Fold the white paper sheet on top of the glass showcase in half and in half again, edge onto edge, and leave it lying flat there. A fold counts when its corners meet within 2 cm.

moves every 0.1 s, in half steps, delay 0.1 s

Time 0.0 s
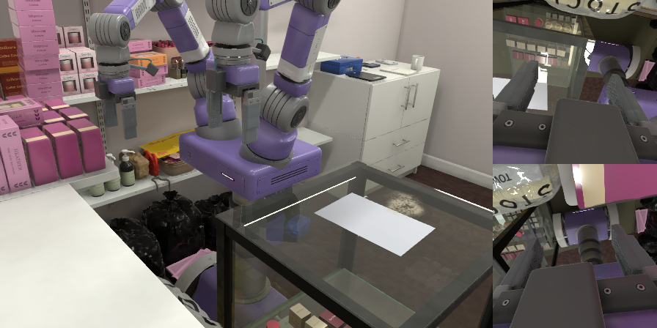C524 R427588487500600500437500578094e444511558 L494569436500600500437500578094e540505495

hold
L515502502
L537506504
L565512508500498500500
L586514509
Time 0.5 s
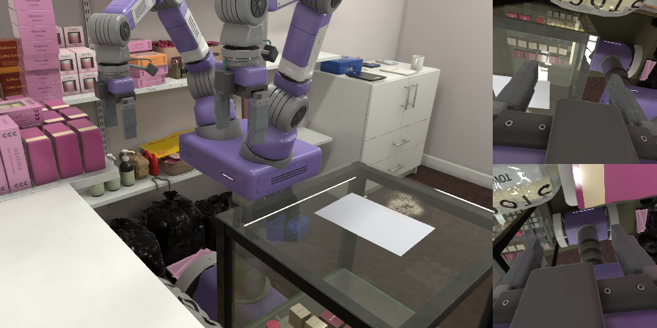C524 R427588487500600500437500578094e444511558 L500570436500600500437500578094e542505497

L599516510500498500500
L602518511500498500500
L600518512500498500500
L600518512500498500500
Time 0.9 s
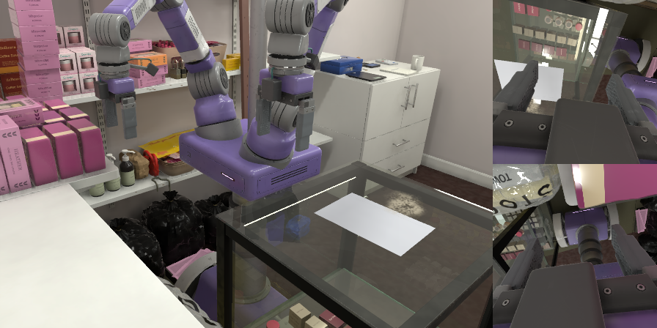C524 R427588487500600500437500578094e444511558 L518574438500600500436500577094e549504506

L599518510500498500500
L599520510499496498500
L599524510
L597530510
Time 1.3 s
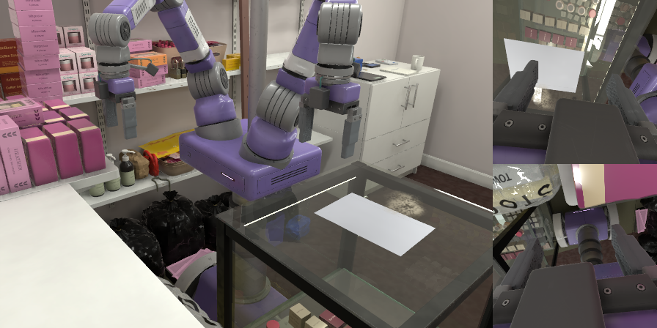C524 R427588487500600500437500578094e444511558 L543579441500600500434500575094e553505513

L595538511502498499500
L591546510
L580560507
L564572506
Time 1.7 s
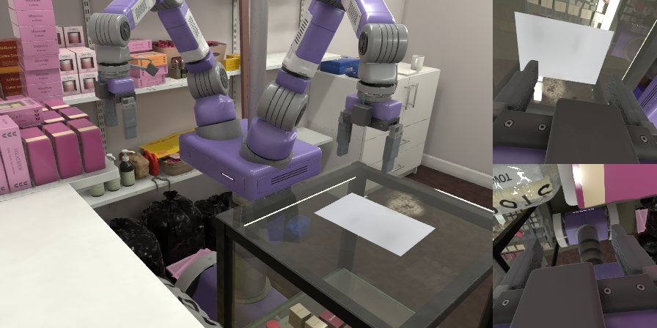C524 R427588487500600500437500578094e444511558 L561586443500600501433499574094e555505514

L550570506
L537556504
L521534502
hold
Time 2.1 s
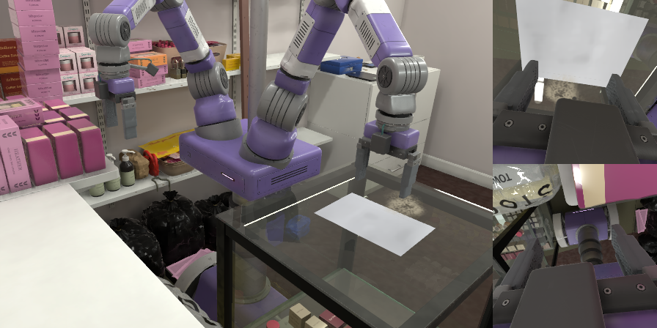C524 R427588487500600500437500578094e444511558 L573601444500600501433499575094e553506506

hold
L500500500
hold
L498506501
L496524499
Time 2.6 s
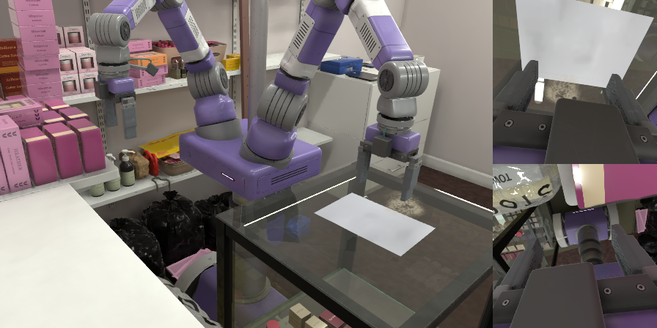C524 R427588487500600500437500578094e444511558 L574602444500600500433500574094e553506505

L496544499
L493554498
L493556498
L496552501
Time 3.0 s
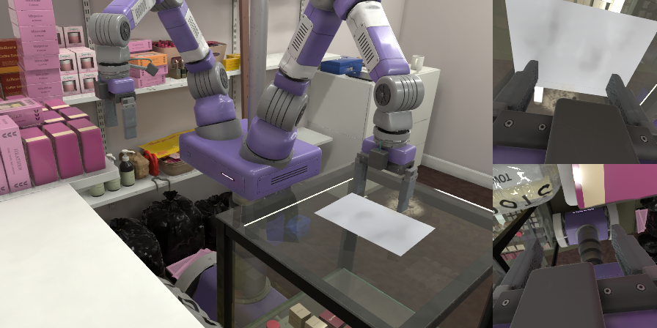C524 R427588487500600500437500578094e444511558 L573609444500600501433500574094e550507499

L500544500
L502534499
L500522500
L500510500
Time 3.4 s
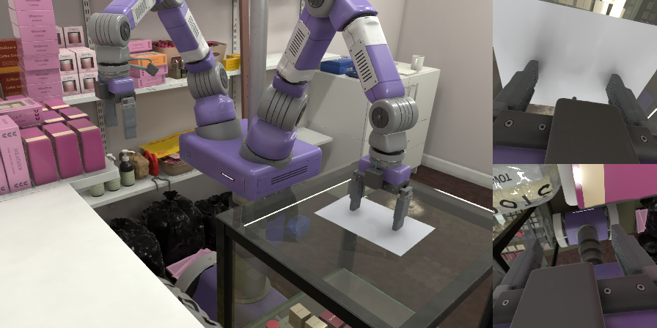C524 R427588487500600500437500578094e444511558 L573621444500600501433500574094e547509490

hold
L500506500500498500500
hold
L500506500500500500500
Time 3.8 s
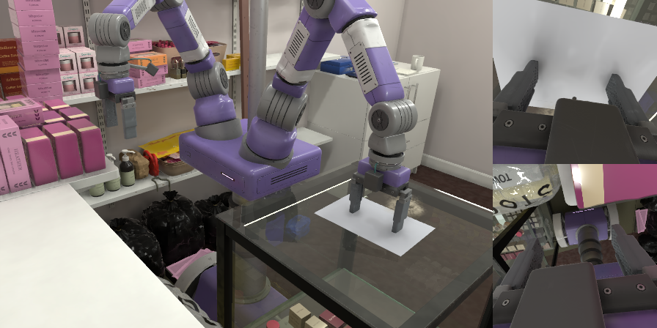C524 R427588487500600500437500578094e444511558 L573621444500600500433500574094e547509490

hold
L500506500500500500490
L498504501500500500490
L498504501500500500490
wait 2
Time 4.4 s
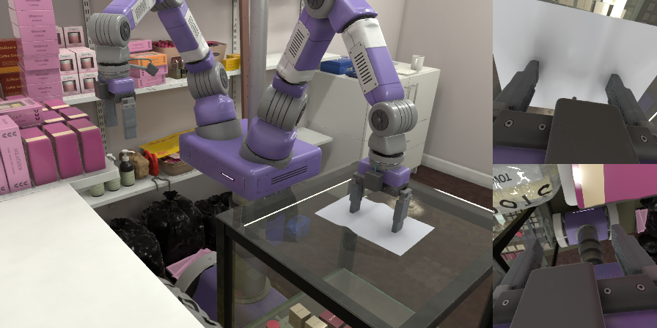C524 R427588487500600500437500578094e444511558 L573621444500600500433500574086e547509490

hold
L500504500500500500490
L500504500500500500490
L500504500500500500490
hold
L500504500500500500490
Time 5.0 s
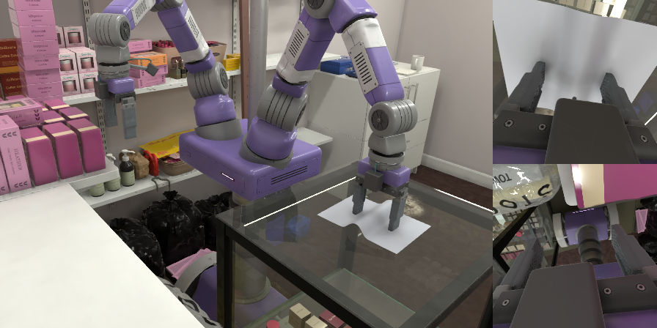C524 R427588487500600500437500578094e444511558 L573621444500600500433500574074e547509490

L500504500500500500490
L500504500500500500490
L500504500500500500490
L500504500500500500490
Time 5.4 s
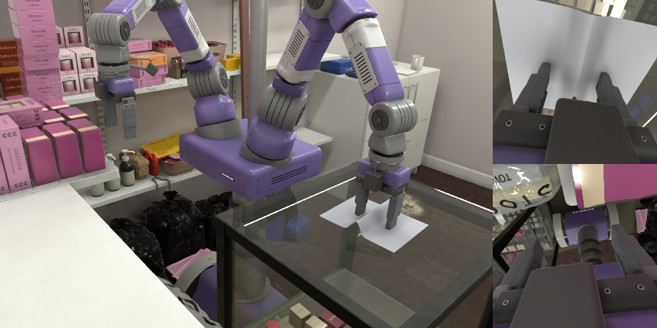C524 R427588487500600500437500578094e444511558 L573621444500600500433500574064e547509490

L498504501500500500492
hold
hold
hold
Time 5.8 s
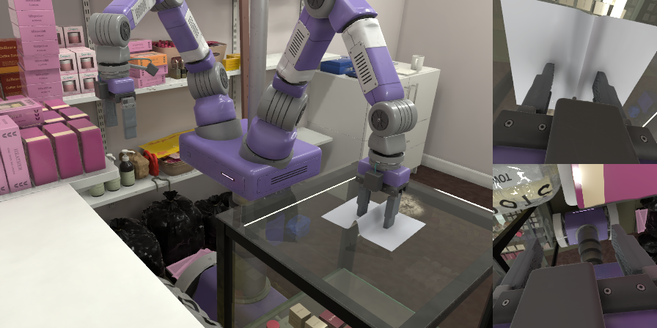C524 R427588487500600500437500578094e444511558 L573621444500600500433500574054e547509490

hold
L500504500500500500490
L500498500500500500490
L500494500500500500492
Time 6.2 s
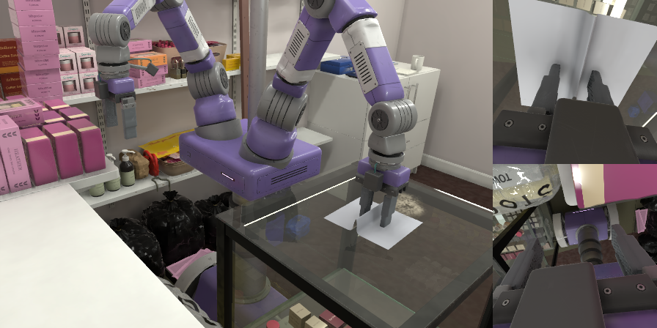C524 R427588487500600500437500578094e444511558 L573621444500600500433500574039e547509490

L499490498
L499486498500502500490
L500484500
L500484500500500500490
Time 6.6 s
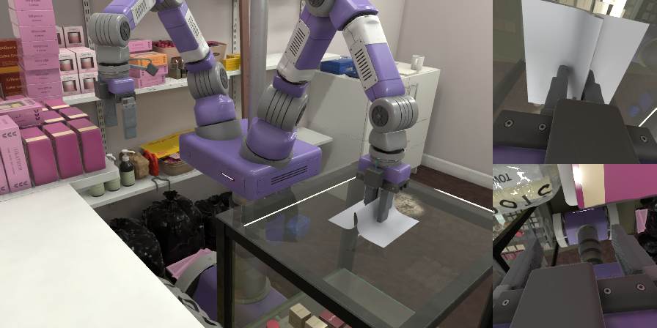C524 R427588487500600500437500578094e444511558 L573619444500600500433500574022e547509492

L500486500
L500484500500500500494
L500482500500500500494
L500480500
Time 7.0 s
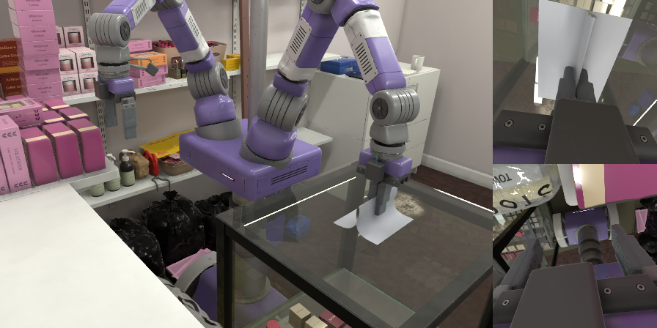C524 R427588487500600500437500578094e444511558 L573615444500600500433500574006e549508495

L500474500
L500468500
L500462500
L500464500
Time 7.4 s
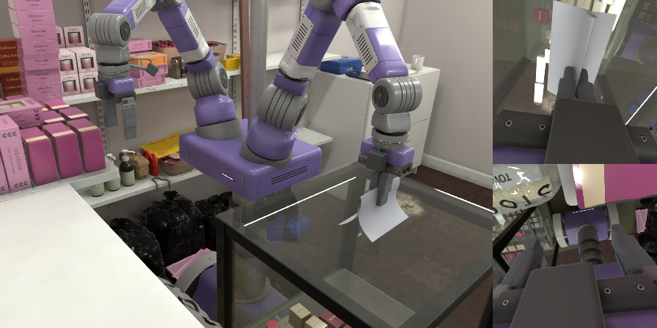C524 R427588487500600500437500578094e444511558 L573609444500600500433500574006e551507500

L500478500
L500494500
hold
hold
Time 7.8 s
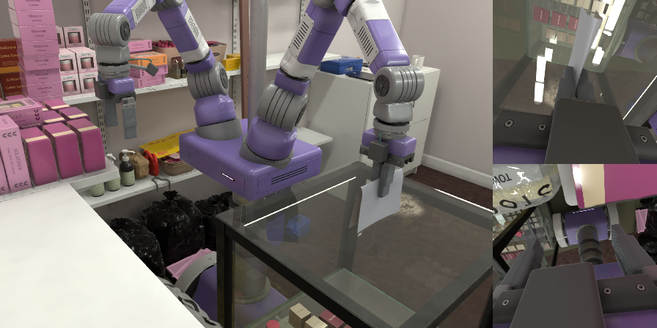C524 R427588487500600500437500578094e444511558 L573605444500600500433500574006e552506504

L500500500494512495500
L500498500487526491500
L500498500481538487500
L500498500476546484500
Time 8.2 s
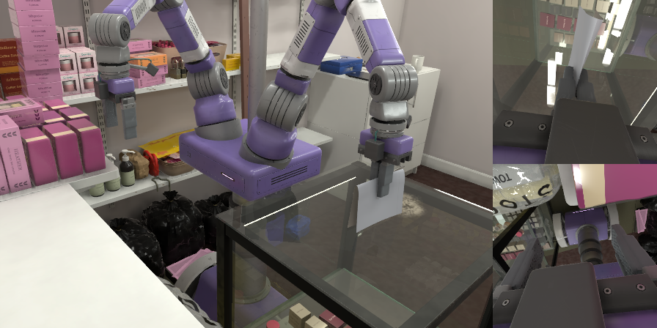C524 R427588487500600500437500578094e444511558 L573605444504600493443508582006e554506507

L500498500473548487500
L500496500472548490500
L500498500470550492500
L500498500469550495500
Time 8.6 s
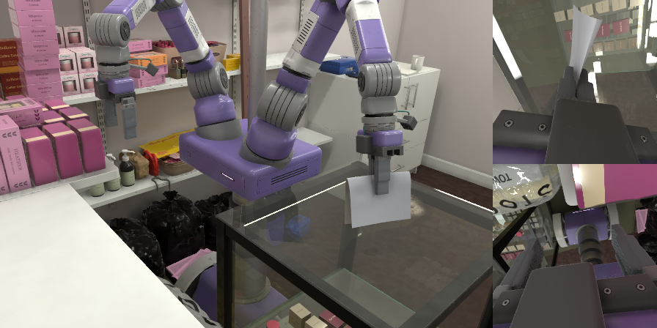C524 R427588487500600500437500578094e444511558 L573604444507595471478530593006e558506521

L500500500468548497500
L500500500469548501500
L500502500470548503500
L501506502469548507500
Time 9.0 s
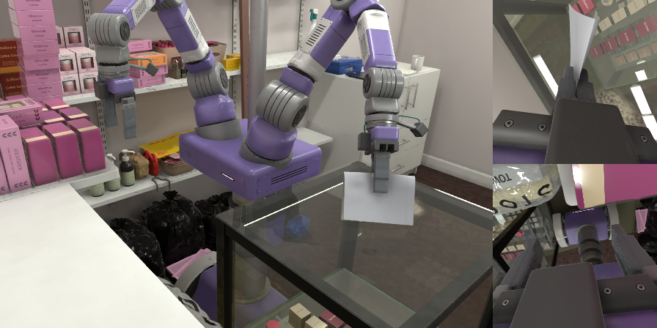C524 R427588487500600500437500578094e444511558 L573604444493586449512552585006e571514537

L502508501469548509500
L502510499470546511500
L499514498471546515500
L500518500472546517500e554652519
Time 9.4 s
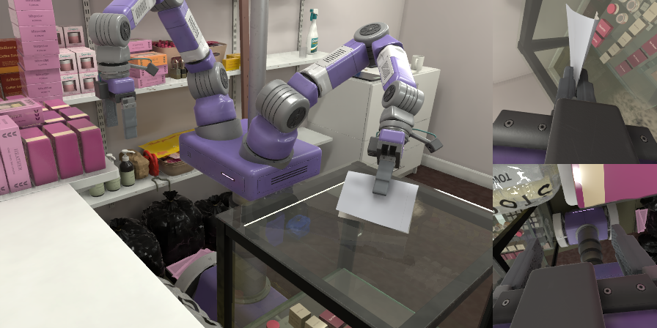C524 R427588487500600500437500578094e444512558 L573606444470573438532569565006e592543552

L501526502473544521500e536624495
L501536502477540520500e526600484
L500542500485526513500e516566485
L502540499493510504515e507530489
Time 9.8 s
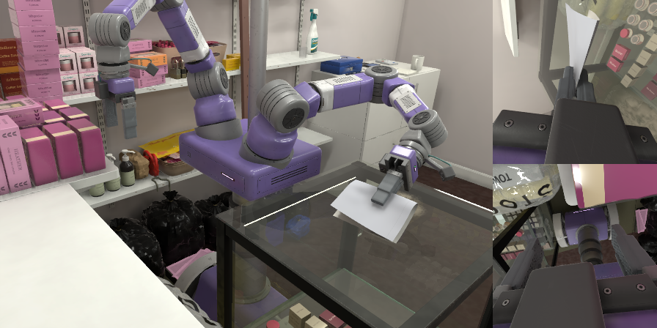C524 R427588487500600500437500578094e444511558 L573612444440554441538584538006e601572553

L503520503504502493500
L506498507516500483524
L509494508524500474500
L509498508527500471526
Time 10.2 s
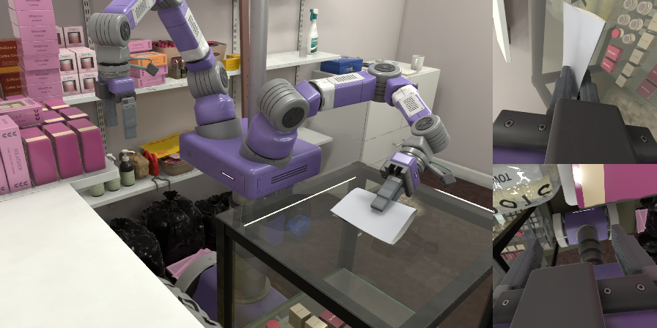C524 R427588487500600500437500578094e444511558 L574616445440560446544580540020e602570550

L509500508526500469500
L511502509528500469508
L509502508530500468500
L509506508530500468507
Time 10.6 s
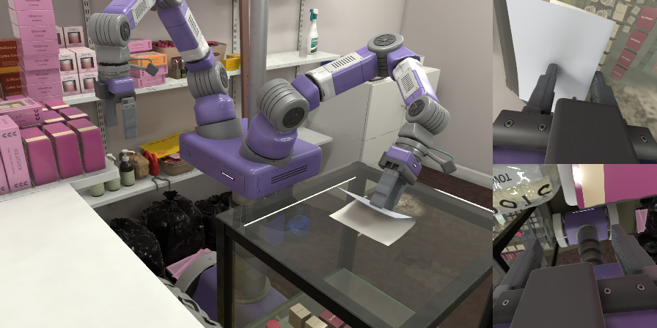C524 R427588487500600500437500578094e444511558 L576616447457582461561558555047e599549542

L509508508529500466500
L506510507531500465504
L506512505531500465500e441426415
L506516505530500468500
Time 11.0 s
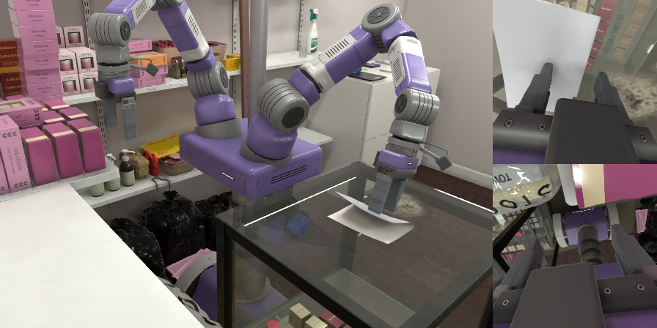C524 R427588487500600500437500578094e444511558 L577618448480597483572526565058e590530528

L503516503525500472500
L502510499518500478500
L500490500511500488500
L500466500503496497500
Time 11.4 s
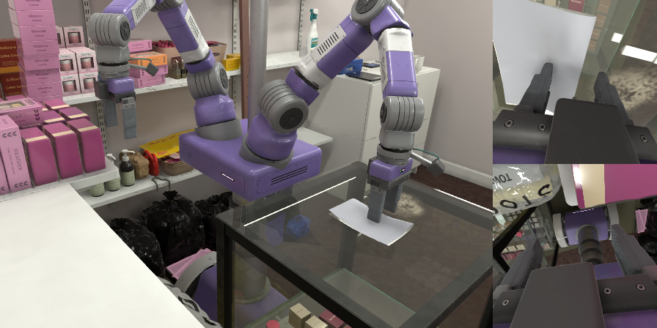C524 R427588487500600500437500578094e444512558 L578621449498600498574502567058e579520512

L502450501500482500500
L504446499500464500500
L505460496500436500500
L507478494500412500500
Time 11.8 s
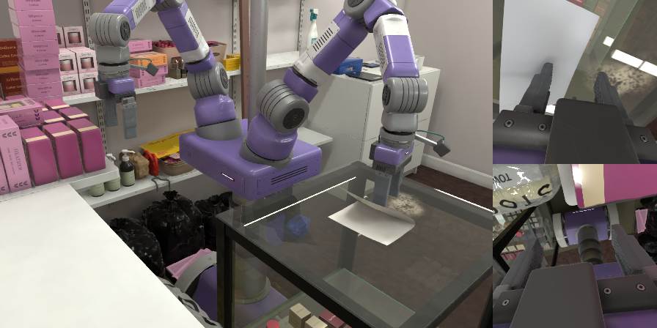C524 R427588487500600500437500578094e444512558 L579610448500600500559500581058e575516514

L508490493500402500500
L508496493500400500500
L509498495500400500500
L511500495500402500500
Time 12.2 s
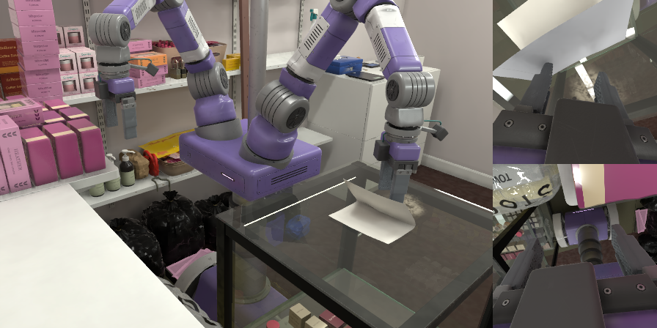C524 R427588487500600500437500578094e444512558 L580608447500600500489500599058e565510510

L509500495501412502500
L507500496500428500500
L504500499500458500500
hold
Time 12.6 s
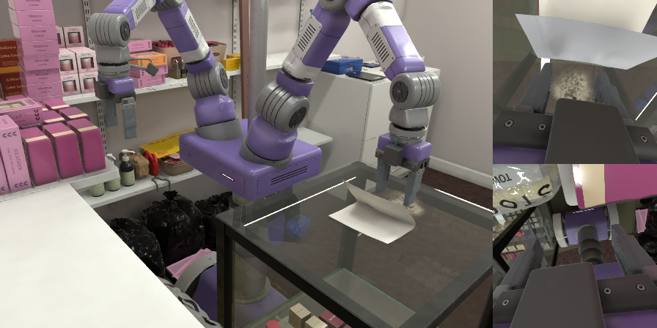C524 R427588487500600500437500578094e444512558 L582608446500600500434500575058e557508504

hold
L499510498
L499520496500504500497
L499522496500506500500e472500462
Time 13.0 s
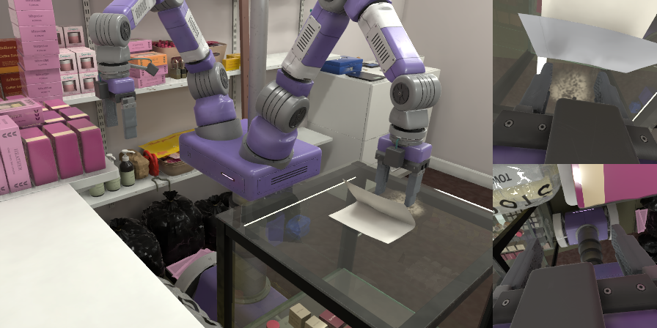C524 R427588487500600500437500578094e444512558 L582610446500600500433500574058e556508503

L499520496
L496524495500502500500
L493532492
L493534492
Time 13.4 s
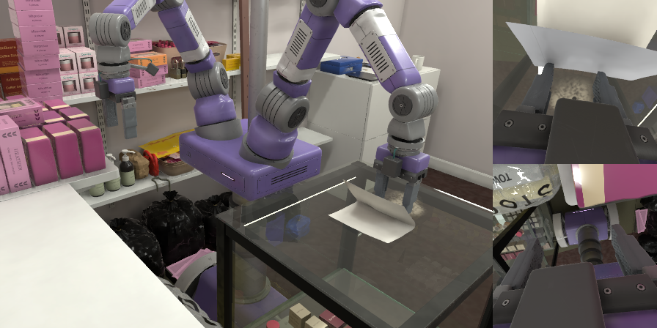C524 R427588487500600500437500578094e444511558 L581614445499600500435500576055e548508493

L494532493
L495524497
L498516499
L499510498
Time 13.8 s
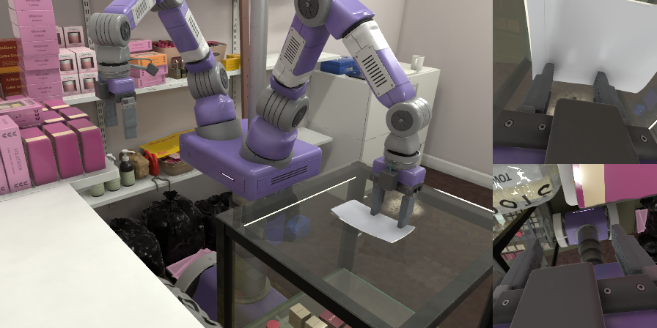C524 R427588487500600500437500578094e444511558 L580621444500600500435500576055e541511483

hold
L500506500500500500490
L500506500500500500490
L500506500500500500490
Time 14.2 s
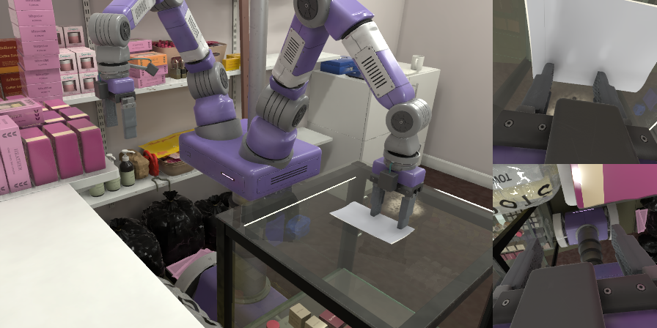C524 R427588487500600500437500578094e444511558 L580621444500600500435500576055e541512482

hold
L498506501502500499490
L498506501502500499490
L498506501500500500490
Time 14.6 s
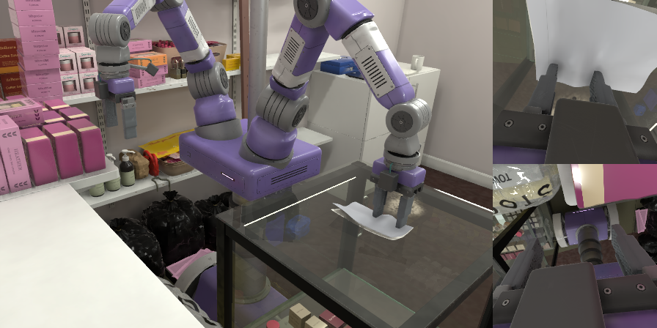C524 R427588487500600500437500578094e444511558 L580621444500600500435500576045e541512482

L496506501500500500494
hold
hold
hold
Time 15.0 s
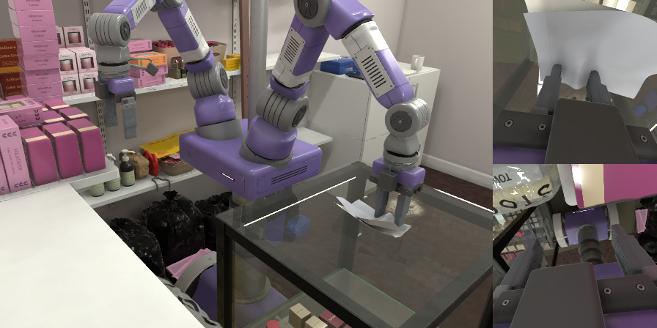C524 R427588487500600500437500578094e444511558 L580621444500600499435501576036e541512482

hold
L500506500502500501515
L498504501
L498502501502502499523
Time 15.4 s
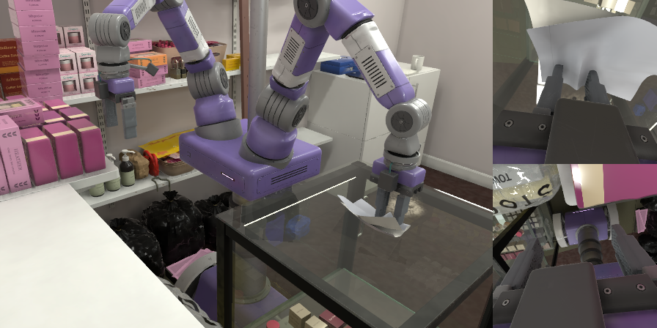C524 R427588487500600500437500578094e444511558 L580621444500600500435500576032e541512482

L499498502
L501492502500500500500
L506476505
L509462508
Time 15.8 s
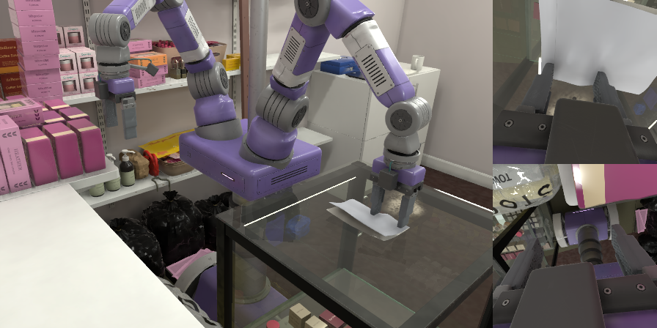C524 R427588487500600500437500578094e444512558 L580620444500600500435500576055e541511483

L505460511
L498466515
L489480524
L480488531
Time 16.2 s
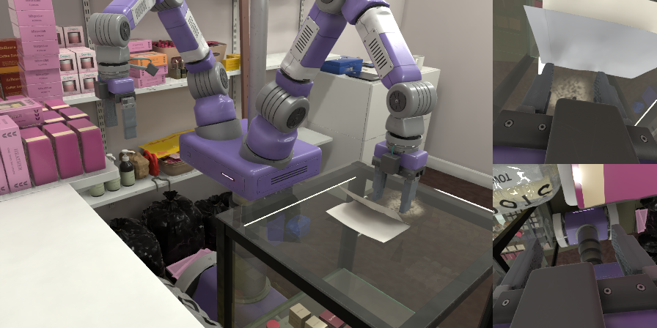C524 R427588487500600500437500578094e444512558 L581612447500600500435500576055e554508499

L475496528
L480500523
L489502514
hold
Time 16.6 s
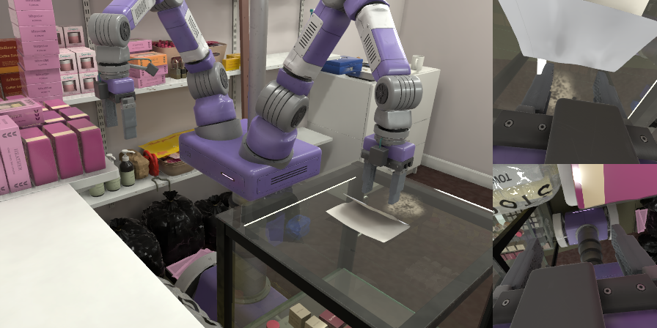C524 R427588487500600500437500578094e444511558 L576611452500600500435500576055e560508510

hold
hold
L491510505
L485520511
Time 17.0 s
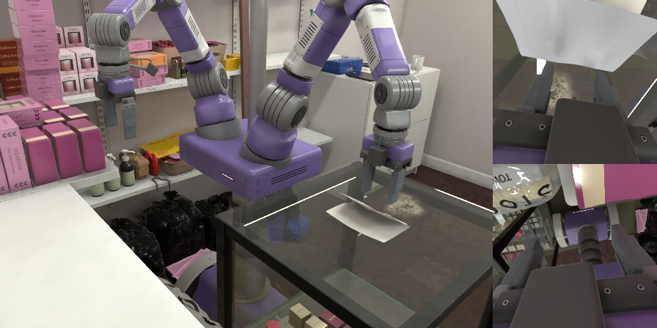C524 R427588487500600500437500578094e444511558 L576611453500600500435500576055e560508511

L487526506
L492530500500502500500
L494530495
L494526495
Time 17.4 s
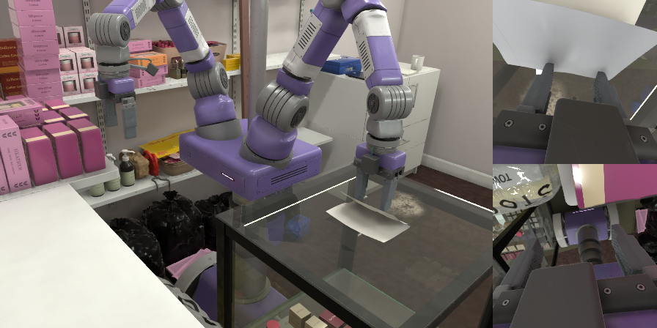C524 R427588487500600500437500578094e444511558 L573617454500600500436500577055e558508507

L497520497
L499516498
L500510500
hold
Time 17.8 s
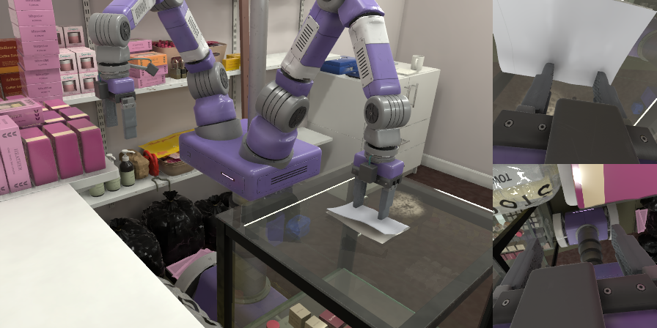C524 R427588487500600500437500578094e444511558 L573621453500600500436500577055e555508501

L500506500500500500490
L500506500500500500490
L499506502500500500490
hold
hold
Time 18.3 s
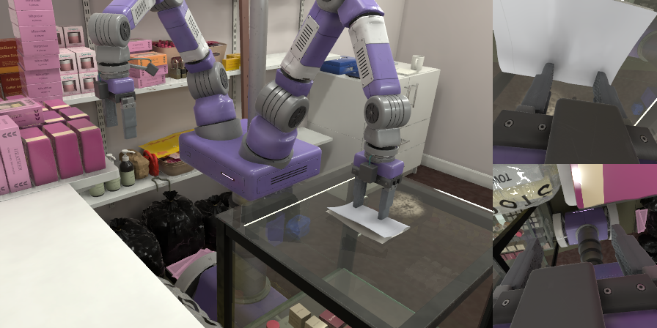C524 R427588487500600500437500578094e444511558 L573621453500600500436500577055e555508501

L501506502502500499490
L500506500502500499490
L500506500500500500490
hold
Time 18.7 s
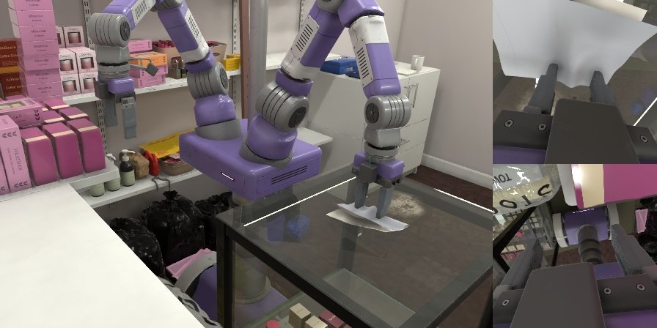C524 R427588487500600500437500578094e444511558 L573621453500600500436500577046e555508501

L501506502502500499492
hold
L499506502
hold
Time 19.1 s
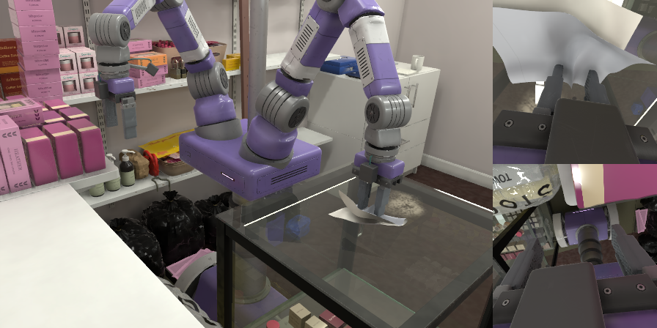C524 R427588487500600500437500578094e444511558 L573621453500600500436500577032e555508501

hold
hold
L500500500500500500500
hold
L500502500
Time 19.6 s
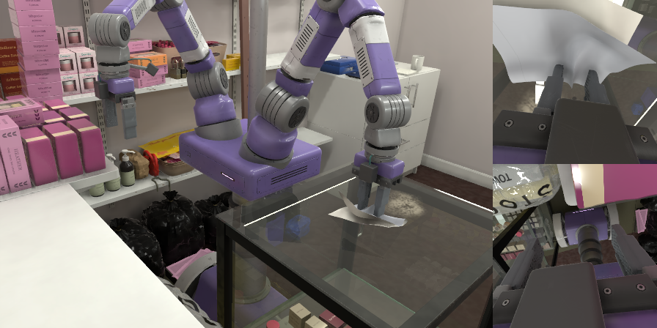C524 R427588487500600500437500578094e444512558 L573621453500600499436500577031e555508502

hold
hold
L501504502
L501508502502500499500
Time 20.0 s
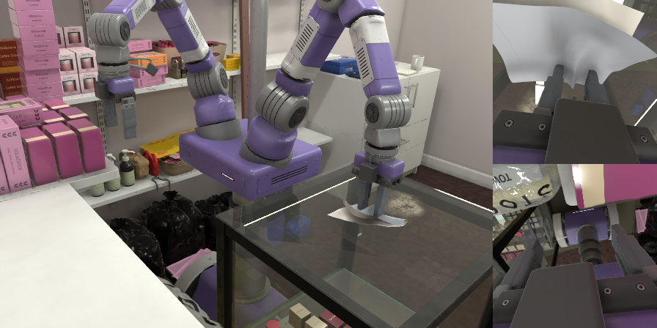C524 R427588487500600500437500578094e444511558 L573621453500600499436500577031e555508501

hold
hold
hold
L499506502500500500516
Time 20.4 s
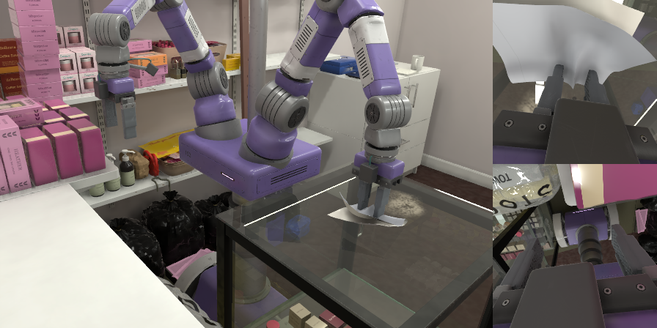C524 R427588487500600500437500578094e444511558 L573621453500600500436500577031e555508500

L499504502502500499524
L501500502
L501492502
L504478505
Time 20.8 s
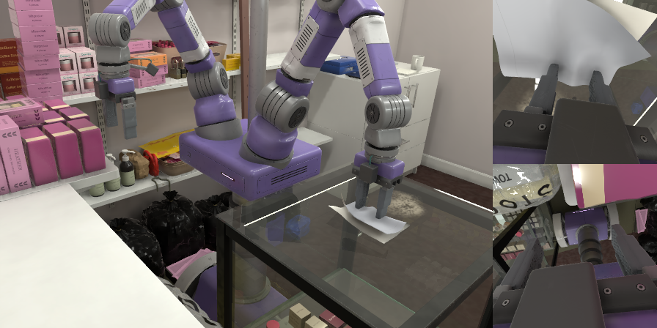C524 R427588487500600500437500578094e444512558 L573621453500600500436500577044e555508501

L509464508
L506458507
L502462501
L502476499
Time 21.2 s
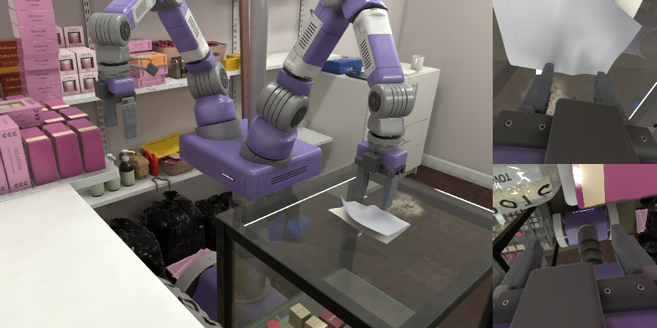C524 R427588487500600500437500578094e444511558 L574615454500600501436499577055e559508509

hold
L500500500
hold
hold
hold
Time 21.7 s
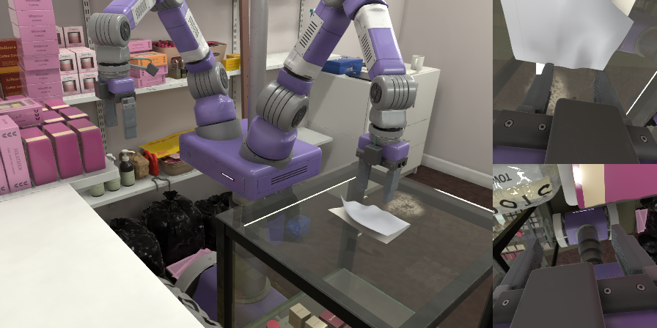C524 R427588487500600500437500578094e444511558 L574611454500600501436499577055e560508512

L483500486
L466498471
L456498457
L453500454
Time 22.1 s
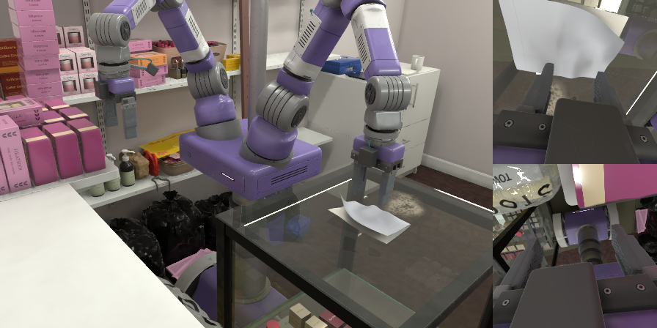C524 R427588487500600500437500578094e444511558 L569611450500600501436499577055e559507509

L459510462
L474522475
L485530486
L492530494
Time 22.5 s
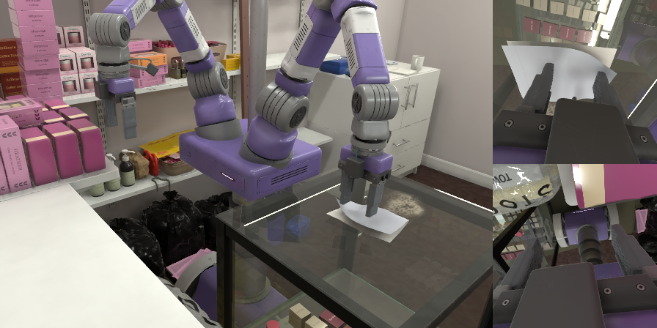C524 R427588487500600500437500578094e444511558 L562614442500600501436499577055e552507500

L498528499
L499526498
L500522500
L500518500
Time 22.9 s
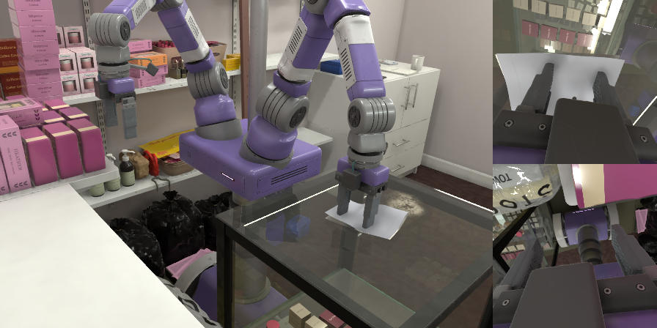C524 R427588487500600500437500578094e444511558 L561620442500600501436499577055e547508493

hold
hold
L501506502500500500490
L499506502500500500490
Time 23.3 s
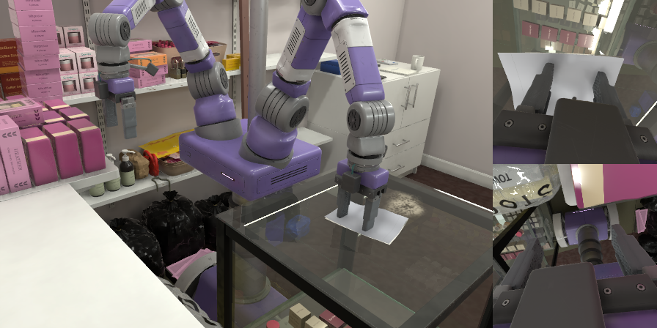C524 R427588487500600500437500578094e444511558 L561621442500600500436500577055e545508491

L501506502500500500490
hold
L501506502500500500490
L500506500500500500490
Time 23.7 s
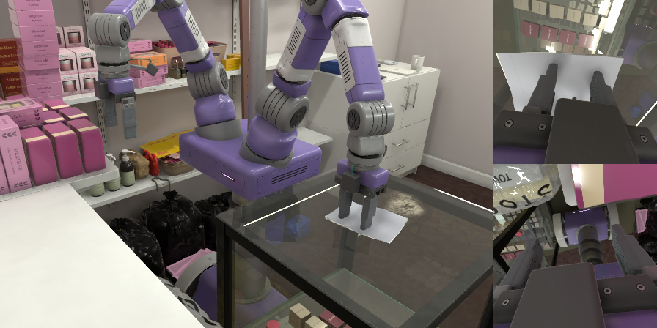C524 R427588487500600500437500578094e444511558 L561621442500600500436500577046e546508491

L500506500500500500490
L500506500500500500490
hold
L499506502500500500495
hold
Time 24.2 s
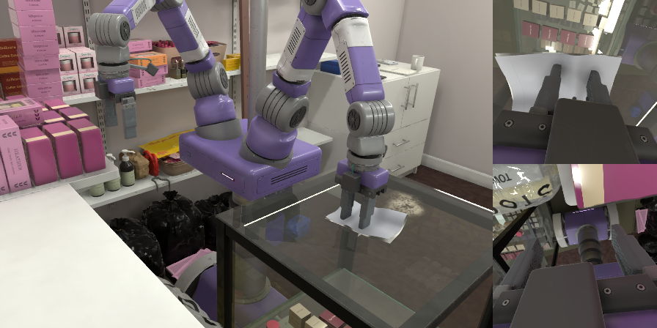C524 R427588487500600500437500578094e444511558 L561621442500600500436500577037e545508491

hold
hold
L500506500
hold
hold
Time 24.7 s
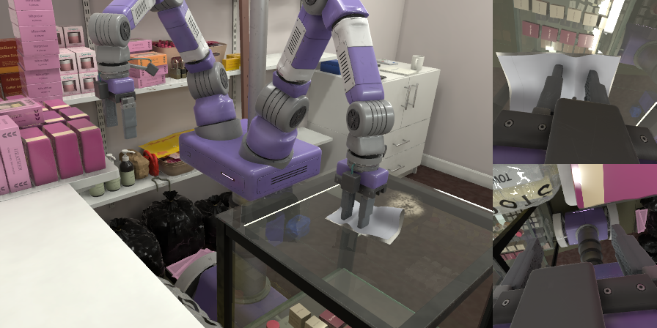C524 R427588487500600500437500578094e444511558 L561621442500600500436500577033e546508491

L500500500
hold
hold
hold
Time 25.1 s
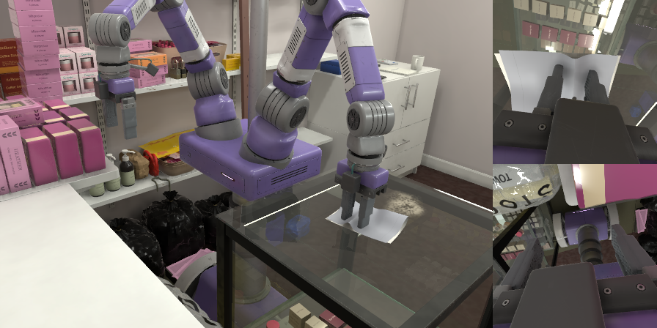C524 R427588487500600500437500578094e444512558 L561621442500600500436500577032e546508492

L499502498
hold
L500502500
L500506500
L498506501
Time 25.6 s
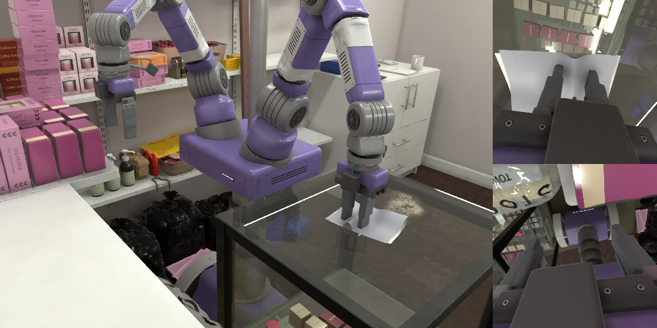C524 R427588487500600500437500578094e444511558 L561621442500600500436500577032e546508491

hold
hold
L498506501501498502516
L498504501501498502523
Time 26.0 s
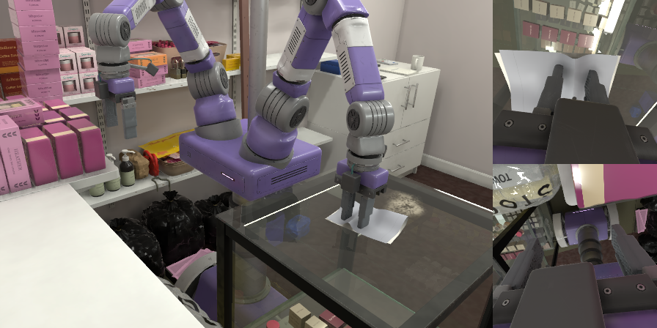C524 R427588487500600500437500578094e444511558 L561621442500600500436500577032e546508491

L498500501500500500500
L501492502
L501478502
L502464501
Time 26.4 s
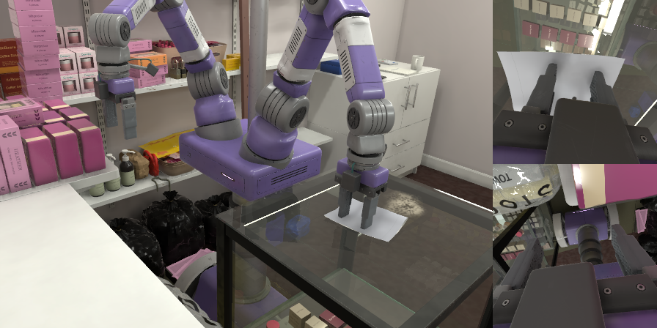C524 R427588487500600500437500578094e444512558 L561620442500600500436500576054e547508492

L504456501
L506454498
L516464485
L525478472
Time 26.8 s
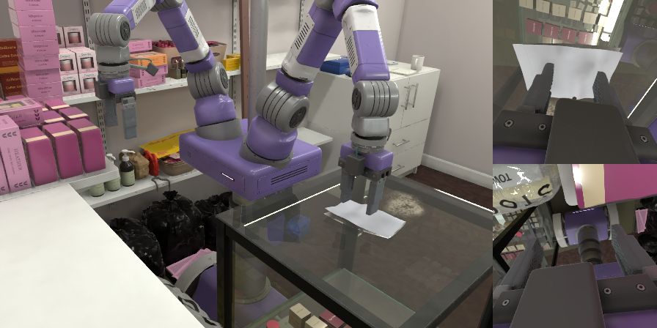C524 R427588487500600500437500578094e444511558 L562610441500600499436500576055e554507501

L526492467
L521500473
L512502486
L505500496
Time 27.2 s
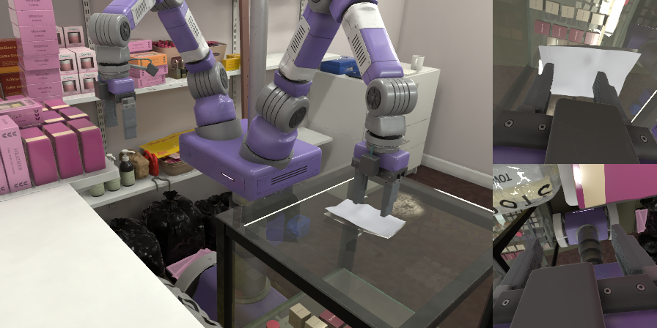C524 R427588487500600500437500578094e444511558 L567609435500600500435500576055e549508495

L502500499
hold
L500504500500498500500
L496518501500488500500
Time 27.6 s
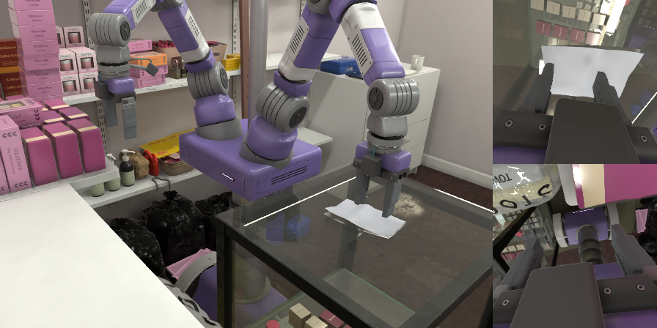C524 R427588487500600500437500578094e444511558 L568609435500600500435500576055e548508494

L493532504500480500500
L494540502500486500500
L498538501
L499532498
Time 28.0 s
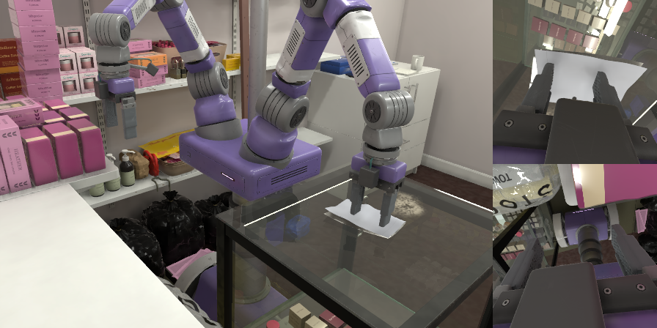C524 R427588487500600500437500578094e444511558 L567616436500600500428500570055e544509489

L498528499
L500524500
L500518500
L500510500500498500500
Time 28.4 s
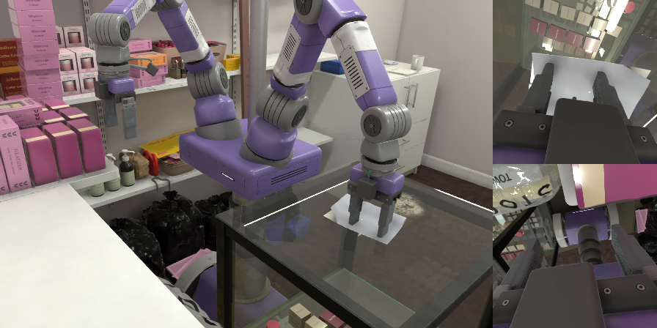C524 R427588487500600500437500578094e444511558 L567621435500600500428500570055e540511483

L500510500502500499490
L500510500500500500490
L498510501500500500490
L500510500500500500490
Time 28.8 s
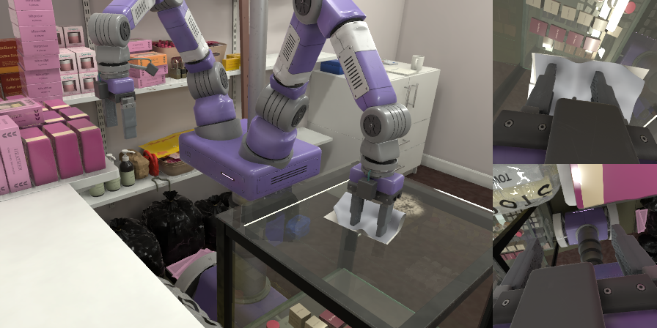C524 R427588487500600500437500578094e444511558 L566621435500600500428500569046e540511483

L500510500500500500490
L500510500500500500490
L500510500500500500490
L500510500500500500493
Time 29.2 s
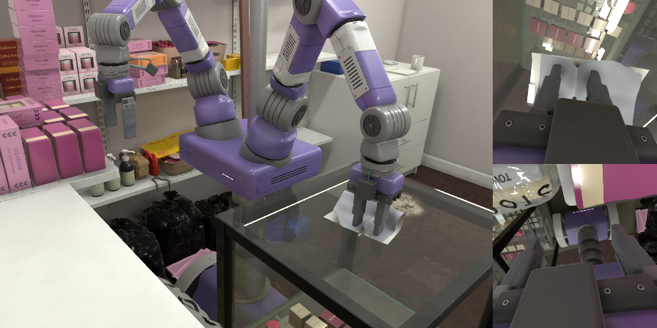C524 R427588487500600500437500578094e444511558 L566621435500600500428500569037e540511483

hold
hold
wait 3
L501502498
hold
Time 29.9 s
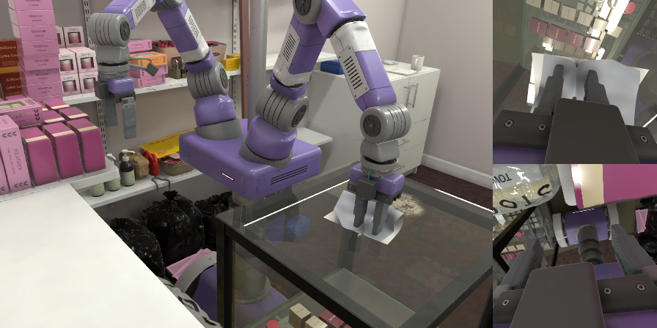C524 R427588487500600500437500578094e444511558 L566621435500600500428500569031e540511483

L500502500
hold
hold
L499504502500500500506
L497506503501500502522
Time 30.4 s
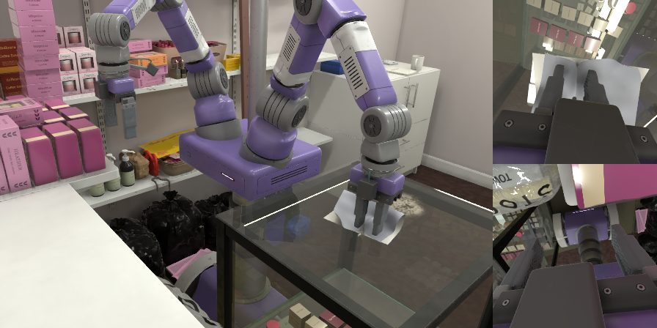C524 R427588487500600500437500578094e444511558 L567621435500600500428500569030e540511483

hold
L499506502
hold
hold
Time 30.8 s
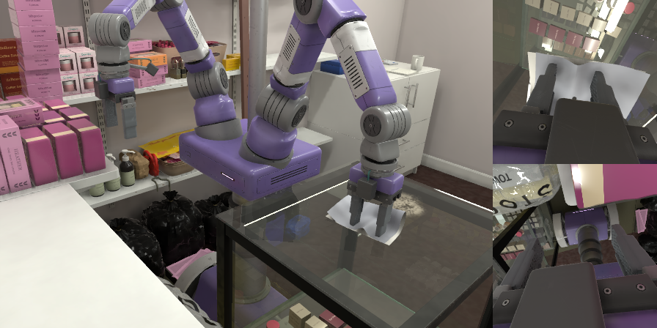C524 R427588487500600500437500578094e444511558 L566621435500600500428500569052e540511483

hold
L500506500500500500503
L500502500
L501494502
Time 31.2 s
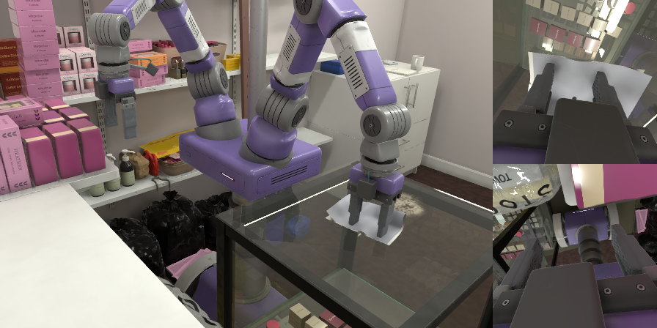C524 R427588487500600500437500578094e444511558 L566621435500600500428500569054e540511483

L501480502
L501464502
L501452502
L502448506500500500515
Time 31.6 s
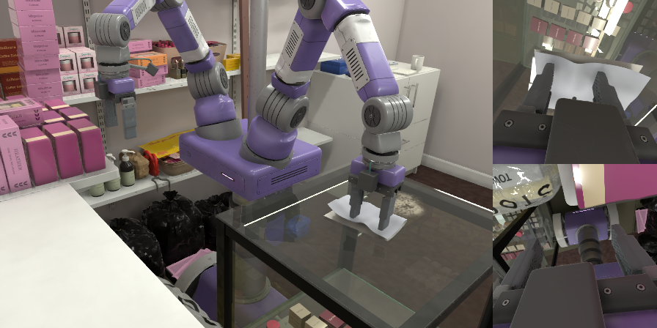C524 R427588487500600500437500578094e444512558 L566617436500600500428500569055e543509488

L505452532
L510462555
L509478543
hold
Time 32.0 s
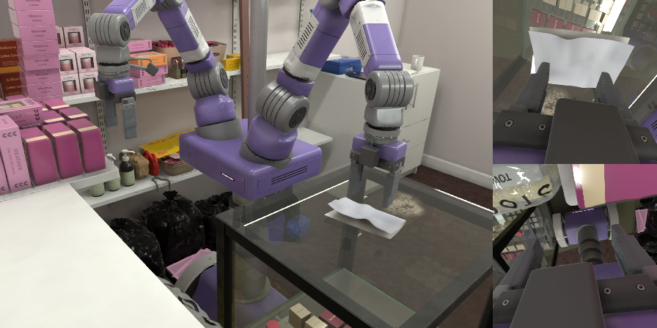C524 R427588487500600500437500578094e444512558 L568606443500600499428500569070e557508505

hold
hold
hold
hold
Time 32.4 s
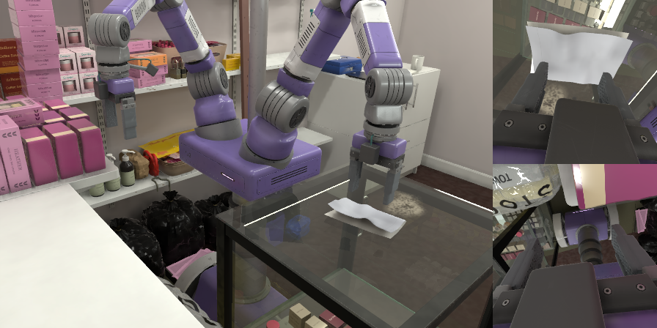C524 R427588487500600500437500578094e444511558 L568606444500600500428500569070e559508507

L500500500
hold
hold
L489506497500496500494
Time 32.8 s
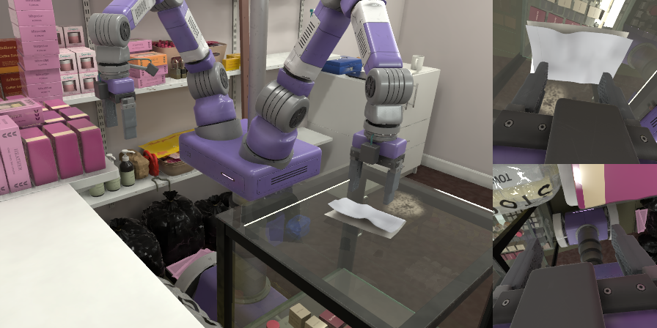C524 R427588487500600500437500578094e444511558 L568606444500600500428500569070e559508507

L475514493500492500487
L467520489500490500500
L467522489500488500485
L477526492500492500500
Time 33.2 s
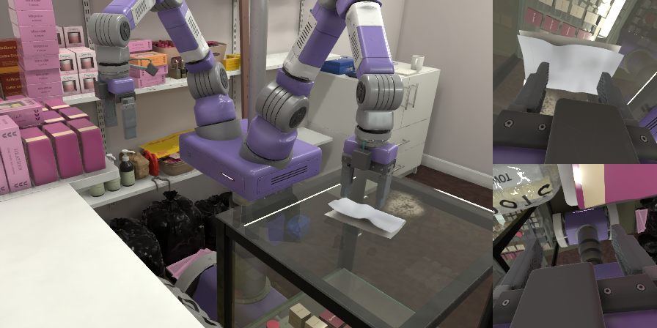C524 R427588487500600500437500578094e444511558 L564609443500600500424500566067e556507504

L489528497500496500500
L495532497
L497534497
L497532497
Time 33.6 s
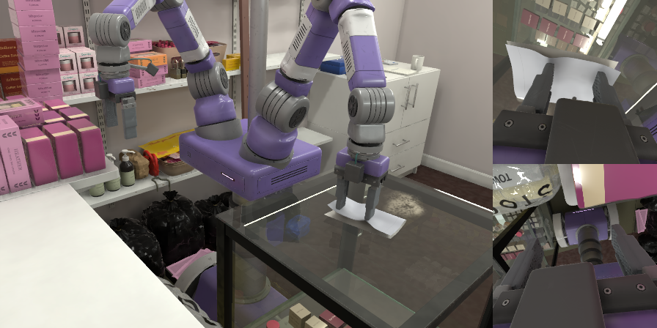C524 R427588487500600500437500578094e444511558 L560616441500600500422500562055e551507498

L499528498
L500522500
L500518500
L500512500
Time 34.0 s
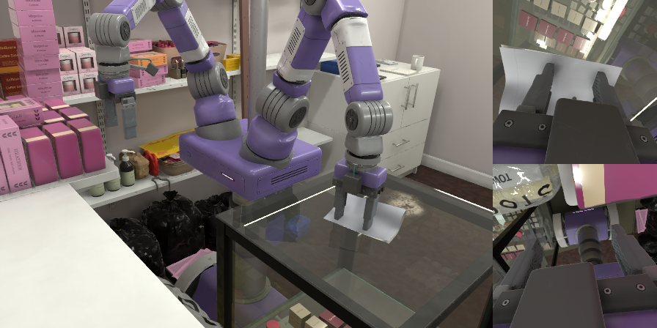C524 R427588487500600500437500578094e444511558 L560621441500600500422500562055e545508491

L500510500501500502490
L500510500500500500490
L499510502500500500490
hold
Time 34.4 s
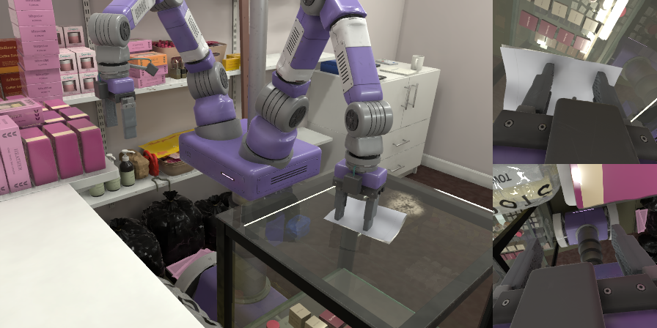C524 R427588487500600500437500578094e444511558 L560621441500600500422500562055e545508490

L499510502500500500490
L498510501500500500490
hold
L500510500500500500497
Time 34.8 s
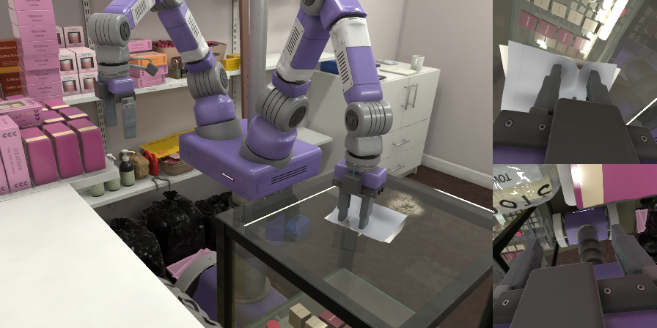C524 R427588488500600500437500578094e444511558 L560621441500600500422500562037e545508490

hold
hold
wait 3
L501502498
hold
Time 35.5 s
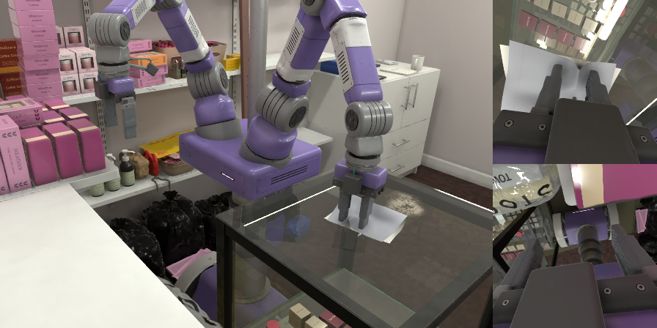C524 R427588487500600500437500578094e444511558 L560621441500600500422500562035e545508490

hold
hold
hold
L499504502500500500506
L497506505500500500518
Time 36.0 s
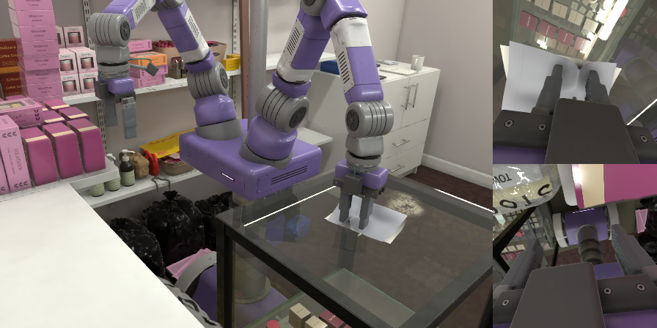C524 R427588487500600500437500578094e444511558 L560621441500600500422500562034e545508490

hold
L497506503
hold
hold
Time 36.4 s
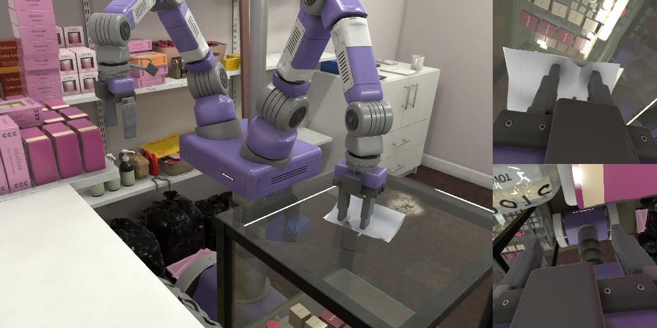C524 R427588487500600500437500578094e444511558 L560621441500600500422500562047e545508491

hold
L498506501500500500503
L498502501
L498494501
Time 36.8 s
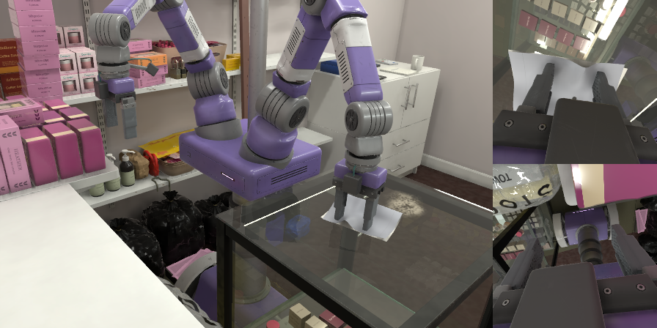C524 R427588487500600500437500578094e444511558 L560621441500600500422500562054e545508491

L499480502
L501466504
L505456503
L509452503
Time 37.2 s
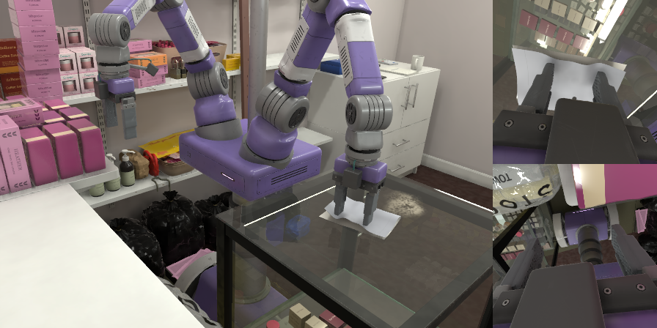C524 R427588487500600500437500578094e444512558 L560617442500600500422500562055e550508496

L526462511
L545476518
L557492523
L559502524
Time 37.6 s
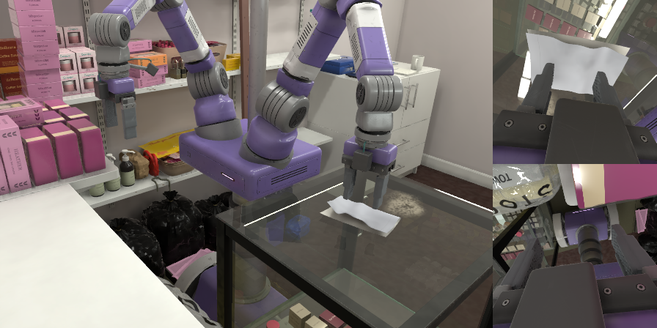C524 R427588487500600500437500578094e444511558 L565609444500600500421500562055e557508505

L552506520
L538506514
L519504509
L507502502
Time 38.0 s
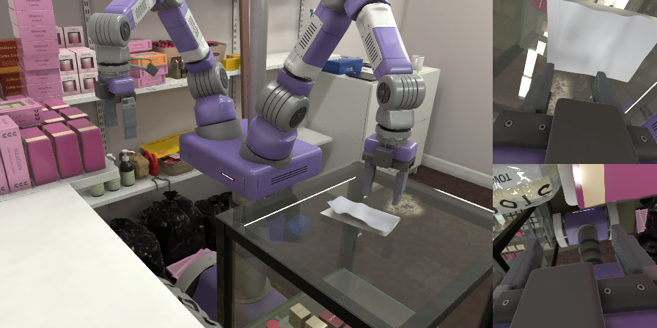C524 R427588487500600500437500578094e444511558 L576610448500600500421500562055e559508507

hold
hold
L488514508
L479528513500498500500
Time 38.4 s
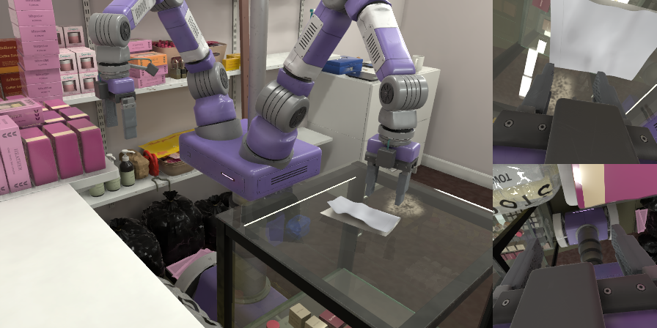C524 R427588487500600500437500578094e444511558 L577610448500600500422500562055e559508507

L484534509500496500500
L492536502
L498534501
L500528500e481502464
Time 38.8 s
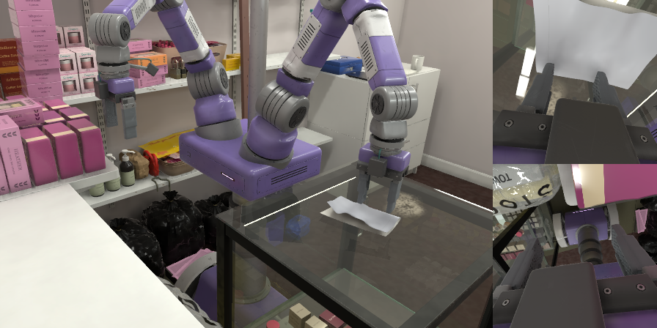C524 R427588487500600500437500578094e444511558 L574617450500600500420500561055e557508503

L500524500e482504468
L500518500
L500510500
L500510500502500499490
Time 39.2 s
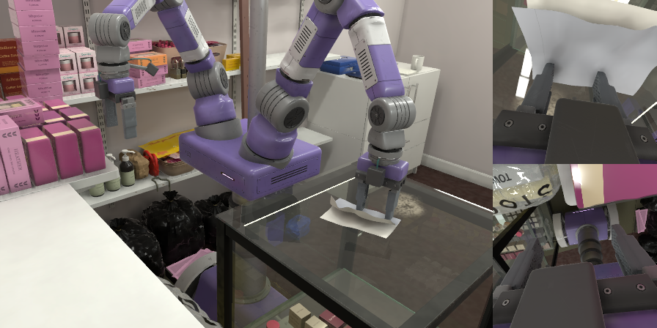C524 R427588488500600500437500578094e444511558 L574621450500600500420500561055e553508497

L501510502500500500490e496502495
L499510502500500500490e499500496
Le502502499
L499512504500500500490
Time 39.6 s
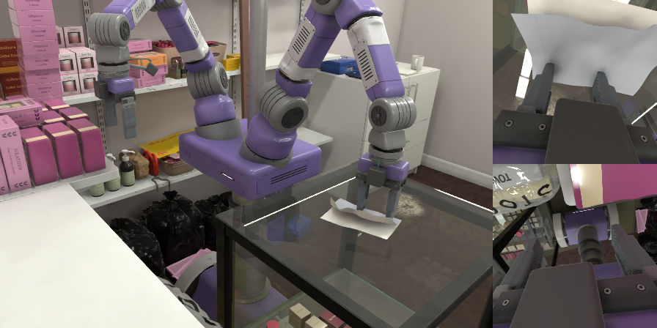C524 R427588488500600500437500578094e444511558 L574621450500600500420500561050e552508496

L500512506500500500490
L498512507502500499490
hold
hold
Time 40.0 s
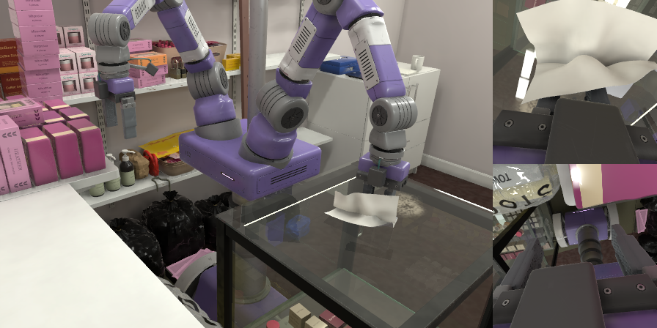C524 R427588488500600500437500578094e444511558 L575621449500600499421500561033e553508496

hold
hold
hold
L498508507502500499505
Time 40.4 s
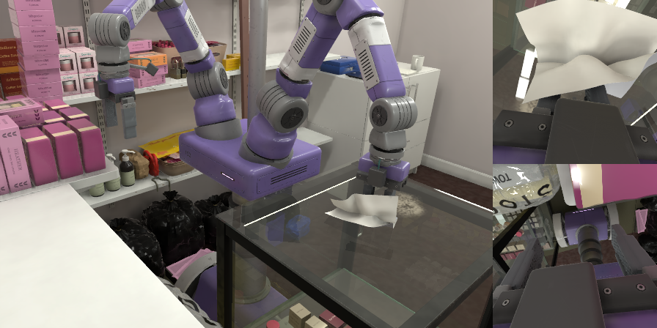C524 R427588488500600500437500578094e444511558 L575621449500600499421500561033e553508496

L498506507502500499519
hold
hold
hold
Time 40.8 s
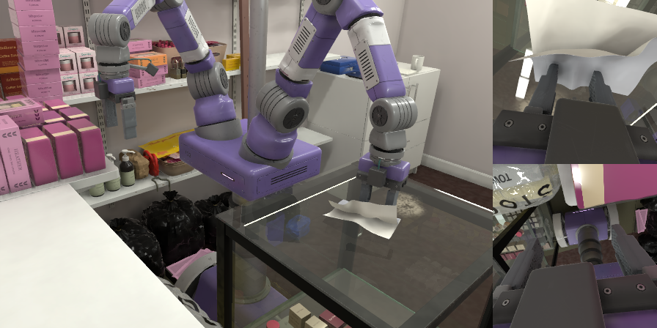C524 R427588487500600500437500578094e444512558 L575621449500600499420500561051e552508496

L497506505502500499504
L497502505
L497496505e511498515
L499480504e524498532
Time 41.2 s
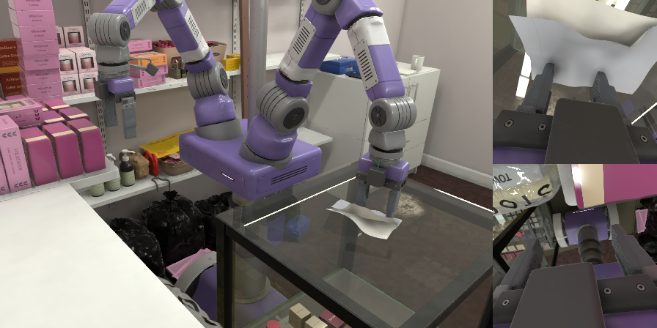C524 R427588487500600500437500578094e444512558 L574621450500600500421500561055e552508496

L499466502
L500458500
L500456500500500500515
L494462508
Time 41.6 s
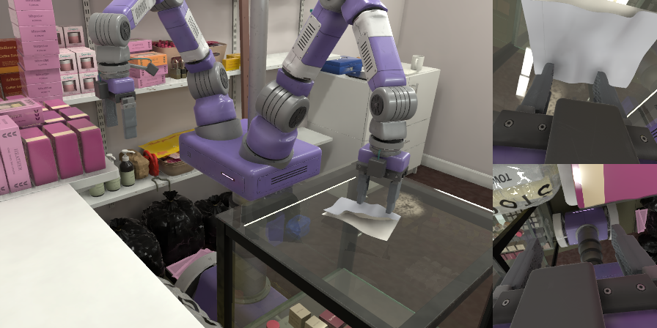C524 R427588487500600500437500578094e444511558 L574615450500600500421500561055e558508505

L488472514500500500530
L486484517
L488494516
L494500508
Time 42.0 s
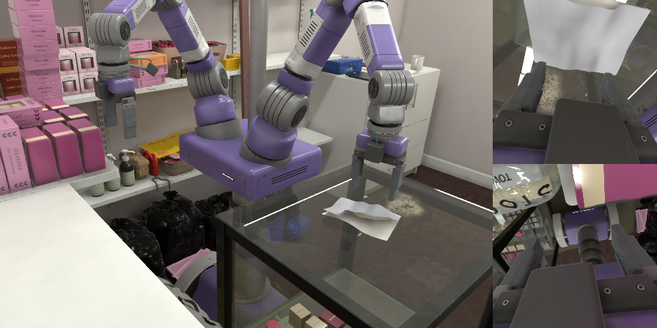C524 R427588487500600500437500578094e444511558 L572608453500600500421500561082e561508514

hold
hold
hold
L504502493500528500495
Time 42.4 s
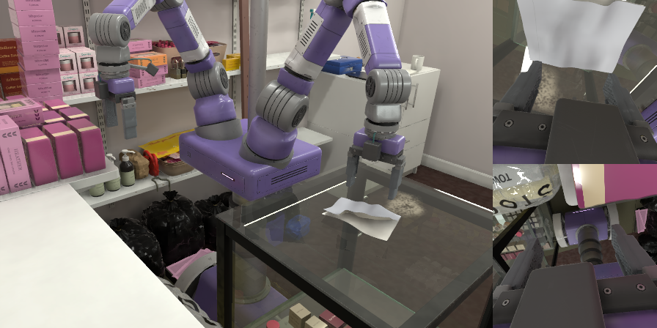C524 R427588487500600500437500578094e444511558 L571608454500600500421500561085e561508515

L510502484500556500488
L517504480500576500500
L520504477500588500482
L520504475500592500500
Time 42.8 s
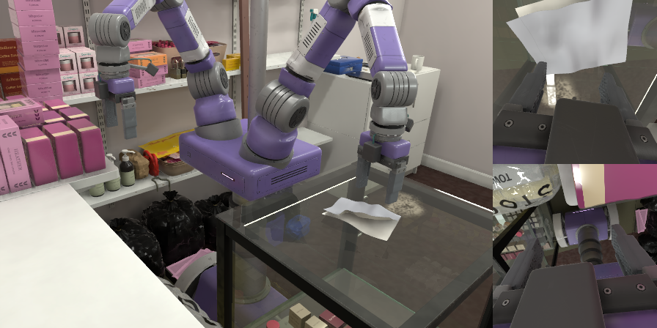C524 R427588487500600500437500578094e444511558 L574609450500600500455500589067e564509513

L518502476500592500494e544528493
L520502475500592500500
L520504475498590501495
L516504478498580501500
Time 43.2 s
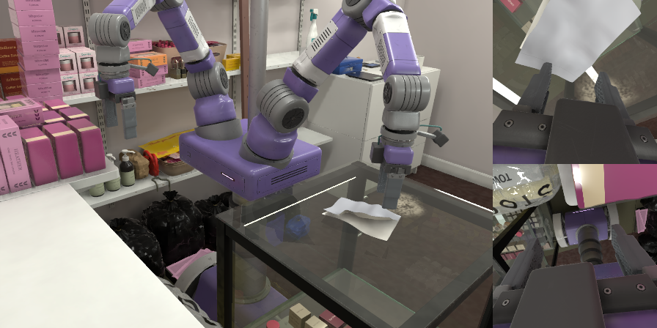C524 R427588487500600500437500578094e444511558 L578609445500600500523500597055e573515511

L514502483500566500500
L507500489500538500500
L503500495500512500500
L500500500
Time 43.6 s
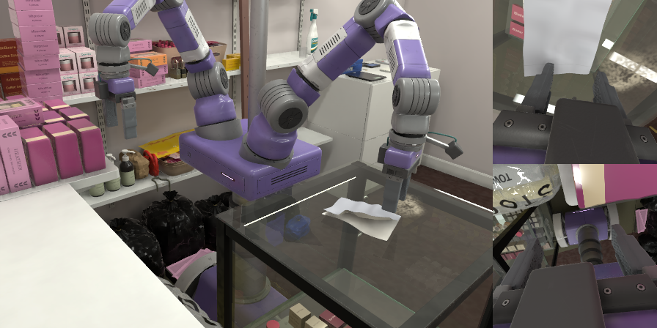C524 R427588487500600500437500578094e444511558 L581610442500600500559500581055e581521510

hold
L500504500
L501516502
L501530502
L498536499
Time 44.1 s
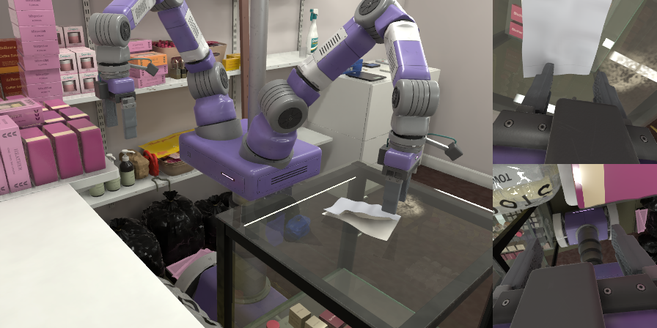C524 R427588487500600500437500578094e444511558 L581611442500600500559500581055e581522510

L494534493
L493528492
L496524495
L499520498
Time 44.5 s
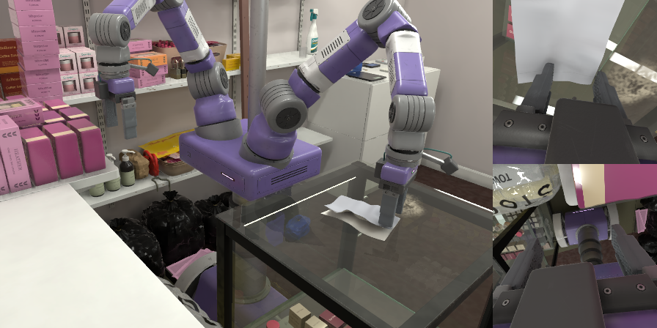C524 R427588487500600500437500578094e444511558 L580619441500600500559500581055e582524506

L500514500
L500508500
L500506500500500500490
L500506500500500500490
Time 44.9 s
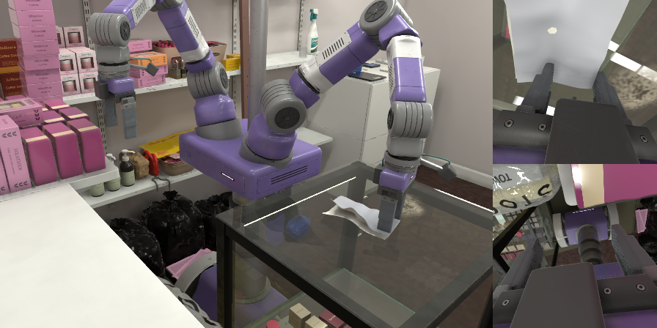C524 R427588487500600500437500578094e444511558 L580621441500600500559500581055e583525505

L500506500500500500490
hold
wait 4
L500502500500500500504
L500496500
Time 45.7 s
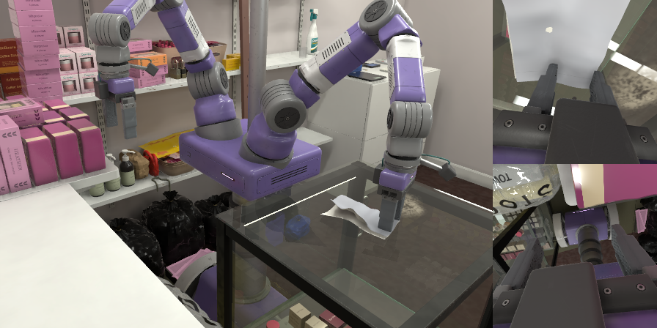C524 R427588487500600500437500578094e444511558 L580621441500600500559500581046e583525505

L500482500
L500470500
L500462500
L497462497
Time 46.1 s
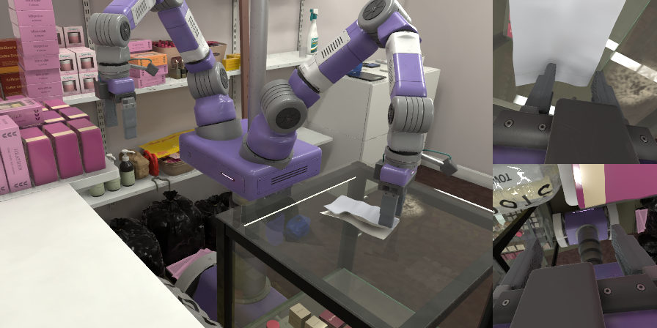C524 R427588487500600500437500578094e444511558 L580618441500600500559500581050e582523507

L494468493
L493476490
L495486491
hold
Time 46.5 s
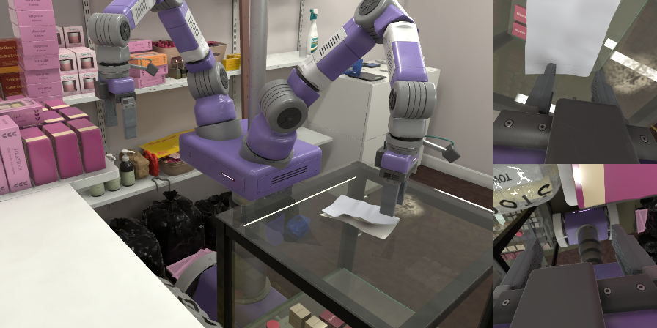C524 R427588487500600500437500578094e444511558 L579610439500600500559500581050e580521508

hold
hold
L498516499
L497532497
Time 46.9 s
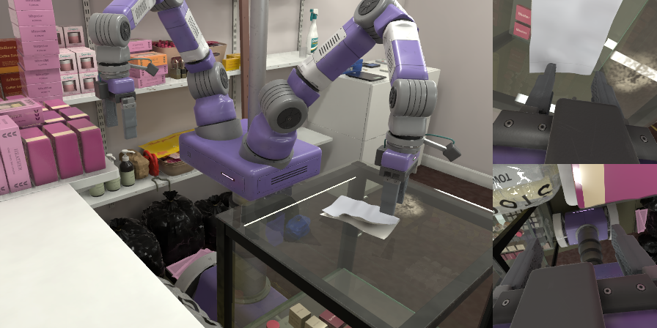C524 R427588487500600500437500578094e444511558 L578610439500600500559500581050e580521508

L499536498
L500534500
L500530500
L500526500
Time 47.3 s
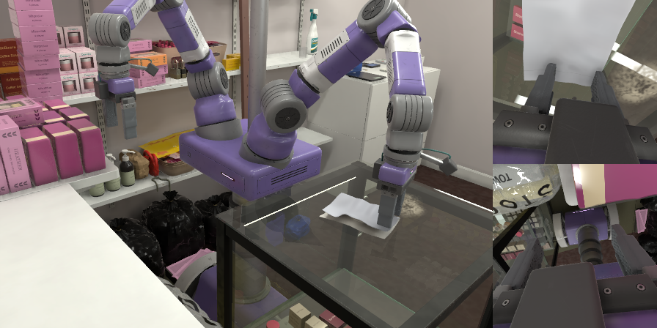C524 R427588487500600500437500578094e444511558 L578618438500600500559500581050e581523505

L500520500
L500514500
L500508500
hold
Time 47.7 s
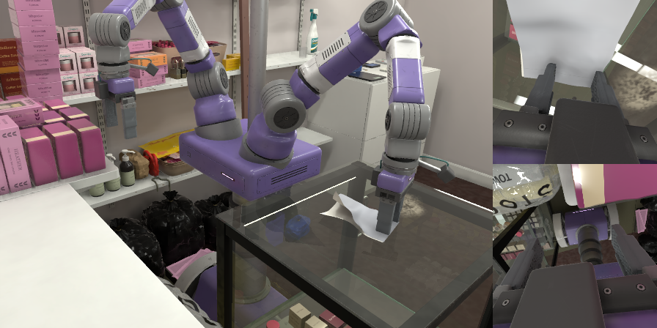C524 R427588487500600500437500578094e444511558 L578621438500600500559500581050e582525503

L500508500500500500490
L500506500500500500490
L500506500500500500490
hold
hold
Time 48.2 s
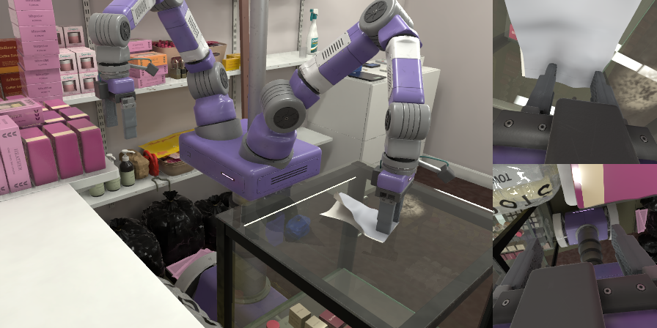C524 R427588487500600500437500578094e444511558 L578621438500600500559500581041e582525503

hold
hold
hold
L501504502500500500505
L501498502500500500509
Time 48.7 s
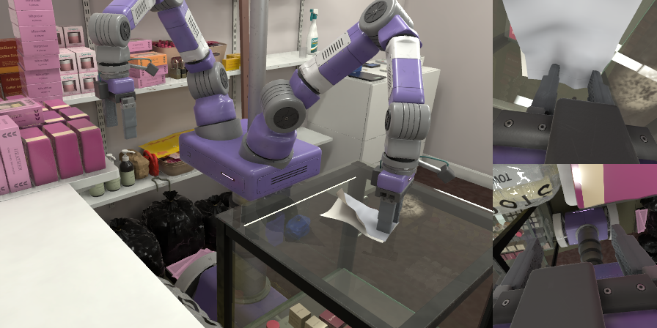C524 R427588487500600500437500578094e444511558 L578621438500600500559500581045e582525503

L500486500
L500472500500500500503
L500464500
L499462502500494500509
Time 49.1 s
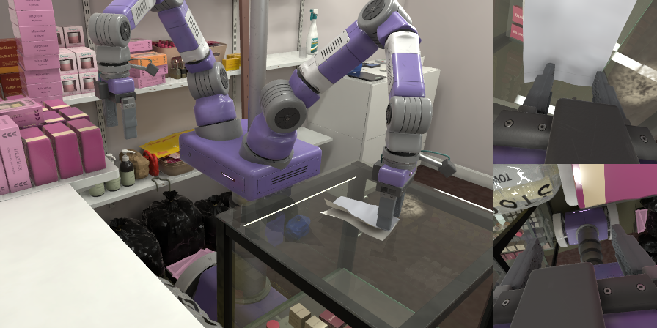C524 R427588487500600500437500578094e444511558 L578618438500600500559500581053e581524504

L494462508500468500500
L490466516500440500509
L485478521501422502500
L482490524501412502509
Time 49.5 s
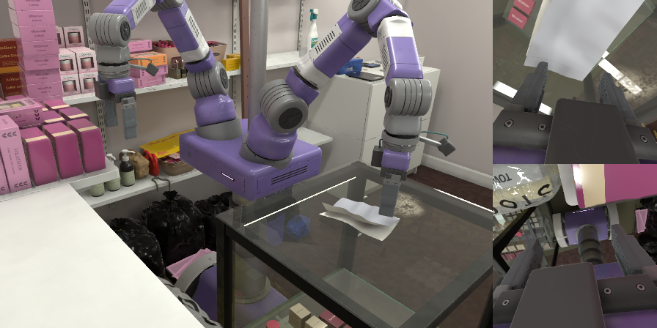C524 R427588487500600500437500578094e444511558 L577610440500600500538500592071e576518508

L482496524502410499500
L482498524502408499508
L482500524500408500500
L484500524500410500506
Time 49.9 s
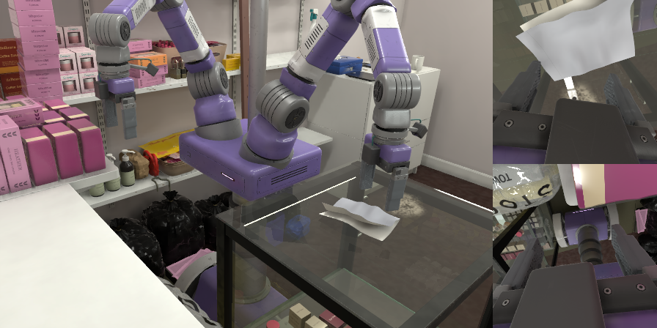C524 R427588487500600500437500578094e444511558 L572608446500600500463500593088e565511509

L485500521500420500500
L487500519500434500500
L493500511501462502500
hold
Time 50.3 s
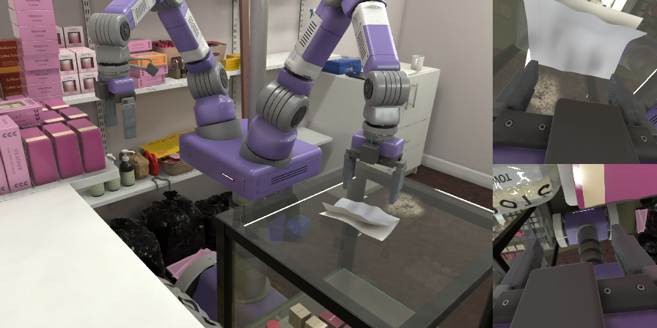C524 R427588487500600500437500578094e444511558 L569608450500600500420500560094e560508512

hold
L493502490500506500500
L483506480500512500500
L480512475500514500500
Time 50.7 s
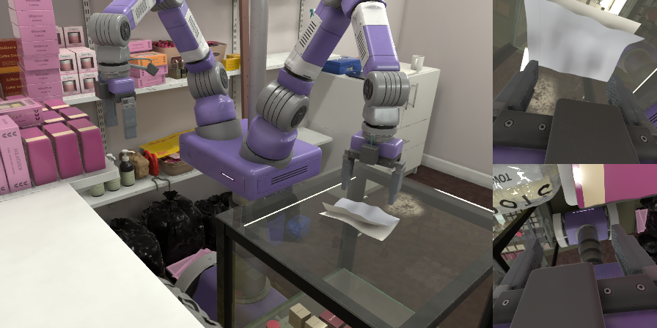C524 R427588487500600500437500578094e444511558 L568609449500600500421500561094e560508511

L480518477500512500500
L488524487500508500500
L496526495
L499528498
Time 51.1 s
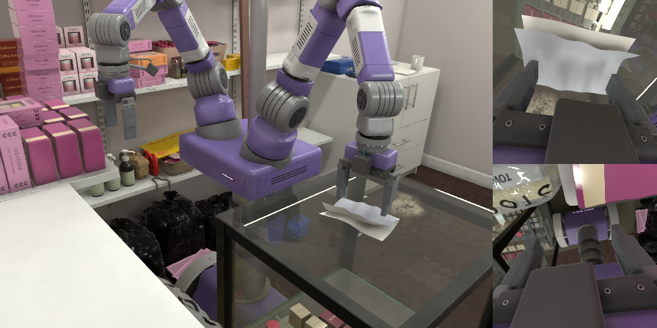C524 R427588487500600500437500578094e444511558 L565613445500600500425500567094e556507504

L500530500
L498530501
L500524500
L500518500
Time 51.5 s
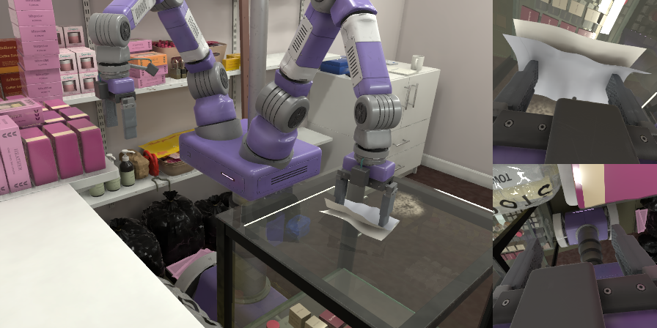C524 R427588487500600500437500578094e444511558 L565619445500600500425500567094e551508497

L500514500
hold
L501506502500500500490
L501506502500500500490
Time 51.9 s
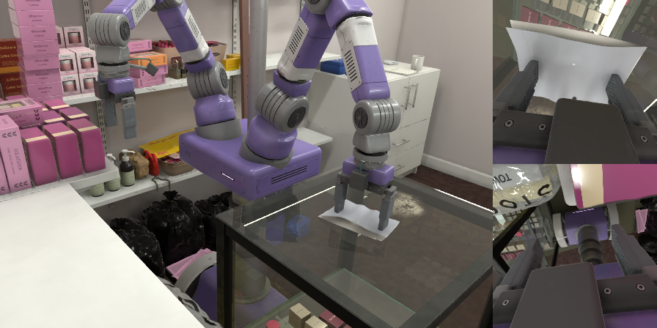C524 R427588487500600500437500578094e444511558 L565621445500600500425500567094e547508493

L501506502500500500490
L500506500500500500490
L500506500500500500492
hold
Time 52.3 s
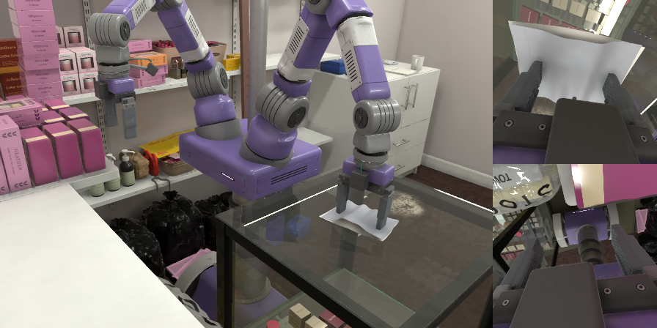C524 R427588487500600500437500578094e444511558 L565621445500600500425500567084e547508493

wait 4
L500506500500500500490
L500506500500500500490
L500506500500500500490
hold
hold
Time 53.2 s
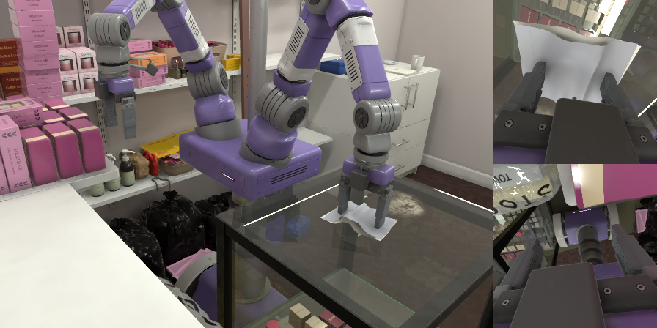C524 R427588487500600500437500578094e444511558 L565621445500600500425500567077e547508493

hold
hold
hold
L501506502499500498495
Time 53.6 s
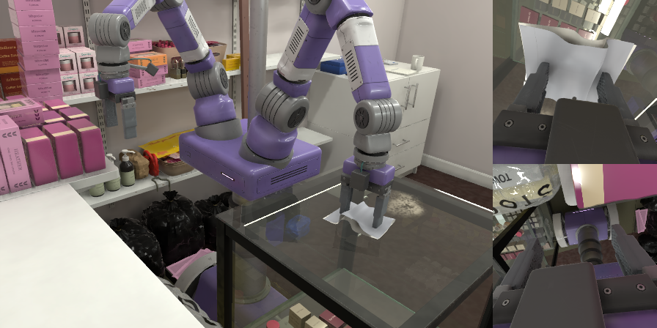C524 R427588487500600500437500578094e444511558 L565621445499600500426500567067e547508493

L501502502
L500498500500500500494
L500496500
L500492500500500500495
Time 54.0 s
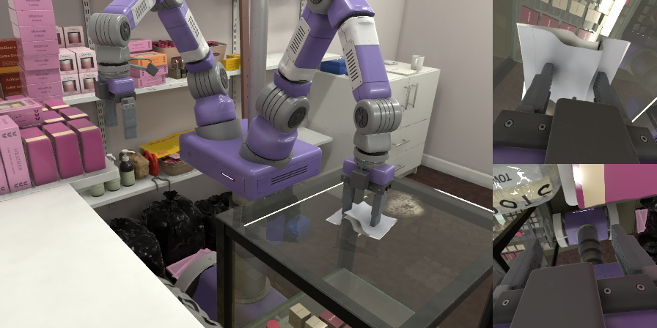C524 R427588487500600500437500578094e444511558 L565621445500600500425500567056e548508494

L500490500
hold
L500498500
hold
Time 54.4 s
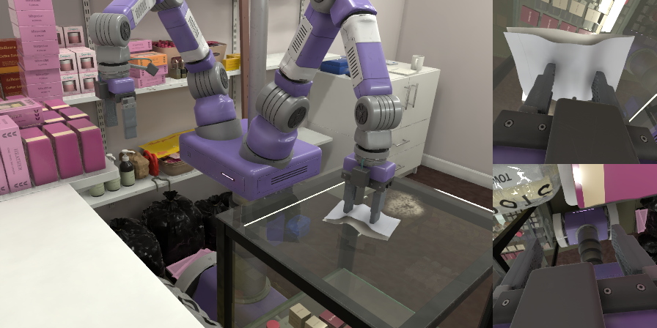C524 R427588487500600500437500578094e444511558 L565619445500600500425500567052e550508496

hold
hold
L500484500500500500511
L499468498500498500523
L502466491500488500500
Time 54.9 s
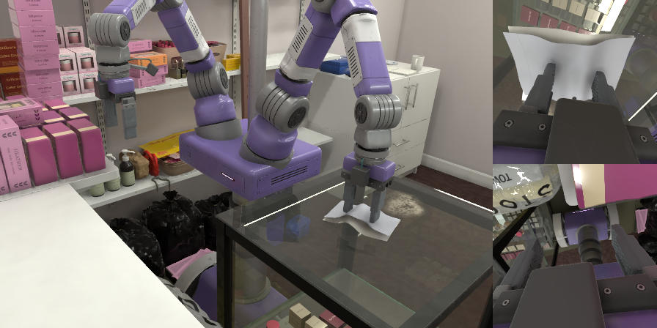C524 R427588487500600500437500578094e444511558 L565619445500600500425500567052e552508498

L502476485500478500530
L498490488502484499500
L499500496
hold
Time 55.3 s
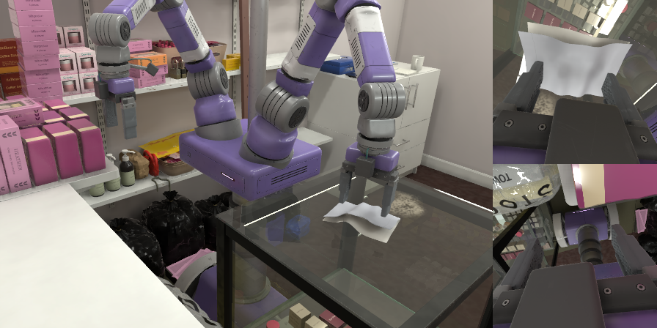C524 R427588487500600500437500578094e444511558 L565613443500600500419500558082e554507501

hold
hold
hold
L501516498500500500493
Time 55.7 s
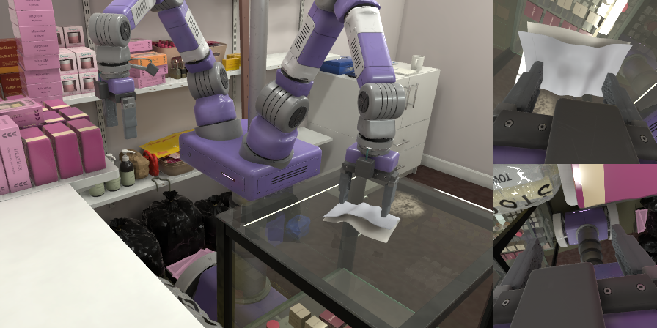C524 R427588487500600500437500578094e444511558 L565613443500600501419500558082e554507500

L501532498
L499536498
L500530500
L502522501
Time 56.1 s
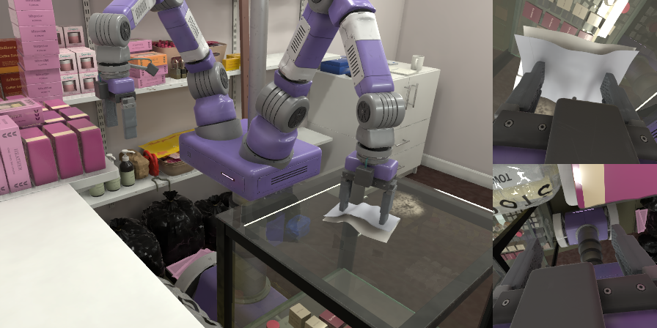C524 R427588487500600500437500578094e444511558 L565618442500600501419499558074e548508494

L502516501
L500510500
hold
L500506500500500500490
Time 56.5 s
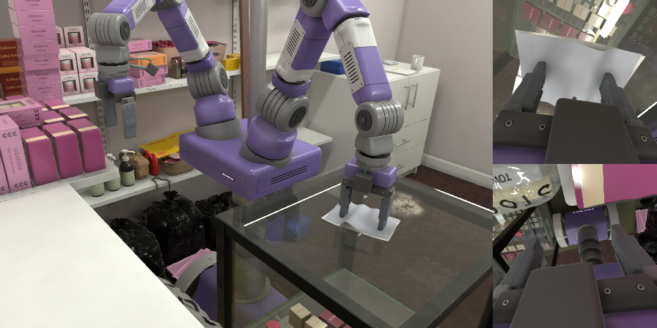C524 R427588487500600500437500578094e444511558 L565621442500600500419500558075e544509490

L500506500500500500490
L500506500500500500490
hold
L500508500500500500490
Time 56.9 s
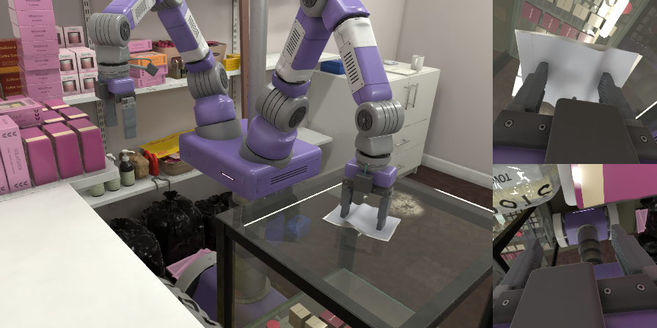C524 R427588487500600500437500578094e444511558 L565621442500600500419500558065e544509490

L500508500500500500490
L500506500499500498490
hold
L500508500500500500496
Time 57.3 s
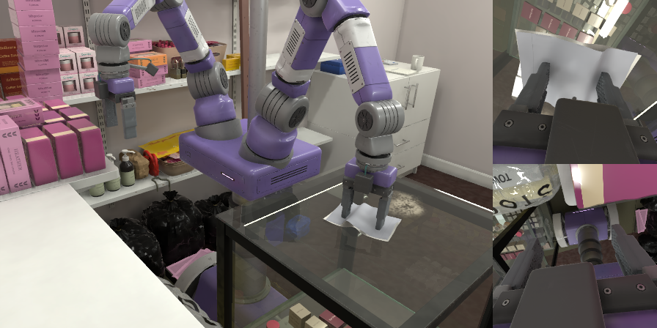C524 R427588487500600500437500578094e444511558 L565621442500600500419500558061e544509490

hold
hold
hold
hold
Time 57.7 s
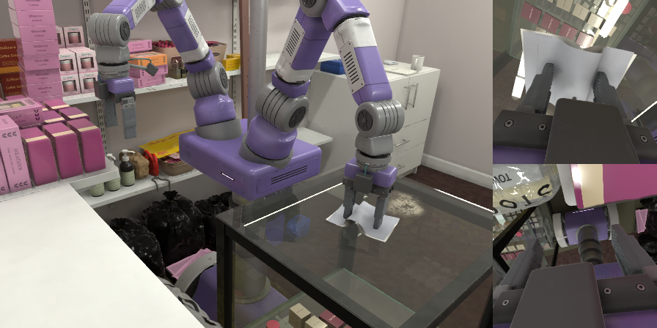C524 R427588487500600500437500578094e444511558 L565621442500600500419500558056e544509489

hold
hold
L501504502504500507496
L501500502511500515490
L501498502514500519500
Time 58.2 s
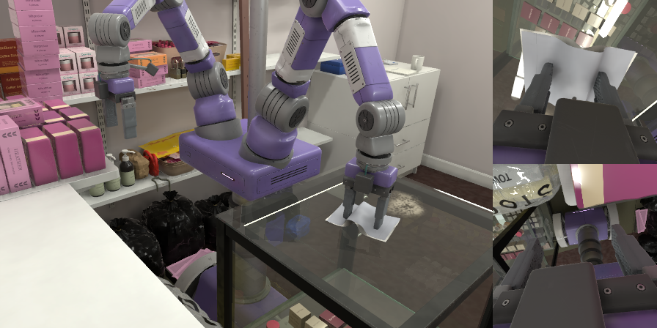C524 R427588487500600500437500578094e444511558 L566621442498600501419498558057e544509489

L498498501514500519500
L498500501510500514500
hold
hold
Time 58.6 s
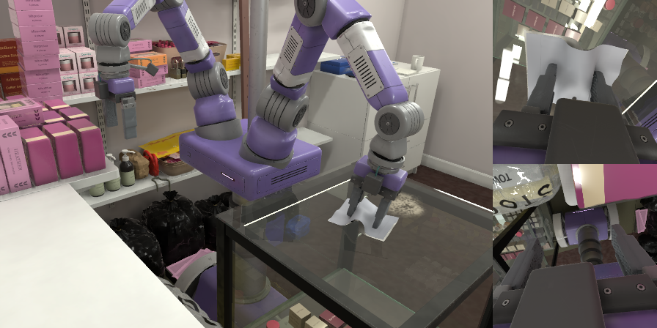C524 R427588487500600500437500578094e444511558 L566620442488599509420484557048e541512482

hold
hold
L496504501501500504494
L496504501504500505490
L499504502504500505500
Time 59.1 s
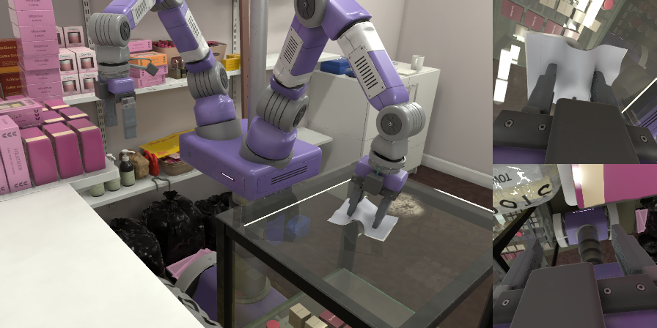C524 R427588487500600500437500578094e444511558 L566620442486599510420483557048e541512481

L497504503504500505500
hold
L498504501
hold
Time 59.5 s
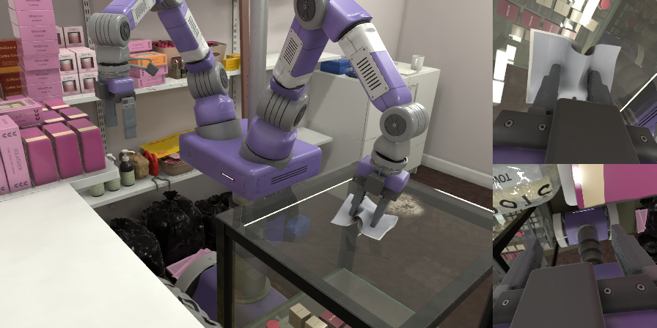C524 R427588487500600500437500578094e444511558 L566620442484598511420480557039e540513480

hold
hold
hold
L496502501499500496497
L496500501495500491493
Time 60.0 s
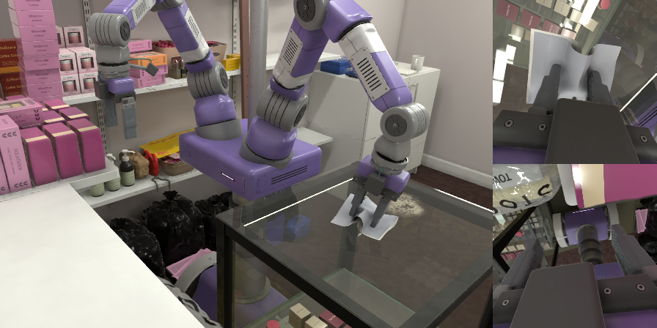C524 R427588487500600500437500578094e444511558 L566620442484598512420480557039e540513480

L499496502493500490500
L501494502493500490490
L500492500493500490490
L500492500493500490497
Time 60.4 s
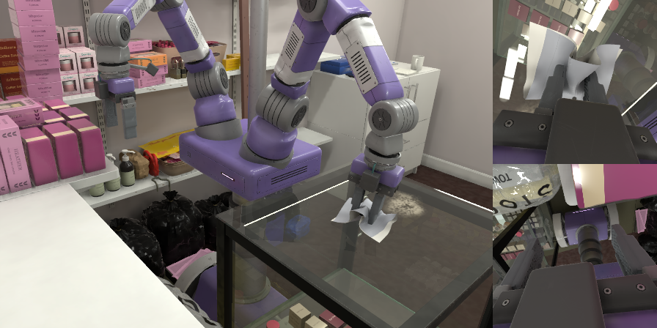C524 R427588487500600500437500578094e444511558 L566619443492599506419490557029e542510486

L500492500493500490500
L500492500493500490500
L500496500494500493500e532498530
hold
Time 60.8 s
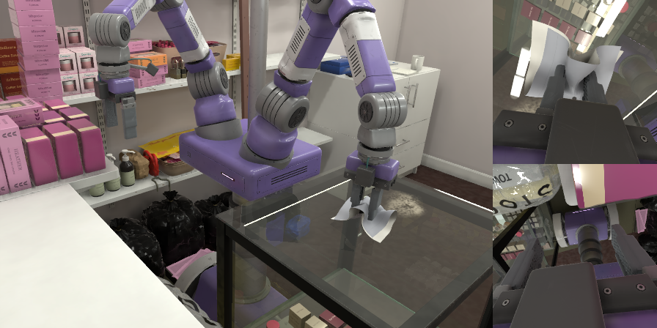C524 R427588487500600500437500578094e444511558 L565617443500600501418499558028e549508494

hold
L500500500
L498500501500500500514
hold
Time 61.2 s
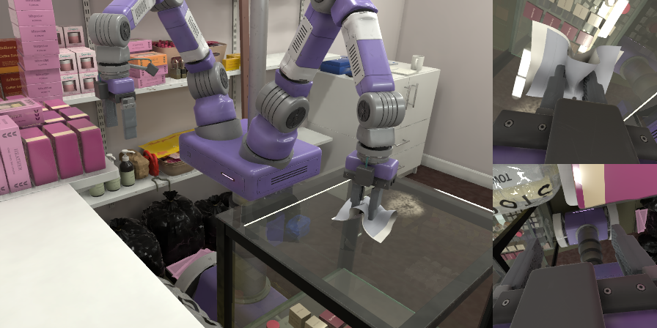C524 R427588487500600500437500578094e444511558 L565617442500600500418500558028e551508496

L500502500500500500532
hold
L500498500500500500540
L500490500500500500533
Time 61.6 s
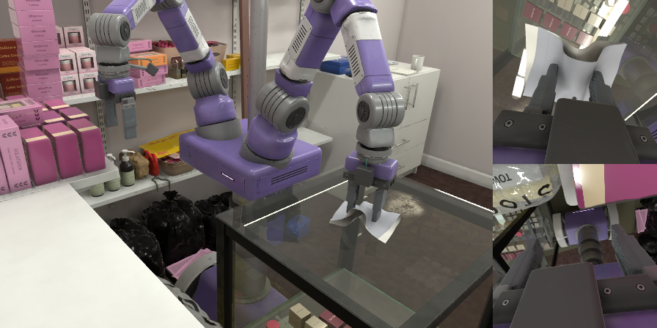C524 R427588487500600500437500578094e444511558 L565617442500600500418500558045e551508496

L500482500500500500531
L500472500
L501462502500500500506
L507460510
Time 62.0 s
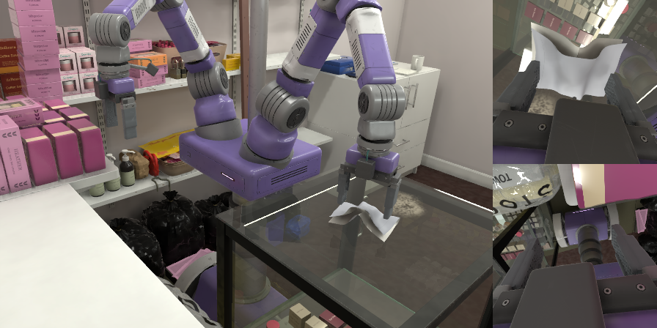C524 R427588487500600500437500578094e444511558 L565612442500600500418500558094e555508500

L514466519
L510482514
hold
L500500500
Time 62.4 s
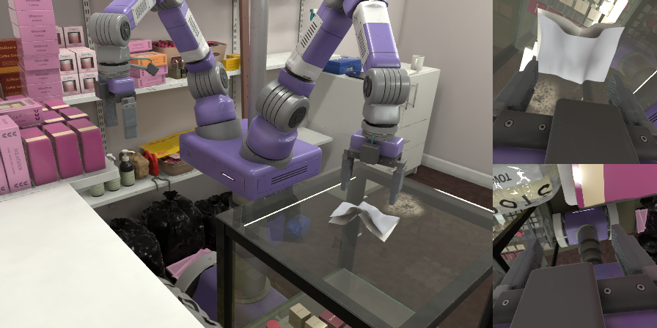C524 R427588487500600500437500578094e444511558 L567606445500600500418500558094e561508509

L500500500
L502500501500500500486
L507508510
L512516519500500500474
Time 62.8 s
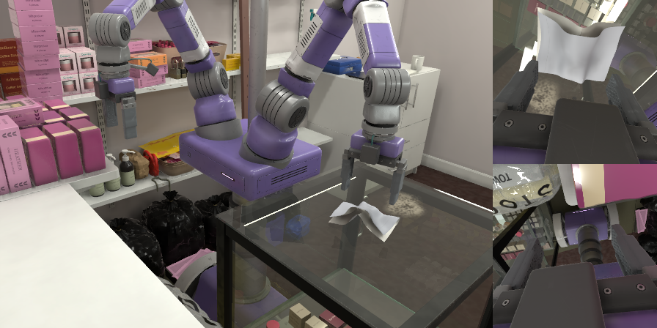C524 R427588487500600500437500578094e444511558 L568607445500600500418500558093e561508509

L515524523
L514530519500500500493
L510532512
L503532503
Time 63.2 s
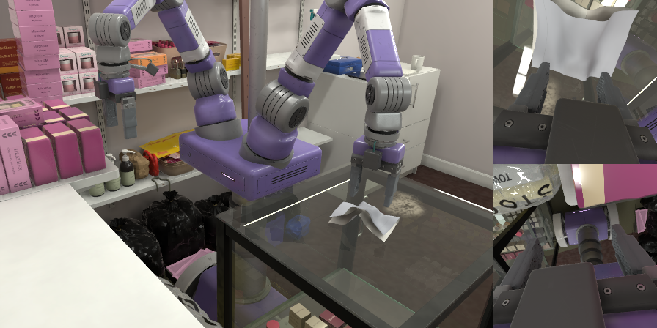C524 R427588487500600500437500578094e444511558 L571612450500600500418500558066e561509509

L500530500
L498528501
L498522501
L500518500
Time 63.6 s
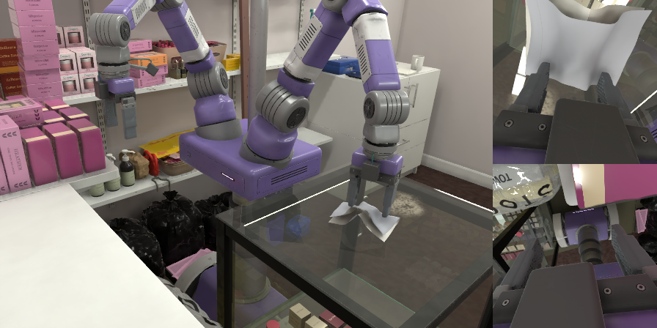C524 R427588487500600500437500578094e444511558 L571619450500600500418500558066e559508504

L500516500
L500514500500500500514
hold
hold
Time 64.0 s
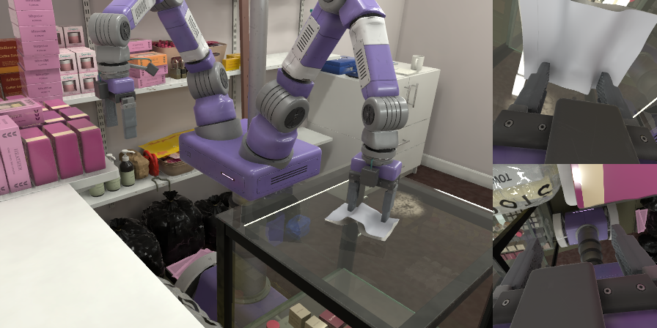C524 R427588487500600500437500578094e444511558 L571621450500600500418500558066e556508500

hold
L501506502
hold
L499506502500500500490
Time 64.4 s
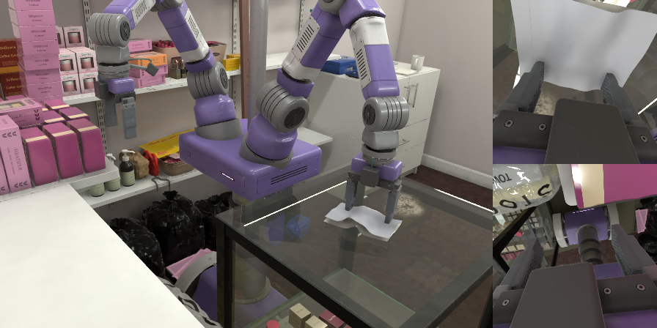C524 R427588487500600500437500578094e444511558 L571621450500600500418500558079e556509500

L499506502502500499490
L499506502502500499490
hold
hold
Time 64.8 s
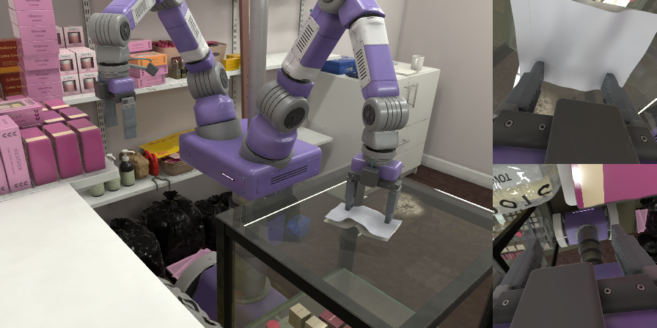C524 R427588487500600500437500578094e444511558 L571621450500600500418500558073e556509499

L501506504500500500492
hold
hold
hold
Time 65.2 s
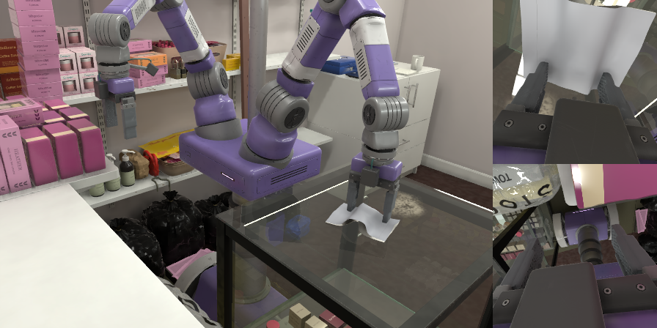C524 R427588487500600500437500578094e444511558 L571621450500600500418500558069e556509500

hold
L499506502
hold
hold
L500500500
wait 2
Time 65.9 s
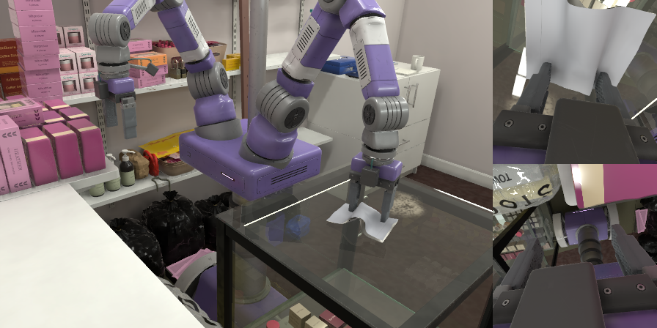C524 R427588487500600500437500578094e444511558 L571621450500600500418500558062e556509500

L500500500
L500502500500500500529
hold
hold
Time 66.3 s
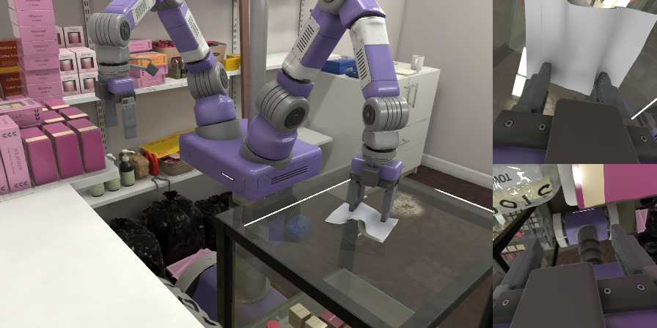C524 R427588487500600500437500578094e444511558 L571621450500600500418500558062e556509500

hold
hold
hold
hold
L501498502
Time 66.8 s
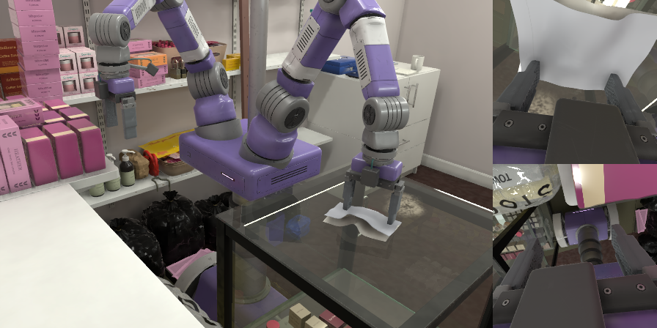C524 R427588487500600500437500578094e444511558 L571621450500600500418500558090e556509500

L499492502500500500485
L499482502
L501470502500500500490
L502468499500500500469
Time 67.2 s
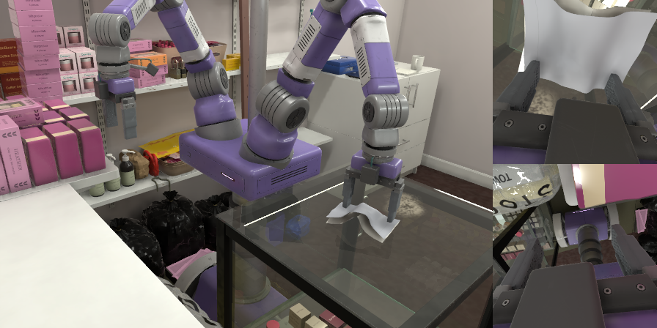C524 R427588487500600500437500578094e444511558 L571619450500600500418500558087e558508503

L502476499500500500471
L502490499
hold
L500502500
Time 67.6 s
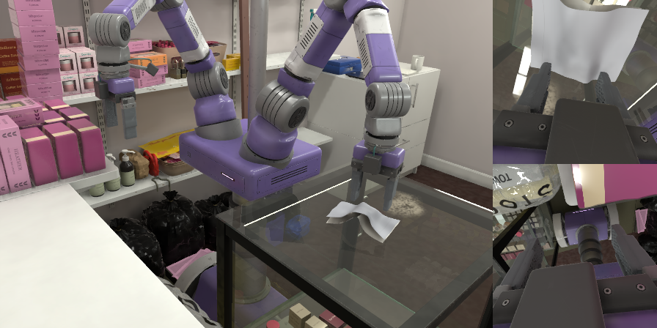C524 R427588487500600500437500578094e444511558 L571614450500600500418500558055e560508508

L500502500
hold
hold
L499506498502500501491
L498512499503500503500
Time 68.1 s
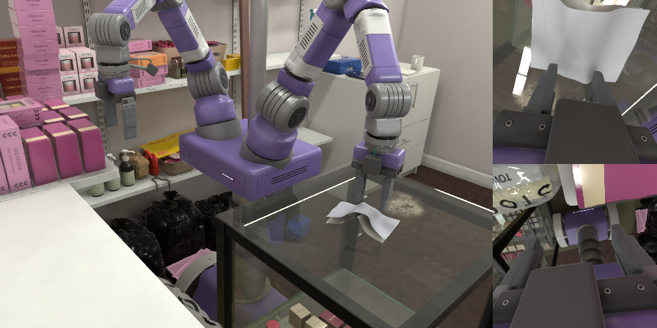C524 R427588487500600500437500578094e444511558 L571614450500600500418500558046e560508507

L498516499504500505500
L500518500504500507500
L500518500
L500518500
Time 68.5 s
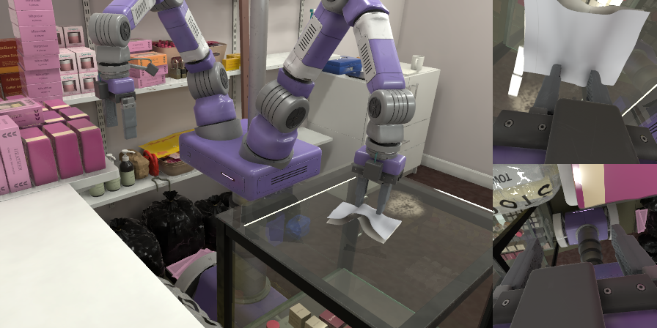C524 R427588487500600500437500578094e444511558 L571618450496600503419495558037e558509502

L500516500
L500514500500500500509
hold
Le496500495
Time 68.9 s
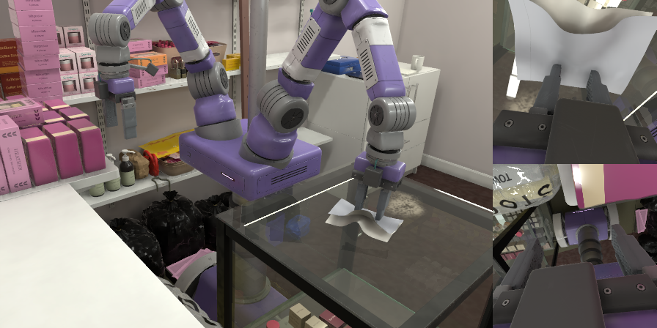C524 R427588487500600500437500578094e444511558 L571621450496600503419495558037e556509498

hold
hold
hold
hold
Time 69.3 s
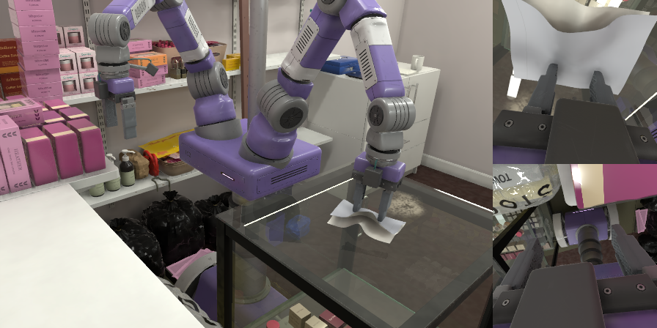C524 R427588487500600500437500578094e444511558 L571621449496600503419496558046e555509497

L501506502497500497500
L501508502496500493493
hold
L497506505500500500500
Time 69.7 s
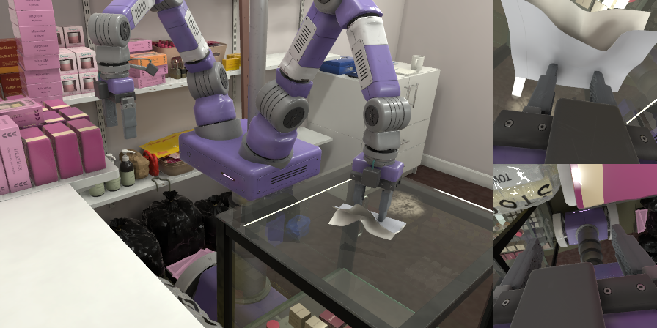C524 R427588487500600500437500578094e444511558 L571621449500600500419500558046e553508497

L497506505500500500504
hold
hold
hold
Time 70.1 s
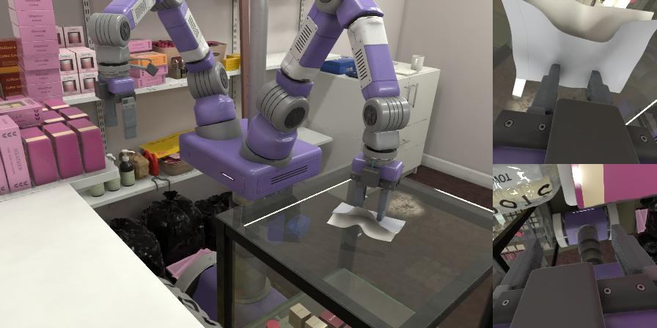C524 R427588487500600500437500578094e444511558 L571621449500600500419500558040e554508498

hold
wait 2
L499506504499500496500
L499504504495500491508
L499502502
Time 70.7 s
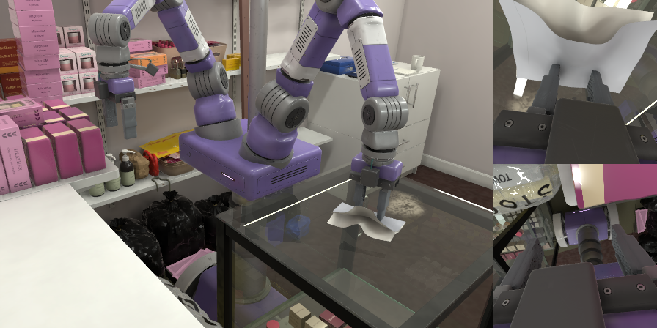C524 R427588487500600500437500578094e444511558 L571621449501600499419501558040e554508499

L499504502
L500504500499500498500
L501506502
L499510502503500503500
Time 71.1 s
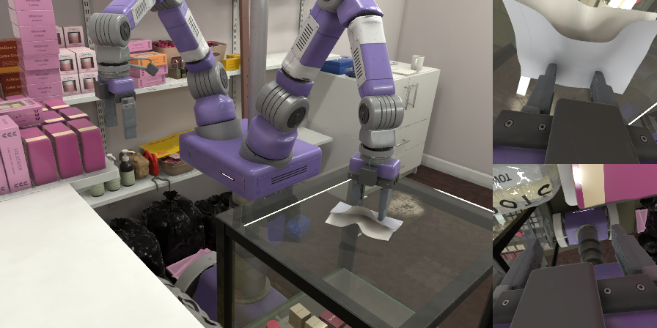C524 R427588487500600500437500578094e444511558 L571621449504600498419504558048e555508501

L499512502507500508494
L500510500
L500508500500500500493
L499510502500500500504
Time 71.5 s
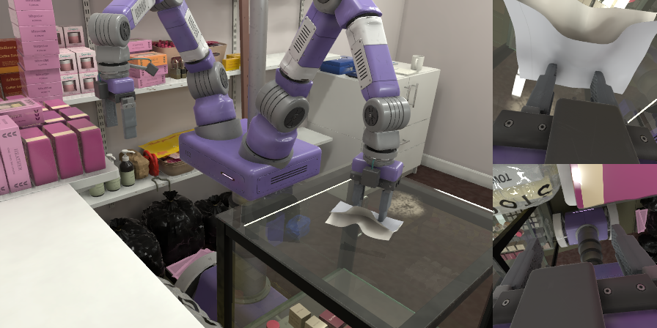C524 R427588487500600500437500578094e444511558 L571621449500600500418500558048e553508497

hold
hold
hold
hold
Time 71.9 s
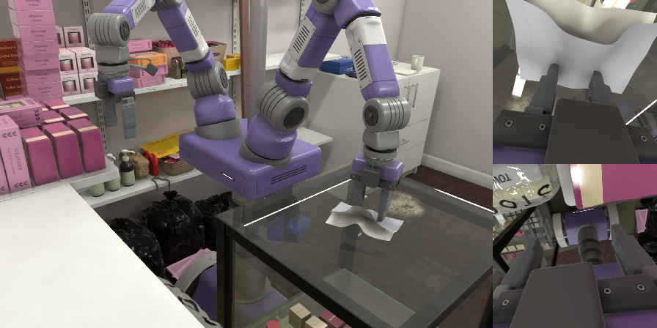C524 R427588488500600500437500578094e444511558 L571621449500600500418500558044e552508497

hold
hold
L497508505500500500504
hold
hold
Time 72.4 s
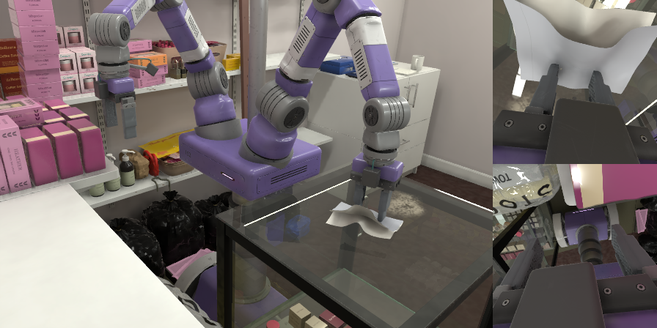C524 R427588487500600500437500578094e444511558 L571621449500600500419500558043e553508497

L499508504500500500509
hold
hold
hold
hold
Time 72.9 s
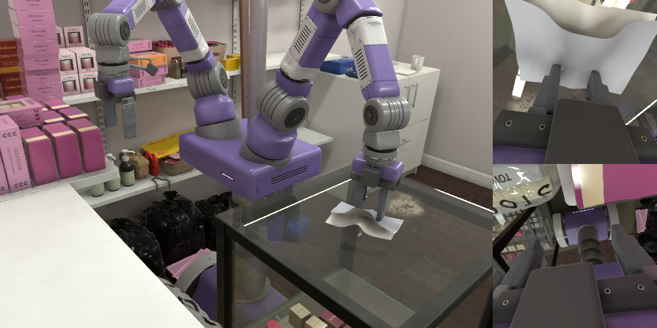C524 R427588487500600500437500578094e444511558 L571621449500600499418500558039e553508498

hold
L501502498
hold
L500502500
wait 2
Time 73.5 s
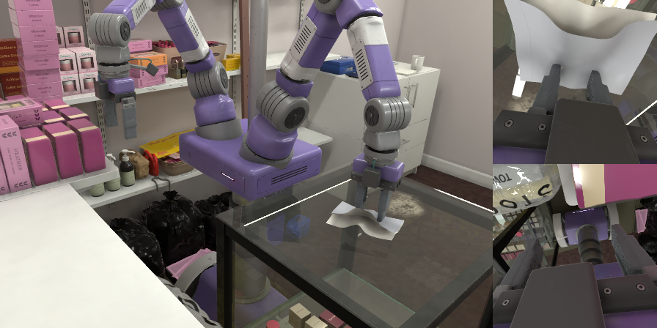C524 R427588487500600500437500578094e444511558 L571621449500600500418500558039e553508497

L497494505500500500503
L498486507502500499521
L501474504
L500466500500500500537
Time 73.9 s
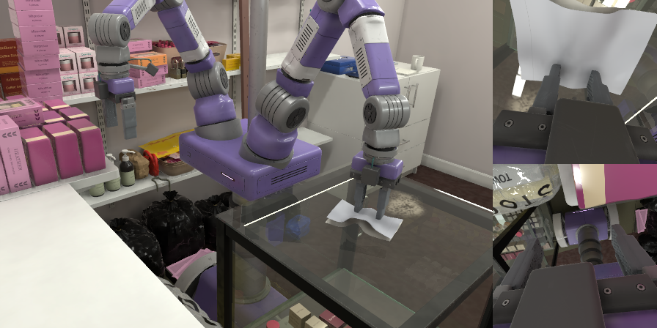C524 R427588487500600500437500578094e444511558 L571620450500600500418500558039e555508500

L500468500
L500474500
L500484500
hold
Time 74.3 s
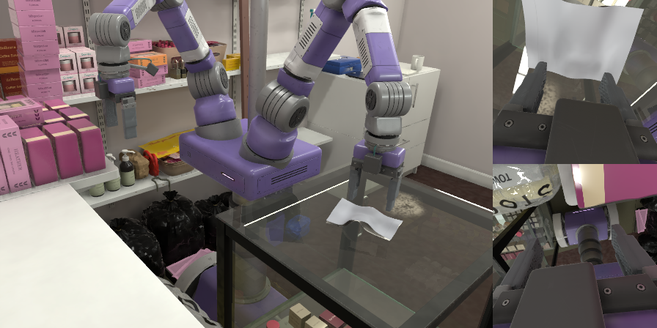C524 R427588487500600500437500578094e444511558 L571613450500600500418500558076e560508507

hold
hold
L496514495500498500500
L493528492500496500500
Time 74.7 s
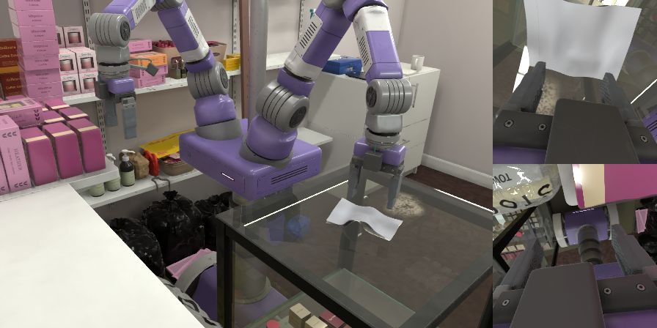C524 R427588487500600500437500578094e444511558 L571613450500600500418500558076e560508508

L493532492
L499528496500498500500
L500522500
L501516502
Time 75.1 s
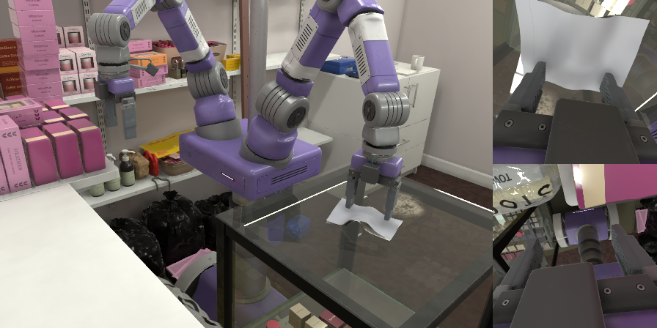C524 R427588487500600500437500578094e444511558 L570618448500600500417500556076e555508500

L500514500
L500512500
L500508500
L500506500500500500490
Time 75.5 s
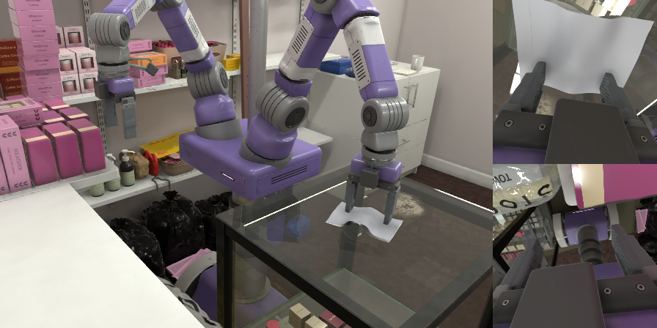C524 R427588487500600500437500578094e444511558 L570621448500600500417500556076e551508496

L500506500500500500490
L501506502500500500490
hold
hold
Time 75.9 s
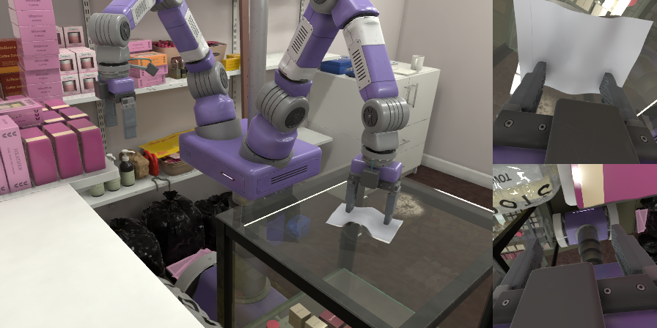C524 R427588487500600500437500578094e444511558 L570621448500600500417500556068e550508495

L499506502500500500490
L499506502500500500490
L499506502500500500490
L499506502500500500494
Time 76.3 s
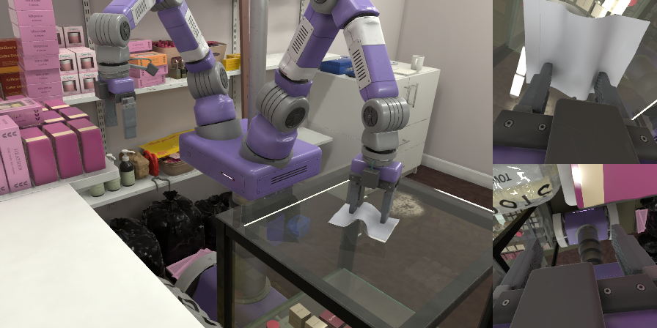C524 R427588487500600500437500578094e444511558 L570621448500600500417500556056e551508495

hold
hold
hold
L499504504507500508495e452502458
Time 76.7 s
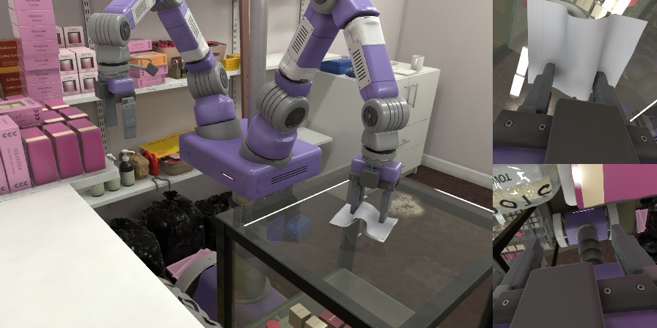C524 R427588487500600500437500578094e444511558 L570621448500600500417500556054e551508496

L499498504513500517490
L498498501514500519500
L498498501512500519494
L496500501510500518500
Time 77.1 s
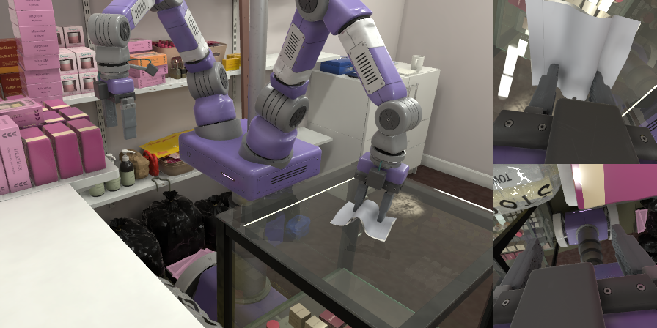C524 R427588487500600500437500578094e444511558 L571620448490599507418488556039e542510486

L496500501508500512500
hold
hold
hold
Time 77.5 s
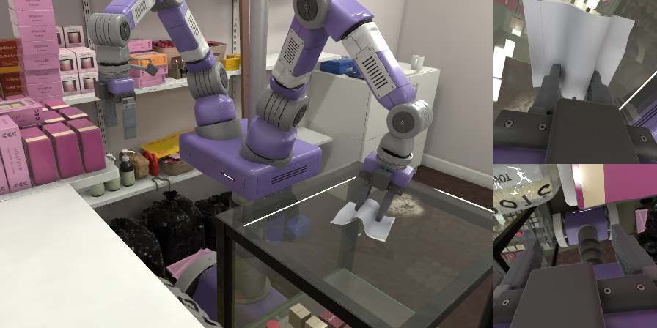C524 R427588487500600500437500578094e444511558 L570620448483598511419480555038e540512481

L499500502499500496496
L499498502495500491492
L499494502493500490500
L501492502493500490500
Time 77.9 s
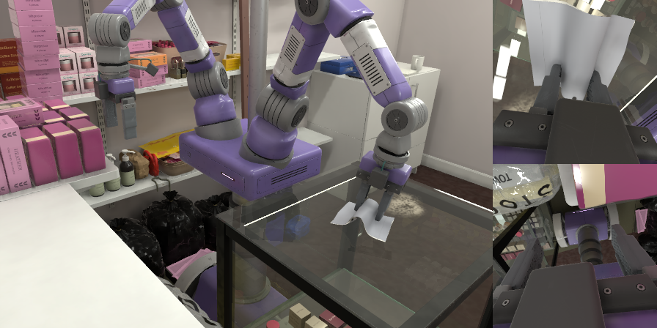C524 R427588487500600500437500578094e444511558 L570620448487599509418484555037e541511484

L499494504495500489497
L500496500495500489493
L499498498493500490500
L500496500491500490500
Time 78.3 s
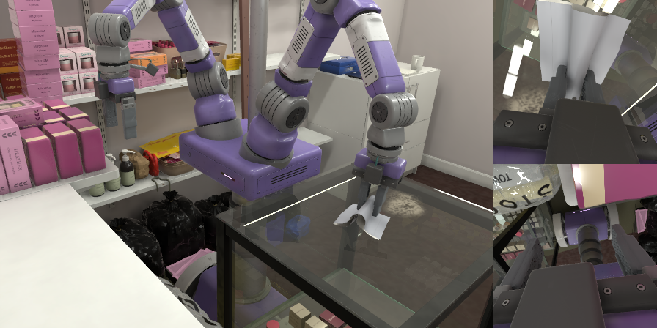C524 R427588487500600500437500578094e444511558 L570618449496600504417495556024e550508495

L501496498494500493500
hold
hold
L500500500
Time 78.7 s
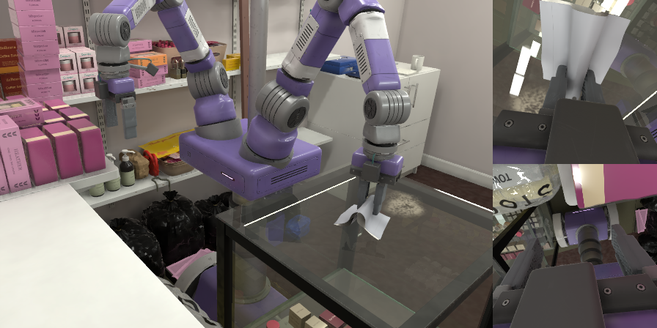C524 R427588487500600500437500578094e444511558 L570618448500600500417500556024e556508501

hold
L501498502500500500492
L500498500
L500496500500500500490
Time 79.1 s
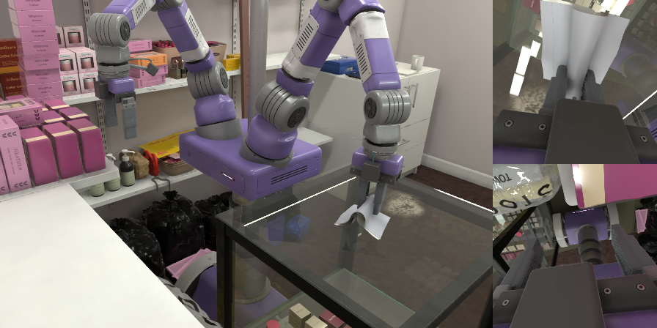C524 R427588487500600500437500578094e444511558 L570617448500600500417500556021e556508501

L500494500500500500492
L500492500500500500493
L500494500
L500496500
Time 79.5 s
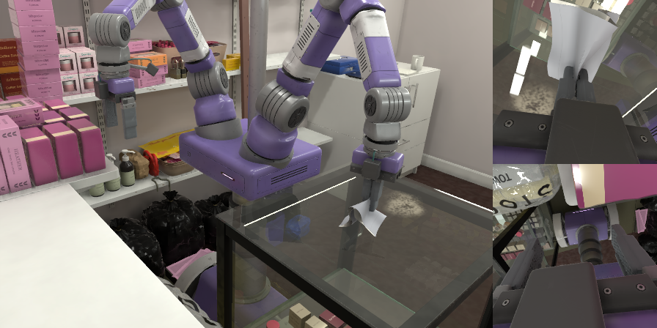C524 R427588487500600500437500578094e444511558 L570616448500600500417500556007e557508503

L500494500
L500488500
L500484500
L500484500
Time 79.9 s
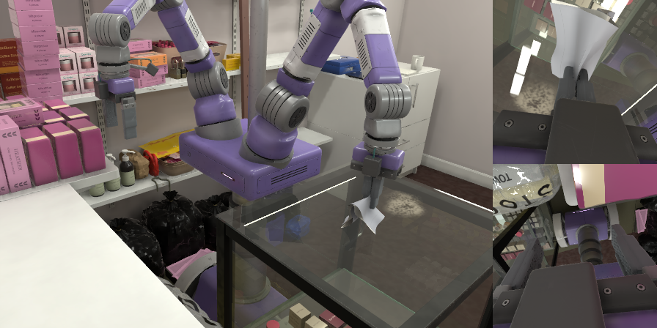C524 R427588487500600500437500578094e444511558 L570614448500600500417500556006e558508505

L500490500
hold
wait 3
L498502501
hold
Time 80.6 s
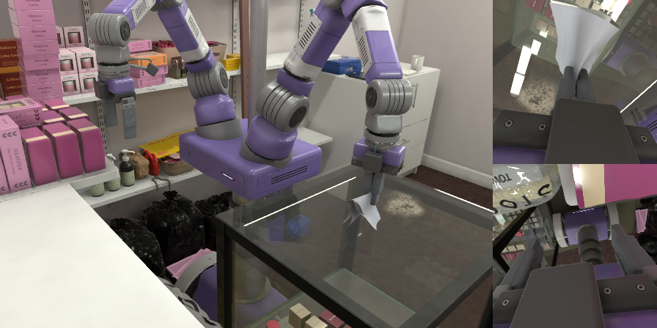C524 R427588487500600500437500578094e444511558 L570612448500600500417500556007e559508507

hold
hold
L500504500
L500506500500500500511
hold
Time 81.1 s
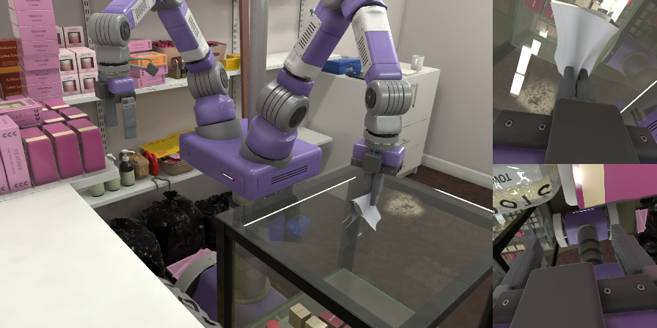C524 R427588487500600500437500578094e444511558 L570613448500600500417500556007e559508506

L500502500500500500539
L500502500
hold
hold
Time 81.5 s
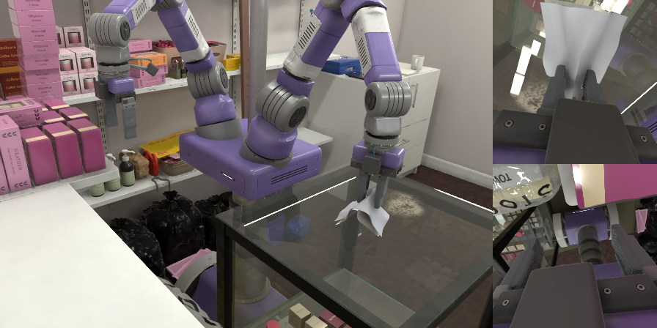C524 R427588487500600500437500578094e444511558 L570613448500600500417500556034e558508506

L500500500500500500520
L496500495
L492500488500500500512
L481500472
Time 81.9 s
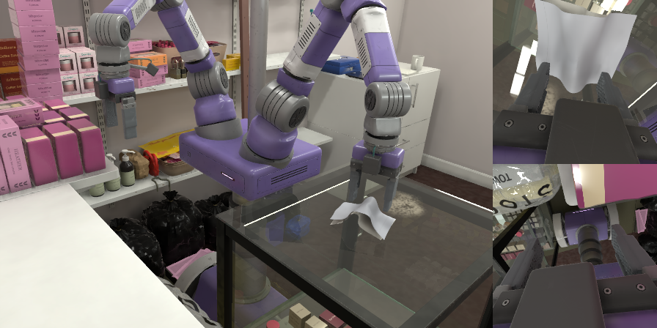C524 R427588487500600500437500578094e444511558 L570613448500600500417500556066e558508505

L473500458
L470500455
L473502460
L482502474
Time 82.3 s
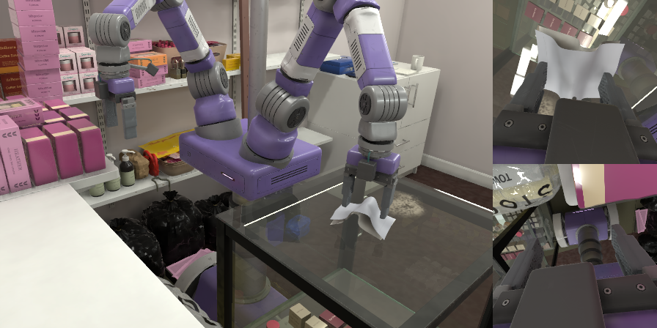C524 R427588487500600500437500578094e444511558 L565613440500600500417500556072e551507497

L492502488
L499502496
hold
L500500500
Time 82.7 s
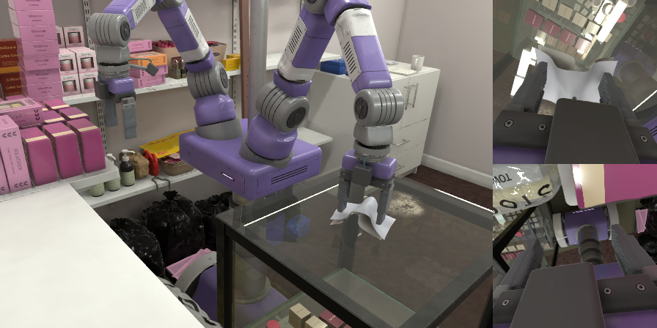C524 R427588487500600500437500578094e444511558 L562614437500600500417500556072e546508492

hold
L500502500500500500496
L501512502
L502522506500500500494
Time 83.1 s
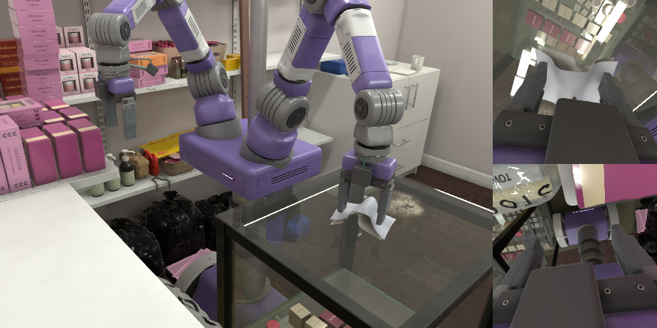C524 R427588487500600500437500578094e444511558 L562614437500600500417500556072e546508492

L502528506
L501528504
L501522502
L500516500
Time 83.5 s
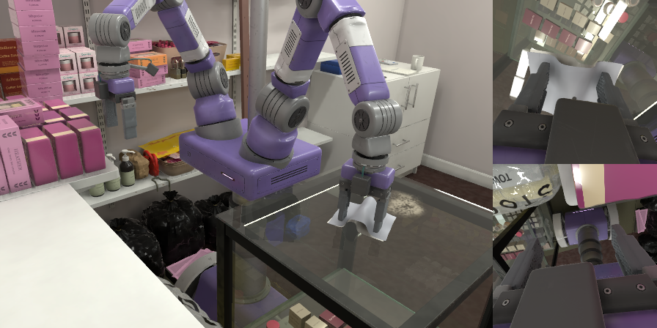C524 R427588487500600500437500578094e444511558 L562620438500600500417500556066e541509487

L500510500
L500506500500500500490
L500506500500500500490
L500506500500500500490
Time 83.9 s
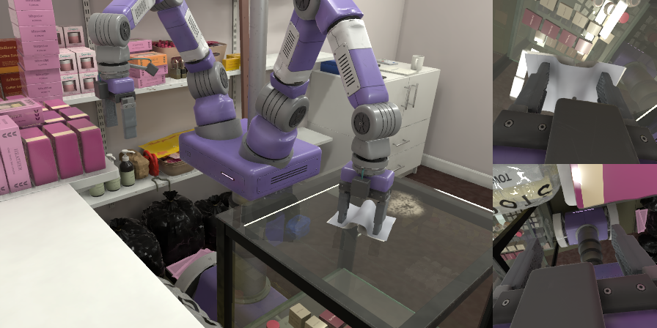C524 R427588487500600500437500578094e444511558 L562621438500600500417500556064e540509485

L499506502500500500493
hold
L500506500
L500506500502500499492
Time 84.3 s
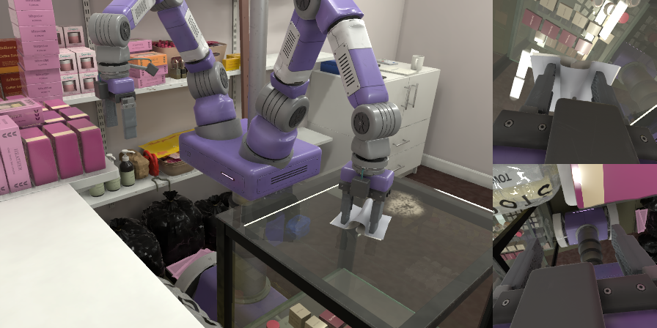C524 R427588487500600500437500578094e444511558 L562621438500600500417500556051e540509486

L500502500
L500498500500500500493
L500494500
L501492502
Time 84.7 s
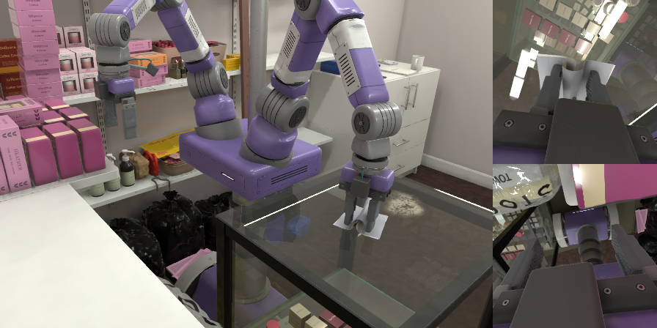C524 R427588487500600500437500578094e444511558 L562621437500600500417499556036e540509486

hold
hold
hold
L501494498500500500493
L501488498500500500490
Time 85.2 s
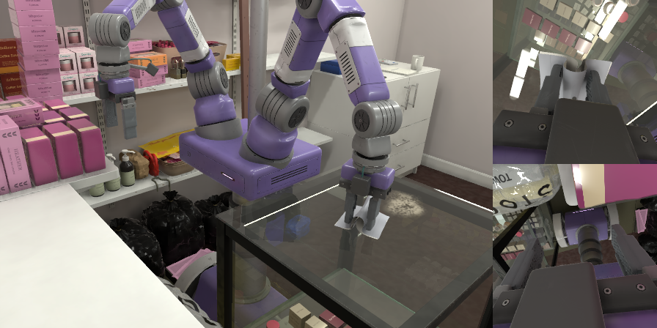C524 R427588487500600500437500578094e444511558 L562620438500600500417500556036e541509487

L502488499500500500490
L500490500500500500490
L500490500500500500490
L500492500500500500490
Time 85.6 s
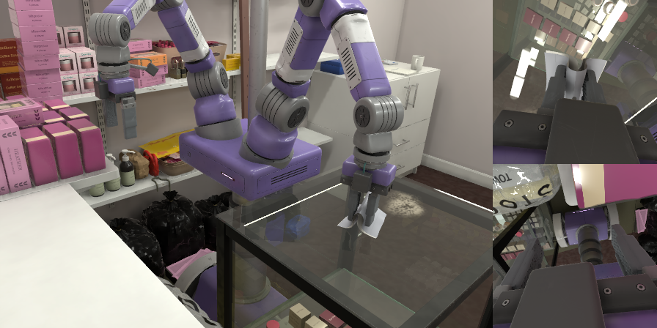C524 R427588487500600500437500578094e444511558 L563617437500600500417499556026e543508489

L500496500500500500491
L500498500500500500492
L500496500
L500494500500500500495
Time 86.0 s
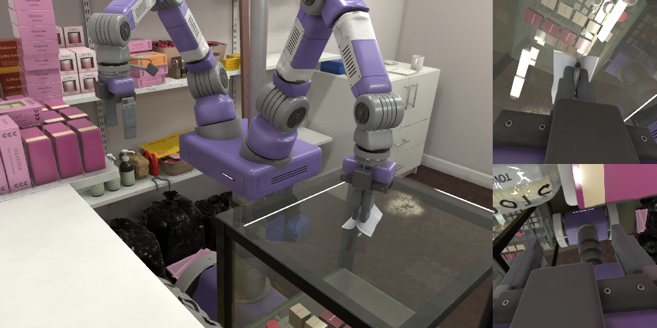C524 R427588487500600500437500578094e444511558 L563616438500600500417499556007e545508491

L500490500
L500482500
L500472500
L500466500e545502539
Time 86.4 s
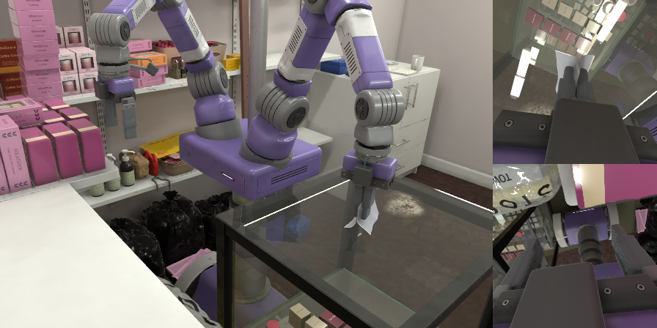C524 R427588487500600500437500578094e444511558 L563614437500600500417500556006e547508493

L500476500e533502526
Le511500509
hold
hold
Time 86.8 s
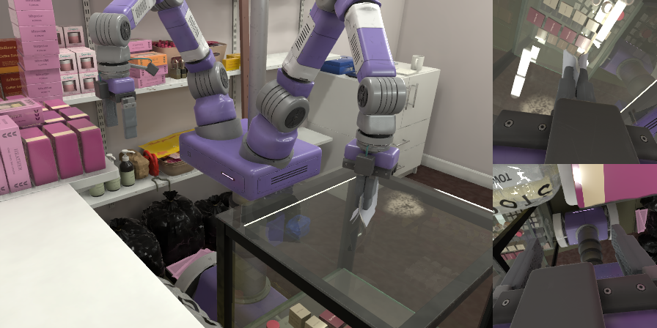C524 R427588487500600500437500578094e444511558 L563609437500600500417500556006e554508499

L499502504510500512500
L497500505518498524500e419502433
L496498499519500530500
L494502500523500535500
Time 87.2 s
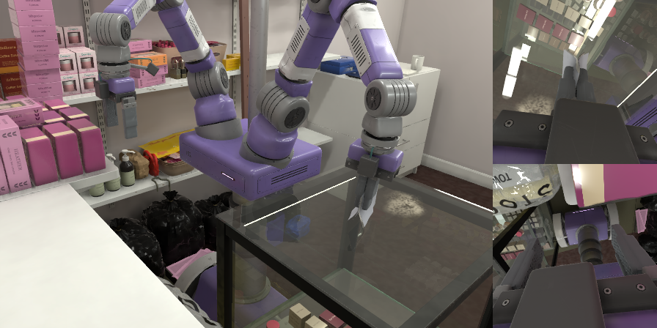C524 R427588487500600500437500578094e444511558 L563609438491599507417489555006e545508492

L494502500524500539500
L494504502526500544500
L495506504532500551500
L498512501530500545500
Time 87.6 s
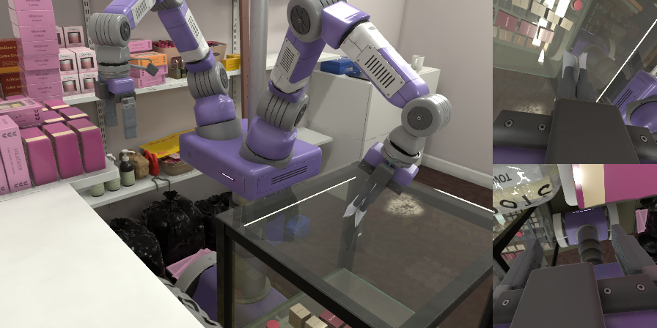C524 R427588487500600500437500578094e444511558 L561609438464590525425456550006e537519470

L504518499523498535500
L510522497512498517500
L517526493499500498500
L515528489485500477500
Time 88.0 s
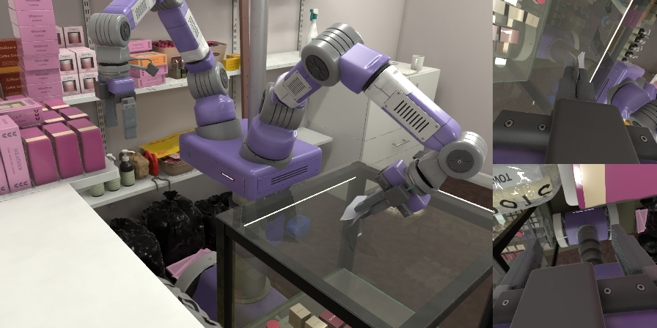C524 R427588487500600500437500578094e444511558 L562613438443573539440431540006e543536457

L515530489473500460500
L512522492470500455500e455432545
L507512496471500459500e459434550
L504506499481500472500
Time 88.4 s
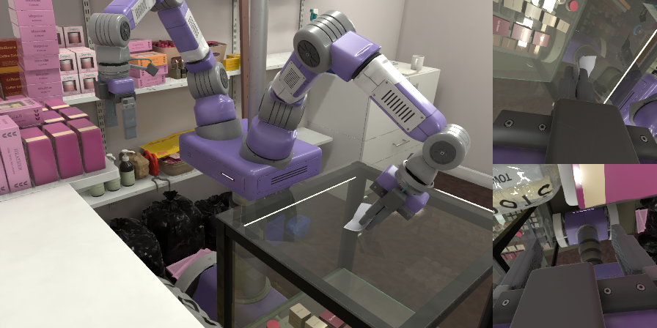C524 R427588487500600500437500578094e444511558 L565619436459587528428450549006e538528462

hold
L504504499499500496500
hold
hold
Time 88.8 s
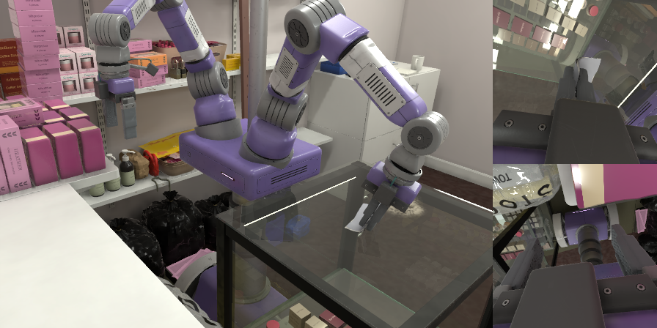C524 R427588487500600500437500578094e444511558 L566619436473595517422468553006e535522467

L500502500
L500492500499500498500
L498480501498500492500
L495468504491500484500
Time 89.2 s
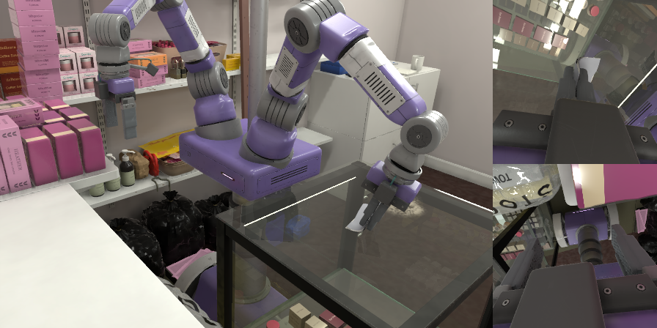C524 R427588487500600500437500578094e444511558 L566618435474595517421469553006e535521468

L493464506484500476500
L493474506485500477500e522450581
L497488503488500483500e534468563
L500492500492500486500e546480557
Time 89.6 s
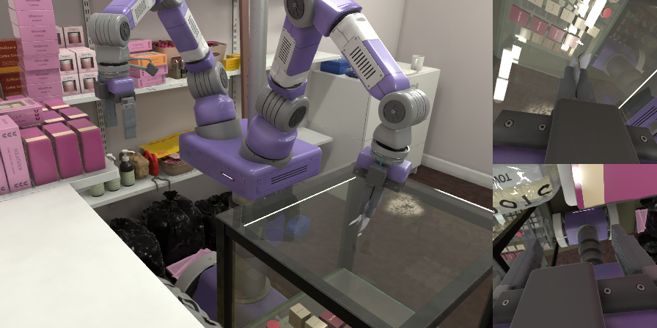C524 R427588487500600500437500578094e444511558 L565612436487599509418485555006e536511482

L497496503494500487500
L493498511497502489500e603504565
L496496501492500486500e627520568
L504492493487498483500e584518550
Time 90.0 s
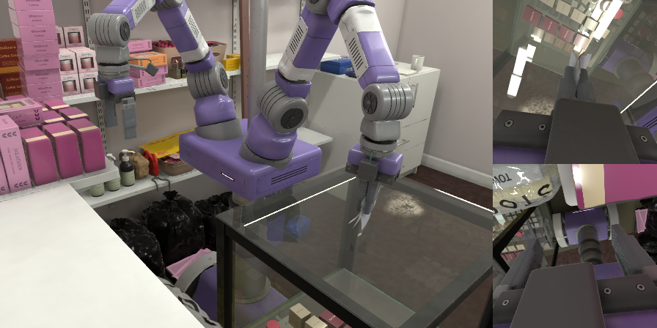C524 R427588487500600500437500578094e444511558 L563611438498600503417497556006e552508495

L503492495486500481500e526504530
L499494502480500468500e494490529
L495494506472500454500
L497496503469500453500
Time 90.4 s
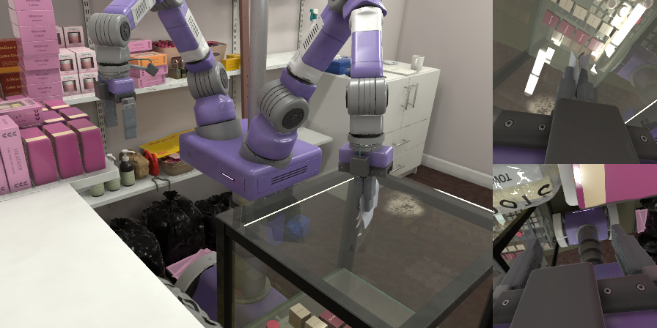C524 R427588487500600500437500578094e444511558 L563610437515598491419517555006e562510504

L496498499471500461500
L497500497482500476500
L499500498493500492500
hold
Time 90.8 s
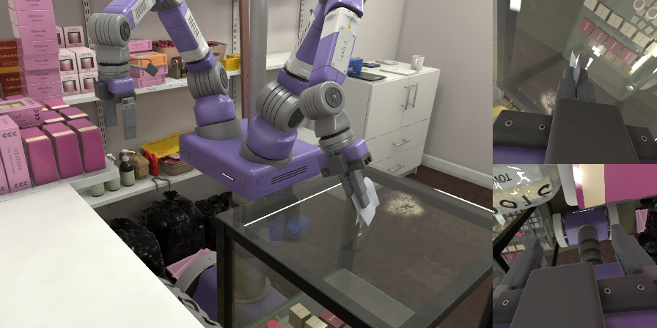C524 R427588487500600500437500578094e444511558 L562609438541587473428549549006e556507506

hold
hold
hold
L502498499
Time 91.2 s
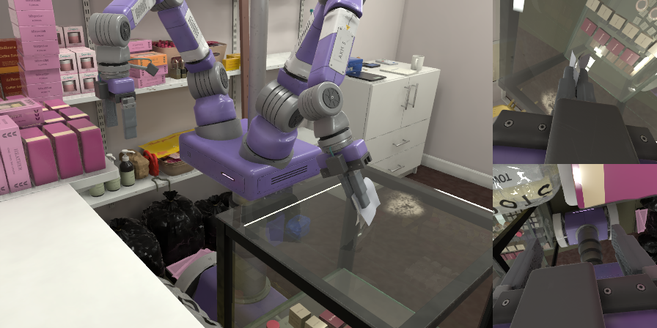C524 R427588487500600500437500578094e444511558 L563609438541587472428550549006e556507506

hold
hold
hold
L512502492489502491500
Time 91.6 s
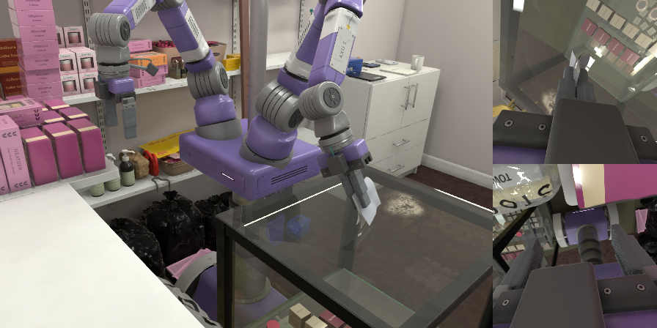C524 R427588487500600500437500578094e444511558 L563609437541587472428550549006e556507506

L523502485478506484500
L528504481471508480500
L528510481471510480500
L512520490481508487500
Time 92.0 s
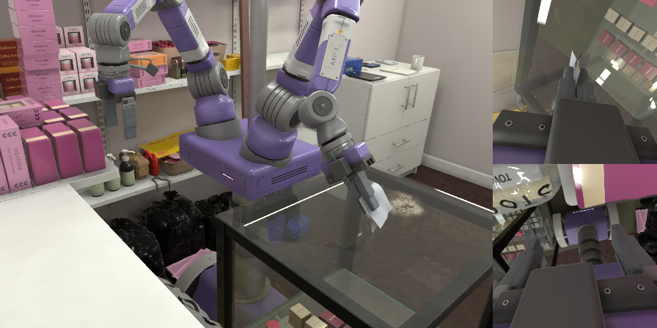C524 R427588487500600500437500578094e444511558 L567609435548578460435563544006e555507504

L496526499493504498500
L486528508506502513500
L483530513519500528500
L486522510522500533500
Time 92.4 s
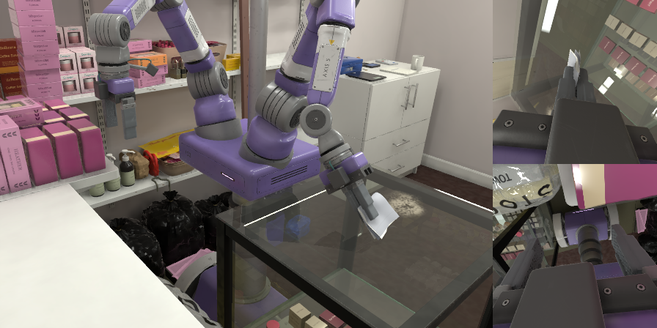C524 R427588487500600500437500578094e444511558 L567616435546577455436564543006e550507499

L492512507522500533500
L495508504522500533500e519504513
L496506501520500532500e527508506
L496506499520500532500e536514502
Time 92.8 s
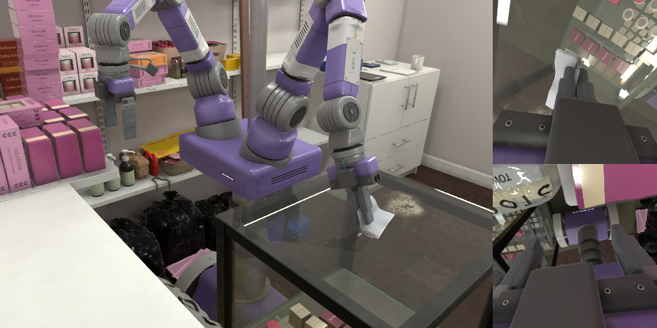C524 R427588487500600500437500578094e444511558 L565618436528590468424541551006e554507502

L496504501520500532500
L496504501520502532500
L497506503522502531500
L495508504515500523500
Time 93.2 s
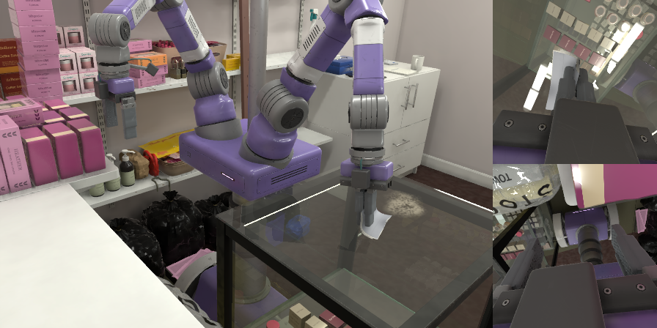C524 R427588487500600500437500578094e444511558 L565618436503598483418513555006e563511503

L495508506507500510500
hold
hold
L499506502510500518500
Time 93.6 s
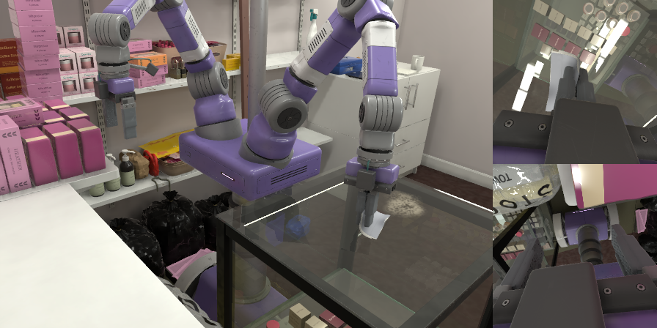C524 R427588487500600500437500578094e444511558 L564618436497599487417505556006e568514502

L499506502518500532500
L499506502520500538500
L499506504517500535500
L497506505511500522500
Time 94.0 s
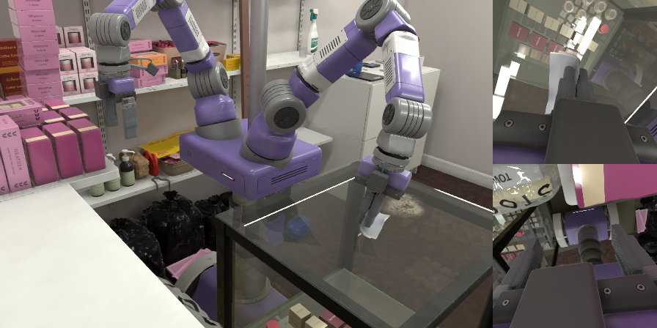C524 R427588487500600500437500578094e444511558 L565618436476597498419481555006e579522502

L497506503
L499496502506500505500
L501482502509500508500
L502470501516500518500
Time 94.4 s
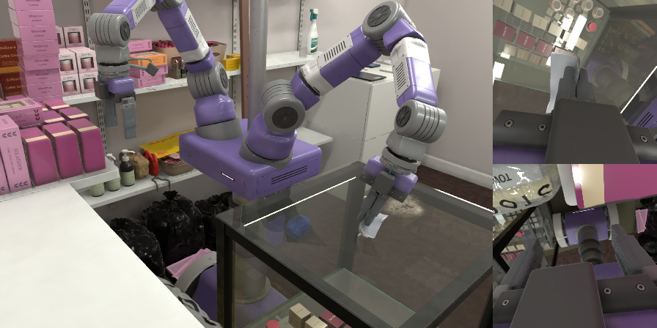C524 R427588487500600500437500578094e444511558 L564617436469595503421472554006e584527501

L501462502523502529500
L499470502531502541500
L497482503535500548500
L497494503533500546500
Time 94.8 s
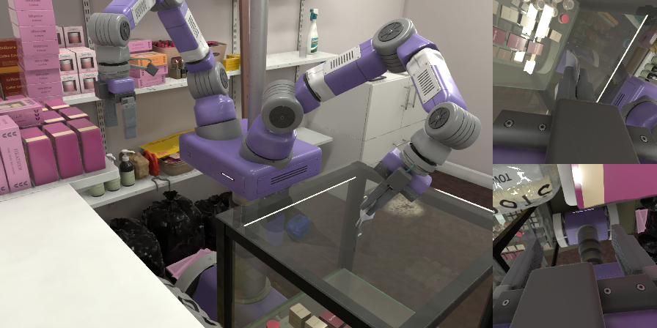C524 R427588487500600500437500578094e444511558 L564610436447582520432444547006e590536497

L497500503526502538500
L497502503515502521500
L498502501506500507500
hold
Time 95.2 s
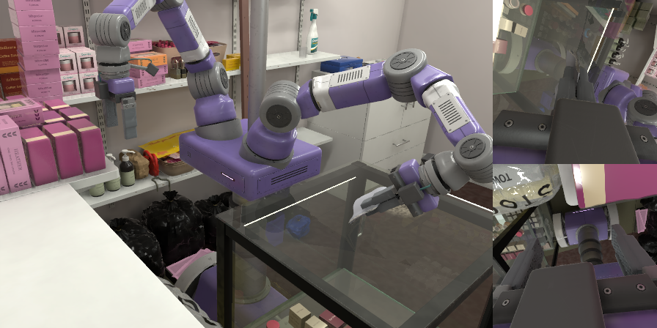C524 R427588487500600500437500578094e444511558 L564610437430564533447423536006e595551489

hold
L500506500507500510500
L502514499514500519500
L512522492507500508500
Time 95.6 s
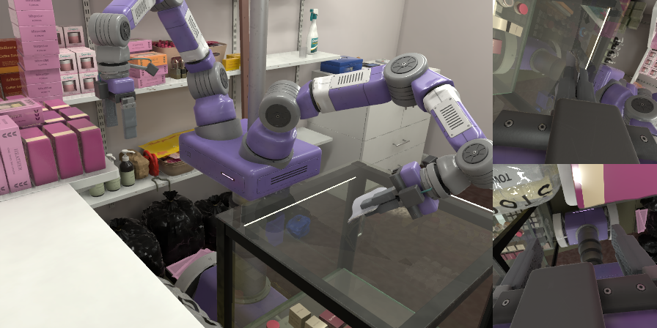C524 R427588487500600500437500578094e444511558 L564610437427559535451419533006e595554488

L519524488493500490500
L519524488478500469500
L519522488467500454500
L515518489464500448500
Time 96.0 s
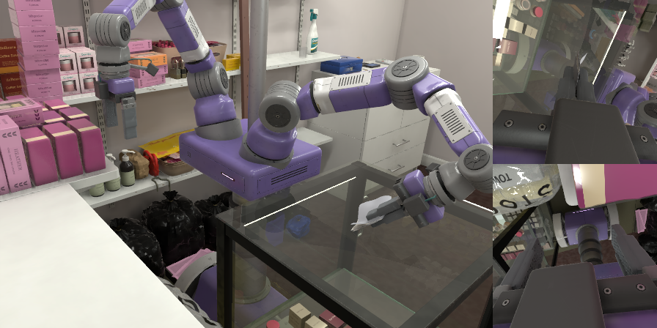C524 R427588487500600500437500578094e444511558 L567615435432566531445425537006e595555487

L512514492465500448500
L508510493463498446500
L507506496462498449500
L505504496465500452500
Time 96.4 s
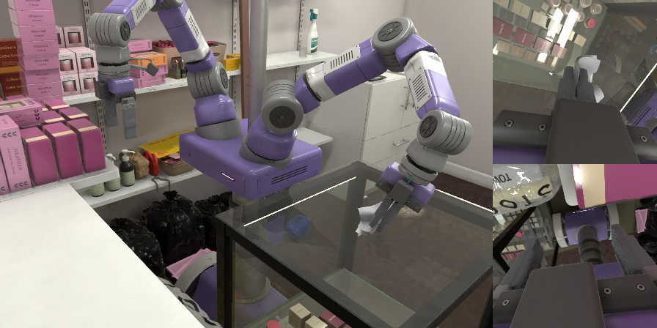C524 R427588487500600500437500578094e444511558 L570618433469595506421470553006e589535497

L505506496468500455500
L503504495466500456500
L503504497467500460500
L500506500478500475500
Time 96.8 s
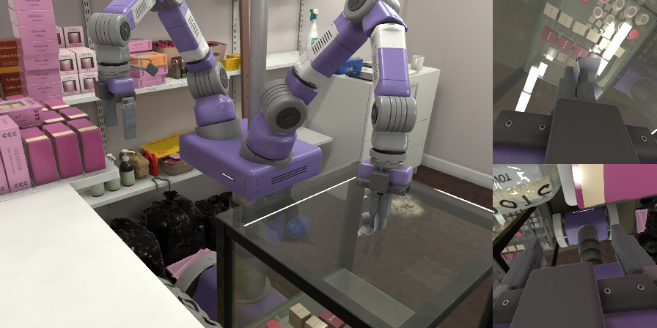C524 R427588487500600500437500578094e444511558 L570618432501598482418511556006e572517502

hold
hold
hold
L502504499508498512500
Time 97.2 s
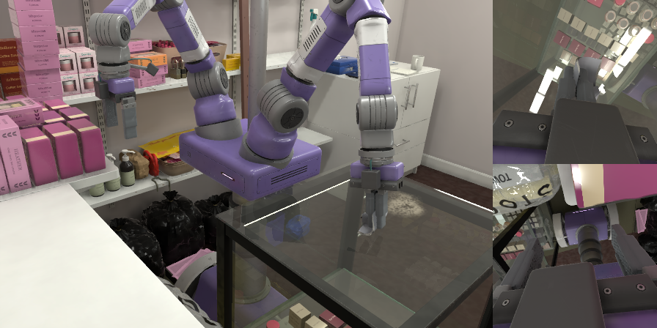C524 R427588487500600500437500578094e444511558 L570618433508597476419521555006e563511502

L500502500518498524500
L500492500524498530500
L495480504526500530500
L490470503518500520500
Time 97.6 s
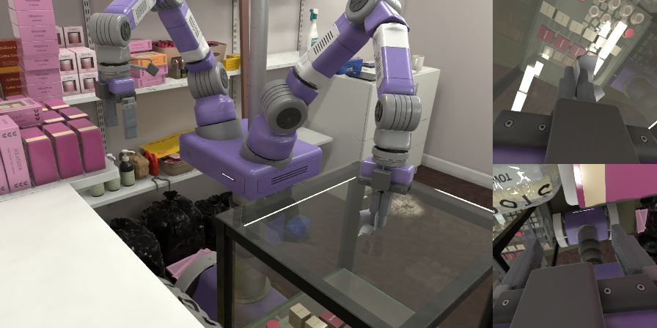C524 R427588487500600500437500578094e444511558 L570616433492599489417499556006e573517503

L492466502507500504500
L495468504499500490500
L495474504495500485500
L496486501497500489500
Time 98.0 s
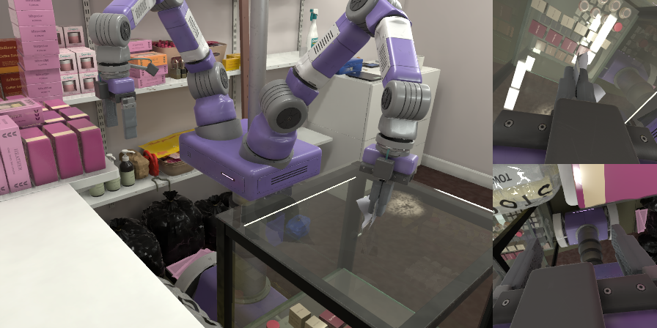C524 R427588487500600500437500578094e444511558 L568609434492599494417497556006e574517504

L500496500
hold
hold
R520492492494498495500 L491486498
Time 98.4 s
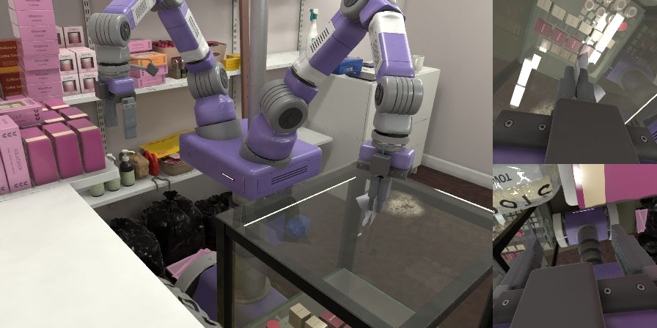C524 R427588487500600500437500578094e444511558 L568608434495600493417500556006e570515504

R545486482486496489495 L484472496
R567478473480494483500 L478458496
R580472467475494478491 L472448496
R587470463474492475500 L469446495
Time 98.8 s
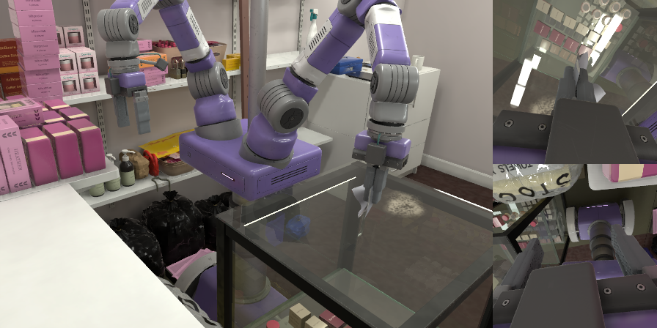C524 R438584483510599489435515575089e445510561 L564601433495600492417500556006e569513506

R587470463474492475497 L467446493
R587474463474492475500 L464448490
R587476463474492475497 L461452487
R587478463475492474500 L457458482
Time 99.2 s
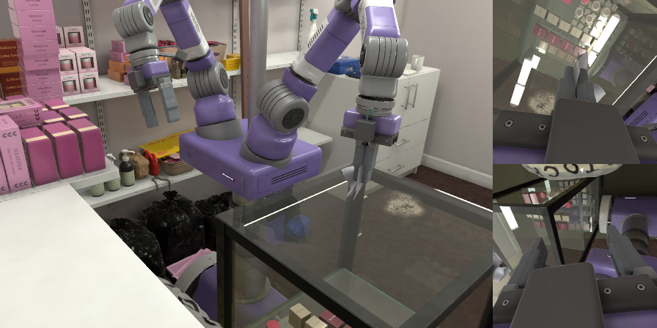C524 R457578475529591471436541565079e445508564 L557589431495600493417500556006e567512508

R587480461475492474496 L454462478
R585488462475492474500 L451468475
R585492462475492474497 L452472473
R582498461475494474500 L460478477
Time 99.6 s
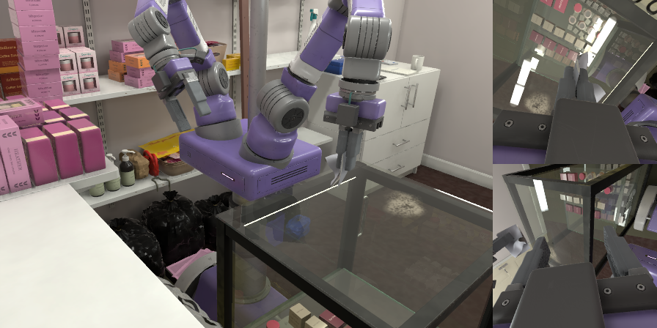C524 R476575466547577457443564552072e444509564 L547581426495600493417500556006e562510504

R582502459477494471496 L472486483
R583506458477492471500 L487494491
R583510458477492471497
R582514459477492471500
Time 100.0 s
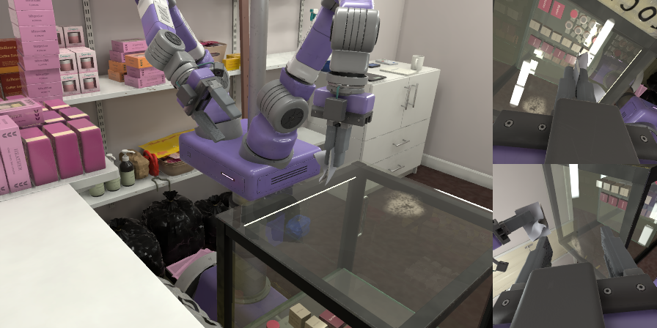C524 R495575457564557448456582536065e439515557 L541579423495600493417500556006e557509501

R580514459477492471497
R581514457479492471500
R577514458479492471500
R563512466482494476500 L500500500
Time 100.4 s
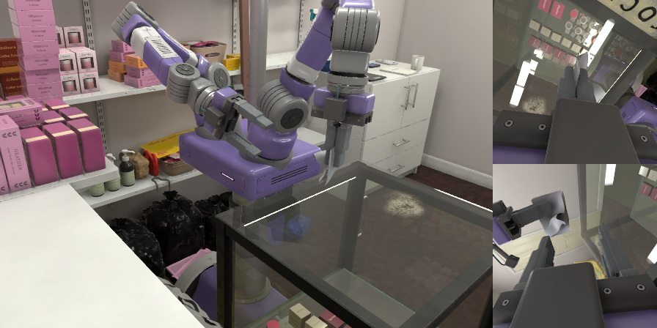C524 R512578448577534445473594520062e428533541 L541579423495600493417500556006e558509501

R543508477488496483500
R524504489493498490500
R508502498497500497497
R500500500500500500497
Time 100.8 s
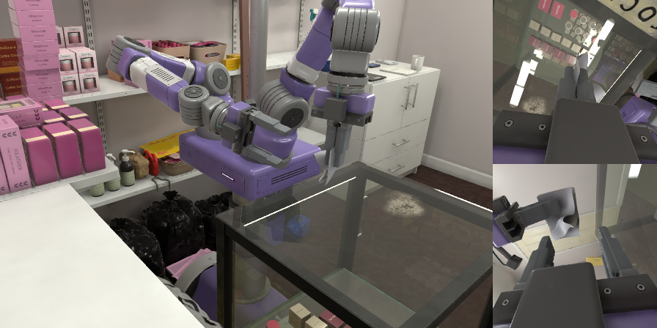C524 R520580444581521445483598512062e424552531 L541579423495600493417500556006e557509501

R500500500500500500497
hold
hold
hold
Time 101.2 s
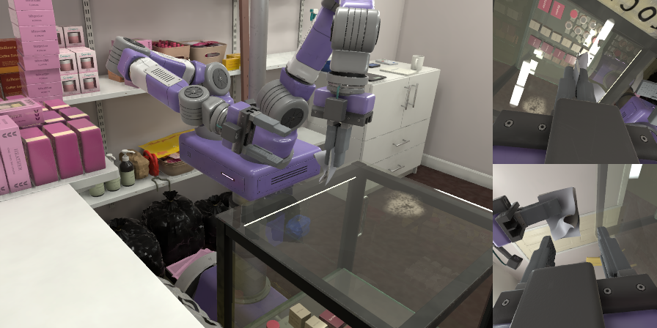C524 R520580444581521445483598512059e424553531 L541579423495600493417500556006e557509501

hold
R497494503501498502500 L499498502504500507500e502502493
R489486505503496503496 L497496503511498515500e496502487
R483476507504496505500 L497494503516498524500
R478470509504496507496 L495492506519498530500
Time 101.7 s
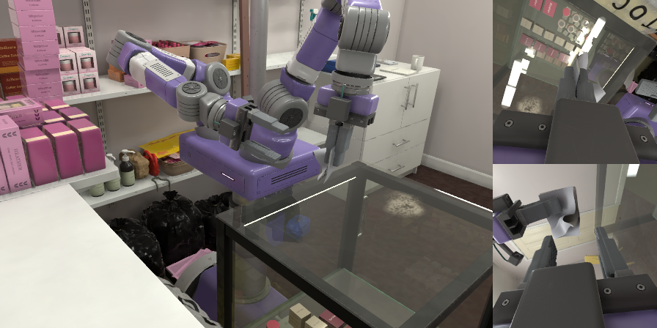C524 R519578445582523447481597513055e425549532 L541578424487599498417490555006e557509499

R476466511505496509500 L494490508522496531500
R478466511505496509497 L493486506519496530500e389492444
R480466508507496508500 L490484503517496530500e398508433
R481466508507496508496 L492492502518496532500
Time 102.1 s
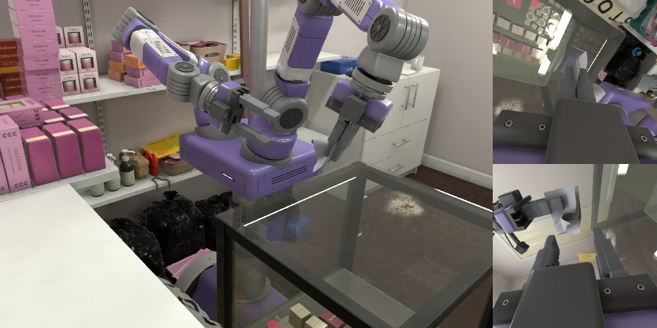C524 R514570447581530450475595515048e428536538 L540575425466593512421464549006e542507491

R488464508505496509500 L495492504519496534500
R492462509505496509496 L495490506519496534500
R496462507505494509500 L493490506521498533500
R499462504505494509496 L493490504520498532500e516532457
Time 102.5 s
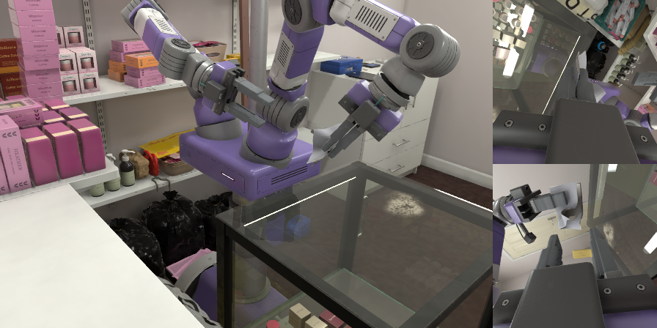C524 R511562449581537454468593518040e434526543 L539573426443579523432439541006e534514477

R504468501505496509500 L497492503517496528500e526524475
R509474502504496507500 L499494504513496523500e532514488
R507476502502498506496 L497494505510498520500e544510499
R506478500502498506500 L495494504510498520500e553508509
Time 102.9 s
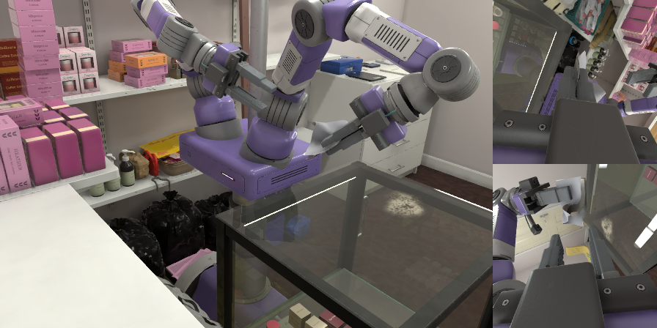C524 R512556449580543458462590520036e441521544 L538572427430565530443424532006e538519471

R508480500504496505500 L495494504512498519500e555508510
R510478499504496505500 L497492503512498519500e555510509
R508480500504498505500 L497492503510498520500e553514509
R504484501501498504500 L495494504510498520500e553518509
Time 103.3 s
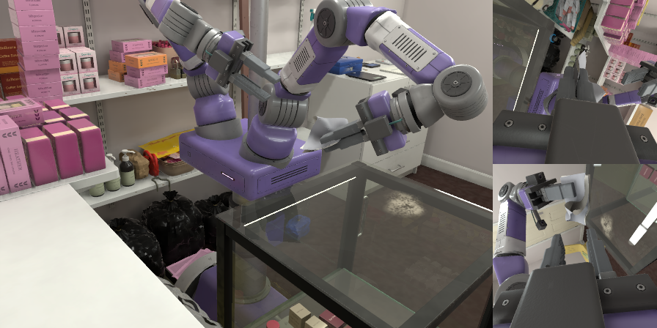C524 R514551449579547461458588521032e445519544 L537571428421551534455414524006e550521472

R504486501501498504497 L495492504511498522500e552520507
R504490499501500504497 L497492503510498520500e543518506
R502494499501500502500 Le524512503
R500498500
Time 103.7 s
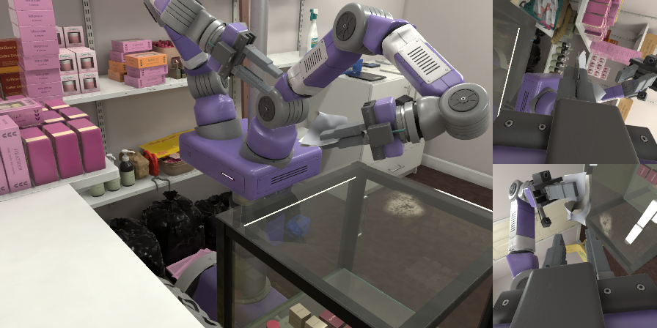C524 R515548449578550462455587522029e448518543 L536569428414536536468407516006e561525474

hold
hold
hold
hold
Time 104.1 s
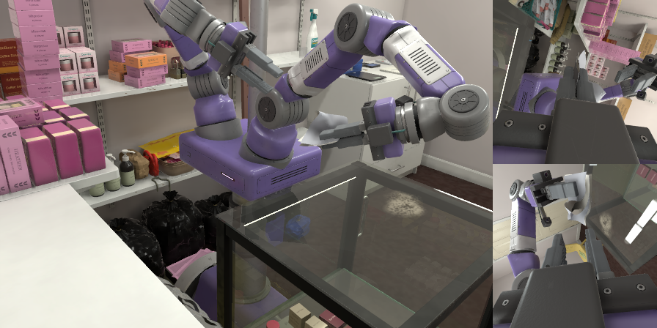C524 R515548449578550462455586522029e448518543 L536569428413535536469406516006e562525474

hold
L496496501507498515500e526516503
L495492504515496529500e549530504
L497490505517496535500e554536505
L497488505516498533500e545534505
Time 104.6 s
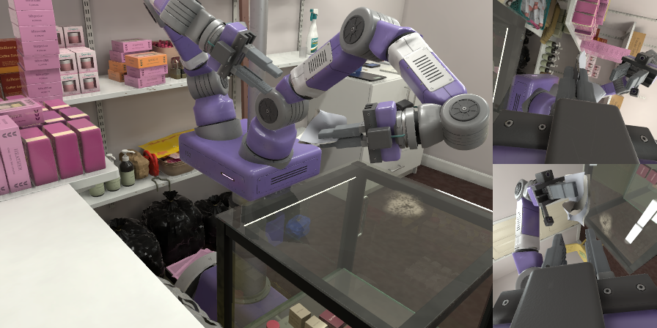C524 R515548449578550462455586522029e448519543 L535568429410524536479403511006e567529475

L495490506514498527500e532528503
L497494503510498520500e520518502
L498498501
L500500500501500504500
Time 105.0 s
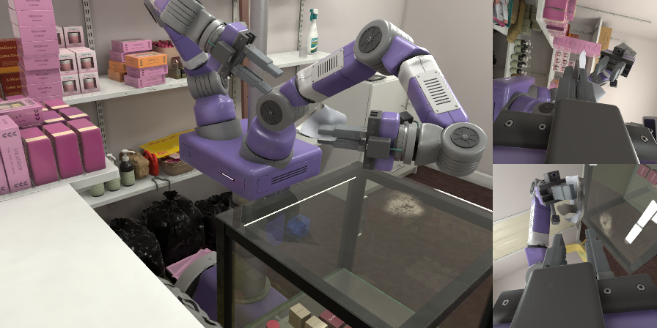C524 R515548449578550462455586522029e448518543 L535566430407501536499400500006e574535475

hold
hold
R501508483500500500510
R504516465500500500522
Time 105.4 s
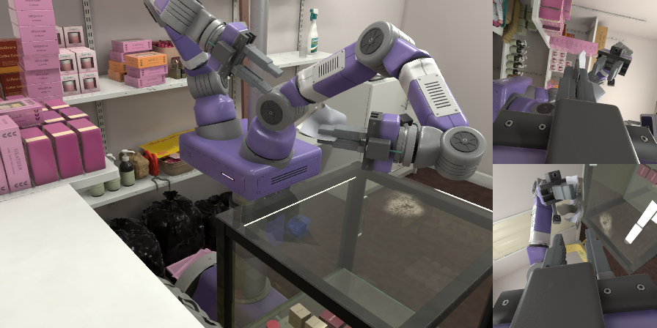C524 R515548449578550462455586522029e448518543 L535566430407499536501400500006e574535475

R507524454
R512526448500500500519
R519528451
R527530456
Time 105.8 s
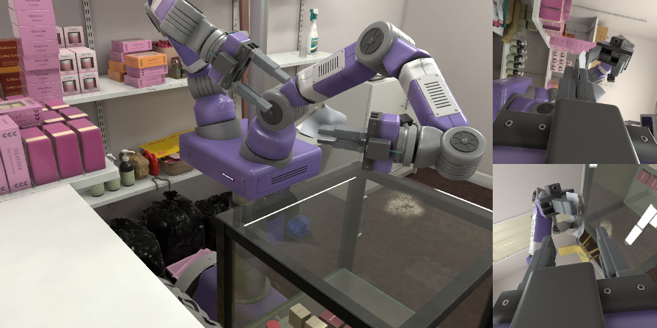C524 R516553440578550463455586522058e452525535 L535566430407500536500400500006e574535475

R535530462
R541530469
R544530474
R545530476499500498503
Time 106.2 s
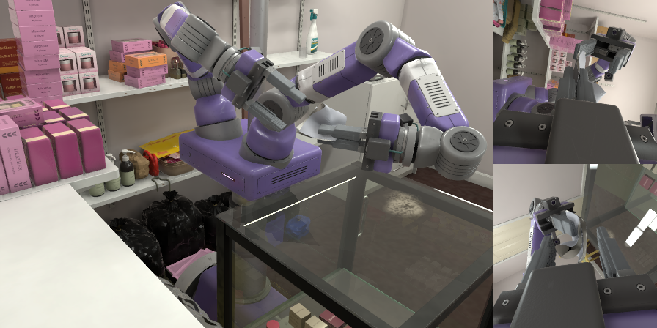C524 R523559432578550463455586522058e458532526 L535566430407500536500400500006e574535475

R538524482
R526516490
R518506505
R514500519
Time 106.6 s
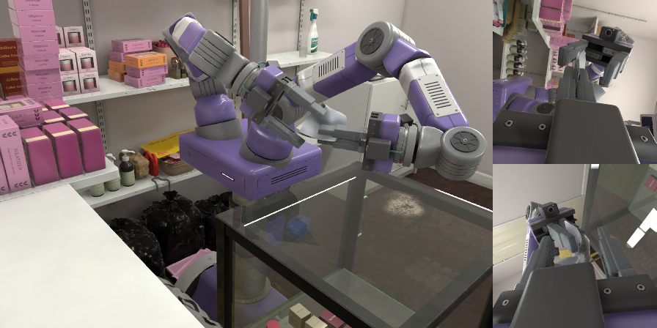C524 R532565428578550463455587522061e464537521 L535566430407500536500400500006e574535475

R511498528
R510498533501500502497
R508498533
R508500533500500500493
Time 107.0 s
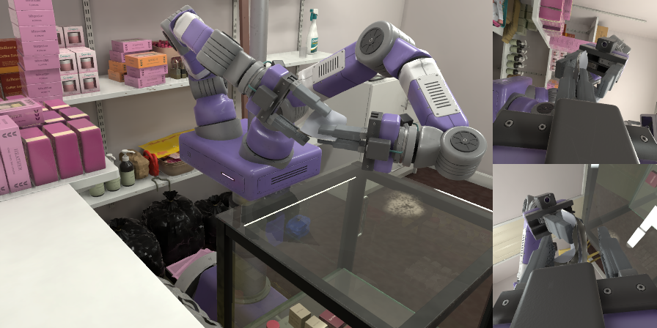C524 R534564433578550463455587522061e462532525 L535566430407500536500400500006e574535475

R505502532
R505502530500500500485
R503502524
R503502518
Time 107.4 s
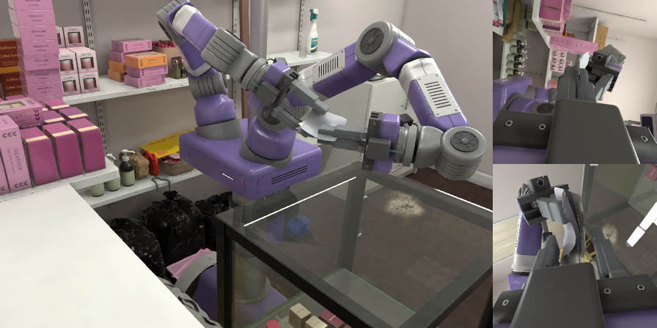C524 R536565440578550462455587522046e459527530 L535566430407500536500400500006e574535475

R503502511
R501500504
hold
hold
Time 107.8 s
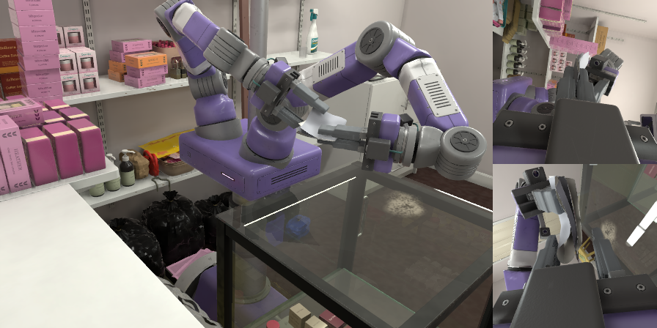C524 R536565443578550462455587522046e458526531 L535566430407500536500400500006e574535475

R504500505500500500492
R507500510500500500484
R508500512
R508502512500500500476
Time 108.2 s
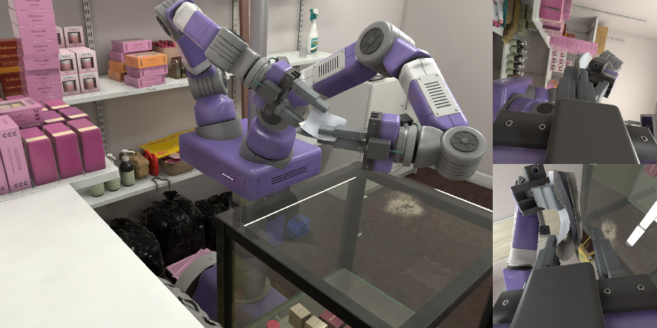C524 R537565444578550462455587522042e458525532 L535566430407500536500400500006e574535475

R507502510
R507502508
hold
hold
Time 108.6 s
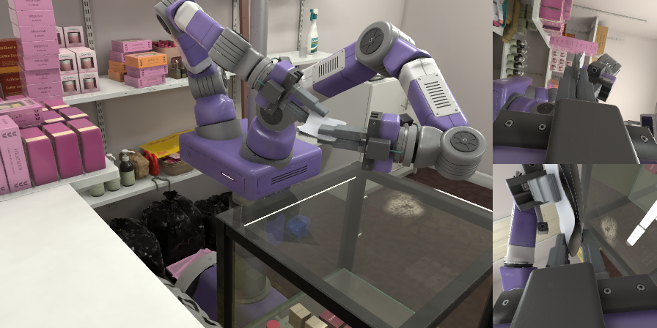C524 R539565446578550462455587522022e458524533 L535566430407500536500400500006e574535475

hold
R502500501500500500492
R505500503500500500490
R505500503500500500490
R504502501
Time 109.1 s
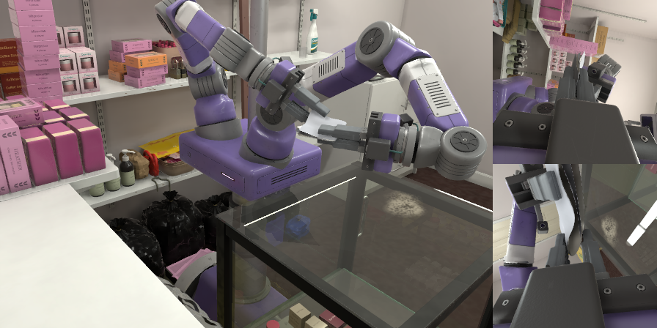C524 R539565446578550462455587522019e458524533 L535566430407500536500400500006e574535475

R502502499500500500495
R502500499
R500500500500500500495
hold
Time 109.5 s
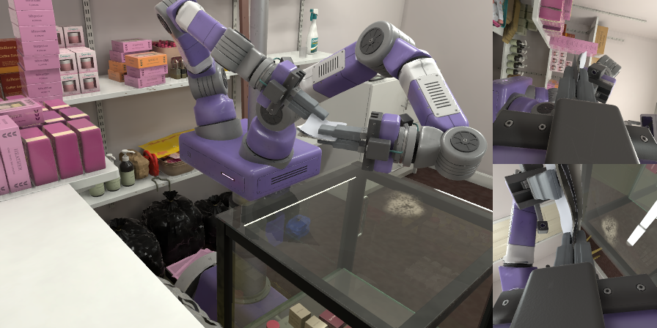C524 R540565446578550462455587522006e458524533 L535566430407500536500400500006e574535475

R500500500
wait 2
R502502499493500485500
R502504499488500472500
R500504500484500467500
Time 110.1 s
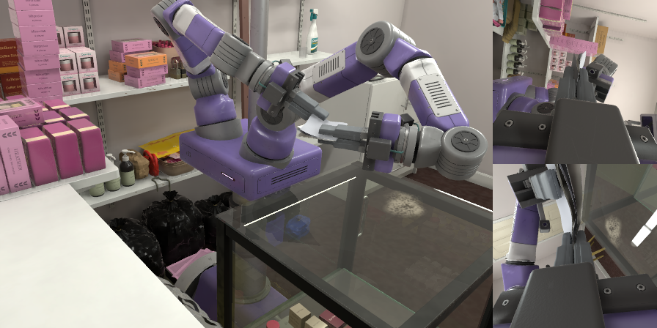C524 R540566446581543461461590519006e455525533 L535566430407500536500400500006e574535475

R500502500483498465500
R500502500483498465500
R500500500483500465500
R500500500483500465500
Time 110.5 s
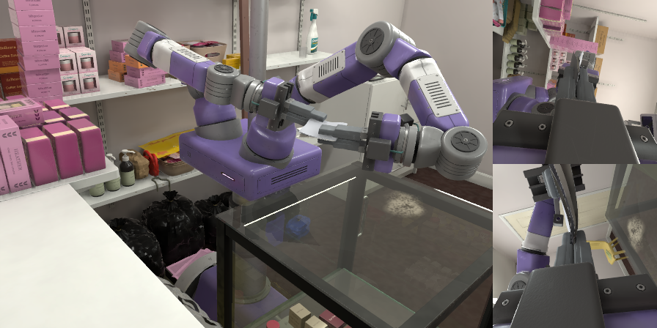C524 R540566446589517457485599507006e438543526 L535566430407500536500400500006e574535475

R501500502484500467500
R502500499484500469500
R502502499487500471500
R500502500492500481500
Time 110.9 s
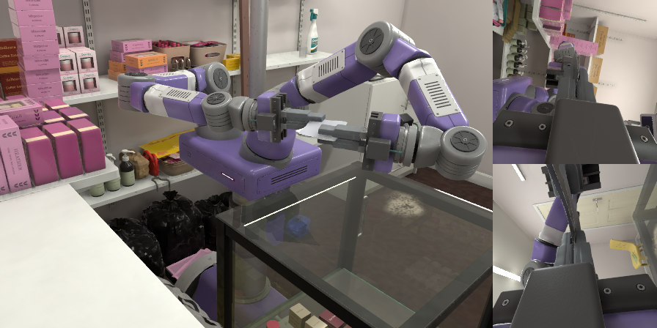C524 R540566447590490456509600496005e430572521 L535566430407500536500400500006e574535475

R502500499498500494515
R502500501505498511500
R502500501511498524540
R498498501513500529500
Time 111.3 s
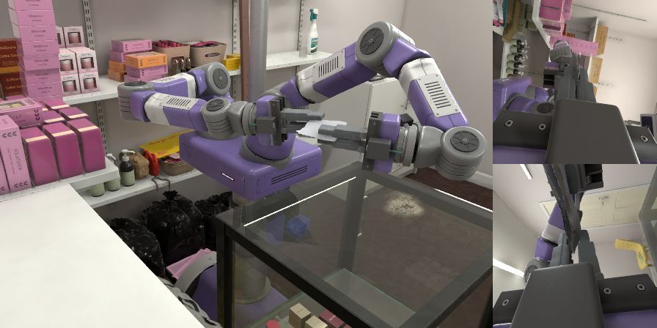C524 R540566447590491457508600496021e430578520 L535566430407500536500400500006e574535475

R492498500513500529532
R479496500513500529500
R464490498515500529500
R448484495511502524500
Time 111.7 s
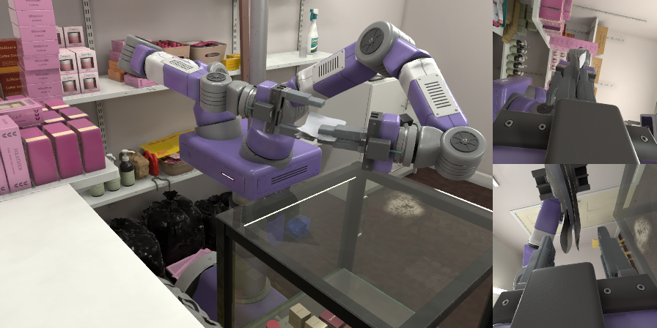C524 R537566447589515457486599506060e433551525 L535566430407500536500400500006e574535475

R441482493507502515500
R445488490504500507500
R454490485
R474496489
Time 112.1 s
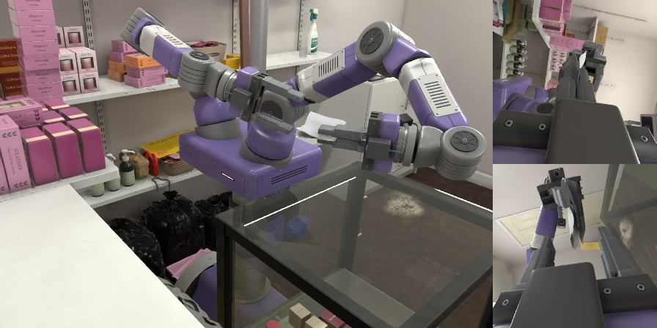C524 R526562445587525458477597511060e435536533 L535566430407500536500400500006e574535475

hold
hold
R500500500
R500500500500500500494
R503504497496500495500
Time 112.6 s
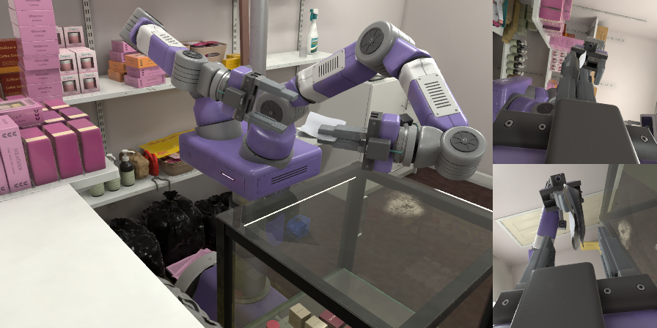C524 R522562444587526458477597511060e435536533 L535566430407500536500400500006e574535475

R507508494494500487486
R508510491492500481500
R510510491490500480484
R514510490490500480500
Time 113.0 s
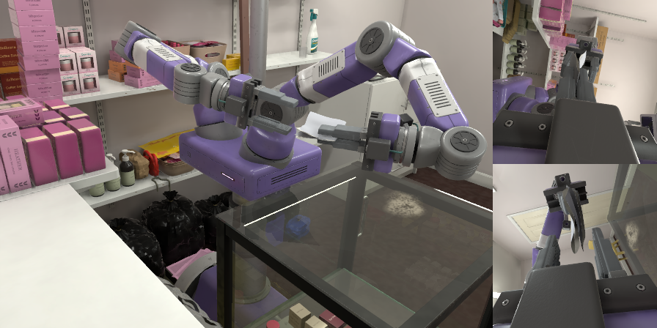C524 R524564443589515457487599507040e431543530 L535566430407500536500400500006e574535475

R519508486490500482500
R524506484493500485500
R530504483495500491500
R535502483
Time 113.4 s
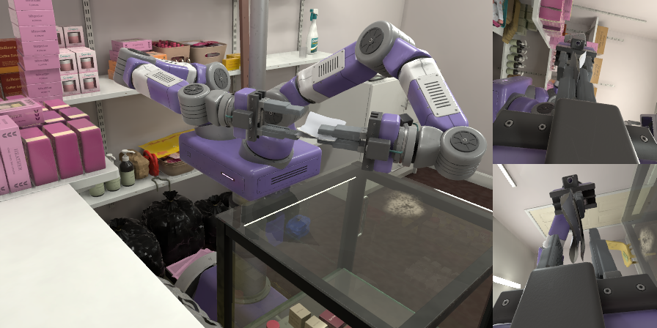C524 R528565440590501457499600501039e429558525 L534566430407500536500400500006e574535475

R535502483499500498497
R528502488
R518502490
R509500495
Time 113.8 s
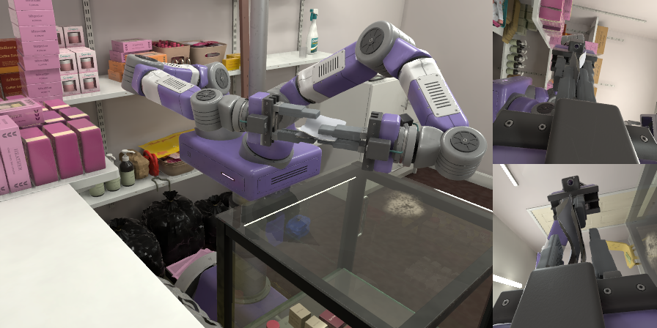C524 R535565436590500457500600500037e435561520 L535566430407500536500400500006e574535475

hold
hold
R500500500500500500482
hold
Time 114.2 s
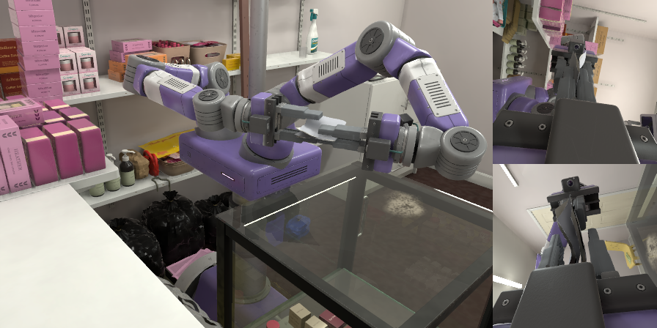C524 R536566436590500457500600500029e436561520 L535566430407500536500400500006e574535475

hold
hold
R500500500500500500491
R500500500500500500491
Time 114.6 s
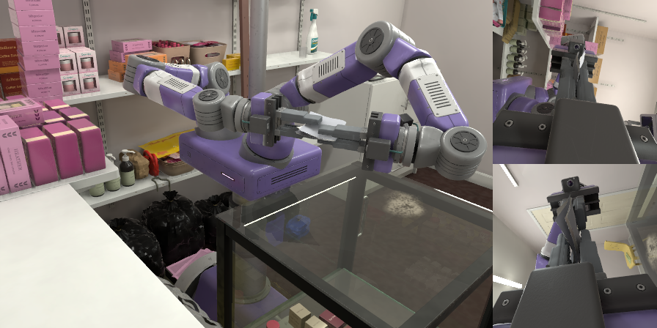C524 R536566436590500457500600500011e436561520 L535566430407500536500400500006e574535475

R500500500500500500495
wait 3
L500500500500500500520
hold
hold
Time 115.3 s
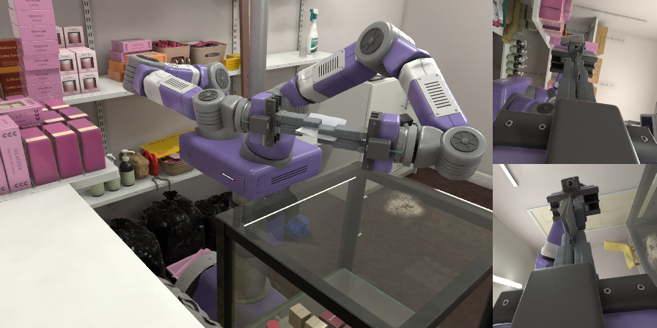C524 R536566436590500457500600500006e436561520 L535566430407500536500400500006e574535475

hold
hold
hold
L505500496500500500504e509508502
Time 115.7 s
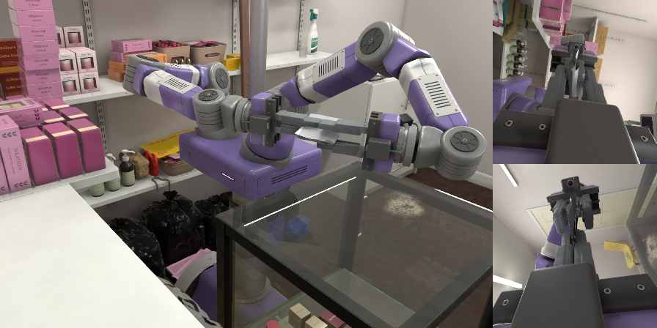C524 R536566436590500457500600500006e436561520 L535566430407500536500400500026e574535475

L515500493e520518502
L528502489500502500500e537540504
L542500485500506500500e557574504
L545500489500508500494e564594504
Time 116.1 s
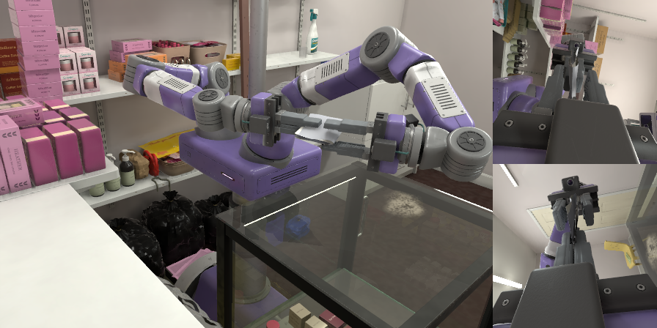C524 R536566436590500457500600500006e436561520 L537566429407500536500400500030e579539476

L537498499500508500500e553588509
L527498506500510500500e542594506
L523496508e533594505
L518496511e522554510
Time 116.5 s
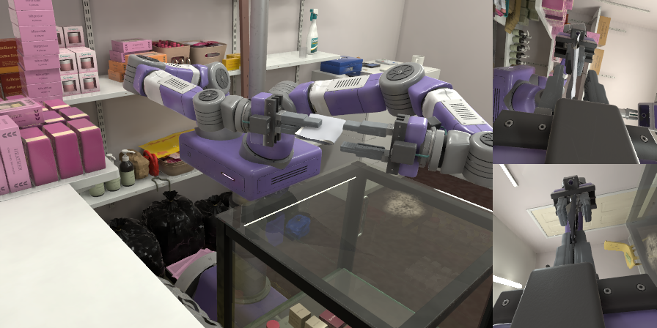C524 R536566436590500457500600500006e436561520 L546566428410500543500400500029e590560477

L510496512500500500476e512516511
L500498508e504500507
L499500502
hold
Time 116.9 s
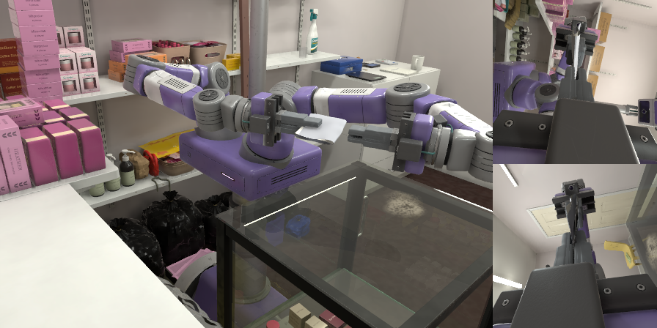C524 R536566436590500457500600500006e436561520 L548566430410500543500400500000e594567479

hold
L491500505
L484502509
L484504509
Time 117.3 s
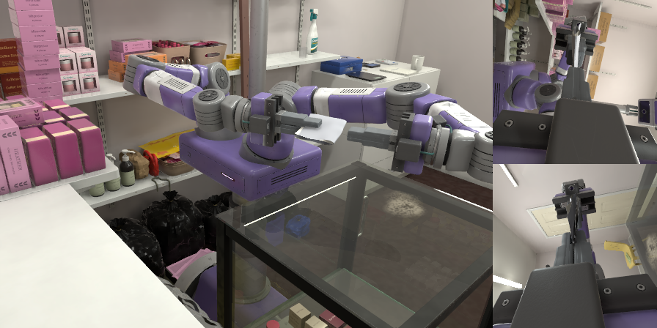C524 R536566436590500457500600500006e436561520 L548566430410500544500400500000e594566479

L487502506
L490502503
L492500502
L497500503
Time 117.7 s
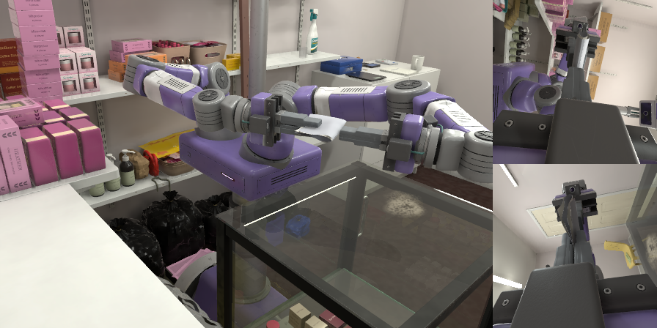C524 R536566436590500457500600500006e436561520 L545566431410500544500400500000e595566481

hold
L498500501
hold
hold
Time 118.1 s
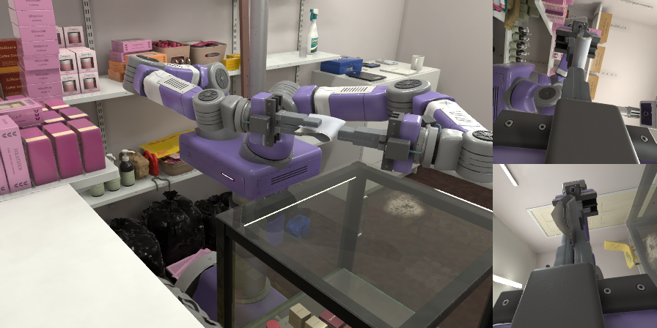C524 R536566436590500457500600500006e436561520 L544566432410500544500400500000e595565481

hold
L498500501
L496500501
L495498504
L493498504
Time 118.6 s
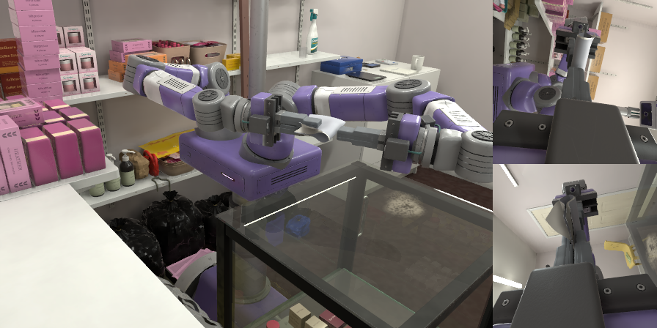C524 R536566436590500457500600500006e436561520 L544567432410500544500400500000e595565481

hold
hold
hold
L497500503
L493500504
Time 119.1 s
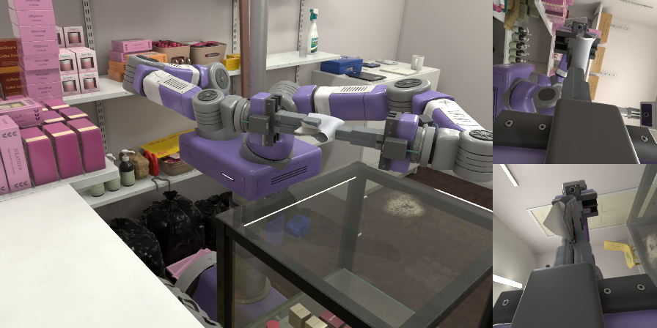C524 R536566436590500457500600500006e436561520 L543566432410500543500400500000e595565482

hold
hold
L506498498
L515498493
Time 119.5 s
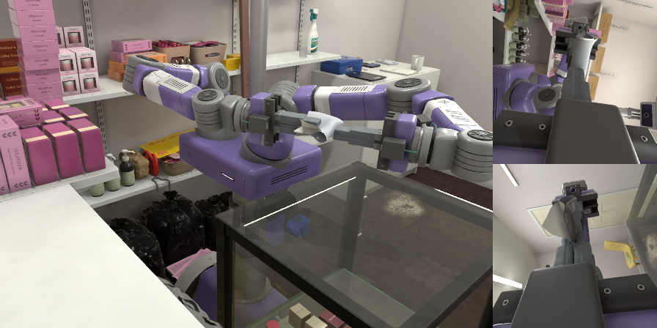C524 R535565436590500457500600500006e436561520 L543566432410500543500400500000e595565482

L520500492
L520502490
L513500494
hold
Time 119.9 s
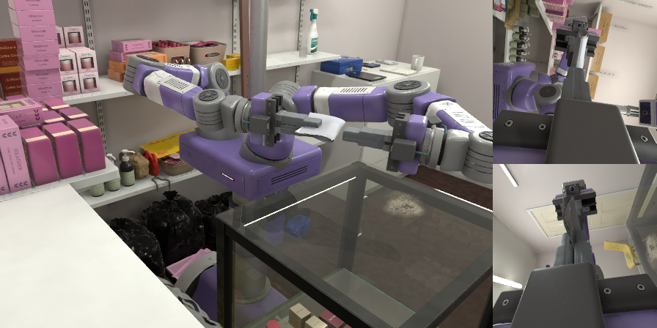C524 R536566436590500457500600500006e436561520 L547566430410500544500400500000e594566480

hold
L500500500
L500500500500500500530
L502500499
L502498499
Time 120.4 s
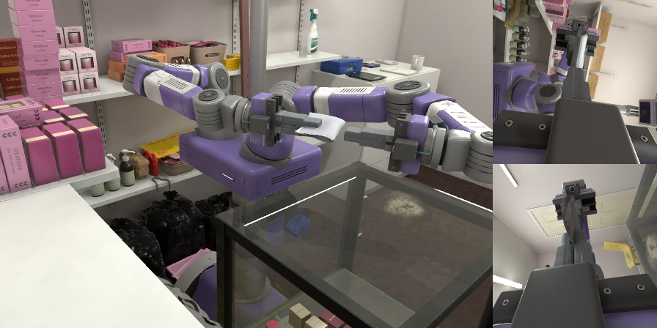C524 R536566436590500457500600500006e436561520 L547566430410500544500400500000e594566480

L489496503
L474496512500500500506
L465496517
L467496516
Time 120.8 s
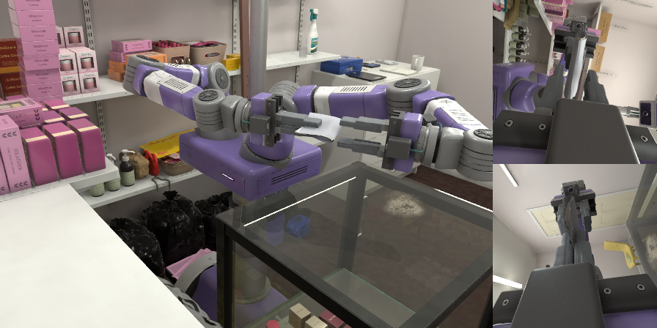C524 R536566436590500457500600500006e436561520 L544566432410500544500400500030e595565481

L480498510
L491498505
hold
hold
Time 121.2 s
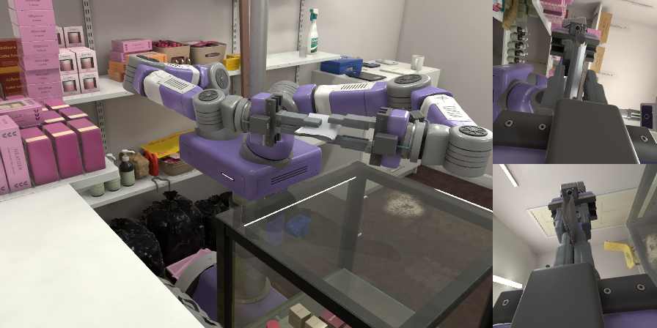C524 R536566436590500457500600500006e436561520 L540565434410500544500400500028e596563483

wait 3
R500498500500500500510
R500494500500500500514
R500492500
R500490500500500500524
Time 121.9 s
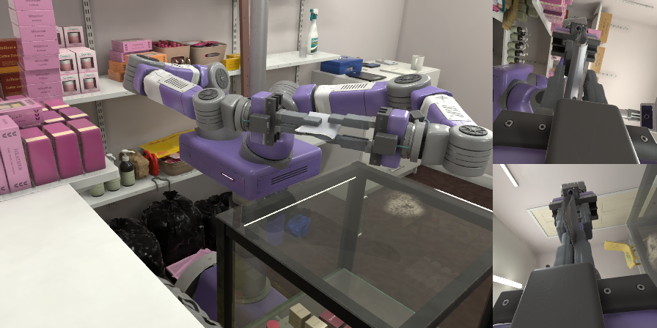C524 R536565436590500457500600500009e436561520 L540565434410500544500400500028e596563483

R500490500
R500488500500500500512
R500488500
R500486500500500500512
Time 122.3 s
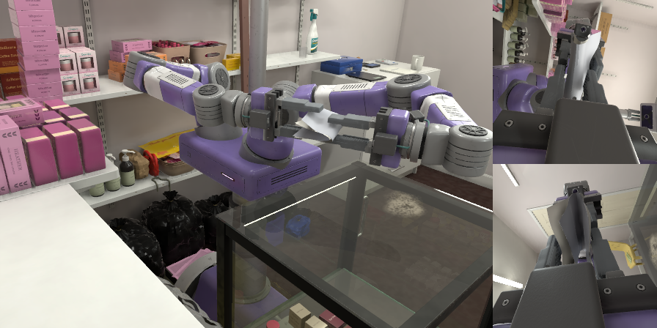C524 R536563436590500457500600500042e436559520 L540565434410500544500400500028e596563483

R500486500
R500488500
R500492500
hold
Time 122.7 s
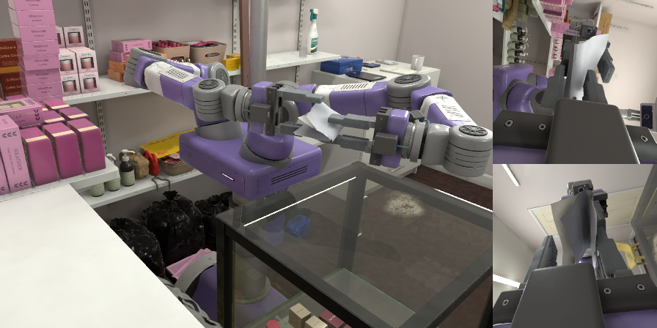C524 R536560436590500457500600500054e437557520 L540565434410500544500400500028e596563483

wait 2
L500502500500500500490
L500504500500500500490
L500506500500500500490
hold
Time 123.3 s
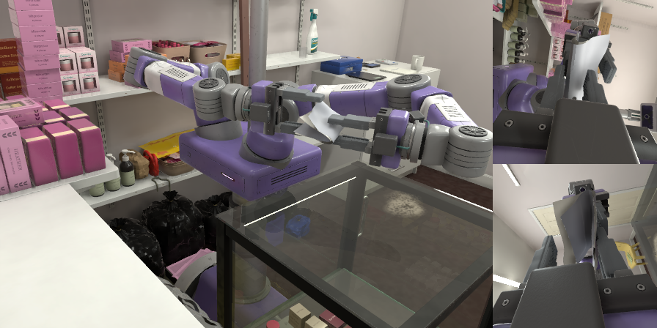C524 R536560436590500457500600500054e437557520 L540565434410500544500400500028e596563483

R500504500 L500504500500500500490
R500506500500500500497 L500502500500500500491
R499510504 L500502500500500500494
R500512508
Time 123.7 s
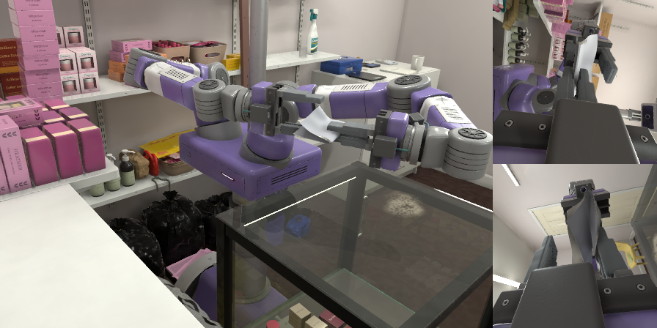C524 R536560436590500457500600500054e437557520 L540566434410500544500400500008e596564483

R507512517 L500500500500500500495
R514512525500500500493
R515510529
R512508528500500500496
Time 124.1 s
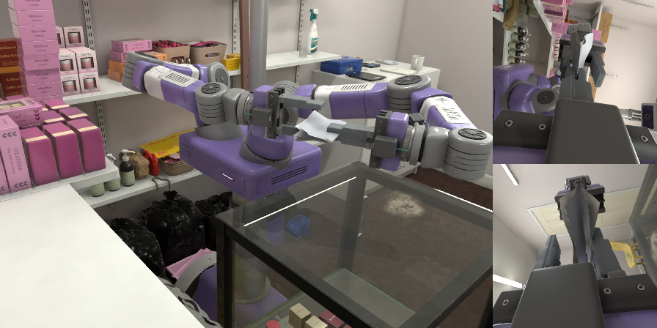C524 R537563439590500457500600500044e435560521 L540566434410500544500400500002e596564483

R509506522
R507506515
R504504507
hold
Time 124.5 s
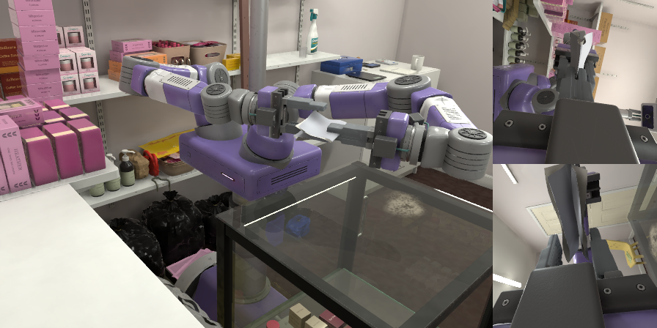C524 R539564444590500456500600500040e432562521 L540566434410500544500400500002e596564483

hold
R500502500500500500482
R502504501500500500468
R502504501
R500504500500500500460
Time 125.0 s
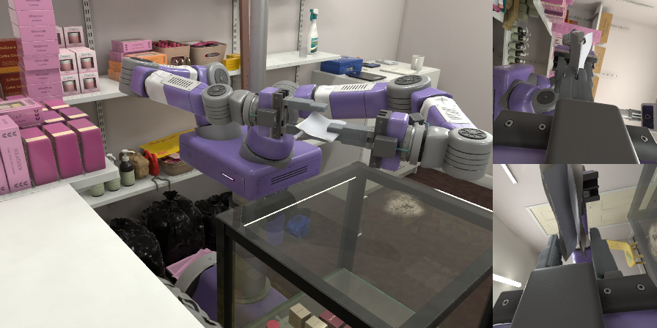C524 R540565445590500457500600500040e432563521 L540566434410500544500400500002e596564483

hold
R500502500
hold
L500500500500500500516
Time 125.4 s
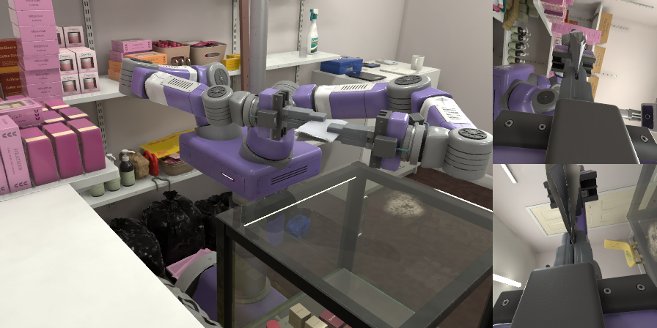C524 R540566445590500457500600500006e432563521 L540566434410500544500400500002e596564483

hold
hold
hold
hold
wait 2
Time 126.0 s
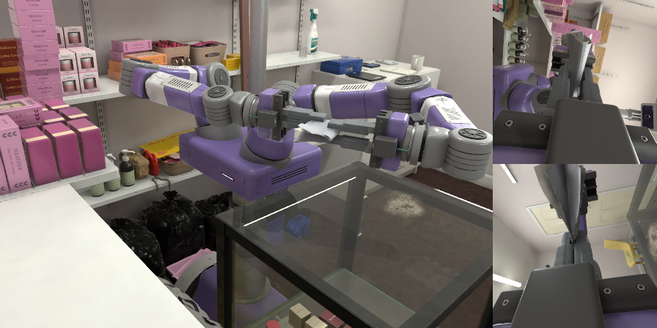C524 R540566445590500457500600500006e432563521 L540566434410500544500400500018e596564483

L507500496
L517500493
L528500489
L538500488500500500492
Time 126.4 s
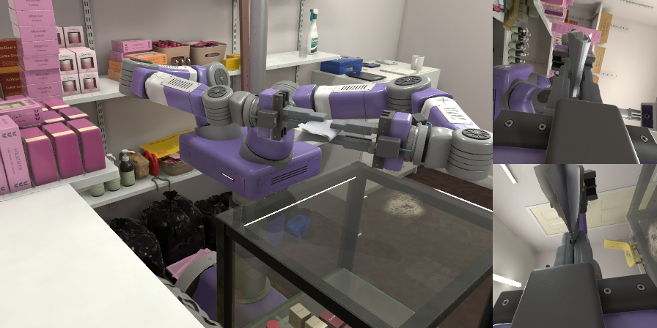C524 R540566445590500457500600500006e432563521 L541566433410500544500400500018e595564483

L537500499
L533500513500500500482
R500500500 L527500527
L519500534
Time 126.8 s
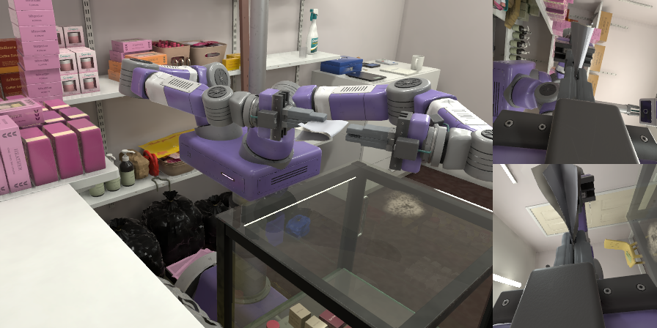C524 R540566445590500457500600500006e432563521 L549566433410500543500400500000e595565482

L507500529e515500529
L498500520
L489500514
L486500510
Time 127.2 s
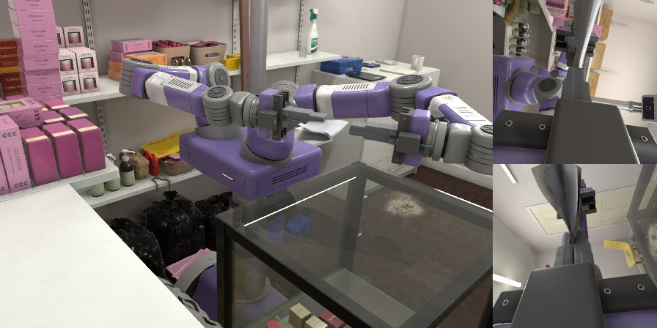C524 R540566445590500457500600500006e432563521 L551566439410500543500400500000e599564488

L485502507
L487502504
L489502503
L495502504
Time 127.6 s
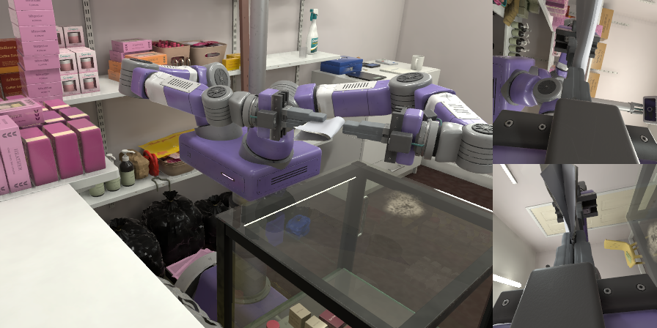C524 R540566445590500456500600500006e432563521 L548567441410500544500400500000e599563490

hold
L498500501
hold
hold
L496500501
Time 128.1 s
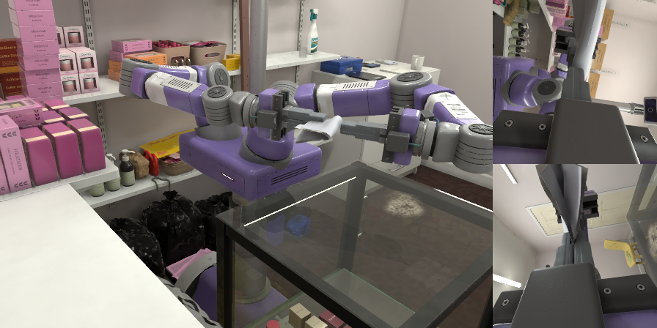C524 R540566445590500456500600500006e432563521 L548567441410500543500400500000e599563491

L492502502
L493502504
hold
L498500501
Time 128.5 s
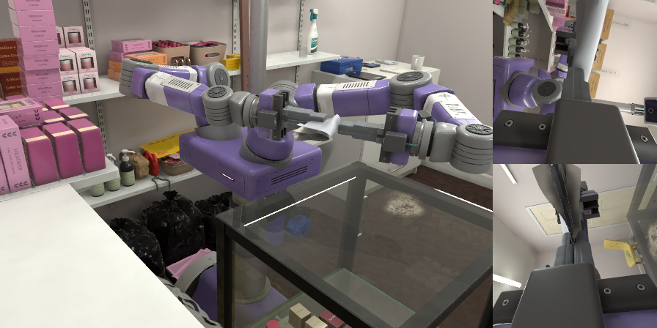C524 R540566445590500457500600500006e432563521 L547567442410500544500400500000e600563491

hold
hold
hold
L509498495
L518498490500500500510
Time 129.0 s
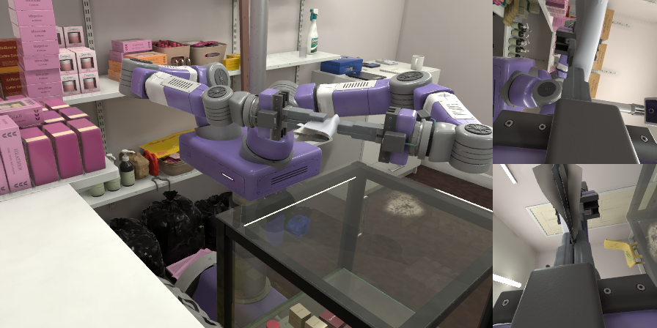C524 R540566445590500456500600500006e432563521 L547567442410500543500400500000e600563491

L523498485
L521496479500500500528
L510496472
L496498468500500500540
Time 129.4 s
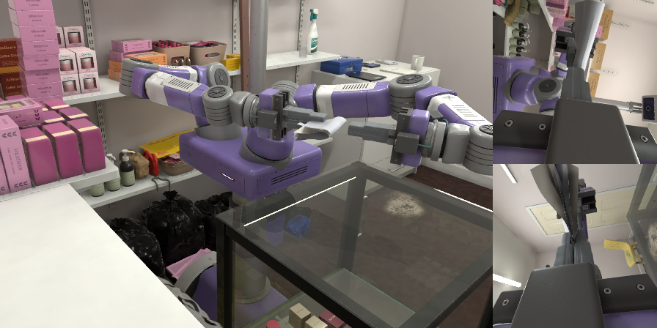C524 R540566445590500457500600500006e432563521 L551566439410500543500400500000e598564488

L484498467500500500529
L475498474
L466498490
L461498503500500500492
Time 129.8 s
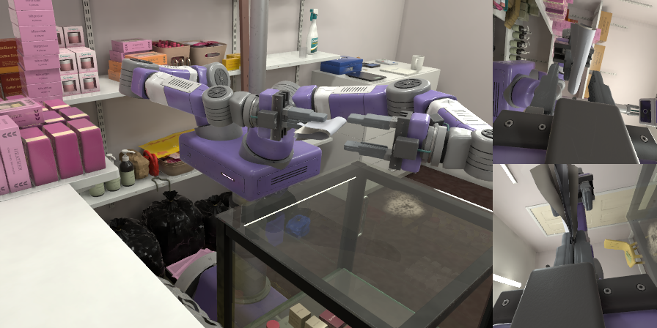C524 R540566445590500457500600500006e432563521 L547566432410500543500400500042e595565481

L466500510
L472500512500500500474
L484500509
L493502504500500500480
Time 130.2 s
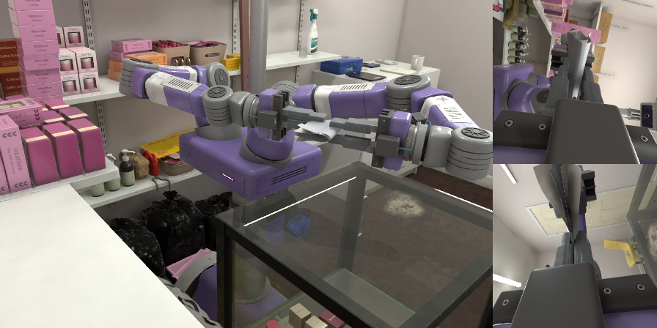C524 R540566445590500457500600500006e432563521 L540566434410500544500400500020e595563483

hold
L500504500
hold
hold
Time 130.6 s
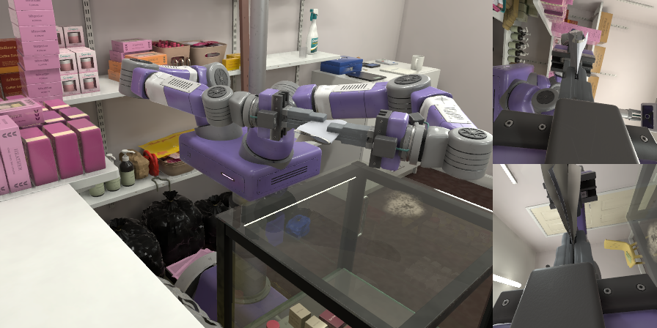C524 R540566445590500456500600500006e432563521 L540566434410500544500400500002e596563483

hold
R502500499500500500516
R502498499
R500498500500500500534
R497496497
R493496490500500500525
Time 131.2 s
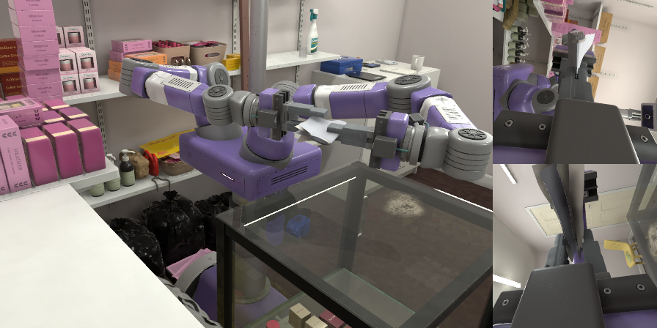C524 R540566445590500456500600500030e432563521 L540566434410500544500400500002e596563483

R486496475
R482496460
R476498447
R473500444
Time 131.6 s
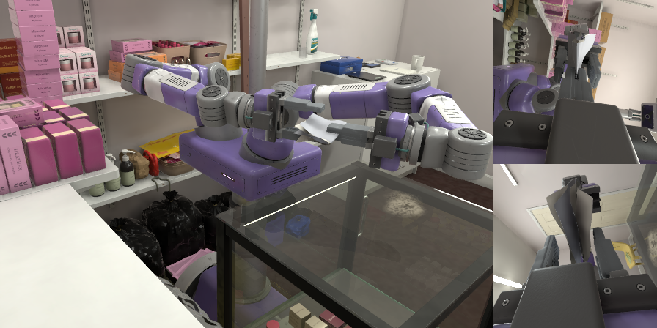C524 R537564438590500456500600500048e434561521 L540566434410500544500400500002e596563483

R474500449
R480500462500500500496
R489502476
R494502487
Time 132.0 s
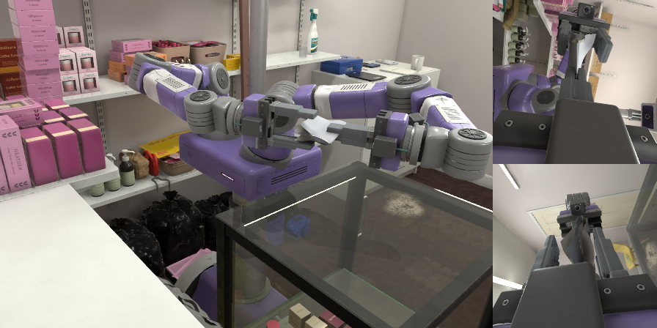C524 R532565428590500457500600500048e440560518 L540566434410500544500400500002e596563483

R498502494
hold
hold
hold
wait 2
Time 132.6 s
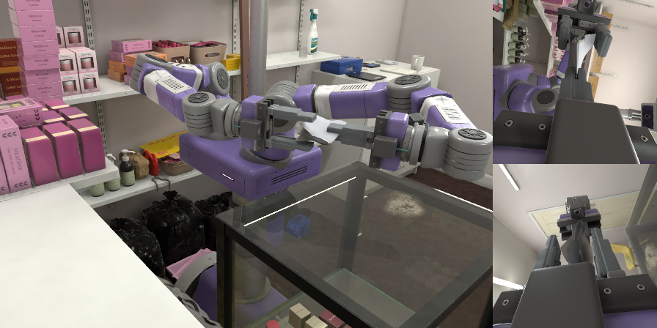C524 R531565427590500456500600500044e441560517 L540566434410500544500400500002e596563483

R502502499500500500482
R502504499500500500465
hold
R500502500500500500460
R500502500500500500490
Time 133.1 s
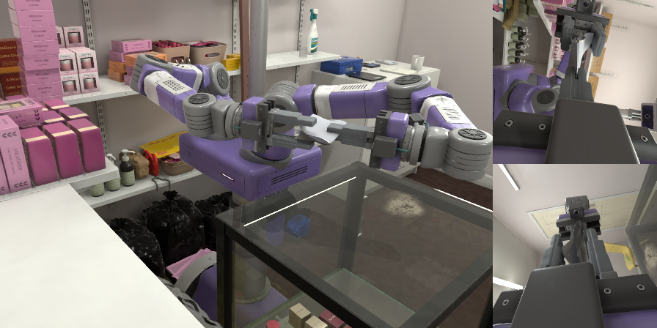C524 R531565427590500456500600500026e441561517 L540566434410500544500400500002e596563483

R500502500500500500491
R502502499500500500495
L498500501500500500518
hold
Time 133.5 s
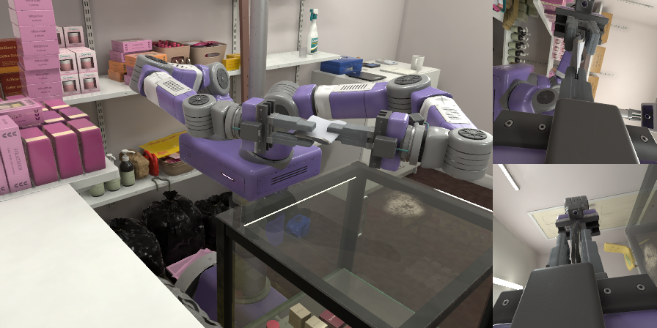C524 R531566427590500456500600500023e441561517 L540566434410500544500400500002e596563483

hold
hold
hold
hold
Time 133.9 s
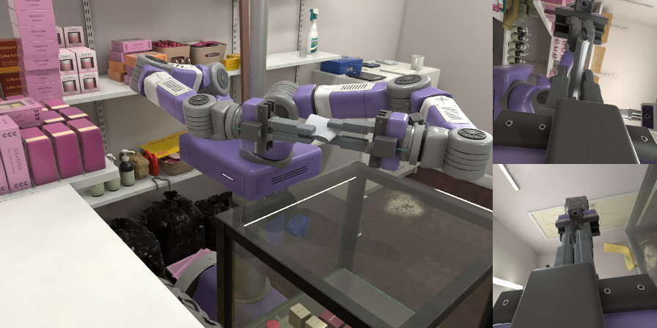C524 R531566427590500456500600500006e441561517 L540566434410500544500400500020e596563483

L501500498
L509500495
L516500491
L527500486
L533500478500500500490
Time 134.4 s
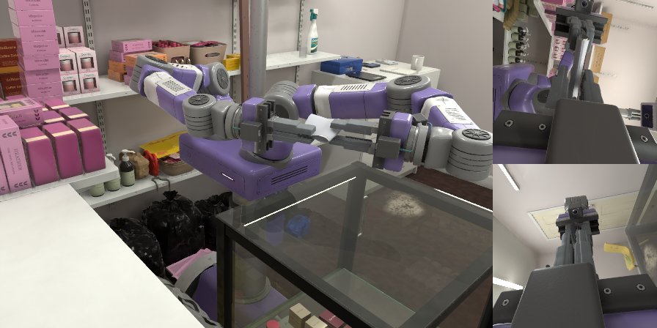C524 R531566427590500456500600500006e441561517 L541566433410500544500400500020e595564482

L522498470
L509498466500500500480e481522464
L493498464e480536462
L485500465e479566458
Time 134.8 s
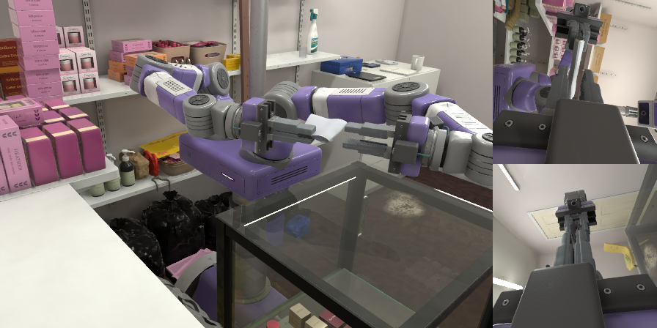C524 R531566427590500456500600500006e441561517 L546566428410500544500400500020e592567476

L484500474e482558468
R500500500 L483502486
L481500499
L483500507
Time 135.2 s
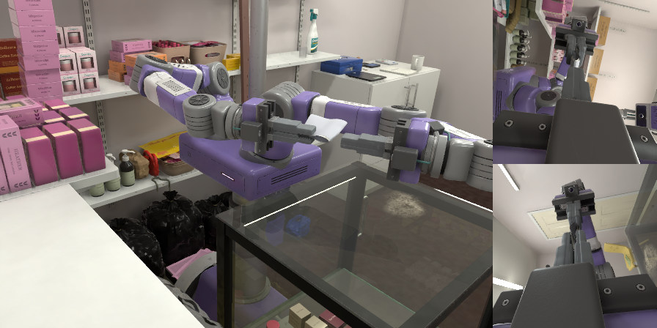C524 R532566427590500456500600500006e441561517 L543566421410500544500400500000e588577469

L486500508
L487502506
L489502505
L493502504
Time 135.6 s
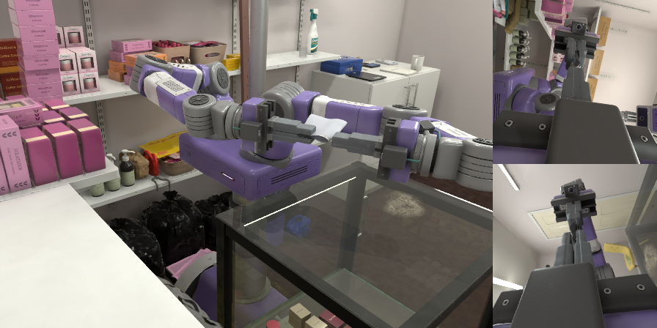C524 R531566427590500456500600500006e441561517 L539566423410500544500400500000e590577471

L496500501
L496500501
hold
hold
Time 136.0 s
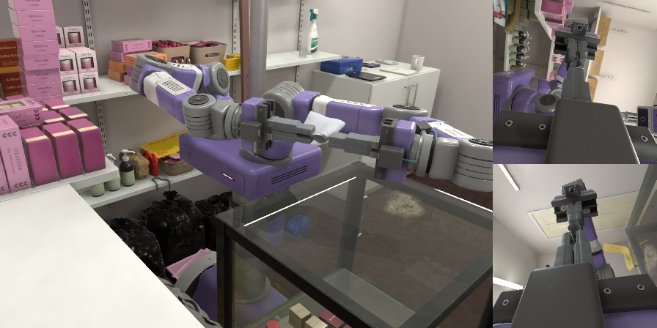C524 R531566427590500456500600500006e441561517 L539567423410500544500400500000e590577472

hold
L496500501
L495500504
L493498504
hold
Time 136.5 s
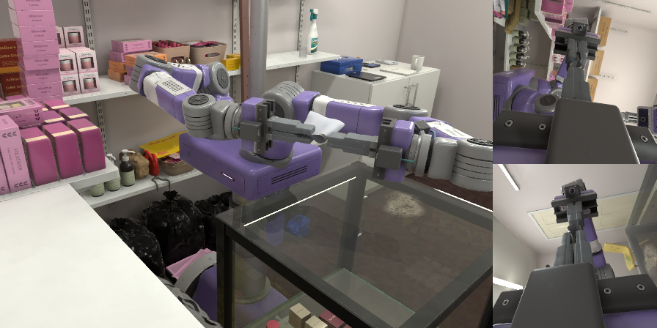C524 R531566427590500456500600500006e441561517 L538567423410500544500400500000e590577472

L494498502
hold
hold
hold
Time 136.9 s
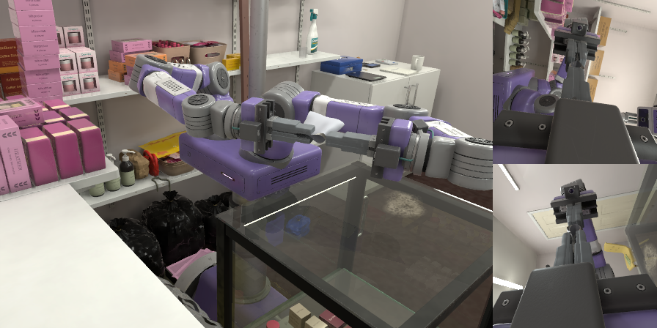C524 R531566427590500456500600500006e441561517 L537566424410500544500400500000e591577472

L494500502
L492500502
L492500502
L492500502
hold
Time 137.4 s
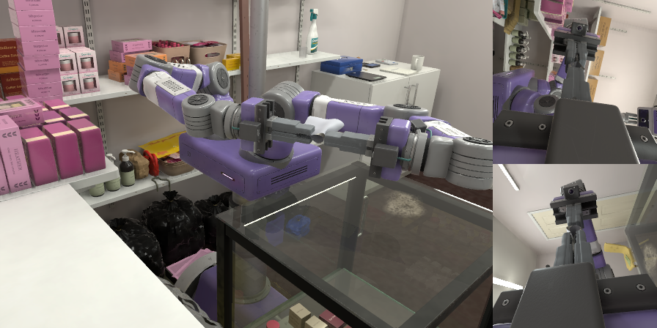C524 R531566427590500456500600500006e441561517 L537566424410500544500400500000e591577473

hold
L495500504
L493500504
hold
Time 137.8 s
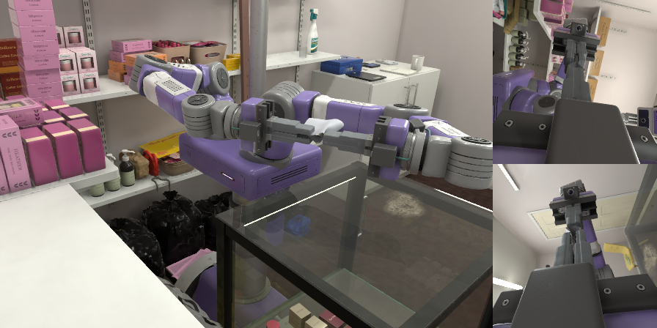C524 R531566427590500456500600500006e441561517 L536566424410500544500400500000e591577473

L496502501
L509502495
L522502489500500500512
L530502489
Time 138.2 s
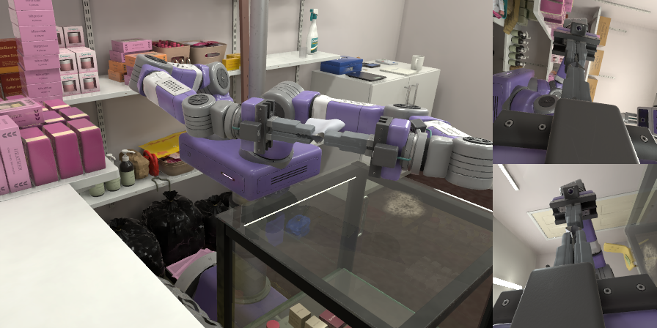C524 R531566427590500456500600500006e441561517 L537566424410500544500400500000e591577473

L534500494500500500530
L532500509
L526500524500500500539
L517500535
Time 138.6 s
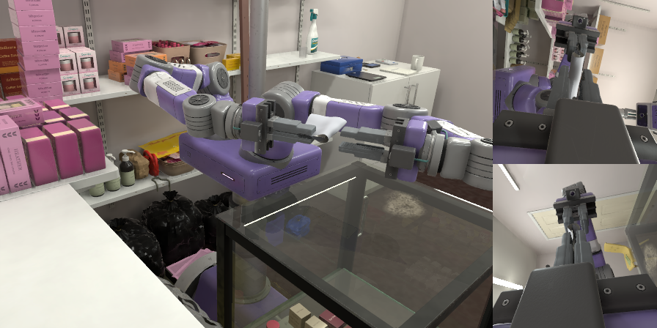C524 R531566427590500456500600500006e441561517 L544566424410500544500400500025e590576472

L505500536e526504538
L489500533e522506531
L475500526500500500492e517508528
L470500519e512500517
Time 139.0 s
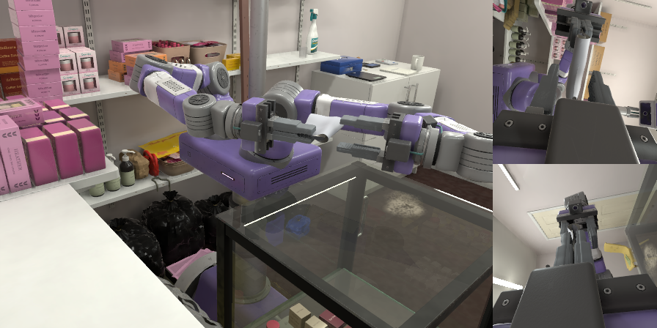C524 R531566427590500456500600500006e441561517 L544566432410500544500400500042e595577479

L473500514500500500474e507498510
L484500509e505498509
Le501502504
L498498501500500500497
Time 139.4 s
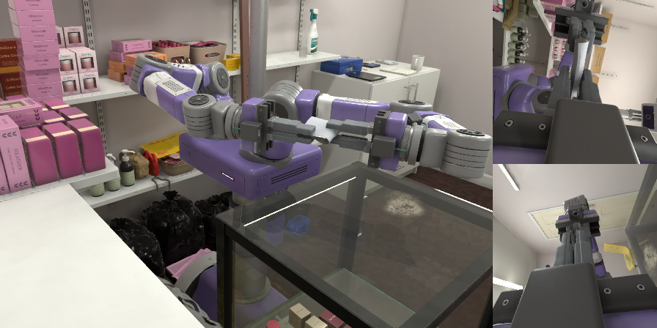C524 R531566427590500456500600500006e441561517 L539566434410500544500400500017e597577483

hold
hold
L500502500500500500493
L499502498500500500493
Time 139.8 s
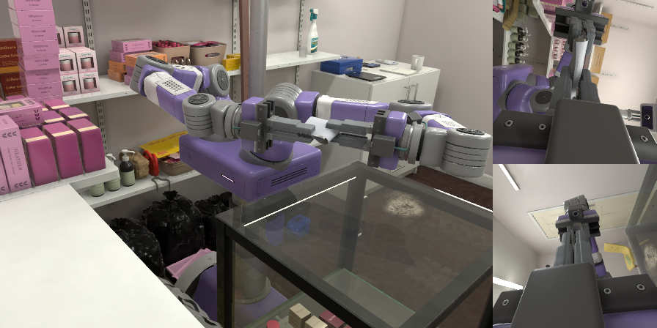C524 R531566427590500456500600500006e441561517 L539566434410500544500400500014e597577483

L498500499500500500495
L498500501
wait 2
R502500499500500500516
R502498501
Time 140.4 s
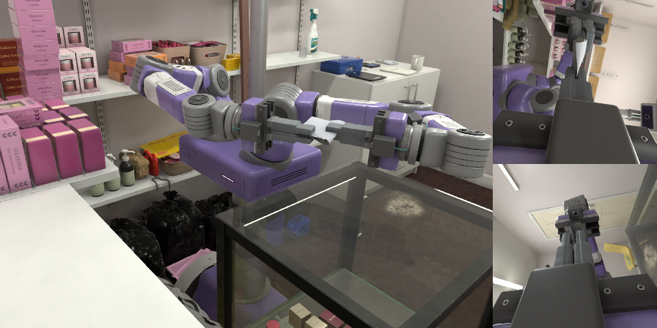C524 R531566427590500456500600500006e441561517 L539566434410500544500400500002e597577483

R502496501500500500536
R501494504
R503492510500500500540
R506488521500500500529
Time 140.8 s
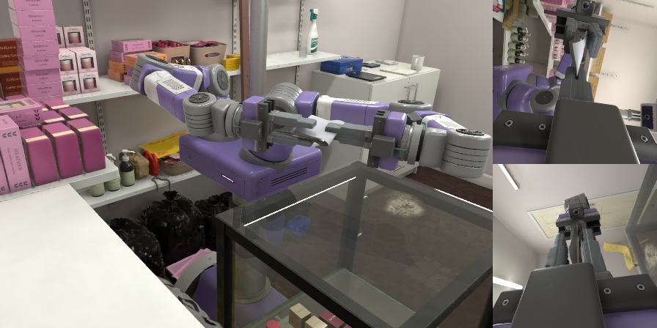C524 R532565428590500457500600500031e441561518 L539566434410500544500400500002e597577483

R512484532500500500516
R515484535
R514486531
R508488520
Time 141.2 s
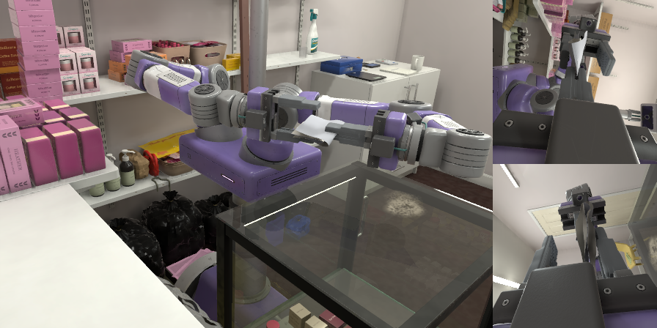C524 R534562433590500457500600500054e438559520 L539566434410500544500400500002e597577483

R503494510 L500500500500500500512
R501498504 L500498500
L500496500500500500528
L500494500
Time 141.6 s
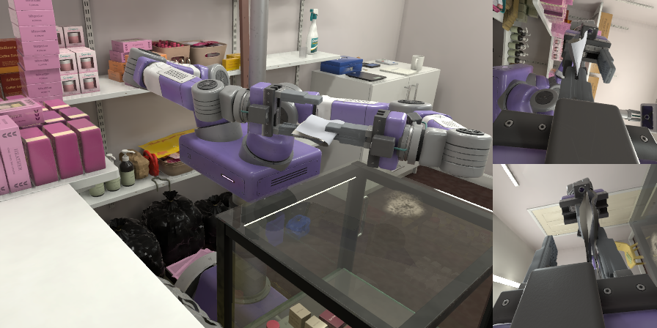C524 R535561436590500457500600500054e436557521 L539566434410500544500400500006e597577483

L500492500500500500522
L500492500
L500494500
hold
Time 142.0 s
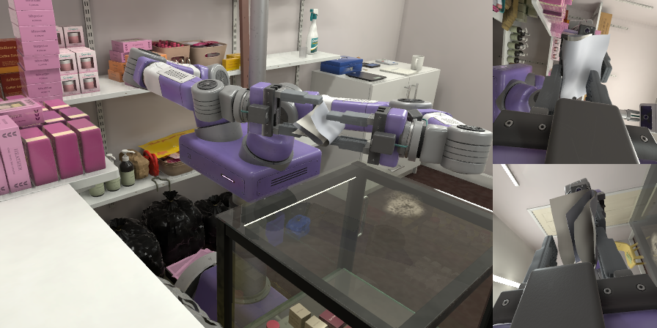C524 R535561436590500457500600500054e436557521 L539565434410500544500400500036e597576483

hold
hold
R503508503500500500490
R504514507500500500490
R505518509500500500490
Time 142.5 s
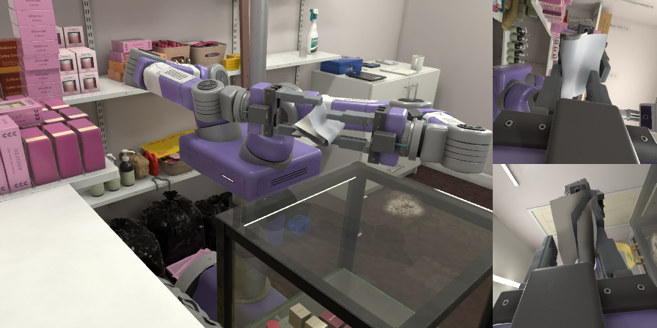C524 R535561436590500457500600500054e436558521 L539564434410500544500400500036e597576483

R505520509
R502518506
R501516504500500500490
R501510502500500500490
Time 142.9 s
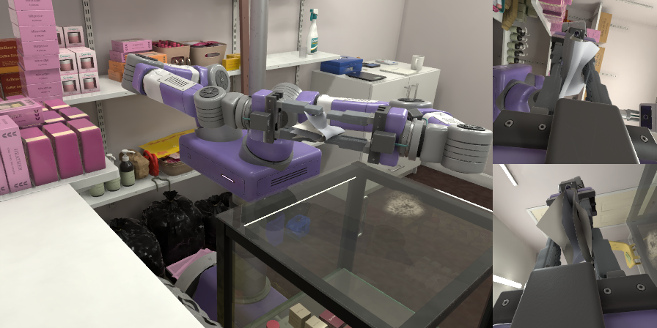C524 R536565438590500457500600500044e435561521 L539564434410500544500400500036e597576483

R500504500500500500490
R502502499
R502502499500500500490
R502500499500500500490
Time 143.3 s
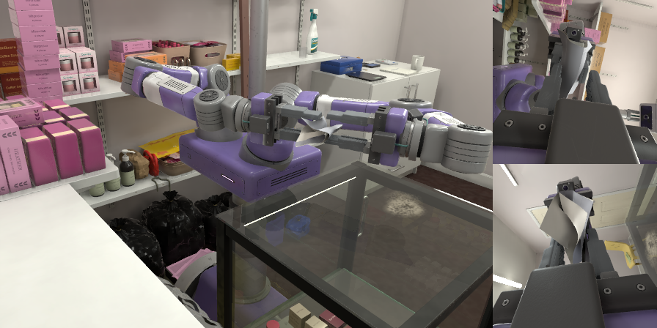C524 R536566438590500457500600500034e434563521 L539564434410500544500400500036e597576483

R499498498
R499492498501500502497
R499486496500500500512
R499484496
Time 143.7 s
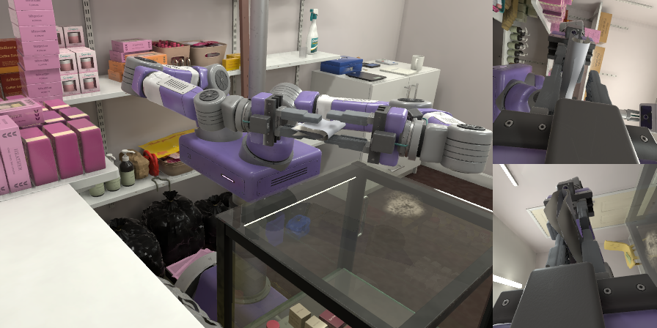C524 R536566438590500457500600500022e435562521 L539564434410500544500400500036e597576483

R497486497500500500525
R497486497
R499486496500500500510
R499490498
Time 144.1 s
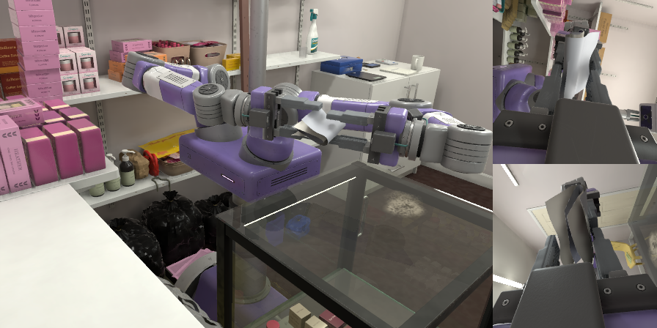C524 R536563437590500457500600500047e435559521 L539564434410500544500400500036e597576483

R500494500
R500496500
hold
hold
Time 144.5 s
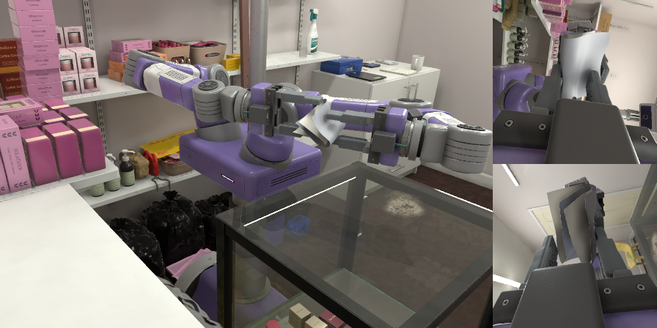C524 R536561437590500457500600500053e436558521 L539564434410500544500400500036e597576483

hold
hold
L500504500500500500490
L500508500500500500473
R500502500 L500508500
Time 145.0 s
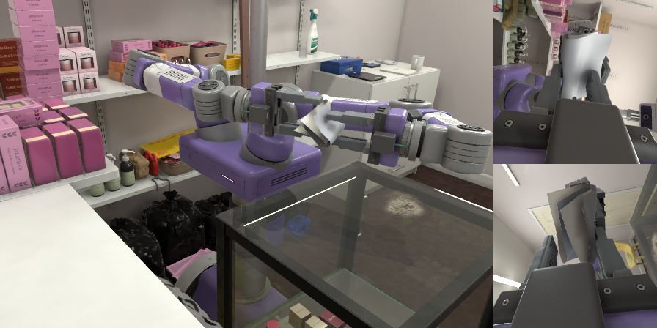C524 R536561437590500457500600500053e436558521 L539565434410500544500400500036e597576483

R500504500 L500506500500500500490
R498506501 L500506500500500500490
R497506503 L500504500500500500490
R488506510 L500502500500500500495
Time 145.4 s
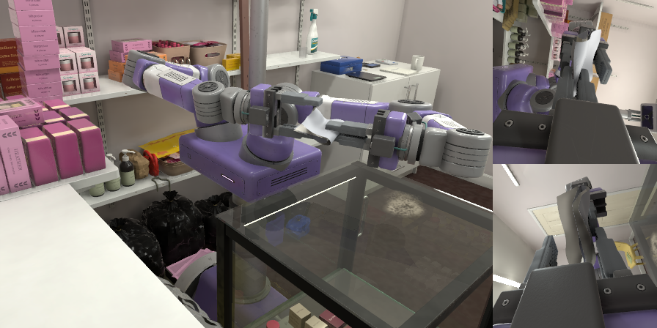C524 R535562437590500457500600500053e436559521 L539566434410500544500400500008e597577483

R478504517500500500497 L500500500500500500493
R470500526 L500500500500500500474
R469498530500500500490
R475492526500500500487
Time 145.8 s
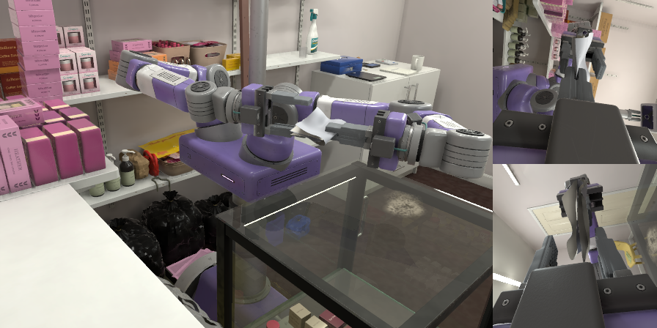C524 R530562442590500456500600500048e430559524 L539566434410500544500400500004e597577483

R485488519500500500489
R495488510
R499490502
hold
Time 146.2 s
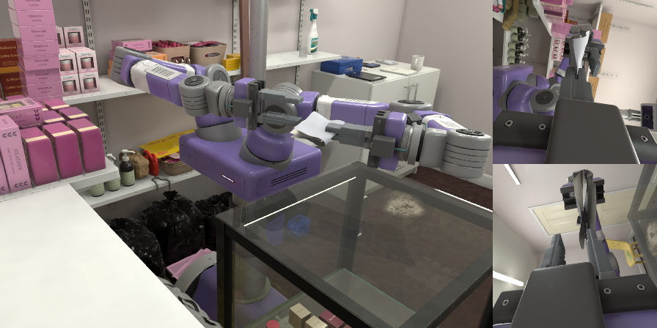C524 R527560445590500456500600500032e426558527 L539566434410500544500400500002e597577483

R499498498
hold
hold
R502500508501500504504 L500498500500500500510
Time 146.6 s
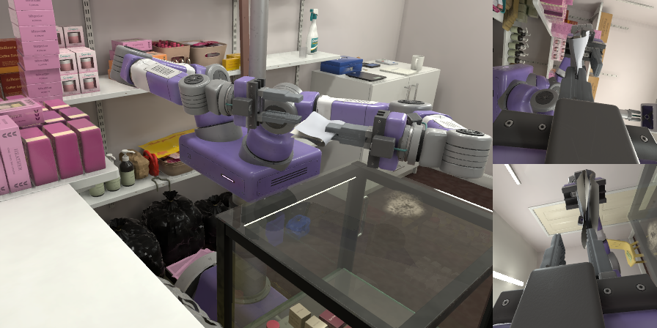C524 R527560445590500456500600500032e426557528 L539566434410500544500400500002e597577483

R503500516502500508508 L500498500500500500519
R505498517505500511500
R506498513505500511500 L500498500
R504498507504500507500
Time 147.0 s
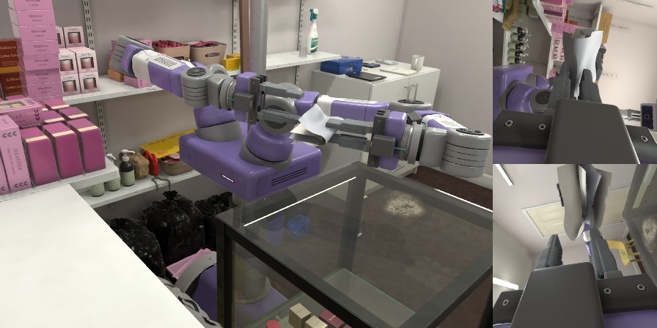C524 R528559448590506456494600503040e427552530 L539566434410500544500400500021e597577483

hold
hold
hold
hold
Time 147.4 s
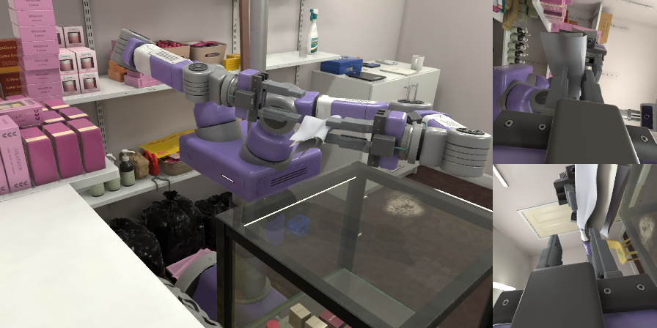C524 R528559448590509456492600504040e428548531 L539566434410500544500400500021e597577483

hold
hold
R494506502496500495503
R488510502495500489504
R488520495490500482500
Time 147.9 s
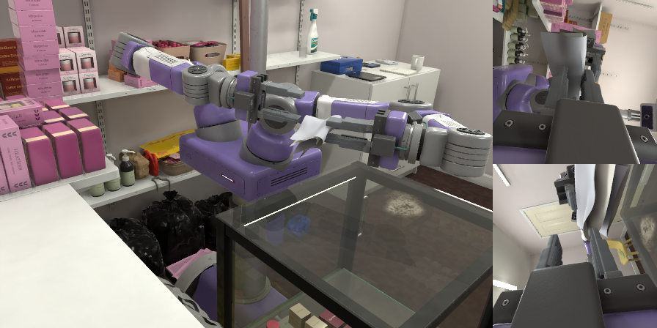C524 R528560449590507456494600503040e427550531 L539566434410500544500400500021e597577483

R495524491489500478500
R509520487489500478500
R520508483491500484494
R526502484495500491500
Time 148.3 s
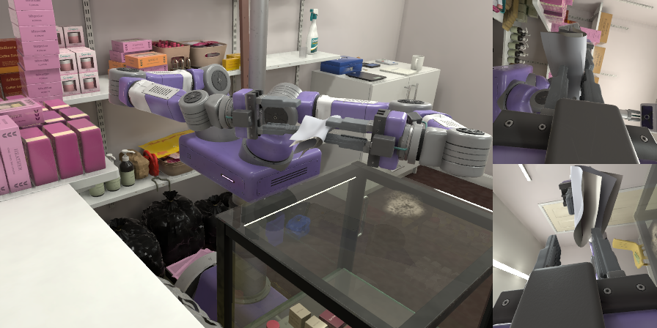C524 R527564447590491457508600496044e423570526 L539566434410500544500400500021e597577483

R527500486499500496483
R525502486502500501500
R522502489504500505500
R513500494502500506500 L498500501500500500497
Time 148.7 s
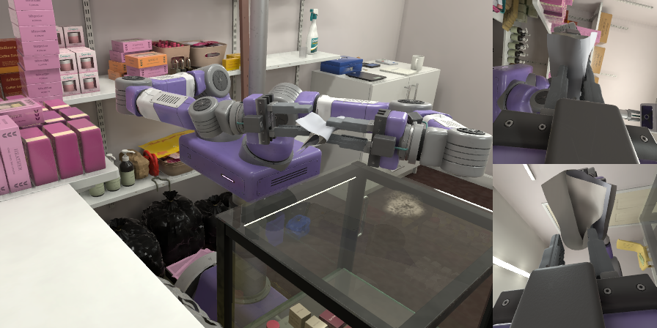C524 R533564443589488457511599495028e428575522 L539566434410500543500400500022e597577483

L499500502500500500509
hold
hold
hold
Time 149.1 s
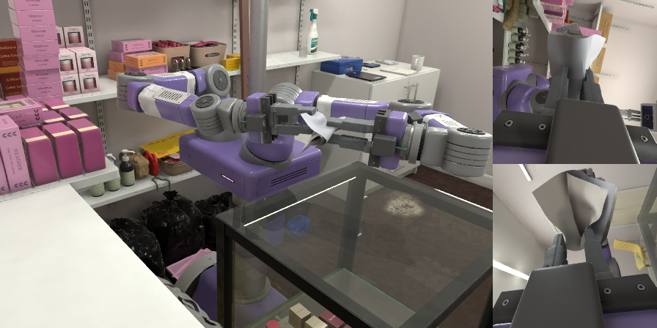C524 R534564443590490457509599495027e429572521 L539566434410500543500400500021e597577483

hold
hold
hold
R493498504499500498511
R482496510499500496521
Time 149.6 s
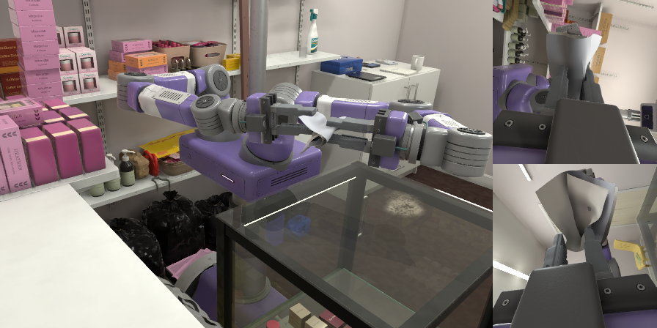C524 R534564443590490457509599495027e429572521 L539566434410500543500400500021e597577483

R474496512498500494500
R475498514499500496517
R479500513499500498500
R483500512
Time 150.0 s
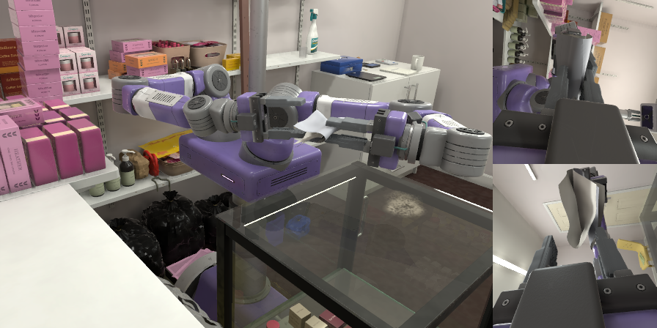C524 R530564445589487457512599494054e425575524 L539566434410500544500400500021e597577483

R488500508
hold
hold
hold
R510496512505500511492
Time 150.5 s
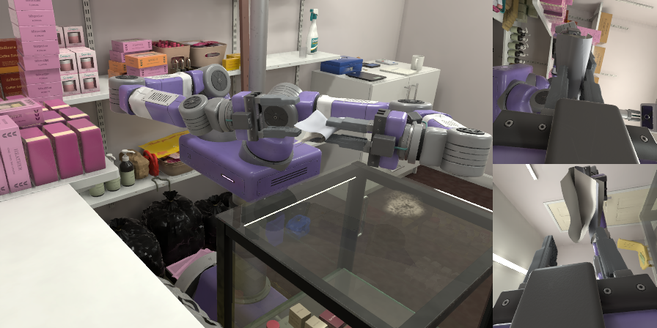C524 R527564447589486457513599494054e422575526 L539566434410500543500400500021e597577483

R518490524510500520486
R526488525512500526500
R530488518511500524484
R531490505508500519500 L499500498
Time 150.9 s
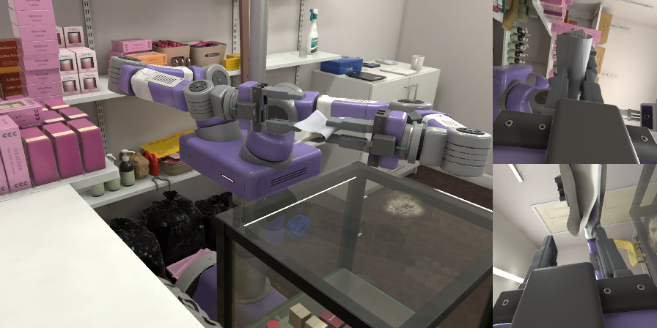C524 R531562451590500456500600500054e424560528 L539566435410500543500400500021e597577483

R527496494505500511500
R522498489
R516500491501500502500
R509502495
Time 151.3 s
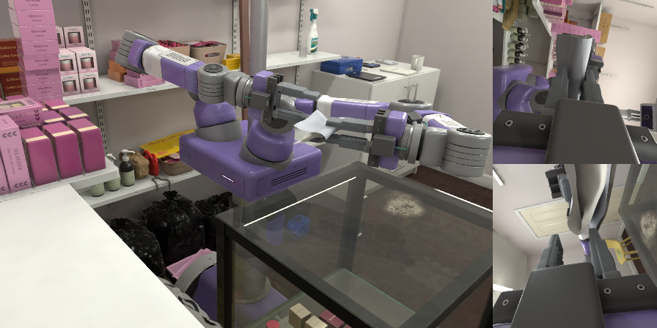C524 R537561450590510457491599505038e431548528 L539566434410500543500400500021e597577483

hold
hold
R499504502506500513500
R499508504511500524503
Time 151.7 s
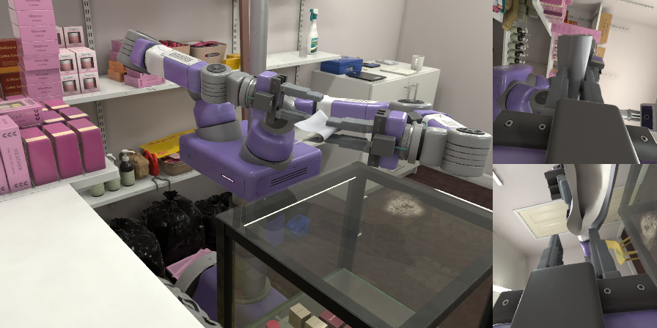C524 R538561450590511457490599505038e432548528 L539566434410500543500400500021e597577483

R504508501513500529500
R508510493512500528500
R510504491509500516500
R508500493504500505495
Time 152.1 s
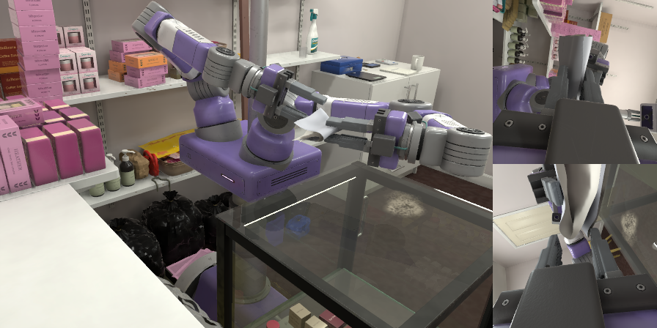C524 R538563450586529458474596512041e445531533 L539566434410500543500400500021e597577483

R505494496
R503490497497500497489
R505494496495500489500
R505500494493500483500 L500500500
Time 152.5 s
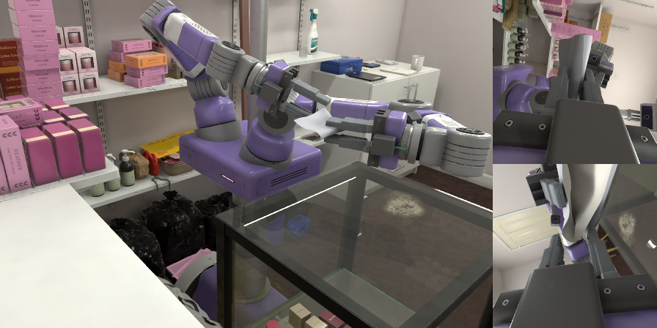C524 R540562448585533459470594514030e448529533 L539566434410500543500400500021e597577483

R501500498494500487500
hold
R502500501
hold
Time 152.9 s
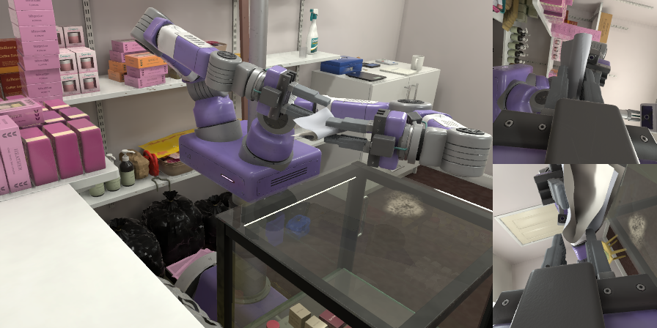C524 R540562448587524458478597510030e443535530 L539566434410500543500400500021e597577483

hold
hold
R498498494497510497503
R498496488492520494500
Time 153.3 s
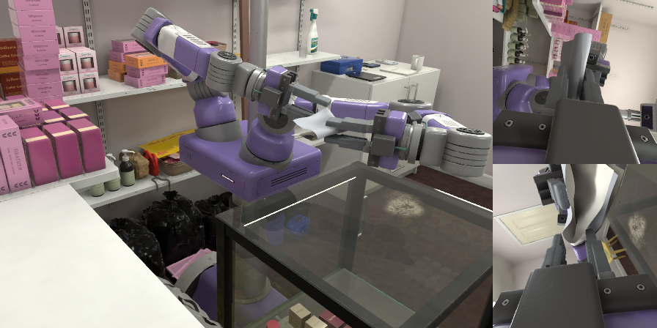C524 R541562448587524458478597510030e443536530 L539566434410500543500400500021e597577483

R499498484491522492500
R499500484491522490500
R500500485490520488500
R498500488493514490497
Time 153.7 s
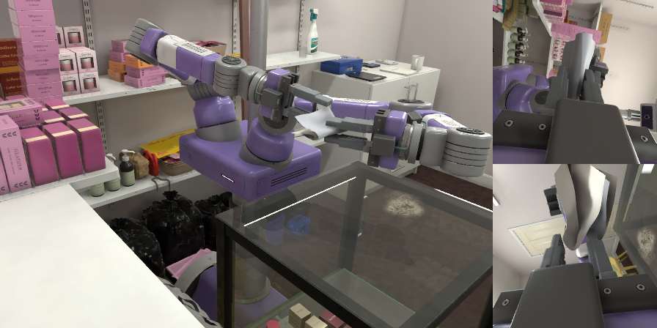C524 R540561445581517444485599507033e437544527 L539566434410500543500400500021e597577483

R498500492496508493500
hold
R500500500500500500509
R500500500
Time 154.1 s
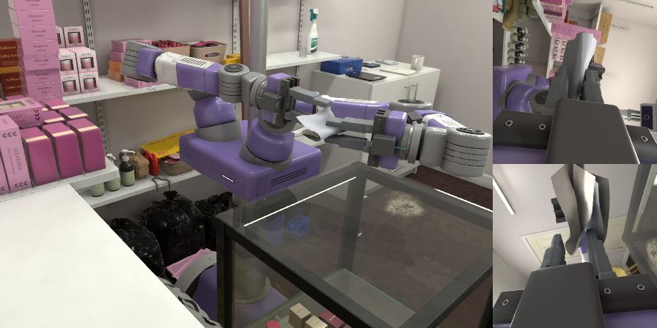C524 R540561443577510437491599504030e434553524 L539566434410500543500400500021e597577483

hold
hold
hold
hold
R505500496502506506497
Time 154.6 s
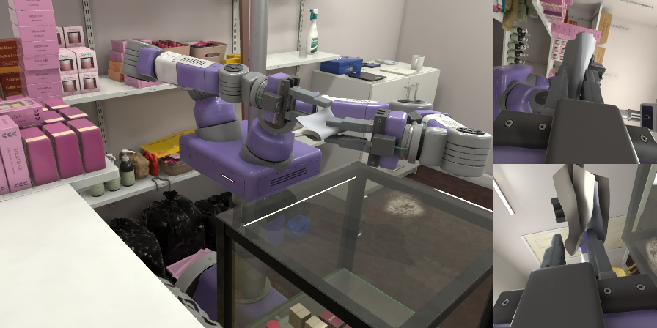C524 R540561443578510438490599505032e434553524 L539566434410500543500400500021e597577483

R510502491503512511505
R512504492504512513500
R508504493503510511500
R503502495502506508500
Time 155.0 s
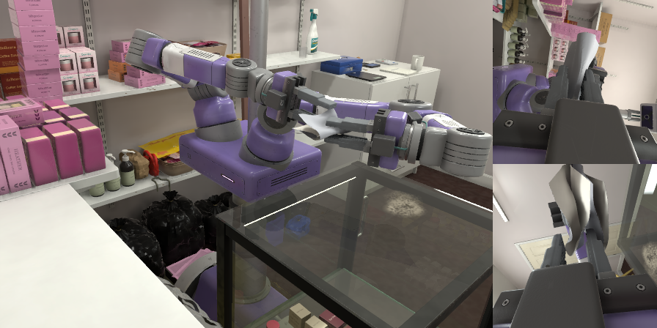C524 R542562442573517433484598507027e439546525 L539566434410500543500400500021e597577483

hold
hold
hold
hold
R502508501507502515490
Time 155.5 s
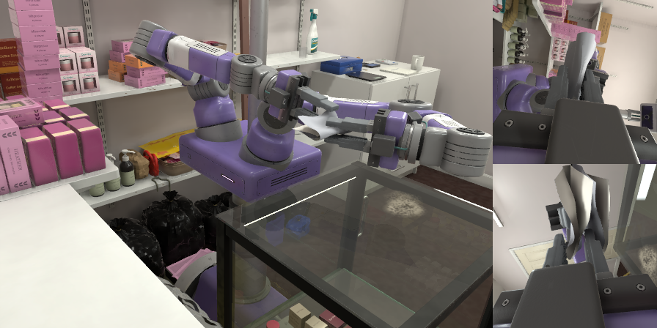C524 R542562441570520432481598509027e442542526 L539566434410500543500400500021e597577483

R501514504512506528490
R502506506510508526490
R499508502508508520500
R494508500506506521492
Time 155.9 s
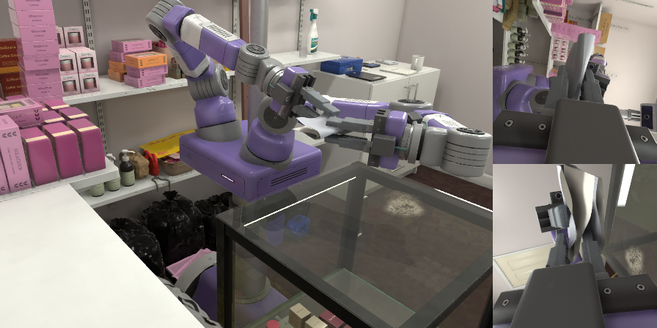C524 R543564442564534431468593516017e454526534 L539566434410500544500400500021e597577483

R494504500506504519492
R494500502506504519495
R492504502508504519500
R492502500506504513500
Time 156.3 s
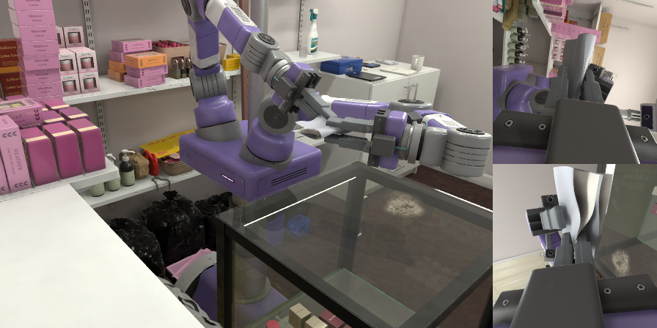C524 R542565442556546431455587521007e475514545 L539566434410500544500400500021e597577483

L499500498500500500521
L500502500
L502504499500500500540
R500502500498496492500 L506506498500500500540
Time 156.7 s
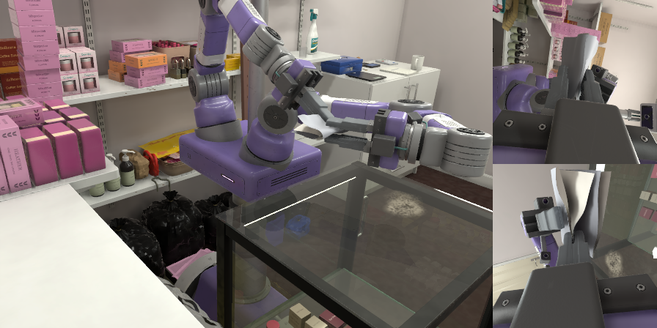C524 R541565442553550431451584524002e483513548 L539566434410500544500400500021e597577483

R498504501497490484500e438512473 L508508498500500500540
R494504500497486478500 L508512500500500500539
R496504501496482472500e395538450 L512514505500500500535
R496498501495482468500 L514512512
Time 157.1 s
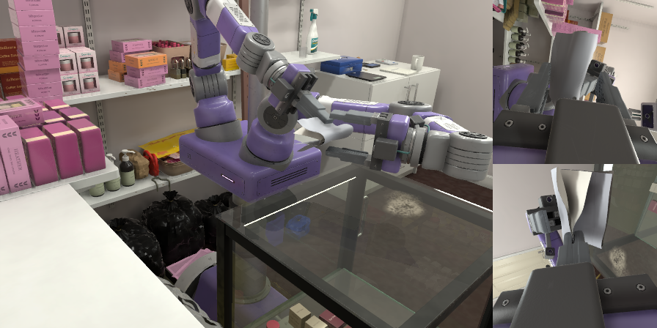C524 R541566442561544434458589520002e471516543 L540568434410500544500400500070e597578483

R495498504493480469500e406560453 L512508519
R495498504491478469500 L510506520
R497498503491478469500 L508504520
R498500501489480472500 L506502519
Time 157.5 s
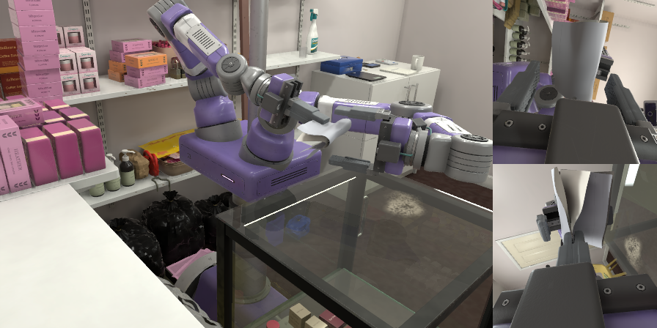C524 R540566443576527442475596512002e452527533 L543570437410500543500400500090e599579486

R496500501488480474500 L501500516
R496502501491484478500
R499502502493488483500
L502500499
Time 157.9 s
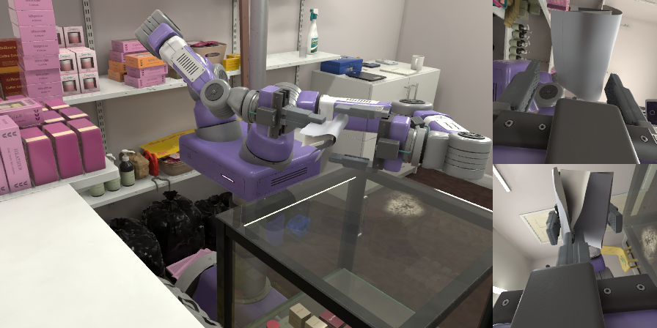C524 R539566443589504454496600502002e446538527 L544570441410500544500400500090e601579490

R501500502499498498500
hold
hold
hold
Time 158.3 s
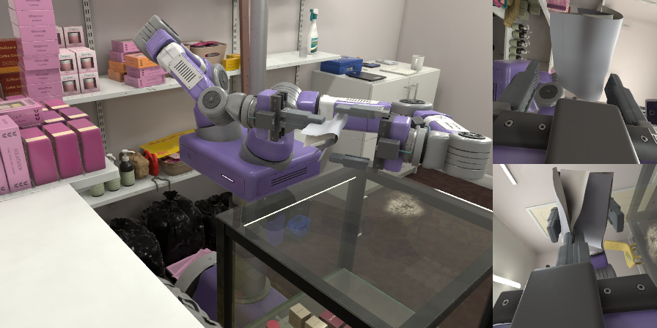C524 R539566443590500456500600500002e445540526 L544570441410500544500400500090e601579490

hold
L495504504
L492508507
L497514503
L502522499
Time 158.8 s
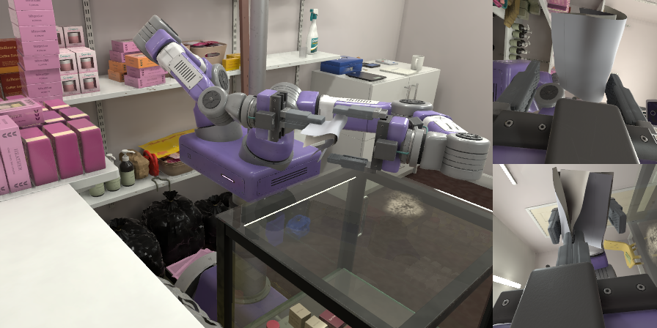C524 R539566443590500456500600500002e445540526 L543571441410500544500400500090e601579490

L506526498
L504526499
L502526499
L498526501
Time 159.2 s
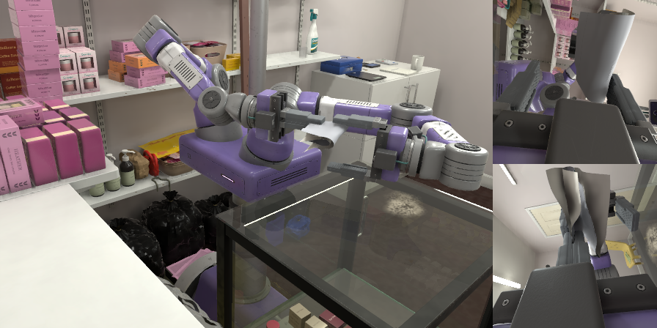C524 R539566443590500456500600500002e445540526 L544575441410500544500400500090e601582490

L494522502
L492522502
L489522505e501518504
L488518508
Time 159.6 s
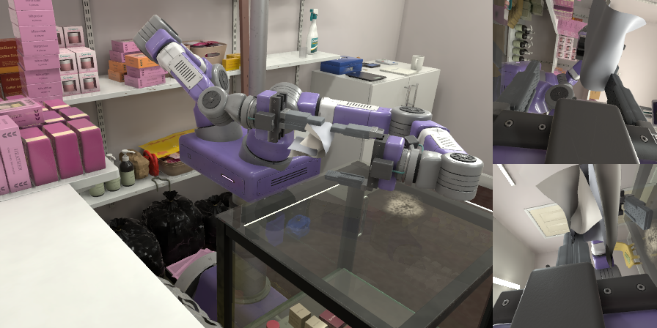C524 R539567443590501456499600501002e445539526 L543581442410499543501400500091e601584491

L491508505
hold
hold
hold
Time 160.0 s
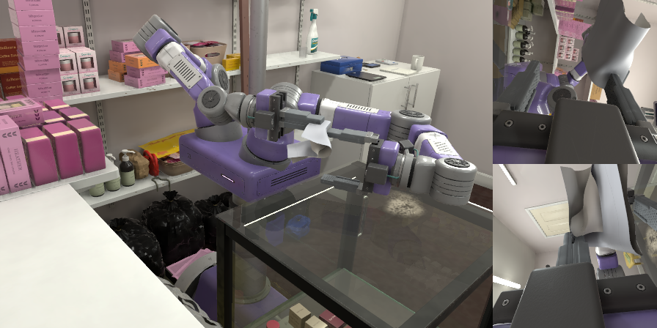C524 R538566443590501456500600500002e445539526 L541583442410499543501400500090e602586491

L504500499
L511496495
L516488491
L519480488
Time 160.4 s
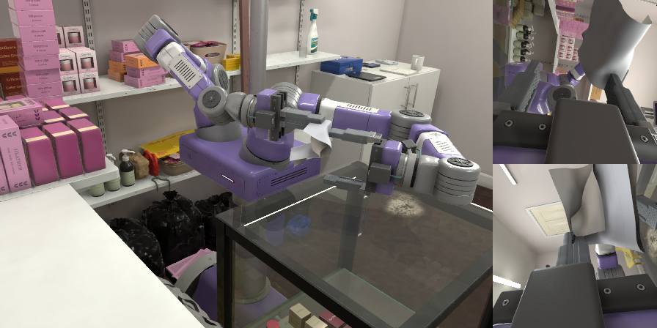C524 R539566443590500456500600500002e445540526 L543582442410499543501400500090e601586491

L515470487
L507464488
L498464488
L493466490
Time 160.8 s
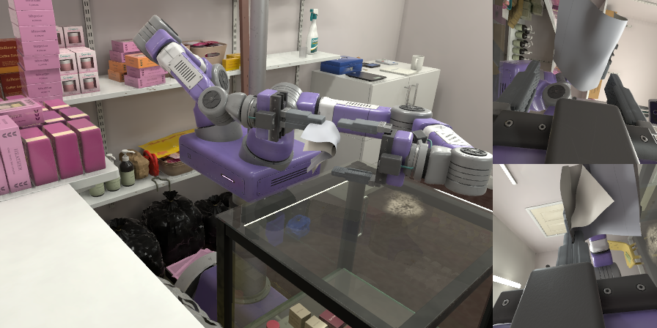C524 R539566443590500456500600500002e445540526 L545576439410500544500400500090e600582488

L494478493
hold
hold
hold
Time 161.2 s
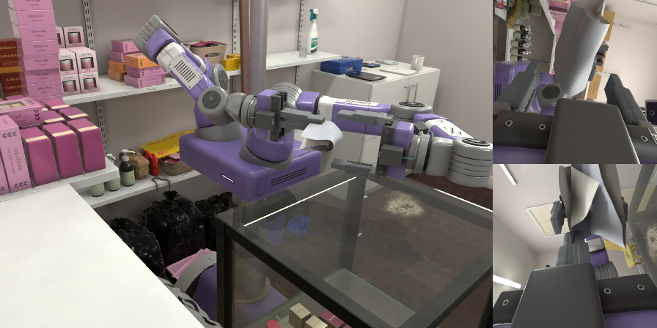C524 R539566443590500456500600500002e445540526 L544572438410500544500400500090e600579487

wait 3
L495500504500500500478
L491498505500500500460
L491494505500500500460
L495490504500500500460
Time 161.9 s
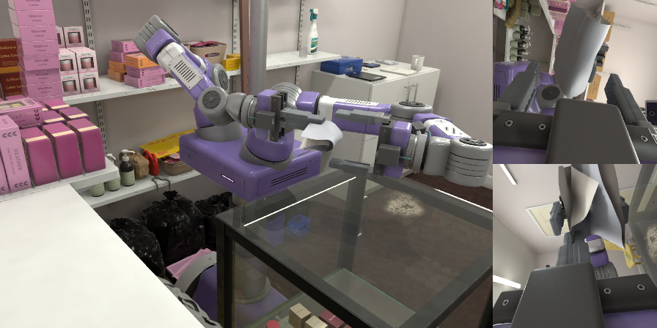C524 R539566443590500456500600500002e445540526 L543572438410500543500400500090e600579487

L500488500500500500460
L503488497500500500460
L505488496500500500460
L506490498500500500460
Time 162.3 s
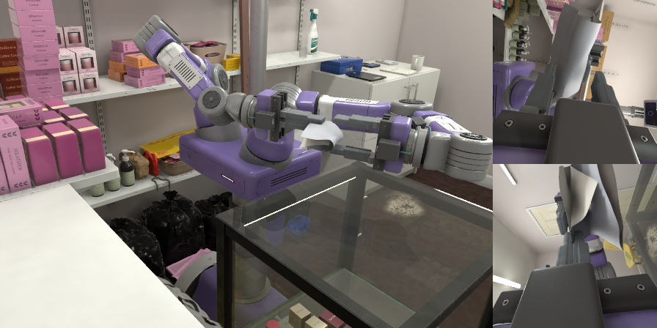C524 R539566443590500456500600500002e445540526 L543569438410500543500400500046e600578487

L504494499500500500461
L502496499
hold
R500496500499498498516
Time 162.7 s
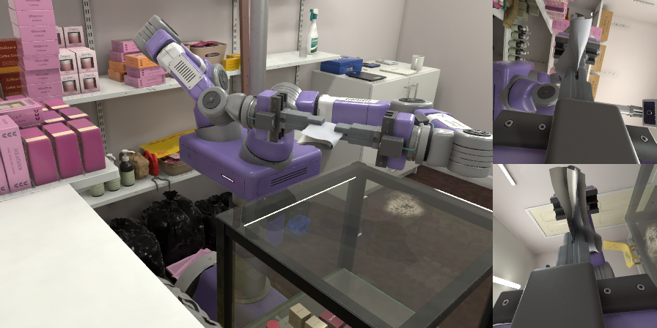C524 R539567443590501456499600501002e445540526 L544568438410499543501400500003e600577487

R498486499
R495480497498500499524
R489480493
R483492484
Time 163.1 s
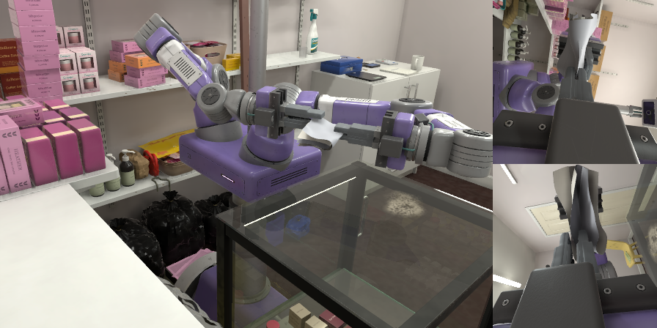C524 R538564443590500457500600500018e445539526 L544568438410499543500400500002e600577487

R481498472
R481500466
R485500463
R488502462
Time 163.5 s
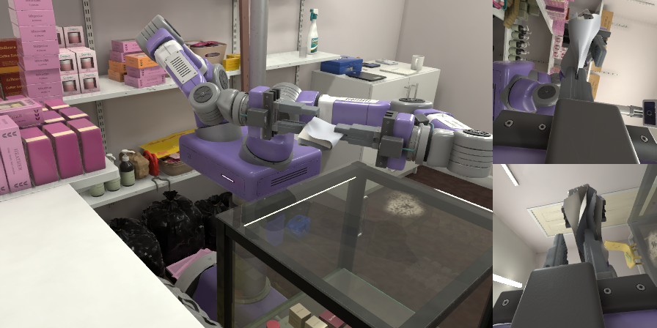C524 R534563437590500457500600500026e446540525 L544568438410500543500400500002e600577487

R494502466500500500497
R498502471
R500500485
R501502496
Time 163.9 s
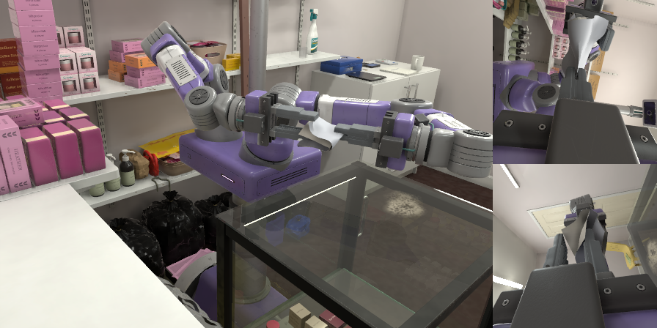C524 R533563430590500457500600500026e450543522 L544568438410500543500400500002e600577487

L500500500
hold
hold
hold
R498490501500500500519
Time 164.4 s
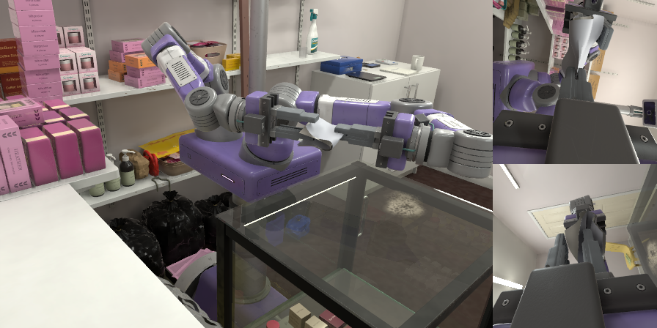C524 R533564430590500457500600500023e451543522 L544568438410500543500400500002e599577487

R498482501500500500521
R504486499501500504500
R509496495504500507500
R511500495504500507500
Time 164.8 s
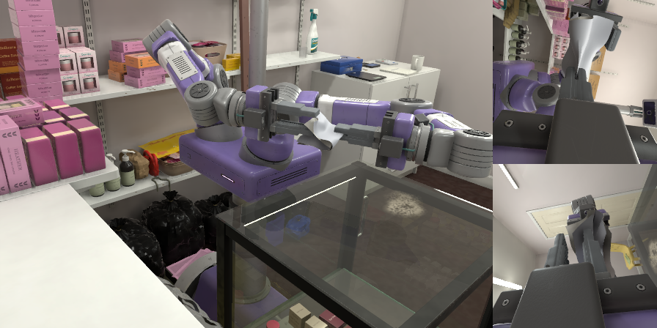C524 R533561430590502457498600501031e452542522 L544568438410500543500400500002e600577487

R509500495504500507500
R506500498502500506500
hold
hold
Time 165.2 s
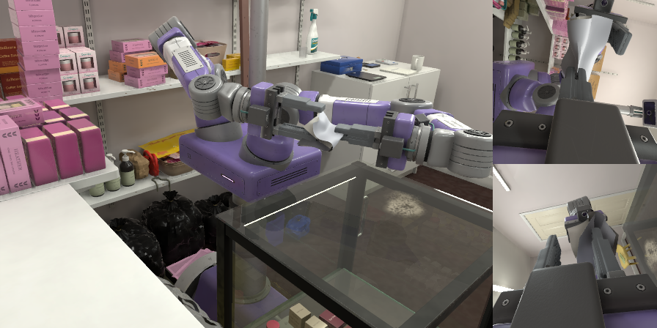C524 R535561429590507457493600503044e455540522 L544568438410500543500400500002e599577487

hold
R502502499504500507500 L498502501500500500512
R504504499508500514492 L498504501500500500524
R506504498508500519500
R504506499508500519500 L500504500
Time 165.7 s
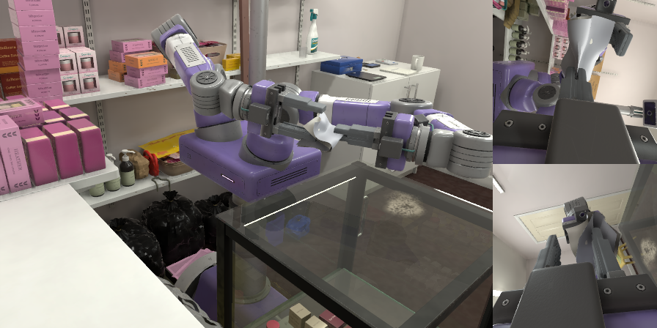C524 R535561429589513457488599506044e458538523 L544568438410500543500400500002e600577487

R500504500505500511500
hold
hold
hold
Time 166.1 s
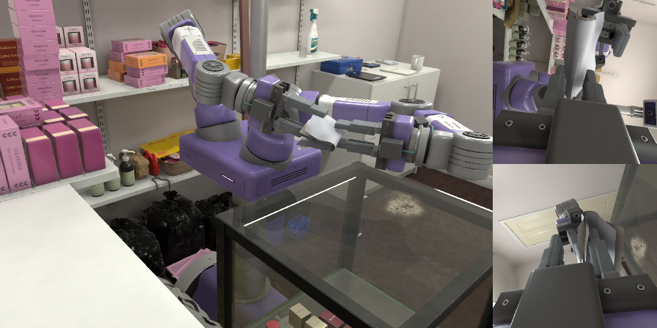C524 R535562429588522458480598510036e461536524 L544569438410500543500400500026e600577487

hold
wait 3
R500508500502494499483
R498516501504486499464
R496520501504484499500
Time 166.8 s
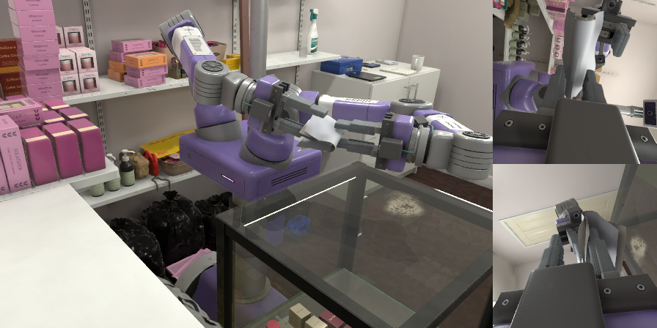C524 R535563429589522459480597510036e462536523 L544569438410500543500400500026e600577487

R496518501502486499500
R497510503502492499500
R498504501 L501500502500500500522
R498500501496502495500 L500500500
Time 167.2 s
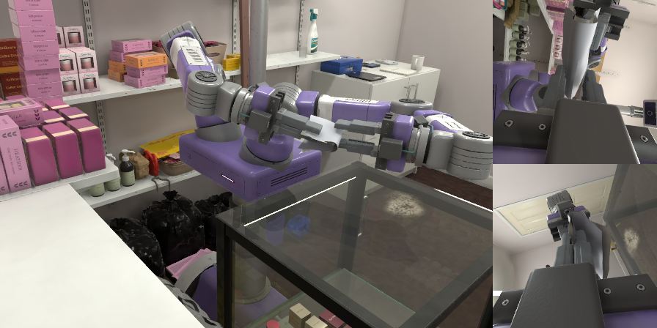C524 R535566429592523469479597510006e463542520 L544569438410500543500400500026e600577487

R498500501495504491500 L499500496500500500540
R495500504494508487500 L499502490500500500540
R492498502492510486500 L497504484500500500540
R495498504489510485500 L491506476500500500540
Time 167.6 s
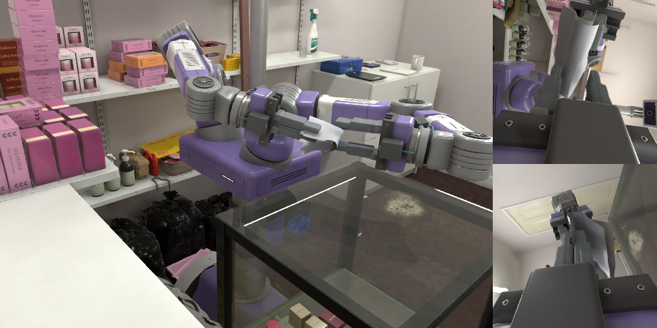C524 R534566430592516465486599507006e459542520 L544569437410500543500400500043e599578486

R495500504491510484500 L484506467500500500532
R494500502493508485500 L478506467e481510464
R496500501495506489500 L475504472
L478500482500500500500
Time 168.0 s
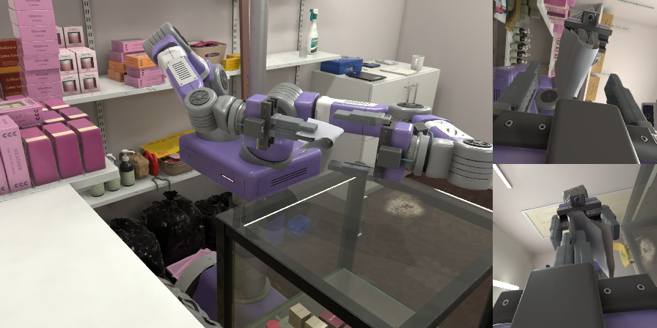C524 R533566430591503458497600501006e451544521 L541570431410500544500400500089e596579480

R500500500 L483500491
hold
R500500500 L498500499
hold
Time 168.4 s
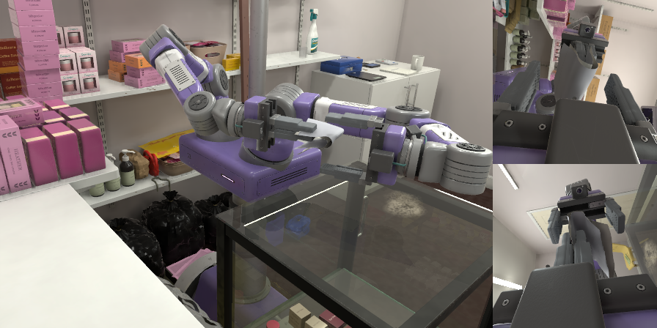C524 R532566430590500456500600500006e450545521 L537570428410500544500400500089e594579477

hold
hold
hold
hold
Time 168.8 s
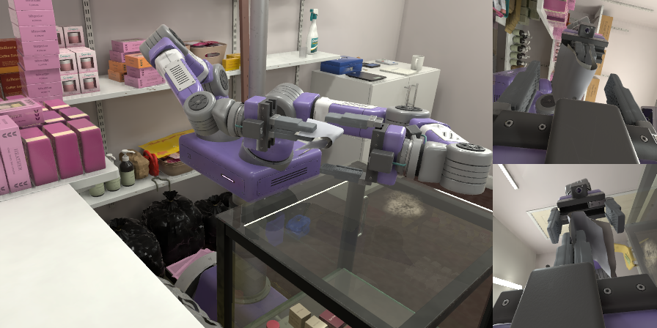C524 R532566430590500456500600500006e450545521 L537570428410500544500400500089e594579477

hold
hold
hold
hold
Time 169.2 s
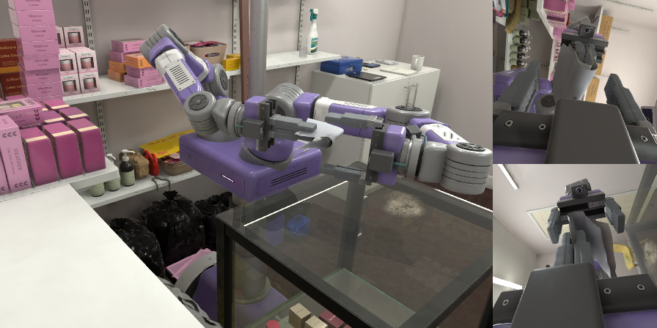C524 R532566430590500456500600500006e450545521 L537570428410500544500400500089e594579477

hold
hold
hold
hold
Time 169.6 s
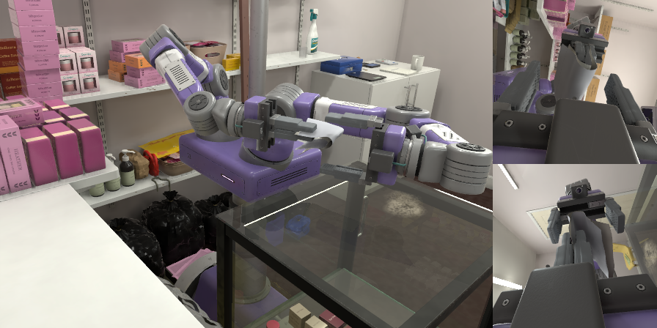C524 R532566430590500456500600500006e450545521 L537570428410500544500400500089e594579477

hold
hold
hold
hold
hold
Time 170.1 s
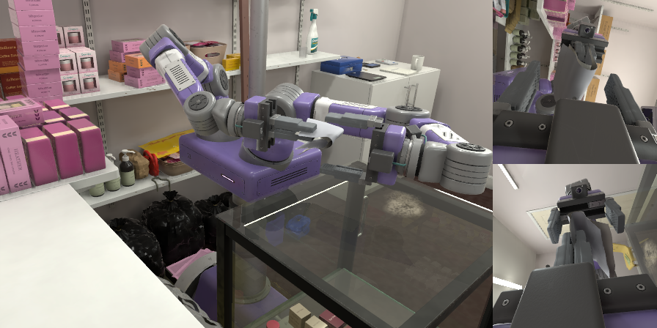C524 R532566430590500456500600500006e450545521 L537570428410500544500400500089e594579477

hold
hold
hold
hold
hold
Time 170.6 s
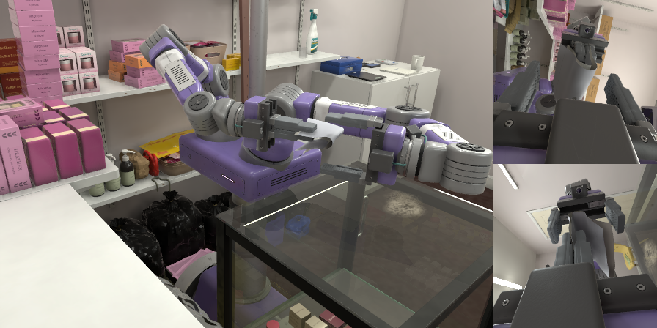C524 R532566430590500456500600500006e450545521 L537570428410500544500400500089e594579477

hold
hold
hold
hold
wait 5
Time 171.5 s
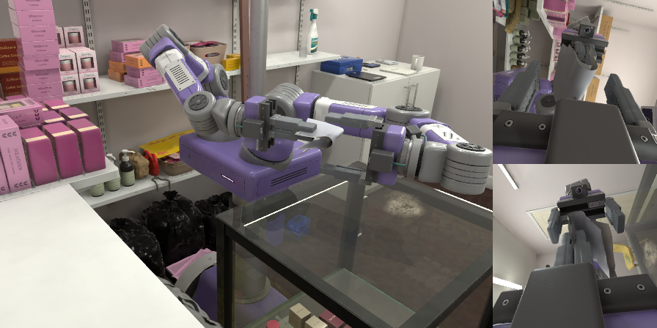C524 R532566430590500456500600500006e450545521 L537570428410500544500400500089e594579477

hold
hold
hold
hold
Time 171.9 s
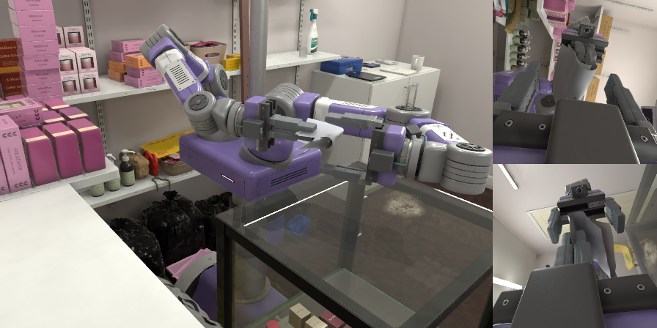C524 R532566430590500456500600500006e450545521 L537570428410500544500400500089e594579477

hold
hold
hold
L502516499
L501530498
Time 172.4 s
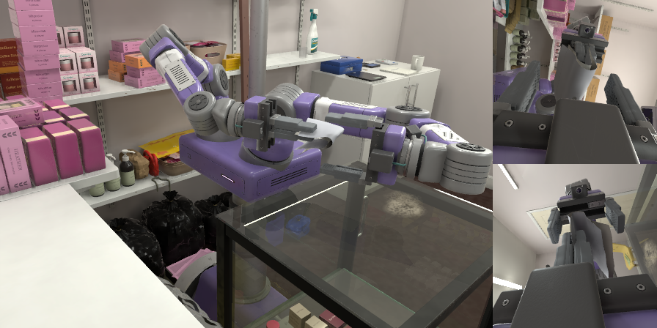C524 R532566430590500456500600500006e450545521 L537570428410500544500400500089e594579477

L501534498
L501532498
L500528500
L497524503
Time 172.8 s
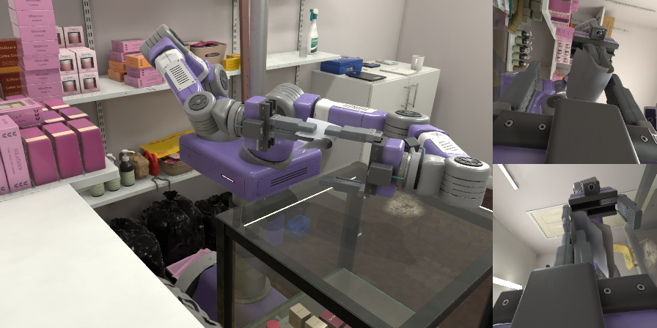C524 R532566430590500456500600500006e450545521 L537577428410500544500400500090e594582477

L493522504
L489522505
L487518506
L487512506
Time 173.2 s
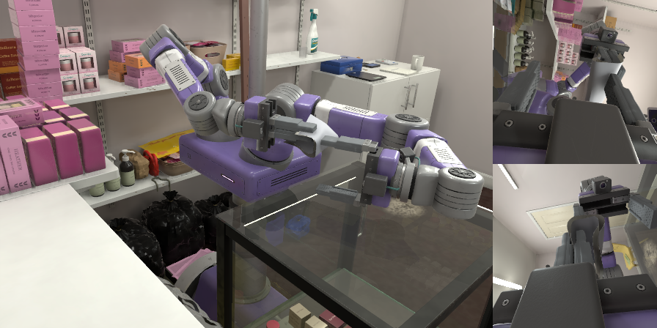C524 R532566430590500456500600500006e450545521 L536581428410500544500400500090e594585477

L491506505
hold
hold
hold
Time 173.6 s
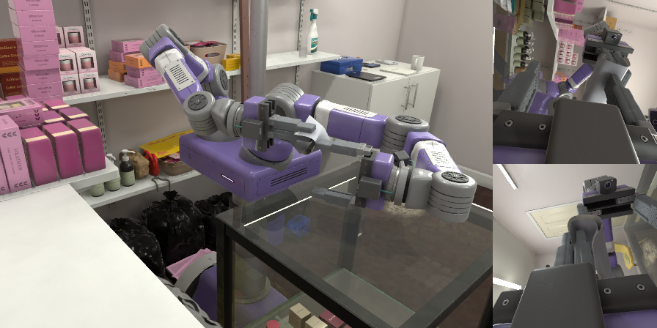C524 R532566430590501457499600500006e449544521 L534584429410499544501400499090e595586478

hold
hold
hold
L496504501
L493506504
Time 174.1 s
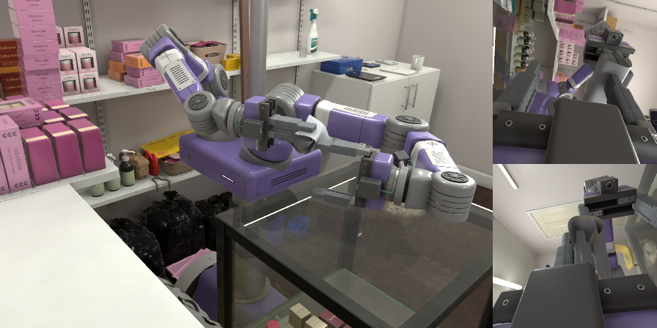C524 R532566430590501456500600500006e450545521 L534584429410499544501400500090e595586478

L491506505
L491504505
hold
hold
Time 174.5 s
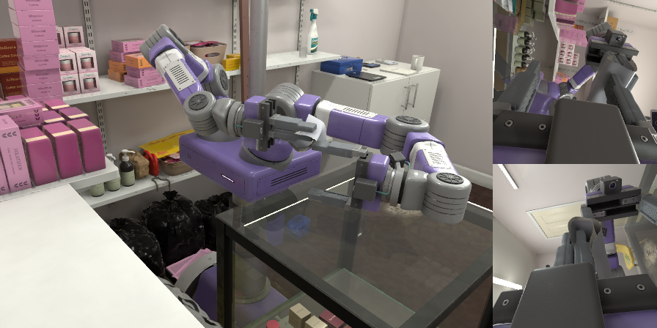C524 R532566430590500457500600500006e450545521 L532585430410500544500400500090e595586479

hold
L507498496
L515496493e497506497
L522490491e496500493
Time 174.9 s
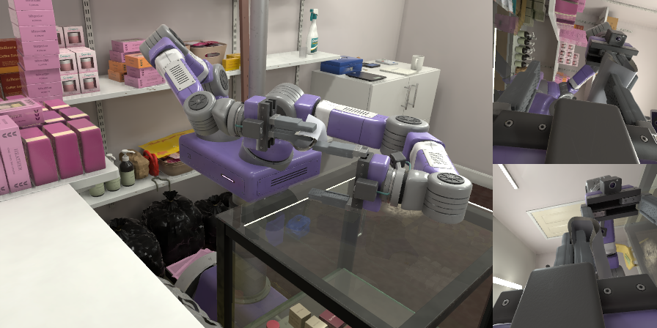C524 R532566430590500456500600500006e450545521 L533585430410500544500400500089e595586479

L527484494
L530476501
L531470507
L526466515
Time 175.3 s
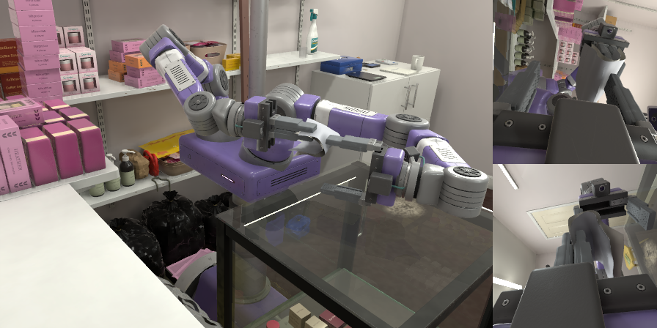C524 R532566430590500456500600500006e450545521 L539580429410500544500400500089e595585478

L518466520
L511474522
L506482519
L503490510
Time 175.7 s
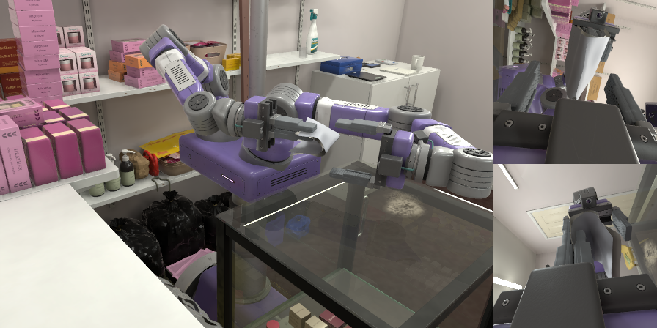C524 R532566430590500456500600500006e450545521 L543575433410500544500400500089e597581482

hold
hold
hold
L500496515500500500481
L502492529500500500461
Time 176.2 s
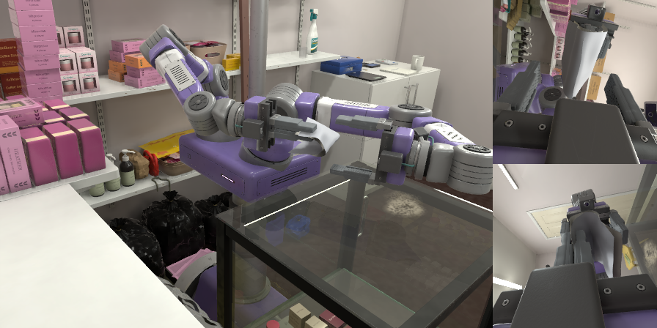C524 R532566430590500456500600500006e450545521 L543573434410500544500400500089e598580483

L502490529
L499490519500500500460
L498490509500500500460
L501490502500500500460
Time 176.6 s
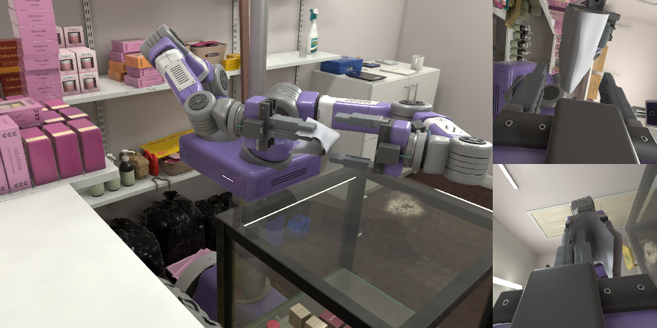C524 R532566430590500456500600500006e450545521 L543571439410500544500400500065e600579488

L502490499500500500460
L502492499500500500463
L501494498
hold
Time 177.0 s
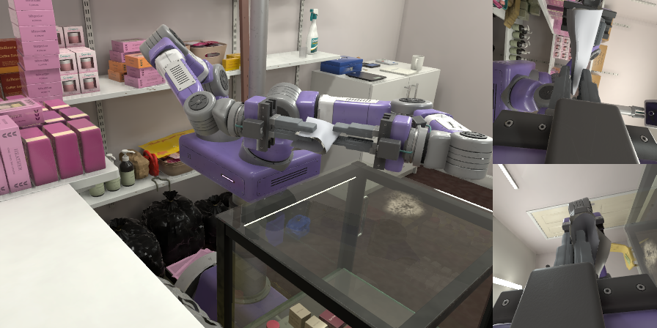C524 R532566430590500456500600500006e450545521 L544569439410500543500400500008e600577488

L500498500
R500498500500500500514
R499494502
R495490504500500500524
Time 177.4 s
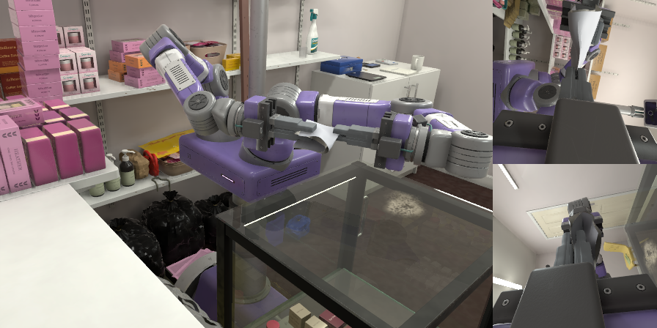C524 R532566430590500456500600500006e450545521 L544569439410500543500400500002e600577488

R484488509
R474488516500500500515
R468490526
R469492535500500500508
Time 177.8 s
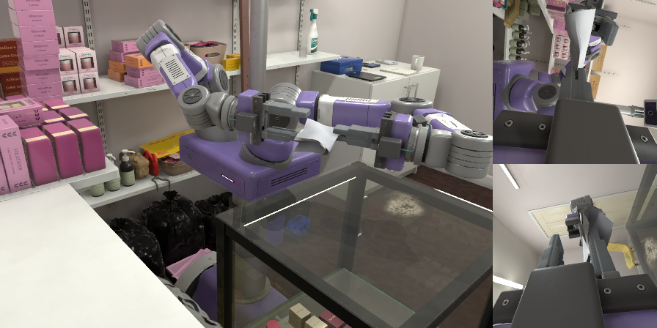C524 R529564432590500456500600500036e447542524 L544569439410500543500400500002e600577488

R472492538
R477492536
R489496524
hold
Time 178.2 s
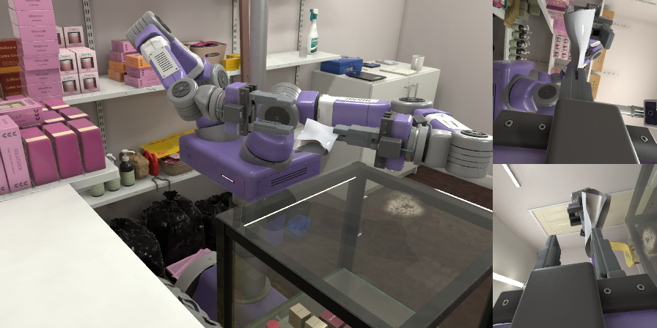C524 R523562441590500456500600500044e440538530 L544569439410500543500400500002e600577488

R502500499
hold
R500502500 L502504499
R498508507501500502500 L512522498496502493500
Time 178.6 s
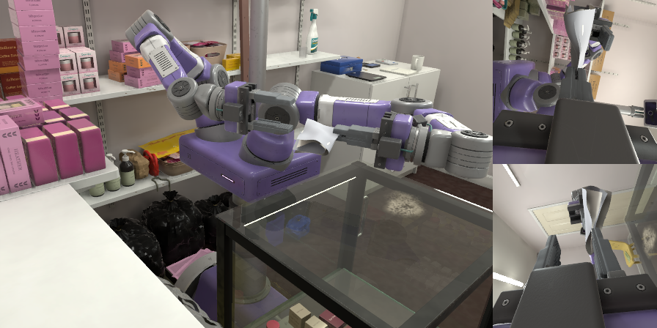C524 R523562441590500456500600500044e439537531 L544569439410500543500400500002e600577488

R498518513504500507500 L525546494493502483500e497506490
R498528520505500511500 L535570492488502474500e496506495
R499534523507502515500 L543586491484500469500e498502492
R497540526507502517500 L541594492483502465500e498500499
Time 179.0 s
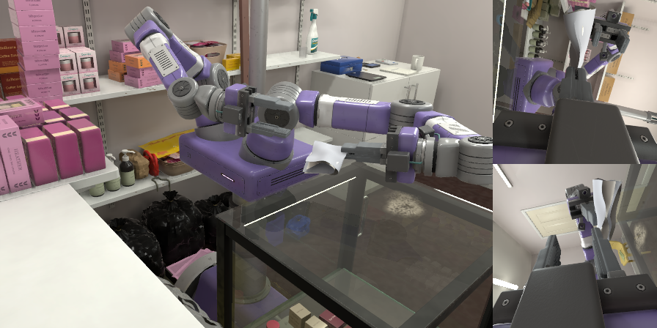C524 R522567445590507456494600503044e438535532 L550581438411515544486401507002e600578487

R497536526507500517500 L534594494481502464500e501500504
R497540524509500516500 L520600498481502464500
R500538521509500516500 L508600500483500463500
R501540516510500518500 L501586502484500469500
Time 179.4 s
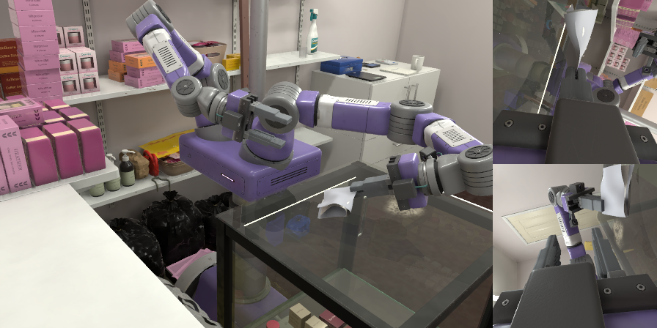C524 R522575450588521456482598509044e439531535 L556602437420543541461410520002e600579487

R502536514508500519500 L497564503487500477510
R501534510508502519500 L495544504494500487508
R502534508510500518500e513492502 L494526502498498494520e504514505
R504534505510500518500e538484501 L492514502496500495500e502506508
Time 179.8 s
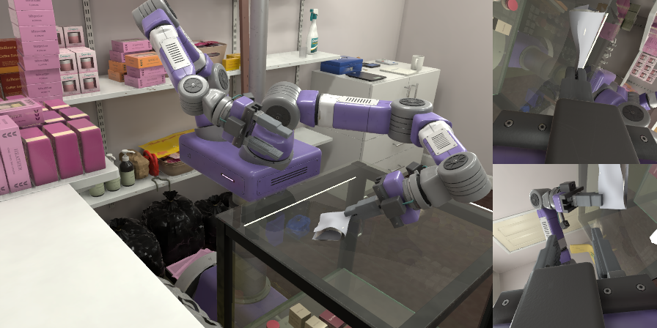C524 R522583453584535458469594516044e443528537 L555615438427557538449418526008e601579490

R503532503510500518500 L491506505494500487524e504486513
R505528503508500519500 L491500505489500476500e504466513
R502532501510500518500 L491496505481500464535e506480521
R502532499510500518500 L492498502476500455500e507512515
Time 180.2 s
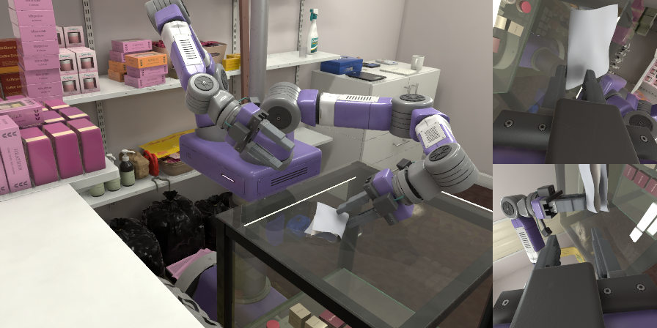C524 R523590453578549461456587522044e451524537 L553616439436569533438428531033e602577493

R504532501510500518500 L496502501474500449518e505522511
R508528500508500519500 L502502499474500447500e501502502
R504532501507500517500 L504504499474500447512e501492502
R502524499506500513500 L505500496475500453500e497478497
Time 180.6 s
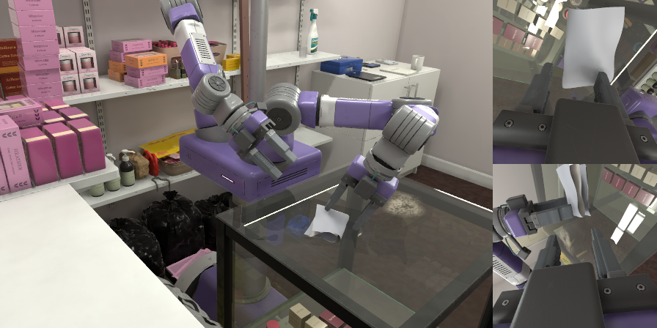C524 R524597453570562465445579527044e460523536 L553617439467593517417463542065e603578495

R502516499505502511500 L507496496479500458508e496474495
R502510499 L508488498484500467500e494470493
R500502500501500502500 L503474497486500475500e494464495
L502468499493500485500e494472495
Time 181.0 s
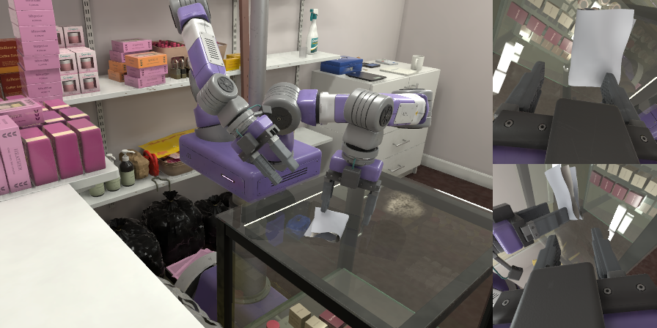C524 R524600453566567466440574530044e465523535 L554615438496600502411495545078e602573494

L500462500
L500458500
L498454501
L495452504
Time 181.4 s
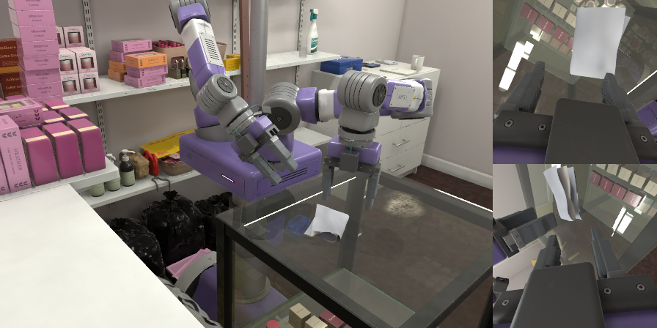C524 R524600453566567466440574530044e465523535 L554607438500600500411500545078e601566493

L493454504
L495460504
L496470501
L496484501
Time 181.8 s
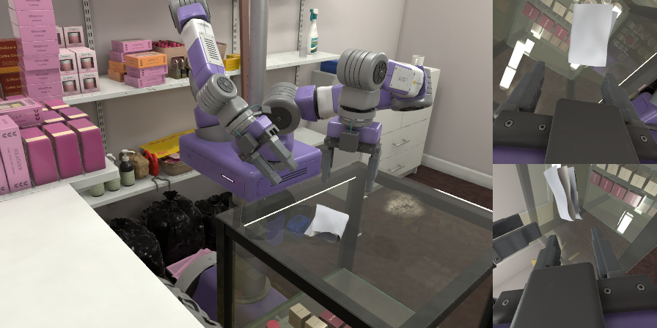C524 R524600453566567466440574530044e465523535 L553597439500600500411500545078e599561493

hold
hold
hold
L500506494500522500495
L498512488500546500484e501528481
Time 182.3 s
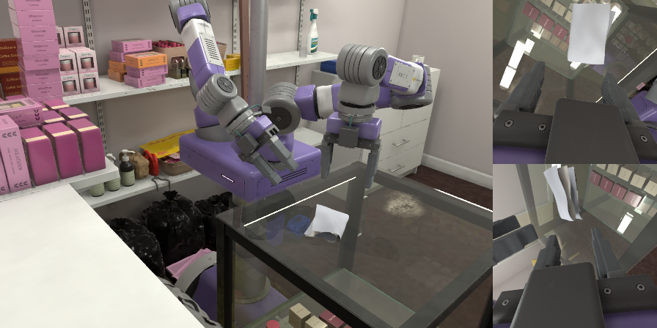C524 R524600453566567466440574530044e465523535 L553595439500600500411500545078e599559493

L497516484500562500500e498514486
L495516483500572500479e497504490
L495516483500576500500e498512486
L497518482500576500490e497504490
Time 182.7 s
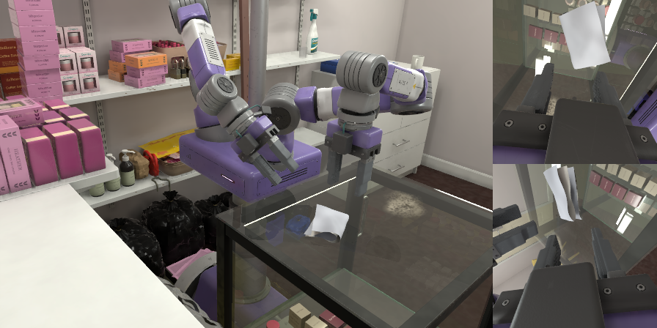C524 R524600453566567466440574530044e465523535 L552598436500600500439500579052e598562490

L497522482500576500500e498504492
L496524480500578500490
L494530479500578500500e497522482
L494534479500574500493e497510489
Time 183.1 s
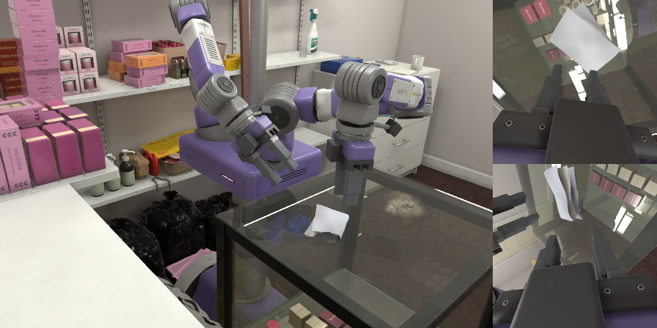C524 R524600453566567466440574530044e465523535 L551603432500600501492499600032e597565486

L494534481500566500500e497510490
L495532485498554501500
L497532490498532501500
L499530496
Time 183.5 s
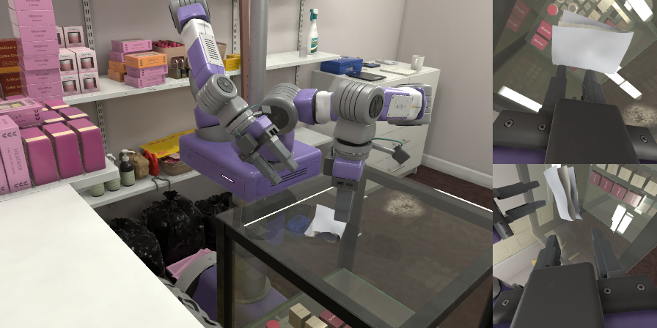C524 R524600453566567466440574530044e465523535 L550610428500600500541500591025e597568484

L498524501
L495520504500500500500
L493518504
L493518504
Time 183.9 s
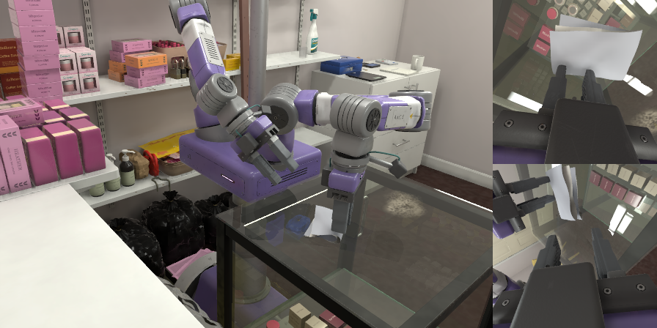C524 R524600453566567466440574530044e465523535 L549616427500600500545500589025e597571484

L495518504
L495518504
L496516501
L498516501e502514499
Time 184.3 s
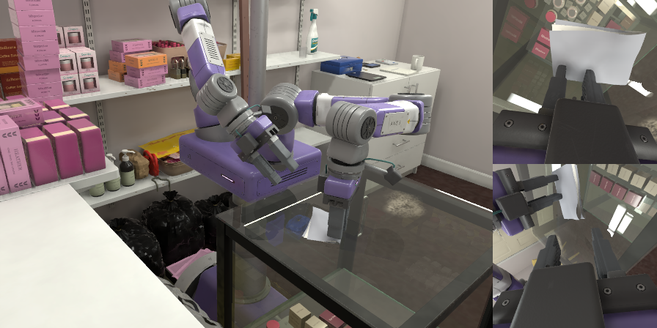C524 R524600453566567466440574530044e465523535 L548619428500600500546500589024e597573483

L498512501
hold
hold
hold
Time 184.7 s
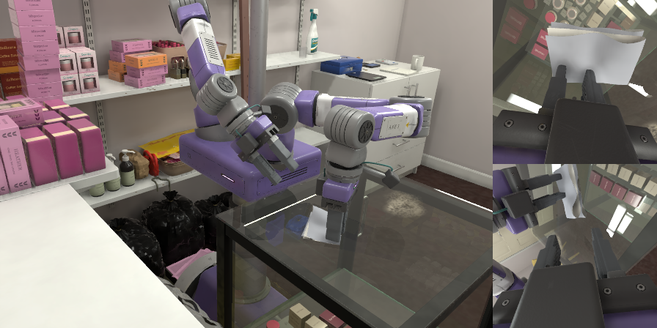C524 R524600453566567466440574530044e465523535 L548621428500600500546500589025e597574483

L502496499
L502486499
L500472500
L499462502
L500454506
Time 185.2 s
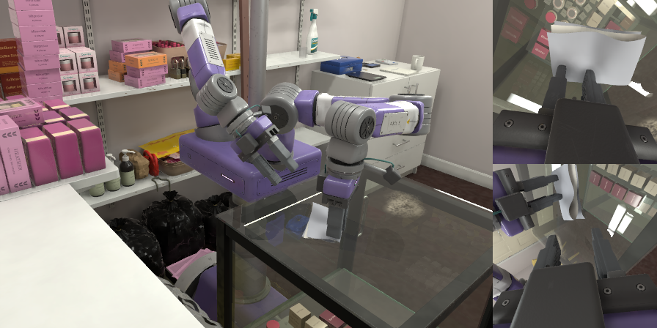C524 R524600453566567466440574530044e465523535 L548618428500600500546500589025e597572483

L497452511e496480501
L489456520
L483464528500500500475
L481472535
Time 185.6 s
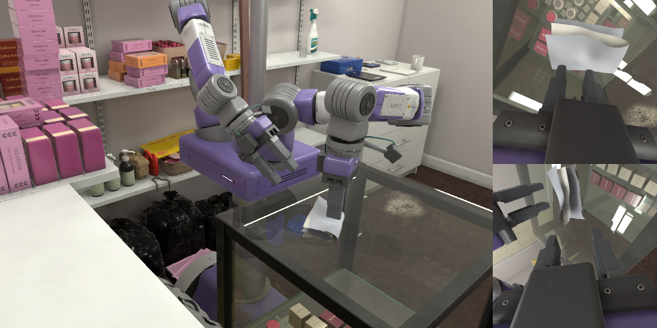C524 R524600453566567466440574530044e465523535 L547608431500600500545500589025e597567484

L480478537
L483482532
L487486525
L492494515
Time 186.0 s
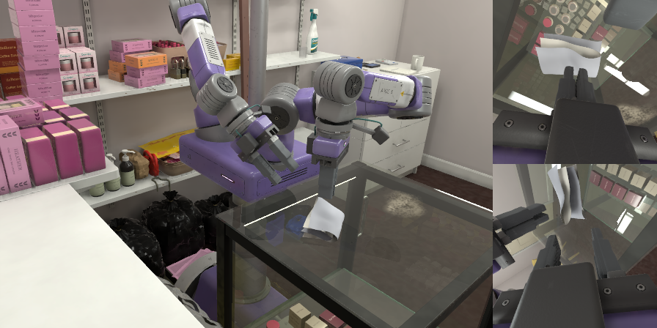C524 R524600453566567466440574530044e465523535 L543603438500600499545500589000e597563486

hold
hold
hold
R505508490499500498500 L512494490500500500511
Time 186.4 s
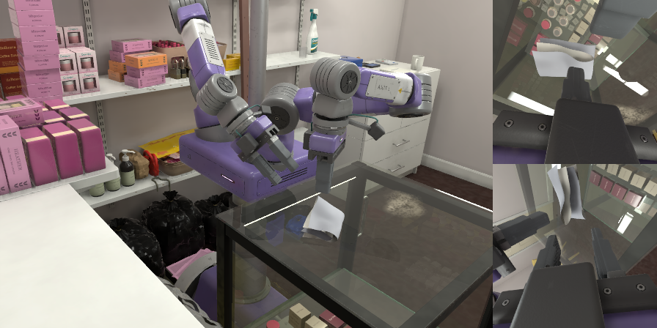C524 R524600453566567466440574530044e465523535 L542602440500600500545500589000e597563487

R509516481498500494504 L523488480500500500530
R514524469496500493500 L538482472
R514526464495500491506 L546480465500500500540
R518528463495500491500 L552482464500500500532e498480507
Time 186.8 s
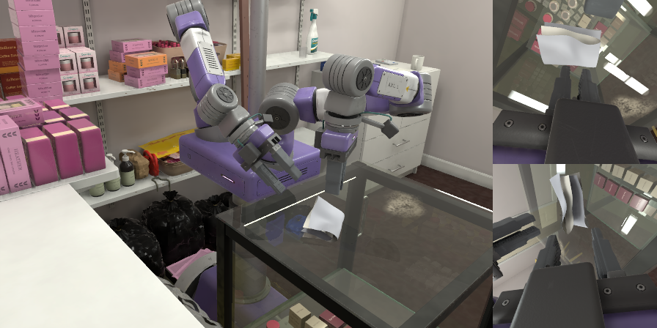C524 R526604448569564465443577528049e464527531 L548599436500600500545500589022e597562487

R518528463495500491500 L551488462500500500532e496474507
R523526466496500493500 L554492463e496486501
R526524469498500494500 L552496465499500498510e499502496
R530520476 L544500472
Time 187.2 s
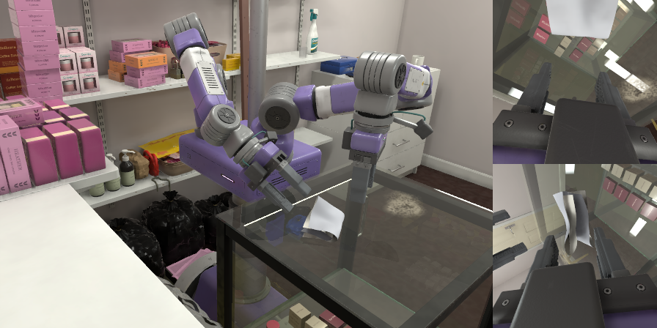C524 R531610441573558464448581526050e464537523 L559596428500600500545500589067e597559489

R530516483 L531500478
R529508485 L515500489
R529500485
R529498485 L500500500
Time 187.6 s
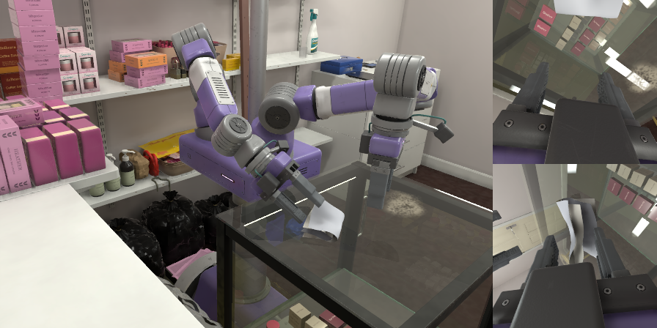C524 R537612436573558464449582526050e469542519 L565596424500600500545500589068e597560488

R527500486
R517502493
hold
hold
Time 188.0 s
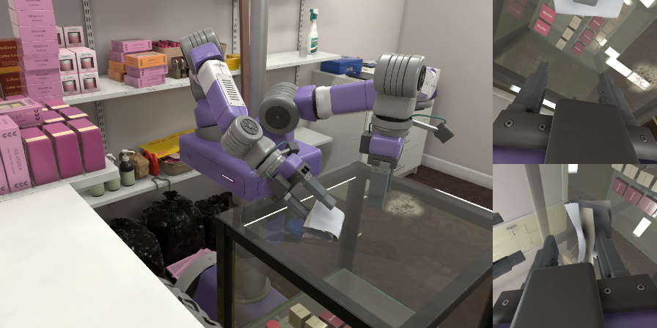C524 R542612434573558464449582526050e474545518 L565596424500600500545500589068e597560488

R498502501498500501476
R496504501500500500460
R496504501500502500460
R496506501500502500460
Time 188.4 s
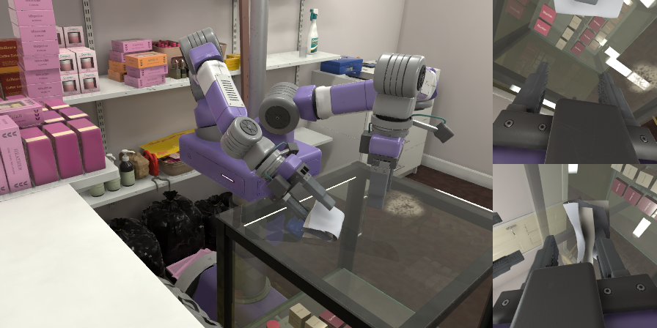C524 R542613435573558463449582526050e473545518 L565596424500600500545500589068e597560488

R498504501500500500460
R500502500500498500467
R500498500
R498496501
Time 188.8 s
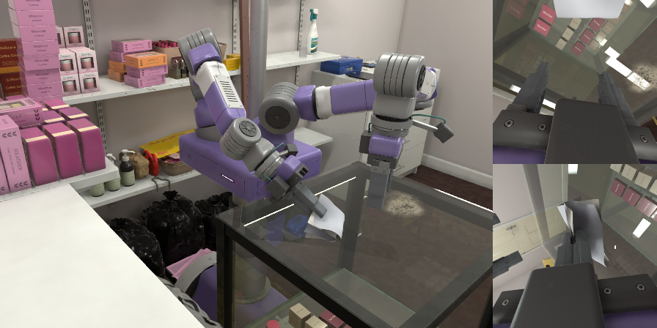C524 R541613435573558463448582526002e473545517 L565596424500600500545500589068e597560488

R498480501496498501500
R496464501491494505500
R495448504480484510500
R493440504469476516500
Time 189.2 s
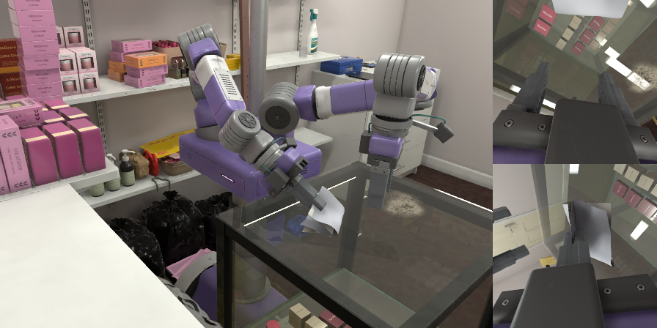C524 R541608435573558463445582519002e473542519 L565596424500600500545500589068e597560488

R493444504455464524500
R493456504443452532500
R494468502438448536500
R496476501436446536500
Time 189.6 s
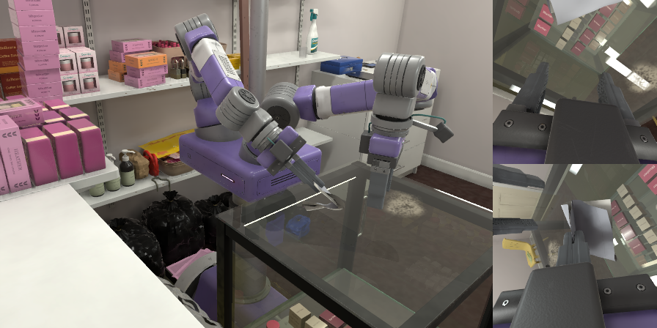C524 R539597436572559464431567472002e471537522 L565596424500600500545500589068e597560488

R499482502436446536500
R498488501437446534500
R498492501437446534500e491504498
R498496501437446534500e491504498
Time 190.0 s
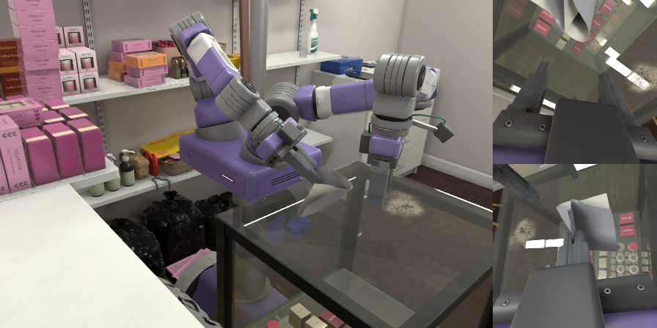C524 R539593436571560464438529427002e468536523 L565596424500600500545500589068e597560488

R500500500437446534500
R500504500437444534500
R502508499437444534500
R501512498437444534500
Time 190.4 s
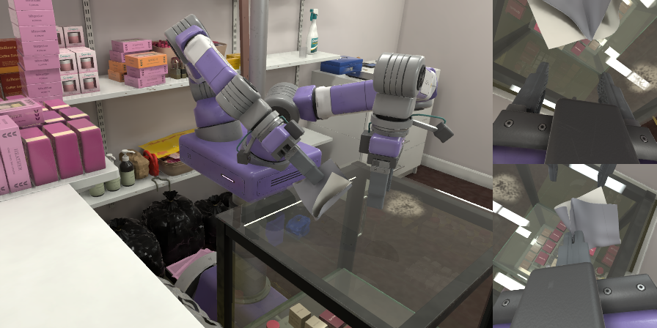C524 R538594436570562465480470407002e465538522 L565596424500600500545500589068e597560488

R504518499437444534500
R506524498439444533500
R505526496439444533500
R505528496441446532500
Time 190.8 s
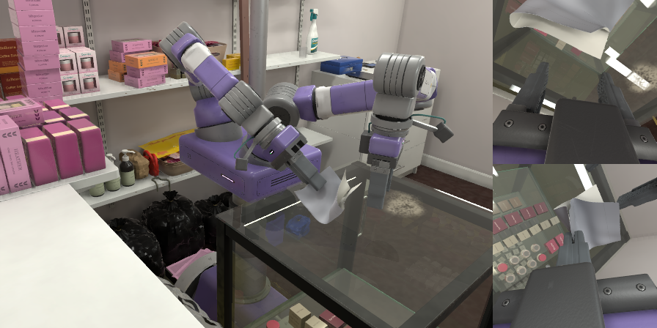C524 R539598436569563465528432433002e462543519 L565596424500600500545500589068e597560488

R506524498452456527500
R504518499466468519500
R500510500482482510500
R500502500
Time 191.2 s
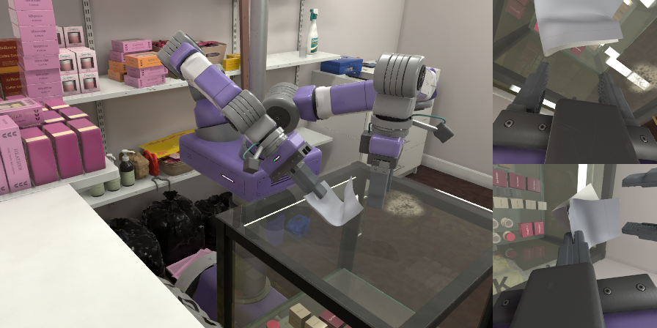C524 R540603435568564466556423469002e461548517 L565596424500600500545500589068e597560488

hold
R500500500500500500500
R500504500
R502518499
R506532498
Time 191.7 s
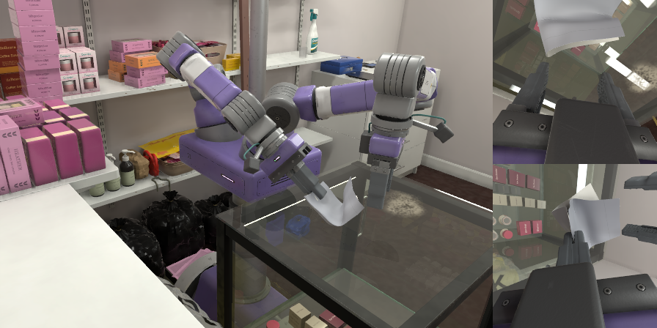C524 R540603435569564466557423471002e461548517 L565596424500600500545500589068e597560488

R506540498499500498500
R501540498497500497500
R498538501497500497500
R494534502497500497500
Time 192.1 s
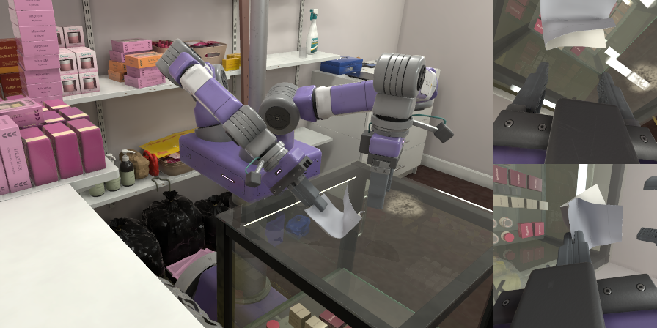C524 R541611435569563465556422471002e460553515 L565596424500600500545500589068e597560488

R495532504
R495524504500500500510
R497514503500500500508
R498504501
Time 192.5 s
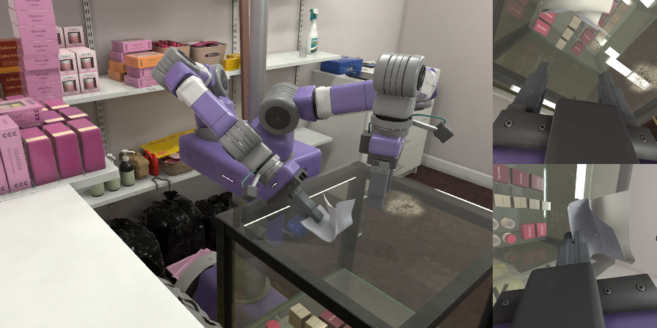C524 R540617435570561464555421472002e457557514 L565596424500600500545500589068e597560488

R500498500
hold
R498498501
R492500502
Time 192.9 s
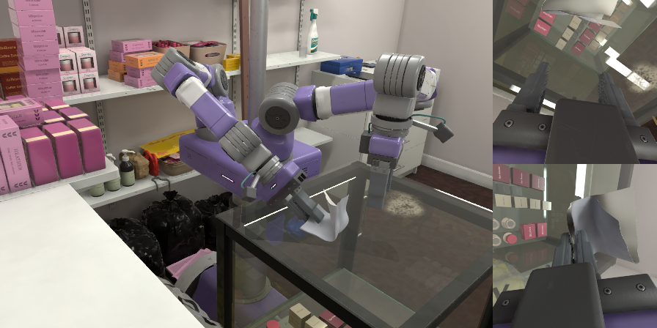C524 R540618435570561464555421473010e457557514 L565596424500600500545500589068e597560488

R485500507
R478498511
R469496516
R463494517500500500504e469480516
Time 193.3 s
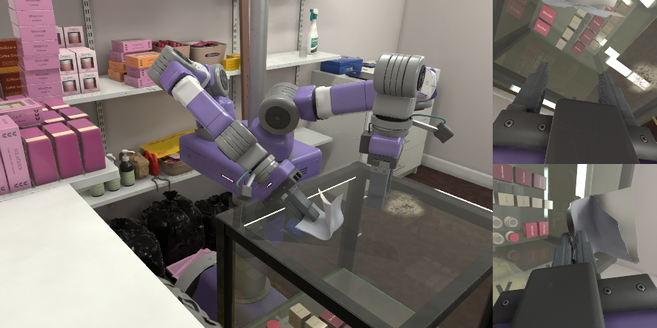C524 R537617437570561464555421472010e454556515 L565596424500600500545500589068e597560488

R458488515502500501500
R457480511503500503514
R458468506
R458458500501500504526
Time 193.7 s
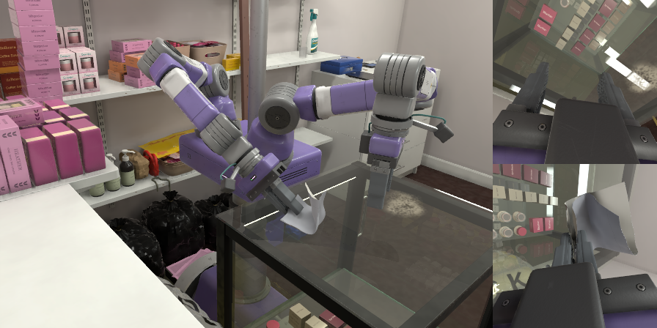C524 R529615440570562465555422472010e448551519 L565596424500600500545500589068e597560488

R461452495502500506500
R466452491504500507508
R472458492
R479466494501498504500
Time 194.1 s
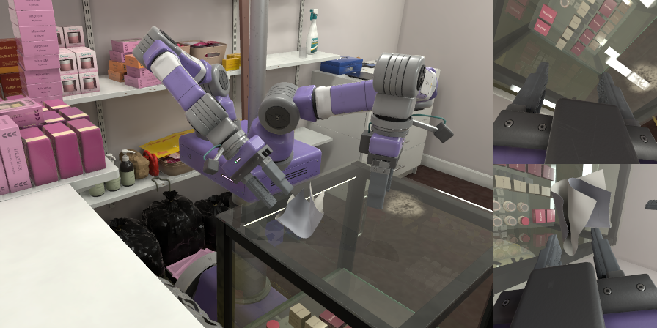C524 R520605439567566466558425470044e445545522 L565596424500600500545500589068e597560488

R489480497
R498494499500500500500
hold
hold
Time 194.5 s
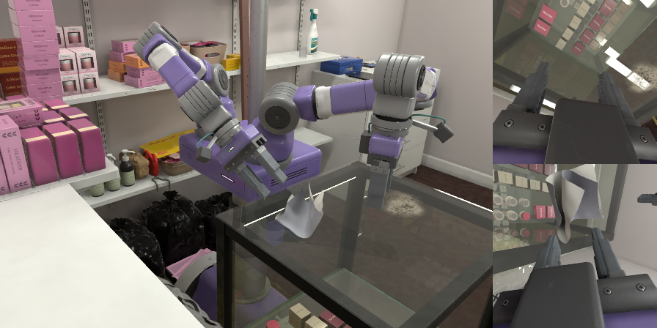C524 R517600439566567466560426470044e445543523 L565596424500600500545500589068e597560488

R499512502501500502506
R499524504501500504500
R504530501
R511528495
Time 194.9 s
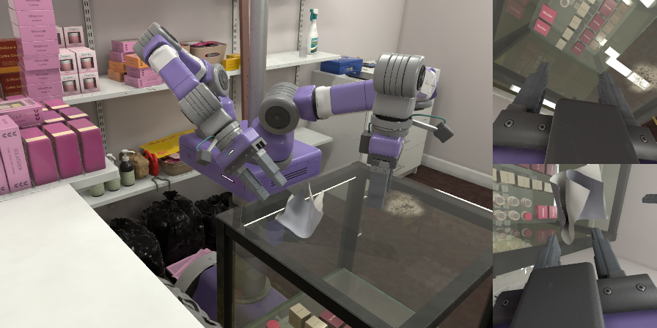C524 R517603439566568467561426470044e445544523 L565596424500600500545500589068e597560488

R516526491
R520524492
R520522492
R516518491
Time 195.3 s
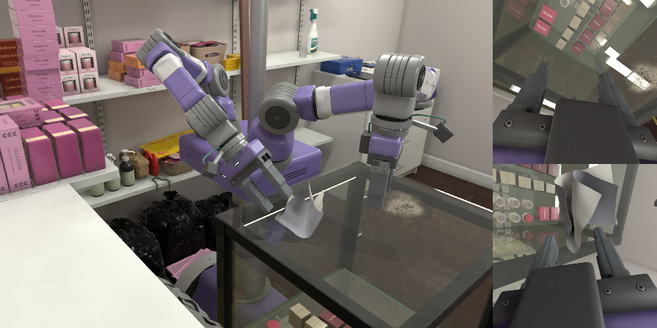C524 R520609438565568467561427470050e448547520 L565596424500600500545500589068e597560488

R510510493
hold
hold
R498500501500500500472
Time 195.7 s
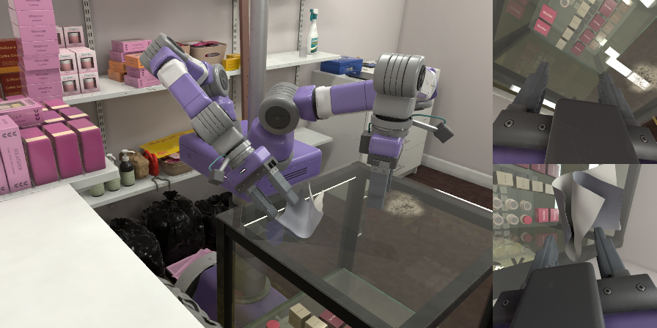C524 R522611436565568467561427470050e450550519 L565596424500600500545500589068e597560488

hold
hold
hold
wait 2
R500500500500500500497
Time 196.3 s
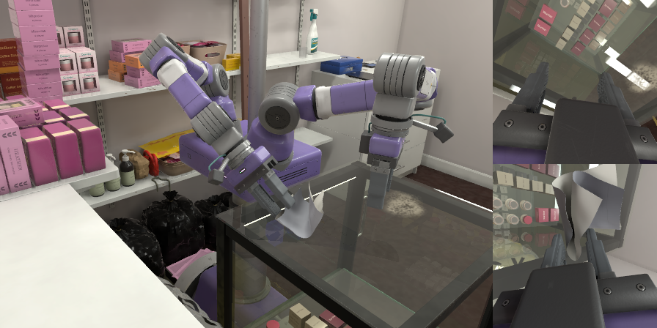C524 R522611436565568467561427470023e449550519 L565596424500600500545500589068e597560488

R500500500500500500490
R500500500500500500490
R500500500500500500494
R500500500500500500495
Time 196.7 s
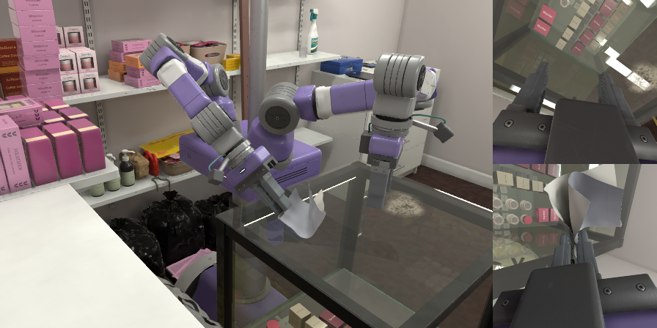C524 R522611436565568467561427470010e449549519 L565596424500600500545500589068e597560488

hold
hold
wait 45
L502500499
L510500499
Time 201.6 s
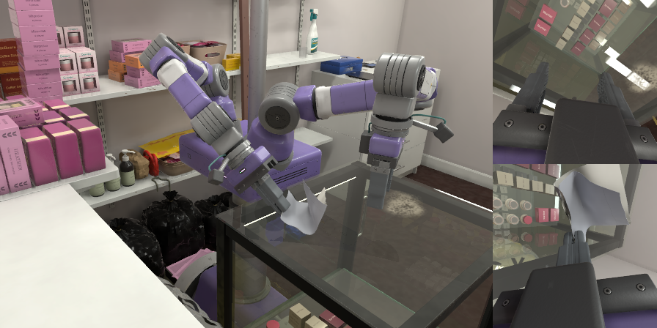C524 R522611436565568467561427470002e449550519 L565596424500600500545500589068e597560488

R502496499 L520500498
R510486499 L530500495
R522478496 L534500496
R536482489 L530500497
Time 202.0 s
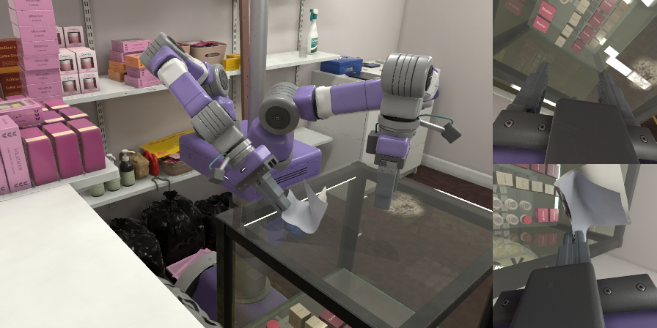C524 R523610436565568467561427470002e450549519 L569596423500600500545500589068e597560489

R550490485 L522500497
R555496481 L512500498
R555498481 L504500499
R555506481
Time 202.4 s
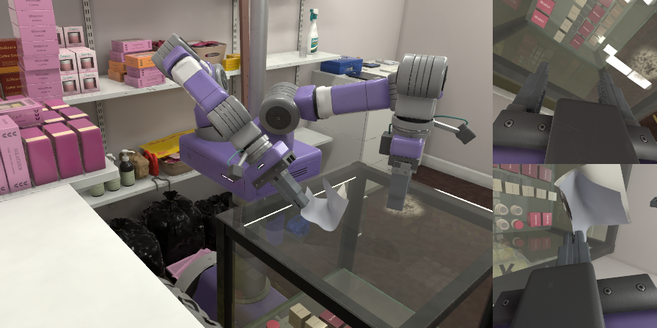C524 R531607434565568467561427470002e459550516 L574596423500600500545500589068e598560490

R551512482
R538518487
R520520492500500500522
R507514496
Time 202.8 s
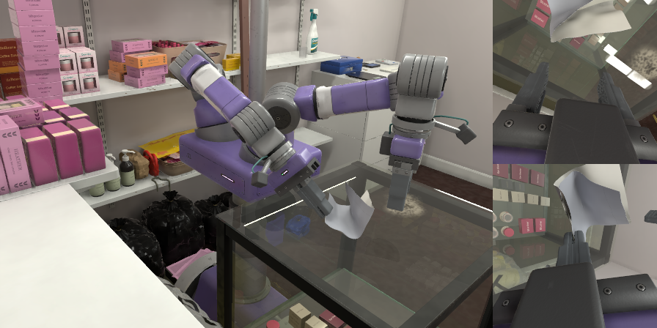C524 R544609430565568467561427470002e469555513 L574596423500600500545500589068e598560490

hold
hold
hold
hold
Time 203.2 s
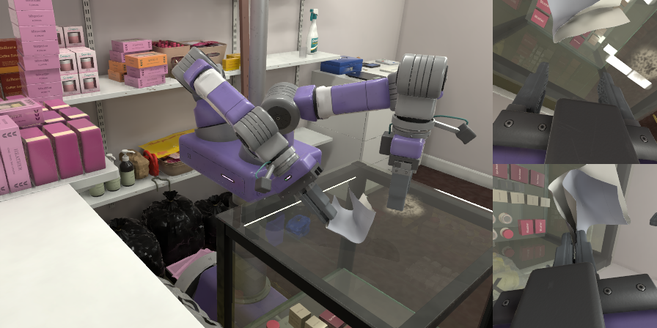C524 R545611429565568467561427469015e470557513 L574596423500600500545500589068e598560490

R500500500500500500526
hold
hold
hold
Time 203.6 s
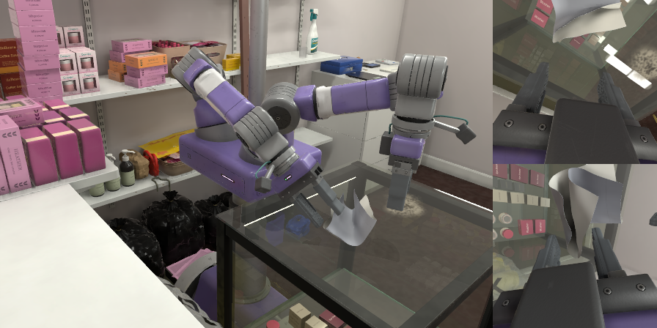C524 R544611429565568467561427470050e470557513 L574596423500600500545500589068e598560490

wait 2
R498498501
R485486507
R469470516
R452460527
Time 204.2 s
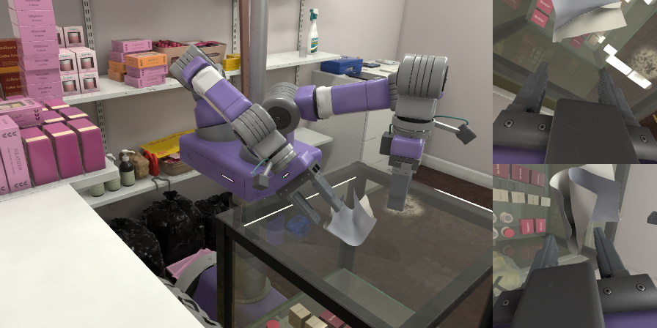C524 R542609430565568467561427470050e469555513 L574596422500600500545500589068e598560490

R438460536
R431470540499500498500
R432480544
R439488539e442468536
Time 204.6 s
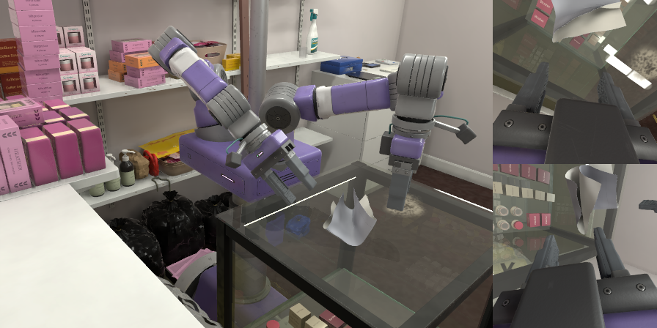C524 R529602438566567466560426470050e455545519 L574596423500600500545500589068e598560490

R453492531499500498500
R476498518
R493500504
hold
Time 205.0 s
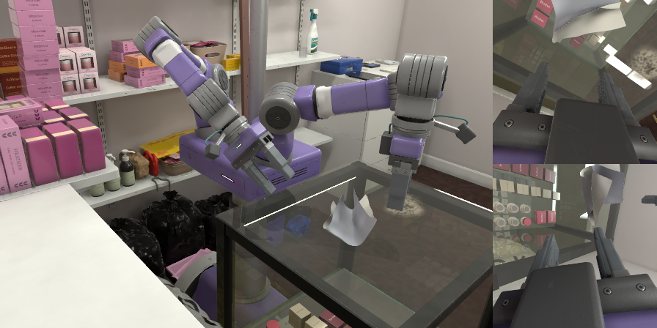C524 R520600444566567466559425470050e445540525 L574596423500600500545500589068e598560490

hold
hold
hold
L502510506500490500500
L502518514500480500500
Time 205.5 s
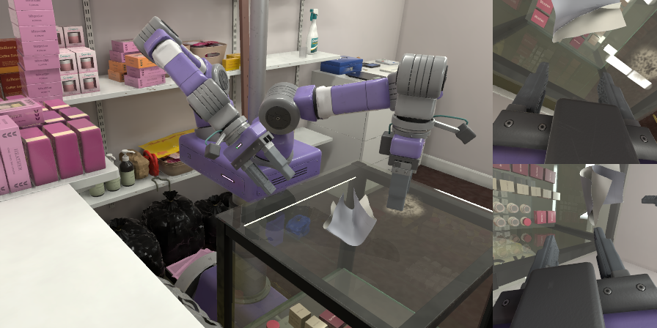C524 R521600443566567466560425470050e445540525 L574596423500600500545500589068e598560490

L501524518501474502500e512516517
L500530521501472502497e515534514
L499536519500472500500e516546510
L496536516500476500500e512544507
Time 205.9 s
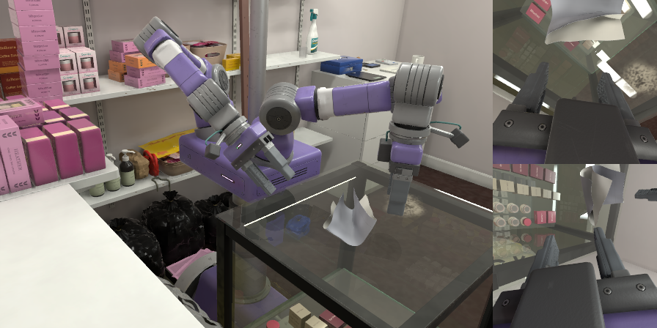C524 R521600443566567466560425470050e445541525 L574601426500600500528500596068e600564493

L493534511500486500500e508532506
L489528505
L478514504
L468500505
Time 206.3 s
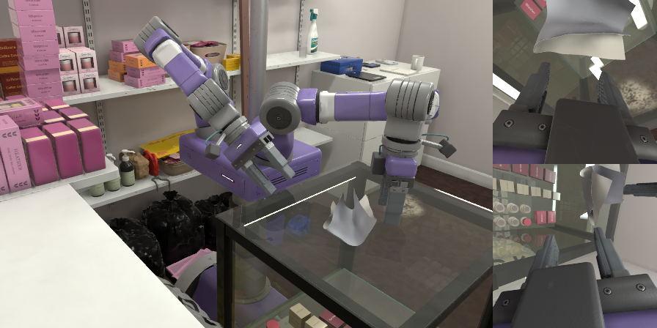C524 R521600443566567466560426470050e445540525 L572609429500600500517500599065e602571494

L464490507
L462486507
L460488506
L458492506
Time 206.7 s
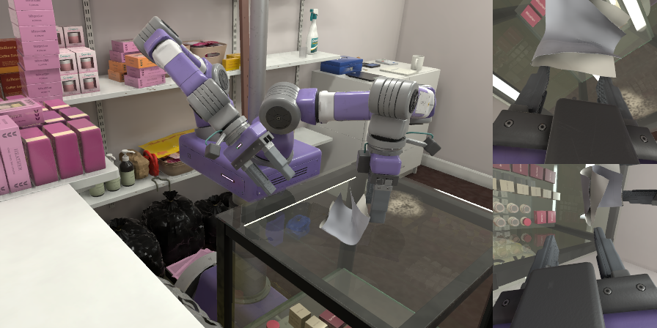C524 R521600443566567466560425470050e445540525 L565607430500600500517500599065e601569492

L456498507
L457502509e493502483
L461508508
L462512507
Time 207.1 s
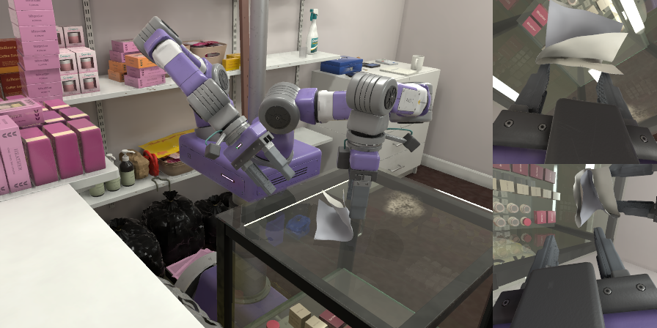C524 R521600443566567466560425470050e445540525 L556607432500600500517500598065e599568489

L464516505
L468522504
L472526504
L476528505
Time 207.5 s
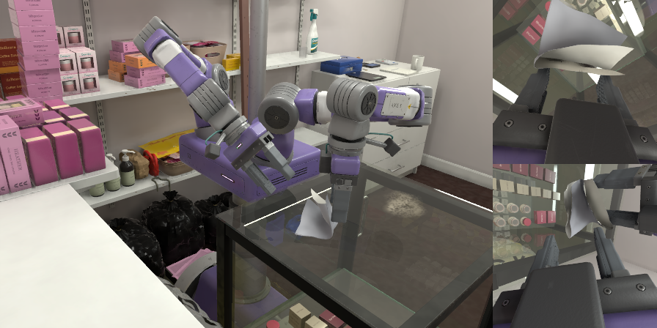C524 R521600443566567466560425470050e445540525 L548610433500600500517500598065e598569486

L482528503
L488528502
L494522502
L498516501e502514499
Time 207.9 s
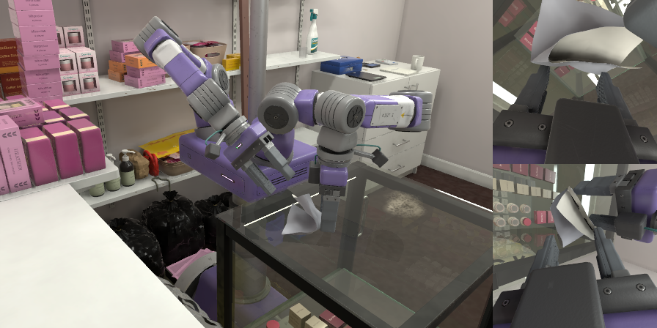C524 R521600443566567466560425470050e445540525 L544616434500600500517500599065e597571484

L500508500e499512496
hold
hold
hold
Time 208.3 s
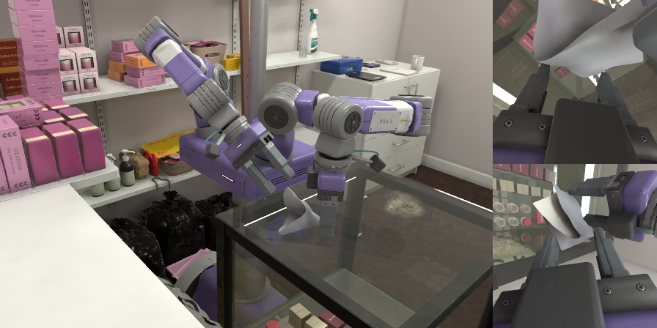C524 R521600443566567466560425470050e445540525 L543619434500600500517500598065e598573484

R493496504501500502500 L500496500
R485492507503500503500 L500490500
R480488510503500503500 L500484500
R475488514502500506500 L500480500
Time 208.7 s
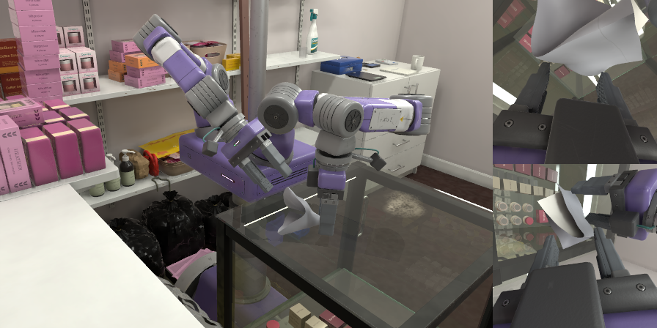C524 R519599444566568467560426469050e445539526 L543618434500600500517500598065e597573484

R473486514502500506500 L500472500
R473486514504500505500 L502464499
R478488511 L504454499
R486492508503500503500 L506446500
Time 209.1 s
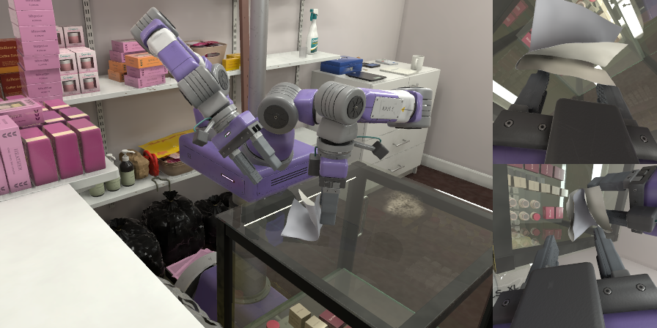C524 R513596447563571468563430468050e443535530 L544610434500600500517500598065e597569484

R493496506 L508442500
L510442499e491450511
L506452498e491452511
L504466499
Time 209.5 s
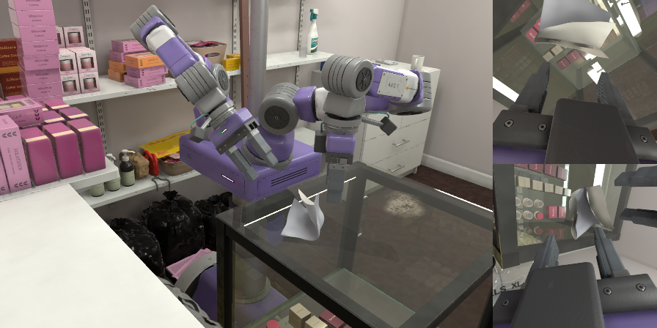C524 R512595448562572469564431467050e442534531 L545599434500600500517500598065e596561485

L502484499
L502496499
hold
hold
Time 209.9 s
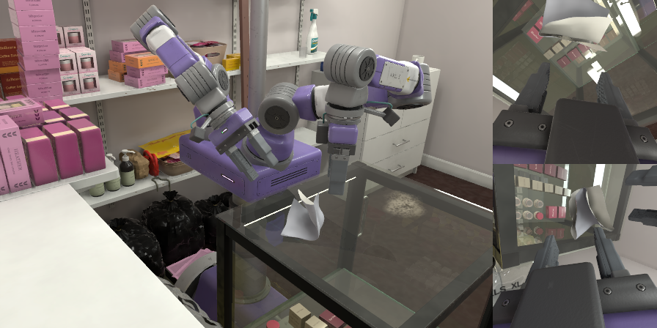C524 R512595448562572469564431467050e442534531 L546595433500600500517500598065e595557486

R508510491498500499460 L498500499500504500500
R516520485496500495460 L496500495500510500500
R525528478496500493460 L495502491500514500500
R528532475496500493500 L493500492500518500500
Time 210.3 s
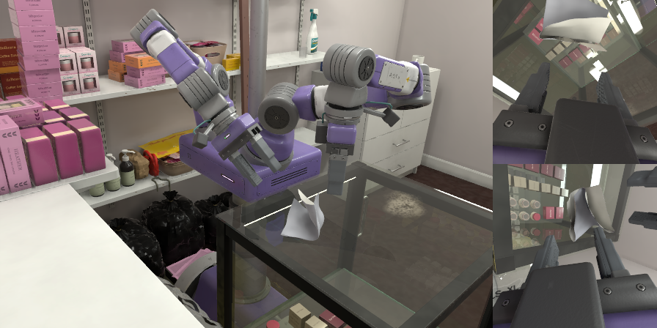C524 R514598446564570468563429468050e442536529 L545594433500600500522500597065e595557485

R532534474496500493500 L491498492500518500500
R534532473496500493463 L491500492500518500500
R536530473498500492500 L491500492500520500500e492490494
R538528474498500494500 L491500492500520500500e492478500
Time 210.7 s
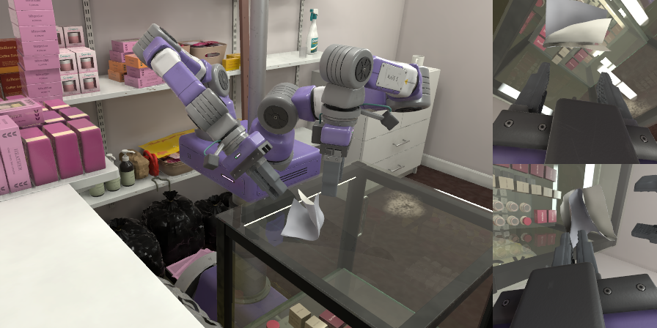C524 R521605440567566466559425471010e445544523 L543594431500600500536500593065e593558483

R538522480 L494500493500514500500e494482500
R531516484 L496498495500510500500
R518520490
R505524496
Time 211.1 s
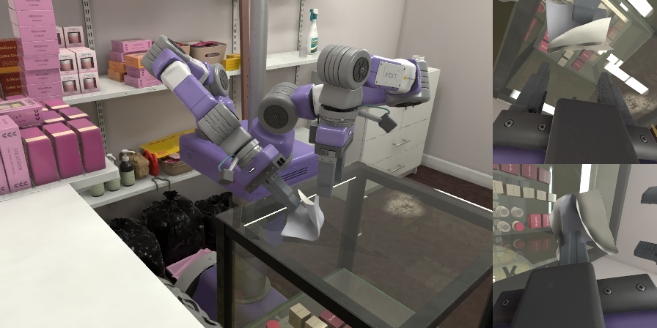C524 R528610436569564466557423471000e451551518 L542594430500600500545500590065e592555482

R498528501
R496528501
R497526503
R497524503
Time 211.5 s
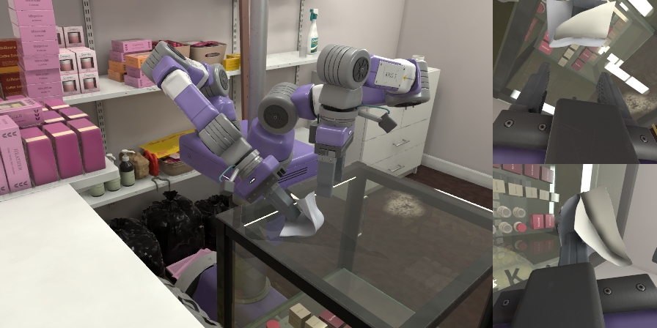C524 R528616436569564466557423471000e451554516 L542594430500600500545500589065e592555482

R496518501
R498512501
hold
hold
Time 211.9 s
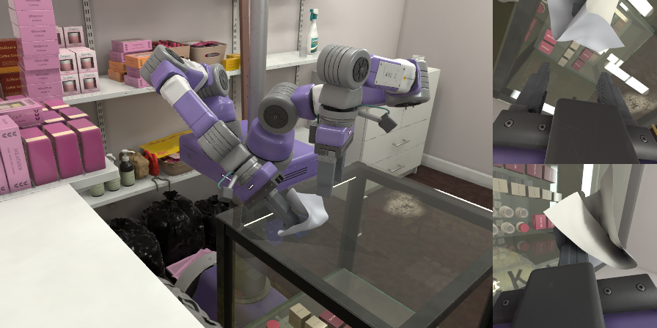C524 R528619436569564466557423471000e450556516 L542594430500600500545500589065e592555482

hold
L497502505502508506500
L497502509505518511500
L498504513508524514500
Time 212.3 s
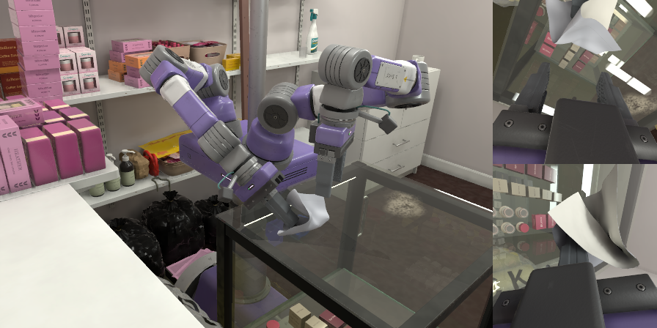C524 R528619436569564466557423471000e450556516 L542595431497600501549500587065e592556482

L496504516511526515497
L497504518513526517500e504514501
L497504518513526515500e503504503
L496504516513528515500e502506499
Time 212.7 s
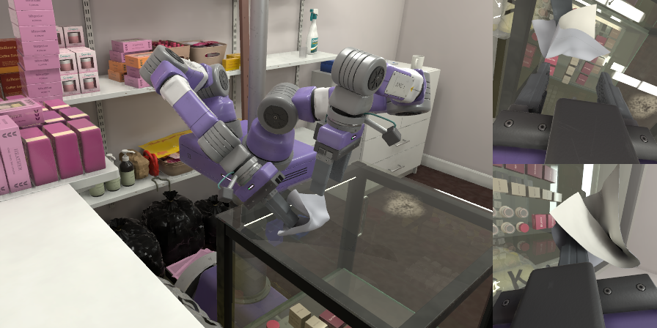C524 R528619436569564466557423471000e450556516 L541595434487598512565500576062e594560482

R500502500 L494506516515528514500e499504496
L494512516517526514500e496498495
L493516517517524514500e496498495
L492524515516518512500e497508490
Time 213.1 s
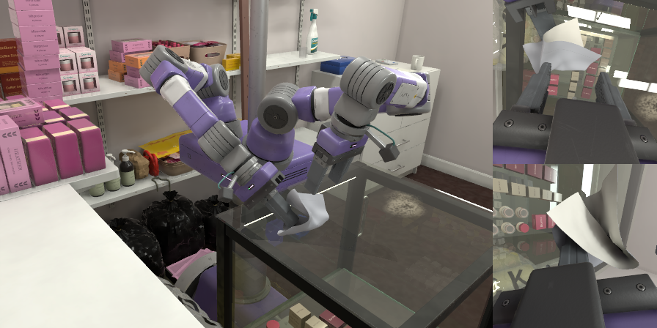C524 R528619436569564466557423471000e450556516 L540597437481595524578500563062e594561482

L491530511514512511500
L491528505508502506500
L490524501502494501500
L484524496498484499500
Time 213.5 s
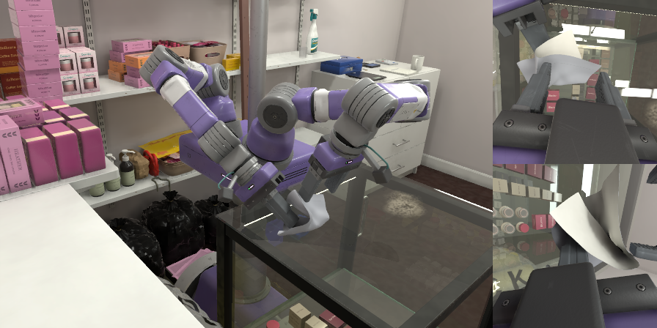C524 R528619436569564466557423471000e450556516 L538602440476591535583500556062e594564480

L481528493497476497500
L480528489496470495500
L479528487494468493500
L481526487492472494500e506512505
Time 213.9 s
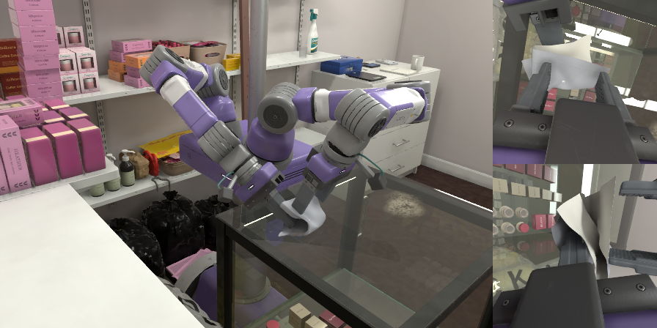C524 R528619436569564466557423471000e450556516 L534609438473592528571500571062e594565481

L486522489494478493500e505514503
L492512494497486497500e502508501
L498504499499494498497e501498502
Le500498500
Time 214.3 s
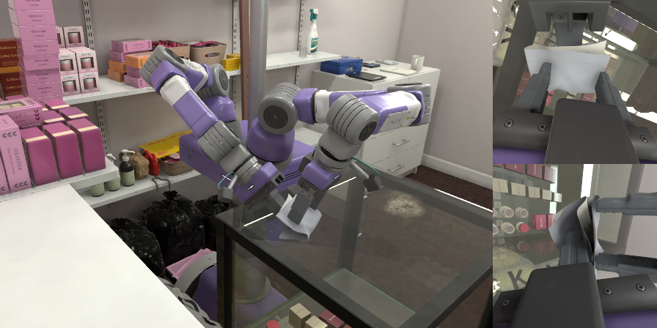C524 R528619436569564466557423471000e450556516 L531613436472594520560500580062e595566481

hold
hold
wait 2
R498500501
R496498501
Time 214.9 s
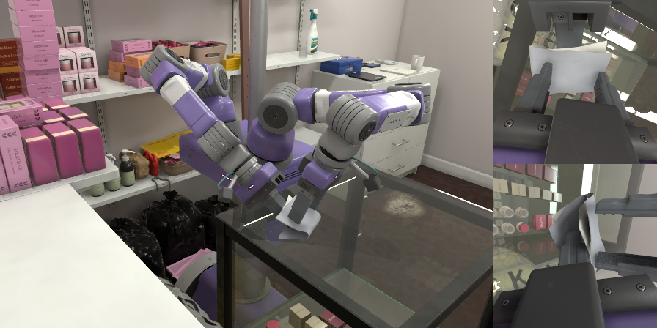C524 R528619436569564466557423471000e450556516 L531613436473594521560500580059e595566481

R489496505 L500500500498500499500
R480496510 L499502498497500497500
R467496516 L498504499496498495500
R459494523500500500511 L497506497496496493500
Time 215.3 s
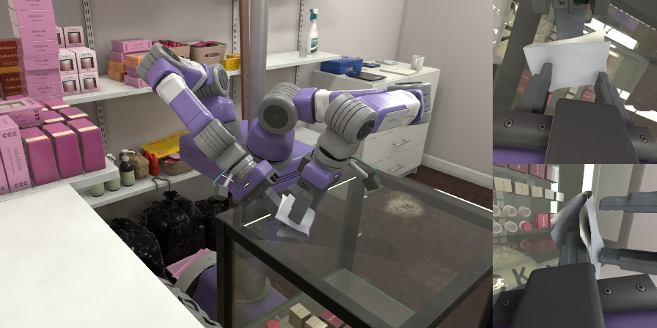C524 R524619438568564466557423471000e447555517 L531613436474595519560500580059e595566481

R455488532 L497508497490494486500
R454478541500500500525 L498510499485492479500
R449472547e453462544 L498512499484492476500
R449466547499500498537e454462547 L498512499482494474500
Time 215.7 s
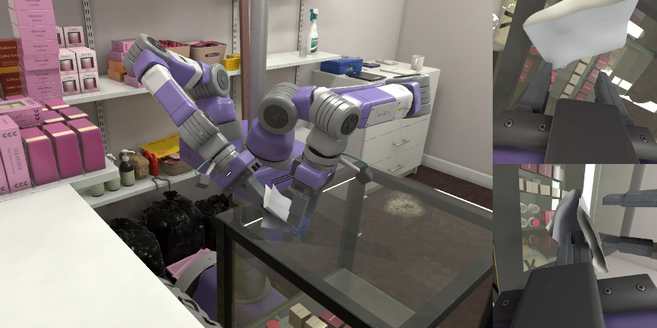C524 R514615446568564465557423471010e437551523 L531615436485598510556500583059e594561482

R453460545499500496500 L498510499482494474500
R459456544499500496518 L499508498484492474500
R465462536 L499508496483494472500
R475470526499498498500 L499508498483496472500
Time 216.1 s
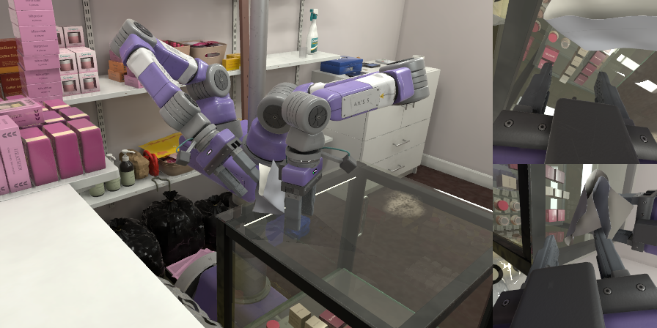C524 R504606456570562464556422472050e427543534 L530617435505600497551500586059e590553480

R486484515 L498508499484496474500
R495494506 L498506499486496473500
L499506498486496473500e461476474
L502506499487498477500
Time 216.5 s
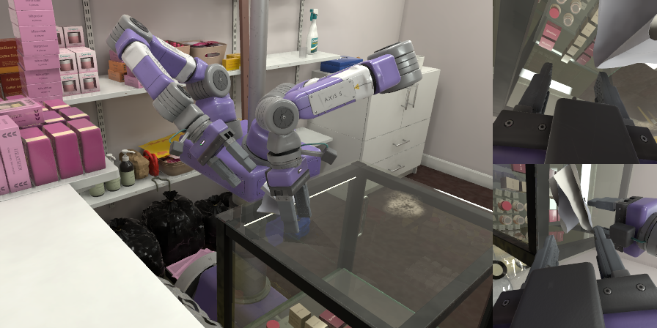C524 R502603459570562465555421472050e424541539 L530619435526595486549500587059e581544475

L502506499490500482500
L500506500492500486500
hold
L500504500
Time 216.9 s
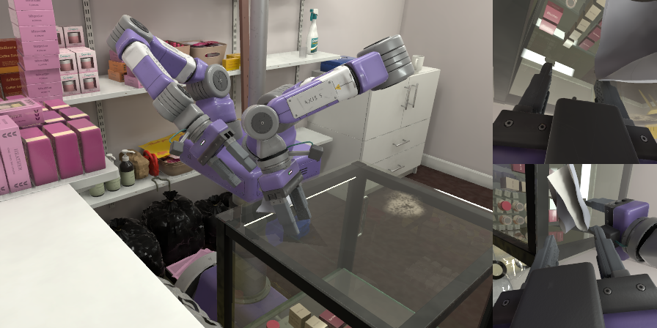C524 R502603459570562465555421472050e424541539 L530620435539590479548500588059e574541471

hold
hold
L500490500503500503500
R501500502500500500494 L504472501504500507500
R503500510 L513454500509498516500
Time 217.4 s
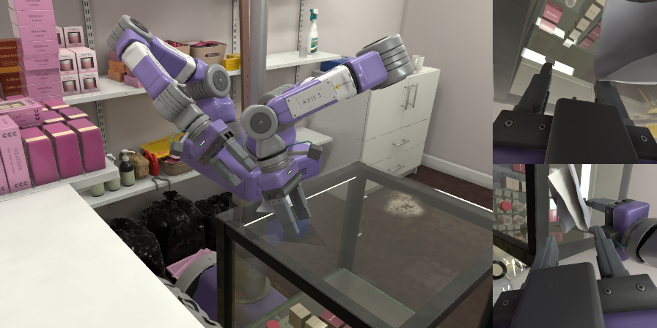C524 R502603458570562465555421472050e424541539 L530619435538590479548500588059e574541471

R508498519500500500492 L521446502514498525500
R516498526 L527448500516498531500e561526550
R524500530 L530454497516498531500
R527506521 L533462498517496530500
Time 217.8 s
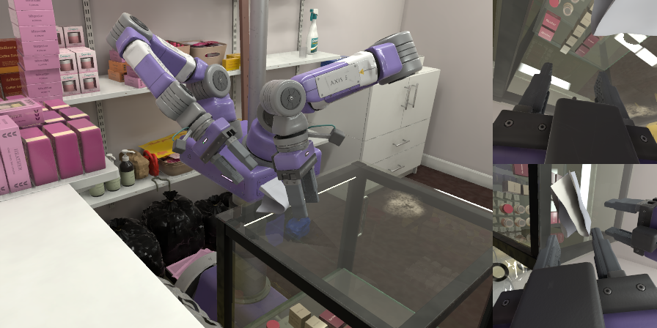C524 R504603462570562465555421472042e424539541 L534608435522597488547500588059e584542481

R528512510 L534466500517498530500
R529518500 L535470500516498531500
R529520493 L536474502516498533500
R526522488 L539478503516500531500
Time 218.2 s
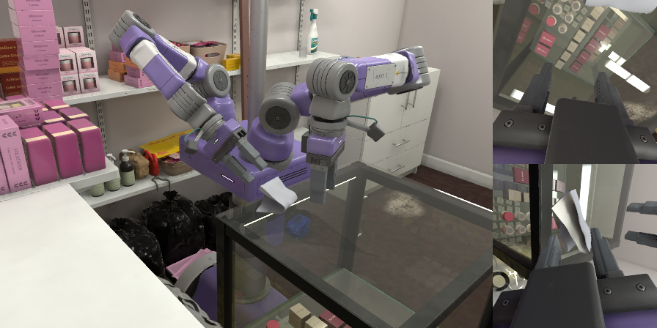C524 R510605465570562465555421472042e426538539 L541600435499600500546500589059e593550489

R525522486 L539482503515500529500
R523520487 L532486503514500525500
R522520489 L526490503510500520500
R513512494 L515494502505500511500
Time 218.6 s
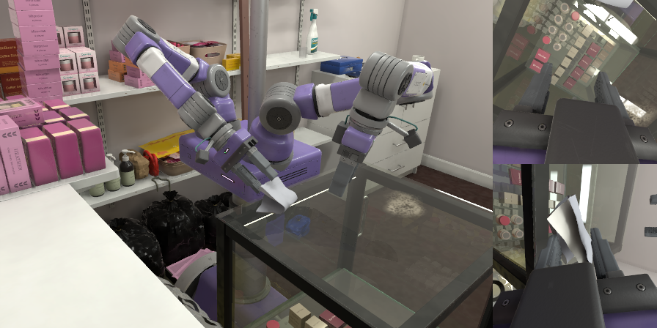C524 R515610462570562465555421472042e430541534 L549596435479597510545500589059e598557492

hold
hold
hold
hold
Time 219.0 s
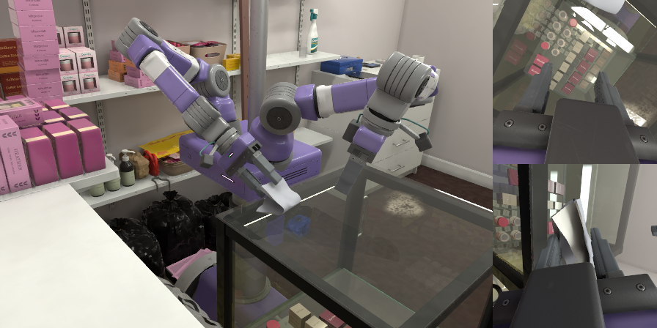C524 R517612461570562465555421472042e431542532 L551595436472595514545501589059e599559493

hold
R500500500492510502497
R502502499487518506500
R504502501487520506500
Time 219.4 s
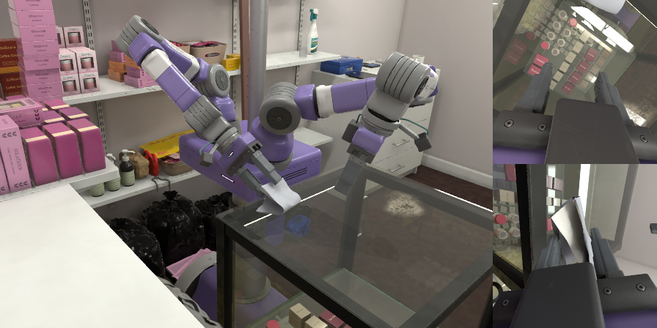C524 R517612461568561459555421472041e432541533 L551595436472595514545500589059e599559493

R506500498487518506479
R501500498491512505500
hold
hold
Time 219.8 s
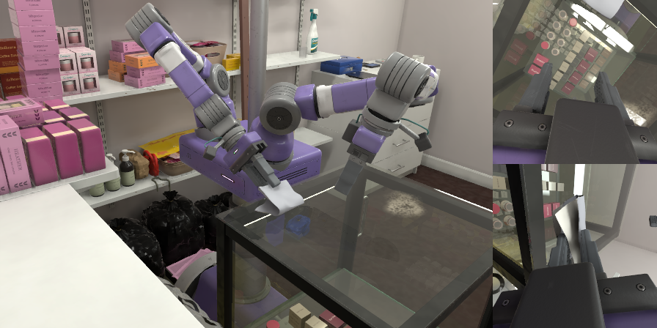C524 R518612461561560448555421472018e438533534 L551595436472595514545500589059e599559493

R500500500500500500491
R500500500500500500491
R500500500500500500495
R500500500
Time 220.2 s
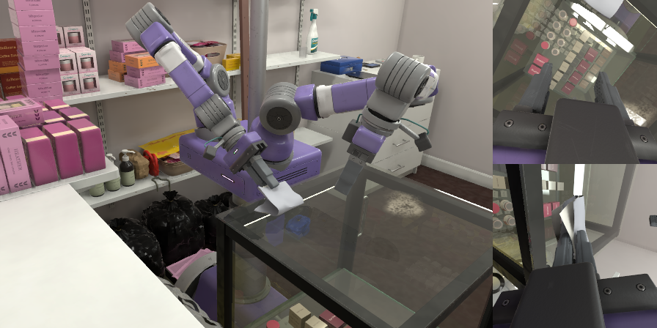C524 R518612461560560448555421472002e439533534 L551595436472595514545500589059e599559493

hold
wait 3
R502498499502498499500
R505484496504494499500
R511472488506492498500
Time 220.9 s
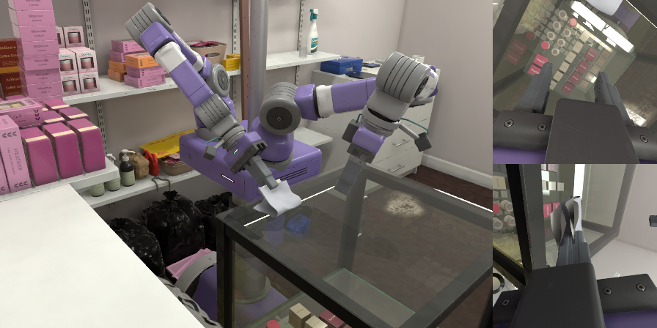C524 R518612461560560448555421472002e439533534 L551595436472595514545500589059e599559493

R527474477508490498500
R542480466507490496500
R548488458505492496500
R550494458505492496500
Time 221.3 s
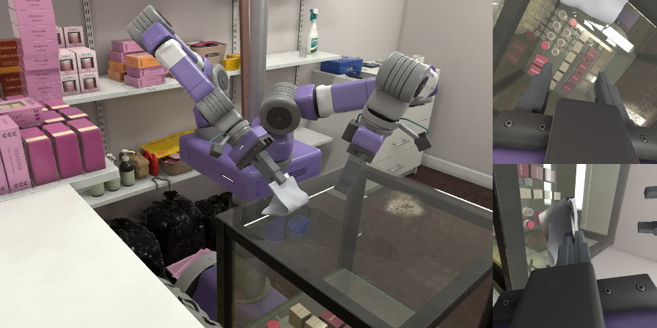C524 R522607457565561455555421472002e441535531 L551595436472595514545500589059e599559493

R551498460505492496500
R548502458504494499500
R548508458504496499500
R547514463503496497500
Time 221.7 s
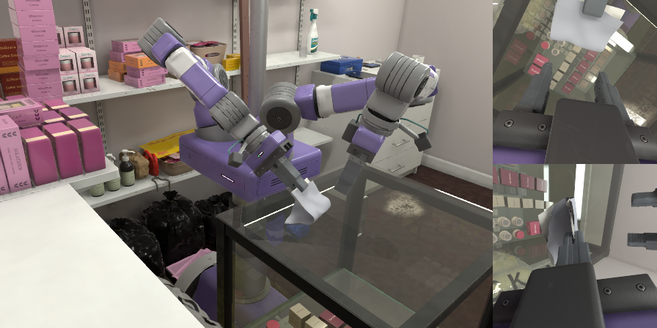C524 R534606447569562462555421472002e449542523 L551595436472595514545500589059e599559493

R539522469
R527526479500498500500
R512528490
R498528499
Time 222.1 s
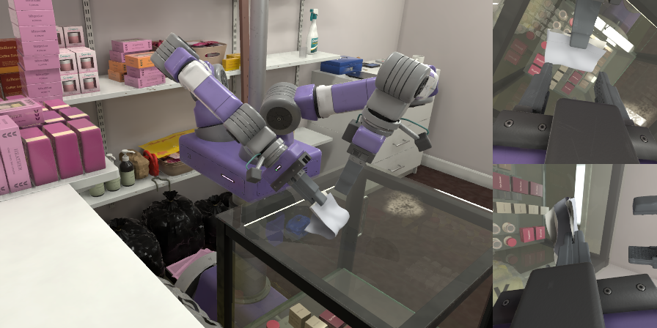C524 R543610440570562465555421472002e458550517 L551595436472595514545500589059e599559493

R490524503
R493520504
R497516503
R498512501
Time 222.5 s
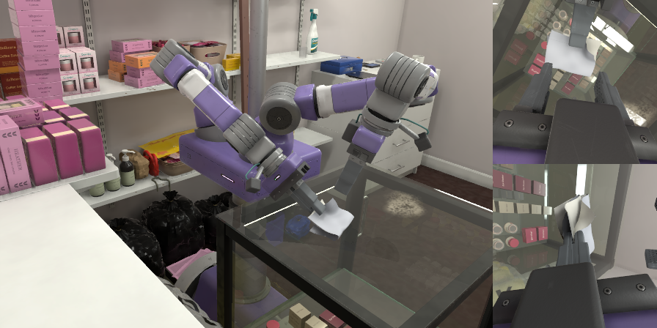C524 R542616440570562465555421472002e456553516 L551595436472595514545500589059e599559493

R498506501
hold
hold
hold
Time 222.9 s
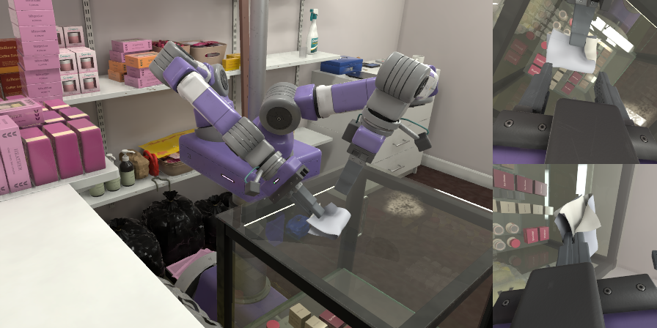C524 R542617441570562465555421472002e456554515 L551595436472595514545500589059e599559493

R500500500500500500507 L493516504502500501500e503516497
R502498499500500500511 L486530508503500503500
L482538510501500504500
R501498498 L483538512501500504500
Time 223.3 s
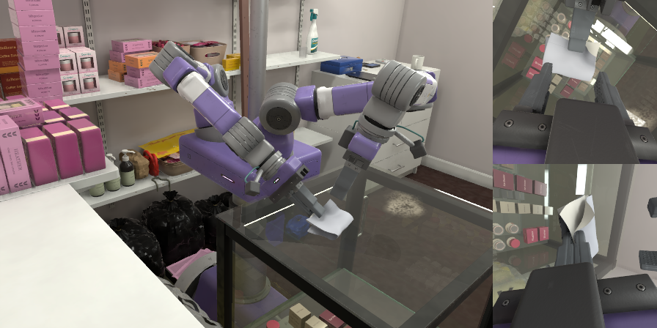C524 R542617441570561465555421473004e456554515 L550599437471595515545500589059e599562493

L485532511
L487524506
L493512504
hold
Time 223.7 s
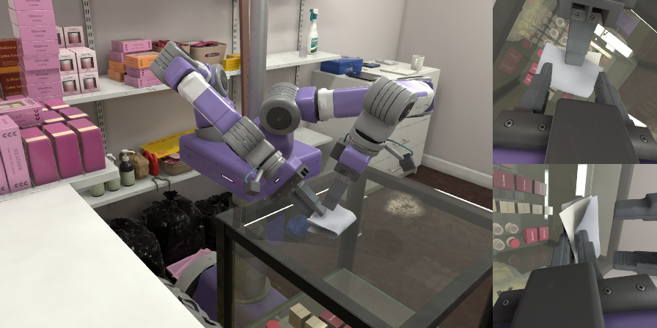C524 R542617440570562465555421472013e456554515 L546606439470594516545500589059e601565493

L500500500
hold
L500504500500502500500
L496520501500512500500
L492536502500520500500
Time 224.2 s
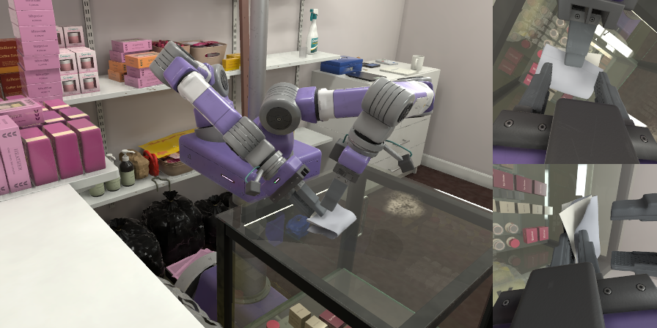C524 R542617440570562465555421472013e456554515 L546606439470594516546500589059e601566493

R500500500 L492540500500520500500
L494538502500516500500e500532487
L499532502e503528495
R498502501500500500503 L500528500500502500500e502516499
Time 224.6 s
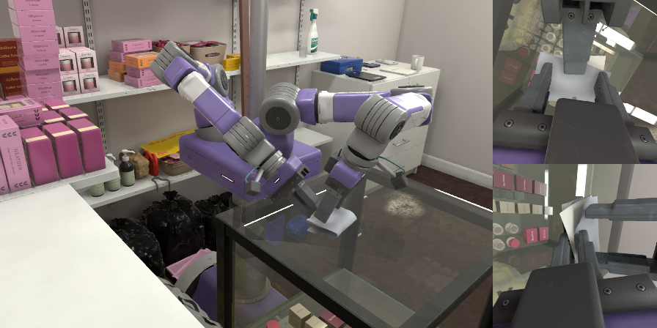C524 R542617440570562465555421472013e456553515 L545614439472594520558500582059e600571490

L501522498
R498502501 L502518499
L502512499
L502508499
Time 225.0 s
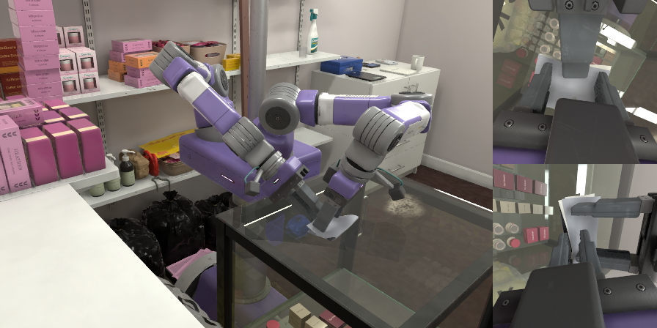C524 R542617441570562465555421472016e456554515 L545619439472594520559500581059e601574490

hold
hold
hold
L503504497
L507504496
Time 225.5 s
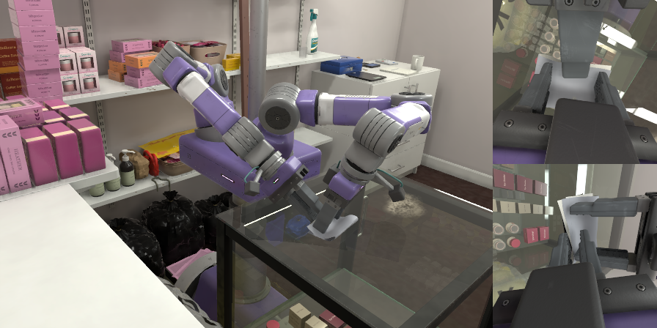C524 R541617441570562465555421473016e456554515 L545620439472594520559500581059e601574490

L508504493
L510504493
L512504492
L512504492
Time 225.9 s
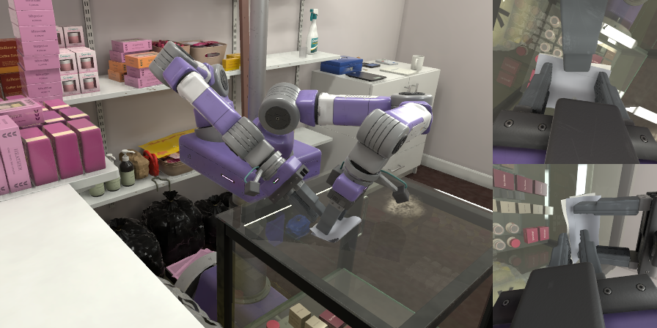C524 R541617441570562465555421473016e456554515 L547620438472594520558500581059e601574490

L512504492
L510504493
L507504494
hold
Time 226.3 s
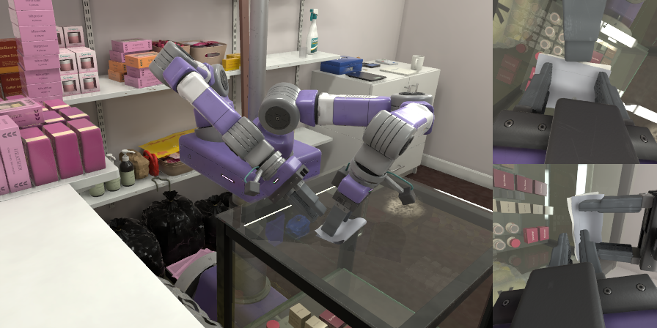C524 R541617441570562465555421473016e456554515 L549620436472594520558500581059e601574490

hold
hold
R506496500500516500504 L500500500
R510490499500528500509 L500494500
R514486498500522500500 L502488501
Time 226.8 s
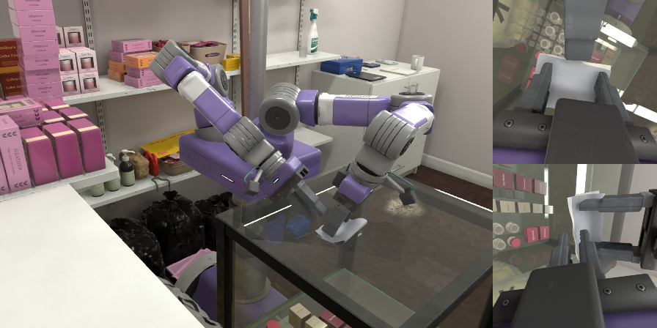C524 R542617440569561461554421470016e457552516 L549620436472594520558500581059e601574490

R511486495500508500505 L500482500
R508490493 L498482499
R506494492 L499484498
hold
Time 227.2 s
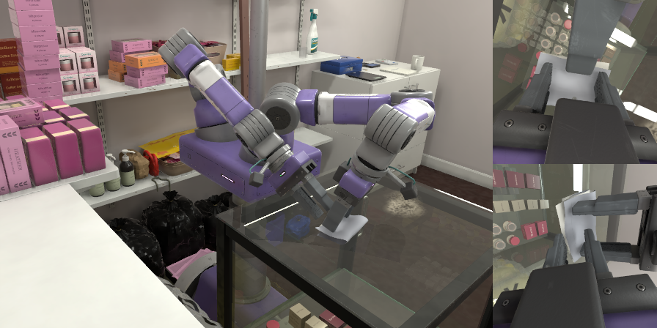C524 R544614440565561455550421465026e462546518 L549617436472594520558500581059e600572490

R504500499 L501498502
hold
R500500500
L500498500
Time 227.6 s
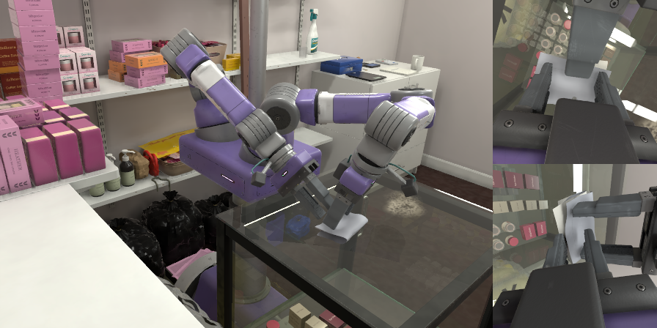C524 R545614439565561455551421465026e463546517 L549615436472594520558500581059e600571490

L500494500
L500490500
L501486498
L501484498
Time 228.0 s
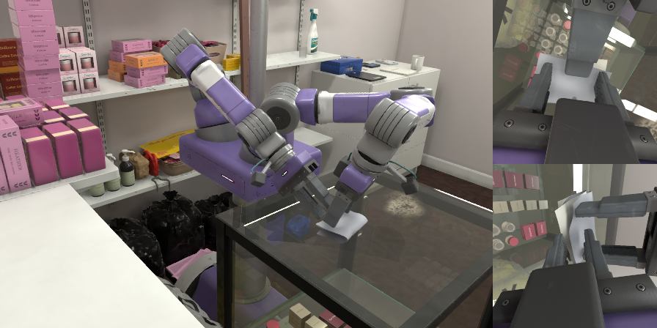C524 R545614439565561455551421465026e463546517 L549614436472594520558500581059e600570490

L501480498
L503478497
L506478498
L505480496
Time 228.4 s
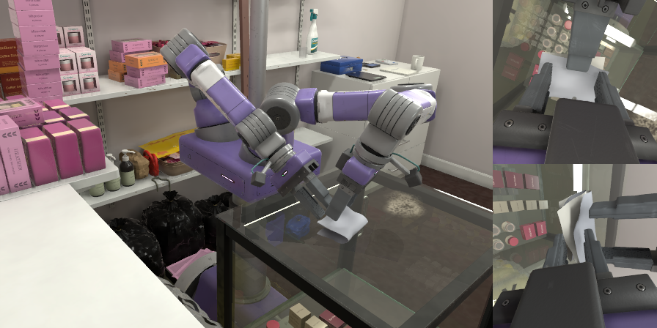C524 R545614439565561455551421465026e463546517 L549610436472594520558500581059e600568489

L503486497e499502496
Le498504494
hold
hold
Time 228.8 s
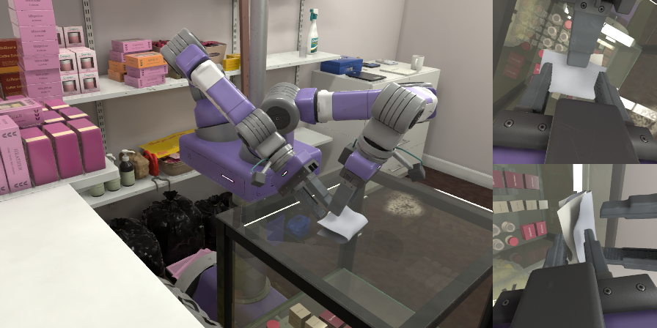C524 R545614439565561455551421465026e463546517 L550607435472594520558500581059e599567489

R491498505500500500503 L501500504498492499500
R483496512500500500506 L504498505496484495494
R474492518501500502500 L504496507495476491500
R469492522501500502511 L504496507492470488490e510508520
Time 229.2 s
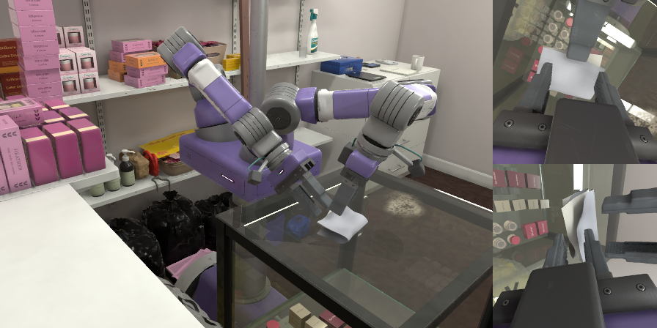C524 R543613441565562455551421465027e461545518 L551607436473595516552500586059e600566491

R466492527502500501500 L505498509493468485500e512532513
R470492532502500501504 L507500508494468487487e509532508
R472492538 L507500508496468487500e506524507
R473490542501500502504 L505500509498468486496e502514501
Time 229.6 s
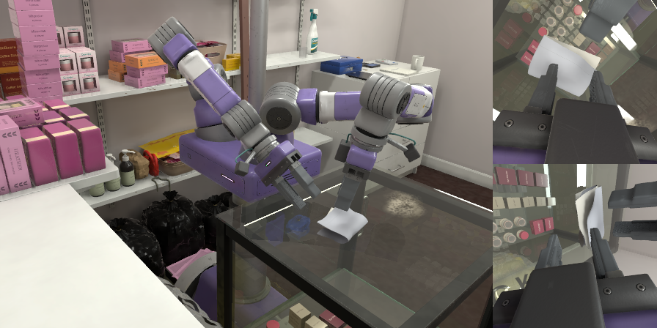C524 R536611447564563456552422464041e455540522 L552606438481598506529500596045e602570494

R475490543 L505502509498468486500e503512503
R477492540501500502503 L505504509498468486496e500504500
R482494539 L507506508500468485500e500500500
R485494534 L505504509500468485497e500496500
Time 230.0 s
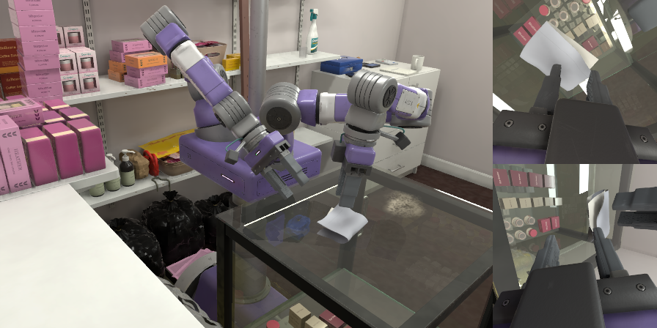C524 R530609456563564456553423464048e449534528 L553607440491600501505500600037e603573495

R490498528502500499500 L505506509500472487500e497492497
R494498521 L504506507501478489500e497490497
R497498509 L503504503500488494500
hold
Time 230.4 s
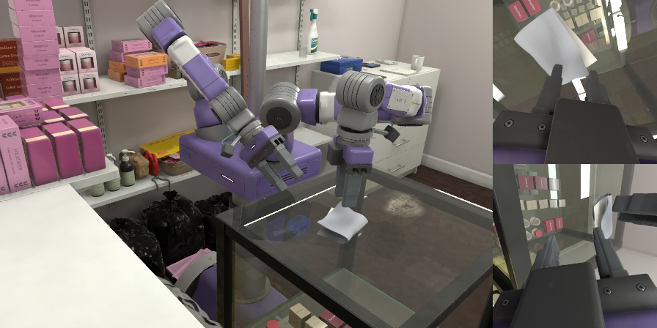C524 R528608462563564456552423463048e446531532 L554608441500600500486500599034e602571495

hold
L501508498
L503518497
L503522497
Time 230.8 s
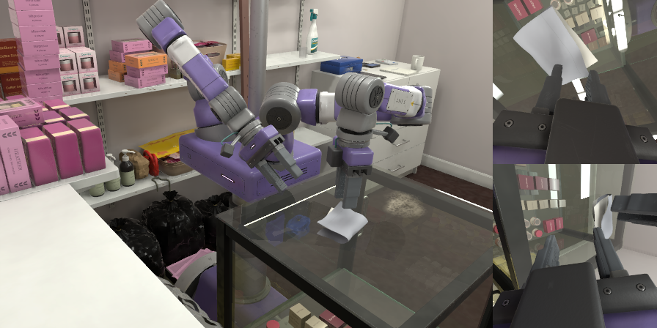C524 R528608462563564456552423463048e446531532 L554609441500600500486500599034e602571495

R500500500 L502522499
L498524501
L498524501
L499524502e502520501
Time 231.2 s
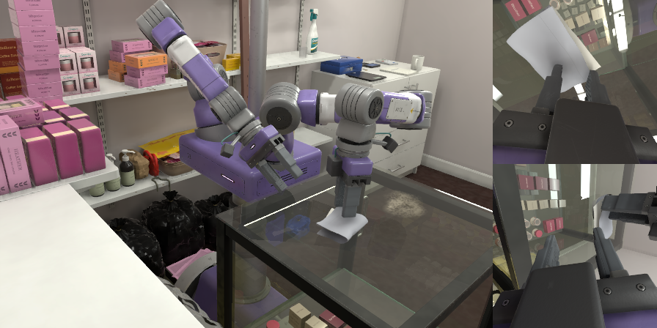C524 R528608462563564456552423463048e446531532 L554614441500600500486500599034e603574495

L497524505e502522501
L497522503
L498518501
L499516502
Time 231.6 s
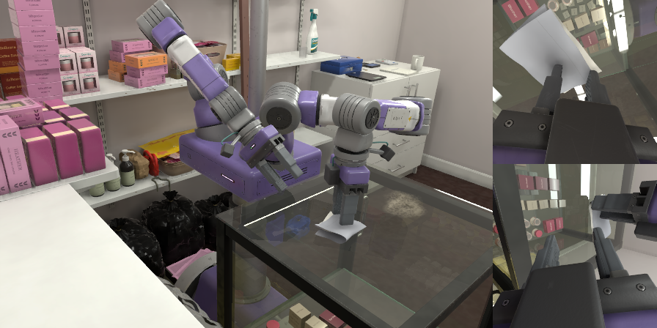C524 R528608462563564456552423463048e446531532 L554619442500600500486500599034e603578495

L499512502
L500510500
L500508500
L500508500
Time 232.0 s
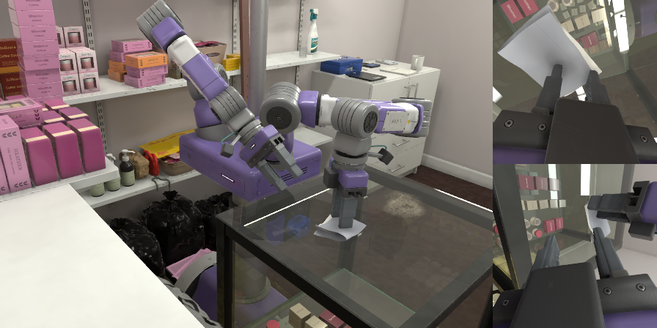C524 R528608462563564456552423463048e446531532 L554621442500600499486501599034e603579496

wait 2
L500508500502500499490
L500508500502500499490
L500508500502500501490
hold
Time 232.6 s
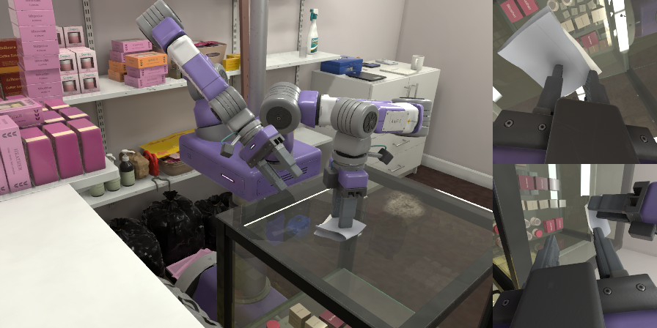C524 R528608462563564456552423463048e446531532 L554621442500600499485501599033e603578496

hold
hold
L500508500500500500495
hold
hold
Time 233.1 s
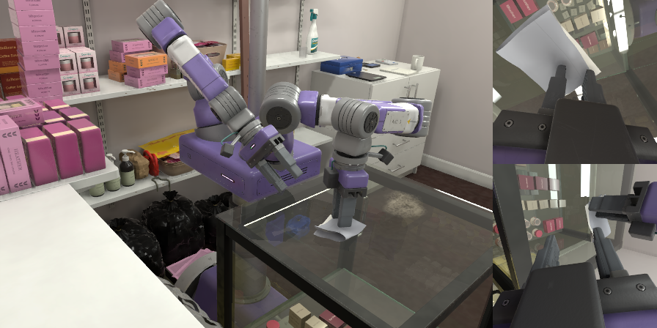C524 R528608462563564456552423463048e446531532 L554621442500600499486501599025e603579496

hold
hold
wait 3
L500504500509500502504
L500502500515500502509
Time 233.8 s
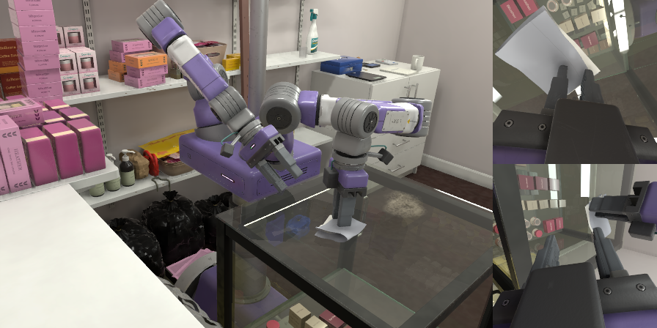C524 R528608462563564456552423463048e446531532 L554621442500600500486500599021e603579496

L501502502513500502500
L499502504
L499504504
L499504504
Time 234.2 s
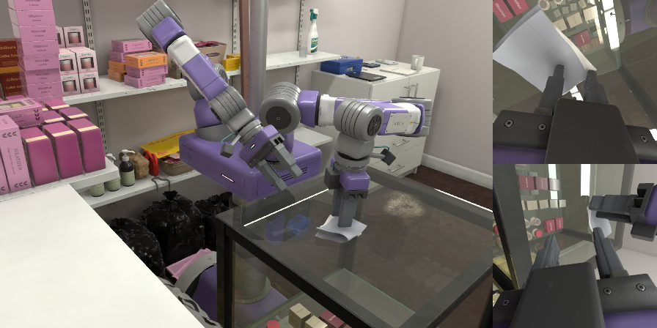C524 R528608462563564456552423463048e446531532 L554621442499600507486493599030e602578493

hold
L501504502498500499504e500512500
Re502500499 L501504502485500498500e507526515
Re502500499 L500504500474500497500e509548522
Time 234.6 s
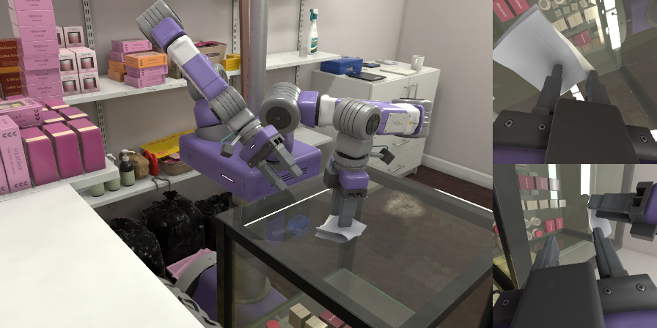C524 R528608462563564456552423463048e446531532 L554621443499600506486494599034e603578494

L502502499480500498500
L501500498e501516504
Le499506498
L499504498
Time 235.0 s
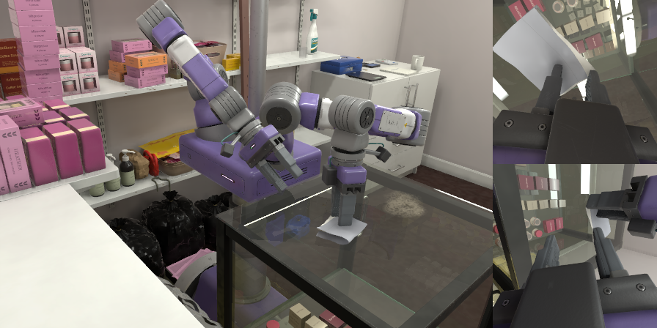C524 R528608462563564456552423463048e446531532 L554621443500600493486507599034e604585497

L499508498506498500500
L499512498513498500500
hold
hold
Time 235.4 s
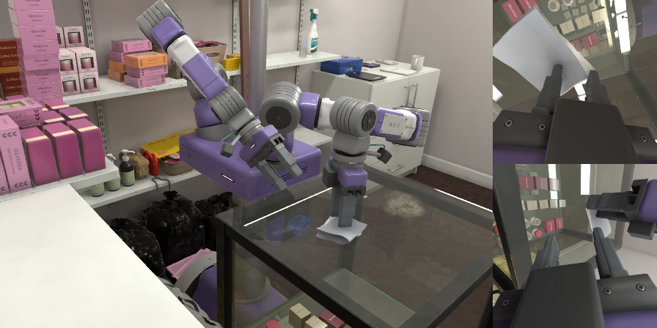C524 R528608462563564456552423463048e446531532 L554621443500600499485501599034e603585495

L500510500
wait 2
L500510500502502501490
L500510500502502501490
L500510500500500500490
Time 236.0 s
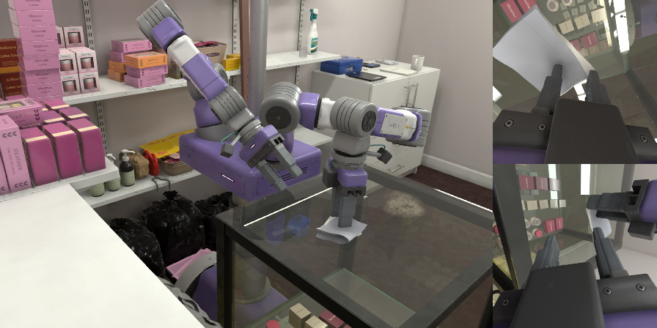C524 R528608462563564456552423463048e446531532 L554621443500600499485501599034e603584495

L500510500
L500510500502500499495
hold
hold
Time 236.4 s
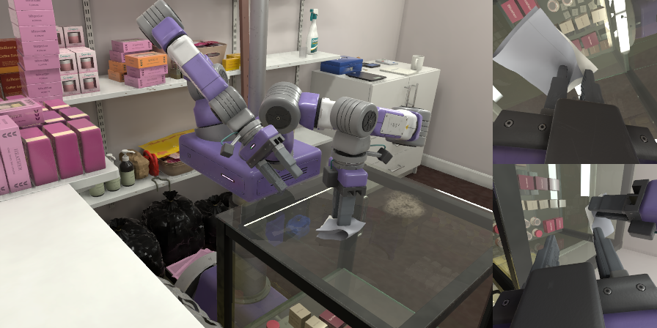C524 R528608462563564456552423463048e446531532 L554621442500600498485502599021e603584495

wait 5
L500506500502500501506
L500500500502500501512e500486500
L501494502
L501488502502500499511
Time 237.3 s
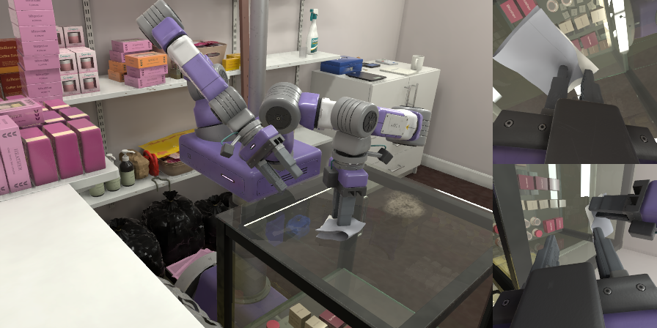C524 R528608462563564456552423463048e446531532 L554621442500600499485501599027e603583495

L500480500
L499474498500500500504
L500470500
L500464500500500500504e498466501
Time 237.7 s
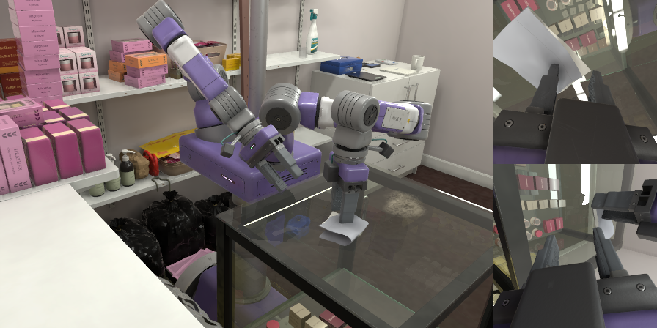C524 R528608462563564456552423463048e446531533 L554618443500600500485500599042e603580495

L500460500e498464501
L500458500500500500504e498470501
L500460500
L500464500
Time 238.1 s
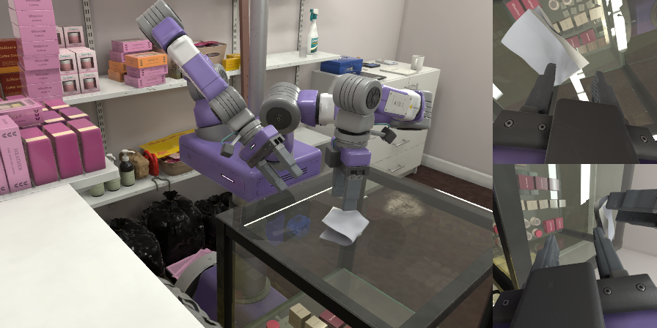C524 R528608462563564456552423463048e446531532 L554610442500600500485500599050e602573494

L500480500
L500494500
hold
hold
hold
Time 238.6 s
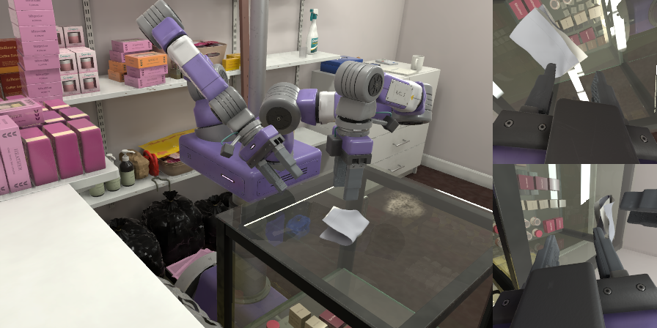C524 R528608462563564456552423463048e446531532 L554604443500600500485500599050e602570494

hold
R499500496 L499500496501508504500
R498500492 L498500492500516508503
R497502489 L497502490499524511500e504508505
R496502487 L497502489500528513504e501500504
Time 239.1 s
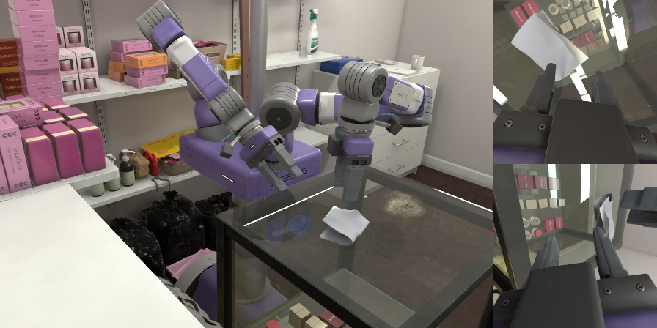C524 R528608461563564456552423463048e446531532 L553604441496600500494500600050e602571494

R495502483 L494500487500530515500e499506496
R494502479 L493500485501532516500
R494502479 L495502485503532516500
R492502480 L496502487502532514503e497510489
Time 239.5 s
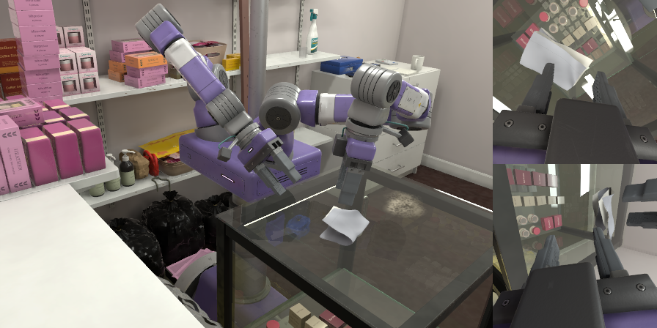C524 R527609457563564456552423463048e446533530 L552604439486599502514500599054e602573493

R492502480 L494500487504532513500e495490491
R492502480 L494500487504532513500e495486491
R494502481 L494500487504530513500e493496483
R495500483 L496502487506530513503e489494478
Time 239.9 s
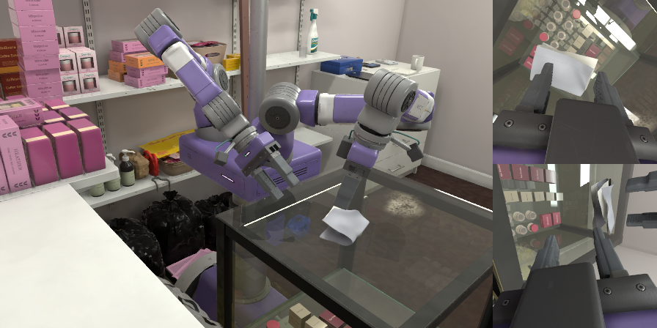C524 R525609453563564456552423463048e445536529 L551604436477597509538500593057e601573491

R497502489 L497502489507528510500e488482481
R498502492 L495500491505522509500e490476486
L496498495502512506500
hold
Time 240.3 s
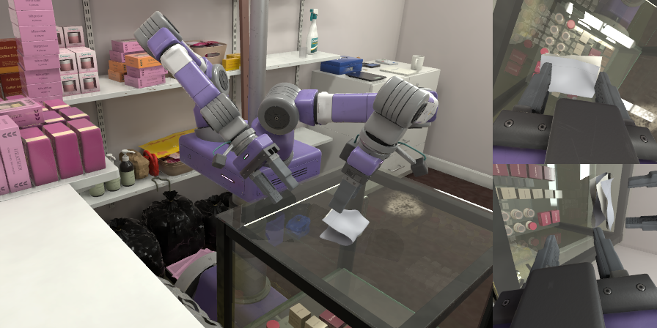C524 R524609450563564456552423463048e445537527 L550604433472594519557500582060e599570487

hold
L500514500
L500530500
L501536502
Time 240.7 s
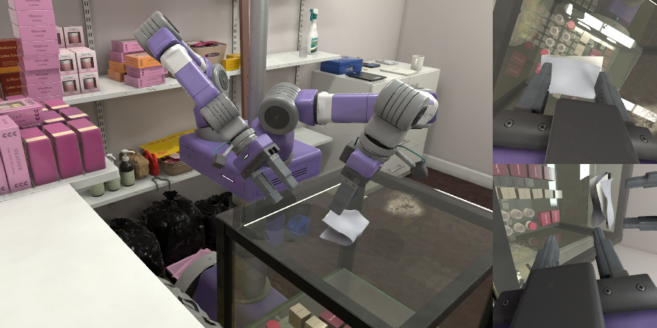C524 R524609450563564456552423463048e445537527 L550606433471594520557500582060e599570487

L501534502
L498532501
L498532501
L496530501
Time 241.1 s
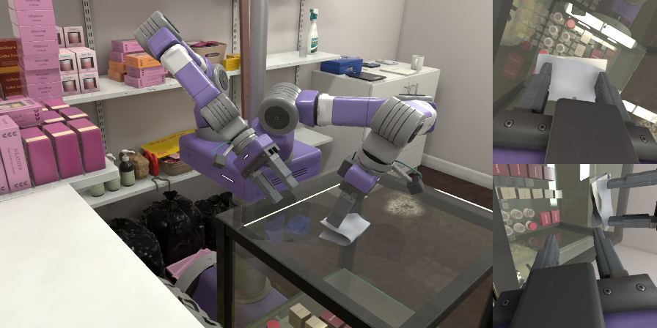C524 R524609450563564456552423463048e445537527 L550614434472594520557500582060e600574487

L497526503
L499522502
L500516500
L500510500
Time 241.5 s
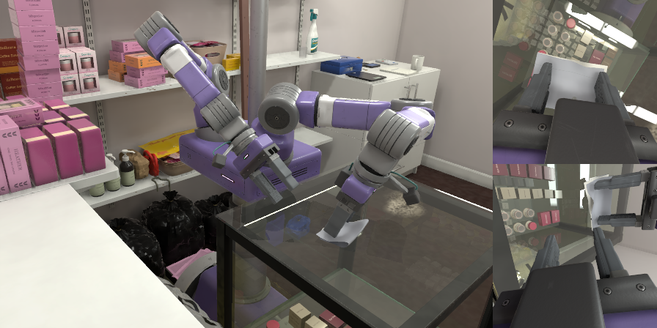C524 R524609450563564456552423463048e445537527 L549619434472594519557500582060e600577488

L500508500
hold
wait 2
L500500500
L500496500e499504498
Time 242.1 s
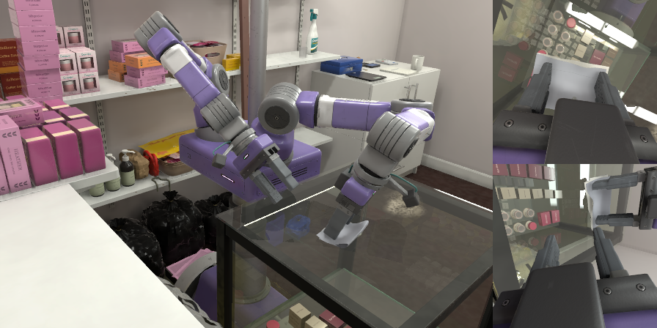C524 R524609450563564456552423463048e445537527 L549620434472594519557500582060e600577488

L500492500e499504498
L500490500
R500500500 L500488500
L500488500
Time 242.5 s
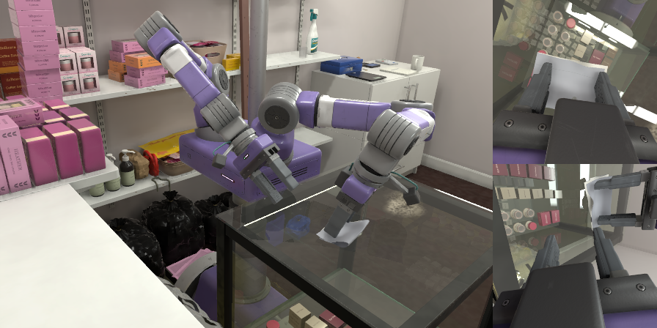C524 R524609450563564456552423463048e445537527 L549618434472594520557500582060e600578488

L500490500
L500490500
L500490500
L500492500
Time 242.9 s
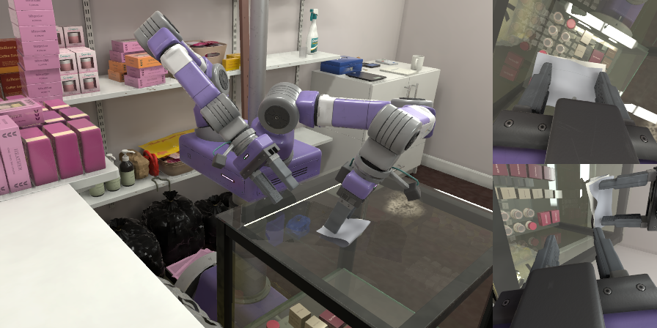C524 R524609450563564456552423463048e445537527 L549616434471594519557500582060e600576488

L500492500
L500490500
L500490500
L500488500
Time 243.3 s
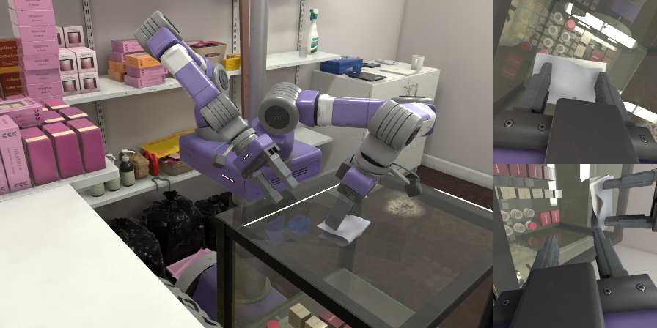C524 R524609450563564456552423463048e445537527 L549614434472594519557500582060e600575487

L502486499
L502484499
L501480498
L501476498
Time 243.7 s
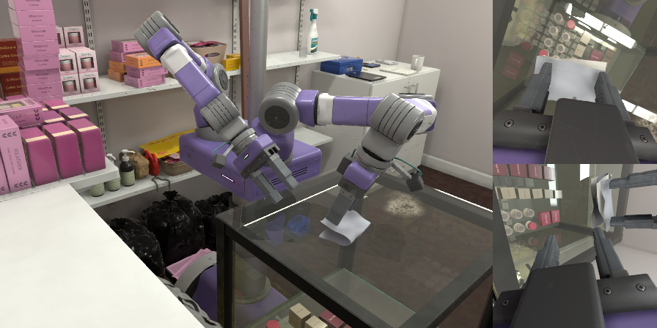C524 R524609450563564456552423463048e445537527 L550611434471594519557500582060e599573487

L502472499
L504474499
L501484498
L500494500
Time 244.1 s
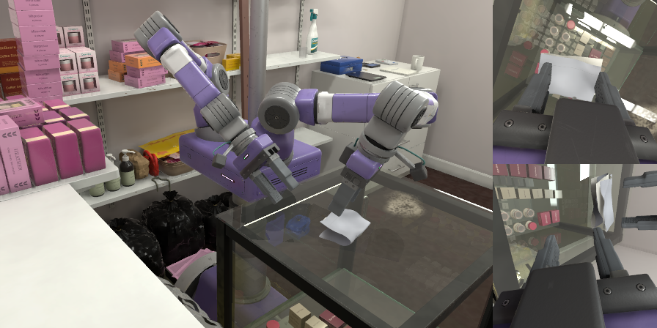C524 R524609450563564456552423463048e445537527 L550605433472594519557500582060e599570487

L500500500
hold
R502500499500500500486 L500500500500500500497
R512500490 L499502498
R523502480498502499500 L497504497502502501494
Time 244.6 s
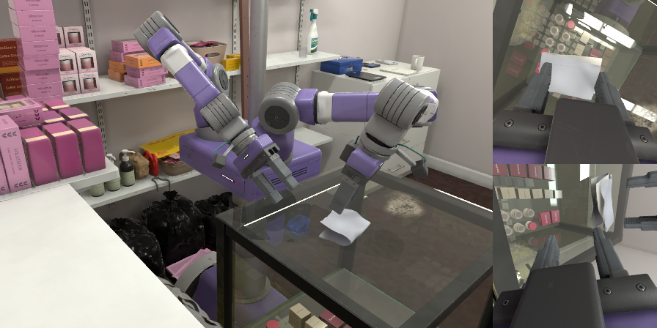C524 R524609450563564456552423463048e445537527 L550605433472594519557500582060e599569487

R539504469497502497500 L494508493
R549506460496504495500 L493508492501504502497
R552506459496504493500 L494508493501504504500
R551506460496504493500 L494506495
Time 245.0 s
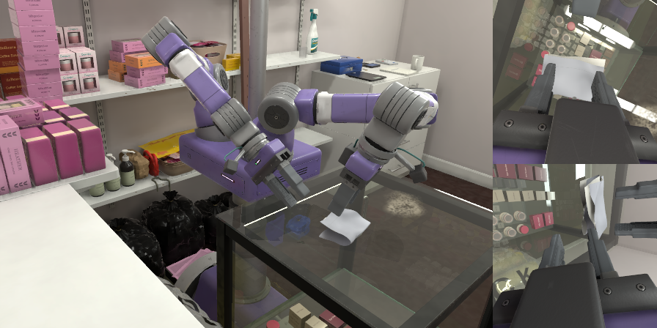C524 R532610443564562454550421464034e452541522 L549606432471593521559500581051e598570485

R545506463 L496504495502502501500
R541506469 L497502497
R534506475
R528506481
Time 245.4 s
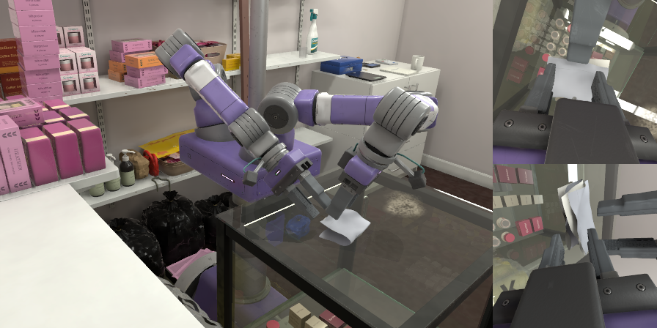C524 R542612435565559452547419464034e461547517 L548607431470593523560500580051e597571483

R522504483 L500500500
R517506487
R514508490
R510510493
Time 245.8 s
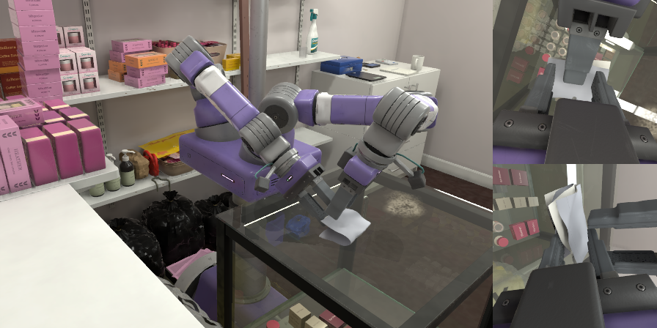C524 R547613432565559452547419464034e467551515 L548607431470593523560500580051e597571483

R507510494
R505512496
R503510497
R502508499
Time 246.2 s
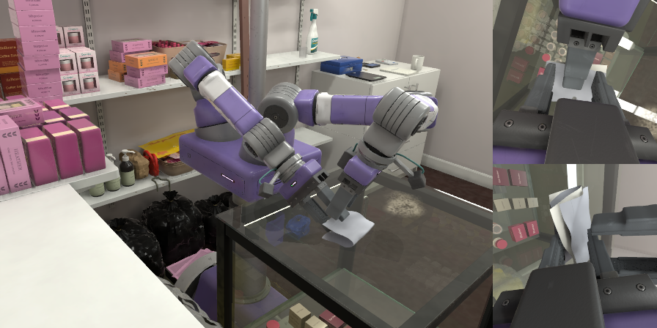C524 R549615430565559452547419464034e469553514 L548607431470593523560500580051e597571483

hold
hold
hold
L510498493496500495500e500502500
L522498483493500490500
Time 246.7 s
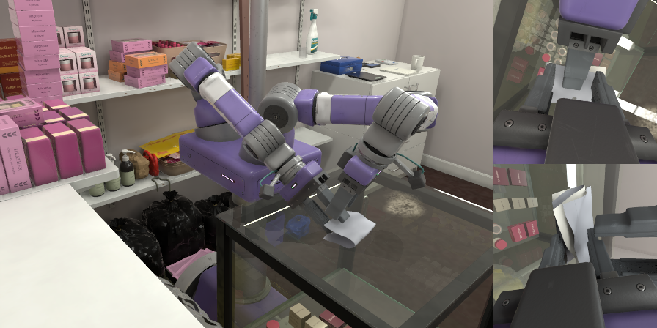C524 R550616430565559451547419465034e469554514 L548607431470593523560500580051e597571483

L536498473487500485500
L546498465483500480500
R499500502 L550504464483500478500
R497498503 L548510465485500477500
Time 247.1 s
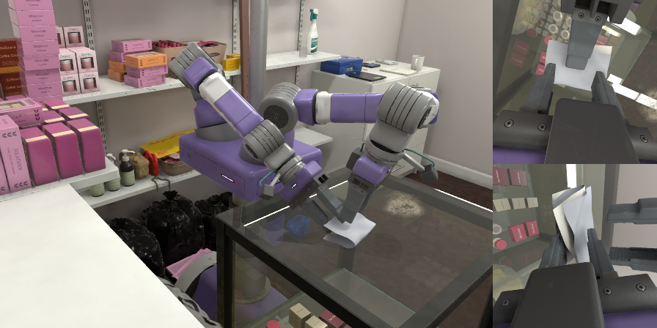C524 R550616430565559451547419465034e469554514 L555606426480597514560500580051e597568483

R495494504 L538522472485500479500
R495488504 L525530480486500481500e504506505
R496484501 L515536489490500486500e506514507
R498484501 L507536496493500492500e506514505
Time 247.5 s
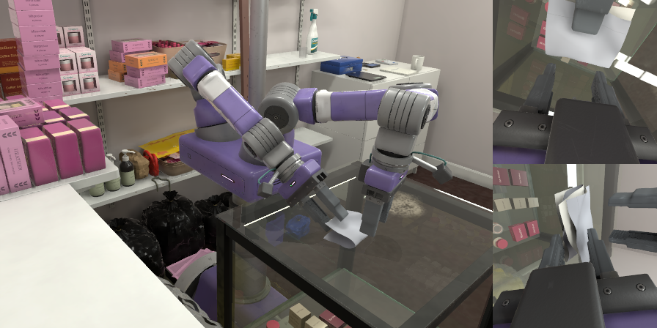C524 R549615431565559452547419465034e468552514 L564611420496600504560500580051e597567484

R502484499 L500532500e506514505
R504488499 L497526503498500499500e506516505
R508494493 L496514501e503510503
R514498490 Le500502500
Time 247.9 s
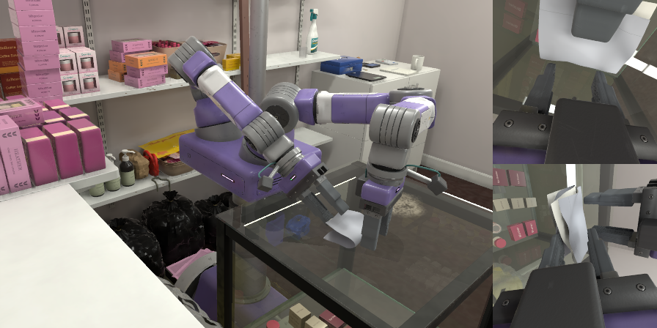C524 R549611431565559452547419464034e468550515 L564618419500600500560500580051e598570485

R515502489
R514504490 L500500500500500500497
R508512493 L500500500500500500496
R505514496 L500500500500500500509
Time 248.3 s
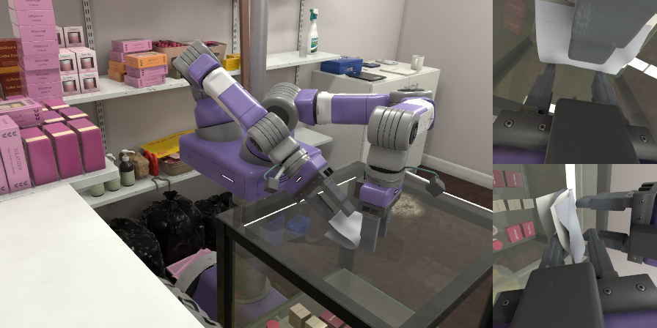C524 R551611429565559452547419464034e472553514 L564618419500600500560500580051e598571485

R504516499
R502516499
R499514498
R499512498
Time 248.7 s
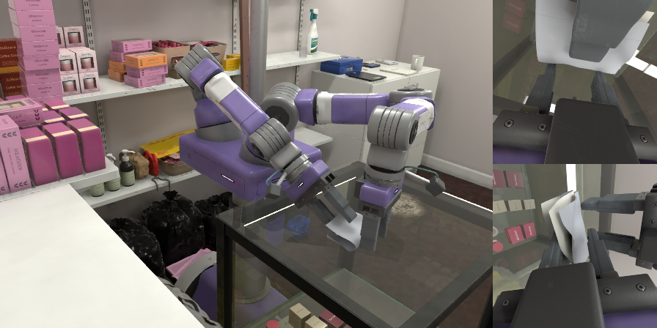C524 R552615428565559452547419464034e472555513 L564618419500600500560500580050e598570485

hold
hold
hold
L503496497
L507488496502500501500
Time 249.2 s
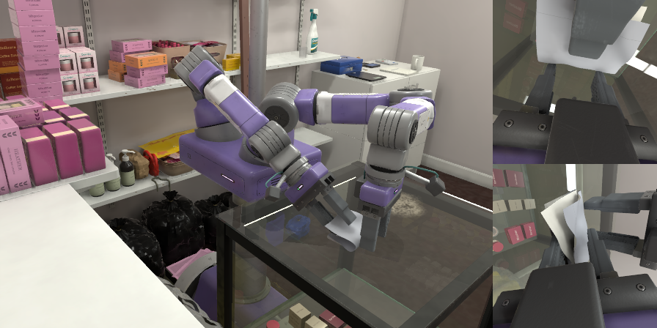C524 R552616428565559452547419465034e472556513 L564618419500600500560500580050e598570485

L505474496504500505500
L501462498507500508500
L493460504511500515500
L483466512515500521500
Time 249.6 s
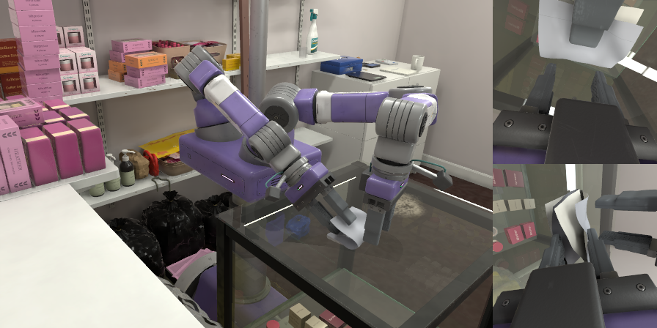C524 R552616428565559452547419465034e472556513 L565614419497600502560500580050e597568484

L471476521517500522500
L461486529517500522500e498490499
L457500532517500520500e501496504
L463508530513500517500
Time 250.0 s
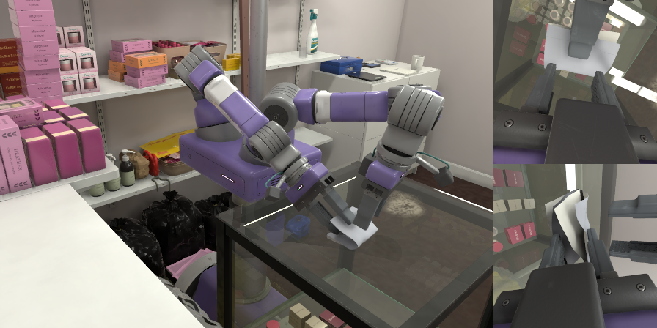C524 R552616428565559451547419465034e472556513 L559607423480597514560500580050e596567483

L473518521510500514500
L483524512507500510500
L491528505
L500528500
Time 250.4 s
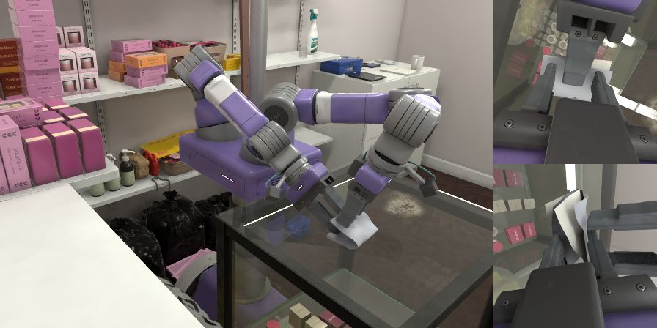C524 R552616428565558451547419465034e472556513 L552611428470593522560500580050e597570483

L503526497
L505526496
L505524496
L505522496
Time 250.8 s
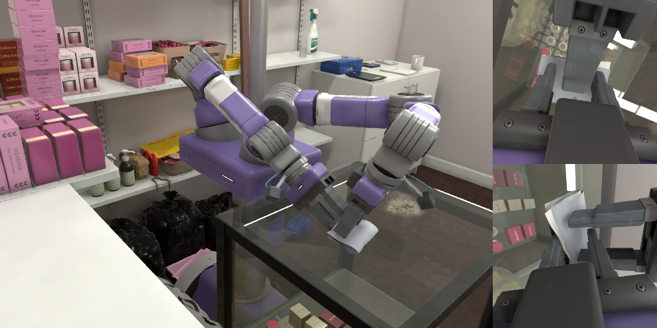C524 R552616428565558451547419465034e472556513 L553616428470593522560500580050e597573484

L503516497
L501512498
hold
hold
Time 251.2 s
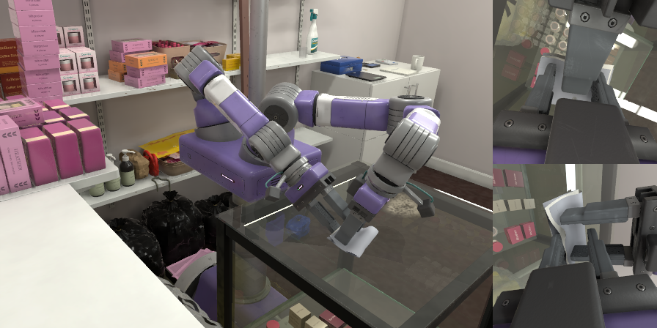C524 R552616428565558451547419465034e472556513 L553620428470593522560500580050e598574484

hold
L503504497
L507504494
L508504493
L510504493
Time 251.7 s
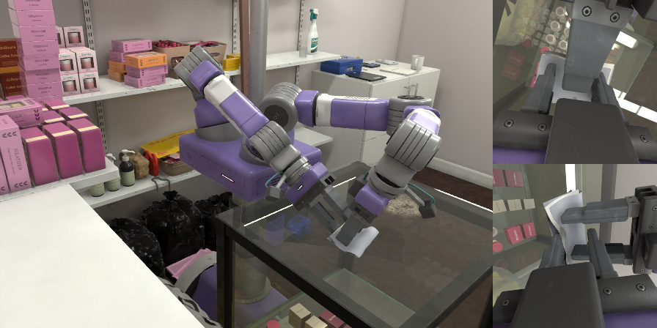C524 R552616428565558451547419465034e472556513 L554620427470593522560500580050e598575483

L510504493
L510504491
L510504491
L509504495
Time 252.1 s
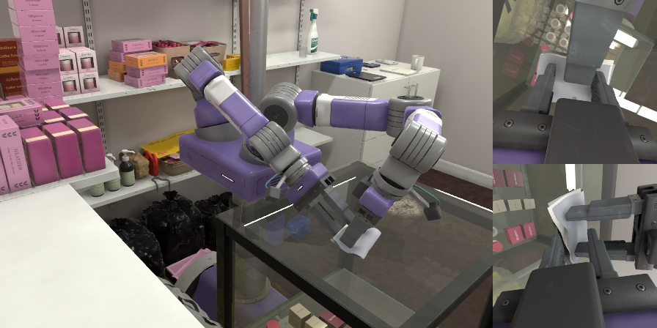C524 R552616428565558451547419465034e472556513 L555620426470593522560500580050e597574483

L506504498
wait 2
R500502500
R500498500
R498498494
R498496486
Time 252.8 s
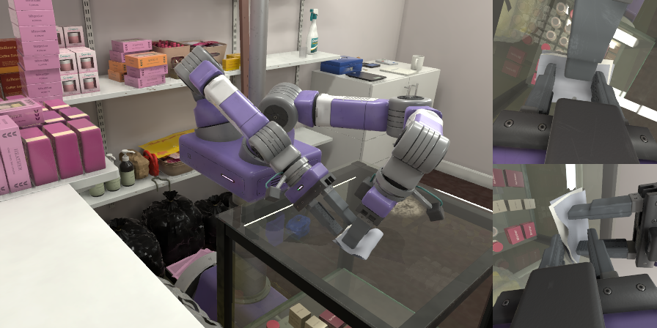C524 R552616428565559452547419465034e472556513 L556620425470593522560500580050e597574483

R502498485
R507500489e516504499
R508500493
R507500494
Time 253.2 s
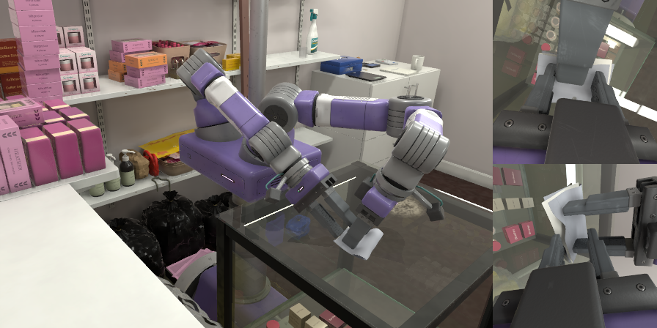C524 R553615426565559452547419464034e474557512 L556620425470593522560500580050e597574483

R505504494
R503506497
R503506497
R503506497
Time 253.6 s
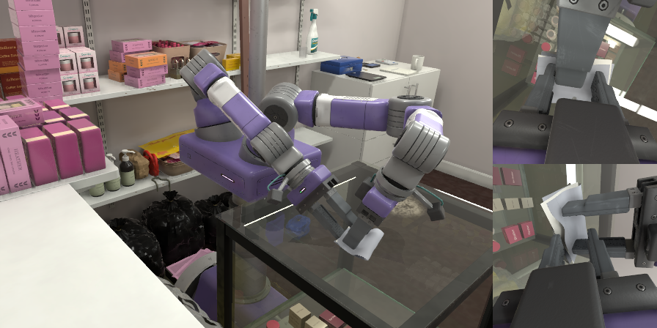C524 R553616425565559452547419464034e475558512 L557620425470593522560500580050e597574483

hold
hold
R502500499
R498494501
R500492500
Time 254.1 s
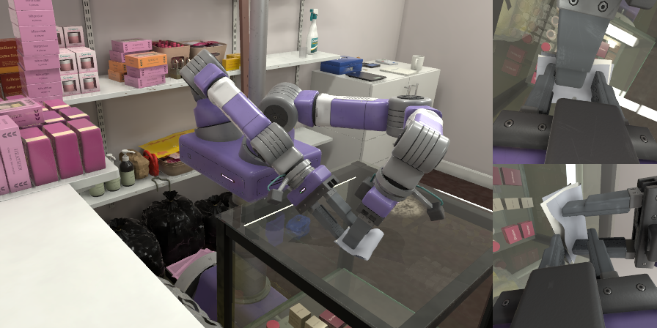C524 R553616425565559452547419464034e475558512 L557620425470593522560500580050e597574483

R501494498
R505498496
R507502496
R505504496
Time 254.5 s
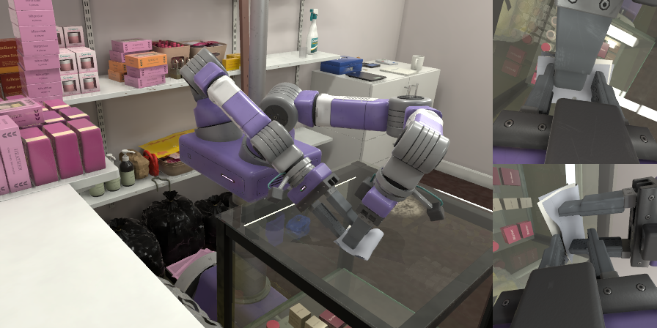C524 R553615425565559452547419464034e476557512 L556620425470593522560500580050e597574483

R501506498
R499508498
R500510500
R500514500
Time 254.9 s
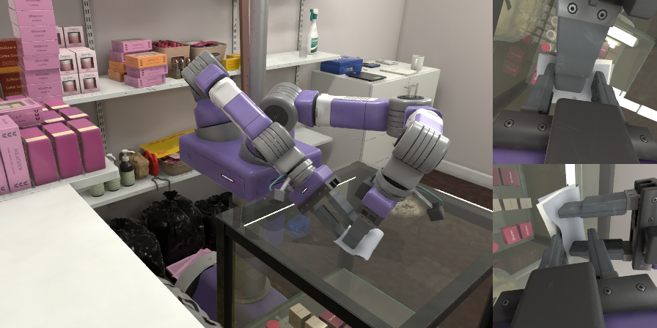C524 R554615424565559452547419465034e476558512 L556620425470593522560500580050e597574483

R500518500
hold
R502518499
hold
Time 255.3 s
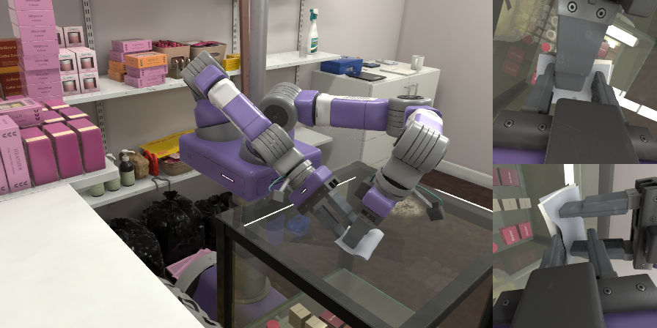C524 R554616424565558451546418465033e476559512 L556620425470593522560500580050e597574483

hold
L500502500
L502500499
L503500497
L507500494
L508502493
L508502493e499508496
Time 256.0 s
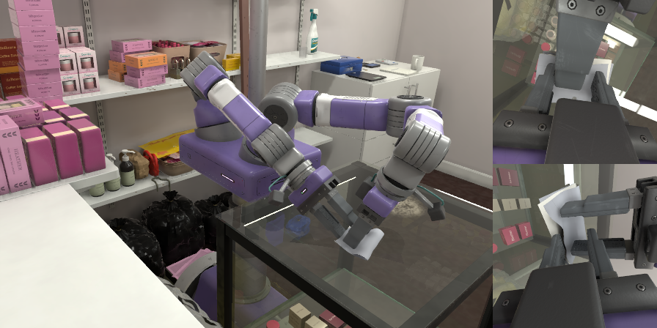C524 R554616424565558451546418465033e476559512 L557619425470593522560500580050e597574482

L507504494
L505504494
hold
hold
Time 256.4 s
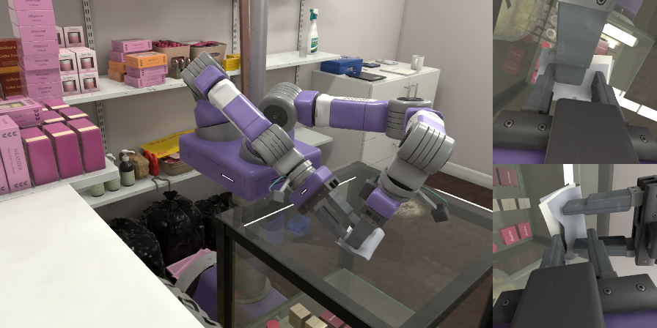C524 R554616424565558451546418465033e476559512 L558619424470593523560500580050e597575482

R501510502
R501504502
R499498502
R497494503
R494492502
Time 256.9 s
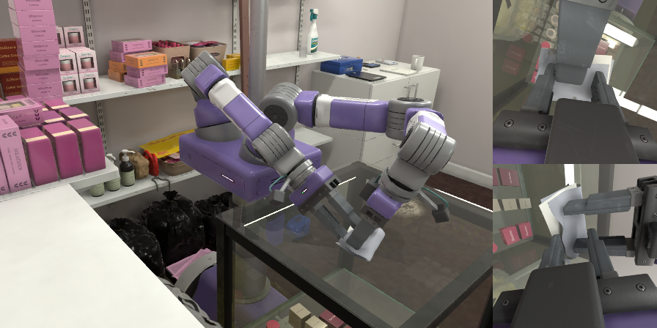C524 R554616424565558452547419465034e476558512 L558620424470593523560500580050e597575482

R495498504
hold
R500500500
hold
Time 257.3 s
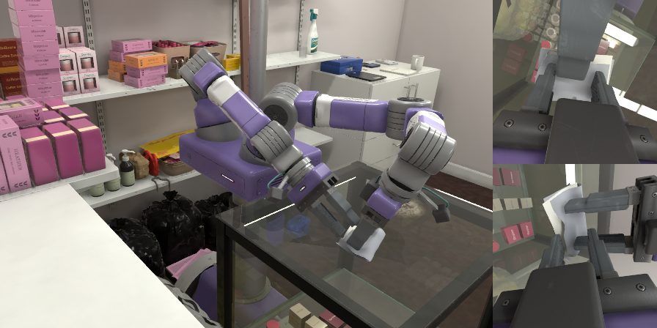C524 R553615425565559452547419465034e475557512 L558620424470593522560500580050e597575482

hold
R499500504 L498502501
R499498511 L496500501
R498498513 L495496504
R497498511 L493492506
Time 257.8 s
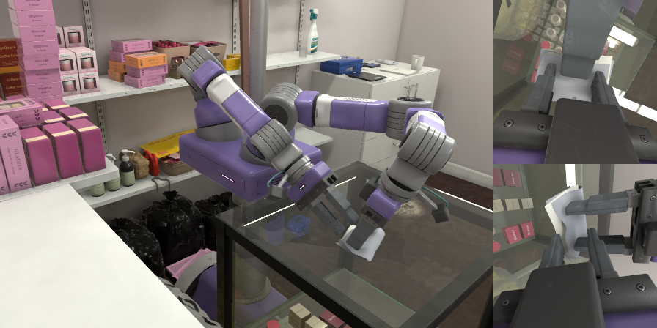C524 R553614426565559452547419465034e474556513 L558620424470593522560500580050e597575482

R498500507 L492486507
L491480505
L495476504
L498472501
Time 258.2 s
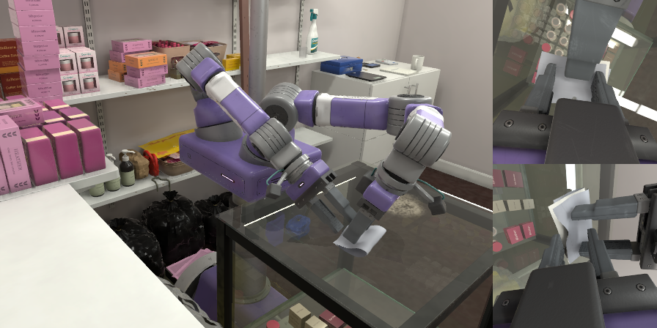C524 R553614428565559452547419465034e473554513 L556617425470593522560500580050e597573482

L505470496
L514472490e492474494
L525480480e489470491
L538488472e485468486
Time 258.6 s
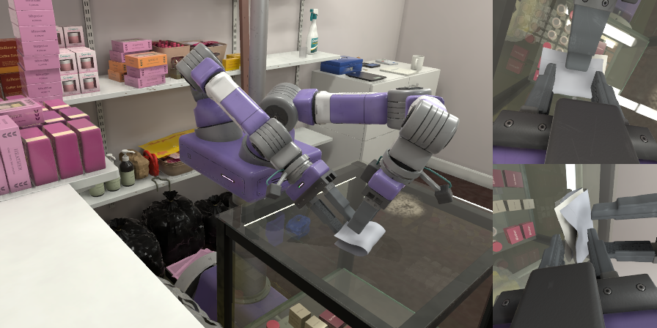C524 R553614428565559452547419465034e473554513 L558610424470593522560500580050e596569482

L545500468e482468482
L546512465e480474481
L536524473
L520534483
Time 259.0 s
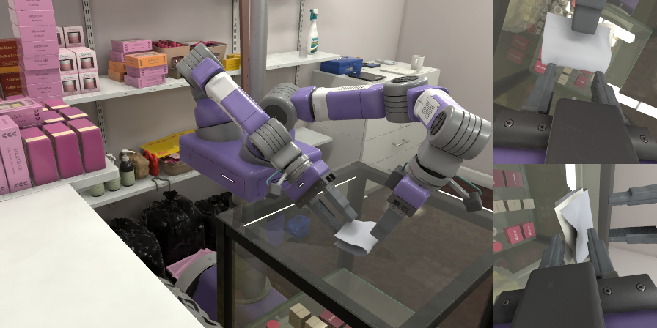C524 R553614428565559452547419465034e473554513 L568611416470593523560500580050e592562478

L508540493
L504536499
L498526501
L499516502
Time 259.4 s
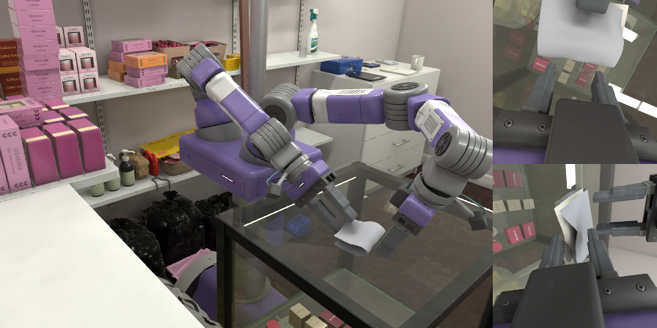C524 R553614428565559452547419465034e473554513 L569618415470593523560500580050e592566477

L499508502
hold
hold
hold
R494500508
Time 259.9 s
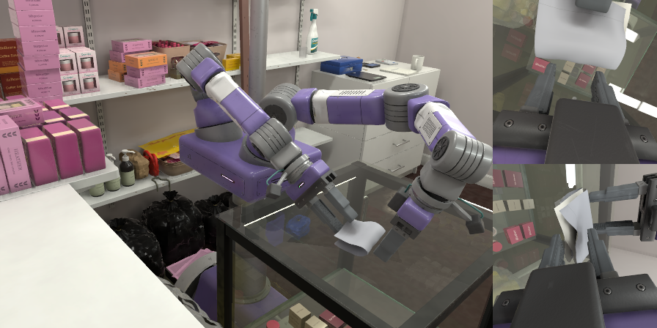C524 R553614428565559452547419465034e473554513 L569620416470593522560500580050e592567477

R487498519
R482496537
R479496556
R473496569
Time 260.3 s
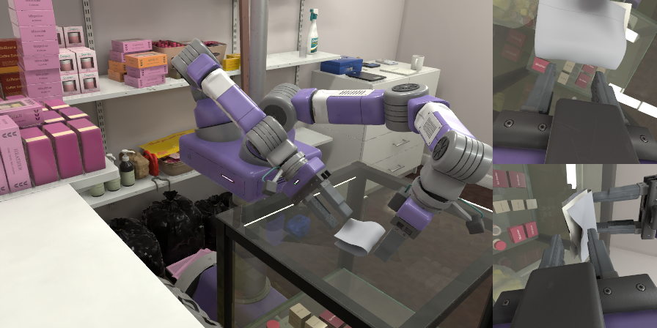C524 R550614432565559452547419465034e469551515 L569620415470593522560500580050e592567477

R468494574
R464496576
R465496571
R478498544
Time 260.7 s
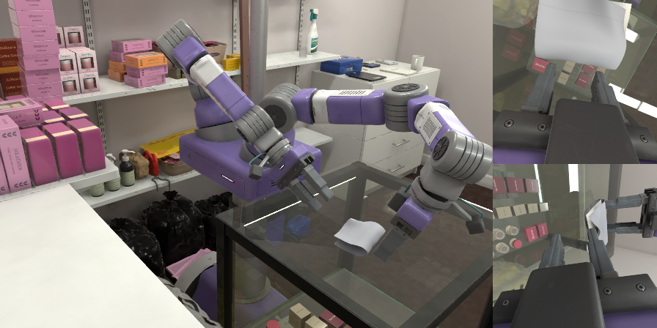C524 R544613448565559451547419465034e459540521 L569620415470593522560500580050e592567477

hold
R502502499
hold
hold
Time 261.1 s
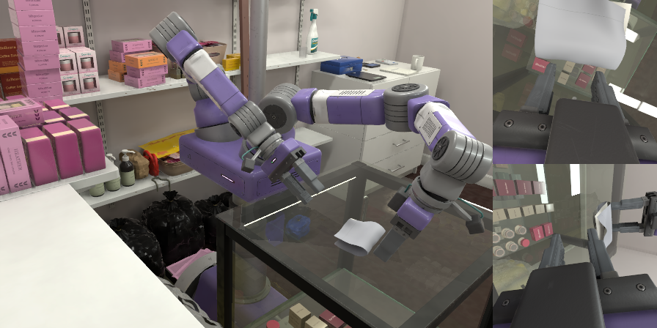C524 R541612454565559451547419465034e455537524 L569620416470593522560500580050e592567477

hold
R493492496501500502506 L503488497499500498504
R484482490501498502522 L508472493497500497520
R474470485501498502500 L508452493493500490500
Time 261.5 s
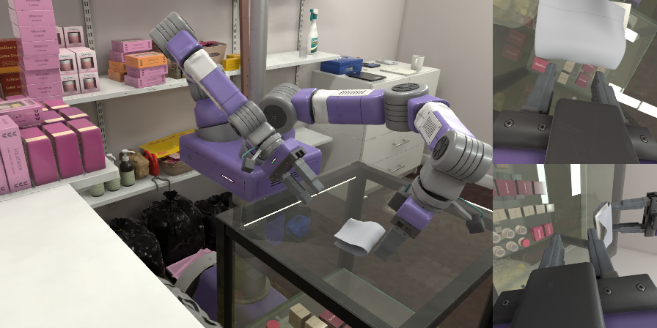C524 R540612453565559452547419464034e455537524 L570619415471593522560500580050e592566477

R467460481503498503539 L507436494489500485535
R464454477504498505500 L503424497486500481500e493446519
R463456476504498505527 L502420499483500480520e493442525
R466458479503498503500 L499422502483500478500e491442526
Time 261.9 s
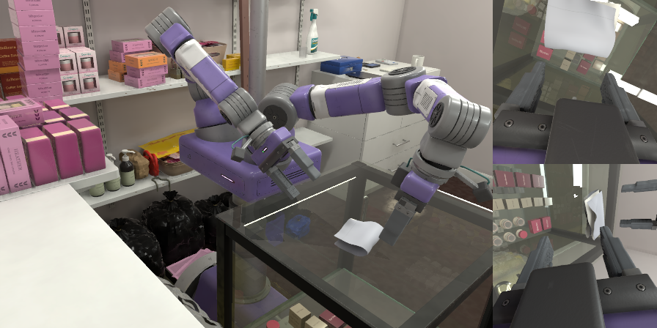C524 R534604449564562454550421464073e452534527 L571606414480597515560500580084e591556479

R470464482503498503505e495490510 L493426504485500477500
R479476487e500492506 L493438504486500481500
R489484491501498502500e499496504 L495454504489500485500
R494492495 L499476502
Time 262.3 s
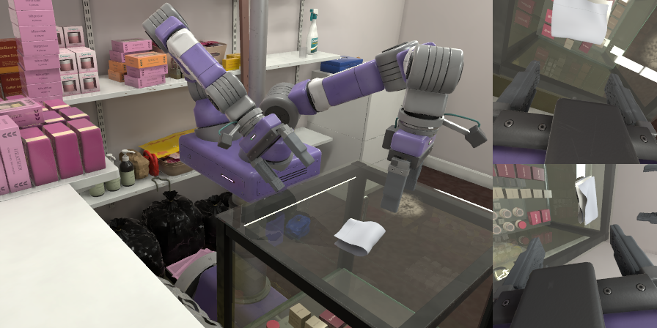C524 R528597446563564456552423463090e451532529 L570591415495600504560500580090e588544485

hold
L500500500500500500500
hold
L500500500
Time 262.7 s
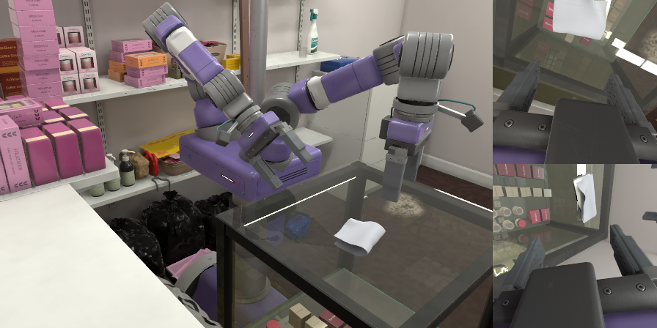C524 R526595445563564457553424463090e450532529 L570587415500600500560500580090e587542486

hold
R500502500
hold
hold
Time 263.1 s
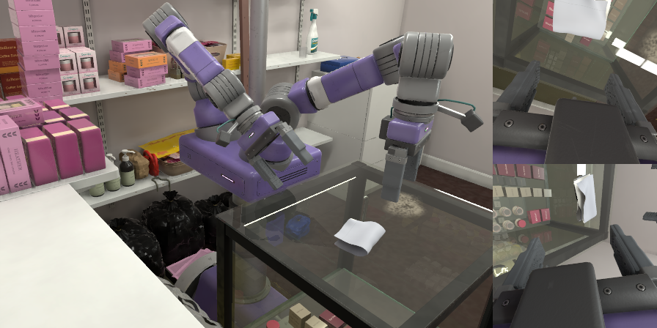C524 R527595445563564457553424463090e451532529 L570587415500600500560500580090e587542486

hold
hold
hold
hold
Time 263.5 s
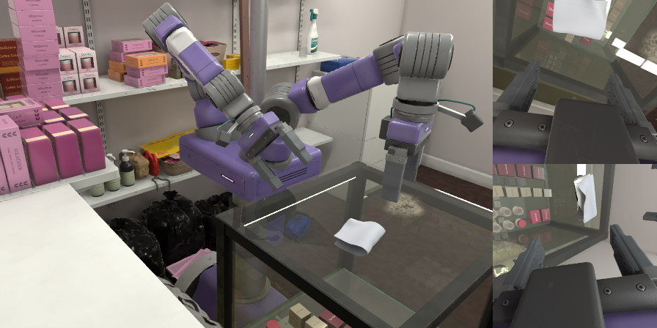C524 R527595445563564457553424463090e450532529 L570587415500600500560500580090e587542486

hold
hold
hold
hold
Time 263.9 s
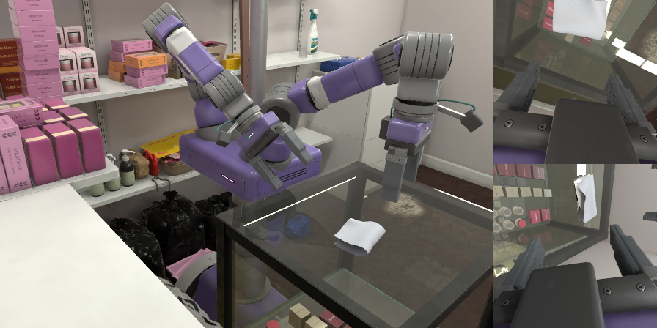C524 R527595445563564457553424463090e450532529 L570587415500600500560500580090e587542486

done
